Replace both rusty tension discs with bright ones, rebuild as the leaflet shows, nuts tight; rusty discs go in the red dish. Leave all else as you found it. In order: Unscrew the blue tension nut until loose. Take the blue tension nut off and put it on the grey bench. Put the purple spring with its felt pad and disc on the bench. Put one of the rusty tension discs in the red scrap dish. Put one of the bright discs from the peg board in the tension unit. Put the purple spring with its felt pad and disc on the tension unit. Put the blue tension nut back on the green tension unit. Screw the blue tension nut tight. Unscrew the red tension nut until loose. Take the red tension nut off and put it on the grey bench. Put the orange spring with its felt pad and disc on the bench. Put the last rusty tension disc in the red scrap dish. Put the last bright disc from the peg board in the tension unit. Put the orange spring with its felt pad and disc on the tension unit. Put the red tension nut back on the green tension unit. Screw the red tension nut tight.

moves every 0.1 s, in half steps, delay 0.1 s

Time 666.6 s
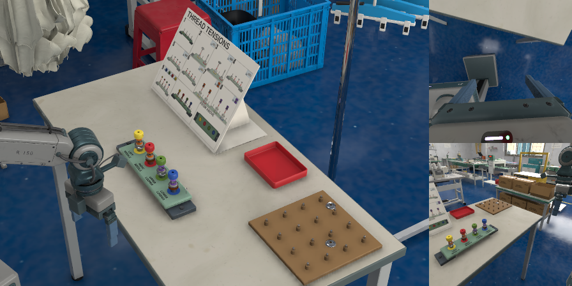C538 R433791534500600501575500433110e355707502

hold
B500500497
B500500490
B500500478
B500500466
R499500498 B500500455
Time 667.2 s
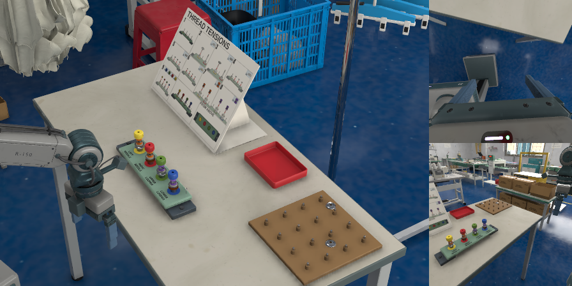C538 R433791530501600501572500431110e353707501

B500500446
R499500498 B500500438
B500500431
B500500425
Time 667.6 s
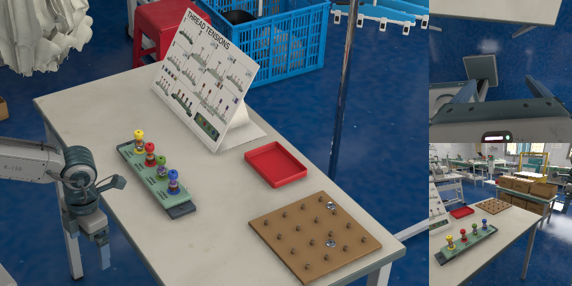C538 R432791513501600501560500420110e348707497

B500500420
B500500416
B500500414
B500500414
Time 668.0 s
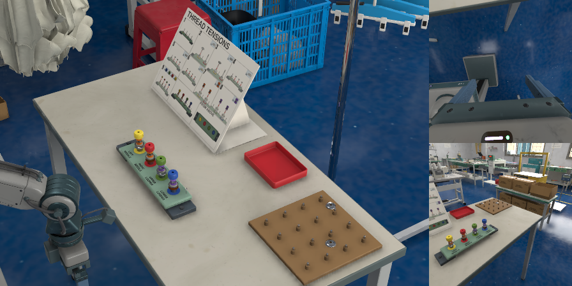C538 R426791491501600501541500409110e340707494

R499500498 B500500415
B500500418
R500500500 B500500422
B500500428
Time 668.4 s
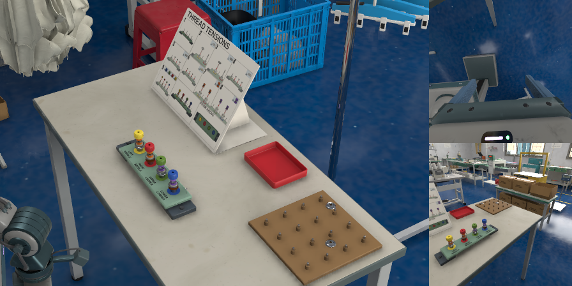C538 R414791469501600500518500402110e331707493

B500500435
B500500443
B500500453
B500500463
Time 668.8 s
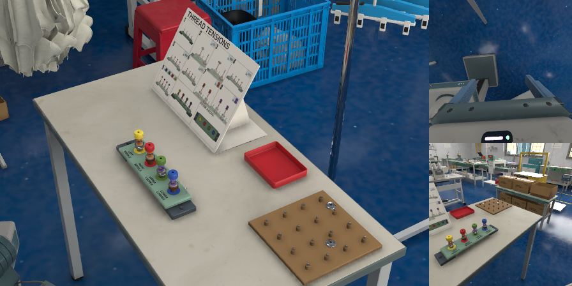C538 R401791456501600500500500400110e325707493

B500500474
R503500501 B500500484
B502500496
B509500510
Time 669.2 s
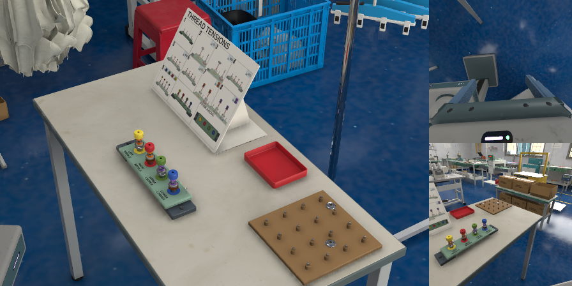C538 R396791451501600500493500400110e323707493

B520500525
R504500500 B532501541
R505500502 B543502554
B552503564
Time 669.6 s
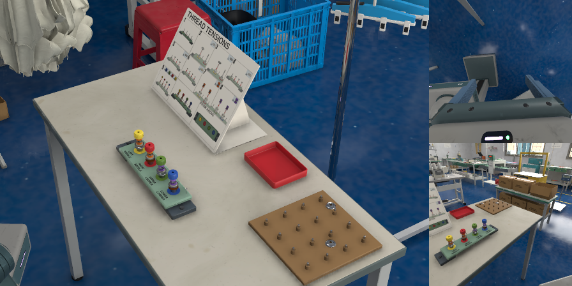C538 R411791456501600500501500400110e338707493

B560504570
R503500501 B564505576
B567505579
R501500502 B566505578
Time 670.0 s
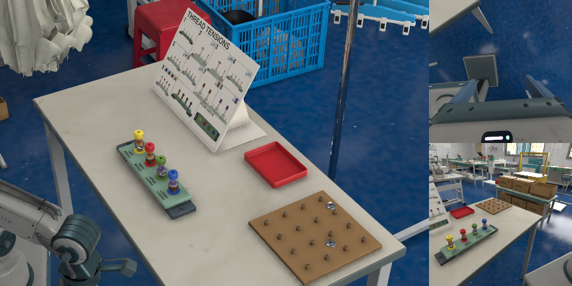C538 R450791475501600501522500402110e372707496

B564505574
B559504569
B552503559
B543502548
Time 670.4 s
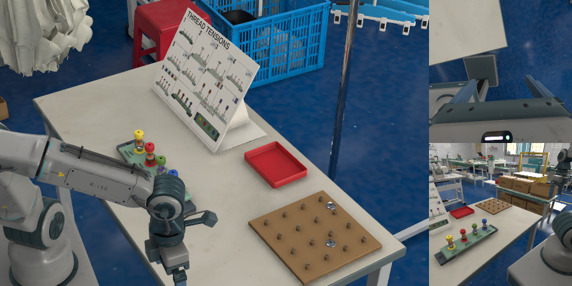C538 R484791503501600501541500409110e402707506

B532502538
B520501523
R497500497 B508501508
hold
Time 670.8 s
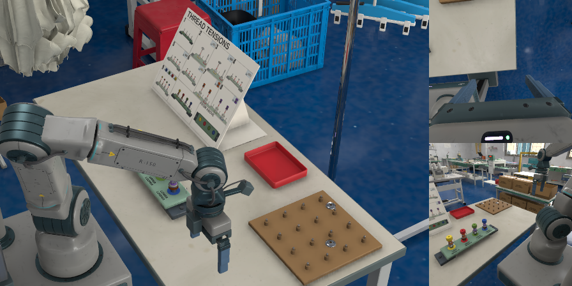C538 R498791518500600500550500413110e414707512

hold
hold
hold
hold
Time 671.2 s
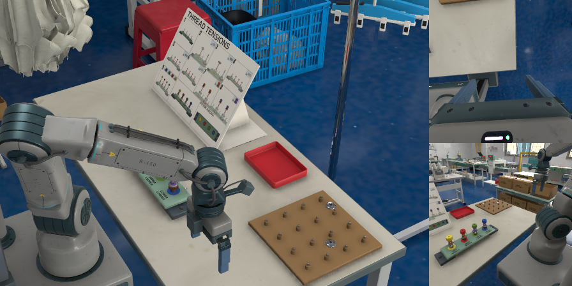C538 R498791517501600501550500413110e413707511

R499500503 B500500500
R498500511
R493502526500498500491
R487504550500496500500
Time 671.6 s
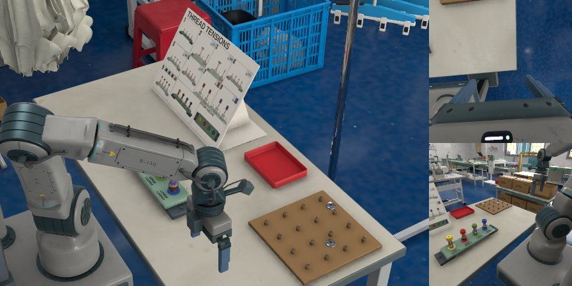C538 R497791518501600501550500413110e413706512

R482506576500492500488
R477506597500492500500
R473508609500490500491e497490525
R471508614501490502500e502492521
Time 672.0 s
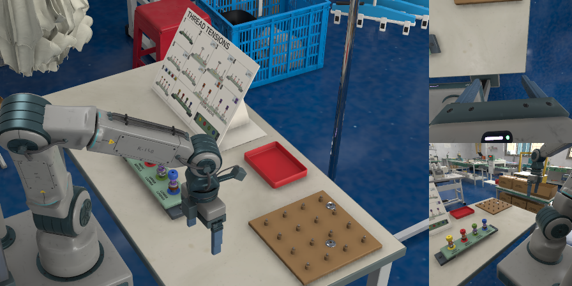C538 R493792534501600500554500416084e411704518

R473508613501490502492e507492523
R474508615500490500500e511490528
R472508616500490500491e514490531
R471506614502490499500e519488538
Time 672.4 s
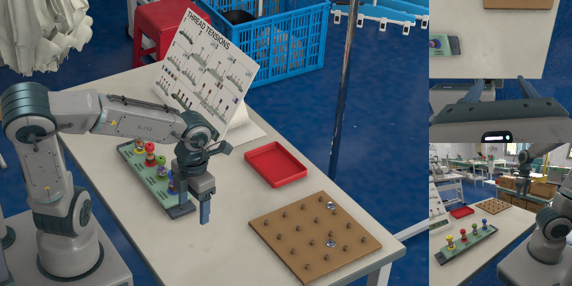C538 R487794557501600500560499420067e413702524

R473508613503490501491e522488545
R474508615503490501500e523486553
R474508615500490500491e522488562
R474506615500490500500
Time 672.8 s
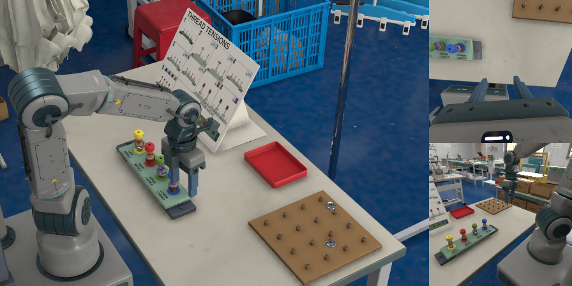C538 R481796581500600500565500424049e417699535

R472506616502490499492
R474508615502490499500
R474510611502490499494
R479520596503492501500
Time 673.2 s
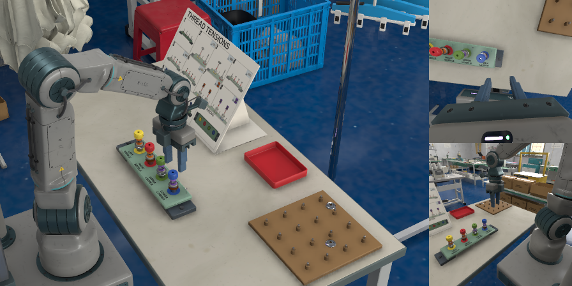C538 R474797604501600499570499429035e419697552

R484532575501494502500
R491534542500496500500
R496530519
R501516502
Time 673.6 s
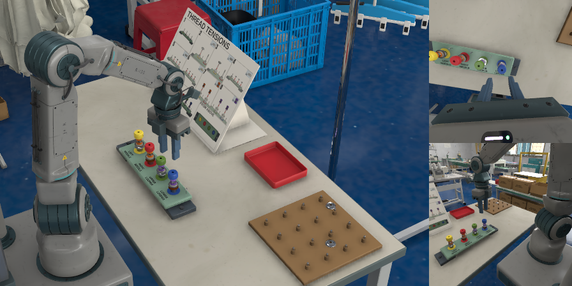C538 R471803617500600499573499432035e418698566

hold
hold
R500500500
R500500500500502500500
R500502500500512500500
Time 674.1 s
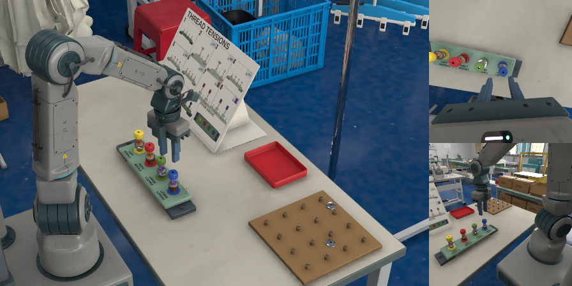C538 R471805617500600500573500432035e418698566

R500504500502526499500
R501508497502550499500
R503510497500572500500
R503512497500590500500
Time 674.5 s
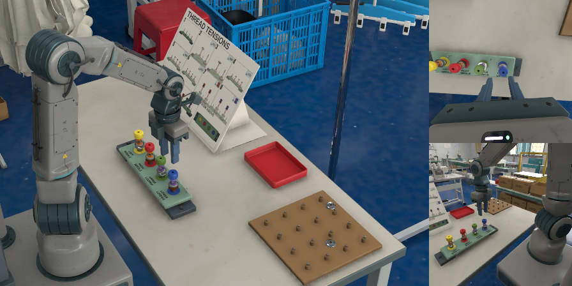C538 R471806617500600500554500416035e418698567

R504514499500600500500
R503514497499604498500e495504519
R505512496499604498500e491504521
R501512497500604500500
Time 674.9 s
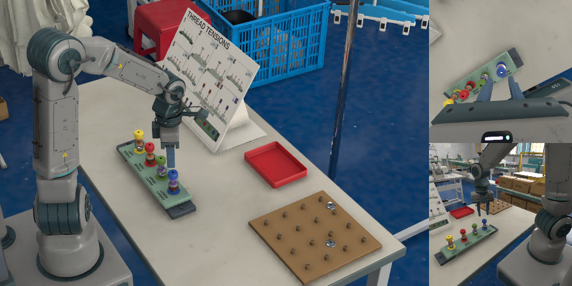C538 R472809616500600500486500401035e417699571

R503512497502604499500
R503516497501604497500
R503518497499606498500
R501518497500606500500
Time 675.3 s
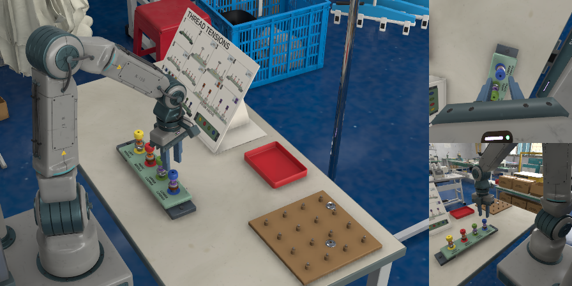C538 R472812616500600500423500436035e416700575

R502516499502604499500e484508536
R500512500501600497500
R500512500499592498500
R500516500500568500500
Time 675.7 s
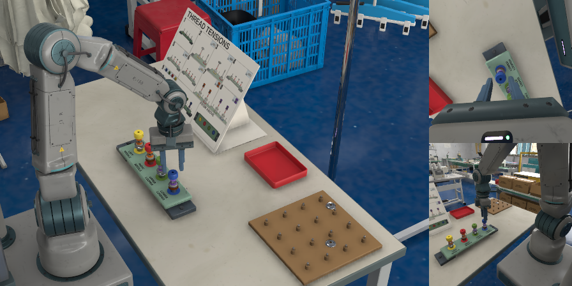C538 R473815616500600500400500503035e412702583

R502520499500544500500
R502524499500520500500
R500524500500506500500
R500516500
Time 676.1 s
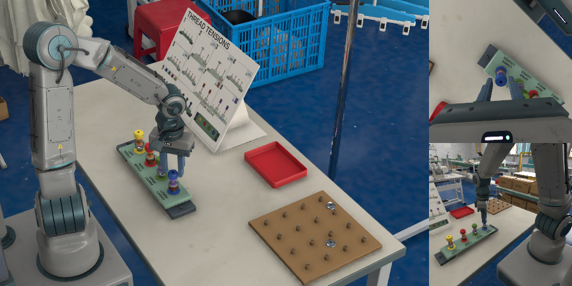C538 R473819616500600500405500531035e412704589

R499506498
hold
hold
hold
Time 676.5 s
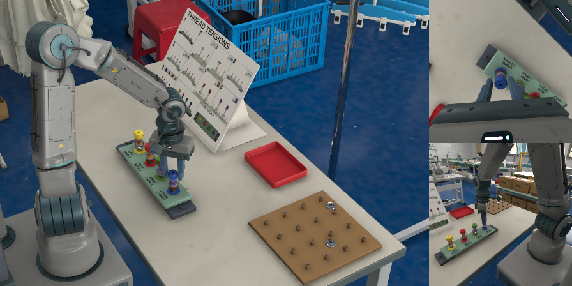C538 R473821615500600500405500531035e412704589

R500500500500492500487
R500500500500452500500
R500500500500410500500
R500500500500386500500
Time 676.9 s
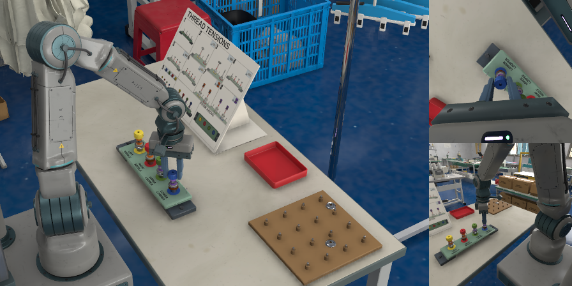C538 R473821615500600500400500500027e415703586

R500500500501382502494
R500502500499382503500
R500502500499384503500
R500502500499384503500e513498489
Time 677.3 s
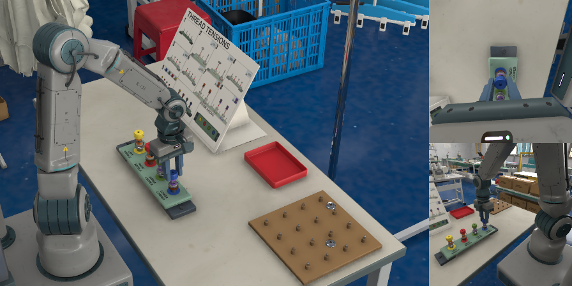C538 R473821616501600500433501426027e419702581

R497502499499382503500
R497502499499382503500
R497502499499384503500
R497502499499384503500
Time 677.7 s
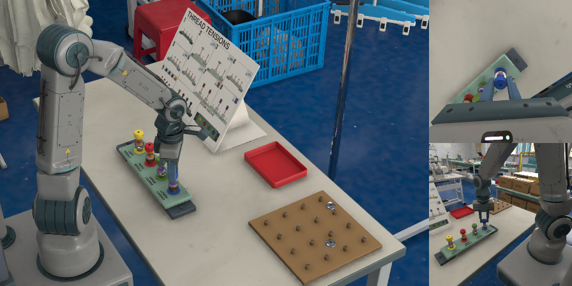C538 R473820616501600501509501400027e422701578

R497502499499382503500
R497502497499382503500
R499502496498384501500
R499502496498384501500e504500500
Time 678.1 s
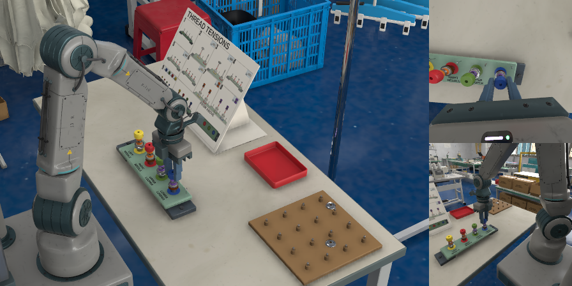C538 R473820616501600501580500440027e424701576

R499502496498382501500
R499502496498382501500
R499504496498384501500
R499504496498384501500
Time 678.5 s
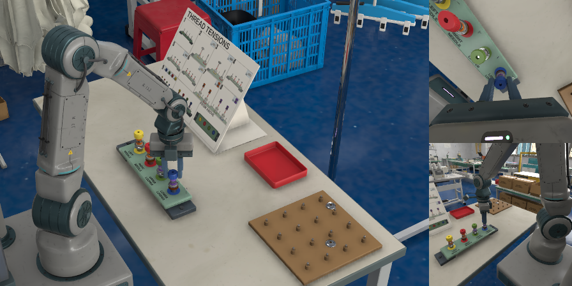C538 R473820616500600501598499518027e425700575

R499504496498382501500
R499504496498382501500
R500504496498384501500
R501504497498384501500
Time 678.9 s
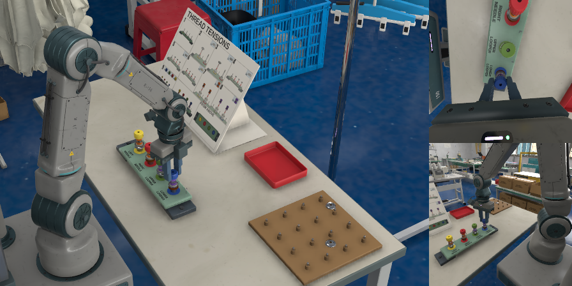C538 R473820616500600501553499585027e426700573

R501504497498382501500
R501504497498382501500
R501504497498390501500e501502502
R501504497498430501500
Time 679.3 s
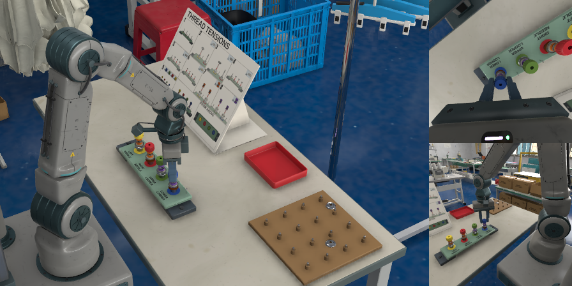C538 R473820616500600501474500597027e427700572

R500504500498472501500
hold
hold
R500500500500500500500
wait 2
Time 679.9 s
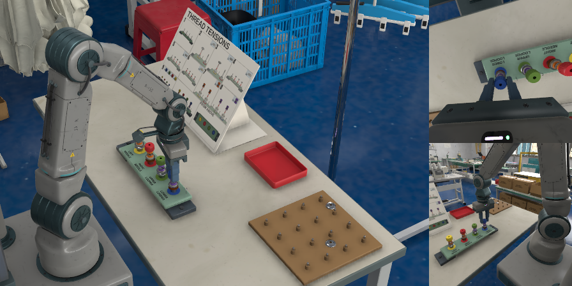C538 R473820616500600500462500592027e427700572

hold
R500502500498548501515
R502504499498594501508
R502504499500616500500
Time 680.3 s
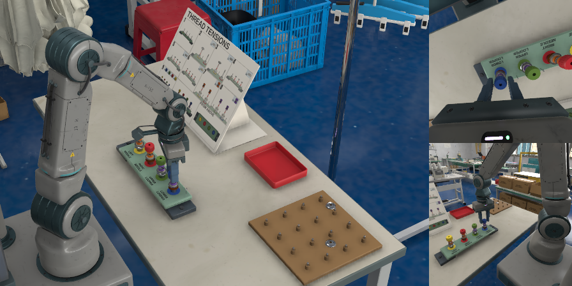C538 R473820616500600500492500600037e427701573

R500500500499618498500
R497498499499618498500
R500500500499618498500
R502500499500618500500
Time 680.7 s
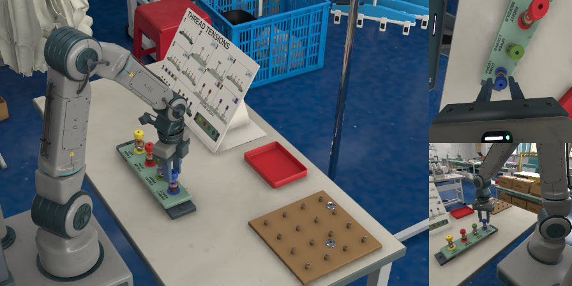C538 R473820616500600500568500573035e426701574

R500500500500618500500
R500500500500618500500
R500500500499618498500
R500500500499618498500
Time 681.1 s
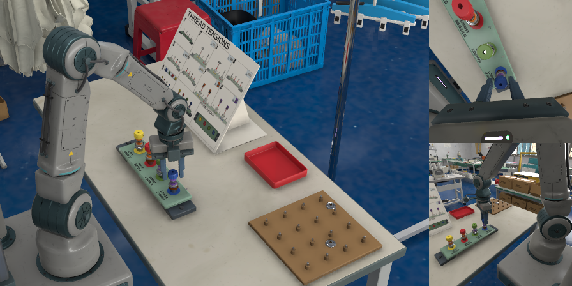C538 R473820616500600500600500498035e425701575

R500500500500616500500e490502513
R500500500500616500500
R500500500500618500500
R500500500499618498500
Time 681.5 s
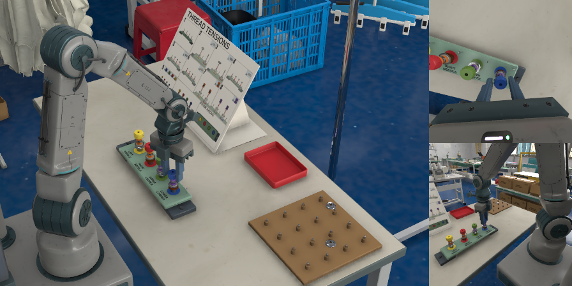C538 R473821616500600500566500425035e423701577

R501500497499618498500
R500498500499618498500
R500498500502618499500
R500500500502618499500
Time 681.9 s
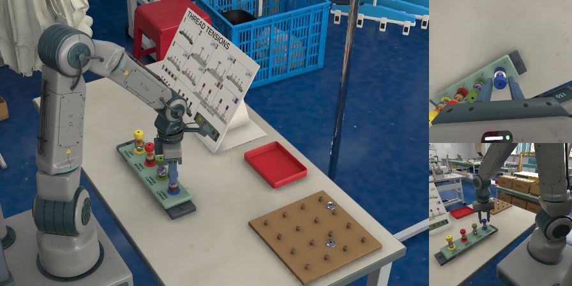C538 R473820616500600500489500401035e421701578

R500500500500618500500e486504518
R500500500499616498500
R500500500499616498500
R499500498502618499500
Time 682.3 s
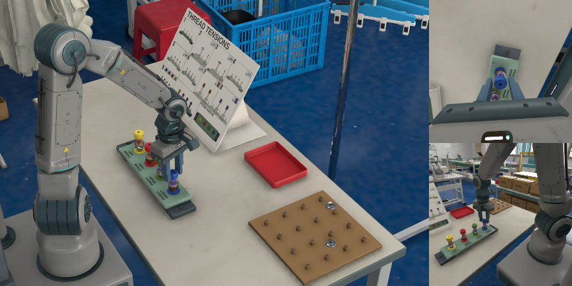C538 R473821616500600500419500441035e418702582

R502498499502618499500
R500498500499618498500
R500500500499608498500e474510534
R501500502500570500500
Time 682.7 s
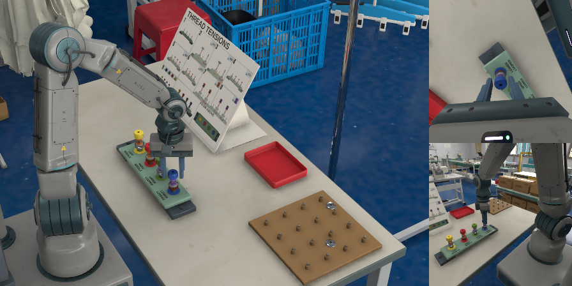C538 R473821615500600500402500519035e414703586

R500500500500520500487
R500500500500458500500
R500500500500410500500
R500500500501386502500
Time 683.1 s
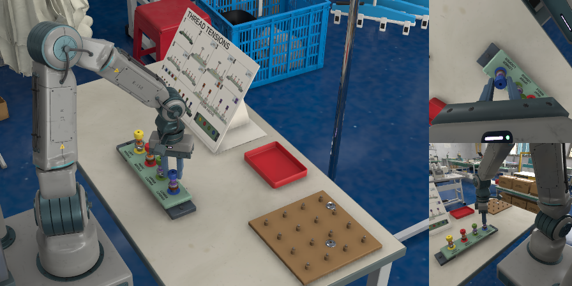C538 R473820616500600500400500501027e415703585

R499502498501382502494
R499502498499382503500
R499502498499382503500
R499502498499382503500
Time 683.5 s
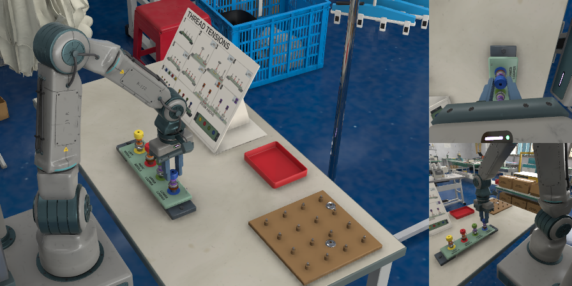C538 R473820616500600500433501426027e420701580

R499502498499382503500
R499502498499382503500e509500495
R499502498498384501500
R499502498498384501500
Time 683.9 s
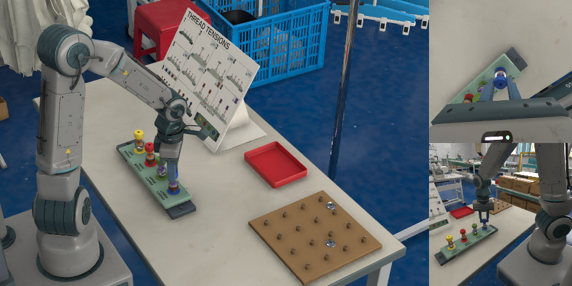C538 R473820616500600501509501400027e422701578

R499502498498382501500
R499502498498382501500
R499502498498382501500
R499502498498382501500
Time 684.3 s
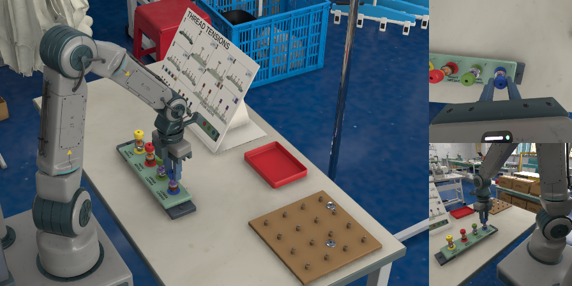C538 R473820616501600501580500440027e424701575

R499502498498382501500
R499504498499384503500
R499504498499384503500
R499504498498382501500e503502501
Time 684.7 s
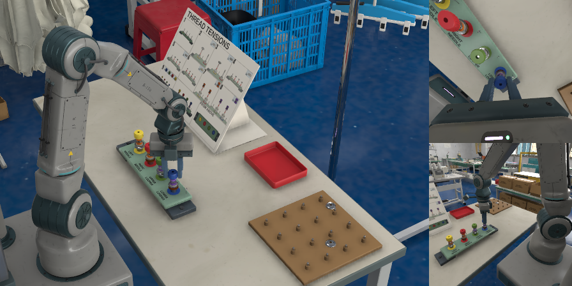C538 R473820616500600501598500518027e425701574

R499504498498382501500
R499504498498382501500
R499504498499382503500
R499504498499382503500
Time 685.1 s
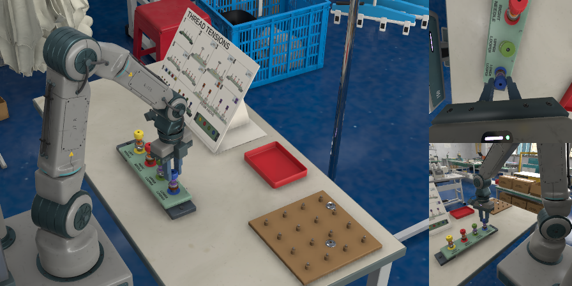C538 R473820616500600501553499585027e426701573

R499504498499384503500
R499504498500384500500
R499504498500390500500
R499504498500428500500
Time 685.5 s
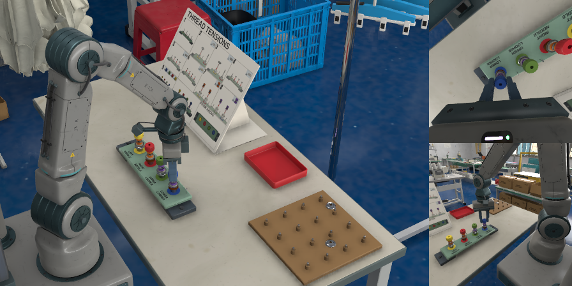C538 R473820616501600500475500597027e427701572

hold
R499504498498496501500
hold
hold
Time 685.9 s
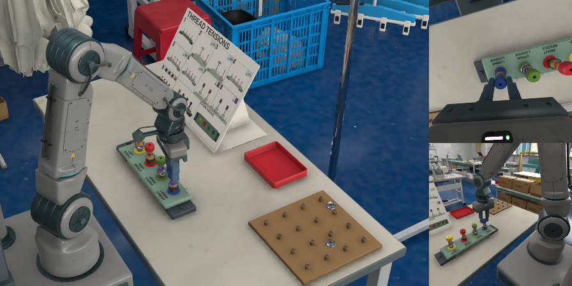C538 R473820616501600500462500592027e428701571

R500500500500500500500
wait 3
R500502500500548500514
R499504498500594500508
R499504498500618500500
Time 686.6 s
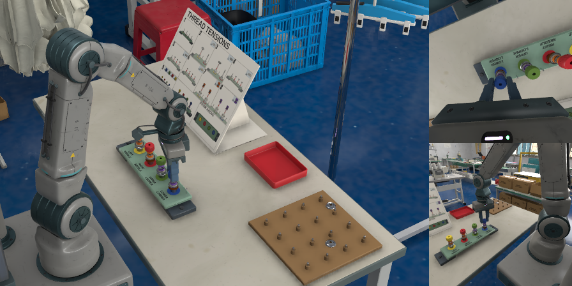C538 R473820616500600500491500600027e427701572

R499504498498620501500
R499504498498618501500
R499504498500618500500
R500500500499618498500
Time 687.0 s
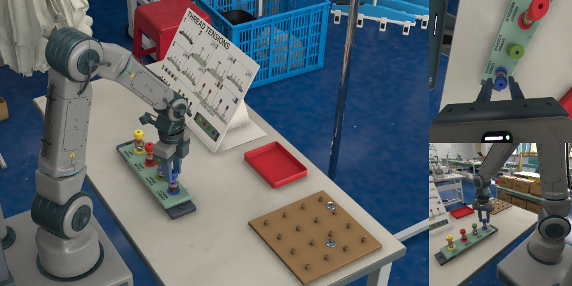C538 R473820615500600500568500573035e427701573

R500498500499618498500
R500500500499618498500
R500500500500618500500
R500500500500618500500
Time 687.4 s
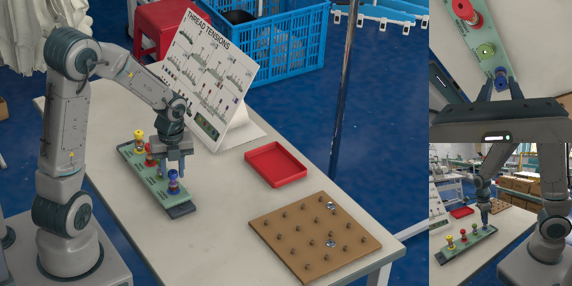C538 R473820615500600500600500499035e426701574

R500500500500618500500
R500500500500618500500
R500500500500618500500e490502513
R502500499499618498500
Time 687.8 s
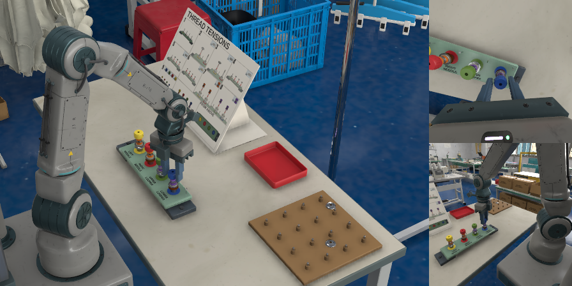C538 R473820615500600500566500425035e424701575

R500498500499616498500
R500498500499616498500
R500500500500618500500
R500500500500618500500
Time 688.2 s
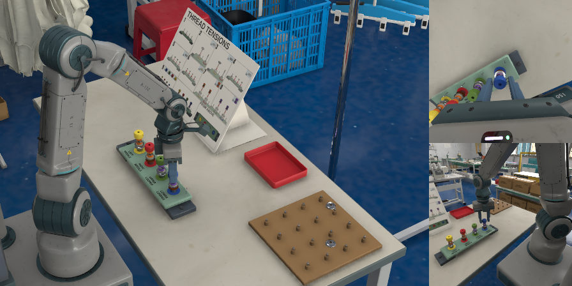C538 R473820616500600500489500401035e422701577

R500500500502618499500
R500500500501618497500
R500500500499618498500
R500500500500616500500e486504518
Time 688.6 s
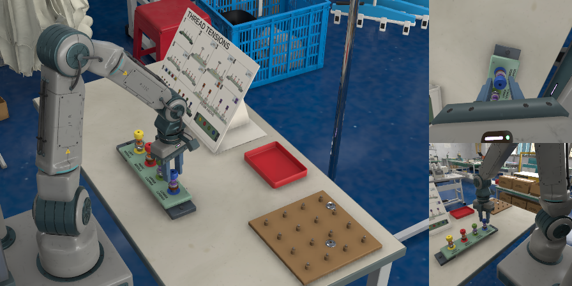C538 R473820616500600500419500441035e421701579

R502498499500616500500
R500498500499618498500
R500500500499610498500
R500500500502570499500
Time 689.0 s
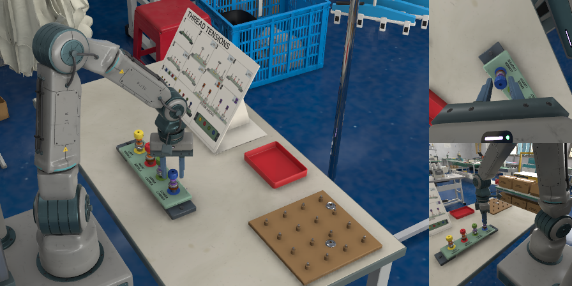C538 R473820616500600500402500519035e417702583

R500500500500520500487
R499500498500458500500
R500500500500410500500
R500500500501386502500
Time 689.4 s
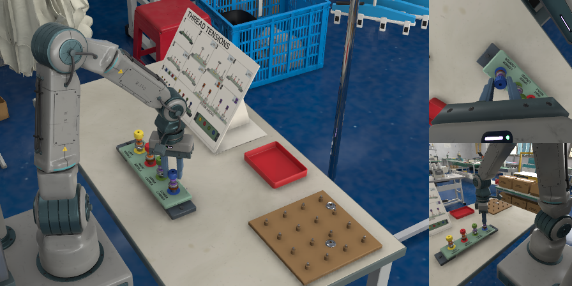C538 R473820616500600500400500500027e418702581

R500502500499382503500
R500502500499382503494
R500502500501382502500
R499502498501382502500
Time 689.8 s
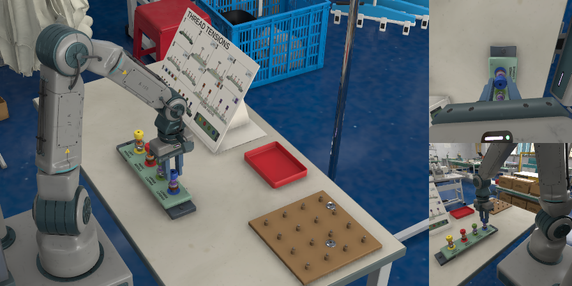C538 R473820616500600500433500426027e421701578

R499502498501384502500
R499502498499384503500
R497502499499382503500e504500499
R497502499498382501500
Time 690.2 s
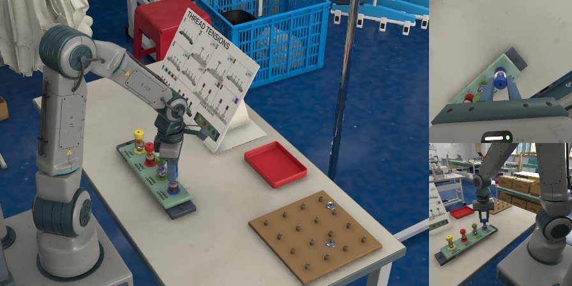C538 R473820616500600501509501400027e423701576

R497502499498382501500
R499502498499382503500
R499502498499382503500
R499502498498384501500
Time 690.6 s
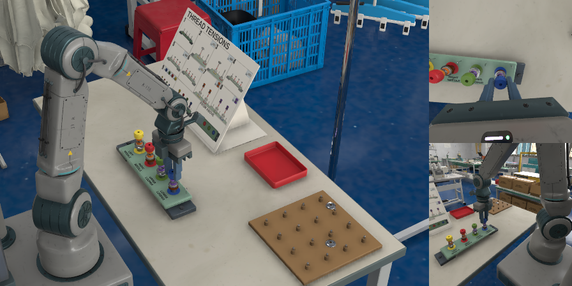C538 R473820616500600500580500440027e424701575

R499502498500382500500
R499502498500382500500
R499502498499382503500
R499502498499384503500
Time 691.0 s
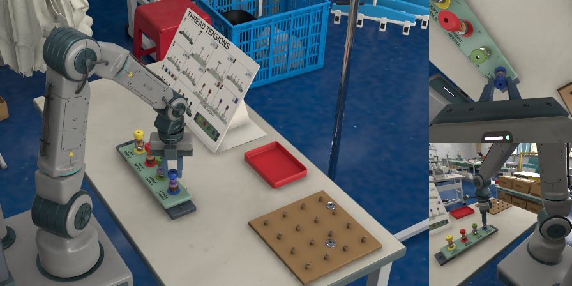C538 R473820616500600500598500518027e426701573

R499502498501384502500
R499502498501382502500
R499502498501382502500e503500501
R499502498501382502500
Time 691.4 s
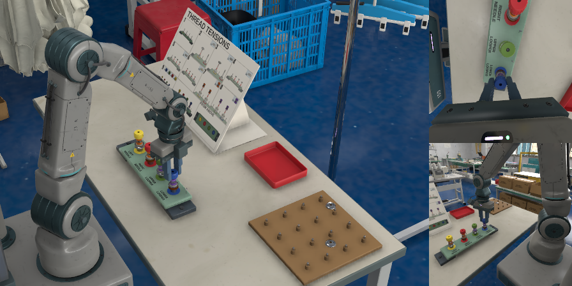C538 R473820616500600501553499585027e427701572

R499502498500382500500
R499502498500382500500
R499502498498390501500
R499502498498430501500
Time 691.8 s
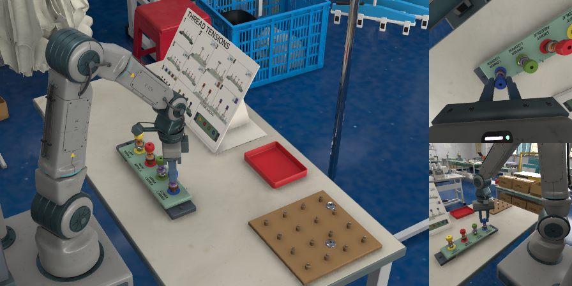C538 R473820616501600500474500597027e428700571

R499502498501472502500
hold
hold
R499502498498548501515
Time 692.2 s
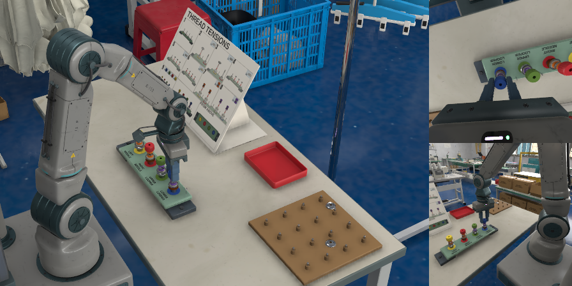C538 R473820616500600501462500593027e428700571

R499502498498594501508
R501502502499616498500
R501500502499618498500
R500500500499618498500
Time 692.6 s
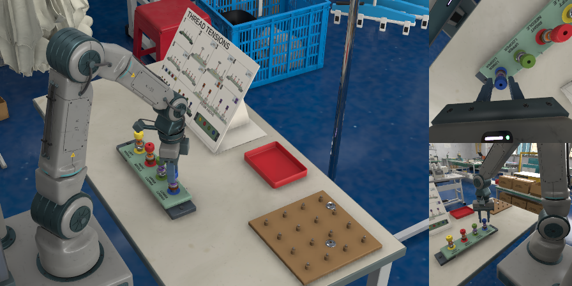C538 R473820616500600500533500594035e427701572

R500500500500618500500
R502500499500618500500
R500500500499618498500
R500500500499618498500
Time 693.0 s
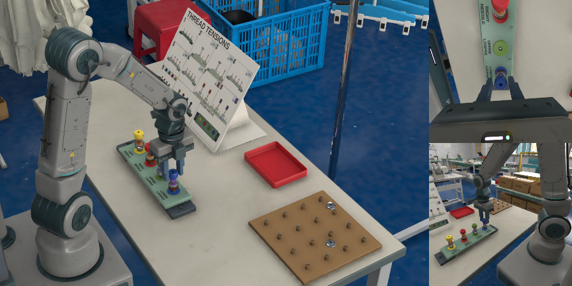C538 R473820616500600500592500539035e426701573

R499500498500618500500e489500511
R500500500500618500500
R500500500500616500500
R502500499499616498500
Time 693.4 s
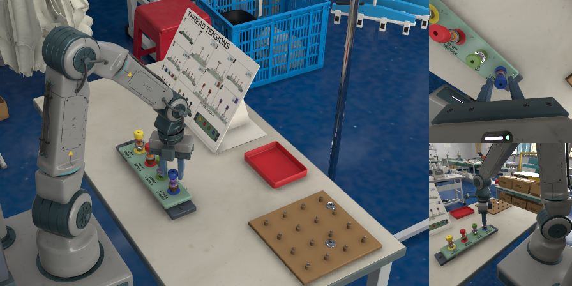C538 R473820616500600500591500458035e425701575

R501500497499618498500
R498498501500618500500
R498498501500618500500
R500500500500618500500
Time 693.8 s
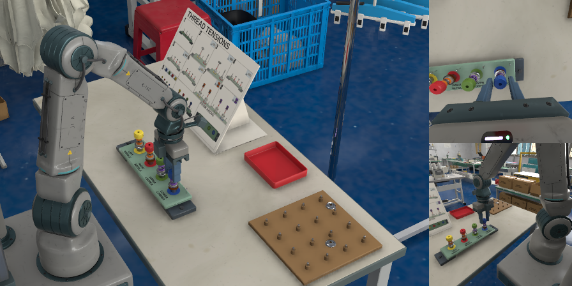C538 R473820616500600500530500405035e423701576

R502500499499618498500
R502500499499616498500
R500500500499616498500
R500500500502618499500
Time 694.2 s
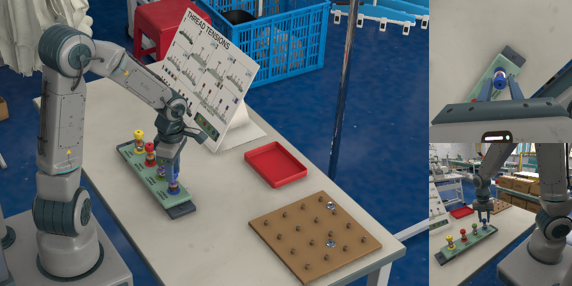C538 R473820615500600500450500413035e422701578

R500498500502618499500
R500498500500618500500e484504515
R500500500499618498500
R499500503499618498500
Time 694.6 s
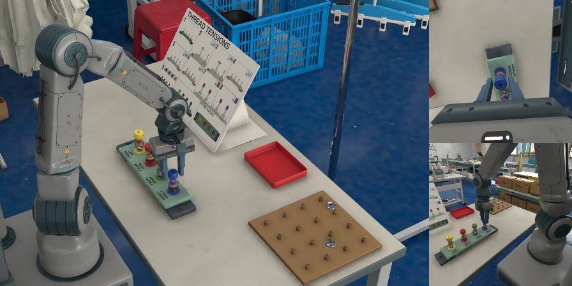C538 R473820616500600500402500479035e419702580

R500500500499608498500
R502500499500570500500
R500500500500520500487
R500500500500458500500
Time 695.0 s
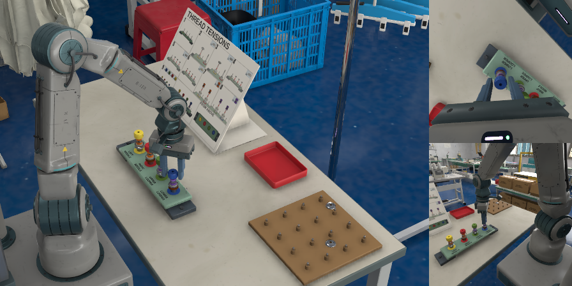C538 R473820616500600500404500529028e417702582

R499500498500410500500
R499500498500386500500
R499500498501382502494
R499500498501382502500
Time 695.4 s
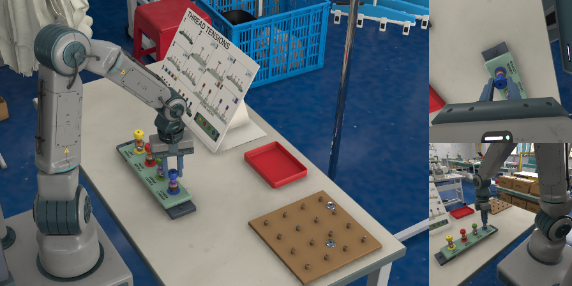C538 R473820616500600500409500460027e420701579

R499500498499382503500
R499500498499382503500
R499500498499384503500
R499500498499384503500
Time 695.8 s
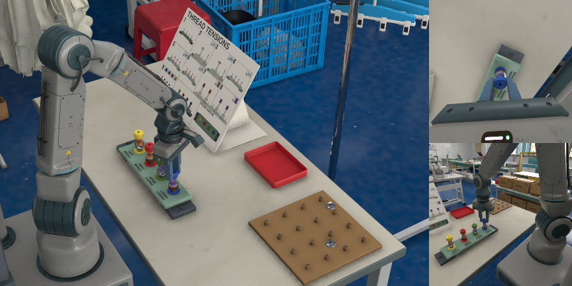C538 R473820616501600501468501405027e422701576

R499502498499382503500e504500500
R499502498499382503500
R499502498498382501500
R499502498498382501500
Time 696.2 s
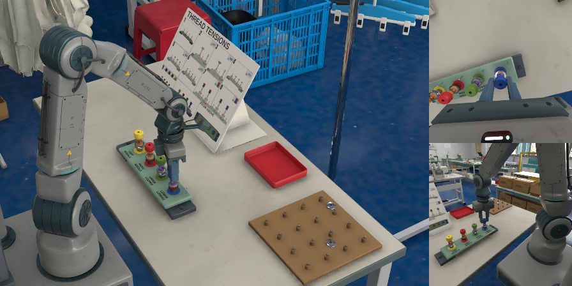C538 R473820616500600501548500413027e424701575

R499502498498382501500
R499502498498382501500
R499502498498382501500
R499502498499384503500
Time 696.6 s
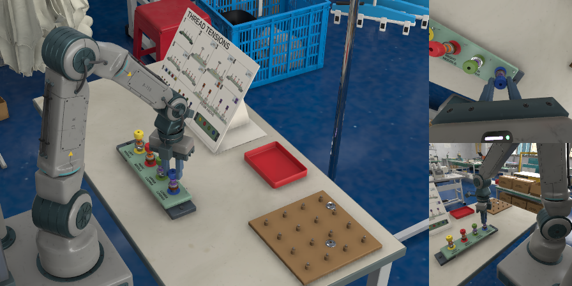C538 R473820616501600501597500477027e425701574

R499502498499384503500
R499502498498382501500
R499502498498382501500
R499502498499382503500
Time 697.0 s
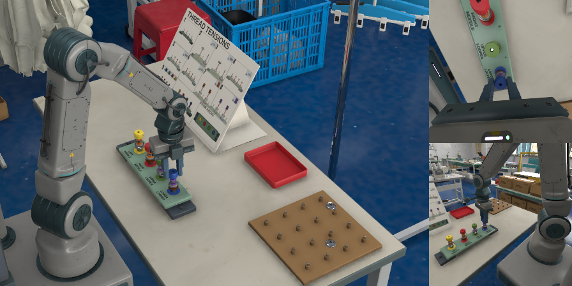C538 R473820616501600500583499556027e426701572

R499502498501382502500e503500501
R499502498501382502500
R499502498498384501500
R499502498500384500500
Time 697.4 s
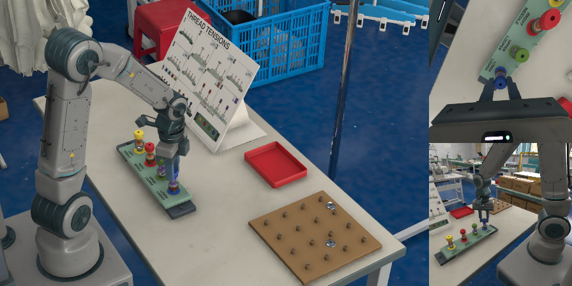C538 R473820616500600500514500599027e427701572

R499502498501390502500
R499502498498428501500
R499502498500470500500
hold
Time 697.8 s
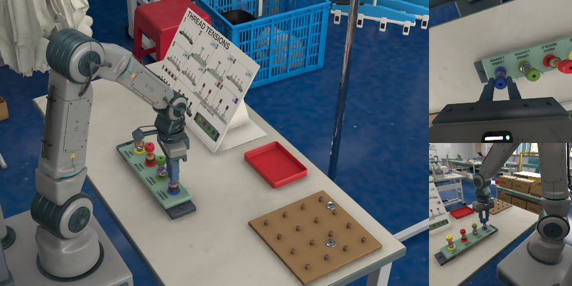C538 R473820616500600500462500593027e428700571

hold
R500500500500500500500
hold
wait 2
R499500498500548500514
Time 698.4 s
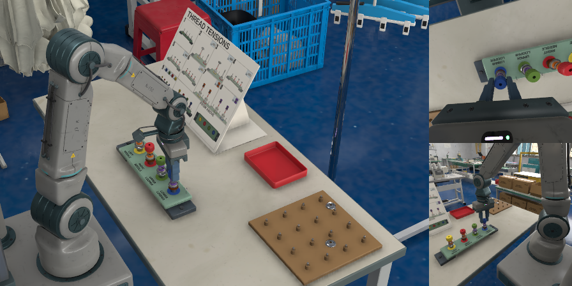C538 R473820616501600500461500592027e428700571

R499502498498594501508
R499502498498618501500
R499502498500620500500
R499502498499620498500
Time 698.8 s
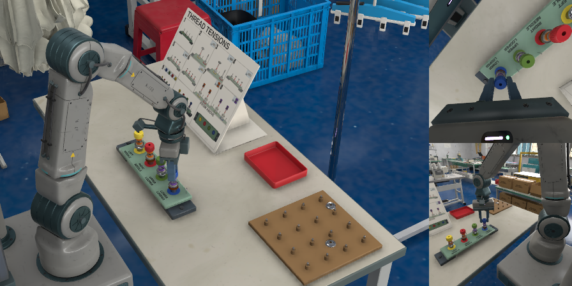C538 R473820616500600500533500594035e427701572

R500500500499618498500
R500500500498618501500
R500500500500618500500
R500500500500618500500
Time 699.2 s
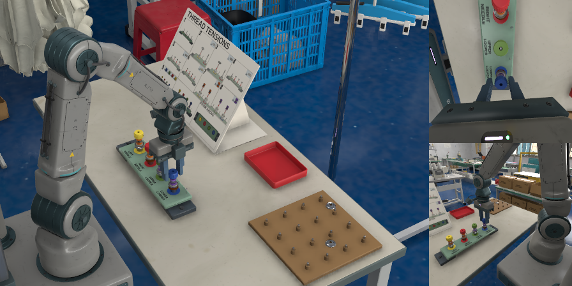C538 R473820615500600500592500539035e426701573

R500500500499618498500
R500500500499618498500
R500500500500616500500
R500500500500616500500
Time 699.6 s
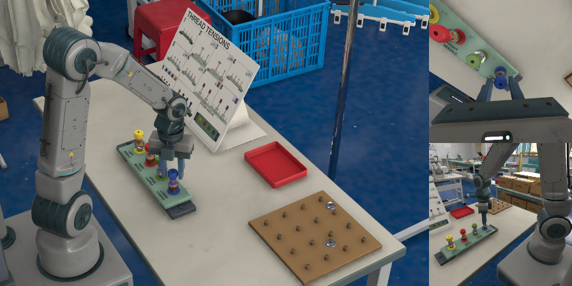C538 R473820616500600500591500458035e425701573

R502500499500618500500
R500500500500618500500
R500498500500618500500e489502511
R500500500499618498500
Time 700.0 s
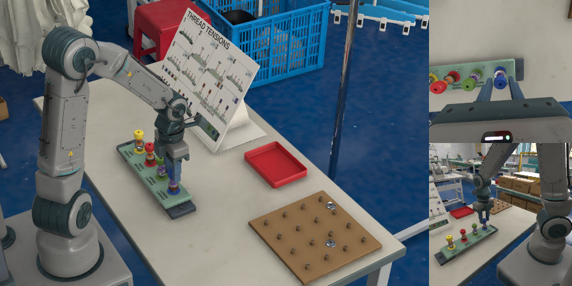C538 R473820615500600500530500405035e424701575

R500500500499618498500
R500500500499618498500
R500498500500618500500
R500500500500616500500
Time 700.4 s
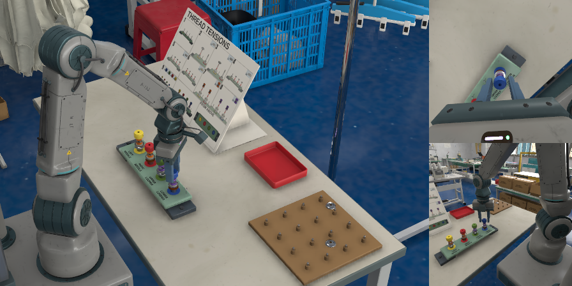C538 R473820616500600500449500414035e422701577

R500500500502616499500
R500500500499618498500
R500498500499618498500
R500500500499618498500
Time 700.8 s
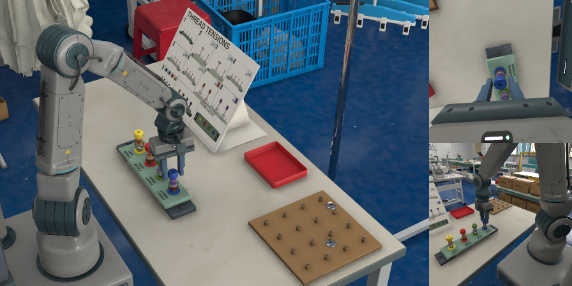C538 R473820616500600500402500479035e420701579

R499500498501610497500e485502517
R500500500500570500500
R500500500500518500487
R502500499500458500500
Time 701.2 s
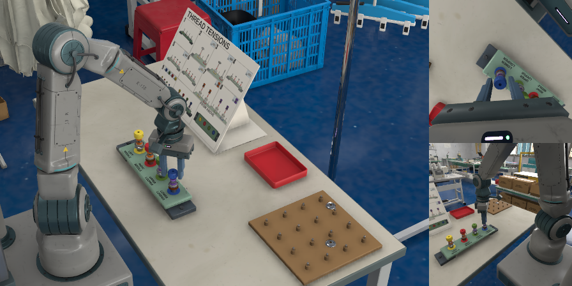C538 R473820616500600500404500529033e419702581

R499500498500410500500
R499500498501386502500
R499500498501382502500
R499500498500382500494
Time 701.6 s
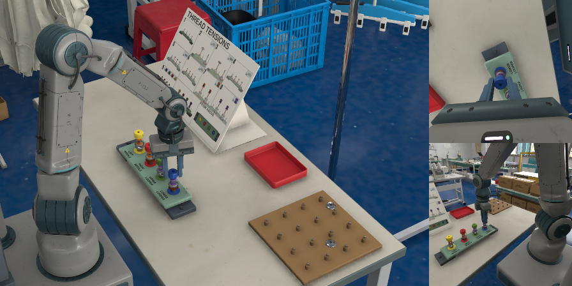C538 R473820616500600500408500460027e421701578

R499500498498382501500
R499500498499382503500
R499500498499384503500
R499500498499384503500
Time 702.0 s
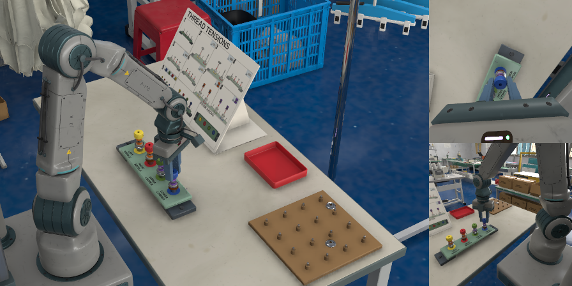C538 R473820616500600500468501405027e423701576

R499500498499382503500
R499500498499382503500
R499500498499382503500
R499500498498382501500e502502499
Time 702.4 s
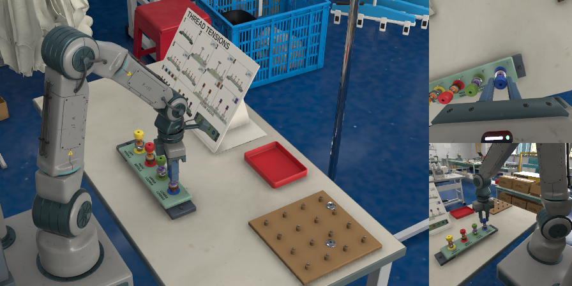C538 R473820616500600501549500413027e425701574

R499500498498382501500
R499500498500384500500
R499500498501384502500
R499500498498382501500
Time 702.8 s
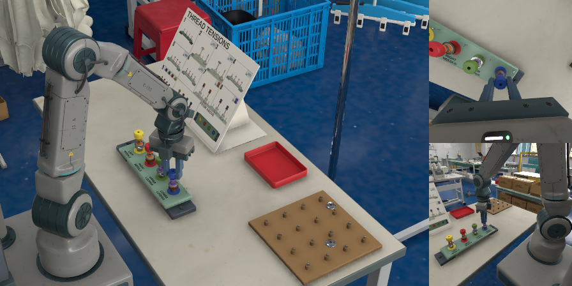C538 R473820616500600501597500476027e425701573

R499500498498382501500
R499500498501382502500
R499500498501382502500
R499502498501382502500
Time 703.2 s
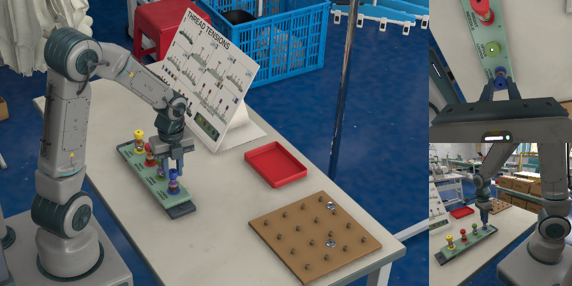C538 R473820616500600501583499556027e427701572

R499502498498382501500
R499502498498382501500
R499502498499384503500
R499502498499384503500e501500502
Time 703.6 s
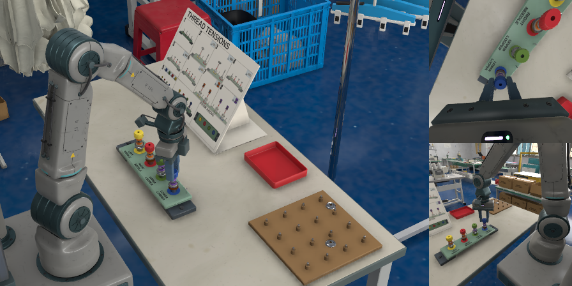C538 R473819616501600500514500599027e428700571

R499500498501390502500
R499498498501428502500
R500496500500470500500
hold
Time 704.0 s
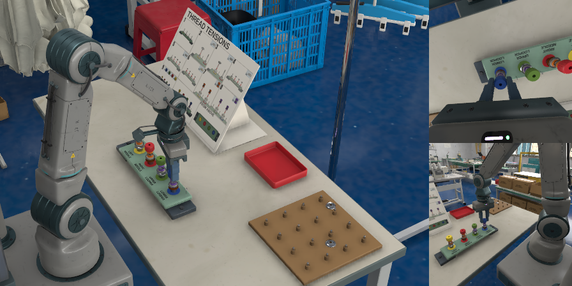C538 R473819616500600500462500593027e428700571

hold
hold
R500482500
R502464499500504500500
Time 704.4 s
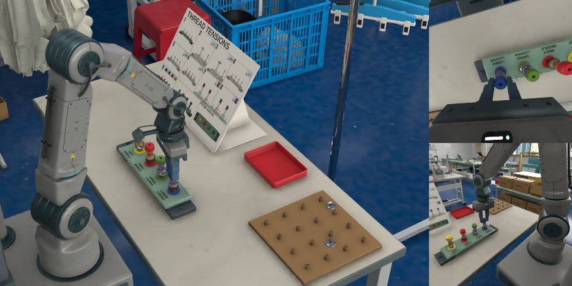C538 R473818616500600500462500593027e427700570

R507452502500514500500
R517458506498530501500
R525476510498558501500
R532496511500584500500
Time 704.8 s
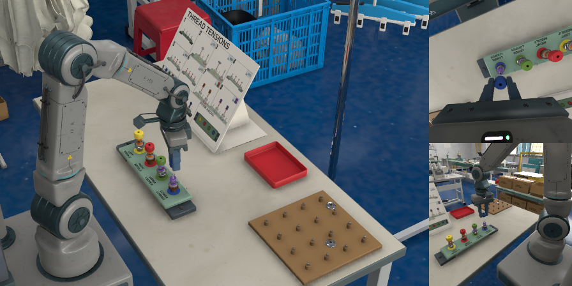C538 R476810617500600500483500599027e425700568

R537510513500598500500
R540516515500600500500
R541518516499600498500
R541518516499602498500
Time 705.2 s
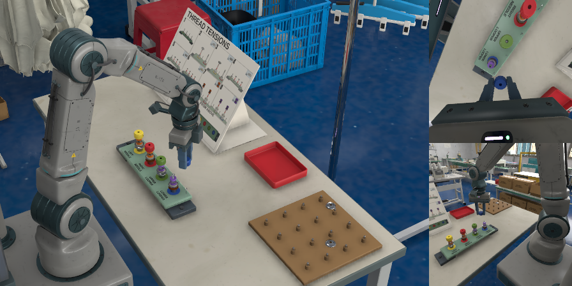C538 R483813620500600500551500586027e430702574

R543518516499602498500
R542518514499602498500
R542516514499602498500e517518545
R540516515501602497500
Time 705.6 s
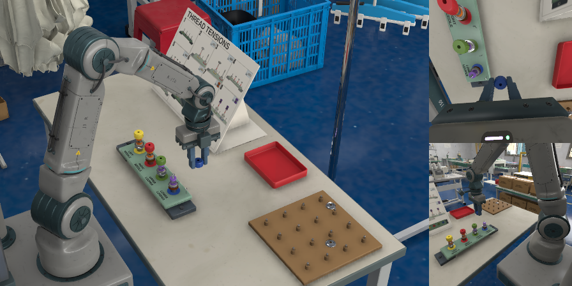C538 R492816623500600500595500531027e435705582

R541518516501600497500
R540518515499602498500
R537520512500602500500
R532522511500598500500
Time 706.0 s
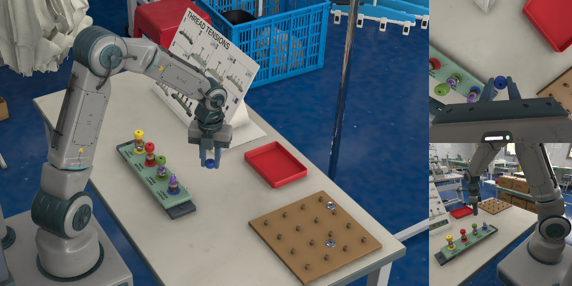C538 R500820626500600500592500460027e439710591

R528526511502584499500
R525532510501566497500e512528542
R520548507499538498500
R515564505
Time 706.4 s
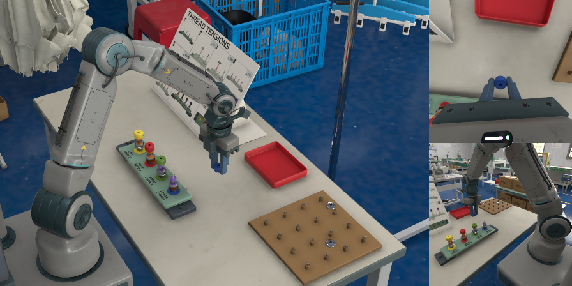C538 R505827628500600500563500422027e442715600

R509566501
R502556499
R499538498
R498524501
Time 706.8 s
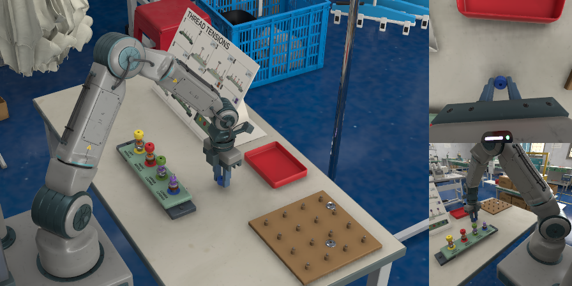C538 R506839629500600500563500422027e447721604

R500510500
hold
hold
R500502500500500500514
R500502500500500500508
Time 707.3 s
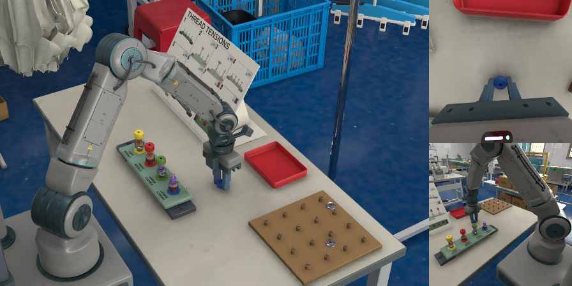C538 R506840629500600500563500422030e447721605

hold
hold
hold
hold
R500486500
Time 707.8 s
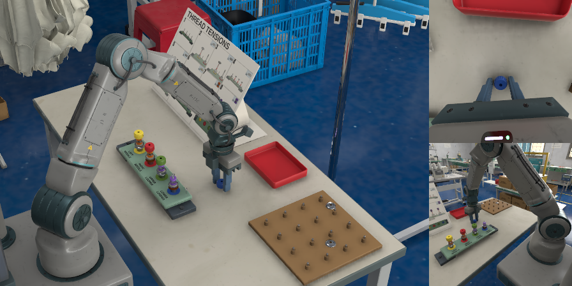C538 R506840629500600500563500422035e447721605

R500470500
R500448500
R500432500
R500422500
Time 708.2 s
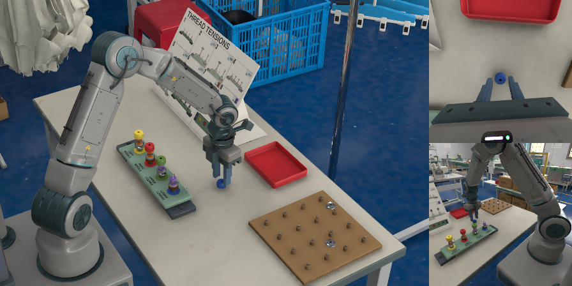C538 R506831629501600500563500422035e444717601

R499420498
R496422500
R486426497e468474472
R457448484500496500500e455468462
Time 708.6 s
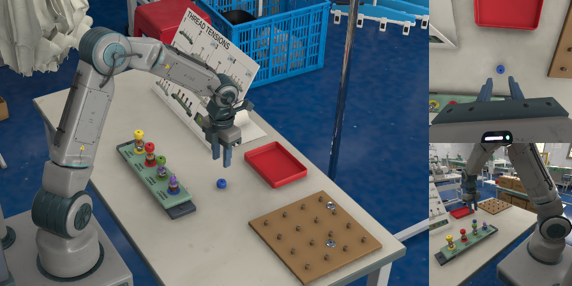C538 R505814628501600500563500422035e438711594

R423472472501490502500
R397490461501486502500
R390498459500486500500
R392506460500486500500
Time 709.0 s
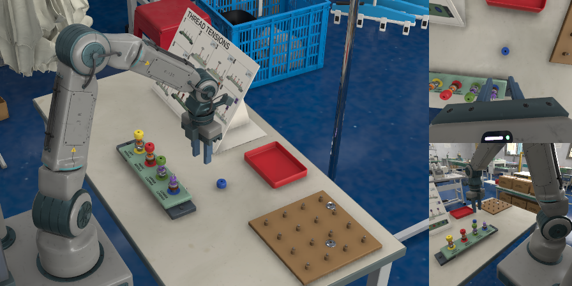C538 R487811621501600501569500428035e426703581

R403516467498488501500
R437538477498492501500
R472558489
R494566496
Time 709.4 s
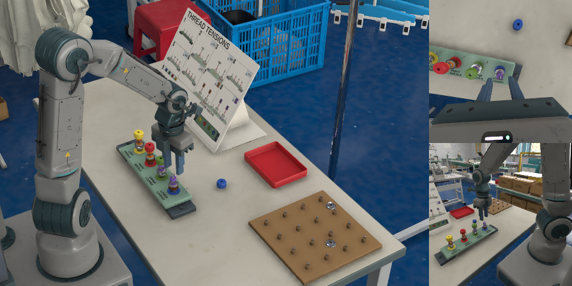C538 R473818616501600500573499432035e423701574

R499558498
R499542498
R500526500
R500512500
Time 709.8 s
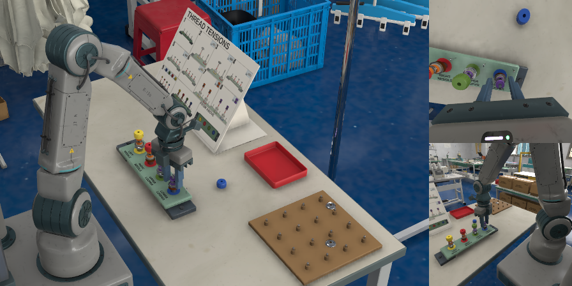C538 R473827616500600500573500432035e426703582

R500504500500500500497
R500500500500500500496
R500500500500500500497
hold
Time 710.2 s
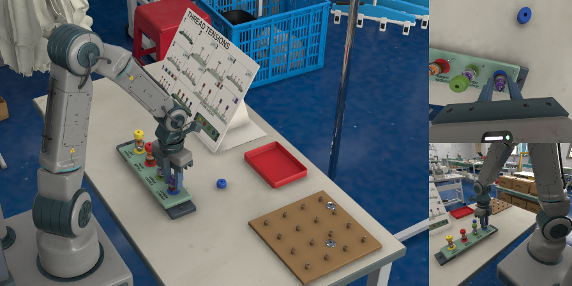C538 R473828616500600500573500432029e426703582

R500500500500500500497
hold
R500500500500500500497
hold
hold
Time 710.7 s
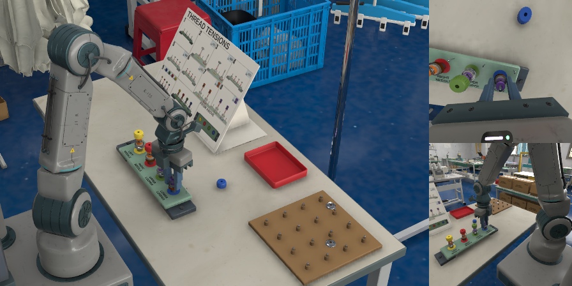C538 R473828616500600500573500432027e426703582

R500500500500500500496
R500490500500500500504
R500474500
R500450500
R500428500
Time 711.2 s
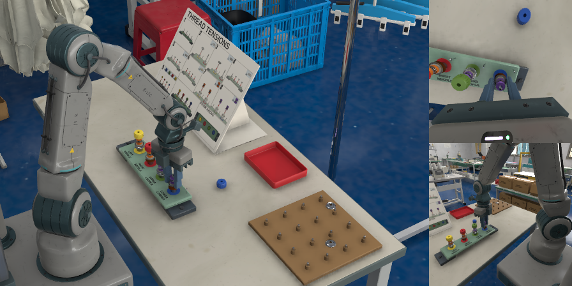C538 R473825616500600500573500432026e424702578

R510424498500502500500
R530440495501508502500
R553472492501514502500
R573506489500518500500
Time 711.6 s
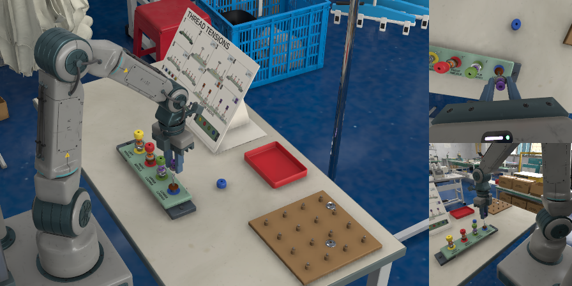C538 R476811615500600501571500429026e423700572

R580532486499520498500e539522568
R583544487499522498500
R573550489500520500500
R556558489500514500500
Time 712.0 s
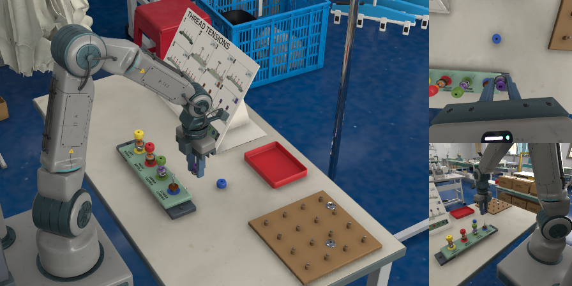C538 R492818613500600500560500420026e432705586

R536566493
R516572496501502497500
R506570498
R500562500
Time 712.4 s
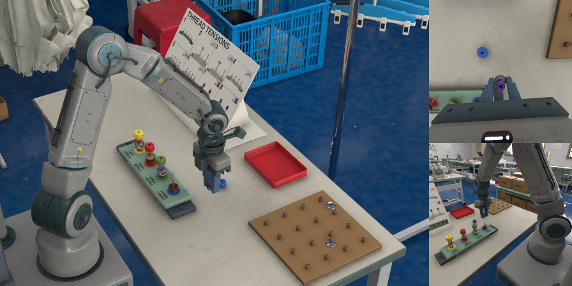C538 R499831612500600500556500417026e441712594

R498546501500500500500
R499530498
R500514500
R500506500
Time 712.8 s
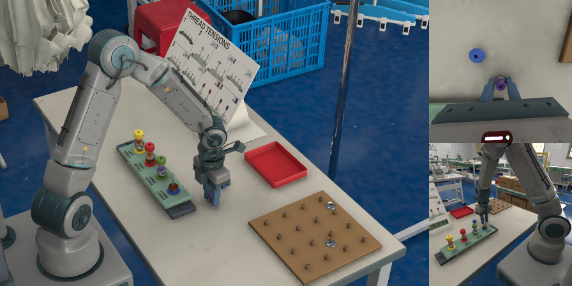C538 R499840612500600500556500417026e445715597

hold
hold
R500500500500500500514
R500500500500500500509
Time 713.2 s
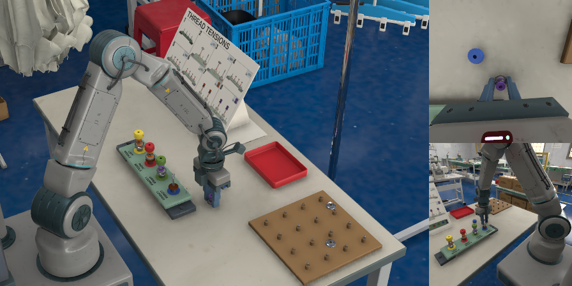C538 R499840612500600500556500417026e445715597

hold
hold
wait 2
R500488500
R500474500
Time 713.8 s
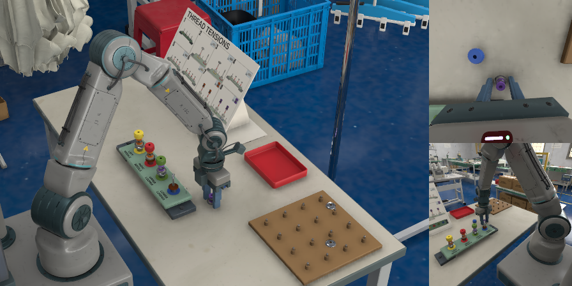C538 R499840612500600500556500417035e445714596

R500452500
R500436500
R500424500
R500422500e461476470
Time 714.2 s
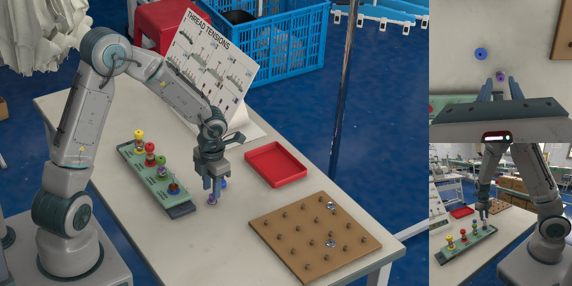C538 R499828612501600500556500417035e438709591

R500424500
R494428502
R470442505500492500500
R438462511500484500500
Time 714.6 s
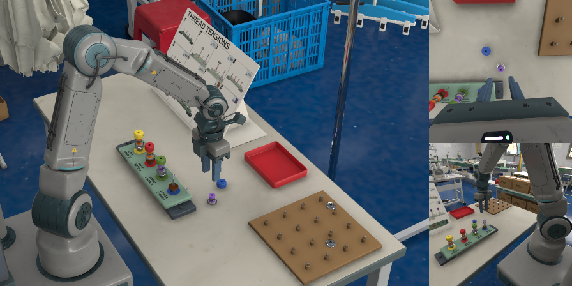C538 R497813612501600501557500418035e431704583

R407482515498478501500
R395496517499474503500
R407516515501476502500
R432534511500482500500
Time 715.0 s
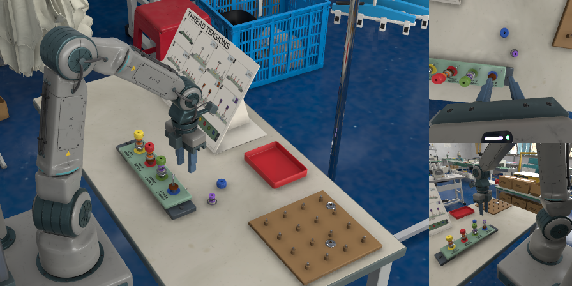C538 R478812615500600500570500429035e422700573

R462552506
R486562503
R499562498
R501554497
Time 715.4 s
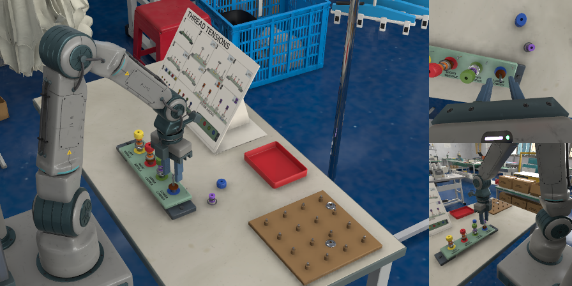C538 R473824616500600500573500432035e424702579

R501538497
R500524500
R500512500
hold
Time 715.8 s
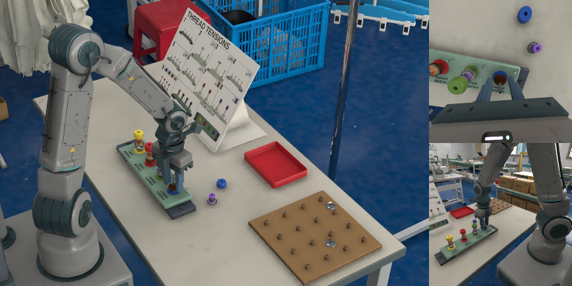C538 R473830615500600500573500431035e426704584

R500500500
R500500500500498500465
hold
hold
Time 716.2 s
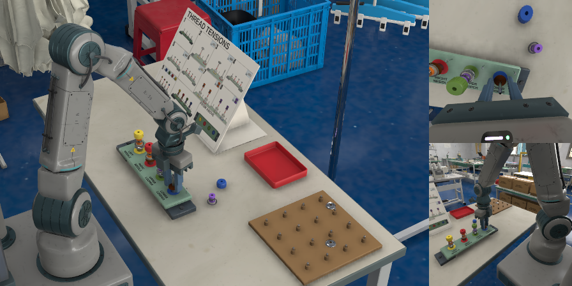C538 R473830616500600500573500432026e426704584

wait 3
R500490500
R500478500
R500460500
R500448500
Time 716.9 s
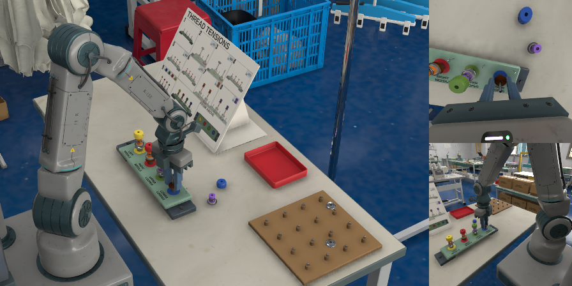C538 R473827616500600500573500432026e425702580

R500438500
R503436501
R520438507500502500500
R542444514500504500500
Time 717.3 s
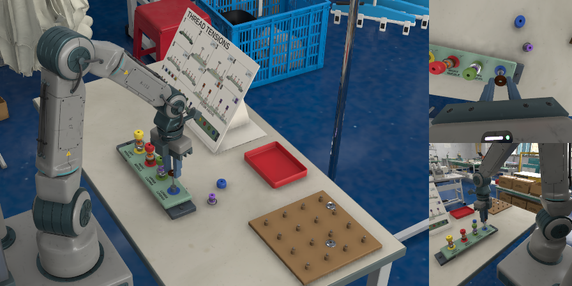C538 R473814616501600500573500432026e422700571

R574468525501508502500
R601492534500510500500e539526584
R617506541500510500500
R617508543499510498500
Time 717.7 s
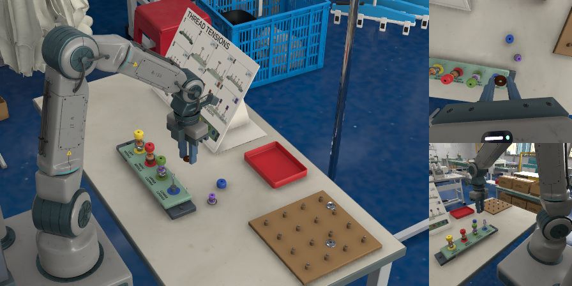C538 R489809621500600500569500428026e428704585

R618506538499510498500
R618508538502510499500
R617508541502512499500
R618508538502512499500
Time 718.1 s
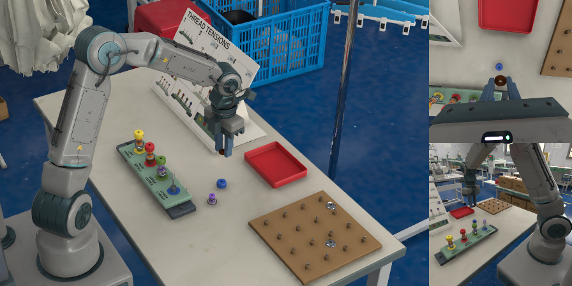C538 R513810630500600500564500423026e444715599

R617508541499510498500e582576550
R614512540499510498500e583582543
R595528534501510497500e575580533
R573548523502508499500e564572522
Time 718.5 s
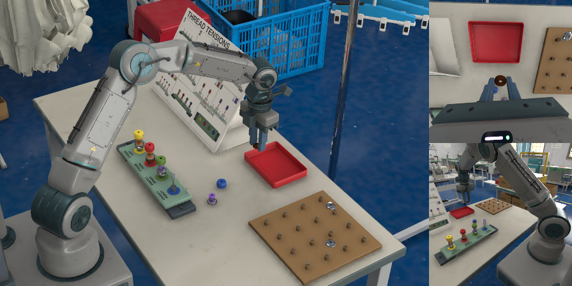C538 R536812639500600499558499418026e460732608

R544564513
R522570507
R505558502
R500540500
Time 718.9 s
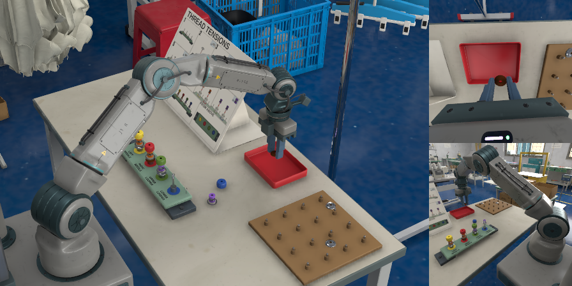C538 R544825642500600500556500417026e467741611

R500520500
hold
hold
hold
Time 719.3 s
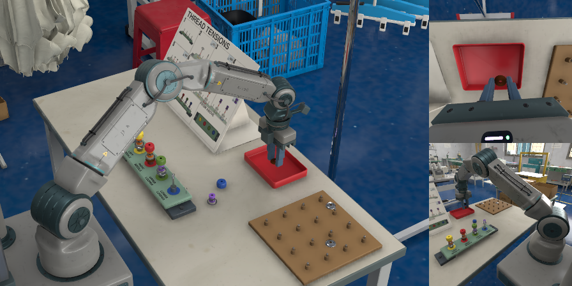C538 R544829642500600500556500417026e467742611

R500510500
R501524502
R503542503
R503550503
R503540501
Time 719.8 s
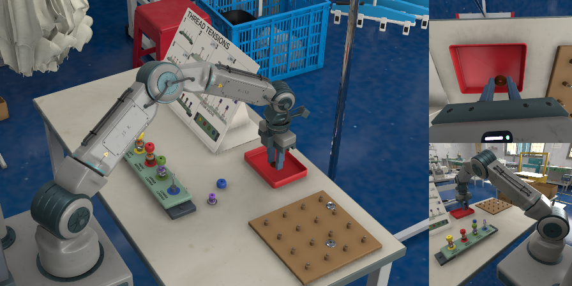C538 R545835642500600500556500417026e469745612

R501526502
hold
R500504500
hold
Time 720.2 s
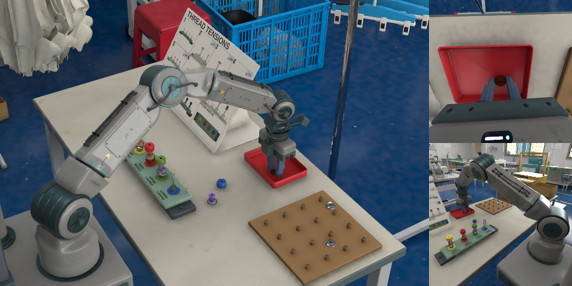C538 R545839642500600500556500417026e470747613

hold
R500498500
R500498500500500500514
R500498500500500500509
hold
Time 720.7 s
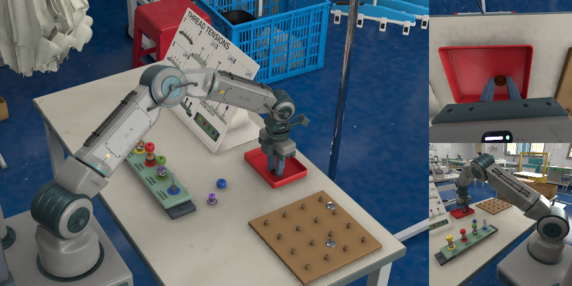C538 R545839642500600500556500417038e470747613

hold
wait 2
R500488500
R500472500
R500450500
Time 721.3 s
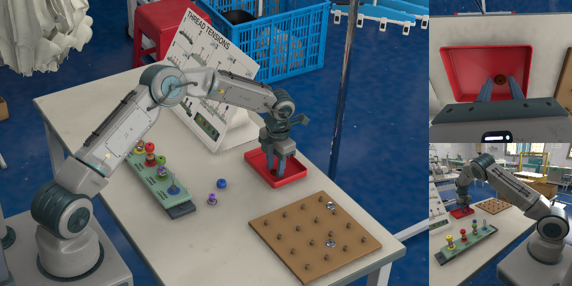C538 R545837642500600500556500417035e470745612

R503438497500502500500
R518442480500518500500
R537456456500536500500
R558476433500556500500e530514482
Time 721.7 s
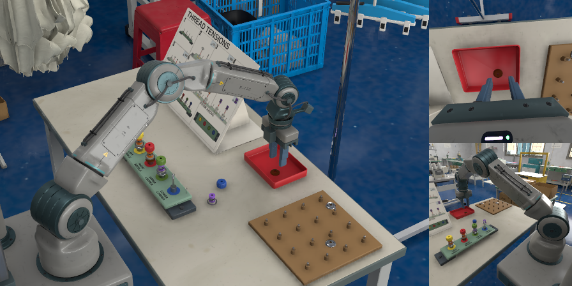C538 R548825639500600500545500411035e470742609

R571490417500568500500e541530480
R576496413500574500500
R577498410500576500500
R577496410499576498500
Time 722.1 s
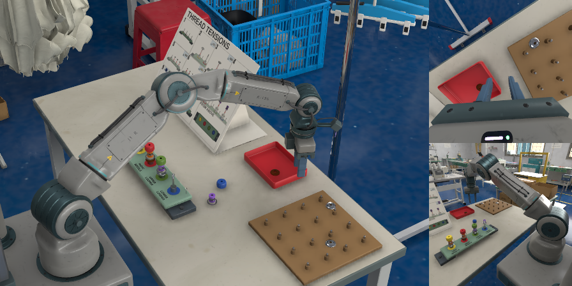C538 R564824621500600500496500400035e480749604

R576500413499574498500
R567508423500566500500
R553518437500552500500
R531524464500530500500
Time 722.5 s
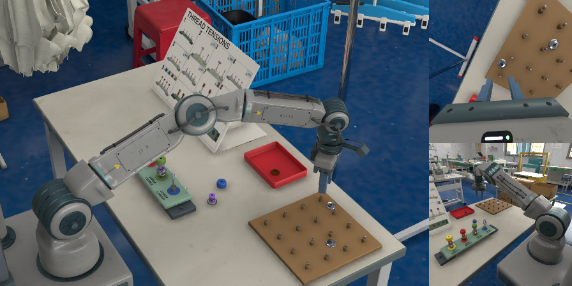C538 R578825605500600500451500413035e491760594

R512526487
R502518499
hold
hold
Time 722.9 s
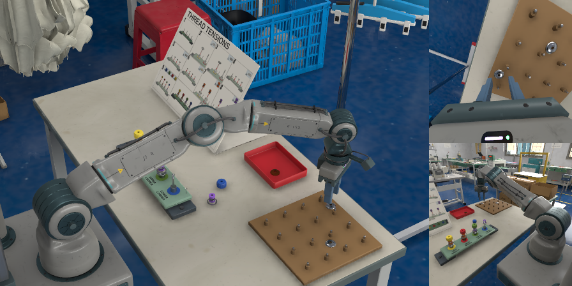C538 R579829604500600500447500415035e493763592

hold
R503510501
R504522500
R504536500
R503540501
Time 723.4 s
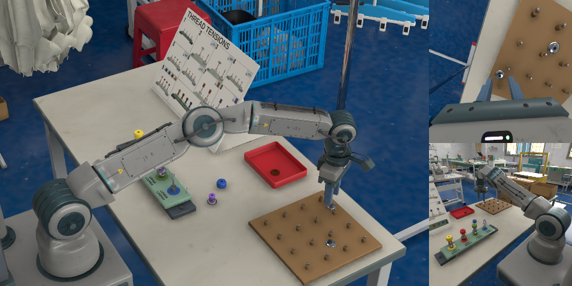C538 R580832604500600500447500415035e494765592

R501534502
R500522500
R500510500
hold
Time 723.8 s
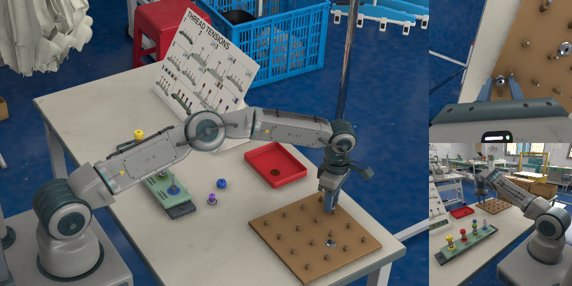C538 R580837604500600500447500415035e494767593

R500504500500502500500
hold
hold
R499504498500500500497
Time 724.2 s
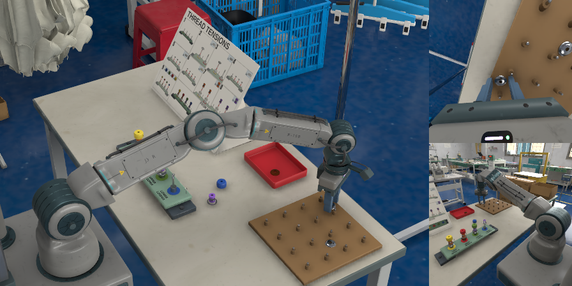C538 R580837604500600501447501415035e494766593

hold
R499504498498500501497
hold
R500504500498500501497
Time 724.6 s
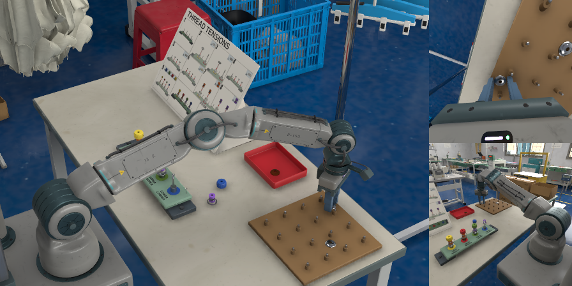C538 R580837604500600500447501415029e494766593

hold
hold
hold
R499492498500500500490
R499476498500500500490
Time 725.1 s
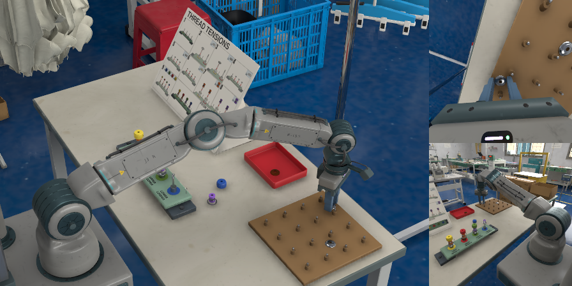C538 R580837604500600500447500415028e494766593

R500448500500500500490
R500428500
R502418499
R497420499
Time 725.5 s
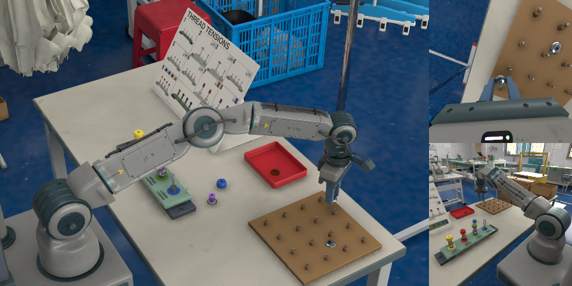C538 R580826604500600500447500415027e494762591

R488424502500494500500
R470432505500488500500e470448516
R441456508500478500500e440422540
R416480511500470500500
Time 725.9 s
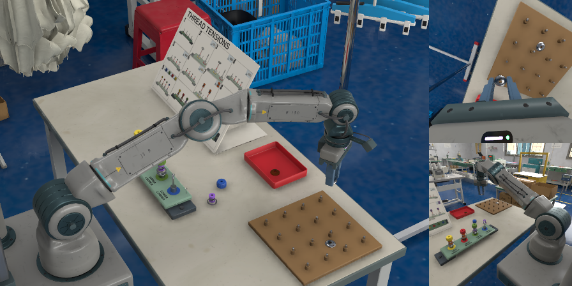C538 R576812605501600501452501412027e487751594

R395494513498462501500
R383496513498458501500
R375498514499454503500
R373498515499454503500
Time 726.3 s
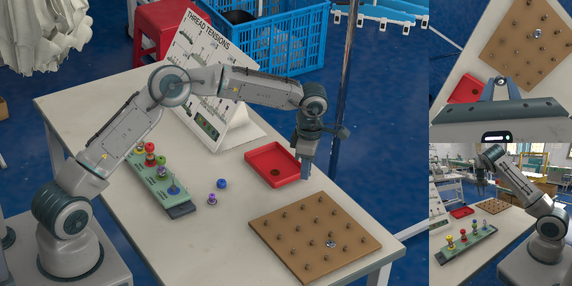C538 R555811607501600501477501403027e467730599

R375498514499454503500
R375498516498454501500
R375498516500454500500e409436475
R375498516501454502500
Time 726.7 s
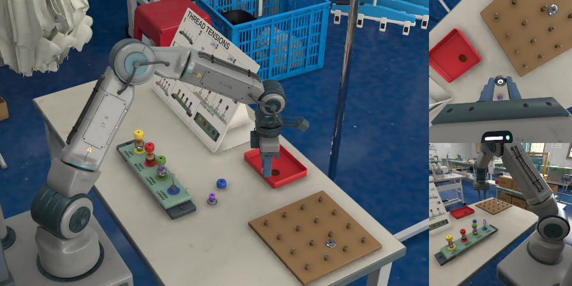C538 R529810610501600500510500401027e447715595

R375498516499454503500
R377498515499454503500
R375498516498454501500
R375498516500454500500
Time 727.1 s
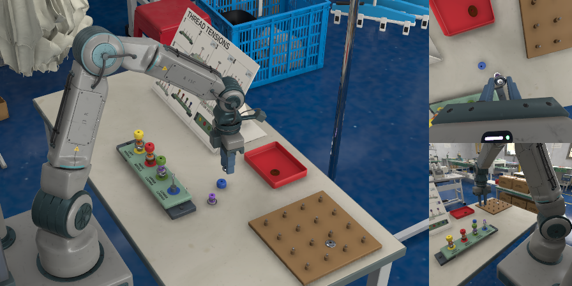C538 R503810613500600500542500409027e431705585

R377498515501456502500
R381498514499456503500
R406510511499464503500
R439530509501478502500
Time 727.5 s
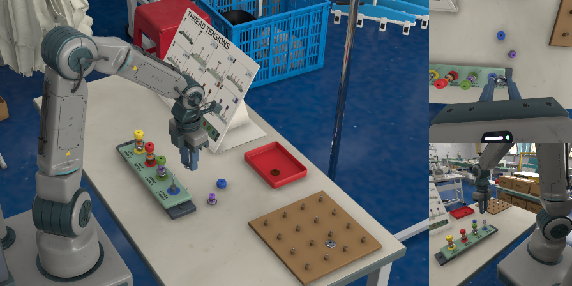C538 R478810615501600500568500427027e422700571

R472538505501490502500
R492530501
R499516498
hold
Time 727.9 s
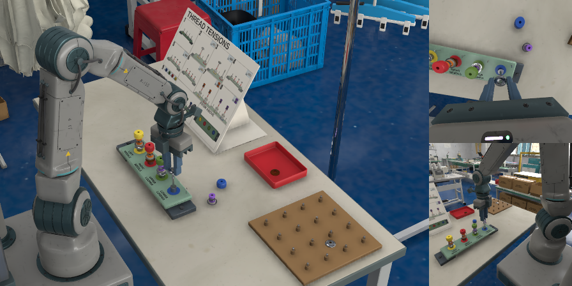C538 R473816616500600500573500432027e422700574

hold
hold
R501504502
R501510502
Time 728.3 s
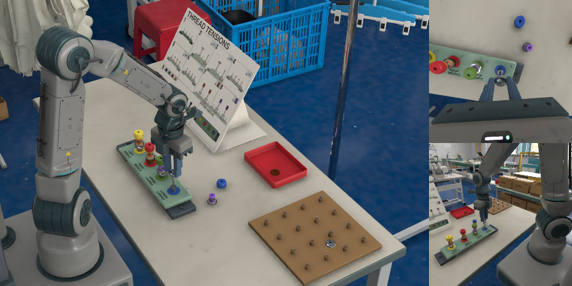C538 R473817616500600500573500432027e422700574

R500516500
R500514500
R500508500
hold
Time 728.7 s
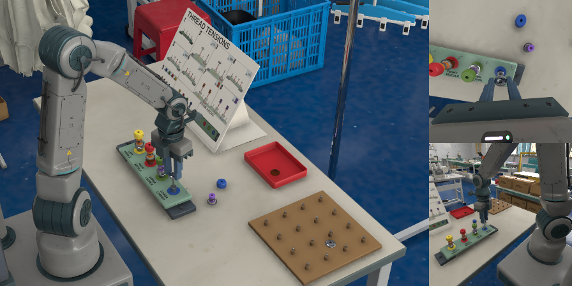C538 R473820616500600500573500432027e423701576

hold
R500512500
R500524500
R500538500
R499542498
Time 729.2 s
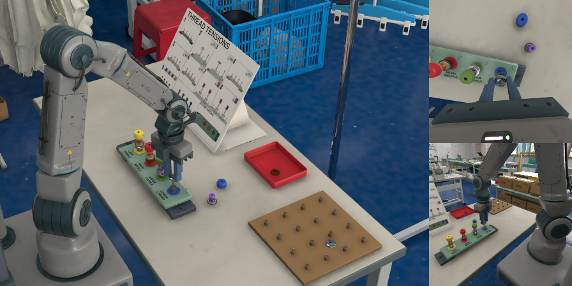C538 R473823616500600500573500432027e424702580

R500538500
R500524500
hold
R500504500
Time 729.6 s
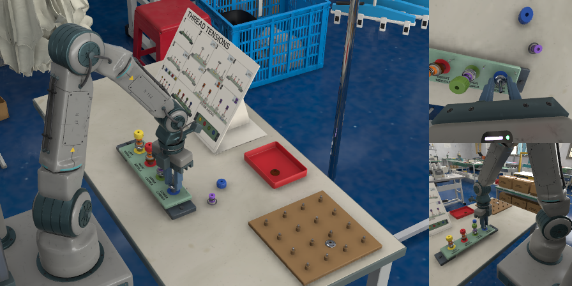C538 R473829616500600500573500432027e426704584

hold
hold
R500500500500500500515
R500500500500500500508
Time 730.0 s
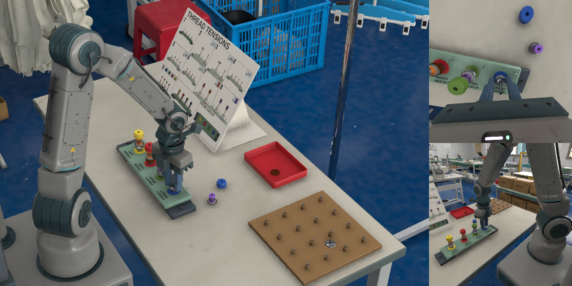C538 R473830616500600500573500432027e426704584

hold
hold
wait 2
R500492500
R500480500
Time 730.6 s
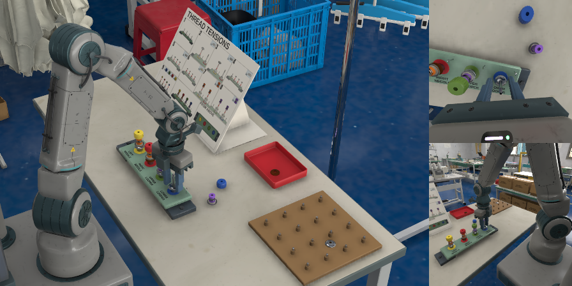C538 R473830616500600500573500432035e426704584

R500462500
R502446499
R500436500
R502436499
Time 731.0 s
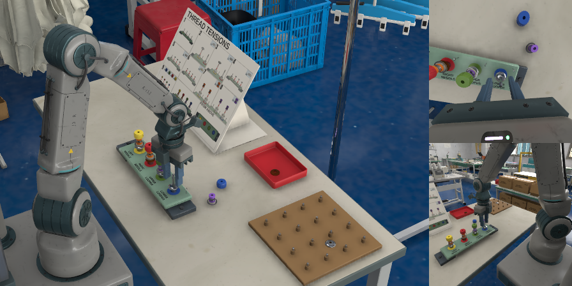C538 R473821616500600501573500432035e423701576

R520446497500506500500
R543460494500512500500
R570494488500518500500e520510540
R590526484498522501500e539524573
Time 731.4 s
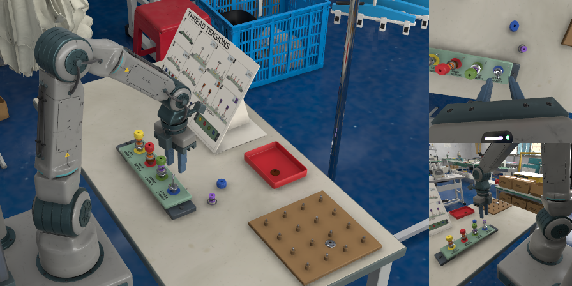C538 R478811615500600501570500428035e423700574

R595548485498524501500e554534584
R584556485500524500500
R557562487501516497500
R531564492
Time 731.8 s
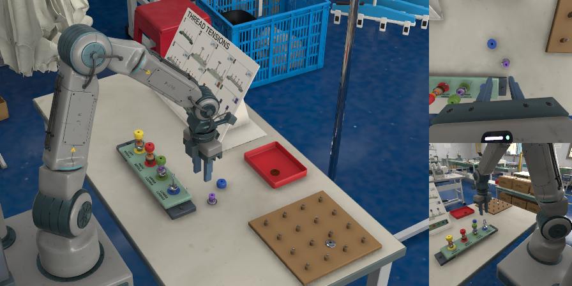C538 R496821612499600500557501418035e434708589

R513552499
R504536499
R500518500
hold
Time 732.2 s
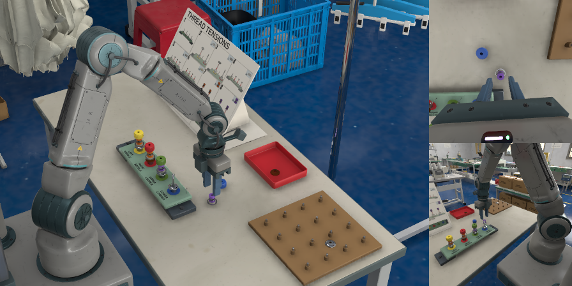C538 R499830612500600500556500417035e439711593

R500500500
hold
R500502500
R500512500
R502524499
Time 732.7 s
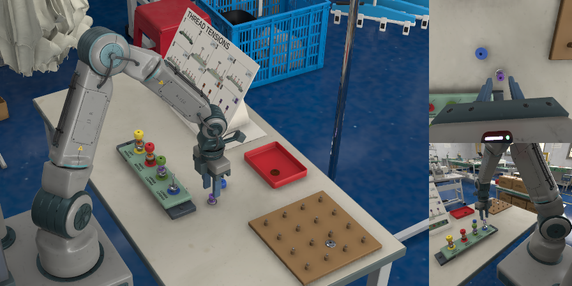C538 R499831612501600500556500417035e439711594

R502538499
R500546500
R500540500
R500526500500500500500
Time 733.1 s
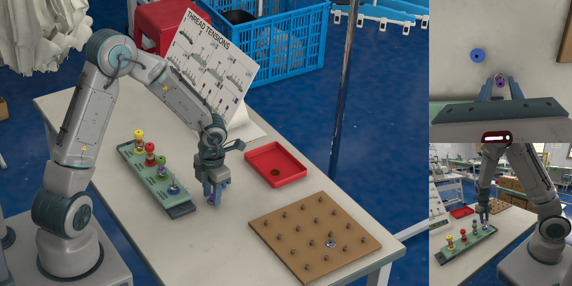C538 R499840612500600500556500417035e444715597

hold
hold
hold
R500502500498500501497
R500502500498500501496
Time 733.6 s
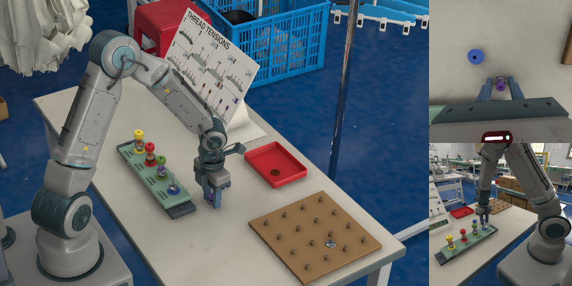C538 R499841612500600501556500417034e445715598

hold
R502502499500500500497
hold
R501502497500500500497
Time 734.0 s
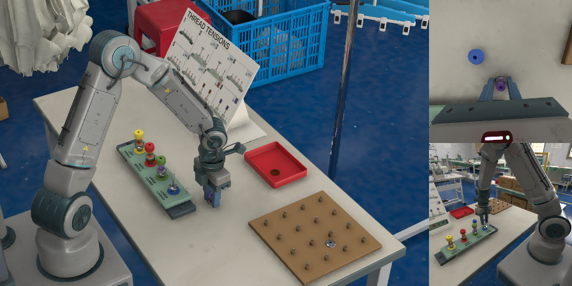C538 R499841612500600500556500417029e445715598

hold
R499502498
hold
R500502500
hold
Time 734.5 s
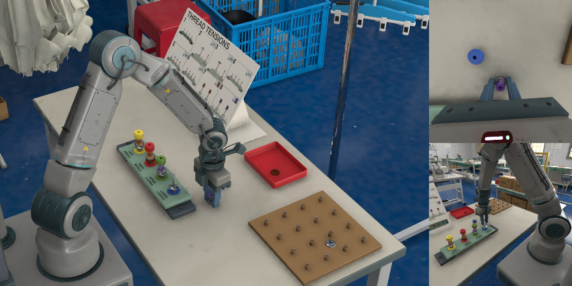C538 R499841612500600501556501417027e445715598

hold
R500492500500500500490
R500476500500500500490
R500452500499500498490
R500436500
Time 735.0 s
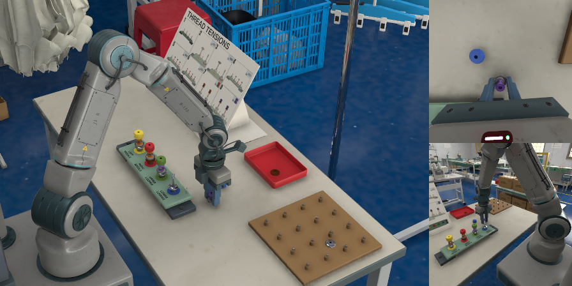C538 R499836612500600500556500417026e442713596

R500426500e460474475
R500424500
R501424502
R496428501
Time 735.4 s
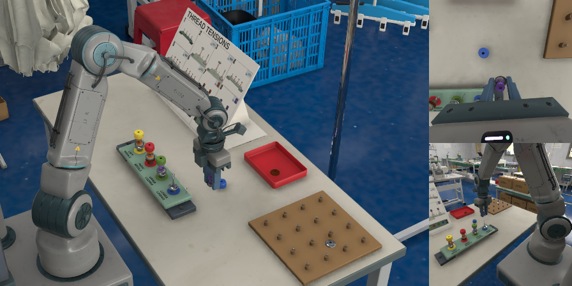C538 R499821612501600500556500417026e434708589

R477438502499494503500
R453452507499488503500
R429472510500482500500
R413488514500478500500
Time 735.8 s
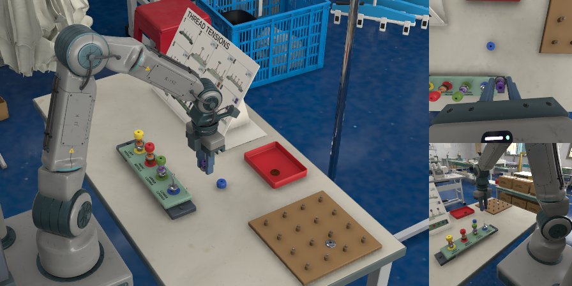C538 R491810613500600500562500421026e427702579

R408498516500476500500
R413502514501478502500
R439518509501486502500
R467534504500494500500
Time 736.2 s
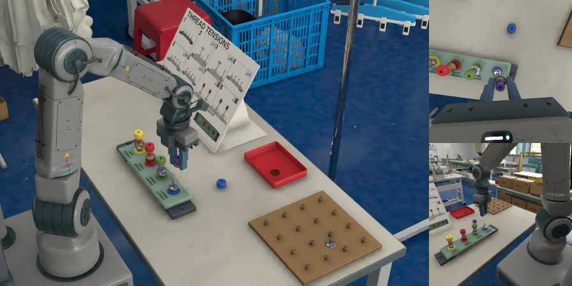C538 R474811615500600501572500431026e421700570

R490536502498498501500
R498524501
hold
hold
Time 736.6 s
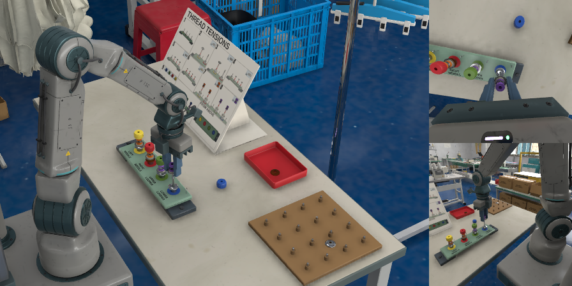C538 R473817616500600500573500432026e422700574

hold
R500506500
R500510500
R500512500
R500512500
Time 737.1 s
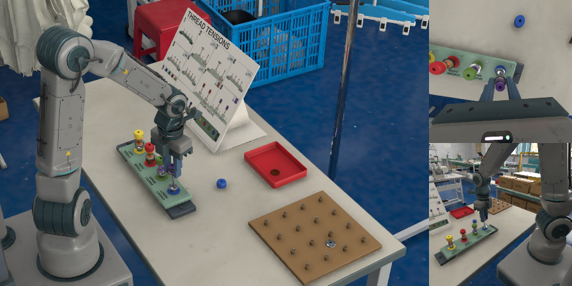C538 R473818616500600500573500432026e422701575

hold
hold
hold
R500508500
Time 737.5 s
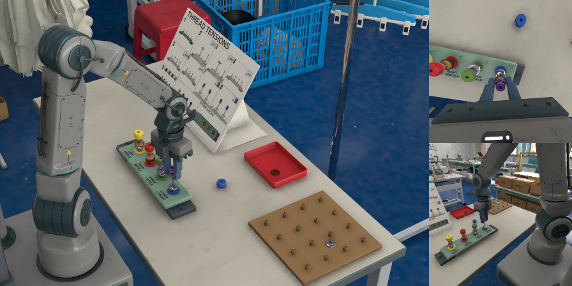C538 R473819616500600500573500432026e422701576

R500518500
R500532500
R500540500
R499536498
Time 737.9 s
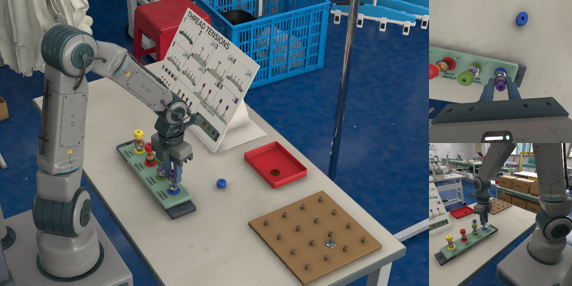C538 R473825616500600500573500432026e424703581

R500526500
hold
R500504500
hold
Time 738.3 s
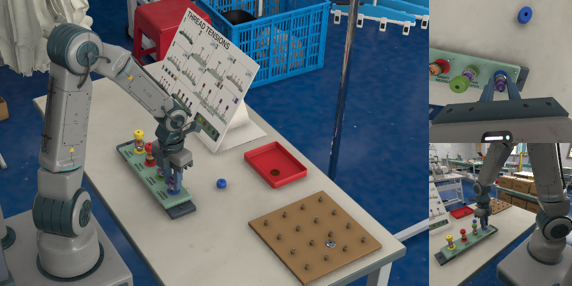C538 R473828616500600500573500432026e425704583

hold
R500500500500500500514
R500500500500500500509
hold
hold
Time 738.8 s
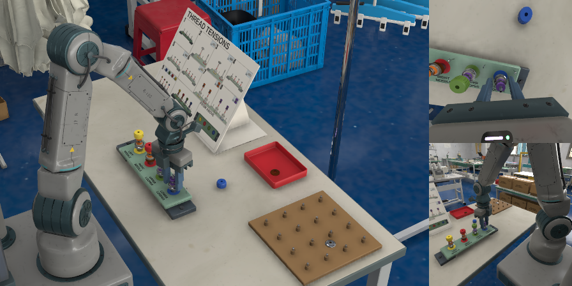C538 R473828616500600500573500432035e425704583

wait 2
R500482500
R500462500
R500436500
R504420500
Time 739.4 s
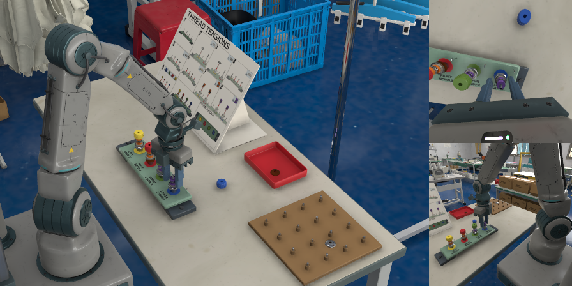C538 R473823616500600500573500432035e423701578

R517426506500502500500
R537450512500504500500
R563490523500508500500e518514553
R583520532500510500500
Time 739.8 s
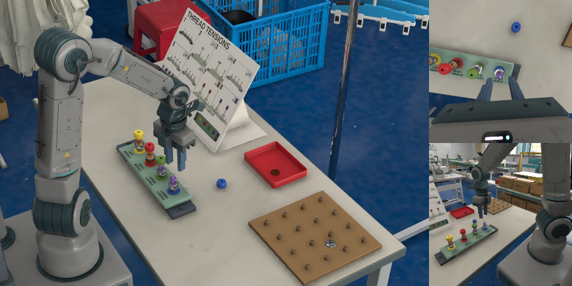C538 R477810617500600500572500430035e423701576

R595538536500512500500
R597540533500512500500
R589544530500512500500
R577550528500512500500
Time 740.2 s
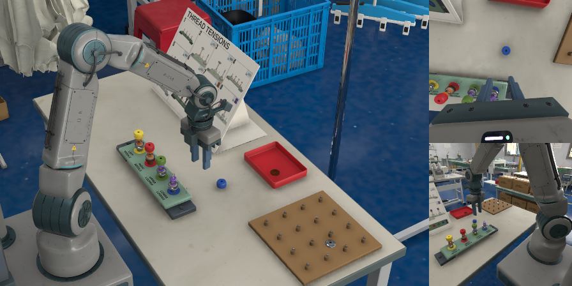C538 R496817625500600500566500425035e434710595

R553558520
R530560510
R511548502
R504532500501500497500
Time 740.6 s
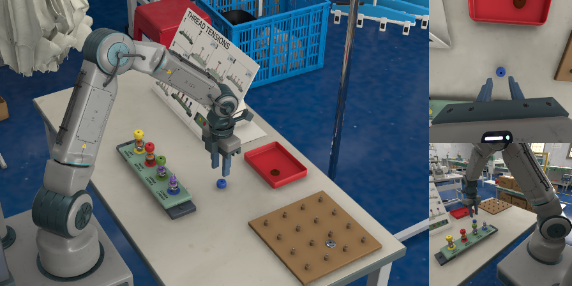C538 R506829629499600500562500422035e443717603

R500516500
hold
hold
hold
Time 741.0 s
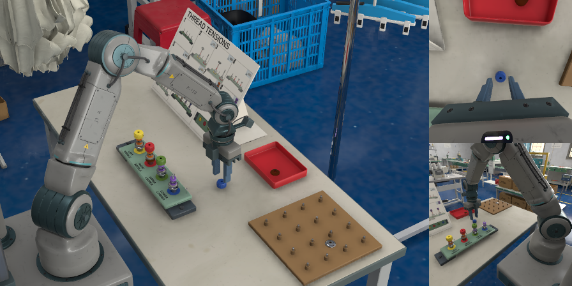C538 R506832629500600500562500422035e443718603

R500510500
R499522498
R499534498
R500536500e511518517
R500530500e508516516
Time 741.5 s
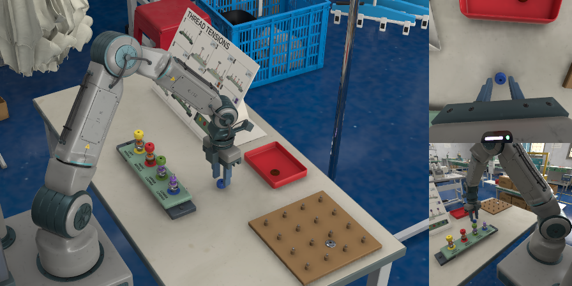C538 R506837629500600500562500422035e445721606

R500520500
R500510500
hold
hold
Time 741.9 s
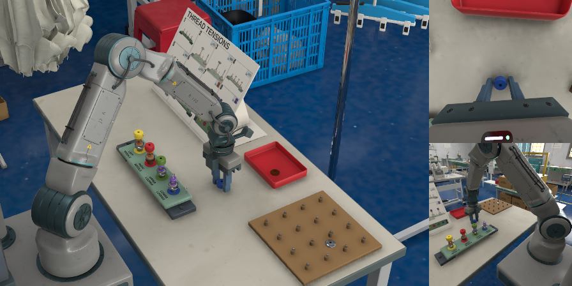C538 R506840629500600500562500422035e446722607

R500502500500500500497
hold
hold
R500502500500500500497
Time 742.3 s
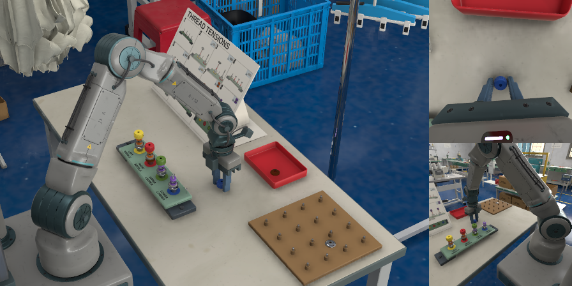C538 R506841629500600500562500422032e446722607

hold
R500500500500500500497
hold
hold
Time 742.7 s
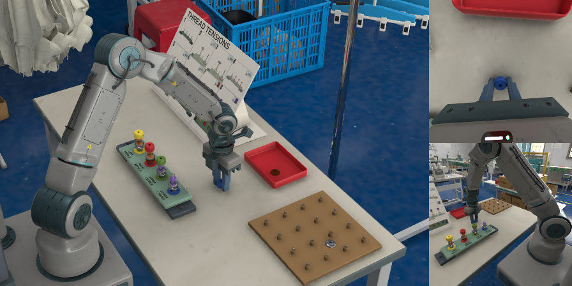C538 R506841629500600500562500422028e446722607

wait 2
R500488500500500500490
R500474500500500500490
R500450500500500500490
R500432500
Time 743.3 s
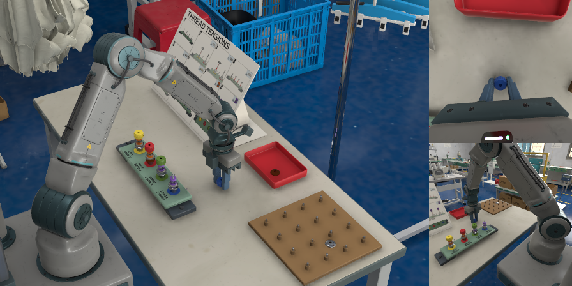C538 R506837629500600500562500422027e444719605

R500422500
R500420500
R500422500
R493424498
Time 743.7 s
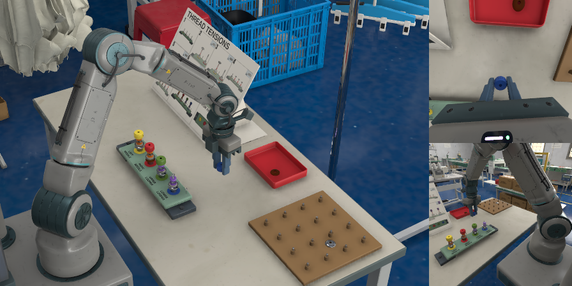C538 R506821629500600500562500422027e439713598

R465442486500496500500
R432462475500492500500
R405482466498488501500
R393490462498486501500
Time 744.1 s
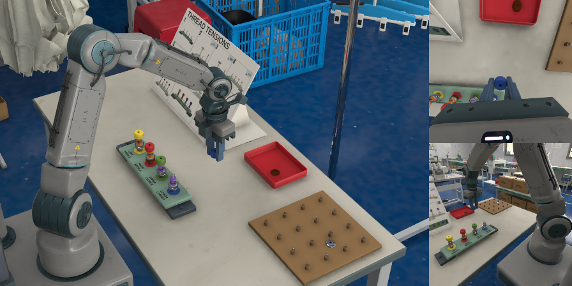C538 R497811625501600501565500424027e429705587

R390496459499486503500
R397500461501486502500
R427518472
R460534485498496501500
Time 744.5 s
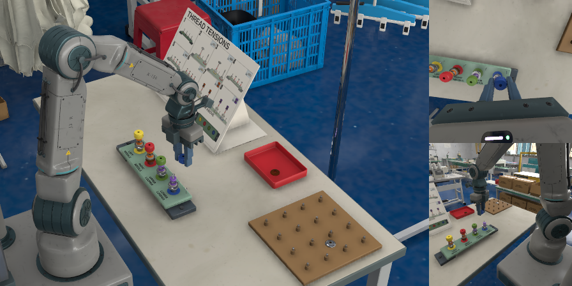C538 R475810617501600501572500431027e421700571

R486536497498498501500
R496524501
R499510498
hold
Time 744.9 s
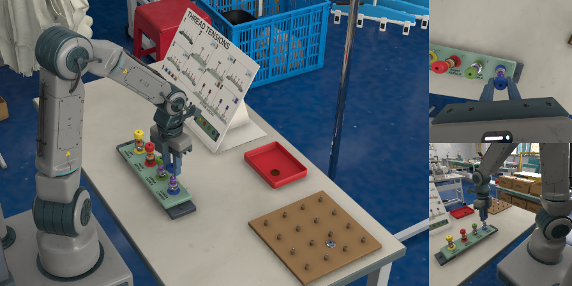C538 R472817616500600500573500432027e422700574

R502500499
hold
hold
R500504500
R500508500
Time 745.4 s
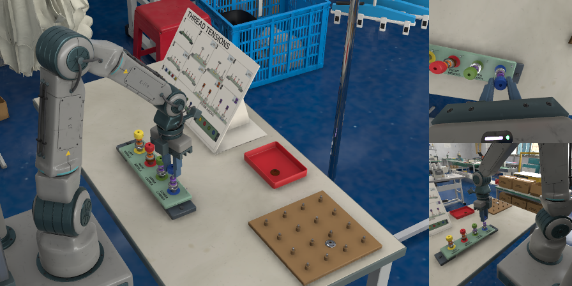C538 R473817616500600500573500432027e422700574

R500512500
R502514499
R500514500e500504517
R500512500e498504516
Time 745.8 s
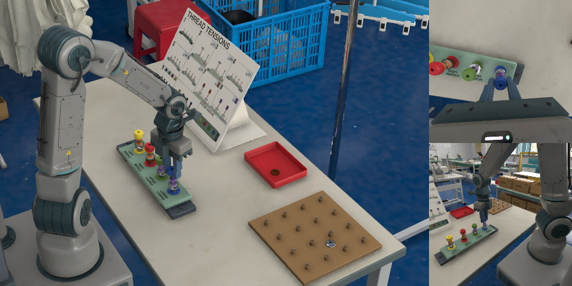C538 R473819615500600500573500432027e422701577

hold
hold
hold
R500500500
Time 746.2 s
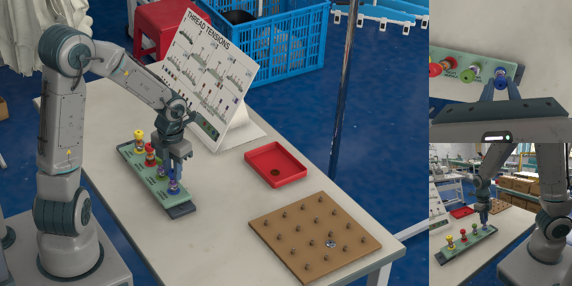C538 R473820616500600500573500432027e422701578

R500500500500508500504
R500500500500544500500
R500500500500584500500
R500500500500604500500
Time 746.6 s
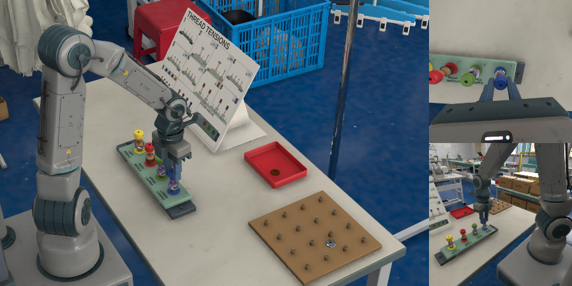C538 R473821616500600500550500414027e422701578

R500500500500608500500
R500500500499608498500
R500500500499610498500
R500500500501610497500e483504517
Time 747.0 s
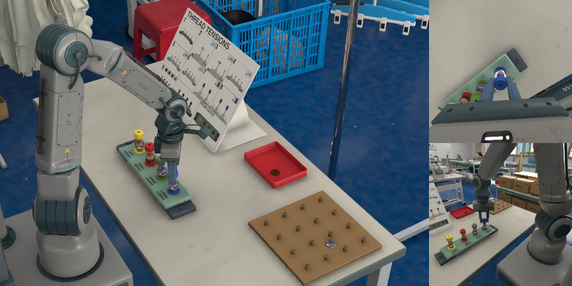C538 R473821616500600500476500403027e420702581

R500500500501608497500
R500500500499608498500
R500500500499608498500
R500498500501608497500
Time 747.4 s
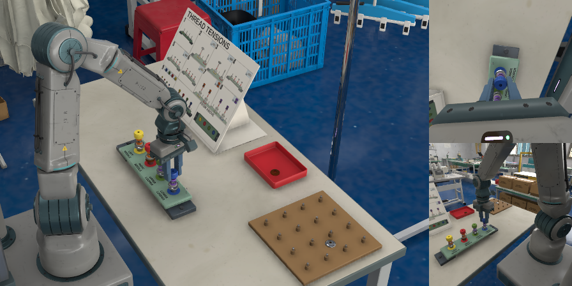C538 R473821616500600500415500447027e416703585

R500498500501608497500
R500498500501608497500
R500498500501602497500e469516536
R500498500499566498500
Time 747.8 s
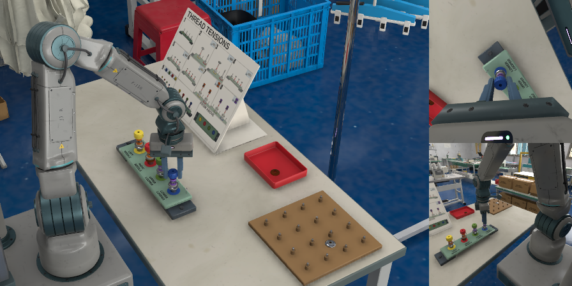C538 R473821616500600500402500519027e411705591

R500498500499526498500
hold
hold
R500500500
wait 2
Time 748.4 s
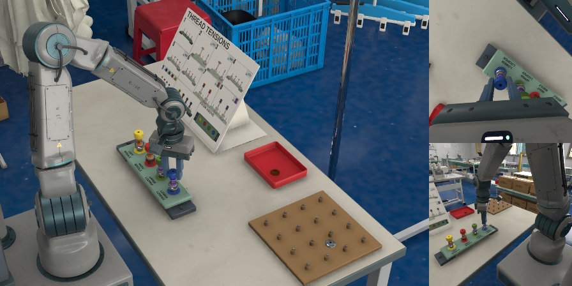C538 R473821616500600500405500530027e410706592

hold
R500500500500456500515
R499498498500412500508
R499498498500388500500
R500500500498386501500
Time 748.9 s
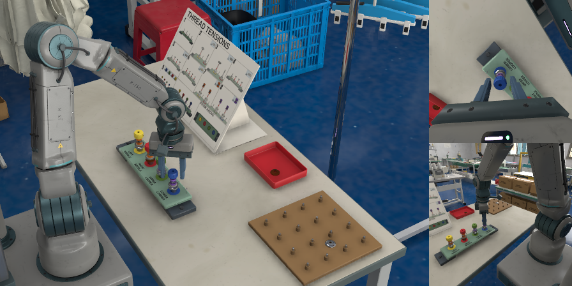C538 R473821616500600501400500492035e414704587

R500502500498386501500
R502500499500386500500
R499500498501388502500
R500500500499388503500e513498489
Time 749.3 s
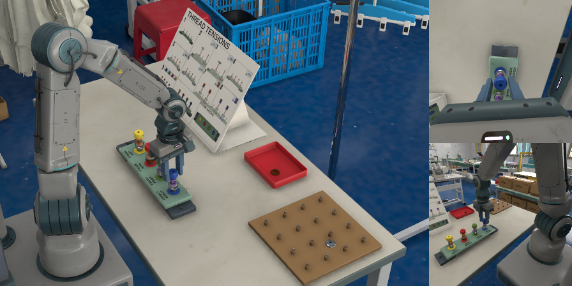C538 R473821616500600500437501422035e419702581

R501500502498386501500
R500500500500386500500
R499500498501388502500
R500500500501388502500
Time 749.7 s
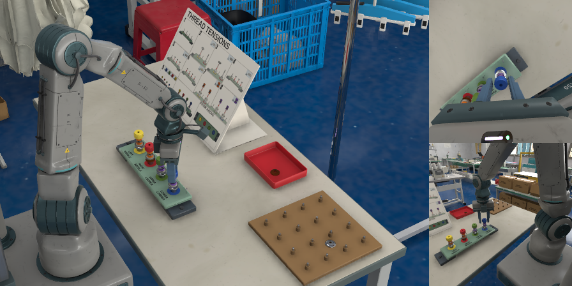C538 R473821616500600500512500401035e421702579

R500500500500386500500
R500500500500386500500
R499500498499386503500
R500500500499386503500e504500500
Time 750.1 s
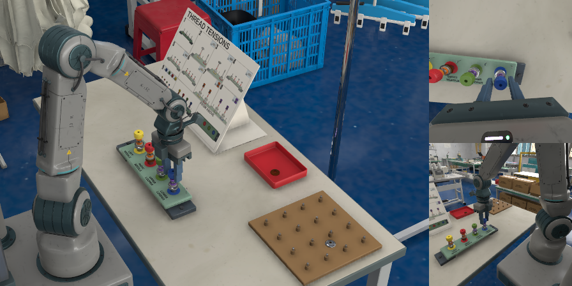C538 R473821616500600500580500440035e423701576

R500500500500386500500
R500500500500386500500
R500500500500388500500
R500500500501388502500
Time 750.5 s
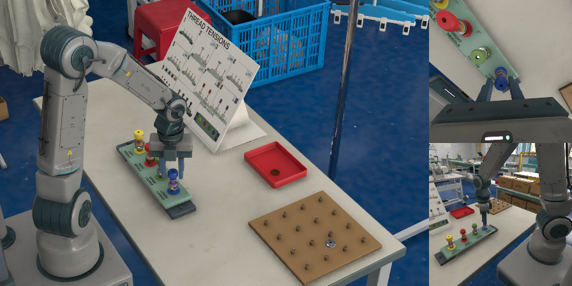C538 R473821616500600500599500516035e424701575

R500500500501386502500
R500500500501386502500
R500500500500386500500
R500500500500394500500
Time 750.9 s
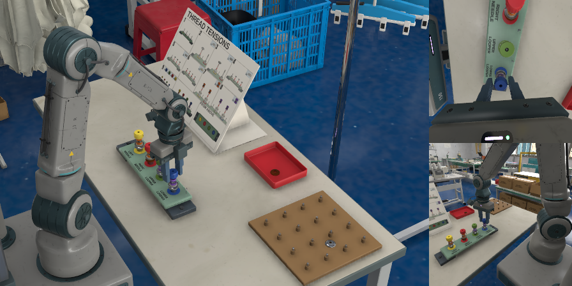C538 R473821616500600500557500582035e426701574

R500500500500432500500
R500500500500482500487
R500500500500542500500
R500500500500586500500
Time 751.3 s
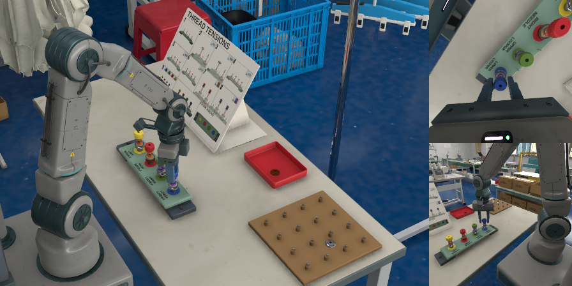C538 R473821616500600500525500597028e426701574

R500500500500610500500e489500511
R499500498499614498494
R499500498499614498500
R499500498499612498500
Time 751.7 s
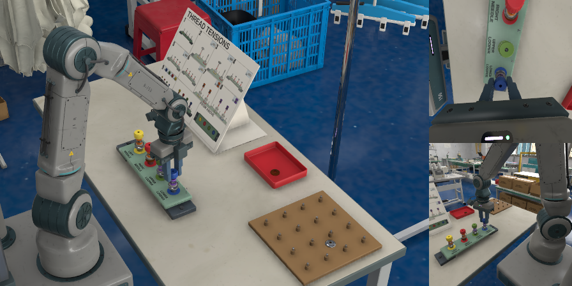C538 R473821616500600500584500554027e425701575

R499500498500614500500
R499500498500614500500
R499500498499614498500
R499500498499612498500
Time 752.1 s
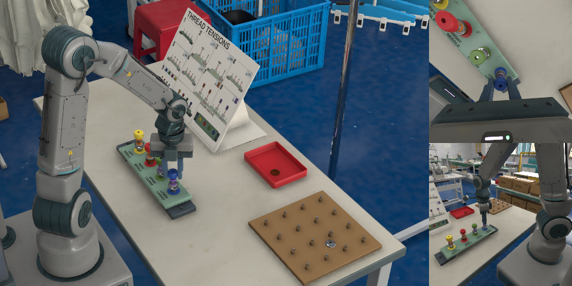C538 R473821616500600500597500477027e424701577

R499500498499614498500
R499500498499614498500
R499498498499614498500e486502514
R497498499499614498500
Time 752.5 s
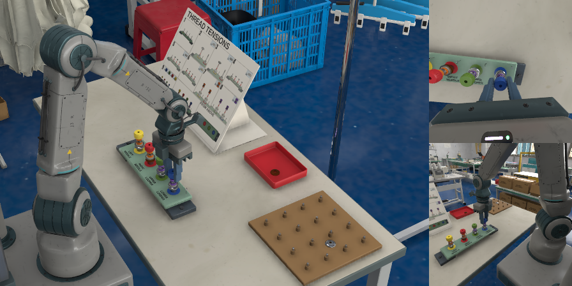C538 R473821616500600500551500414027e422701578

R497498499499614498500
R497498499499614498500
R497498499499612498500
R498498501500612500500
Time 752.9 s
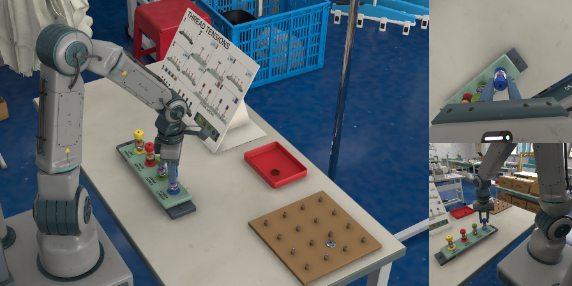C538 R473821616500600500473500404027e419702581

R498498501500614500500e481506522
R498498501499614498500
R500498500499614498500
R500496500502612499500
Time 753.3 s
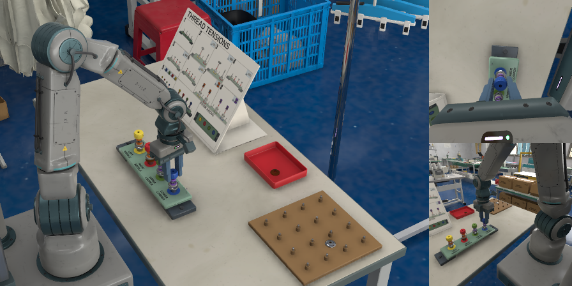C538 R473821616500600500412500453027e415703586

R500496500502612499500
R500496500501606497500
R500496500499570498500
hold
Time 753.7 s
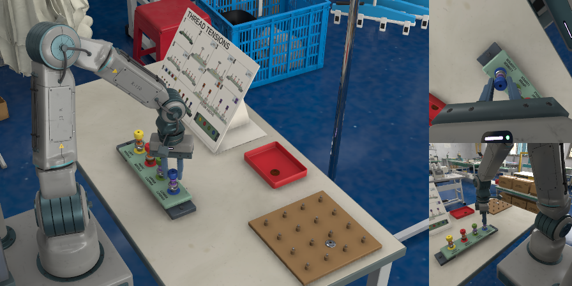C538 R473821616500600500403500526027e411705591

hold
hold
R500500500500500500500
hold
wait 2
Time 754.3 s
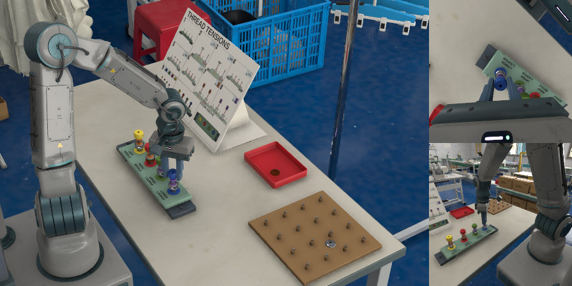C538 R473821616500600500405500531027e411706592

R500498500500456500515
R500498500500410500508
R500498500500388500500
R500498500500386500500
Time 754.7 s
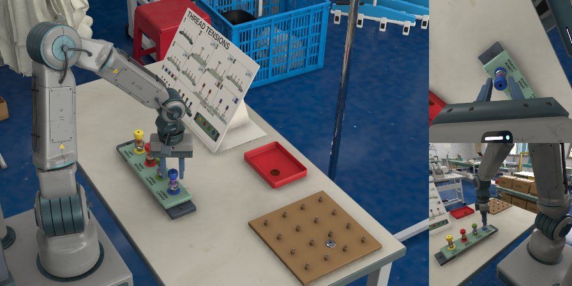C538 R473821616500600500402500482035e414703586

R500500500500386500500
R500500500499386503500
R500500500499388503500
R500500500501388502500e512498487
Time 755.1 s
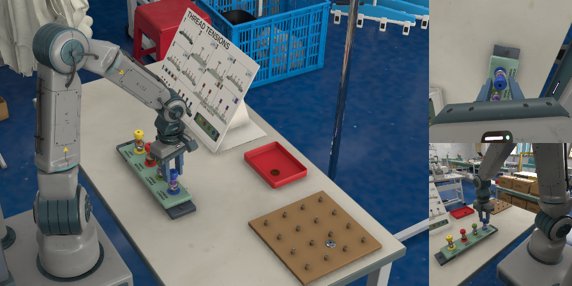C538 R473821616500600500445500416035e419702581

R499500498500386500500
R499500498500386500500
R500500500500386500500
R500500500499388503500
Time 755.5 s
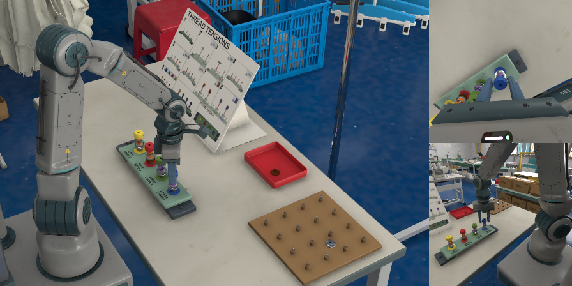C538 R473821616500600501522500402035e421701578

R500500500499386503500
R500500500501386502500
R500500500500386500500
R500500500500388500500
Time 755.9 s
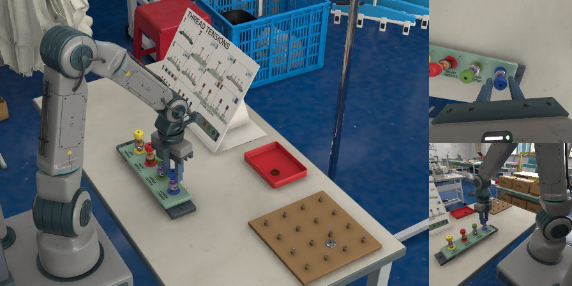C538 R473821615500600500586500448035e424701576

R500500500500386500500
R500500500501386502500e504500499
R500500500501386502500
R498500501500388500500
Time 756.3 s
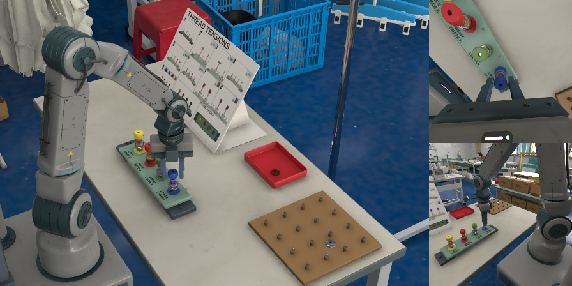C538 R473821616500600500597500526035e425701576

R500500500500388500500
R499500498500386500500
R500502500501386502500
R500500500501394502500
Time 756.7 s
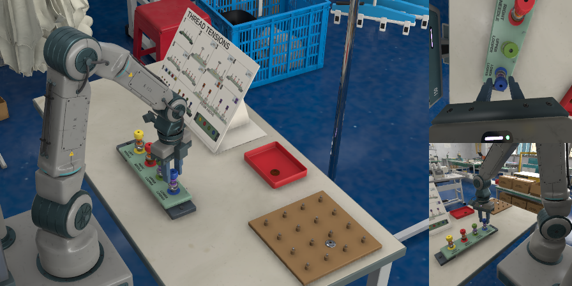C538 R472821616500600500548500587035e426701574

R502500499500432500500
R500500500500480500487
R500500500500542500500
R500500500500588500500
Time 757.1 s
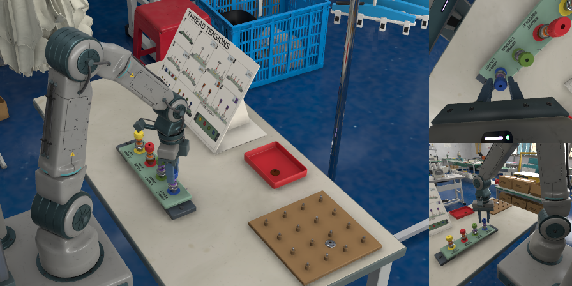C538 R473821616500600500531500595027e427701574

R500500500499610498500
R499500498499612498500
R499500498499614498494e489500511
R499500498500614500500
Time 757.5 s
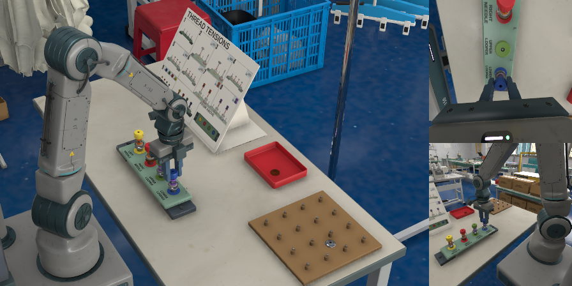C538 R473821616500600500589500545027e425701575

R499500498500614500500
R499498498499614498500
R499498498499614498500
R499498498499614498500
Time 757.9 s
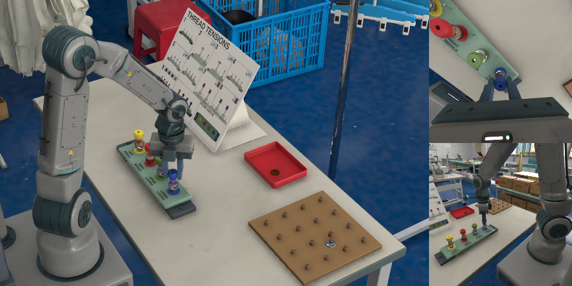C538 R473821616500600500594500467027e424701577

R499498498499612498500
R499498498499612498500
R499498498499614498500e485502512
R497498499500614500500
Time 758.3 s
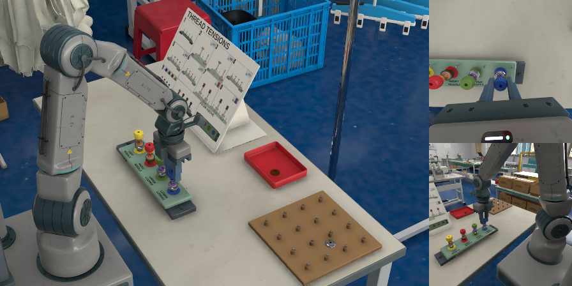C538 R473821616500600500542500409027e422701578

R497498499500614500500
R497498499499614498500
R497498499499614498500
R497498499500614500500
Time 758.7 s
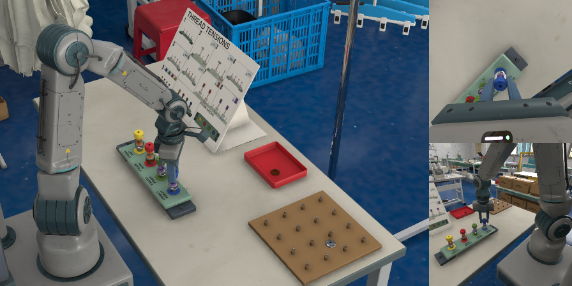C538 R473821616500600500463500407027e420702581

R498498501500614500500e482504520
R498496501500612500500
R498496501499612498500
R500496500501614497500
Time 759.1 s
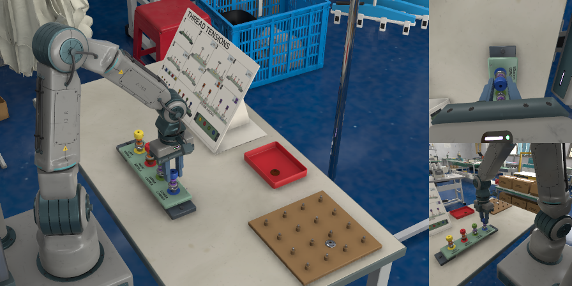C538 R473821615500600500408500461027e416703585

R500496500501614497500e471510530
R501496502501606497500
R501496502499568498500
R501496502499528498500
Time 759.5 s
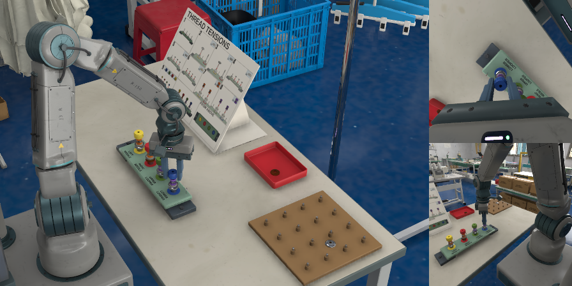C538 R473822615500600500404500529027e411705591

hold
hold
R501496502500454500515
R501496502500408500508
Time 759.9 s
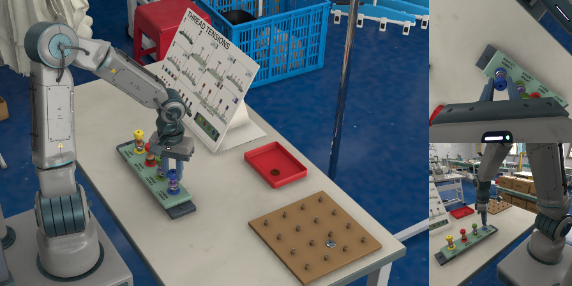C538 R473822616500600500402500522036e412705590

R500498500500386500500
R499500498500386500500
R500500500500386500500
R500500500499386503500
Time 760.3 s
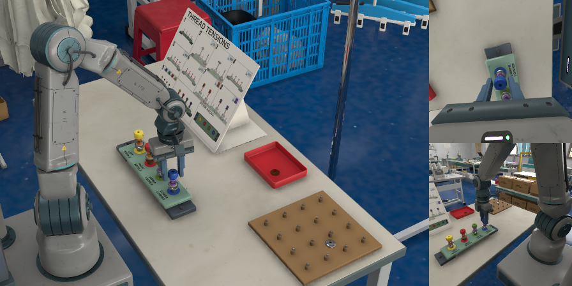C538 R473821616500600500417501445035e417702583

R500502500499386503500
R500500500501386502500e512498487
R499500498500386500500
R499500498500388500500
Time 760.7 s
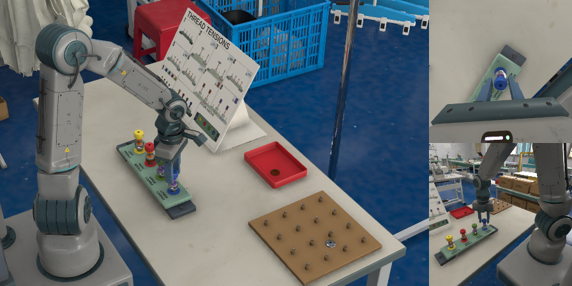C538 R473821616500600500483500402035e420702580

R500500500500388500500
R500500500501386502500
R500500500499386503500
R500500500498386501500
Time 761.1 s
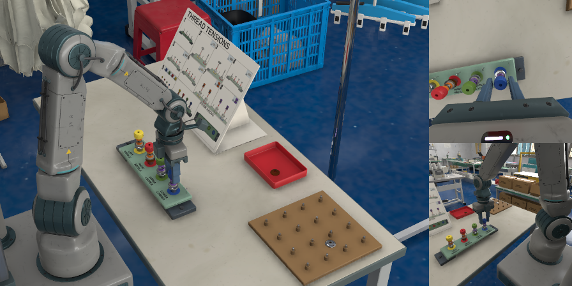C538 R473821616500600500559500419035e423701578

R500500500500386500500
R500500500501388502500
R500500500501388502500
R500500500500386500500e503500497
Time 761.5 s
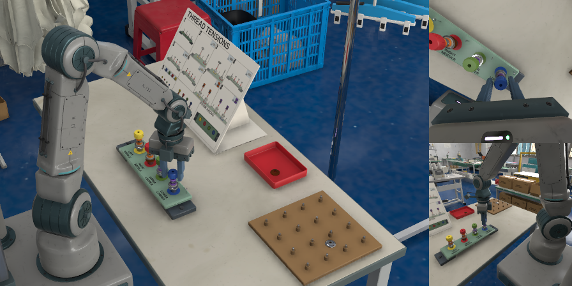C538 R473821616500600500599500486035e425701576

R499500498500386500500
R500500500500386500500
R502500499501386502500
R500500500501386502500
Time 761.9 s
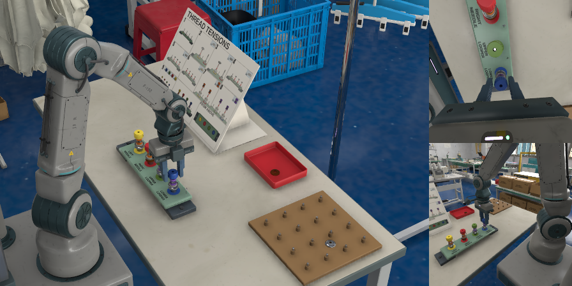C538 R473821616500600500579500562035e426701575

R500500500500388500500
R500500500500394500500
R500500500500432500500
R500500500500482500487
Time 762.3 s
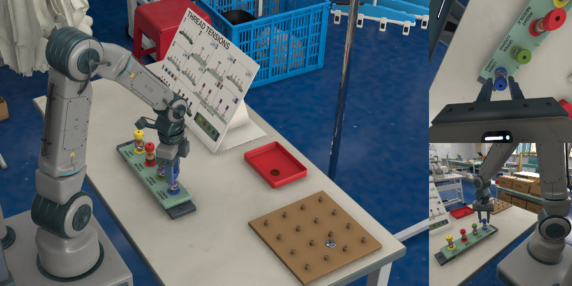C538 R473821616500600500522500598035e427701573

R498500501500542500500
R500500500500586500500
R499500498500608500500e489500511
R499500498500614500494
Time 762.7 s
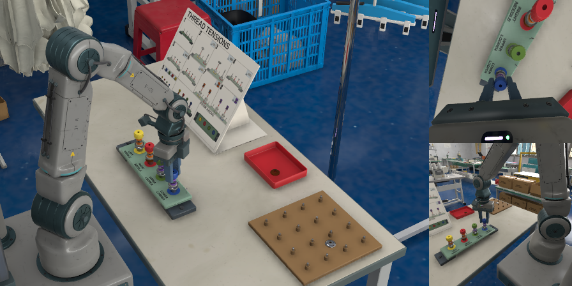C538 R473821616500600500564500577027e426701574

R499500498499614498500
R499500498499614498500
R499500498499614498500
R499500498499614498500
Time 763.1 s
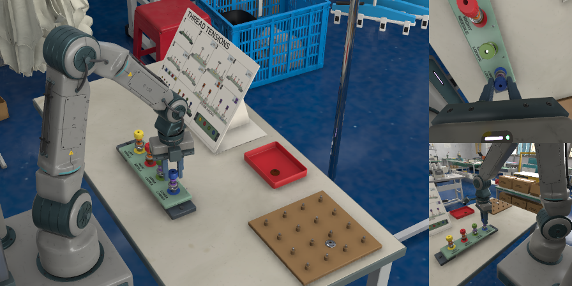C538 R473821616500600500600500507027e425701576

R499500498499614498500
R499500498499614498500
R499498498499614498500
R499498498499612498500
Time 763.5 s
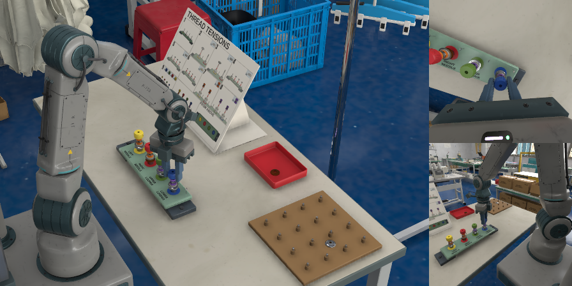C538 R473821616500600500574500432027e423701577

R499498498499612498500
R499498498499614498500e486502514
R499498498499614498500
R500498500499614498500
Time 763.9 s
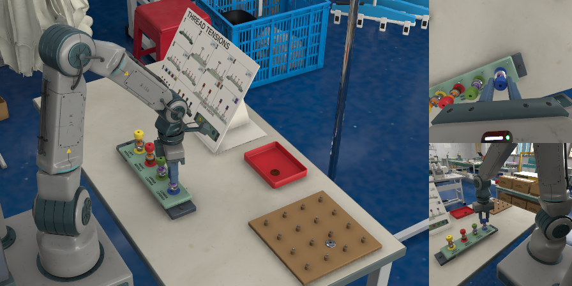C538 R473821616500600501503501400027e421702580

R500498500499614498500
R500498500499614498500
R500498500499614498500
R500498500499612498500e478506521
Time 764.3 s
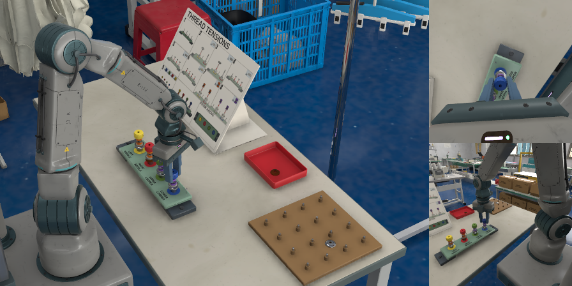C538 R473822616500600500430500429027e419702583

R500496500499612498500
R500496500499614498500
R500496500501614497500
R500496500501606497500
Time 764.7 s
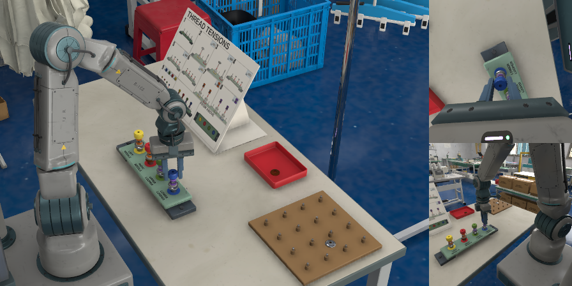C538 R473822616500600500400500501027e414704588

R500496500501568497500
R500496500499528498500
hold
hold
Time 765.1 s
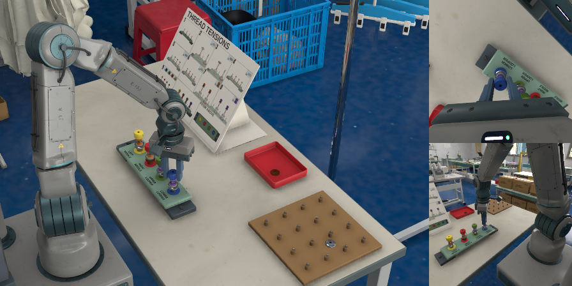C538 R473822616500600500405500531027e412705591

R500500500500500500500
hold
hold
hold
R500498500500454500514
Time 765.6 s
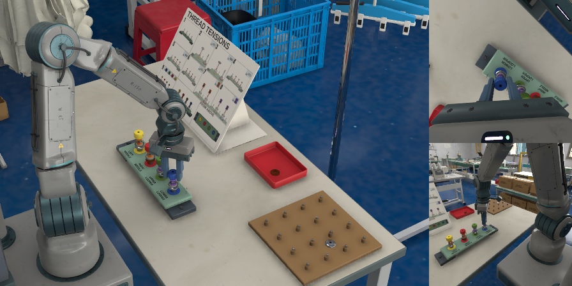C538 R473822616500600500405500531027e412705591

R500498500500410500508
R501498497500388500500
R499500498500386500500
R500500500498386501500
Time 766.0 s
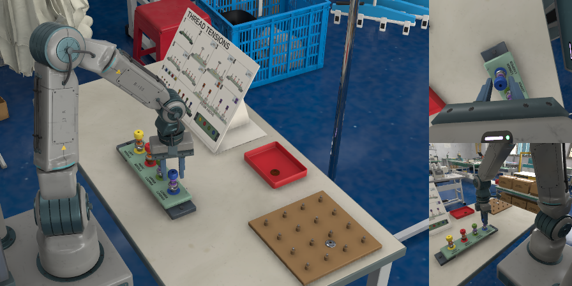C538 R473821616500600500407501462035e417703584

R500500500499386503500
R500500500499386503500
R500500500501388502500
R500500500500388500500e509498490
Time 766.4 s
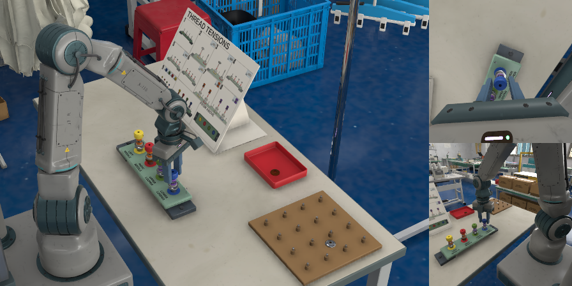C538 R473821616500600500463500407035e421702580

R500500500500386500500
R498500501501386502500
R499500498501386502500
R500500500499386503500
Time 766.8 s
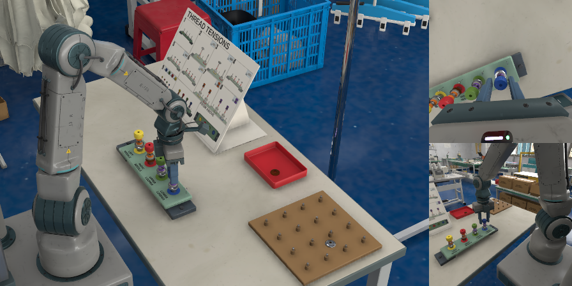C538 R473821616500600501541500409035e423701578

R500500500498386501500
R500500500500388500500
R500500500501388502500
R500500500501386502500e503500497
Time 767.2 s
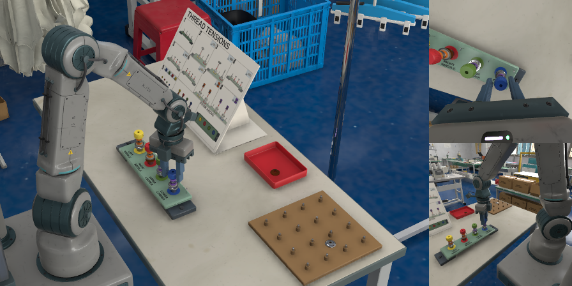C538 R473821616500600500594500466035e425701576

R500500500500386500500
R500500500500386500500
R499500498501388502500
R500500500501386502500
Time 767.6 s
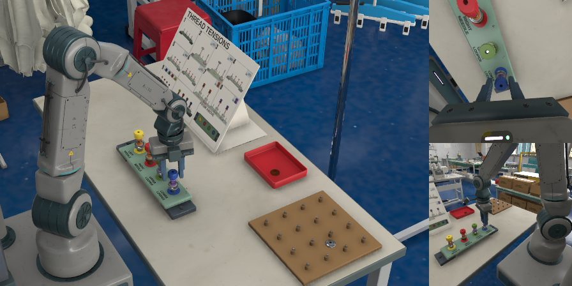C538 R473821616500600500590500544035e426701575

R500500500500386500500
R500500500500386500500
R500500500501394502500
R500500500501432502500
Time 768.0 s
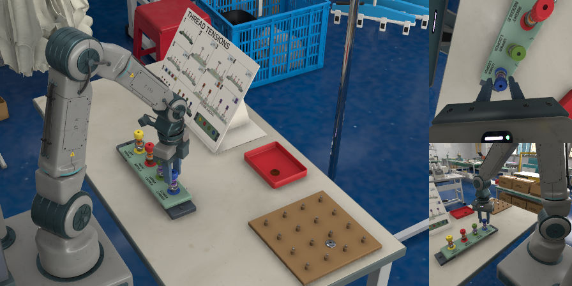C538 R473821616500600500531500595035e427701574

R500500500500482500487
R500500500499542498500
R500500500499586498500
R500500500500610500500e491500510
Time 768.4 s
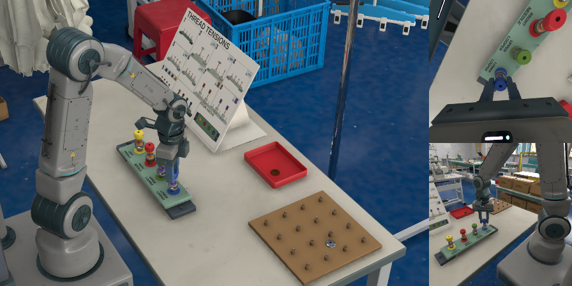C538 R473821616500600500548500588027e427701574

R499500498500614500500
R499500498499614498495
R499500498499614498500
R499500498499614498500
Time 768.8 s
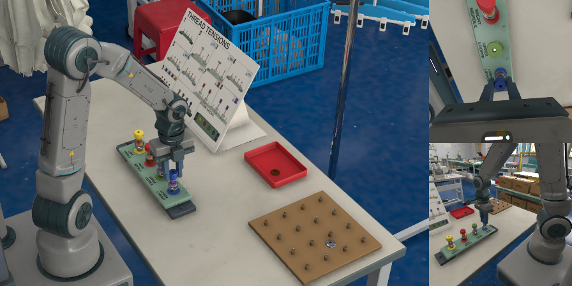C538 R473821616500600500597500526027e425701575

R499500498499612498500
R499498498499612498500
R499498498499614498500
R499498498499614498500
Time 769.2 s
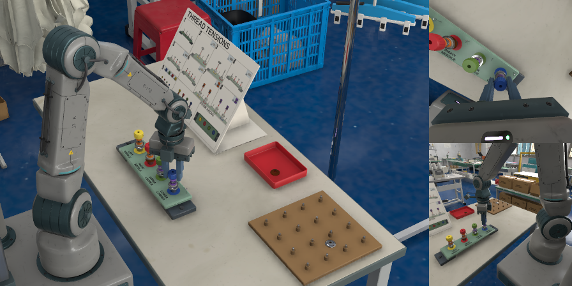C538 R473821616500600501586500449026e424701577

R499498498499614498500e488502513
R497498499499614498500
R497498499499614498500
R497498499500614500500
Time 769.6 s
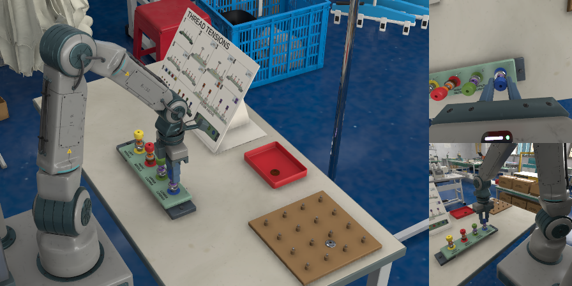C538 R473822616500600501523501403026e422702579

R497498499500612500500
R497498499499612498500
R497498499499614498500
R498498501500614500500e480506521
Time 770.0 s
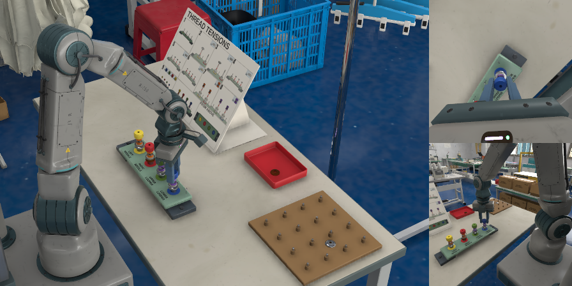C538 R473822616500600500446501416026e420702581

R498498501500614500500
R498496501500612500500
R498496501499614498500
R500496500499614498500
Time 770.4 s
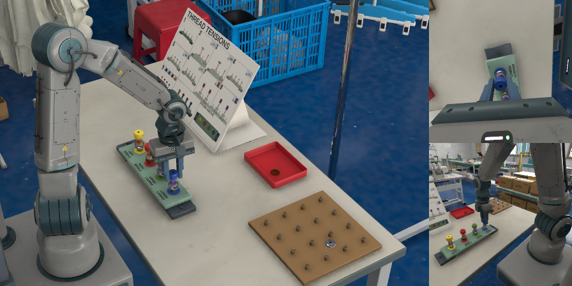C538 R473822615500600500402500481026e416704586

R501496502499606498500
R501496502501568497500
R501496502501528497500
hold
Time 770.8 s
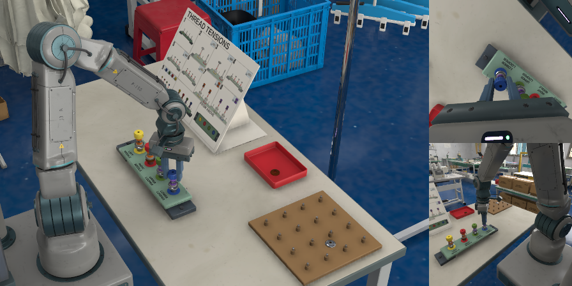C538 R473822615500600500405500531026e412705590

hold
R501496502500454500515
R501496502500408500509
R500498500500386500500
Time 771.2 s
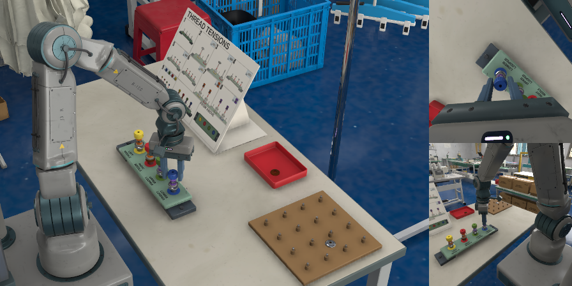C538 R473822616500600500400500502035e415704587

R500500500500386500500
R500500500500386500500
R500500500500386500500e515496483
R499500498499386503500
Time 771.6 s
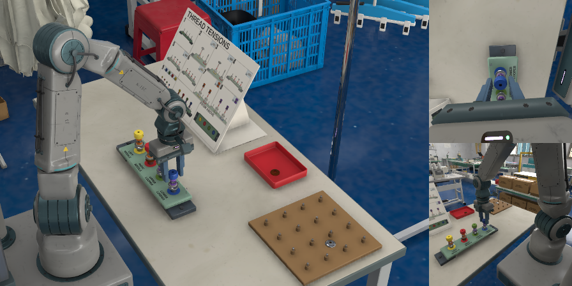C538 R473821616500600500429501429035e419702582

R500500500499386503500
R502500499500386500500
R500500500500386500500
R498500501501388502500
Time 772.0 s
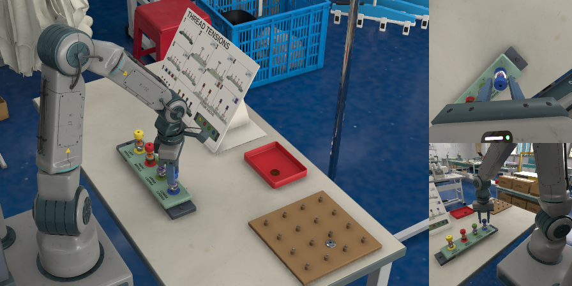C538 R473821616501600500503500400035e422702579

R500500500499388503500
R501500497501386502500
R499500498500386500500
R500500500500386500500e503500497
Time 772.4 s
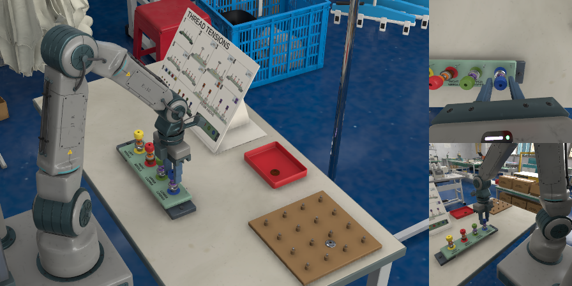C538 R473821616500600500574500432035e424701577

R500500500500386500500
R500500500501386502500
R500500500501388502500
R500500500500388500500
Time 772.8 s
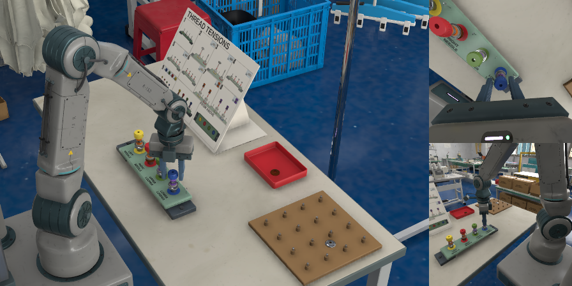C538 R473821616500600500600500506035e425701576

R500500500500386500500
R499500498500386500500
R500500500500386500500
R500500500500386500500
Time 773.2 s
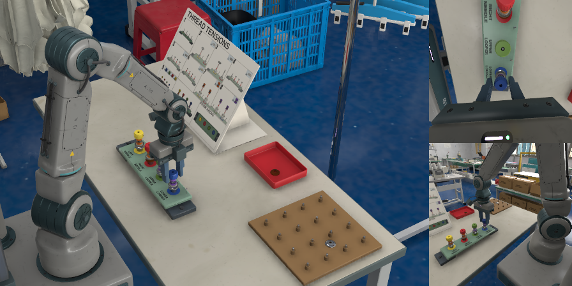C538 R473821616500600500565500576035e427701574

R500500500501394502500
R500500500501434502500
R500500500500482500465
R500500500499538498500
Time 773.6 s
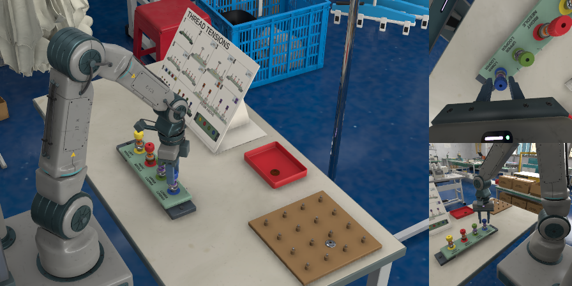C538 R473821616500600500522500598028e428701573

R500500500500580500500
R500500500500602500500e490500513
R499500498499606498500
R499500498499606498500
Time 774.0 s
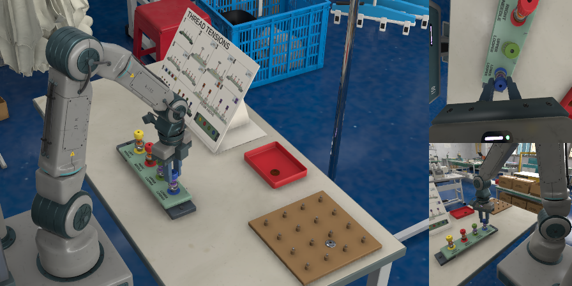C538 R473821616500600501576500566027e426701575

R499500498499608498500
R499500498499608498500
R499500498499606498500
R499500498499606498500
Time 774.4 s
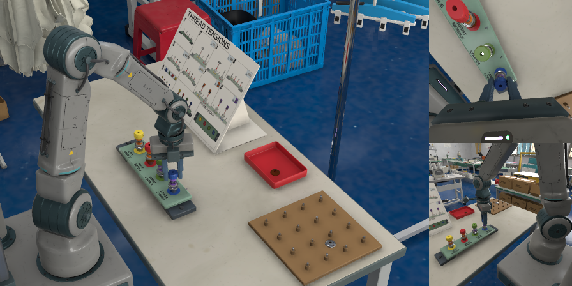C538 R473822616500600501600500496027e425701576

R499500498499606498500
R499500498497606499500
R499500498497606499500
R499500498499606498500
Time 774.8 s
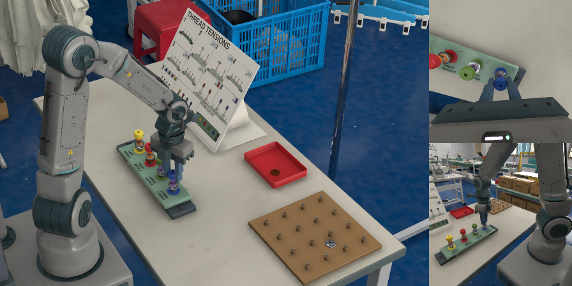C538 R473822616500600501570501429027e424701577

R499500498499606498500
R499500498499606498500
R497500499497606499500e484504515
R497498499497606499500
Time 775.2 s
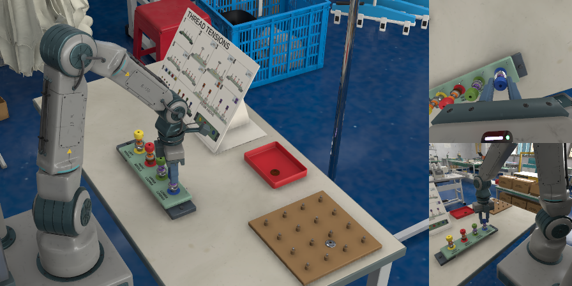C538 R473822616500600501502501400027e422702579

R497498499497604499500
R497498499499590498500
R498498501499572498500
R498498501500554500500
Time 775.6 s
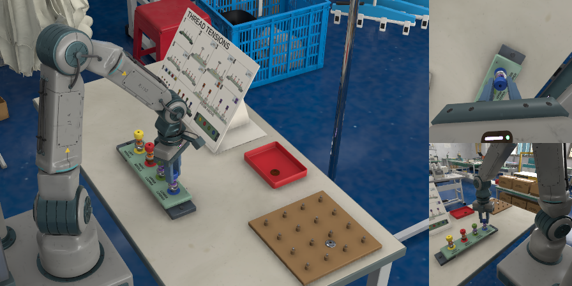C538 R473822616500600500443500418027e420702581

R498498501500538500500
R500498500500526500500
R500498500500518500500
hold
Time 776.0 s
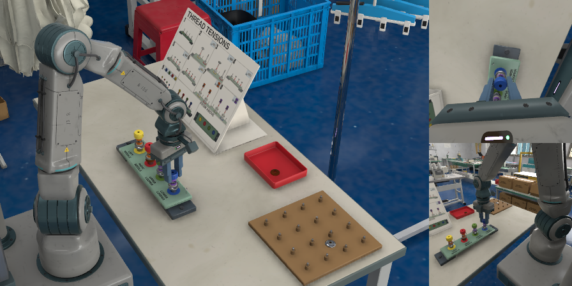C538 R473822616500600500427500432027e419702582

hold
R498498501500502500500
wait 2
R498498501500538500500e490502513
R498498501500570500500
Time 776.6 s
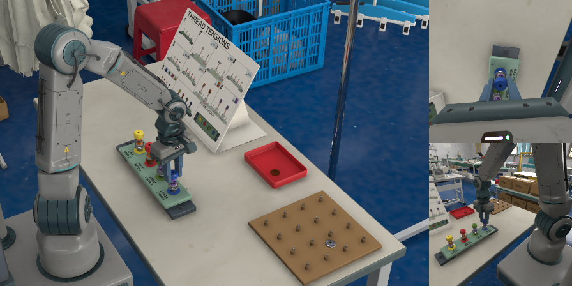C538 R473822616500600500421500439027e418703583

R500498500500558500500
R500498500500526500500
hold
hold
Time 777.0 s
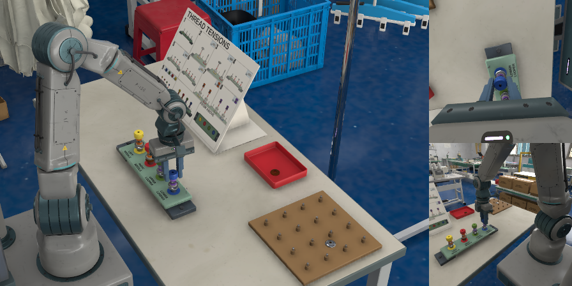C538 R473822616500600500408500461027e417703585

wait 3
R499496498
hold
hold
R499496498500526500500
R499496498500550500500
R499496498499562498500
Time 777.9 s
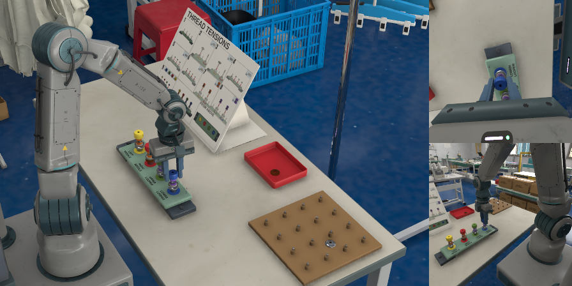C538 R473822616500600500404500472027e416703585

R500496500499558498500
R500496500500540500500
hold
hold
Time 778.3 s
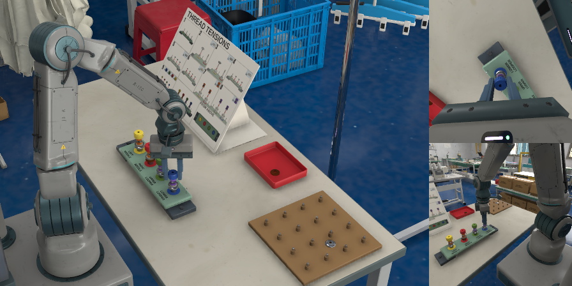C538 R473822616500600500400500503026e415704587

R500500500500500500500
hold
hold
hold
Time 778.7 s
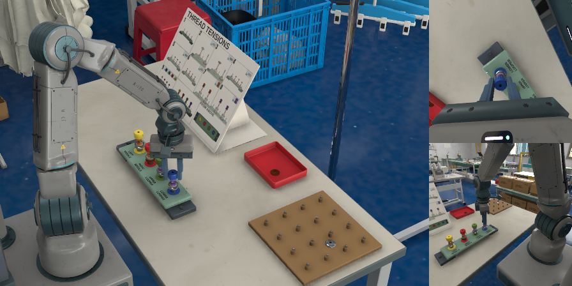C538 R473822616500600500400500503026e415704588

R500500500500500500514
R500500500500500500509
hold
hold
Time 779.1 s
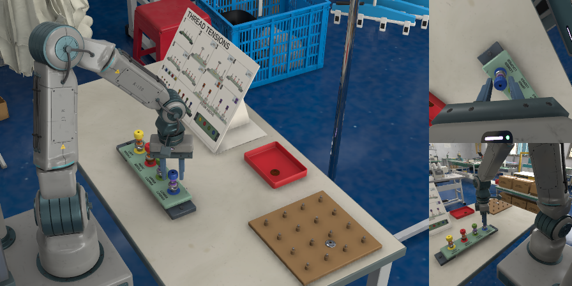C538 R473822616500600500400500503035e415704588

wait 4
R500500500500502500500
hold
R500500500500502500500
hold
hold
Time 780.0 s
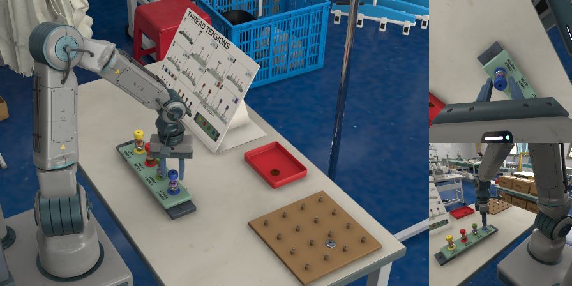C538 R473822616500600500400500504035e415704588

R500492500
R499480498
R499464498
R500454500
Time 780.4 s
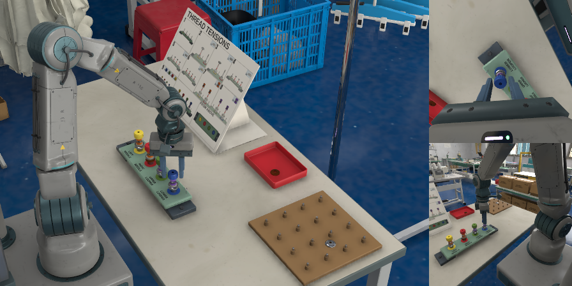C538 R472818615500600500400500504035e414703584

R497448508500490500500
R491450516500476500500
R487464522500448500500
R485480527500422500500
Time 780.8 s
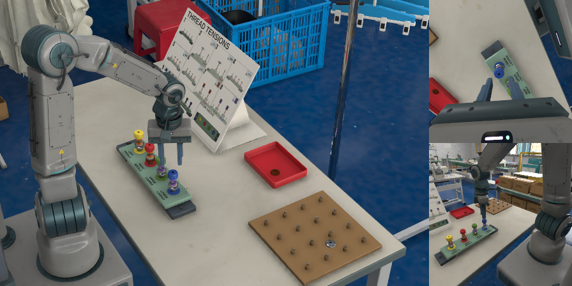C538 R471809618500600500401500486035e414700574

R483492532498406501500
R482494537498402501500
R480496538501402502500
R478498538501400502500
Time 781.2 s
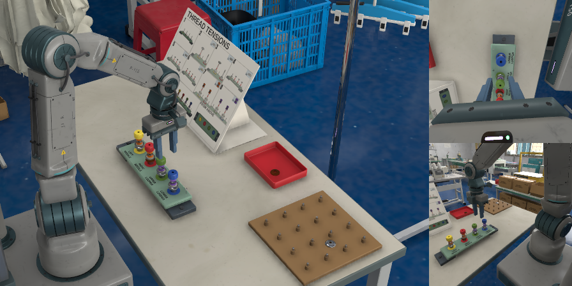C538 R467807625500600500432500427035e415700574

R478498538501400502500
R478498538500400500500e494504517
R478496538500402500500
R478496538500402500500
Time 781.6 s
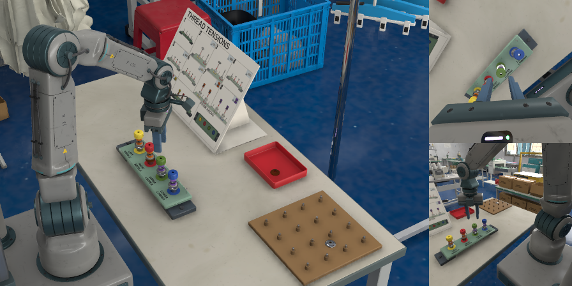C538 R462806633500600500496500400035e414701577

R480498538499400503500
R480498538499400503500
R478498538500400500500
R480498536500404500500
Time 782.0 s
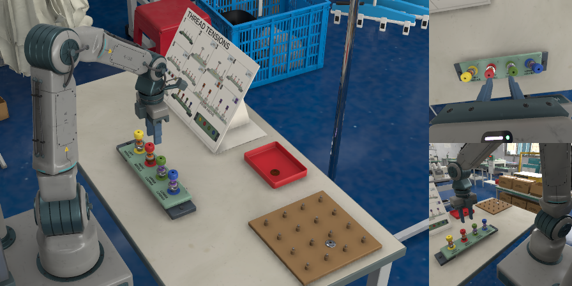C538 R458806641500600500562500421035e414701580

R484508530500418500500
R488518524501436502500
R492524514501464502500e496508523
R495524504
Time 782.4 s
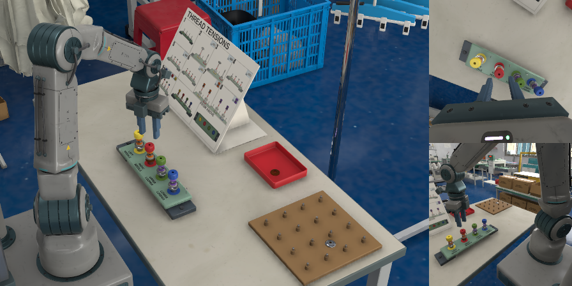C538 R455809646500600500590500457035e415703584

R498518501
hold
R502500499
hold
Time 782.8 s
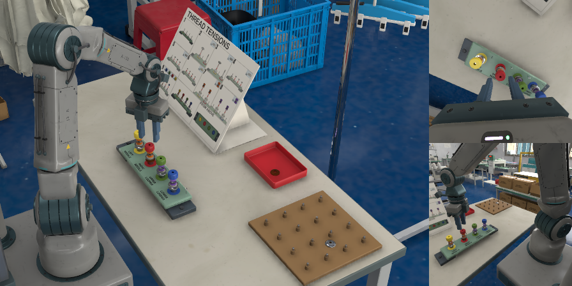C538 R455811646500600500590500457035e414703586

hold
R500500500500510500500
R500502500500526500500
R500504500499552498500
R500504500499574498500
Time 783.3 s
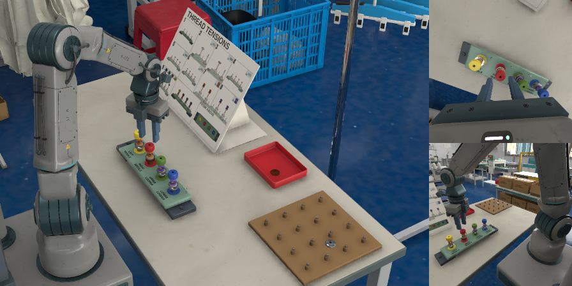C538 R455811646500600500581500441035e414704587

R500504500502590499500
R499504498502598499500
R499504498500604500500
R500504500500604500500e477508518
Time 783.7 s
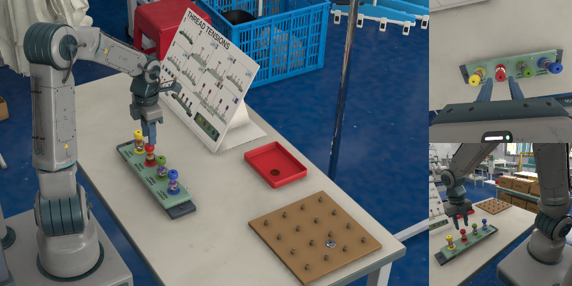C538 R455812646500600500527500404035e411704588

R500506500499604498500
R500506500501604497500
R499506498502606499500
R500506500502604499500
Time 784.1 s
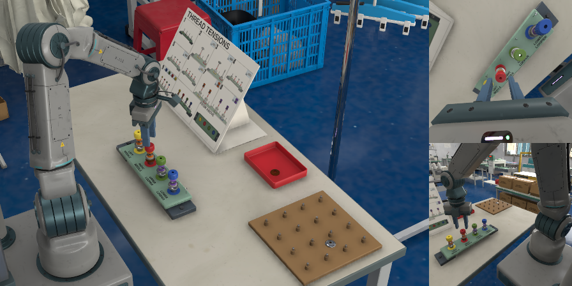C538 R455813646500600500454500411035e406706592

R500508500500604500500e468514527
R500508500500604500500e464518529
R500506500502602499500e463518527
R500506500502592499500
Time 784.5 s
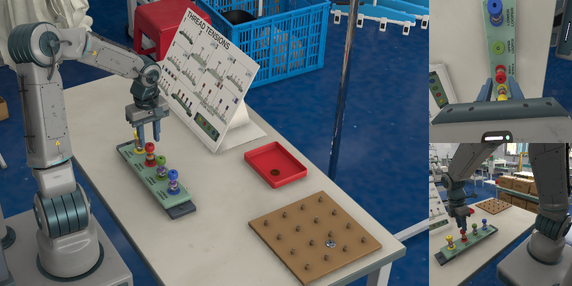C538 R455815646500600500406500465035e399709597

R500512500500568500500
R500518500500544500500
R502524499499522498500
R499524498
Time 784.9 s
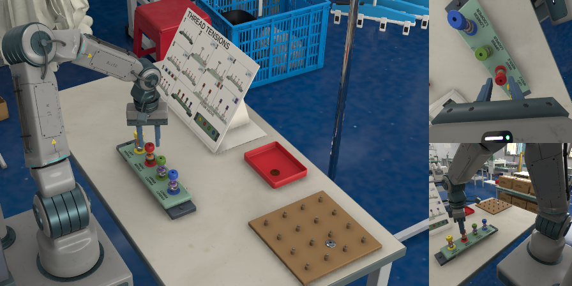C538 R455818646500600500400500500035e396712602

R500516500
R500506500
hold
hold
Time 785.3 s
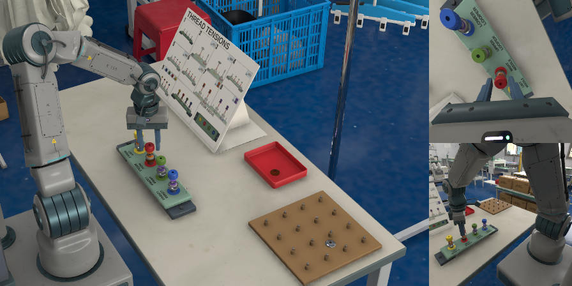C538 R455821646500600500400500500035e396713603

R500498500500498500500
R500498500501490502487
R500500500501452502500
R502502499500410500500
R502502499498388501500
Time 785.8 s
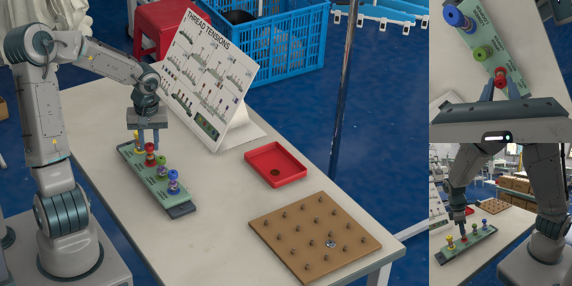C538 R455820646500600500402500479027e400711601

R502502499498382501494
R502502499498382501500
R502502499499382503500e530490484
R502502499499384503500
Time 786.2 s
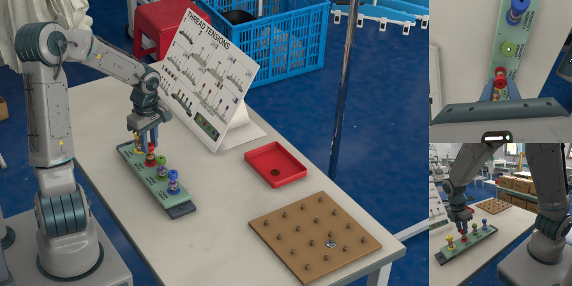C538 R455820646501600500449501414027e407708596

R502502499498382501500
R502504499498382501500
R502504499498384501500
R500504500498384501500
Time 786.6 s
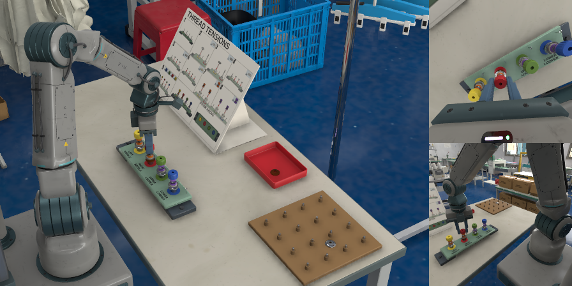C538 R455820646500600501530500405027e413706592

R500504500498382501500e519498493
R500504500498382501500
R500504500498382501500
R500504500498382501500
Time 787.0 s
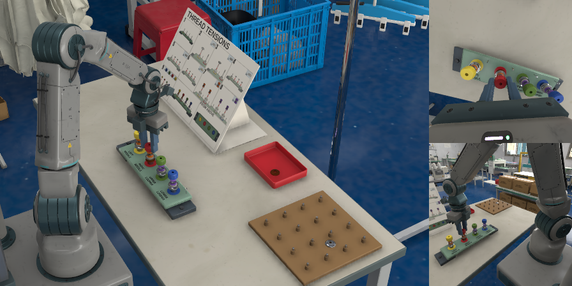C538 R455820646500600501590500457027e417705590

R500504500499382503500
R500504500499384503500
R500504500499384503500e512500498
R500504500498382501500
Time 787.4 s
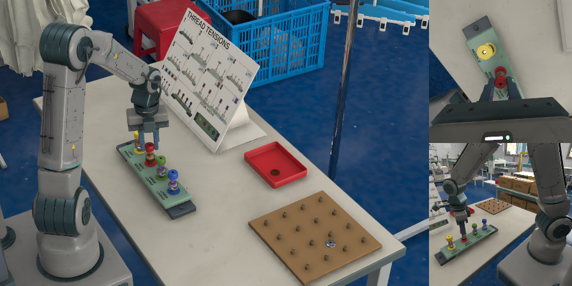C538 R455820646500600500593500538027e421705588

R500504500498382501500
R500504500499382503500
R500506500499384503500
R500506500499384503500
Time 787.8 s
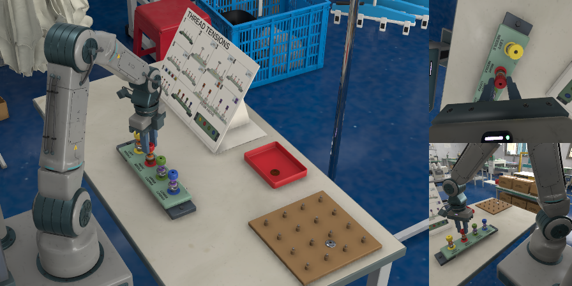C538 R455820646500600500534500594027e424705587

R499506498501382502500
R499506498501382502500e512500498
R499506498498390501500
R499506498498428501500
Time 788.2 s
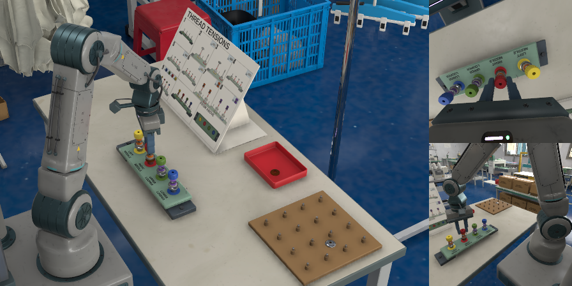C538 R455820646500600501454500589027e427704585

hold
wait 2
R500500500500500500500
hold
hold
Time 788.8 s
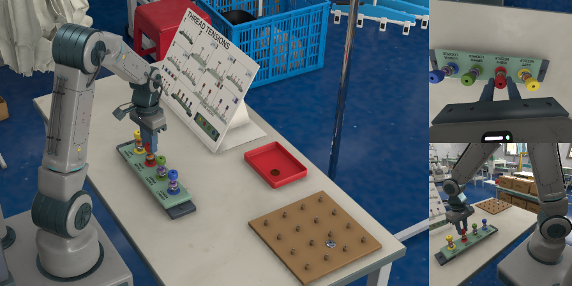C538 R455820646501600500435500576027e427704585

hold
R500502500500548500514
R499504498500594500508
R499504498500616500500
R499502498500618500500
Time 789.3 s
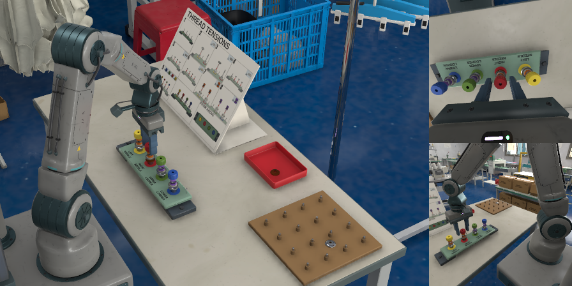C538 R455820646500600500472500596035e426704586

R500500500500618500500
R500500500499618498500
R500500500499618498500
R500500500500618500500e479502512
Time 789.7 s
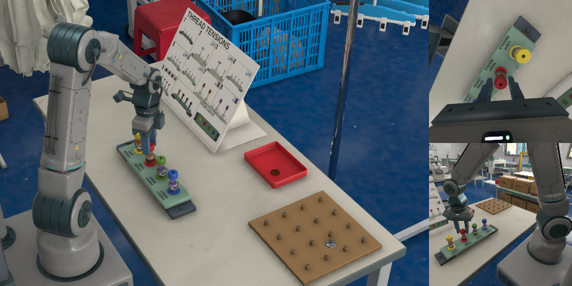C538 R455820646500600500552500585035e423705587

R500500500500618500500
R500500500499616498500
R500500500499616498500
R500500500500618500500
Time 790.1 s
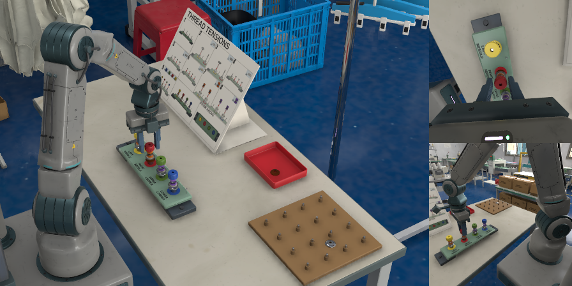C538 R455820646500600500598500519035e419705590

R500498500502618499500
R502498499499618498500
R500500500499618498500e475504514
R500500500500618500500
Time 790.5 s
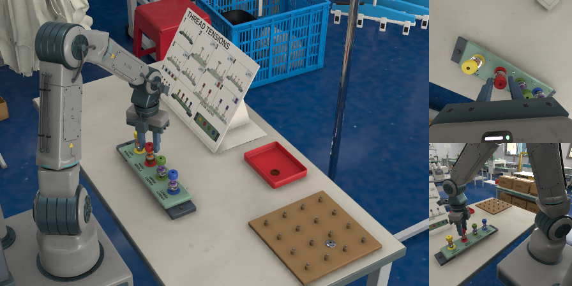C538 R455820646500600500580500440035e416706592

R500500500502616499500
R502498499501616497500
R500500500499618498500e470508516
R500500500500618500500
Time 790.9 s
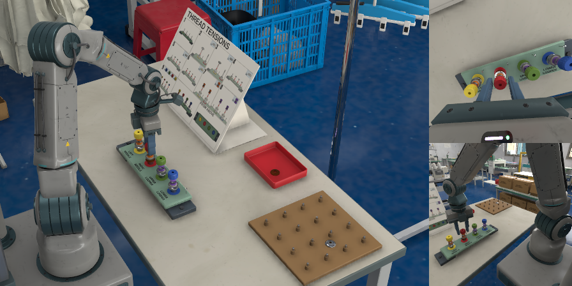C538 R455820646500600500510500400035e411707594

R500500500502616499500
R502498499502616499500
R499500498499618498500e462514523
R500500500499618498500
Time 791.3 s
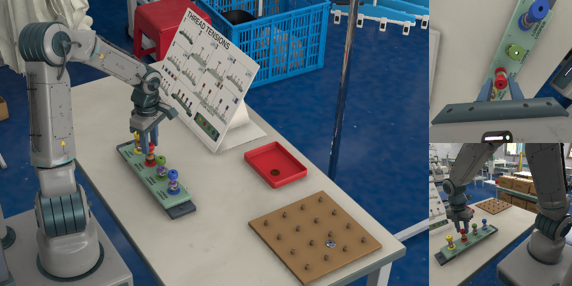C538 R455820646500600500433500426035e404709598

R500500500501616497500
R500498500502610499500
R500498500502570499500
R501500502500520500487
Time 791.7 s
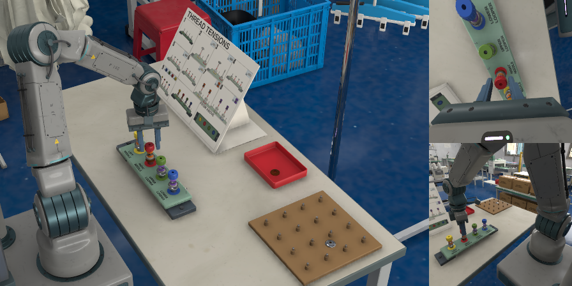C538 R455820646500600500400500495035e397712602

R500502500500456500500e512494493
R501502497500410500500
R501502497498386501500
R501502497498382501494
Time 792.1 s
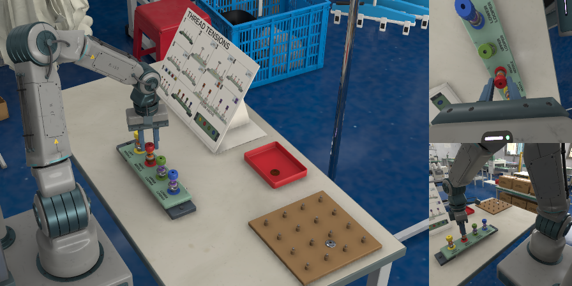C538 R455820646500600500408500460027e402710599

R501502497498382501500
R502502499499382503500e532490483
R502502499499382503500
R502502499498382501500
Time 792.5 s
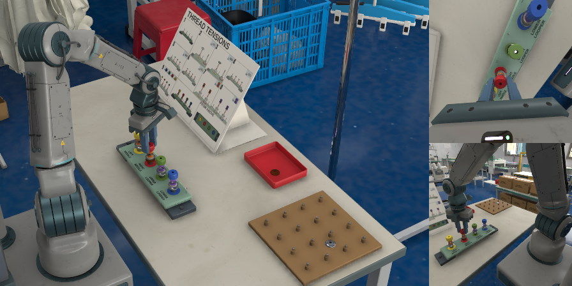C538 R455820646500600501468501405027e409707595

R502504499498382501500
R502504499498382501500
R502504499498382501500
R502504499498382501500e518498495
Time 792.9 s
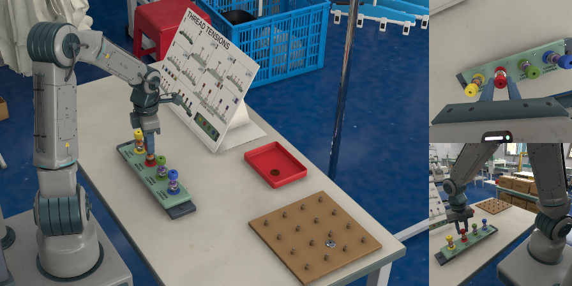C538 R455820646500600501548501412027e415705591

R502504499498382501500
R502504499498382501500
R502504499498382501500
R500504500498382501500
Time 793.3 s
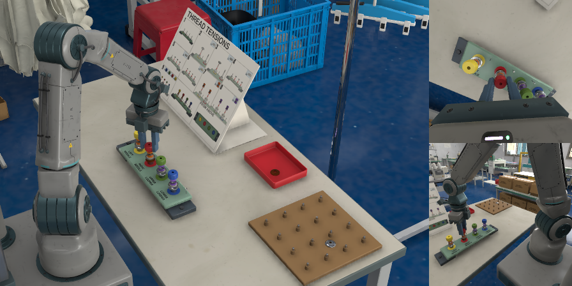C538 R455820646500600501597500477027e419705589

R500504500498382501500
R500504500498382501500e514500497
R500504500499382503500
R500504500499382503500
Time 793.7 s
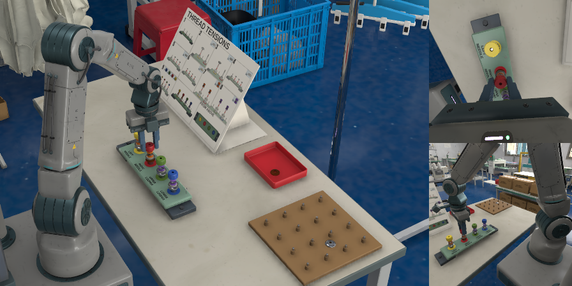C538 R455820646500600500583499556027e422704588

R500504500499382503500
R500506500501382502500
R500506500501382502500e512500498
R499506498499382503500
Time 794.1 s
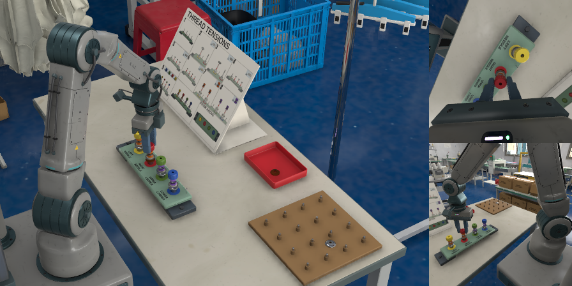C538 R455820646500600501514499599027e425704586

R499506498498382501500
R499506498498390501500
R499506498498428501500
R499506498498470501500
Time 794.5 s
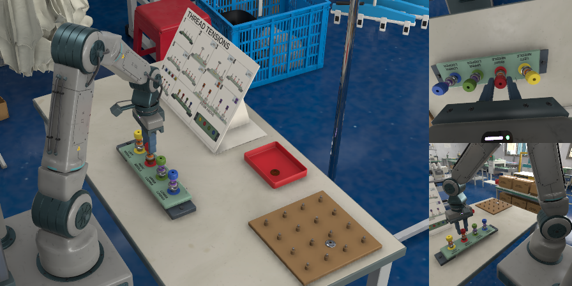C538 R455819646501600501440500580027e428704585

hold
hold
R500500500500500500500
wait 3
R500502500498548501514
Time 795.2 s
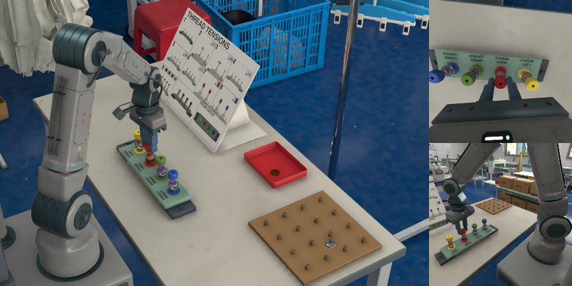C538 R455819646501600501435500576027e428704585

R499504498498594501508
R499504498500616500500
R499502498499618498500
R500500500499618498500
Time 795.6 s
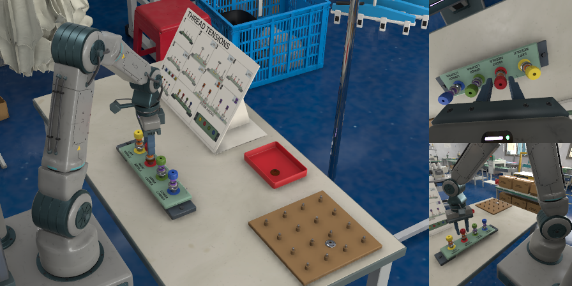C538 R455820646500600500492500600035e426704586

R500500500499618498500
R500500500502618499500
R500500500500618500500e480502510
R500500500500618500500
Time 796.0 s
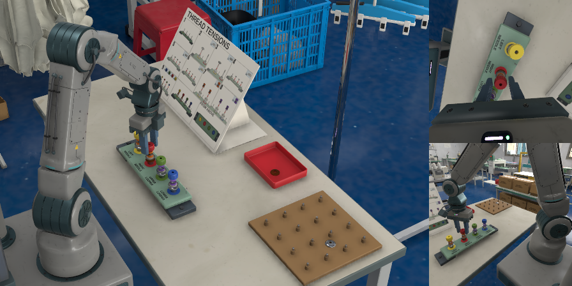C538 R455820646500600501569500573035e423704588

R500500500499616498500
R500500500499616498500
R500500500500618500500
R500500500500618500500
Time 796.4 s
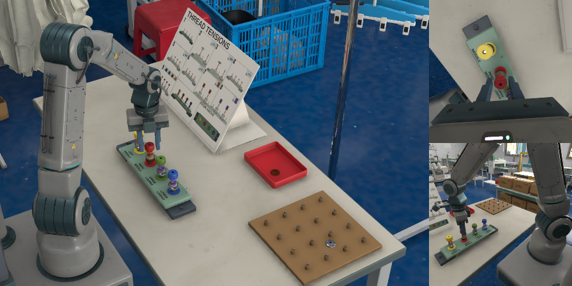C538 R455820646500600500600500499035e419705589

R500500500499618498500e477502513
R500498500499616498500
R500498500501616497500
R502500499502618499500
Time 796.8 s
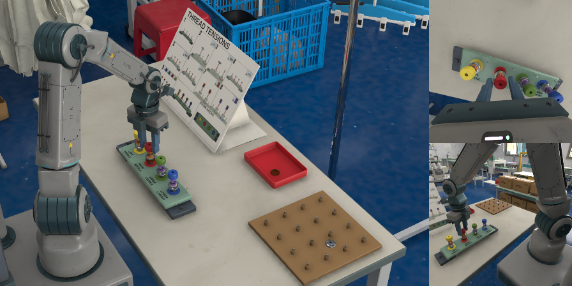C538 R455820646500600500566500425035e415705592

R502500499502618499500
R500500500500618500500e470508518
R500500500500618500500
R498500501500616500500
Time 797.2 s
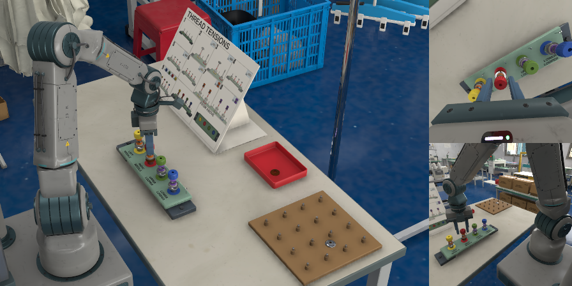C538 R455820646500600500489500401035e410707595

R500498500501616497500
R500498500501618497500
R500500500502618499500
R502500499500618500500e461518526
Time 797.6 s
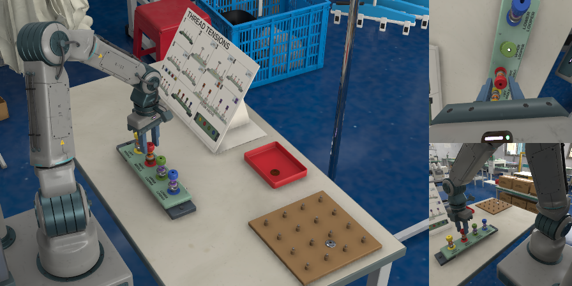C538 R455820646500600500419500441035e404709598

R502500499500608500500
R498498501500570500500
R500500500500520500487
R501500497500458500500
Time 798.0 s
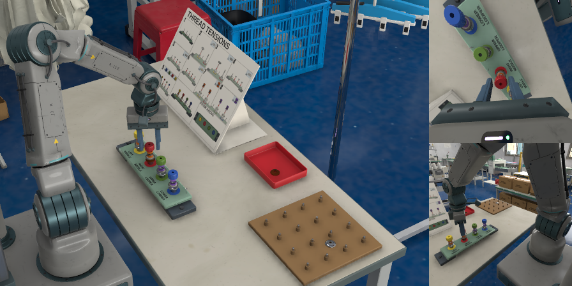C538 R455820646500600500400500499035e398712601

R502500499500410500500
R502502499500386500500
R502502499500382500494
R502502499498382501500e530488482
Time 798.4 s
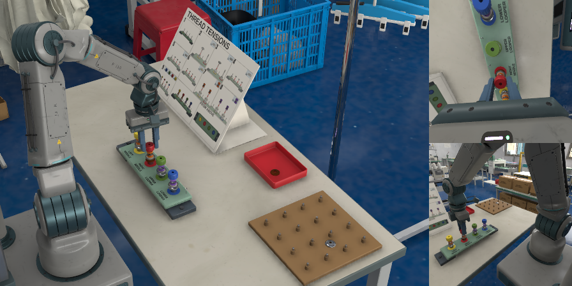C538 R455820646500600500419500442027e406708597

R502502499498382501500
R502502499498382501500
R502502499498382501500
R502502499498382501500
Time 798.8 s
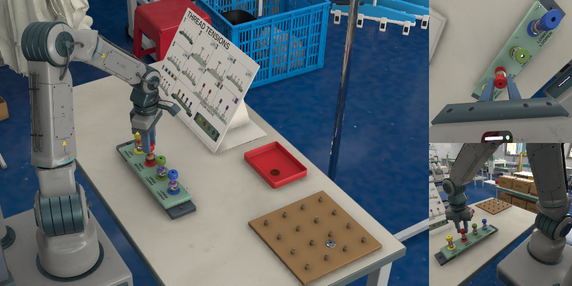C538 R455820646500600501488501401027e412706593

R502504499498382501500e521496492
R502504499499382503500
R502504499498382501500
R502504499498382501500
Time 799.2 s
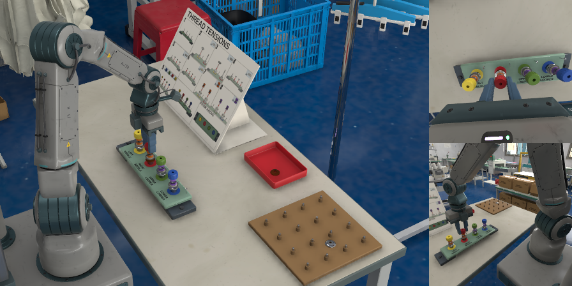C538 R455820646500600501565500424027e416705591

R500504500498382501500
R500504500498382501500
R500504500498382501500e513500495
R500504500501382502500
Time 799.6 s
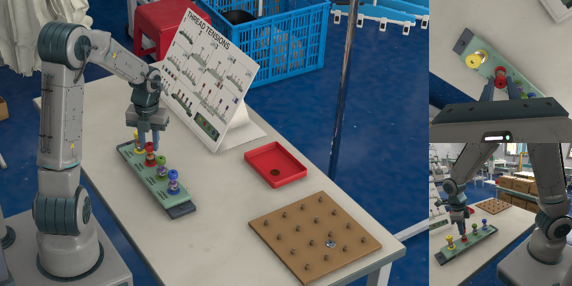C538 R455819646500600500600500497027e420705589

R500504500499382503500
R500504500499382503500
R500504500498382501500
R500504500501382502500e512500498
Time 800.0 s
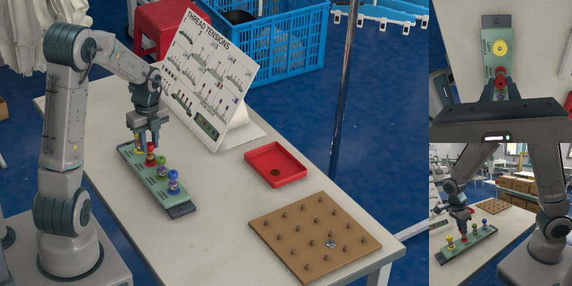C538 R455819646500600500569500572027e424704587

R500504500501382502500
R500504500498382501500
R499504498500382500500
R499504498501382502500
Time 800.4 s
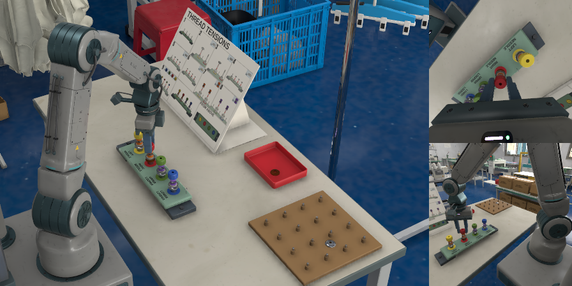C538 R455819646500600500493500600027e426704586

R499504498499390503500
R499504498498428501500
hold
hold
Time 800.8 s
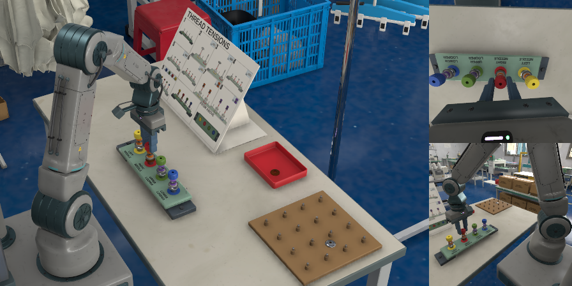C538 R455819646500600500436500577027e429704585

R499504498500500500500
hold
hold
R500500500500500500500
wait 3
R499502498500548500515
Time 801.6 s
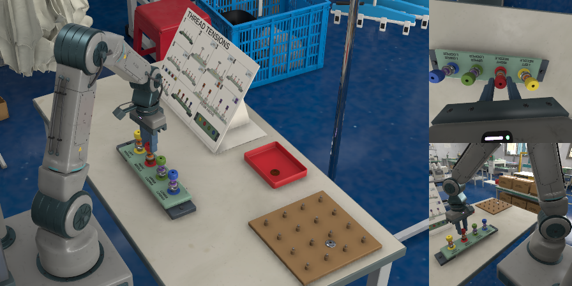C538 R455819646500600500435500576027e429704584

R499504498500594500509
R499504498500616500500
R500502500499618498500
R500500500499618498500
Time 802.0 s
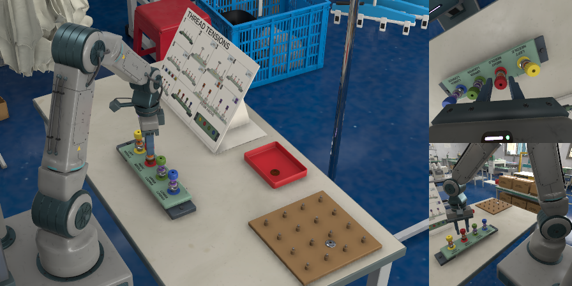C538 R455820646500600500503500600036e426704586

R500500500500618500500
R500500500500618500500
R500500500500618500500
R500500500499616498500e479502512
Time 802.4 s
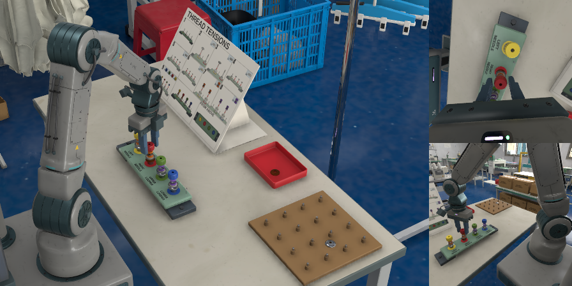C538 R455820646500600501576500565036e424704587

R500500500499616498500
R500500500500618500500
R502498499500618500500
R502498499500618500500
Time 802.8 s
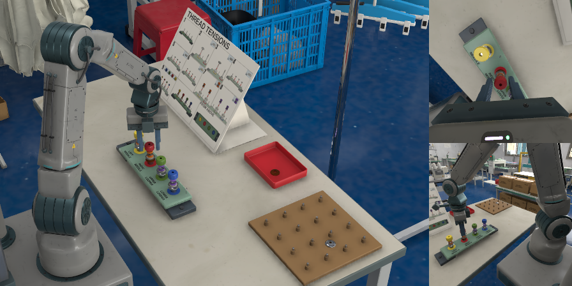C538 R455820646500600500599500488036e420705589

R498500501499616498500
R498500501499618498500
R500500500499618498500e475504512
R502498499502618499500
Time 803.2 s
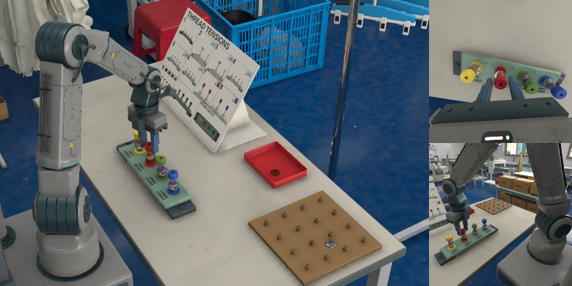C538 R455820646500600500558500418036e416705591

R500500500502616499500
R500500500502616499500
R500500500499618498500
R500498500500618500500e469508519
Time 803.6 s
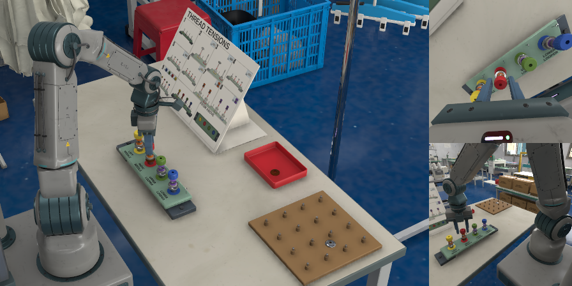C538 R455820646500600500479500402036e412706593

R500500500500618500500
R500500500501616497500
R500500500501616497500
R499498498502618499500
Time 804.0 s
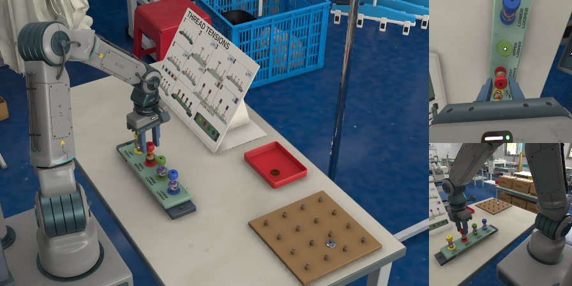C538 R455820646500600500414500450036e405708597

R502498499502610499500
R502500499500570500500
R500500500500518500487
R500500500500458500500
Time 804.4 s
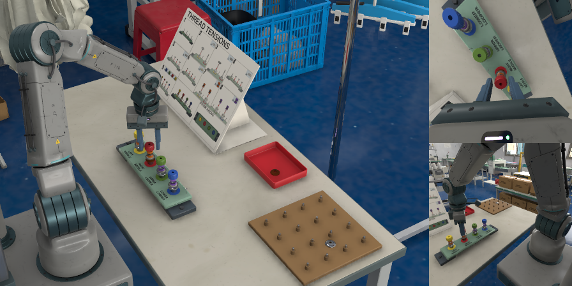C538 R455820646500600500400500498036e401710600

R500500500500410500500
R502500499498386501500
R502502499498382501500e530490482
R502502499498384501494
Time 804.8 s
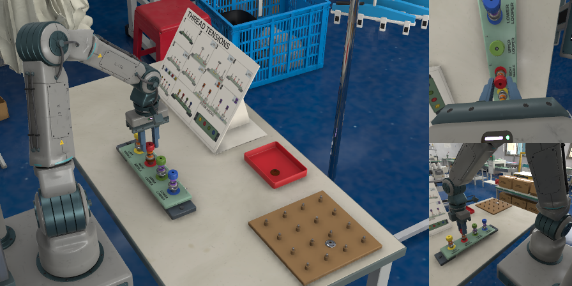C538 R455820646500600500425500433027e407707596

R502502499498382501500
R502502499499382503500
R502502499499382503500
R502502499499384503500e521496492
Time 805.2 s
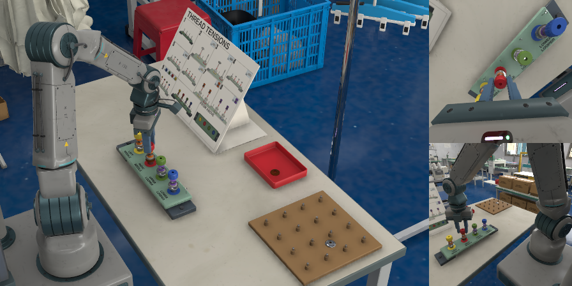C538 R455820646500600501499501400027e413706592

R502502499498384501500
R502502499498382501500
R500502500498382501500
R500504500498382501500
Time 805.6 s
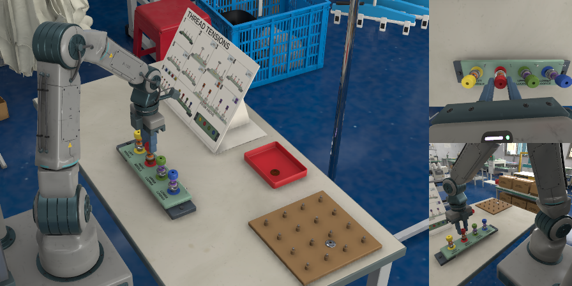C538 R455819646500600501573500432027e417705590

R500504500498382501500
R500504500498382501500
R500504500498384501500e514500497
R500504500498382501500
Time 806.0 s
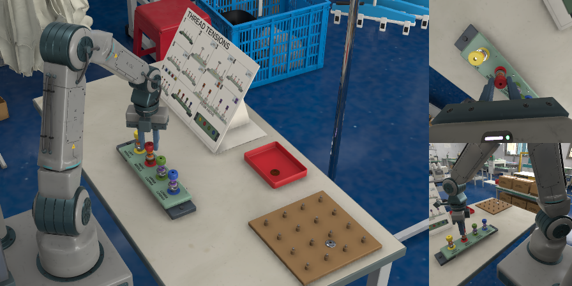C538 R455819646500600500600500508027e421704588

R500504500498382501500
R500504500499382503500
R500504500499384503500
R500504500499382503500e512500498
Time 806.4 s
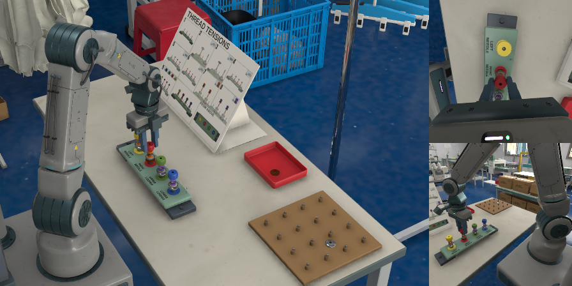C538 R455819646500600500561500579027e424704586

R500504500501382502500
R499504498501382502500
R499504498499384503500
R499504498499382503500
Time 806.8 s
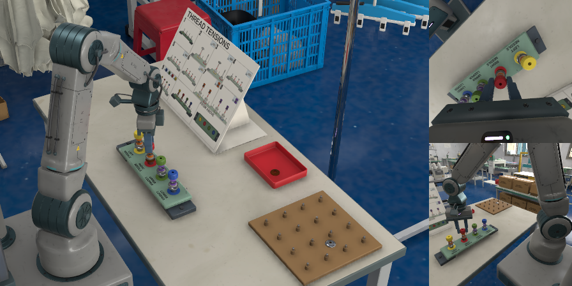C538 R455819646501600500483500599027e427704585

R499504498499390503500
R499504498498428501500
hold
hold
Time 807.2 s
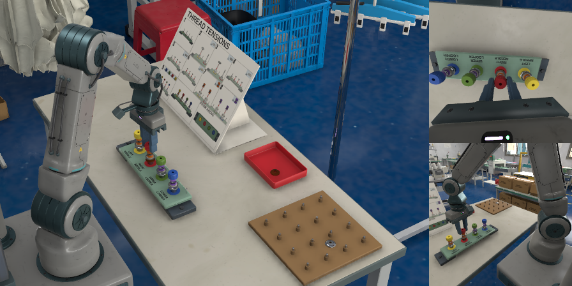C538 R455819646501600500436500577027e429704584

hold
R500500500500500500500
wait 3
R500502500500546500514
R499504498500594500508
R499504498500618500500
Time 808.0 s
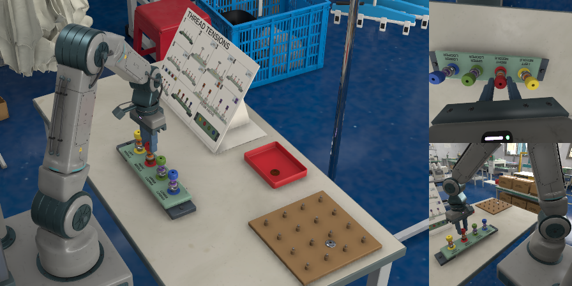C538 R455819646500600501452500588040e428704584

R499502498500618500500
R500500500499616498500
R500500500499616498500
R500498500500618500500
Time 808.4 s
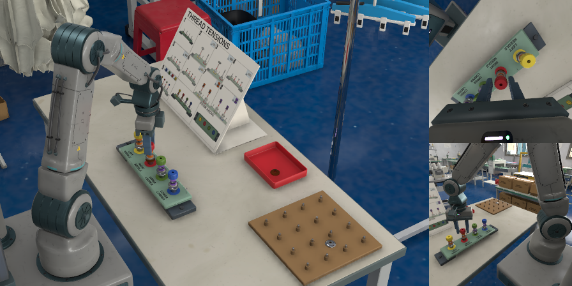C538 R455820646501600500533499594035e426704586

R500500500500618500500
R500500500500618500500
R500500500499618498500e479502512
R500498500500618500500
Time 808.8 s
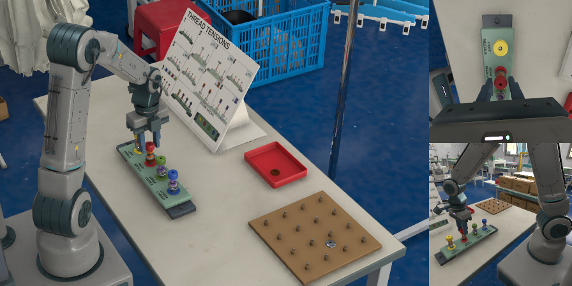C538 R455820646500600500592500539035e423704587

R498500501500616500500
R500500500500616500500
R500500500499618498500
R500500500499618498500
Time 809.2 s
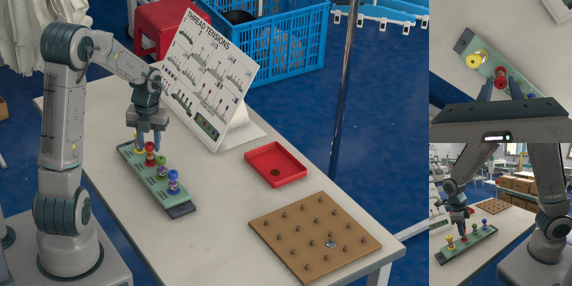C538 R455820646500600500591500458035e419705589

R500500500499618498500
R502500499502618499500e476504511
R502498499502618499500
R500498500500616500500
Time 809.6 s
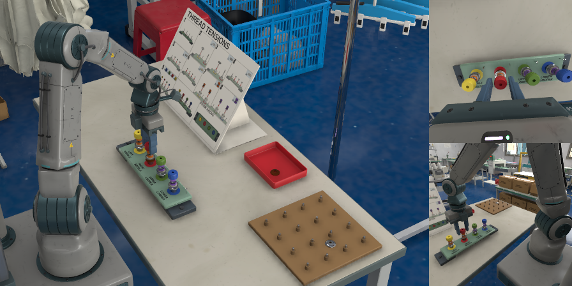C538 R455820646500600500530500405035e415705591

R500500500499616498500
R500500500499618498500
R500500500501618497500
R500498500502618499500
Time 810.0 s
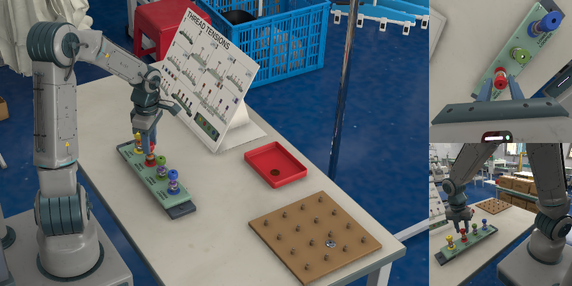C538 R455820646500600500450500414035e410707594

R500500500502616499500e469510519
R500500500502616499500
R500500500499610498500
R500498500500570500500
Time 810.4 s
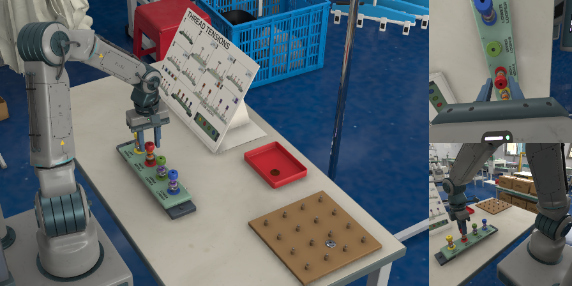C538 R455820646500600500402500478035e404709598

R500500500500520500487
R499500498500458500500
R501500497500410500500
R501500497498386501500
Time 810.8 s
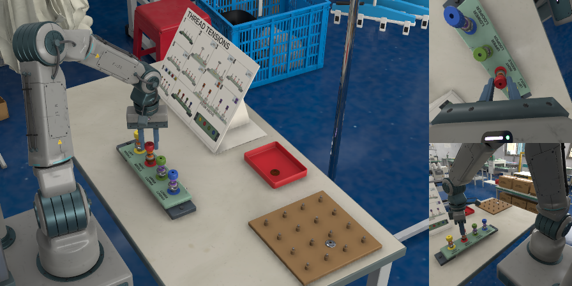C538 R455820646500600500402500480027e406708596

R501500497498382501500
R501502497499382503495
R502502499499382503500e524494489
R502502499498382501500
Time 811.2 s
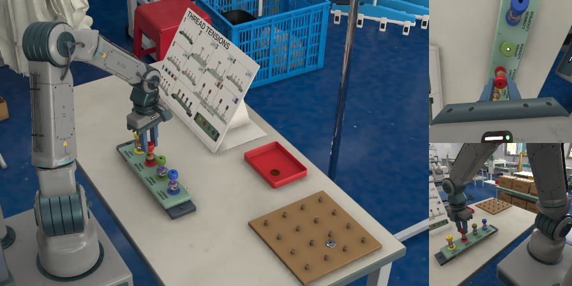C538 R455819646500600500449500414027e412706593

R502502499498382501500
R502502499498382501500
R502502499498382501500
R502502499498382501500
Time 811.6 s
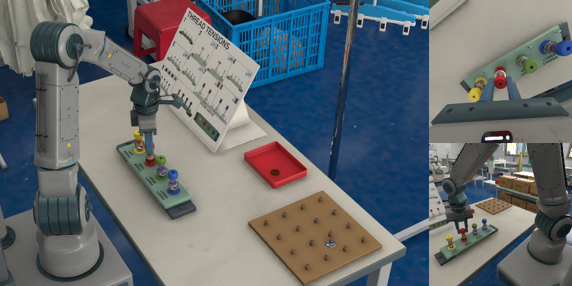C538 R455819646500600500530500405027e417705590

R500502500498384501500
R500502500499384503500e513500495
R500502500499382503500
R500502500500382500500
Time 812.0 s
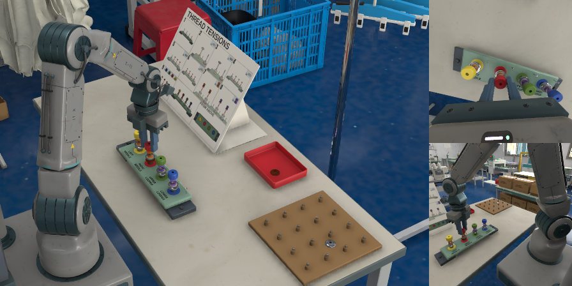C538 R455819646500600500590500457027e420705589

R500504500500382500500
R500504500501382502500
R500504500499382503500
R500504500498382501500
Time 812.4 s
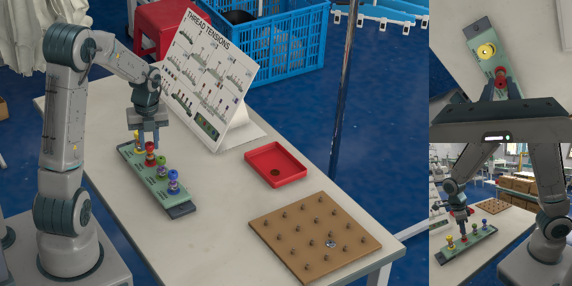C538 R455819646500600501592500538027e424704587

R500504500500382500500
R500504500501384502500e510500498
R499504498499384503500
R500504500500382500500
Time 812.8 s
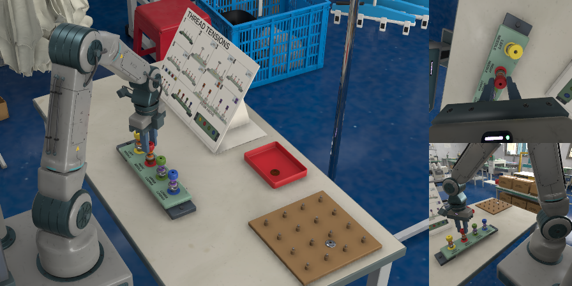C538 R455819646500600500534500594027e426704586

R500504500501382502500
R498504501501382502500
R498502501499390503500
R498500501500430500500
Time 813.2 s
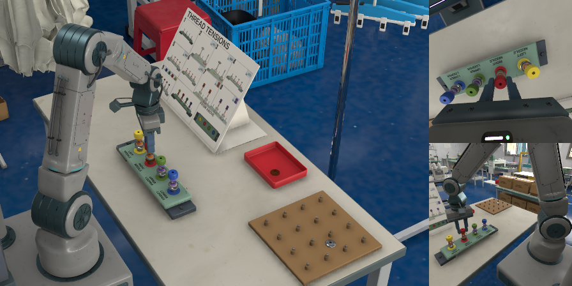C538 R455819646500600500454500589027e429704584

R499498498500472500500
hold
hold
hold
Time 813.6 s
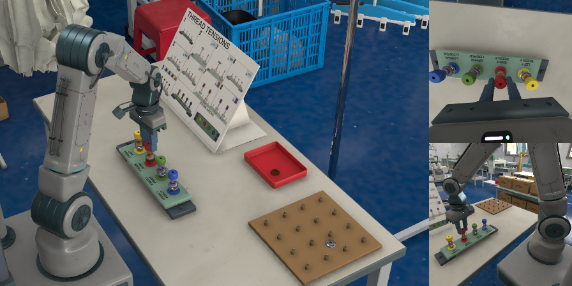C538 R455819646501600500436500577027e430704583

R500482500
R500464500500502500500
R503452507500512500500
R508456516500528500500
R514474525498558501500
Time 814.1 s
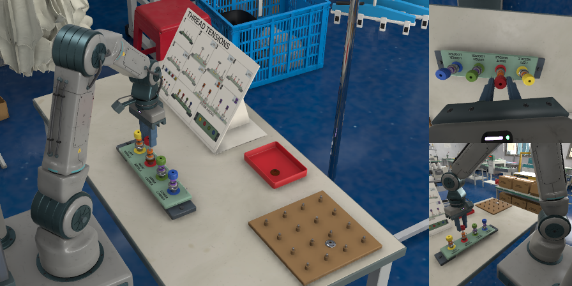C538 R455812647500600500440500580027e428703580

R516494526500584500500
R519508531500598500500
R522512534499600498500e501514540
R523514536499600498500
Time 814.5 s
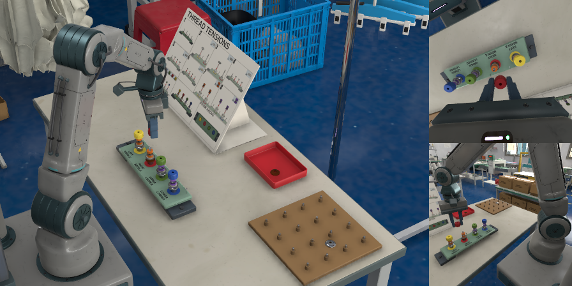C538 R459810652500600500495500600027e429705587

R520516535499600498500
R522514534501602497500
R523514536501602497500
R521514537502602499500
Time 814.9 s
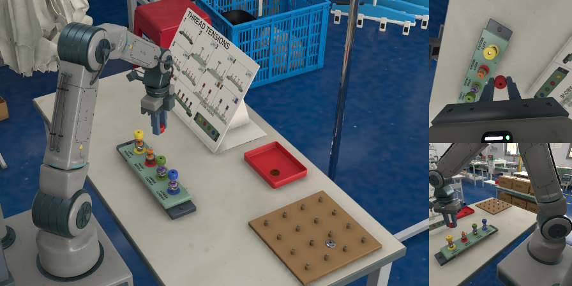C538 R463813660500600500562500579027e429709595

R520516535500602500500
R521516533500602500500e490524547
R519516531499600498500
R515518528501600497500
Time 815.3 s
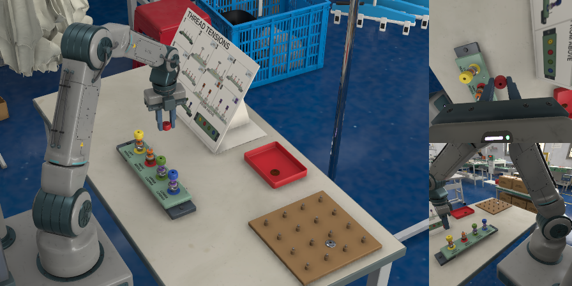C538 R467817667500600500598500518027e427714605

R516522524501594497500
R515532522502572499500
R513546523500544500500
R510560515500520500500
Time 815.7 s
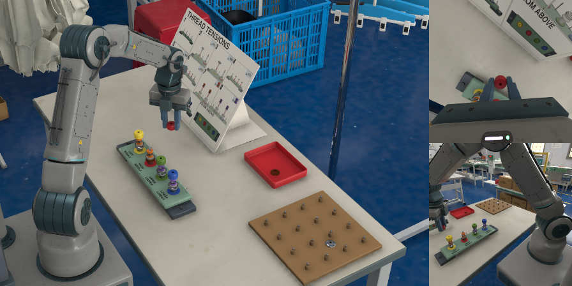C538 R470822672500600500592500461027e427719613

R505568507
R502566499
R500556500
R500538500
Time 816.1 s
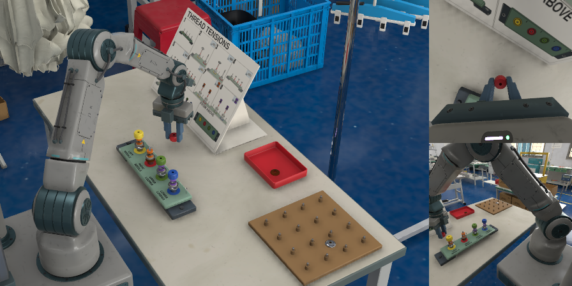C538 R471836674500600500590500456027e430725618

R500522500
R499510498
hold
hold
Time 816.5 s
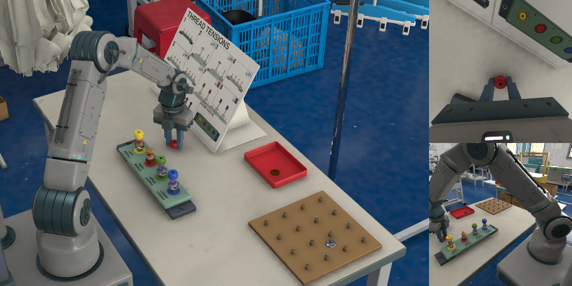C538 R471839674500600500590500456027e430726619

hold
R500504500500500500515
R500504500500500500508
hold
hold
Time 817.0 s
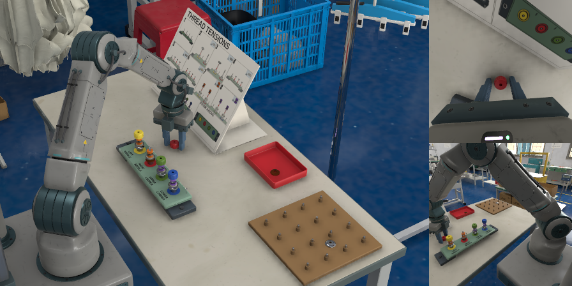C538 R471840674500600500590500456035e430727619

hold
hold
R499488498
R499472498
R500450500
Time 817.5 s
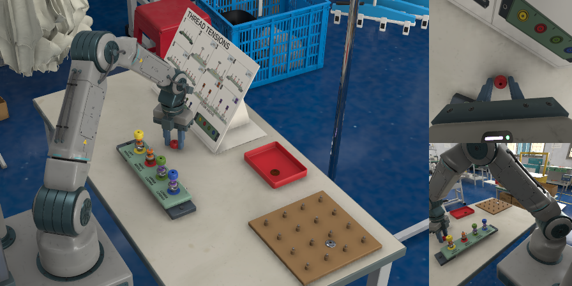C538 R471837674500600500590500456035e430725618

R501434502e483476479
R501424502
R500420500
R499422498
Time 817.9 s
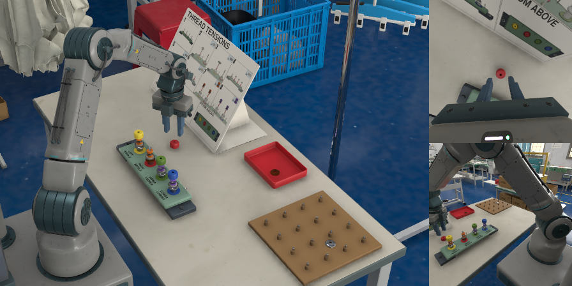C538 R471823674500600500590500456035e427720613

R496426491
R479446467
R462468435
R448486411
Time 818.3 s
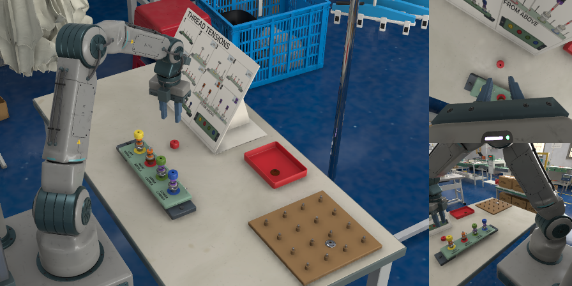C538 R467811668500600500590500456035e423712603

R443496402500498500500
R444506406
R451516418498498501500
R472540449
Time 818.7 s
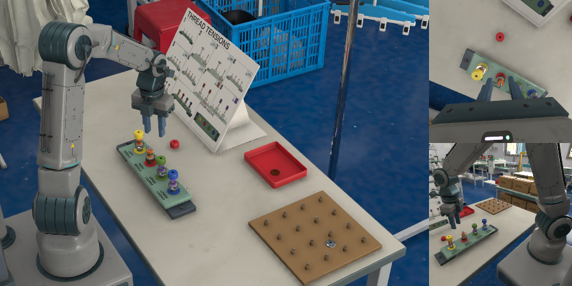C538 R456812649500600501590500457035e419704587

R487560477
R498566494
R500556500
R502538499e501514530
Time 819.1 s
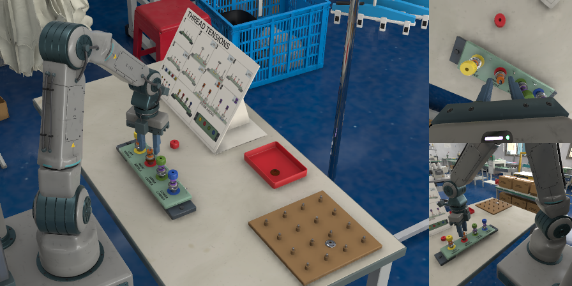C538 R455824646500600500591500458035e420706592

R500526500
hold
hold
hold
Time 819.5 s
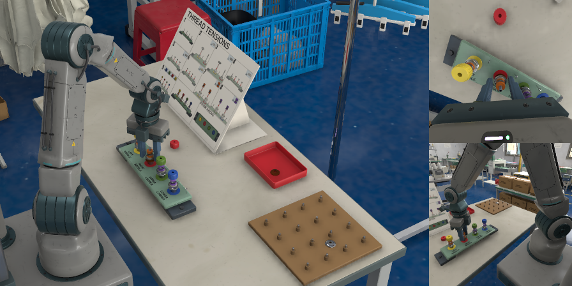C538 R455828646500600500591500458035e420707595

R500500500500500500497
R500500500500500500496
hold
R500500500500500500497
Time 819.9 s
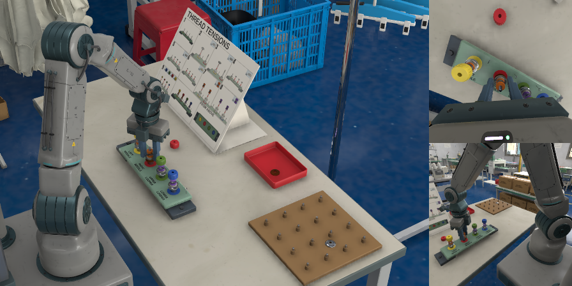C538 R455828646500600500591500458031e420707595

hold
R500500500500500500497
hold
hold
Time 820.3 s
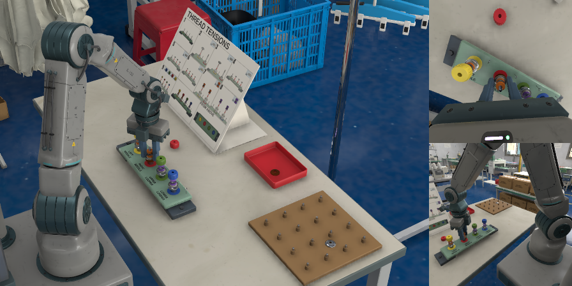C538 R455828646500600500591500458028e420707595

R500500500500500500496
R500500500500500500508
hold
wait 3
R500484500500500500504
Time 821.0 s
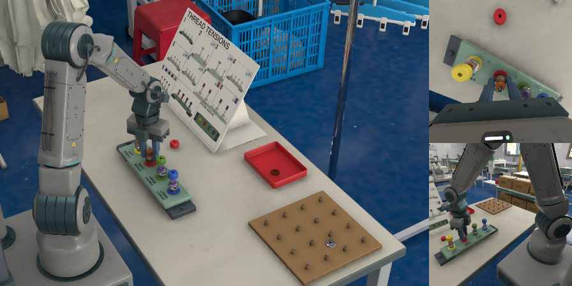C538 R455828646500600500591500458028e420707595

R500464500
R500436500
R504422500
R519430510500502500500
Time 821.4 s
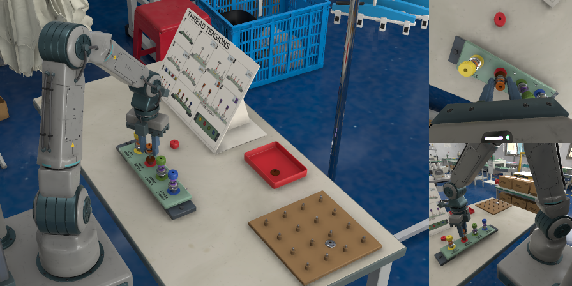C538 R455819646500600500591500458028e418704588

R540456519500506500500
R561494530500510500500
R574524536500512500500
R579540538500512500500
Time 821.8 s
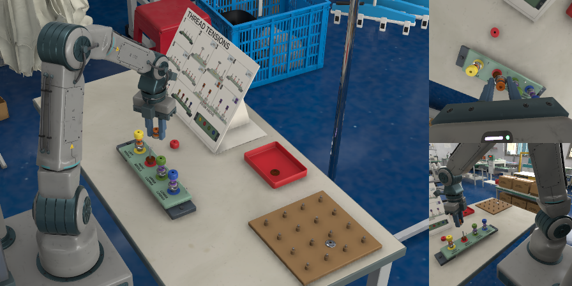C538 R464812650500600500588500453028e422707593

R579544538500512500500
R572548532502512499500
R560556528502510499500e534546560
R540566519
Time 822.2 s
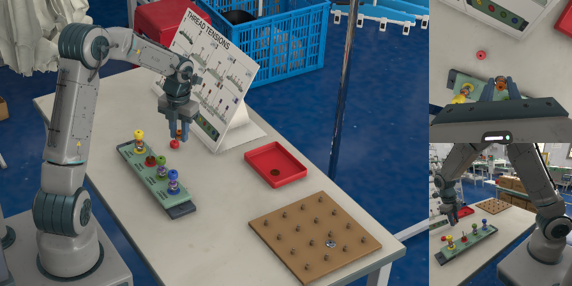C538 R479822658499600500584500446028e430716607

R521572511
R510568503
R502558499
R499540498
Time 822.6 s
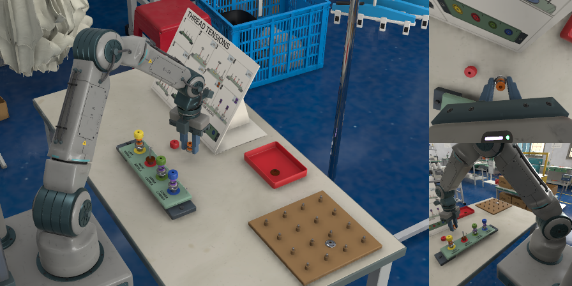C538 R483836660500600500583500445028e435723614

R499524498
R500510500
hold
hold
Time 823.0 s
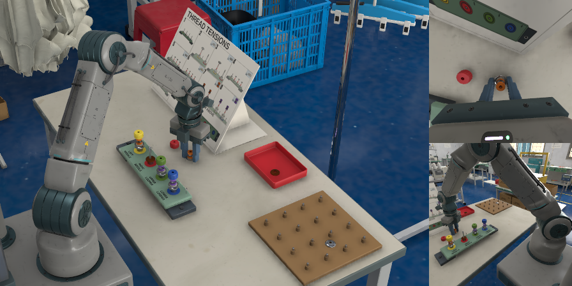C538 R483840660500600500583500445028e435724615

hold
R500502500500502500515
R500502500500502500508
hold
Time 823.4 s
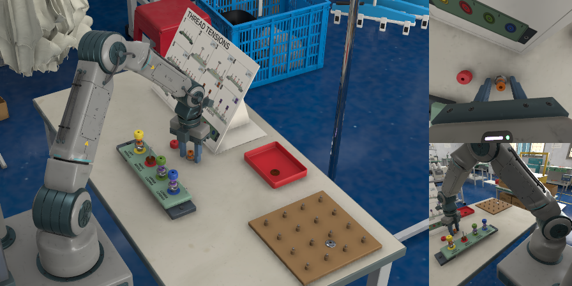C538 R483840660500600500583500444035e435724615

hold
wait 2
R500486500
R500470500
R500448500
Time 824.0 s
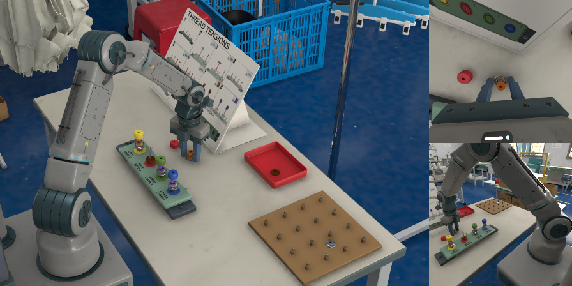C538 R483838660500600500583500444036e435723614

R500432500
R500422500
R500420500
R497420499
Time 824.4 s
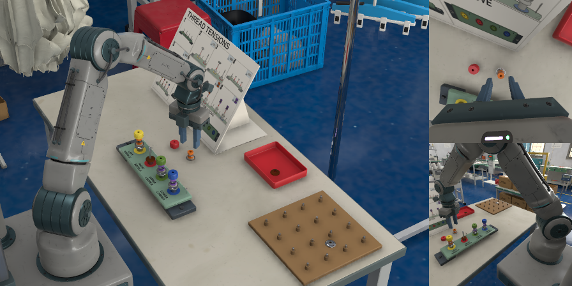C538 R483823660500600500583500444036e432717608

R490424495500498500500
R460446481500494500500
R429470465500488500500
R405488453498484501500
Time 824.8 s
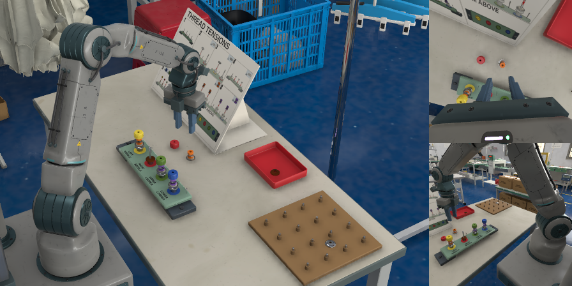C538 R476811656500600501585500448036e426710598

R397496450498484501500e451462435
R405512455500486500500e460472447
R424528463500488500500
R455548479
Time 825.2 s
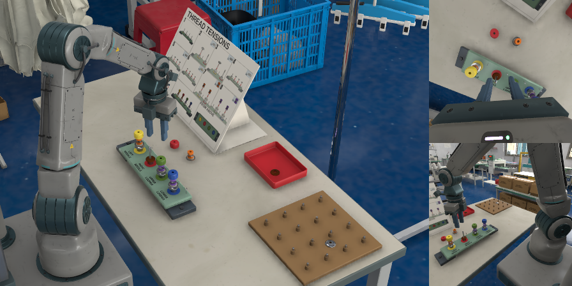C538 R457813647501600501590500457036e418704587

R484562491
R497566499
R501558497
R499542498
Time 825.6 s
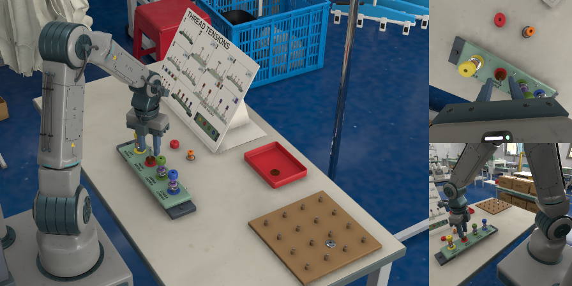C538 R455826646500600500591500457036e419707594

R500526500
R500514500
R500504500500500500465
hold
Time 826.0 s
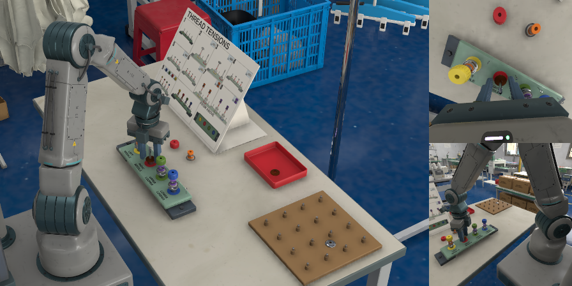C538 R455830646500600500590500457027e420708596

hold
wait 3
R502490499
R502480499
R500462500
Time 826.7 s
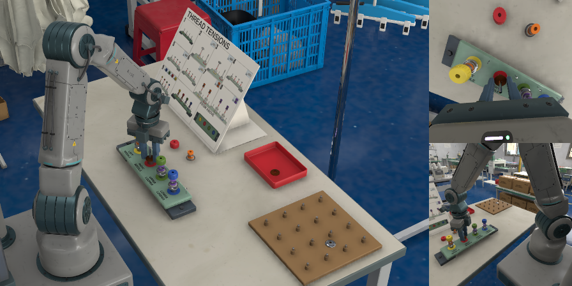C538 R455828646500600500591500458027e420707595

R500446500
R500436500
R503434501
R520438503500496500500
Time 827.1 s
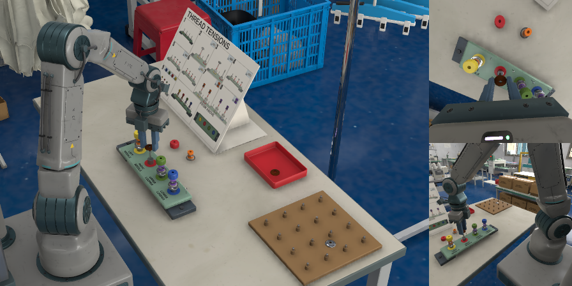C538 R455816646500600500591500457027e418704587

R543444505500490500500
R577468505498480501500
R605490506498474501500e535520540
R621504509500470500500e546528553
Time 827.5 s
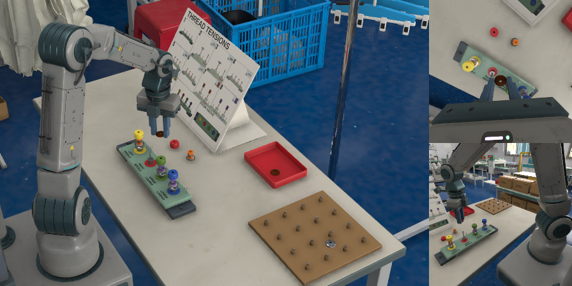C538 R469808647500600500595500469027e423705589

R623506508502470499500
R624504506502470499500
R625506507500470500500
R624506510500470500500
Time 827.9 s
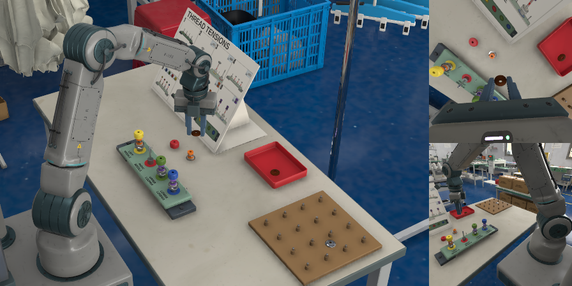C538 R494809649500600500599500490027e435712598

R623506508500470500500
R623504508502470499500
R623506508502470499500e581562527
R621508509500470500500
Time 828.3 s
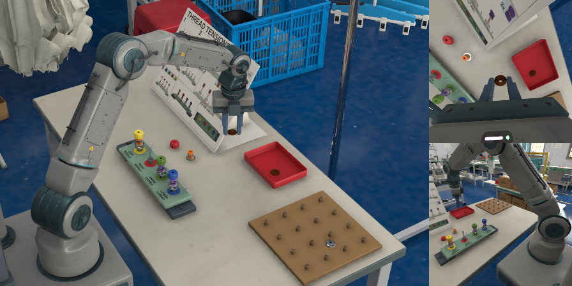C538 R520810652499600500599501511027e452723604

R617512508500470500500
R599530507501476497500
R572550504501482497500
R538566505
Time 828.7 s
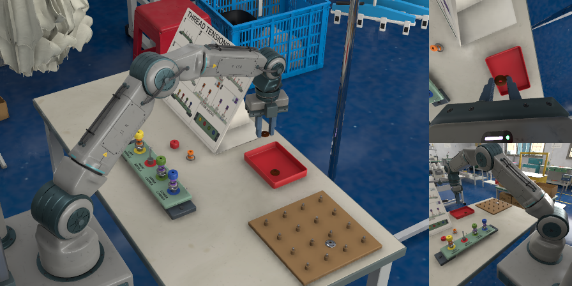C538 R540816653500600500596500529027e468738608

R516572502500496500500
R504560500
R502540499
R500518500
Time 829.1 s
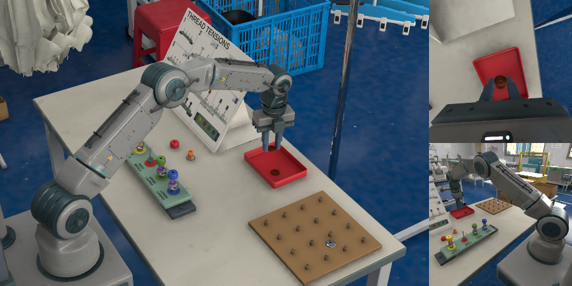C538 R543828654500600500595500530027e472744609

R498506501
hold
hold
R497510499
R496524500
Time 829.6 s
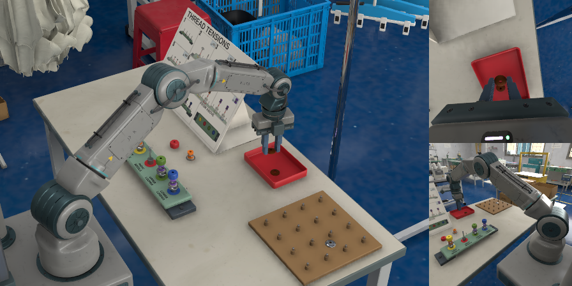C538 R542829654500600500595500530027e472744609

R492542501
R493548503
R494542500
R496526500
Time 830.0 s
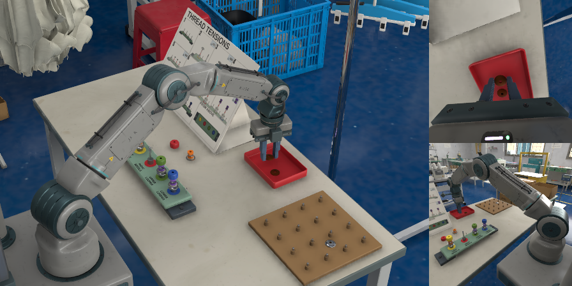C538 R541837654500600500595500530027e472747611

R498510501
hold
R500502500
hold
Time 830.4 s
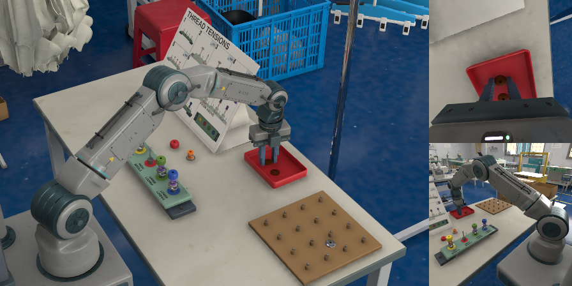C538 R541839654500600500595500530027e472747611

hold
R500500500500500500500
R500498500500500500514
R500498500500500500508
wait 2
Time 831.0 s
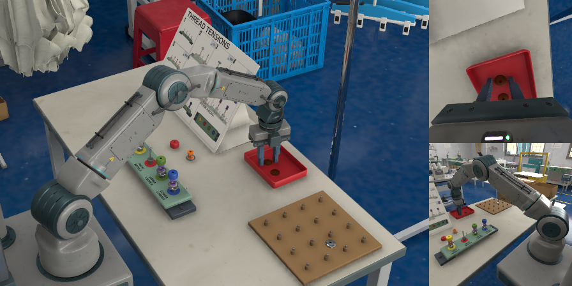C538 R541839654500600500595500530035e472747611

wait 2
R500488500
R500472500
R502448499e489482498
R502436493500502500500
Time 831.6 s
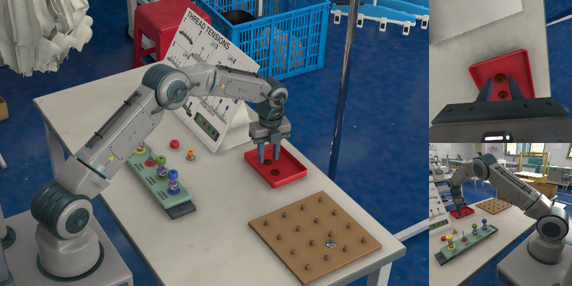C538 R541833654500600500595500530035e471745610

R510442470500510500500
R524458439500522500500
R536478411500532500500
R541492394500538500500
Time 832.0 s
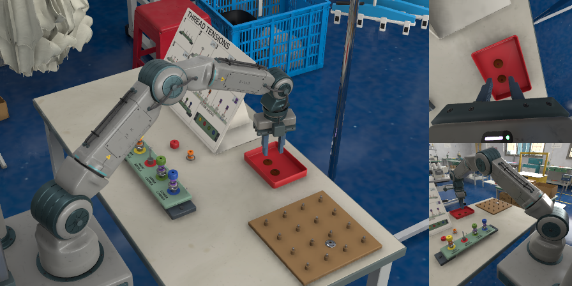C538 R545824644500600500598500517035e471739605

R542498387500542500500
R543498385500542500500
R541498385500542500500e520494464
R541496385500542500500e523500465
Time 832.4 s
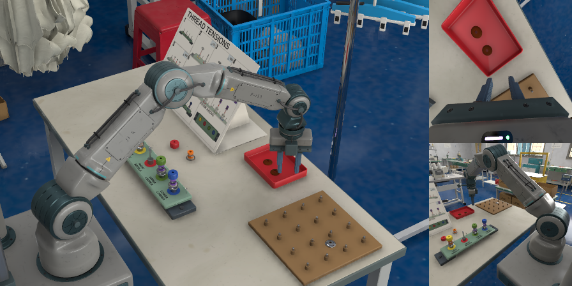C538 R554824620500600500599500488035e475736597

R542498387500542500500e526504462
R544498386500540500500e529506459
R544498386500540500500
R543498385498540501500
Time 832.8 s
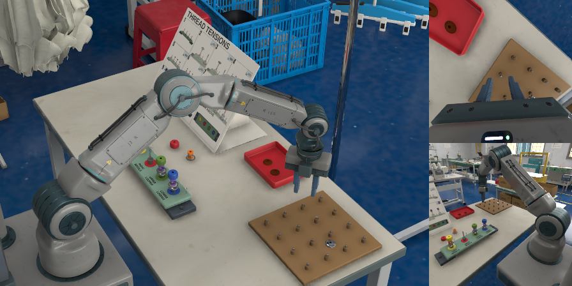C538 R564823597500600500591500459035e481738588

R542500387500542500500
R541500390500540500500
R536506400499536498500
R531516419500530500500
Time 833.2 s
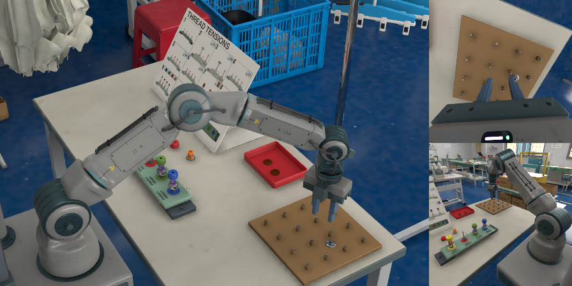C538 R572824575500600500577500436035e488742579

R518524452500518500500
R507528480
R501518497
hold
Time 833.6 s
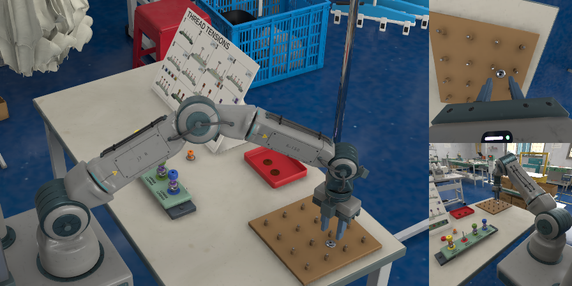C538 R575829569500600500571501430035e492746576

R500500500
hold
hold
hold
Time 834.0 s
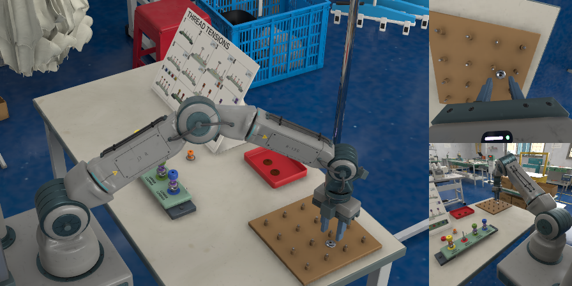C538 R575829569500600500571500430035e492746576

R500510500
R501522502
R501536502e506518510
R502540499
R499534498
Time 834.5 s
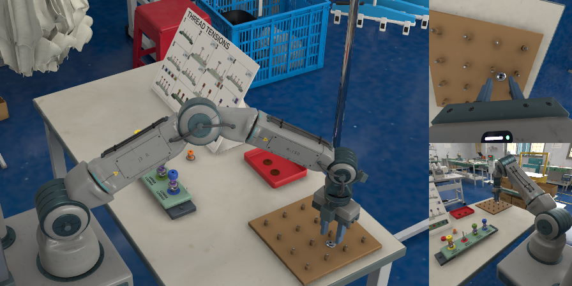C538 R575834569500600500571500430035e493749577

R499522498
R500510500
hold
hold
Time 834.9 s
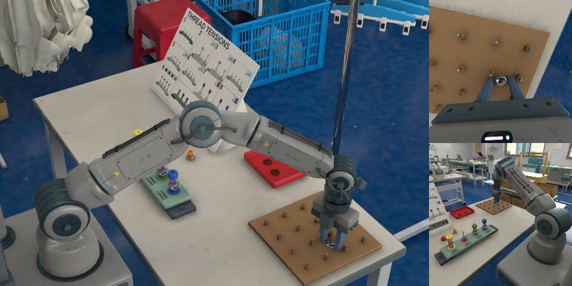C538 R575837569500600500571500430035e493750577

R500504500500500500497
hold
R500504500500500500497
hold
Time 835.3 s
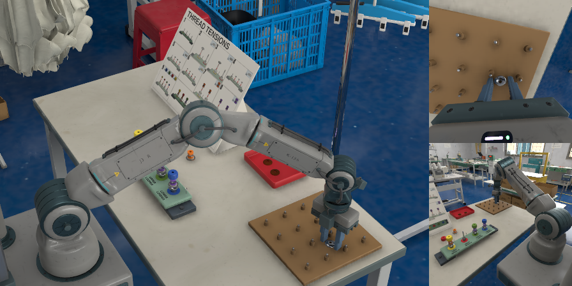C538 R575837569500600501571500430029e493750577

R500504500498500501497
hold
hold
hold
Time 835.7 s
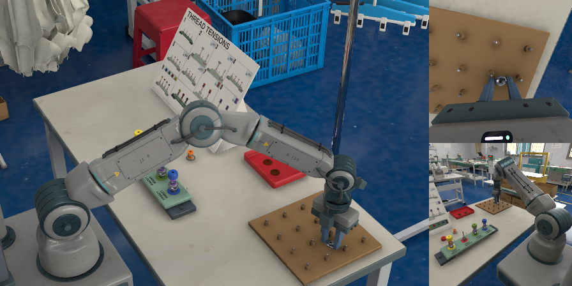C538 R575837569500600500571500430028e493750577

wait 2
R500492500500500500490
R500476500500500500490
R500450500500500500490
R500430500
R500420500
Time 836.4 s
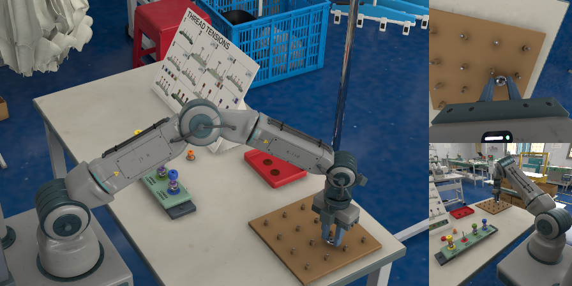C538 R575831569500600500571500430027e492746576

R498420501
R491422505
R478430515
R449456535500496500500
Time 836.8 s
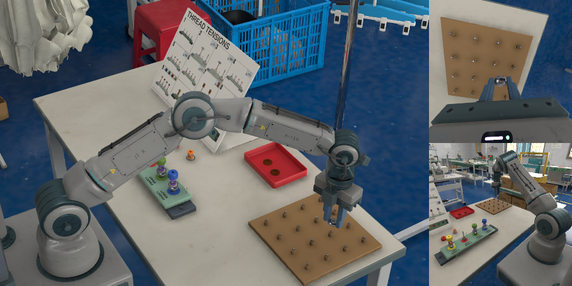C538 R574815570500600500571500430027e487739576

R420482554500492500500
R401494566500492500500e419430546
R397496568498492501500
R397498568499492503500
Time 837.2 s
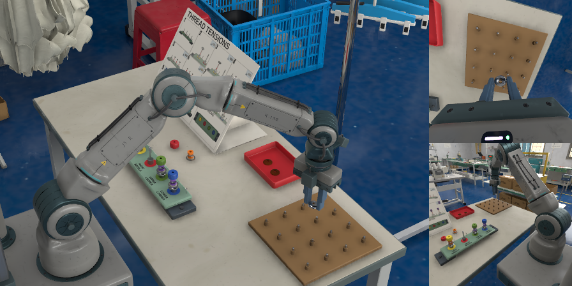C538 R558811580501600500574500433027e471725584

R397498568501492502500
R397498568500492500500
R397498568500492500500
R398498569501490502500
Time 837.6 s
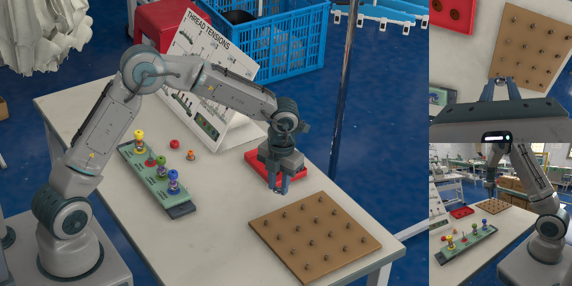C538 R536810594501600500578499438027e455714586

R400498569501490502500
R397498568500492500500
R397498568500492500500
R397498568501492502500
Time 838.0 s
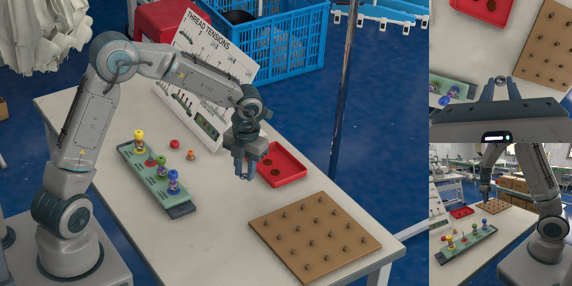C538 R515810607501600500582499443027e440707585

R398498569499492503500
R398500569498492501500e445484496
R398500569500490500500e449486496
R397498568501490502500
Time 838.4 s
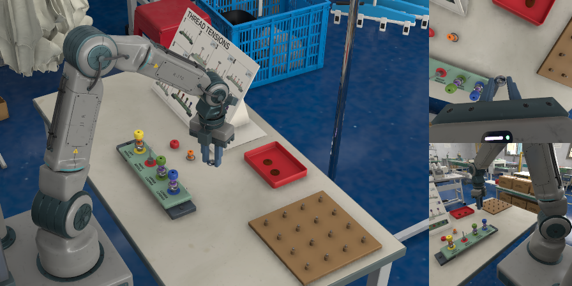C538 R494810621501600500585499448027e429704583

R399498567501492502500
R398500569500492500500
R398500569500492500500
R399498567500492500500
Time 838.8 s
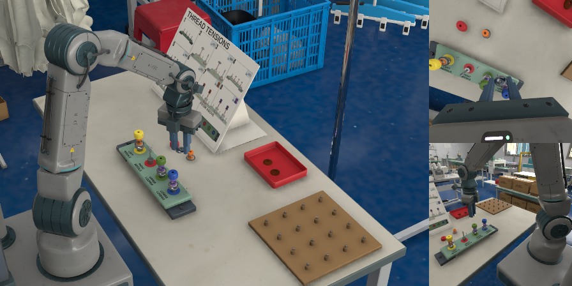C538 R472810635501600500588499453027e422702582

R408502561501492502500
R433520543
R464536524
R487536510
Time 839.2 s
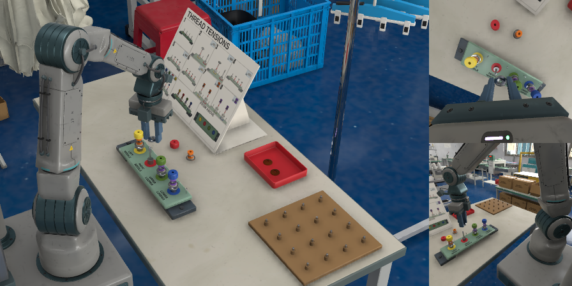C538 R456812645500600500590500457027e419703585

R496524501
hold
R502504499
hold
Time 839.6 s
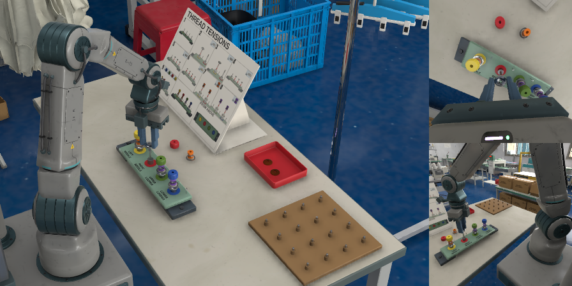C538 R455817646500600500590500457027e419704587

hold
R500502500
R500506500
R500510500500498500500
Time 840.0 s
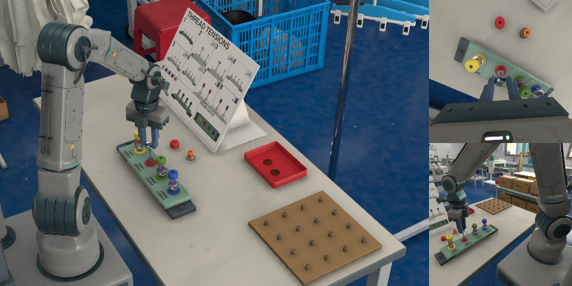C538 R455817646500600500590500457027e419704588

R502510499
R502510499
R500510500
hold
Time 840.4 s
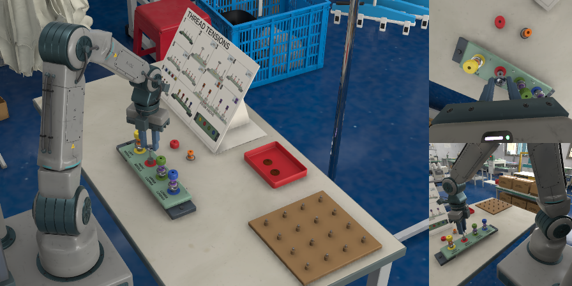C538 R455819646500600500591500458027e420705589

hold
hold
R500510500
R499524498
R499538498
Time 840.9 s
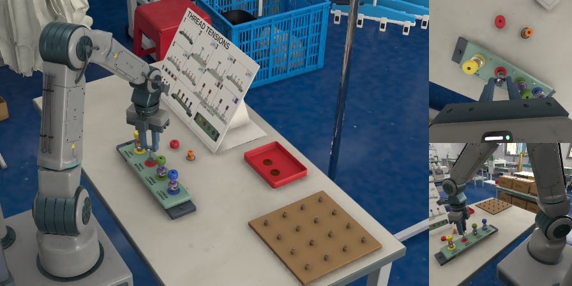C538 R455821646500600500591500458027e420705591

R501542497
R502536499
R500524500
R500512500
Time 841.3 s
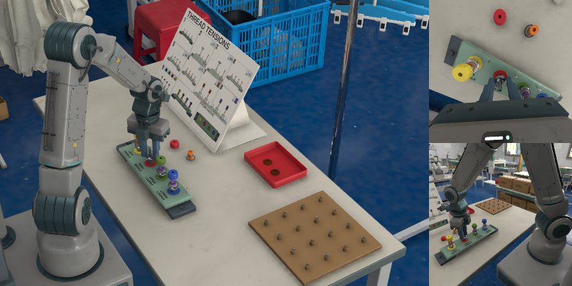C538 R455829646500600500591500458027e422708595

hold
hold
R500500500500500500514
R500500500500500500508
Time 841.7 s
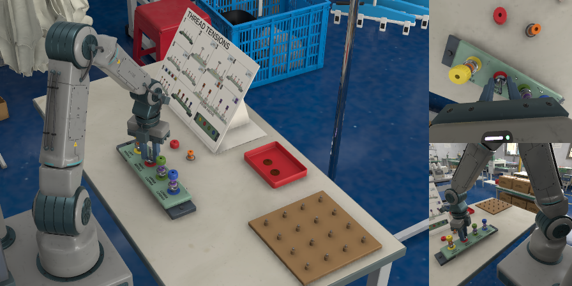C538 R455829646500600500591500458028e422708595

hold
hold
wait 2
R500492500
R500480500
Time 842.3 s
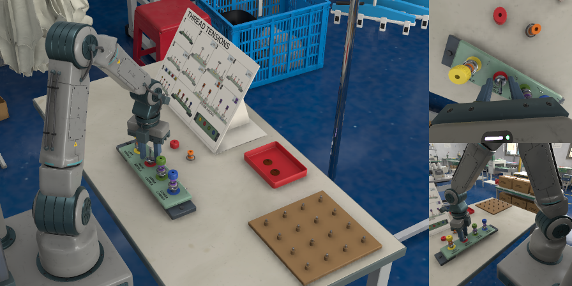C538 R455829646500600500591500458035e422708595

R500462500
R500446500
R500436500
R504436500
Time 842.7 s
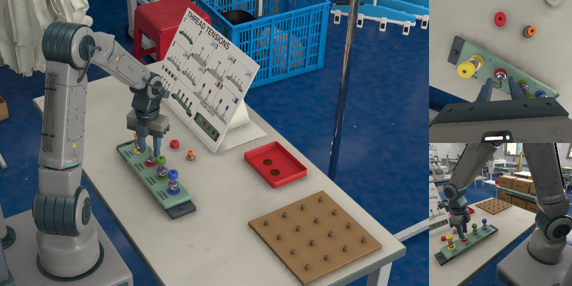C538 R455821646500600500591500458035e420704589

R521446509500504500500e492494484
R543460522500508500500
R569494535500510500500
R592526544499514498500
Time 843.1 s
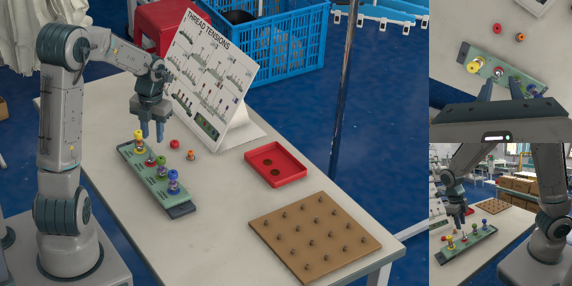C538 R460811649500600500589500455035e421705590

R600546547500516500500
R595552545500514500500
R570558531500510500500
R544564519
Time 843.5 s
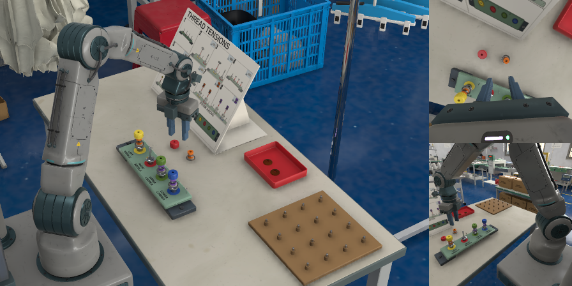C538 R479820658500600500584500446035e431715606

R519556510502502499500
R505540502
R499520498
hold
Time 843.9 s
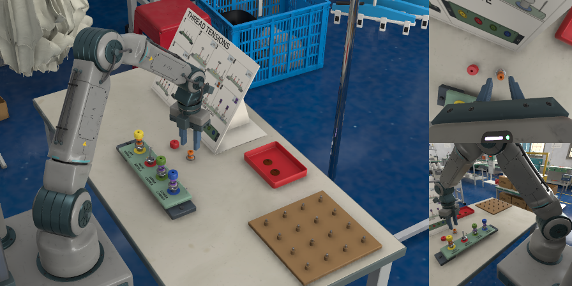C538 R483830660499600500583500445035e434720610

hold
hold
R500512500
R502526499
R502540499
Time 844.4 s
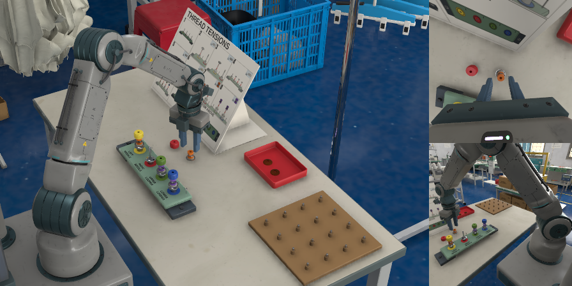C538 R483832660500600500583500445035e435721611

R499546498
R500538500
R500526500
hold
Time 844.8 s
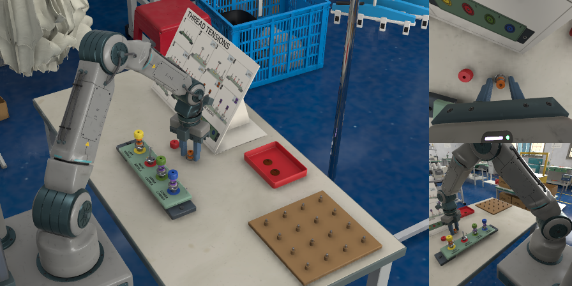C538 R483840660500600500583500445035e437724614

R499504498
hold
R499502498499500498497
R499502498499500498508
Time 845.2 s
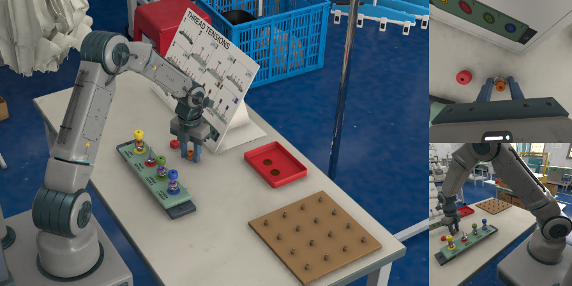C538 R483840660500600501583501445032e437724614

R502502499499500498497
R500502500
R500502500498500501497
hold
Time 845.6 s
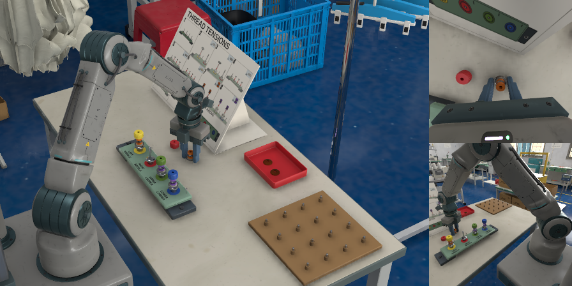C538 R483840660500600500583500445028e437724614

hold
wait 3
R500490500500500500490
R500474500500500500490e487488494
R500448500500500500490
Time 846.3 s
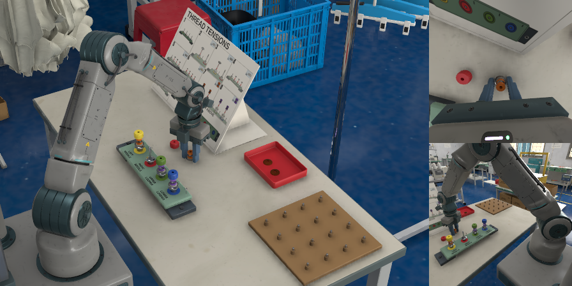C538 R483839660500600500583500445027e436723613

R500430500
R502422499
R500420500
R498420501
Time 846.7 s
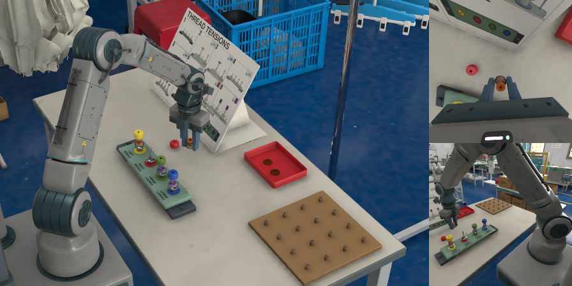C538 R483825660500600500583500445027e432717607

R492424497
R468442484500496500500
R440464472500492500500
R419482463500488500500
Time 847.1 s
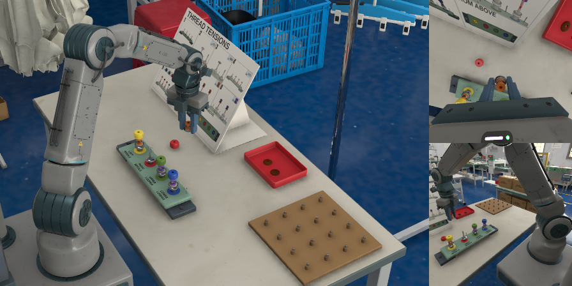C538 R479812658500600500584500446027e427710599

R413492459500486500500
R412496457498486501500
R416500460498488501500
R437516471500490500500
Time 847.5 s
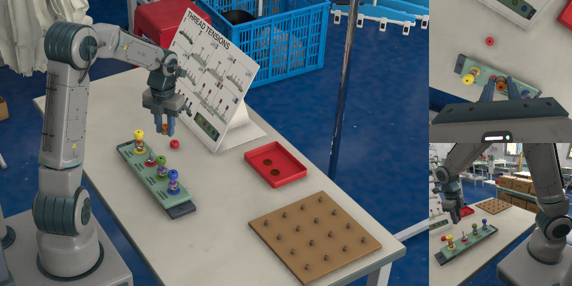C538 R462810649501600500589500455027e420704587

R463534482
R486536492
R495526498
hold
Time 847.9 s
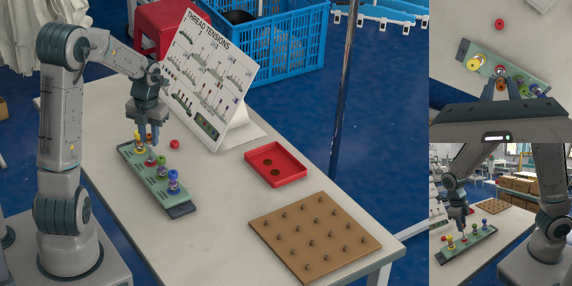C538 R455816646501600500590500457027e419704587

hold
hold
R500504500
R500508500
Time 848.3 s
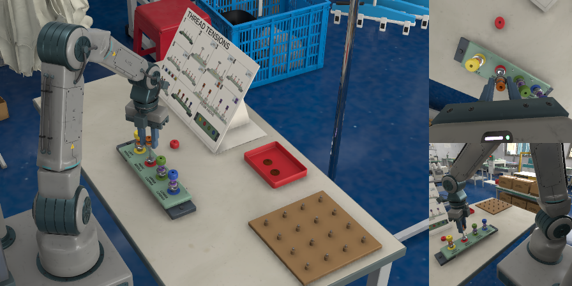C538 R455817646501600500590500457027e419704587

R500512500
R500512500
hold
hold
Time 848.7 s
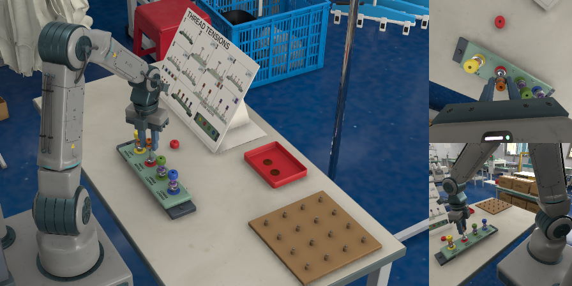C538 R455819646501600500590500457027e420704588

hold
R502508499e495504508
R502518499
R500532500
R499540498
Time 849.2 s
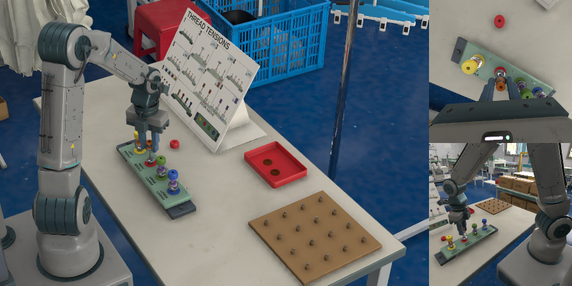C538 R455821646501600500590500457027e419705591

R500536500
R500526500
hold
hold
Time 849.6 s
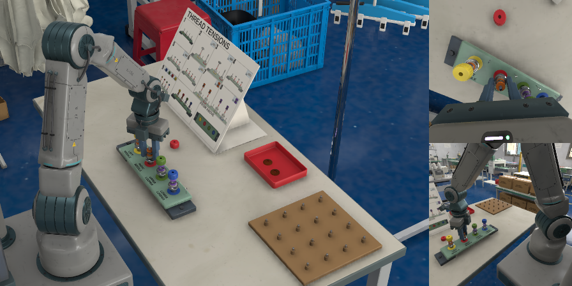C538 R455828646501600500590500457027e420707595

R500500500
hold
hold
R500500500498500501514
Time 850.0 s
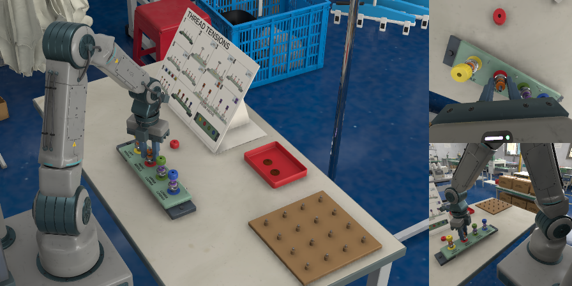C538 R455828646501600500590500457027e420707595

R500500500500500500508
hold
hold
hold
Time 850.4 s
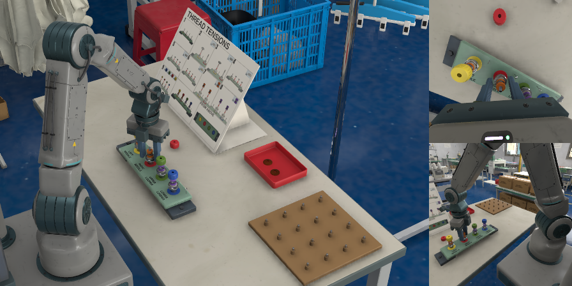C538 R455828646501600500590500457035e420707595

hold
R500482500
R500462500
R500436500
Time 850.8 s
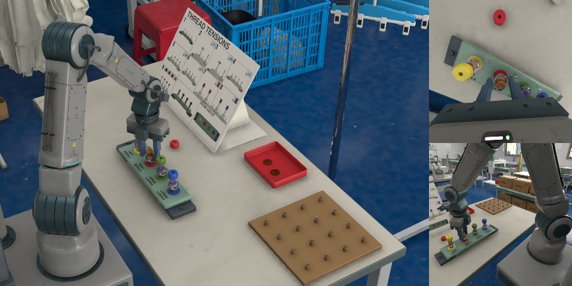C538 R455825646501600500590500457035e420706592

R501420502
R508426516
R519448531
R535488557
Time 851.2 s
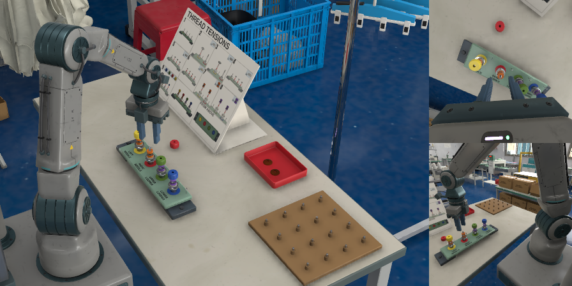C538 R456810649501600501590500457035e419703586

R547518576
R551536587
R550538586500502500500
R543546571e525554581
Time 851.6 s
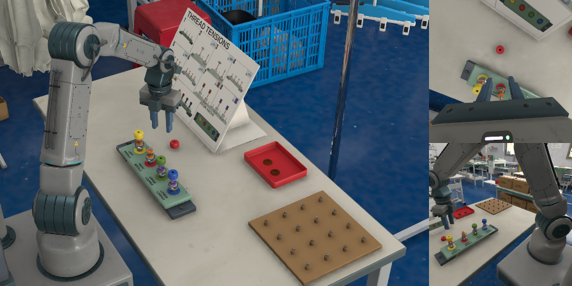C538 R466815665500600500590500457035e424712603

R535554557
R523562536
R512560519
R504548505
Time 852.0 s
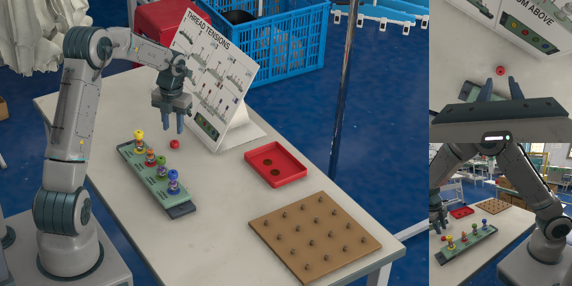C538 R471827674500600500590500456035e428721614

R501532502
R499516498
hold
hold
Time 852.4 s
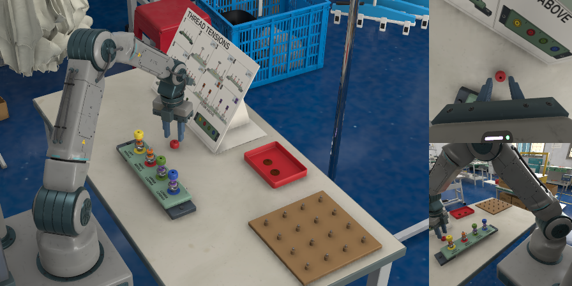C538 R471832674500600500590500456035e429723616

hold
R500510500
R500520500
R500534500
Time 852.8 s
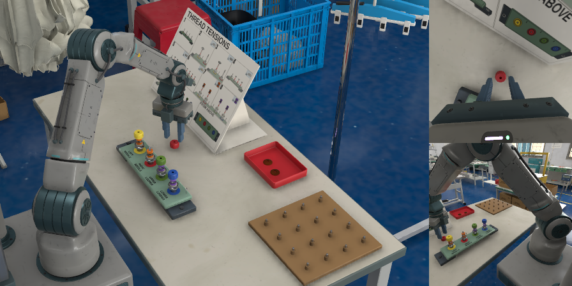C538 R471834674500600500590500456035e429724617

R502538499
R501532497
R500520500
R500510500
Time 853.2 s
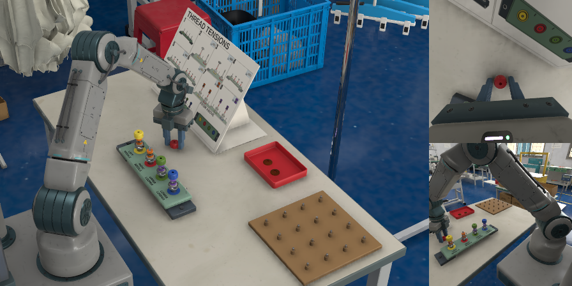C538 R471840674500600500590500456035e431726619

hold
hold
R499500498500500500497
R499500498500500500508
R500500500498500501497
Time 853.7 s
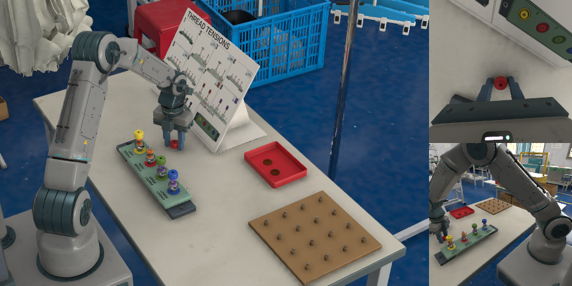C538 R471840674500600500590500457032e431726619

hold
R500500500500500500497
hold
R500500500500500500497
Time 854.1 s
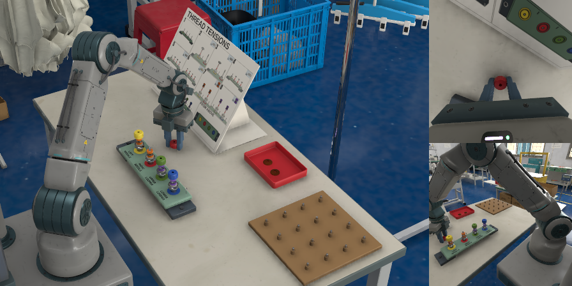C538 R471840674500600500590500456027e431727619

R500500500
hold
R500500500500500500496
R500500500500500500508
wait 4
R500488500500500500490
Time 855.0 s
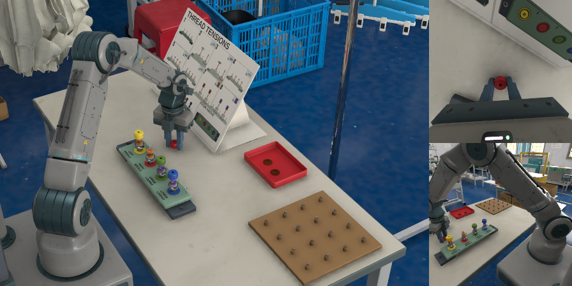C538 R471840674500600500590500456027e431727619

R500474500
R500452500
R500436500
R502424499
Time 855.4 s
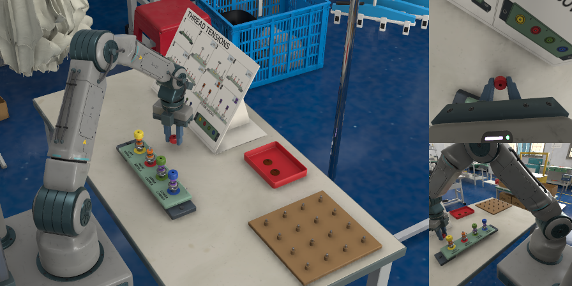C538 R471832674500600500590500457026e429723616

R500422500
R500424500e484476474
R497426497e481476473
R484440474
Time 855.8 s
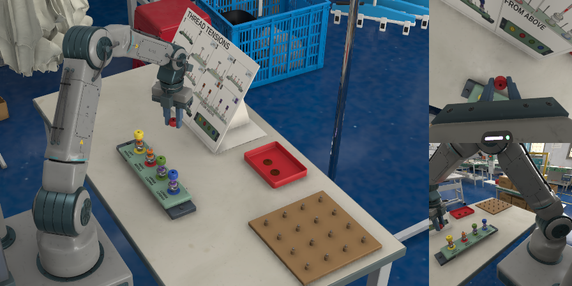C538 R470816674500600500590500457026e426718610

R471458447
R454476421
R445488408500498500500
R443496402
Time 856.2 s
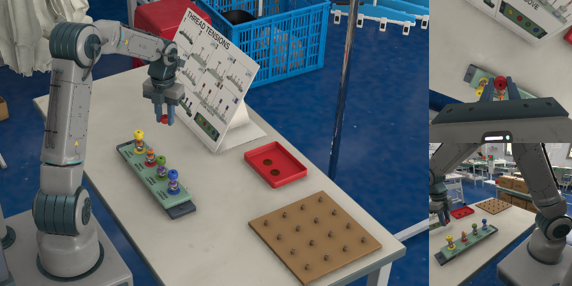C538 R462810660500600500590500457026e421708596

R448500409
R463516437
R481534467
R494536490
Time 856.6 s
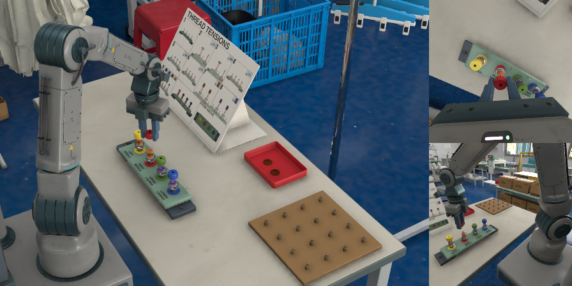C538 R455813646500600500590500457026e418703585

R499524498
R500510500
hold
hold
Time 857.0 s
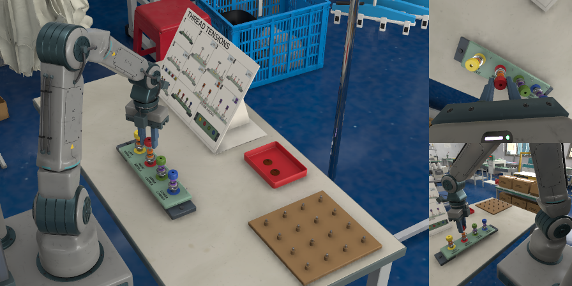C538 R455817646500600500590500457026e419704587

hold
R500504500
R500508500
R502512499
R502514499
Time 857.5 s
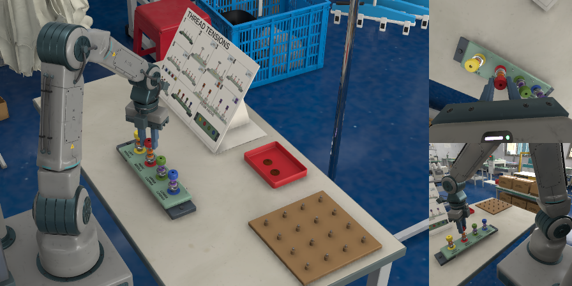C538 R455818646500600500590500457026e419704588

R500514500
R500514500
hold
hold
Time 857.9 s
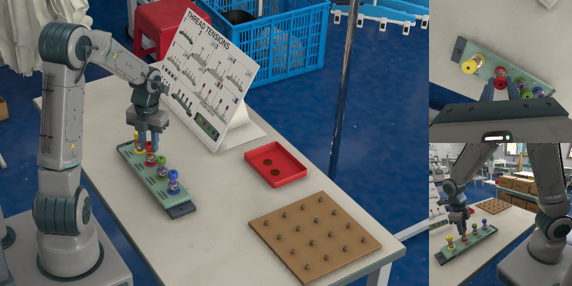C538 R455820646500600499590500457026e419705590

hold
hold
R500502500502508499505
R500502500502544499500
R500500500501584497500
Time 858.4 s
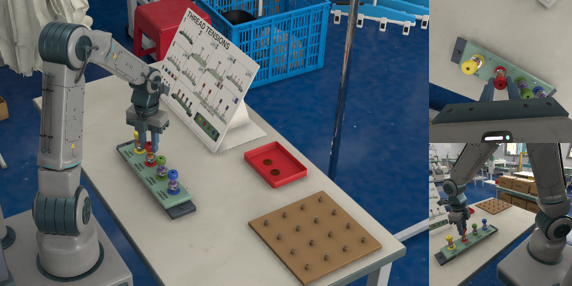C538 R455820646500600500585500447027e419705590

R500500500499604498500e477504513
R502500499499608498500
R502500499499608498500
R502500499499608498500
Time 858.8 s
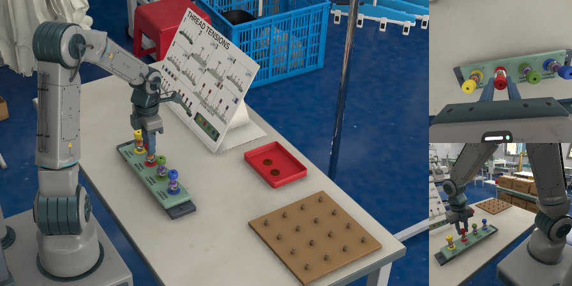C538 R455820646499600500526500404027e415706592

R502500499499610496500
R502500499499610496500
R502500499499608498500
R501500497499608498500e470508518
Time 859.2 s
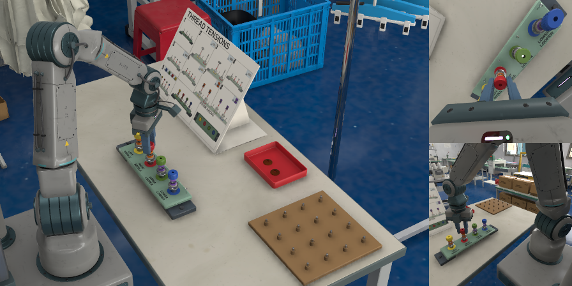C538 R455821646500600500451500413027e411707594

R501498497499608498500
R501498497499608498500
R501498497499610498500
R501498497499602498500
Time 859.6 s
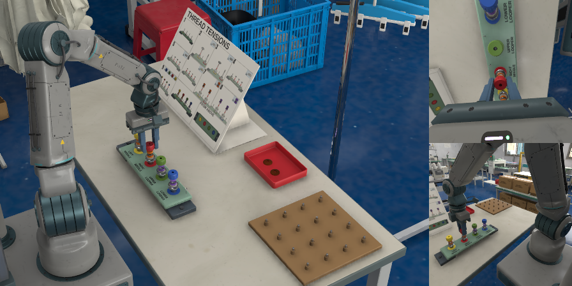C538 R455821646499600500404500471027e405709598

R501498497499566498500
R501498497499526498500
hold
hold
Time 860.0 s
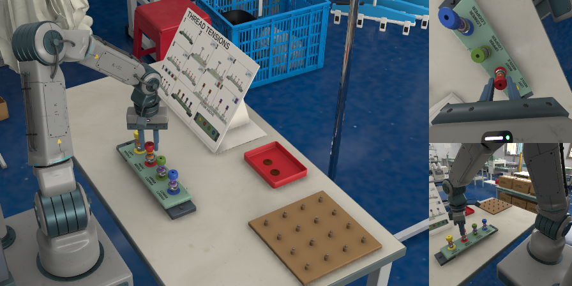C538 R455821646499600500400499501026e402710599

R500500500500500500500
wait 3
R501498497499454498514
R501498497500410500509
R501500497500388500500
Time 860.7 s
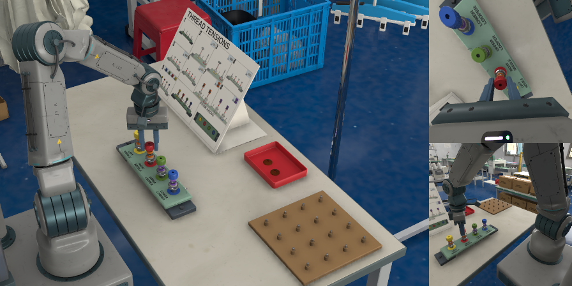C538 R455821646500600500402500481040e405708598

R499500498498386501500
R498500501498386501500
R500500500501386502500
R502500499501386502500e523494487
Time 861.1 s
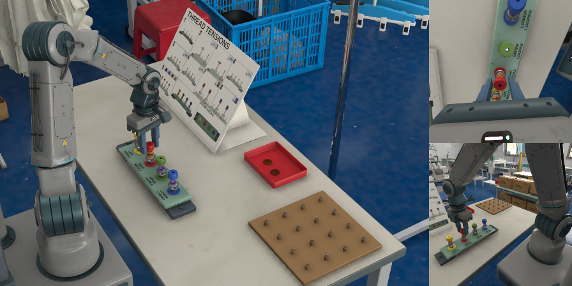C538 R455821646500600500446500416035e412706594

R499500498499386503500
R498500501498388501500
R500500500500388500500
R500500500501386502500
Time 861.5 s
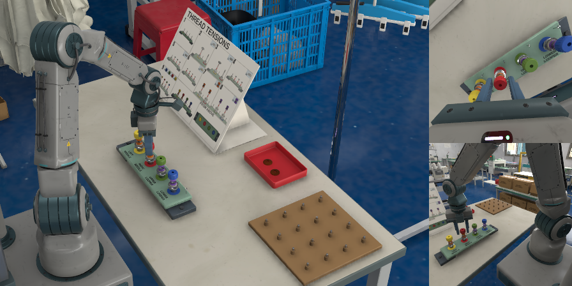C538 R455821646500600500523500403035e416705591

R500500500499386503500
R500500500499386503500
R500500500501388502500e512498493
R499500498501388502500
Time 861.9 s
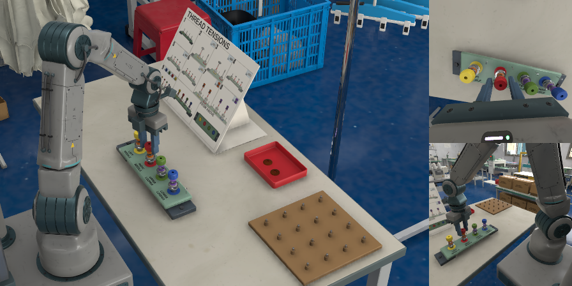C538 R455821646500600500586500449035e420705590

R500500500500386500500
R502500499500386500500
R500500500501386502500
R499500498501386502500
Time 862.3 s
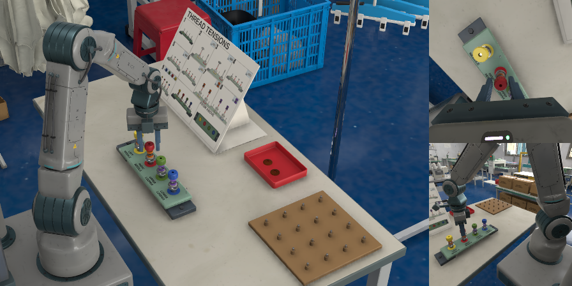C538 R455820646500600500596500527035e423704588

R500500500501386502500
R500500500500388500500
R500500500500388500500e509500496
R499500498501386502500
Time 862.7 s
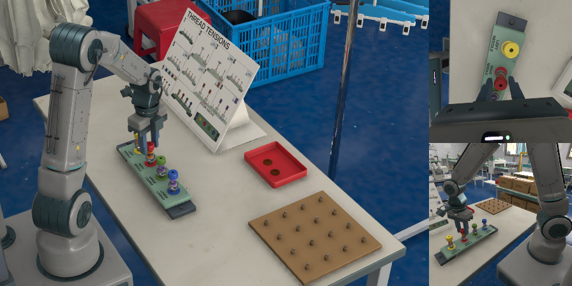C538 R455820646500600500548500588035e426704586

R499500498501394502500
R502500499500432500500
R500500500500482500487
R498500501500542500500
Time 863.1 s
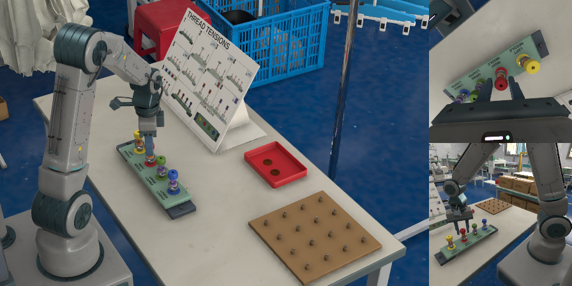C538 R455820646500600500490500599035e428704585

R499500498500586500500
R499500498499610498500
R499500498499614498494
R499500498499614498500
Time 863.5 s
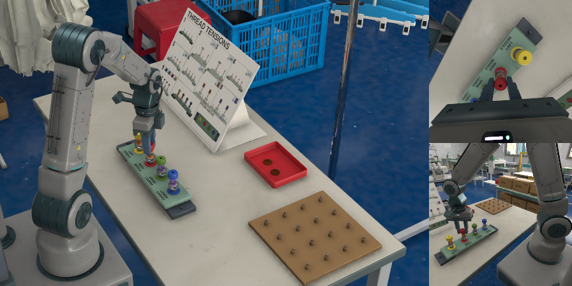C538 R455821646500600500547500588027e426704587

R499500498499614498500e478502511
R499500498499616498500
R499500498499616498500
R499500498499614498500
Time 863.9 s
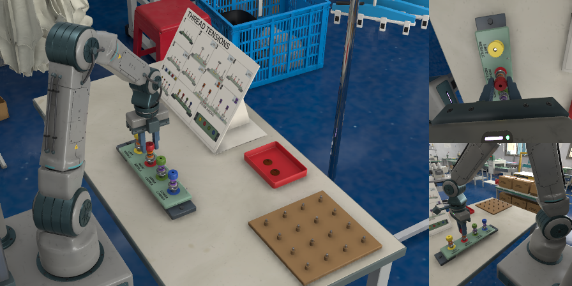C538 R455821646500600500596500528027e422705588

R499500498499614498500
R499500498499614498500
R499500498499614498500
R499500498499614498500
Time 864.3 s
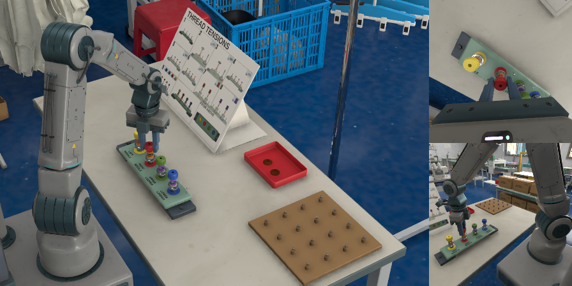C538 R455821646500600500587500450027e419705590

R499498498499614498500e475502512
R499498498499614498500
R499498498499614498500
R499498498499614498500
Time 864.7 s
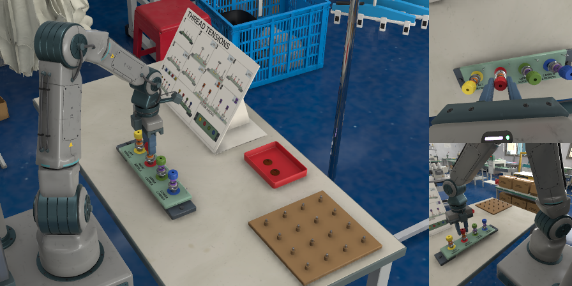C538 R455821646499600500524501403027e415706592

R499498498499614498500
R499498498499614498500
R499498498499614498500
R499498498499614498500e465510520
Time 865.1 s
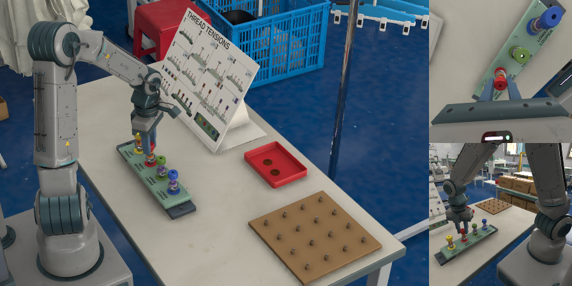C538 R455821646500600500447500415027e411707595

R499496498499614498500
R500496500499614498500
R500496500499606498500
R500496500499568498500
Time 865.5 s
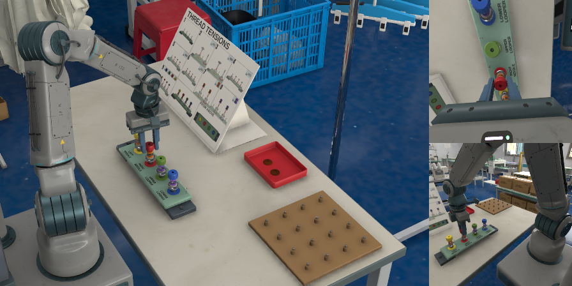C538 R455821646499600500402499479027e404709599

R500496500499528498500
hold
hold
R500500500500500500500
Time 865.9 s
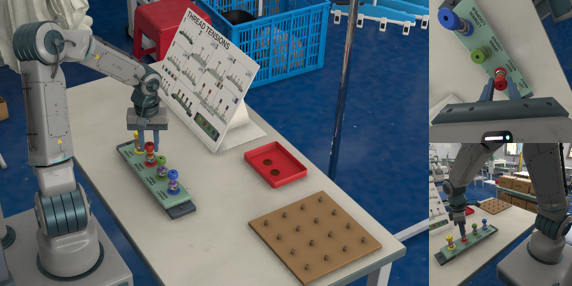C538 R455821646499600500400499501027e403710600

hold
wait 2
R500498500500454500515
R500498500500410500508
R502498499500388500500
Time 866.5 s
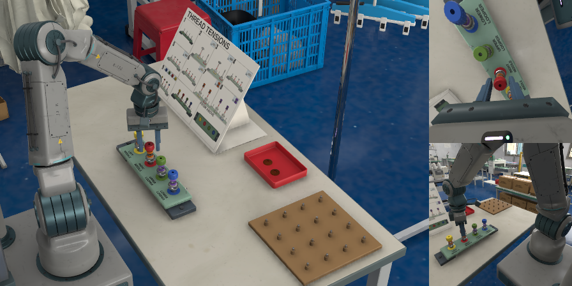C538 R455821646500600500404500471037e405708598

R501498497500386500500
R499500498500386500500
R499500498499386503500
R500500500499388503500
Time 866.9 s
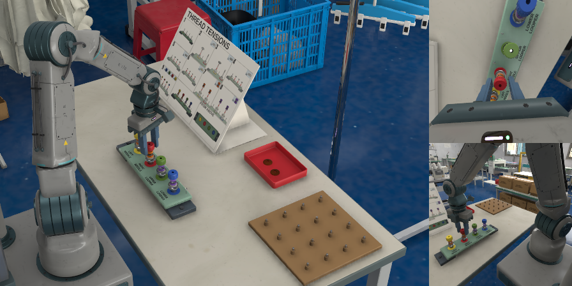C538 R455821645500600500455500411035e412706594

R501500502499388503500e518496491
R500500500500386500500
R500500500500386500500
R499500498501386502500
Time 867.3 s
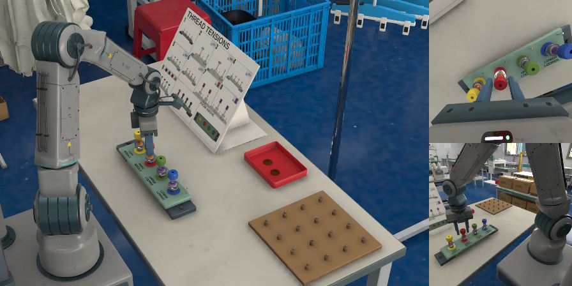C538 R455821646500600500533500406035e416705591

R500500500499388503500
R500500500499388503500
R500500500500386500500
R499500498500386500500e512498493
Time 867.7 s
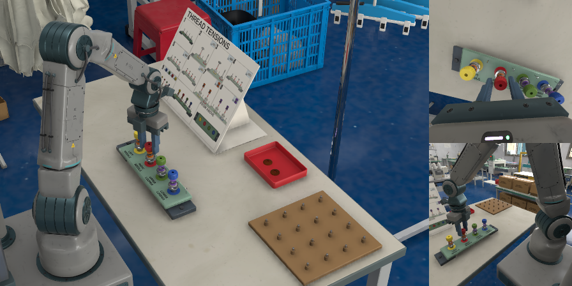C538 R455821646500600500591500458035e421705589

R499500498501386502500
R500500500499386503500
R502500499501386502500
R500500500500388500500
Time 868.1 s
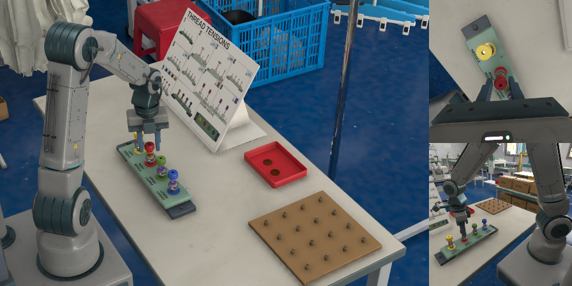C538 R455821646500600500593500537035e424704588

R500500500500388500500
R500500500501386502500e509500496
R500500500501386502500
R497500499501386502500
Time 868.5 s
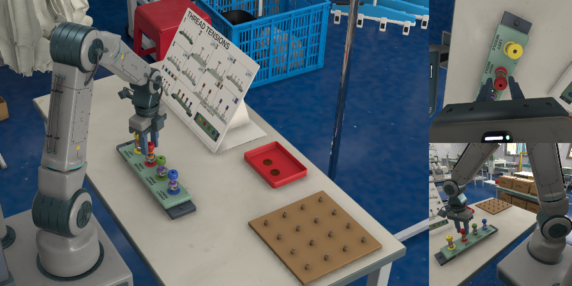C538 R455821646500600500538500592035e426704587

R500500500500394500500
R502500499500432500500
R500500500500482500487
R500500500500542500500
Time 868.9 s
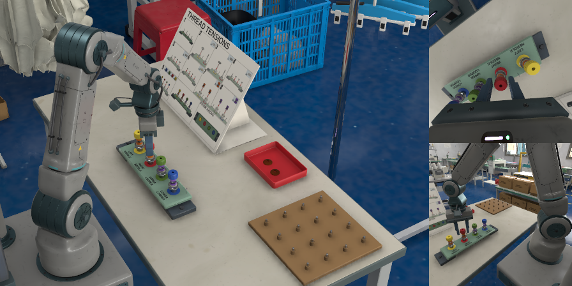C538 R455821646500600500491500600027e428704586

R499500498500586500500
R499500498499610498500
R499500498499614498495
R499500498499614498500
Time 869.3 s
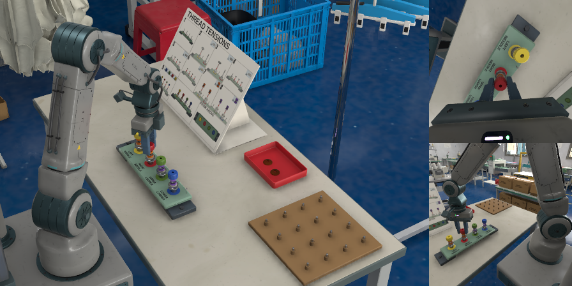C538 R455821646500600500555500583027e426704587

R499500498500614500500
R499500498500614500500
R499500498499614498500e478502511
R499500498499614498500
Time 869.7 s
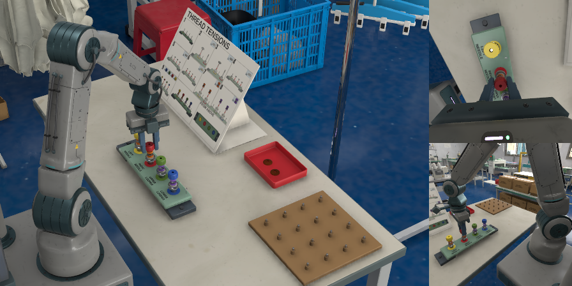C538 R455821646500600500598500518027e423704588

R499500498499614498500
R499500498500614500500
R499500498500614500500
R499498498499614498500
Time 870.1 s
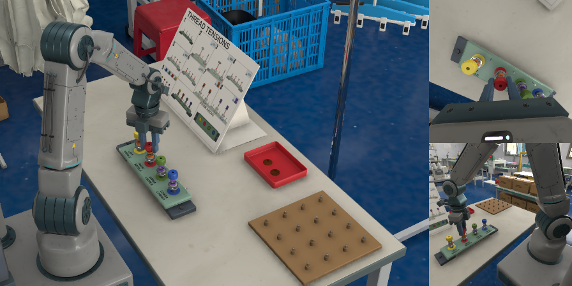C538 R455821646500600500581500442027e420705590

R499498498499614498500
R499498498499614498500e475504512
R499498498499614498500
R499498498499614498500
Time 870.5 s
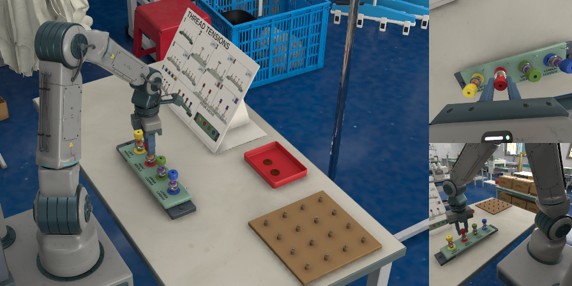C538 R455821646499600500514500401027e415706592

R499498498499614498500
R499498498499614496500
R499498498499614496500
R499498498499612498500
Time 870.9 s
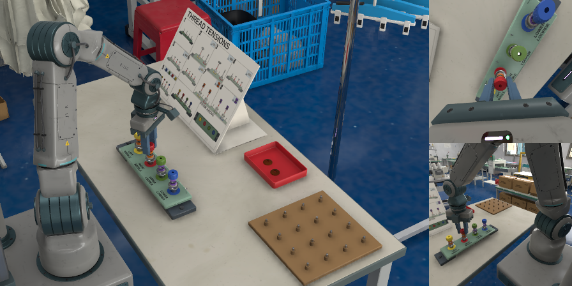C538 R455821646500600500438500421027e411707595

R499496498500612500500e467510519
R500496500499614498500
R500496500501606497500
R500496500501568497500
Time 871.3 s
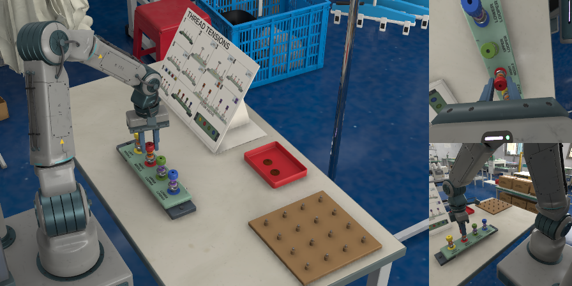C538 R455821646500600500401500488027e404709599

R500496500502528499500
hold
hold
R500496500500454500514
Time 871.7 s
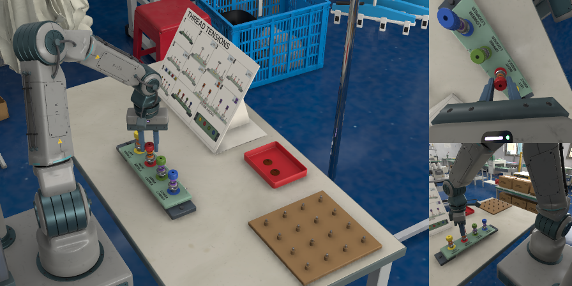C538 R455821646500600500400500500027e403710599

R500496500500410500509
R501498497500388500500
R501502497500386500500
R500502500500386500500
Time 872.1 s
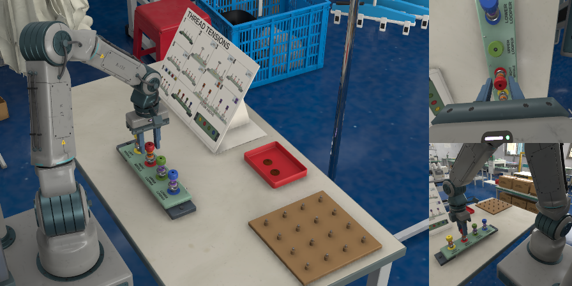C538 R455821646500600500423500436036e409707595

R500500500499386503500
R500500500499388503500e520496490
R500500500499388503500
R497500499500386500500
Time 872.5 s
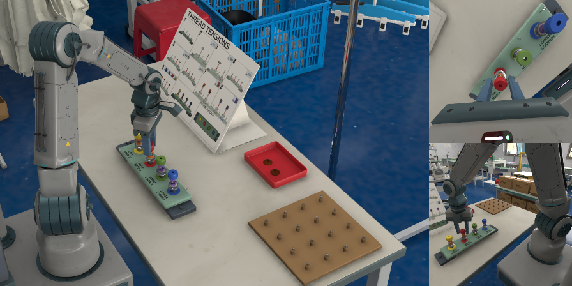C538 R455821646500600500493500400036e414706593

R500500500500386500500
R502500499501386502500
R500500500499388503500
R500500500499388503500
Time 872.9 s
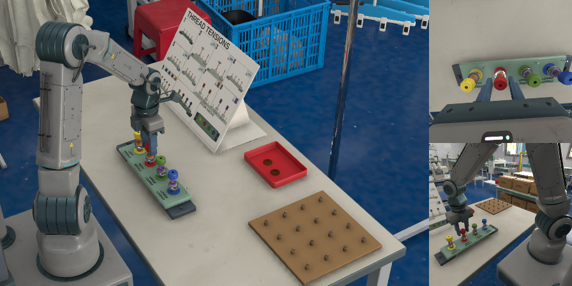C538 R455821646500600500567500426036e419705590

R499500498500386500500
R500500500500386500500e512498493
R499500498501386502500
R498500501499386503500
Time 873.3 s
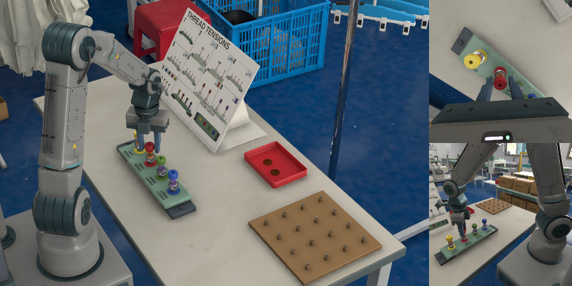C538 R455821646500600500600500497036e422705589

R502500499501386502500
R500500500501388502500
R499500498500388500500
R500500500500386500500e509500496
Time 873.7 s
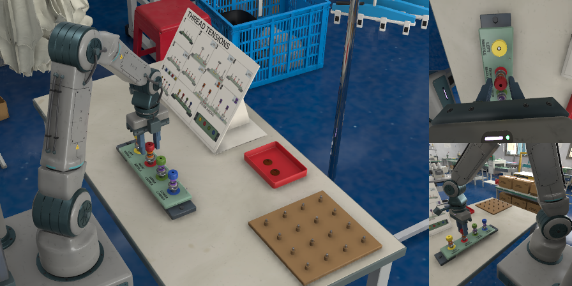C538 R455821646500600500572500570036e426704587

R500500500501386502500
R500500500501386502500
R500500500501394502500
R500500500500432500500
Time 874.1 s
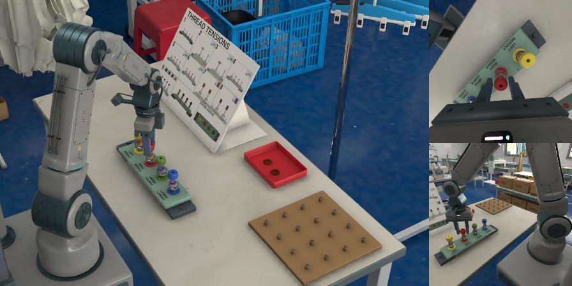C538 R455821646500600500501500600036e428704586

R500500500500482500487
R500500500500542500500
R499500498500588500500
R499500498499610498500
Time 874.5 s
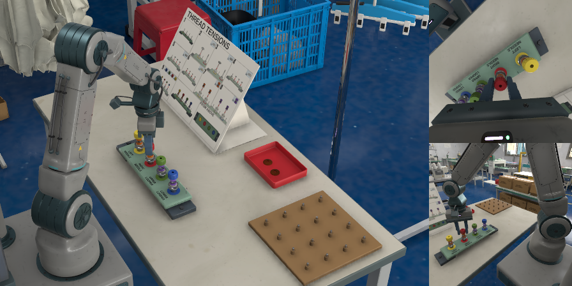C538 R455821646500600500519500598027e428704586

R499500498499614498494
R499500498499614498500
R499500498499614498500e478500511
R499500498499614498500
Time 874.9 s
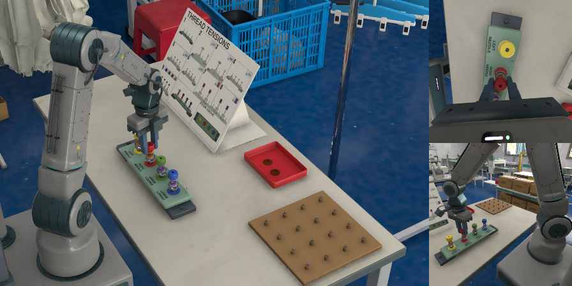C538 R455821646500600500584500555027e425704588

R499500498499614498500
R499500498499614498500
R499498498499614498500
R499498498499612498500
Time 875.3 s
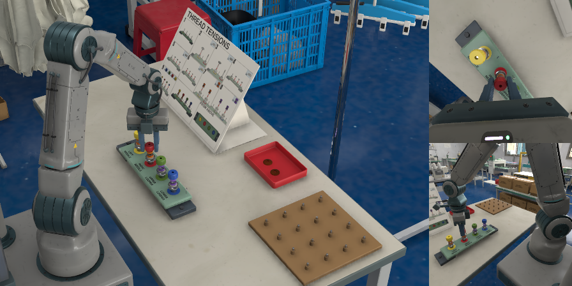C538 R455821646500600500597500478027e422705589

R499498498499614498500
R499498498499614498500
R499498498499614498500e475504512
R499498498499614498500
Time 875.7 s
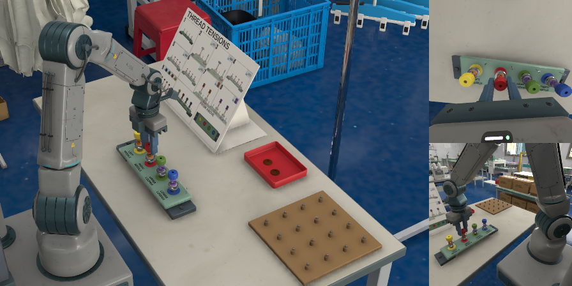C538 R455821646499600501551501414027e418705591

R499498498499614498500
R499498498499612498500
R499498498499612498500
R499498498499614498500
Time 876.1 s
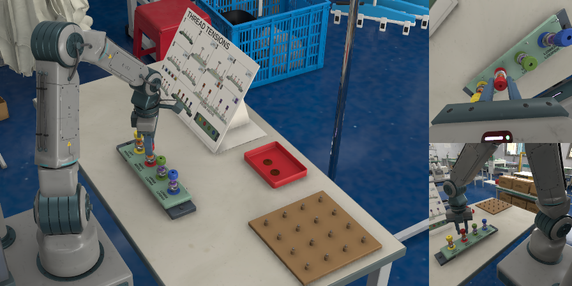C538 R455821646500600500474500403027e413706593

R499496498499614498500
R499496498499614498500e467510519
R500496500499614498500
R500496500499612498500
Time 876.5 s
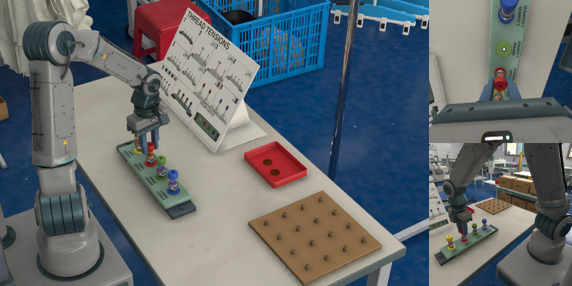C538 R455822646500600500412500452027e407708597

R500496500501606497500
R500496500501568497500
R500496500499528498500
hold
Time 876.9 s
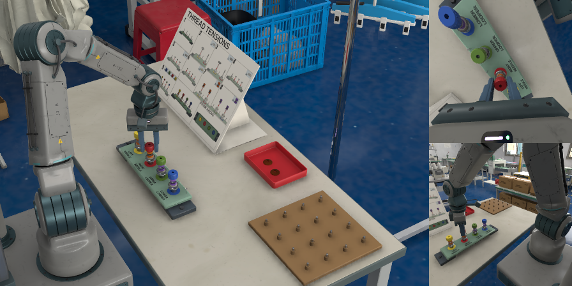C538 R455822646500600500400500500027e403709600

hold
R500500500500500500500
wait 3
R500498500500454500514
R500496500500410500508
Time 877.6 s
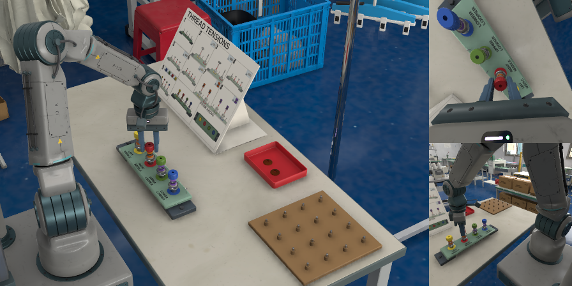C538 R455822646500600500400500499027e404709599

R500498500500388500500
R499500498500386500500
R500500500499386503500
R499500498499386503500
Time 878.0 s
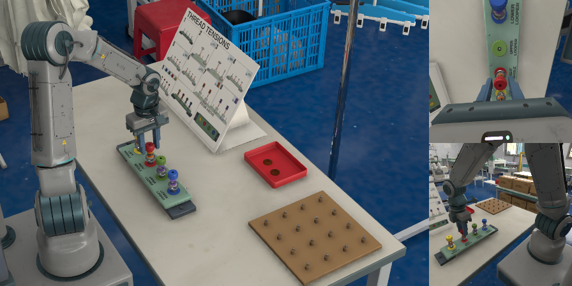C538 R455821646500600500430500428035e411707595

R502500499499388503500
R499500498500388500500e517496489
R500500500501386502500
R498500501501386502500
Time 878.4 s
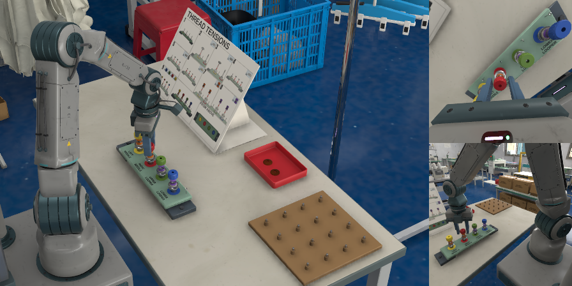C538 R455821646500600500503500400035e415705592

R502500499499386503500
R500500500498386501500
R500500500500386500500
R500500500501388502500
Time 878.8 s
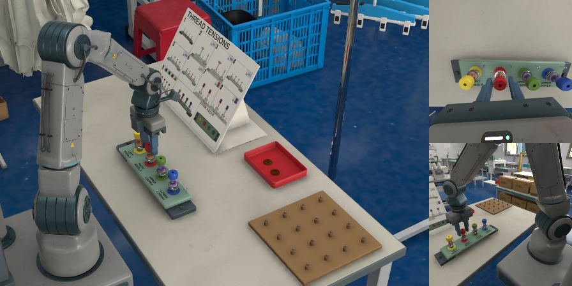C538 R455821646500600500575500433035e420705590

R499500498501388502500
R500500500501386502500e510498494
R500500500500386500500
R500500500500386500500
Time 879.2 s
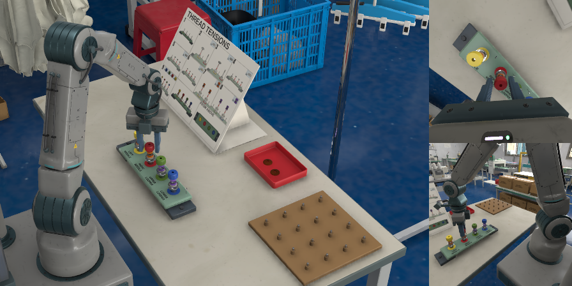C538 R455821646500600500600500507035e423705589

R500500500500388500500
R500500500501388502500
R500500500499386503500
R500500500500386500500
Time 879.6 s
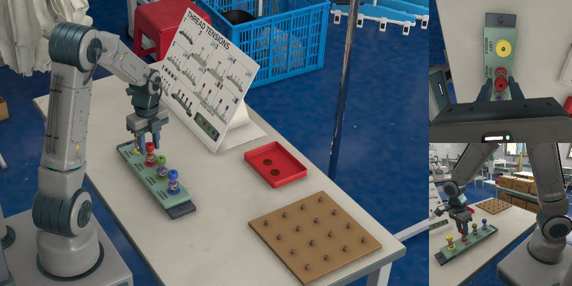C538 R455821646500600500564500577035e427704587

R500500500500386500500
R499500498501394502500
R500500500501432502500e504500499
R500500500500482500487
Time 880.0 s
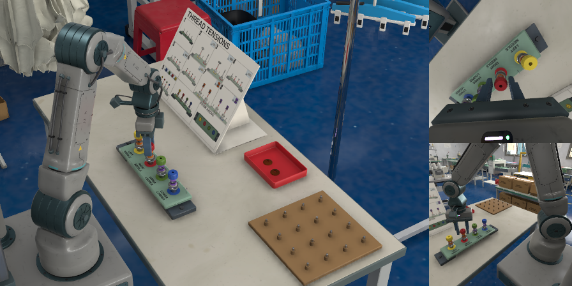C538 R455821646500600500494500600035e429704586

R498500501500542500500
R499500498500586500500
R499500498499610498500
R499500498499614498494
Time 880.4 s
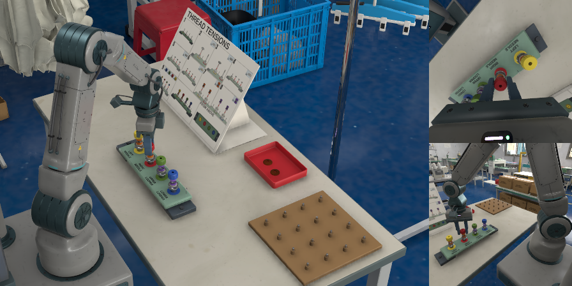C538 R455821646500600500528500596027e427704587

R499500498499614498500
R499500498499614498500
R499500498499614498500
R499498498500614500500
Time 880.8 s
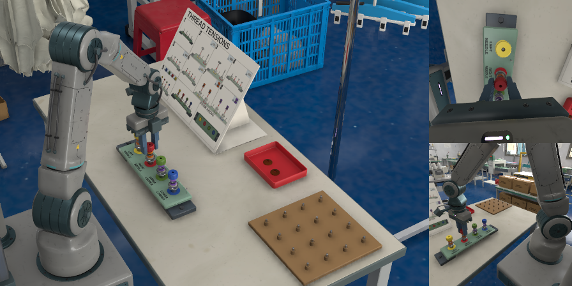C538 R455821646500600500589500546027e424704588

R499498498500614500500
R499498498499614498500
R499498498499614498500e476502511
R499498498499614498500
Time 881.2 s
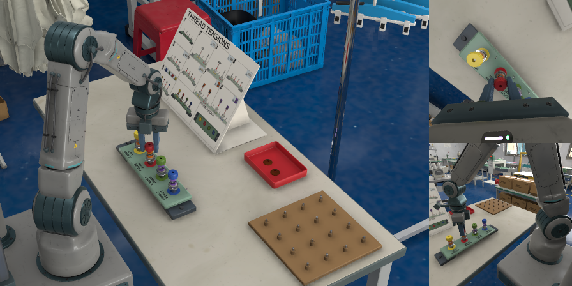C538 R455821646500600500595500469027e421705590

R499498498499614498500
R499498498499614498500
R499498498499614498500
R499498498499614498500
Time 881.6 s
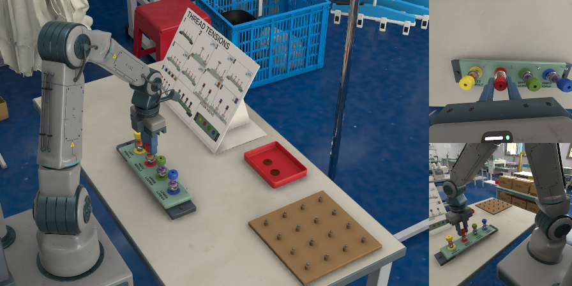C538 R455821646499600500543500410027e417705592

R499498498499614498500
R499498498499614498500e471506513
R499498498499614498500
R499496498499614498500
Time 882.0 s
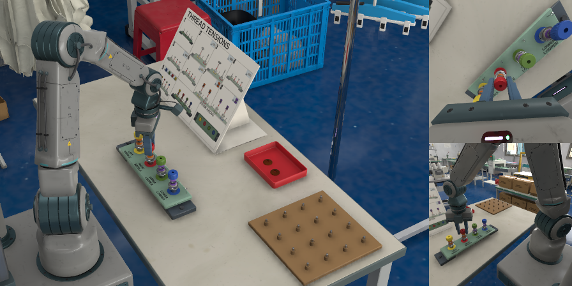C538 R455822646499600500465500406027e412706594

R499496498499612498500
R500496500499612498500
R500496500499614498500
R500496500499606498500
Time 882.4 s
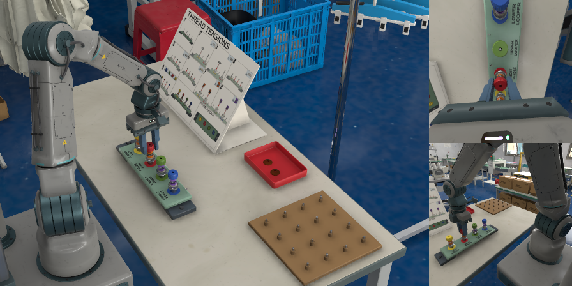C538 R455822646500600500408500460027e407708598

R500496500501568497500
R500496500501528497500
hold
R500496500500500500500
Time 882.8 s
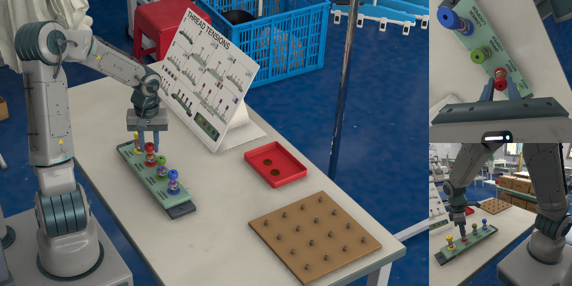C538 R455822646500600500400500500027e404709599

hold
hold
R500496500500454500515
R500496500500410500508e522490485
R502498499500388500500
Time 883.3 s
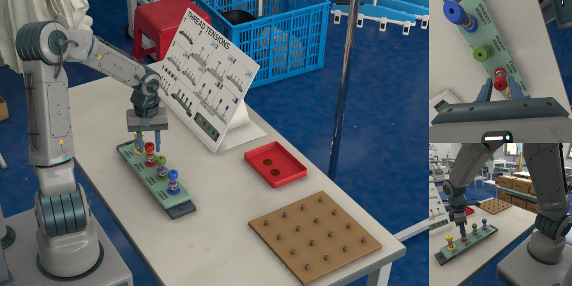C538 R455821646500600500404500471035e406708597

R499502498498386501500
R499500498499386503500
R499500498499386503500
R500500500501388502500
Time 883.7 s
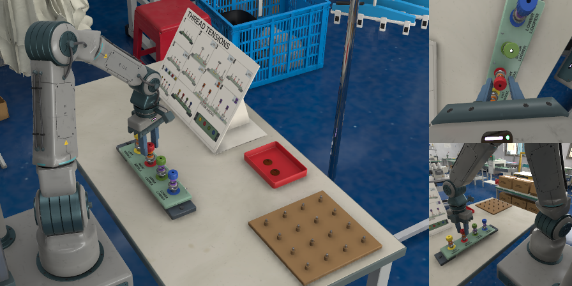C538 R455821646500600500455500411035e412706594

R500500500500388500500
R500500500498388501500e518498491
R500500500499386503500
R500500500499386503500
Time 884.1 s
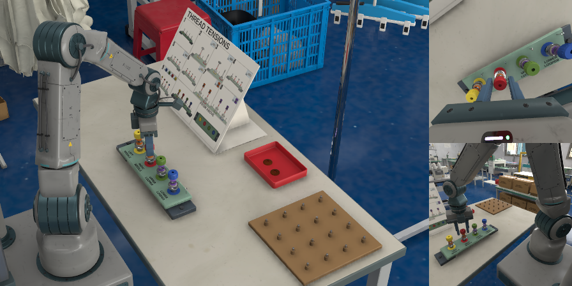C538 R455821646500600500533500406035e417705592

R502500499501386502500
R499500498501386502500
R499500498500386500500
R500500500500388500500e511498496
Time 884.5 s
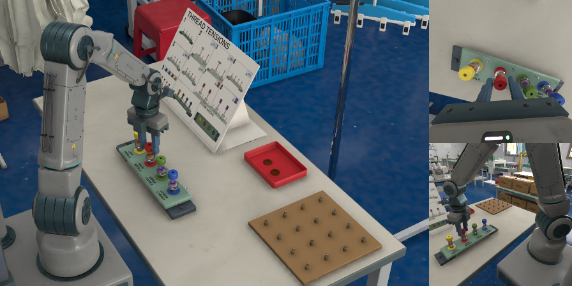C538 R455821646500600500591500458035e421705589

R500500500501388502500
R500500500499386503500
R500500500500386500500
R500500500500386500500
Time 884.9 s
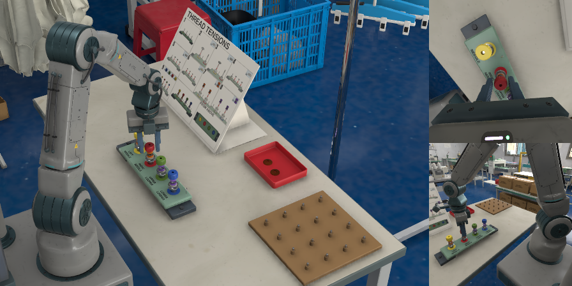C538 R455821646500600500593500537035e424704588

R500500500501388502500
R500500500501388502500
R500500500501386502500e510500494
R500500500500386500500
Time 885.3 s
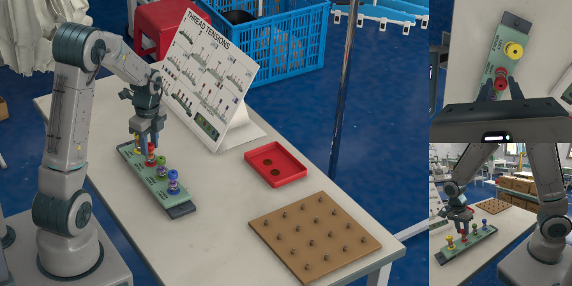C538 R455821646500600500538500592035e428704586

R500500500500394500500
R500500500500432500500
R499500498500480500465
R500500500500538500500
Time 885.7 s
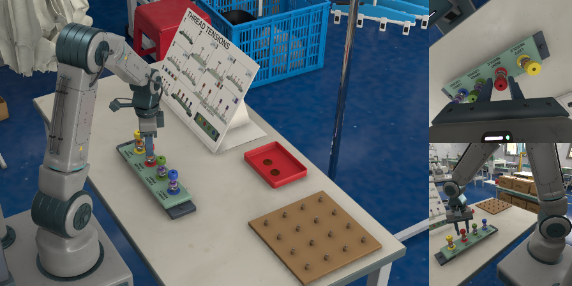C538 R455821646500600500490500600029e429704586

R500500500500582500500
R499500498500604500500
R499500498500608500500
R501500497499608498500
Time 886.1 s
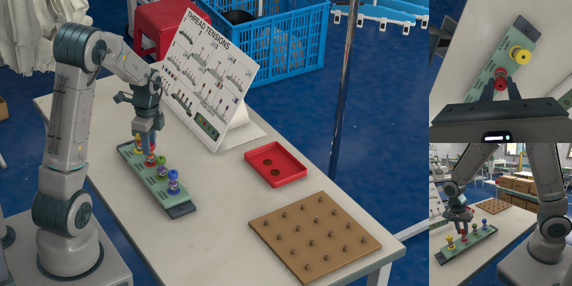C538 R455821646500600500552500586027e427704587

R501500497499606498500
R501500497499606498500
R501500497499608498500e478500511
R501500497499608498500
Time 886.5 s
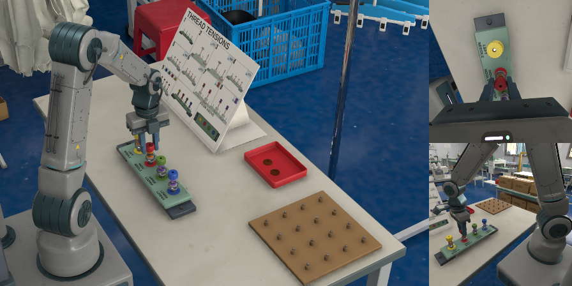C538 R455821646500600500596500527027e424705588

R499500496499608498500
R499500496499606498500
R499500496499606498500
R499500496499608498500
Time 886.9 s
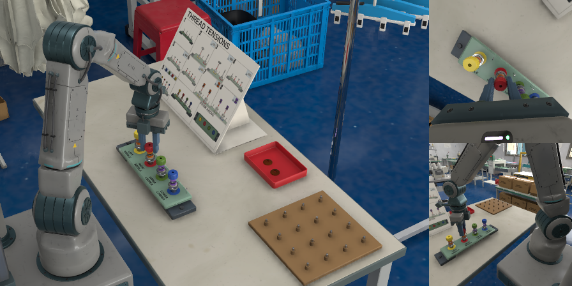C538 R455822646500600501589501454027e421705590

R499498496499608498500
R499498496497606499500
R499498496497606499500
R499498498497608499500e473506515
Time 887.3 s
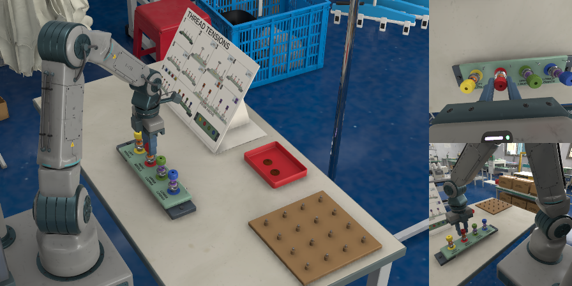C538 R455822646500600501534501406027e418705591

R499498498497606499500
R499498498499590498500
R499498498499572498500
R499498498499552498500
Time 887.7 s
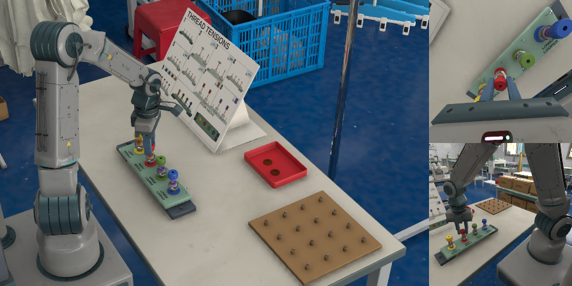C538 R455822646500600501470500404027e413706594

R499498498499538498500
R499498498499526498500
R499498498500518500500
R499498498500510500500
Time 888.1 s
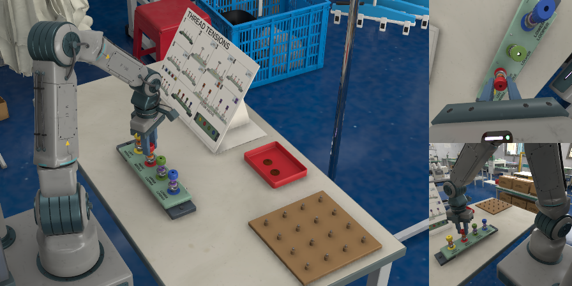C538 R455822646500600500451500413027e412706594

hold
hold
R499498498500518500500
R499498498500532500500
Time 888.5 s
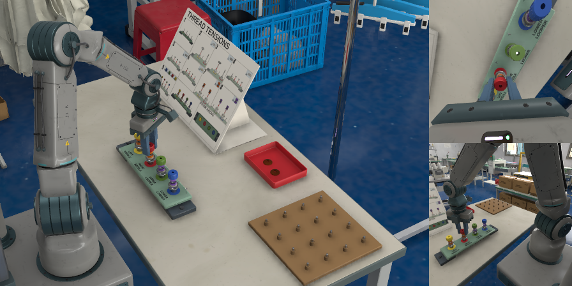C538 R455822646500600500447500415027e412707594

R499498498500534500500
R500498500499526498500
R500498500499518498500
R500498500500514500500
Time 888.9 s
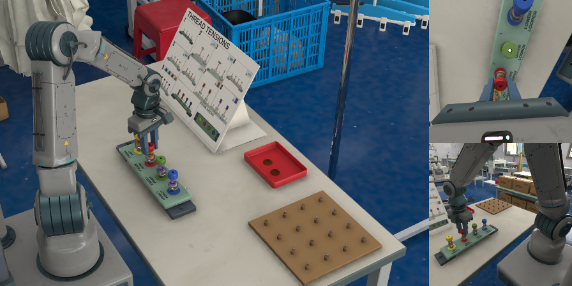C538 R455822646500600500432500426027e411707595

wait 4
R500496500
hold
R500496500500502500500
hold
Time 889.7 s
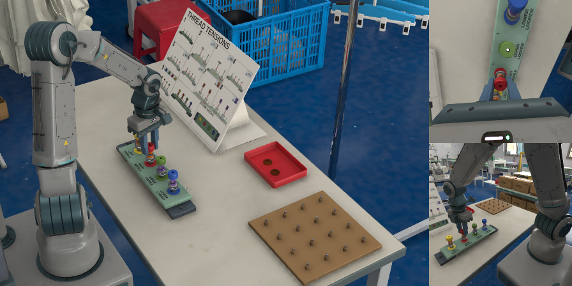C538 R455822646500600500430500429027e411707595

hold
R500496500500502500515
R500496500500502500508
hold
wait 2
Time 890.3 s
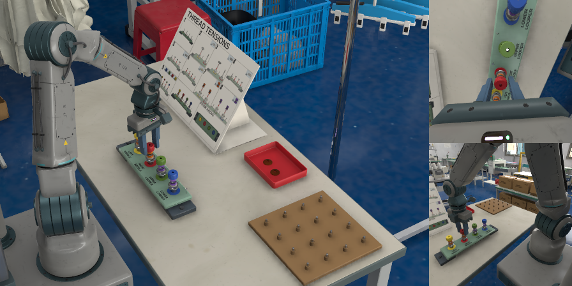C538 R455821646500600500429500429035e410707595

hold
hold
hold
R499502498
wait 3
R500486500
R500470500
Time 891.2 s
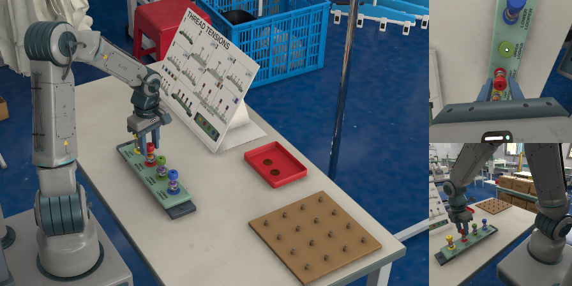C538 R455822646500600500429500429035e410707595

R497448499500496500500
R496436495500486500507
R495438491500454500500
R495452487498420501514
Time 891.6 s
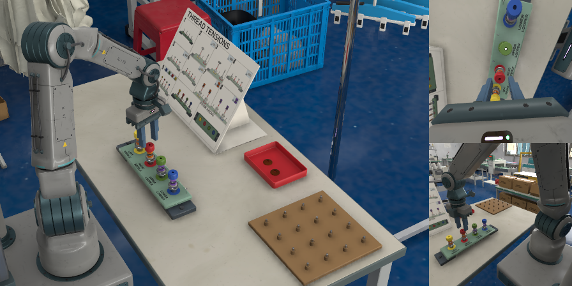C538 R454811645500600500435500424042e411703585

R494460483498400501500
R491462482499396503507
R490462480501394502500
R490462480500394500507
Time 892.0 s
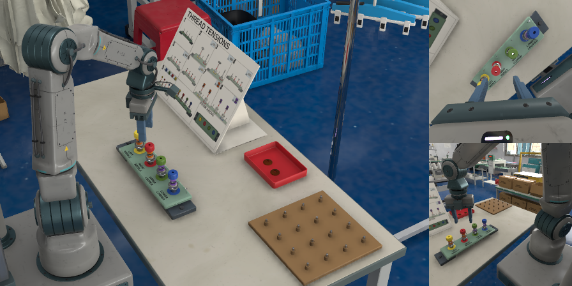C538 R453802641500600500498500400056e414700575

R491462482500394500500
R490462480498396501505
R491466482498404501500
R492470484499416503500
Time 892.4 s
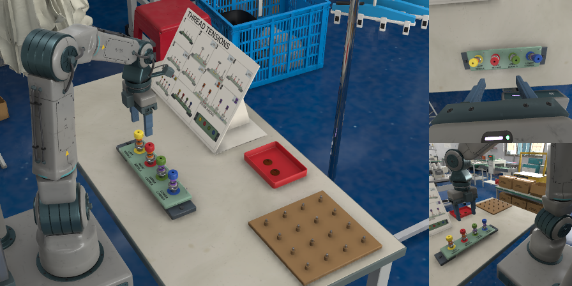C538 R451794637500600500567500425068e415698566

R494478490499438503500
R498486494500460500500
R499494498500482500500
R499498498500494500505
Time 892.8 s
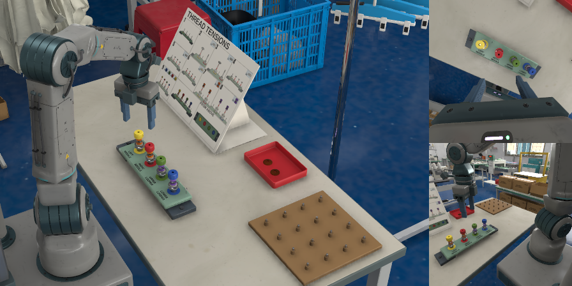C538 R450790636500600500590500457068e416698562

hold
R500502500500500500497
hold
R500500500
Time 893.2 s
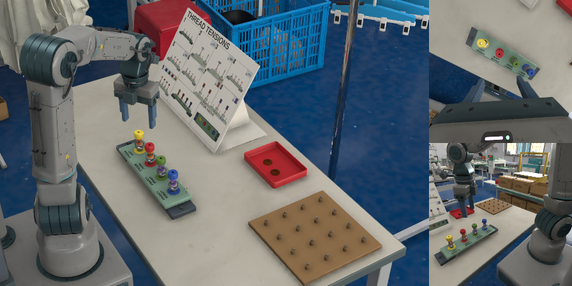C538 R450790635500600500591500458070e416698562

hold
hold
hold
hold
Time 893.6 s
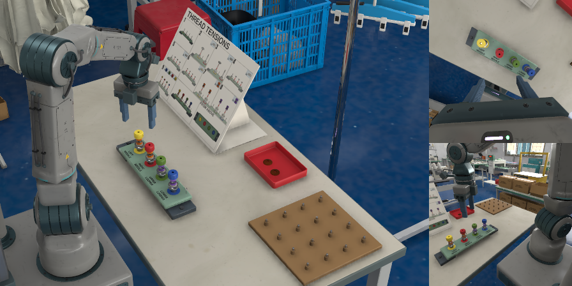C538 R450790635500600500591500458070e416698562

hold
hold
hold
hold
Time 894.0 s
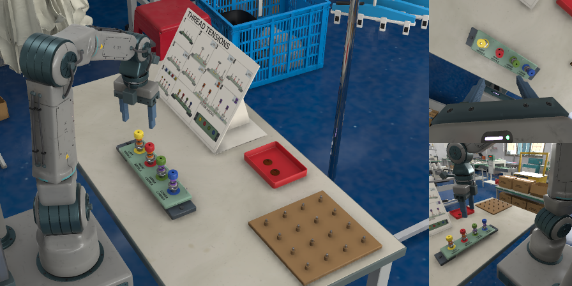C538 R450790635500600500591500458070e416698562

done
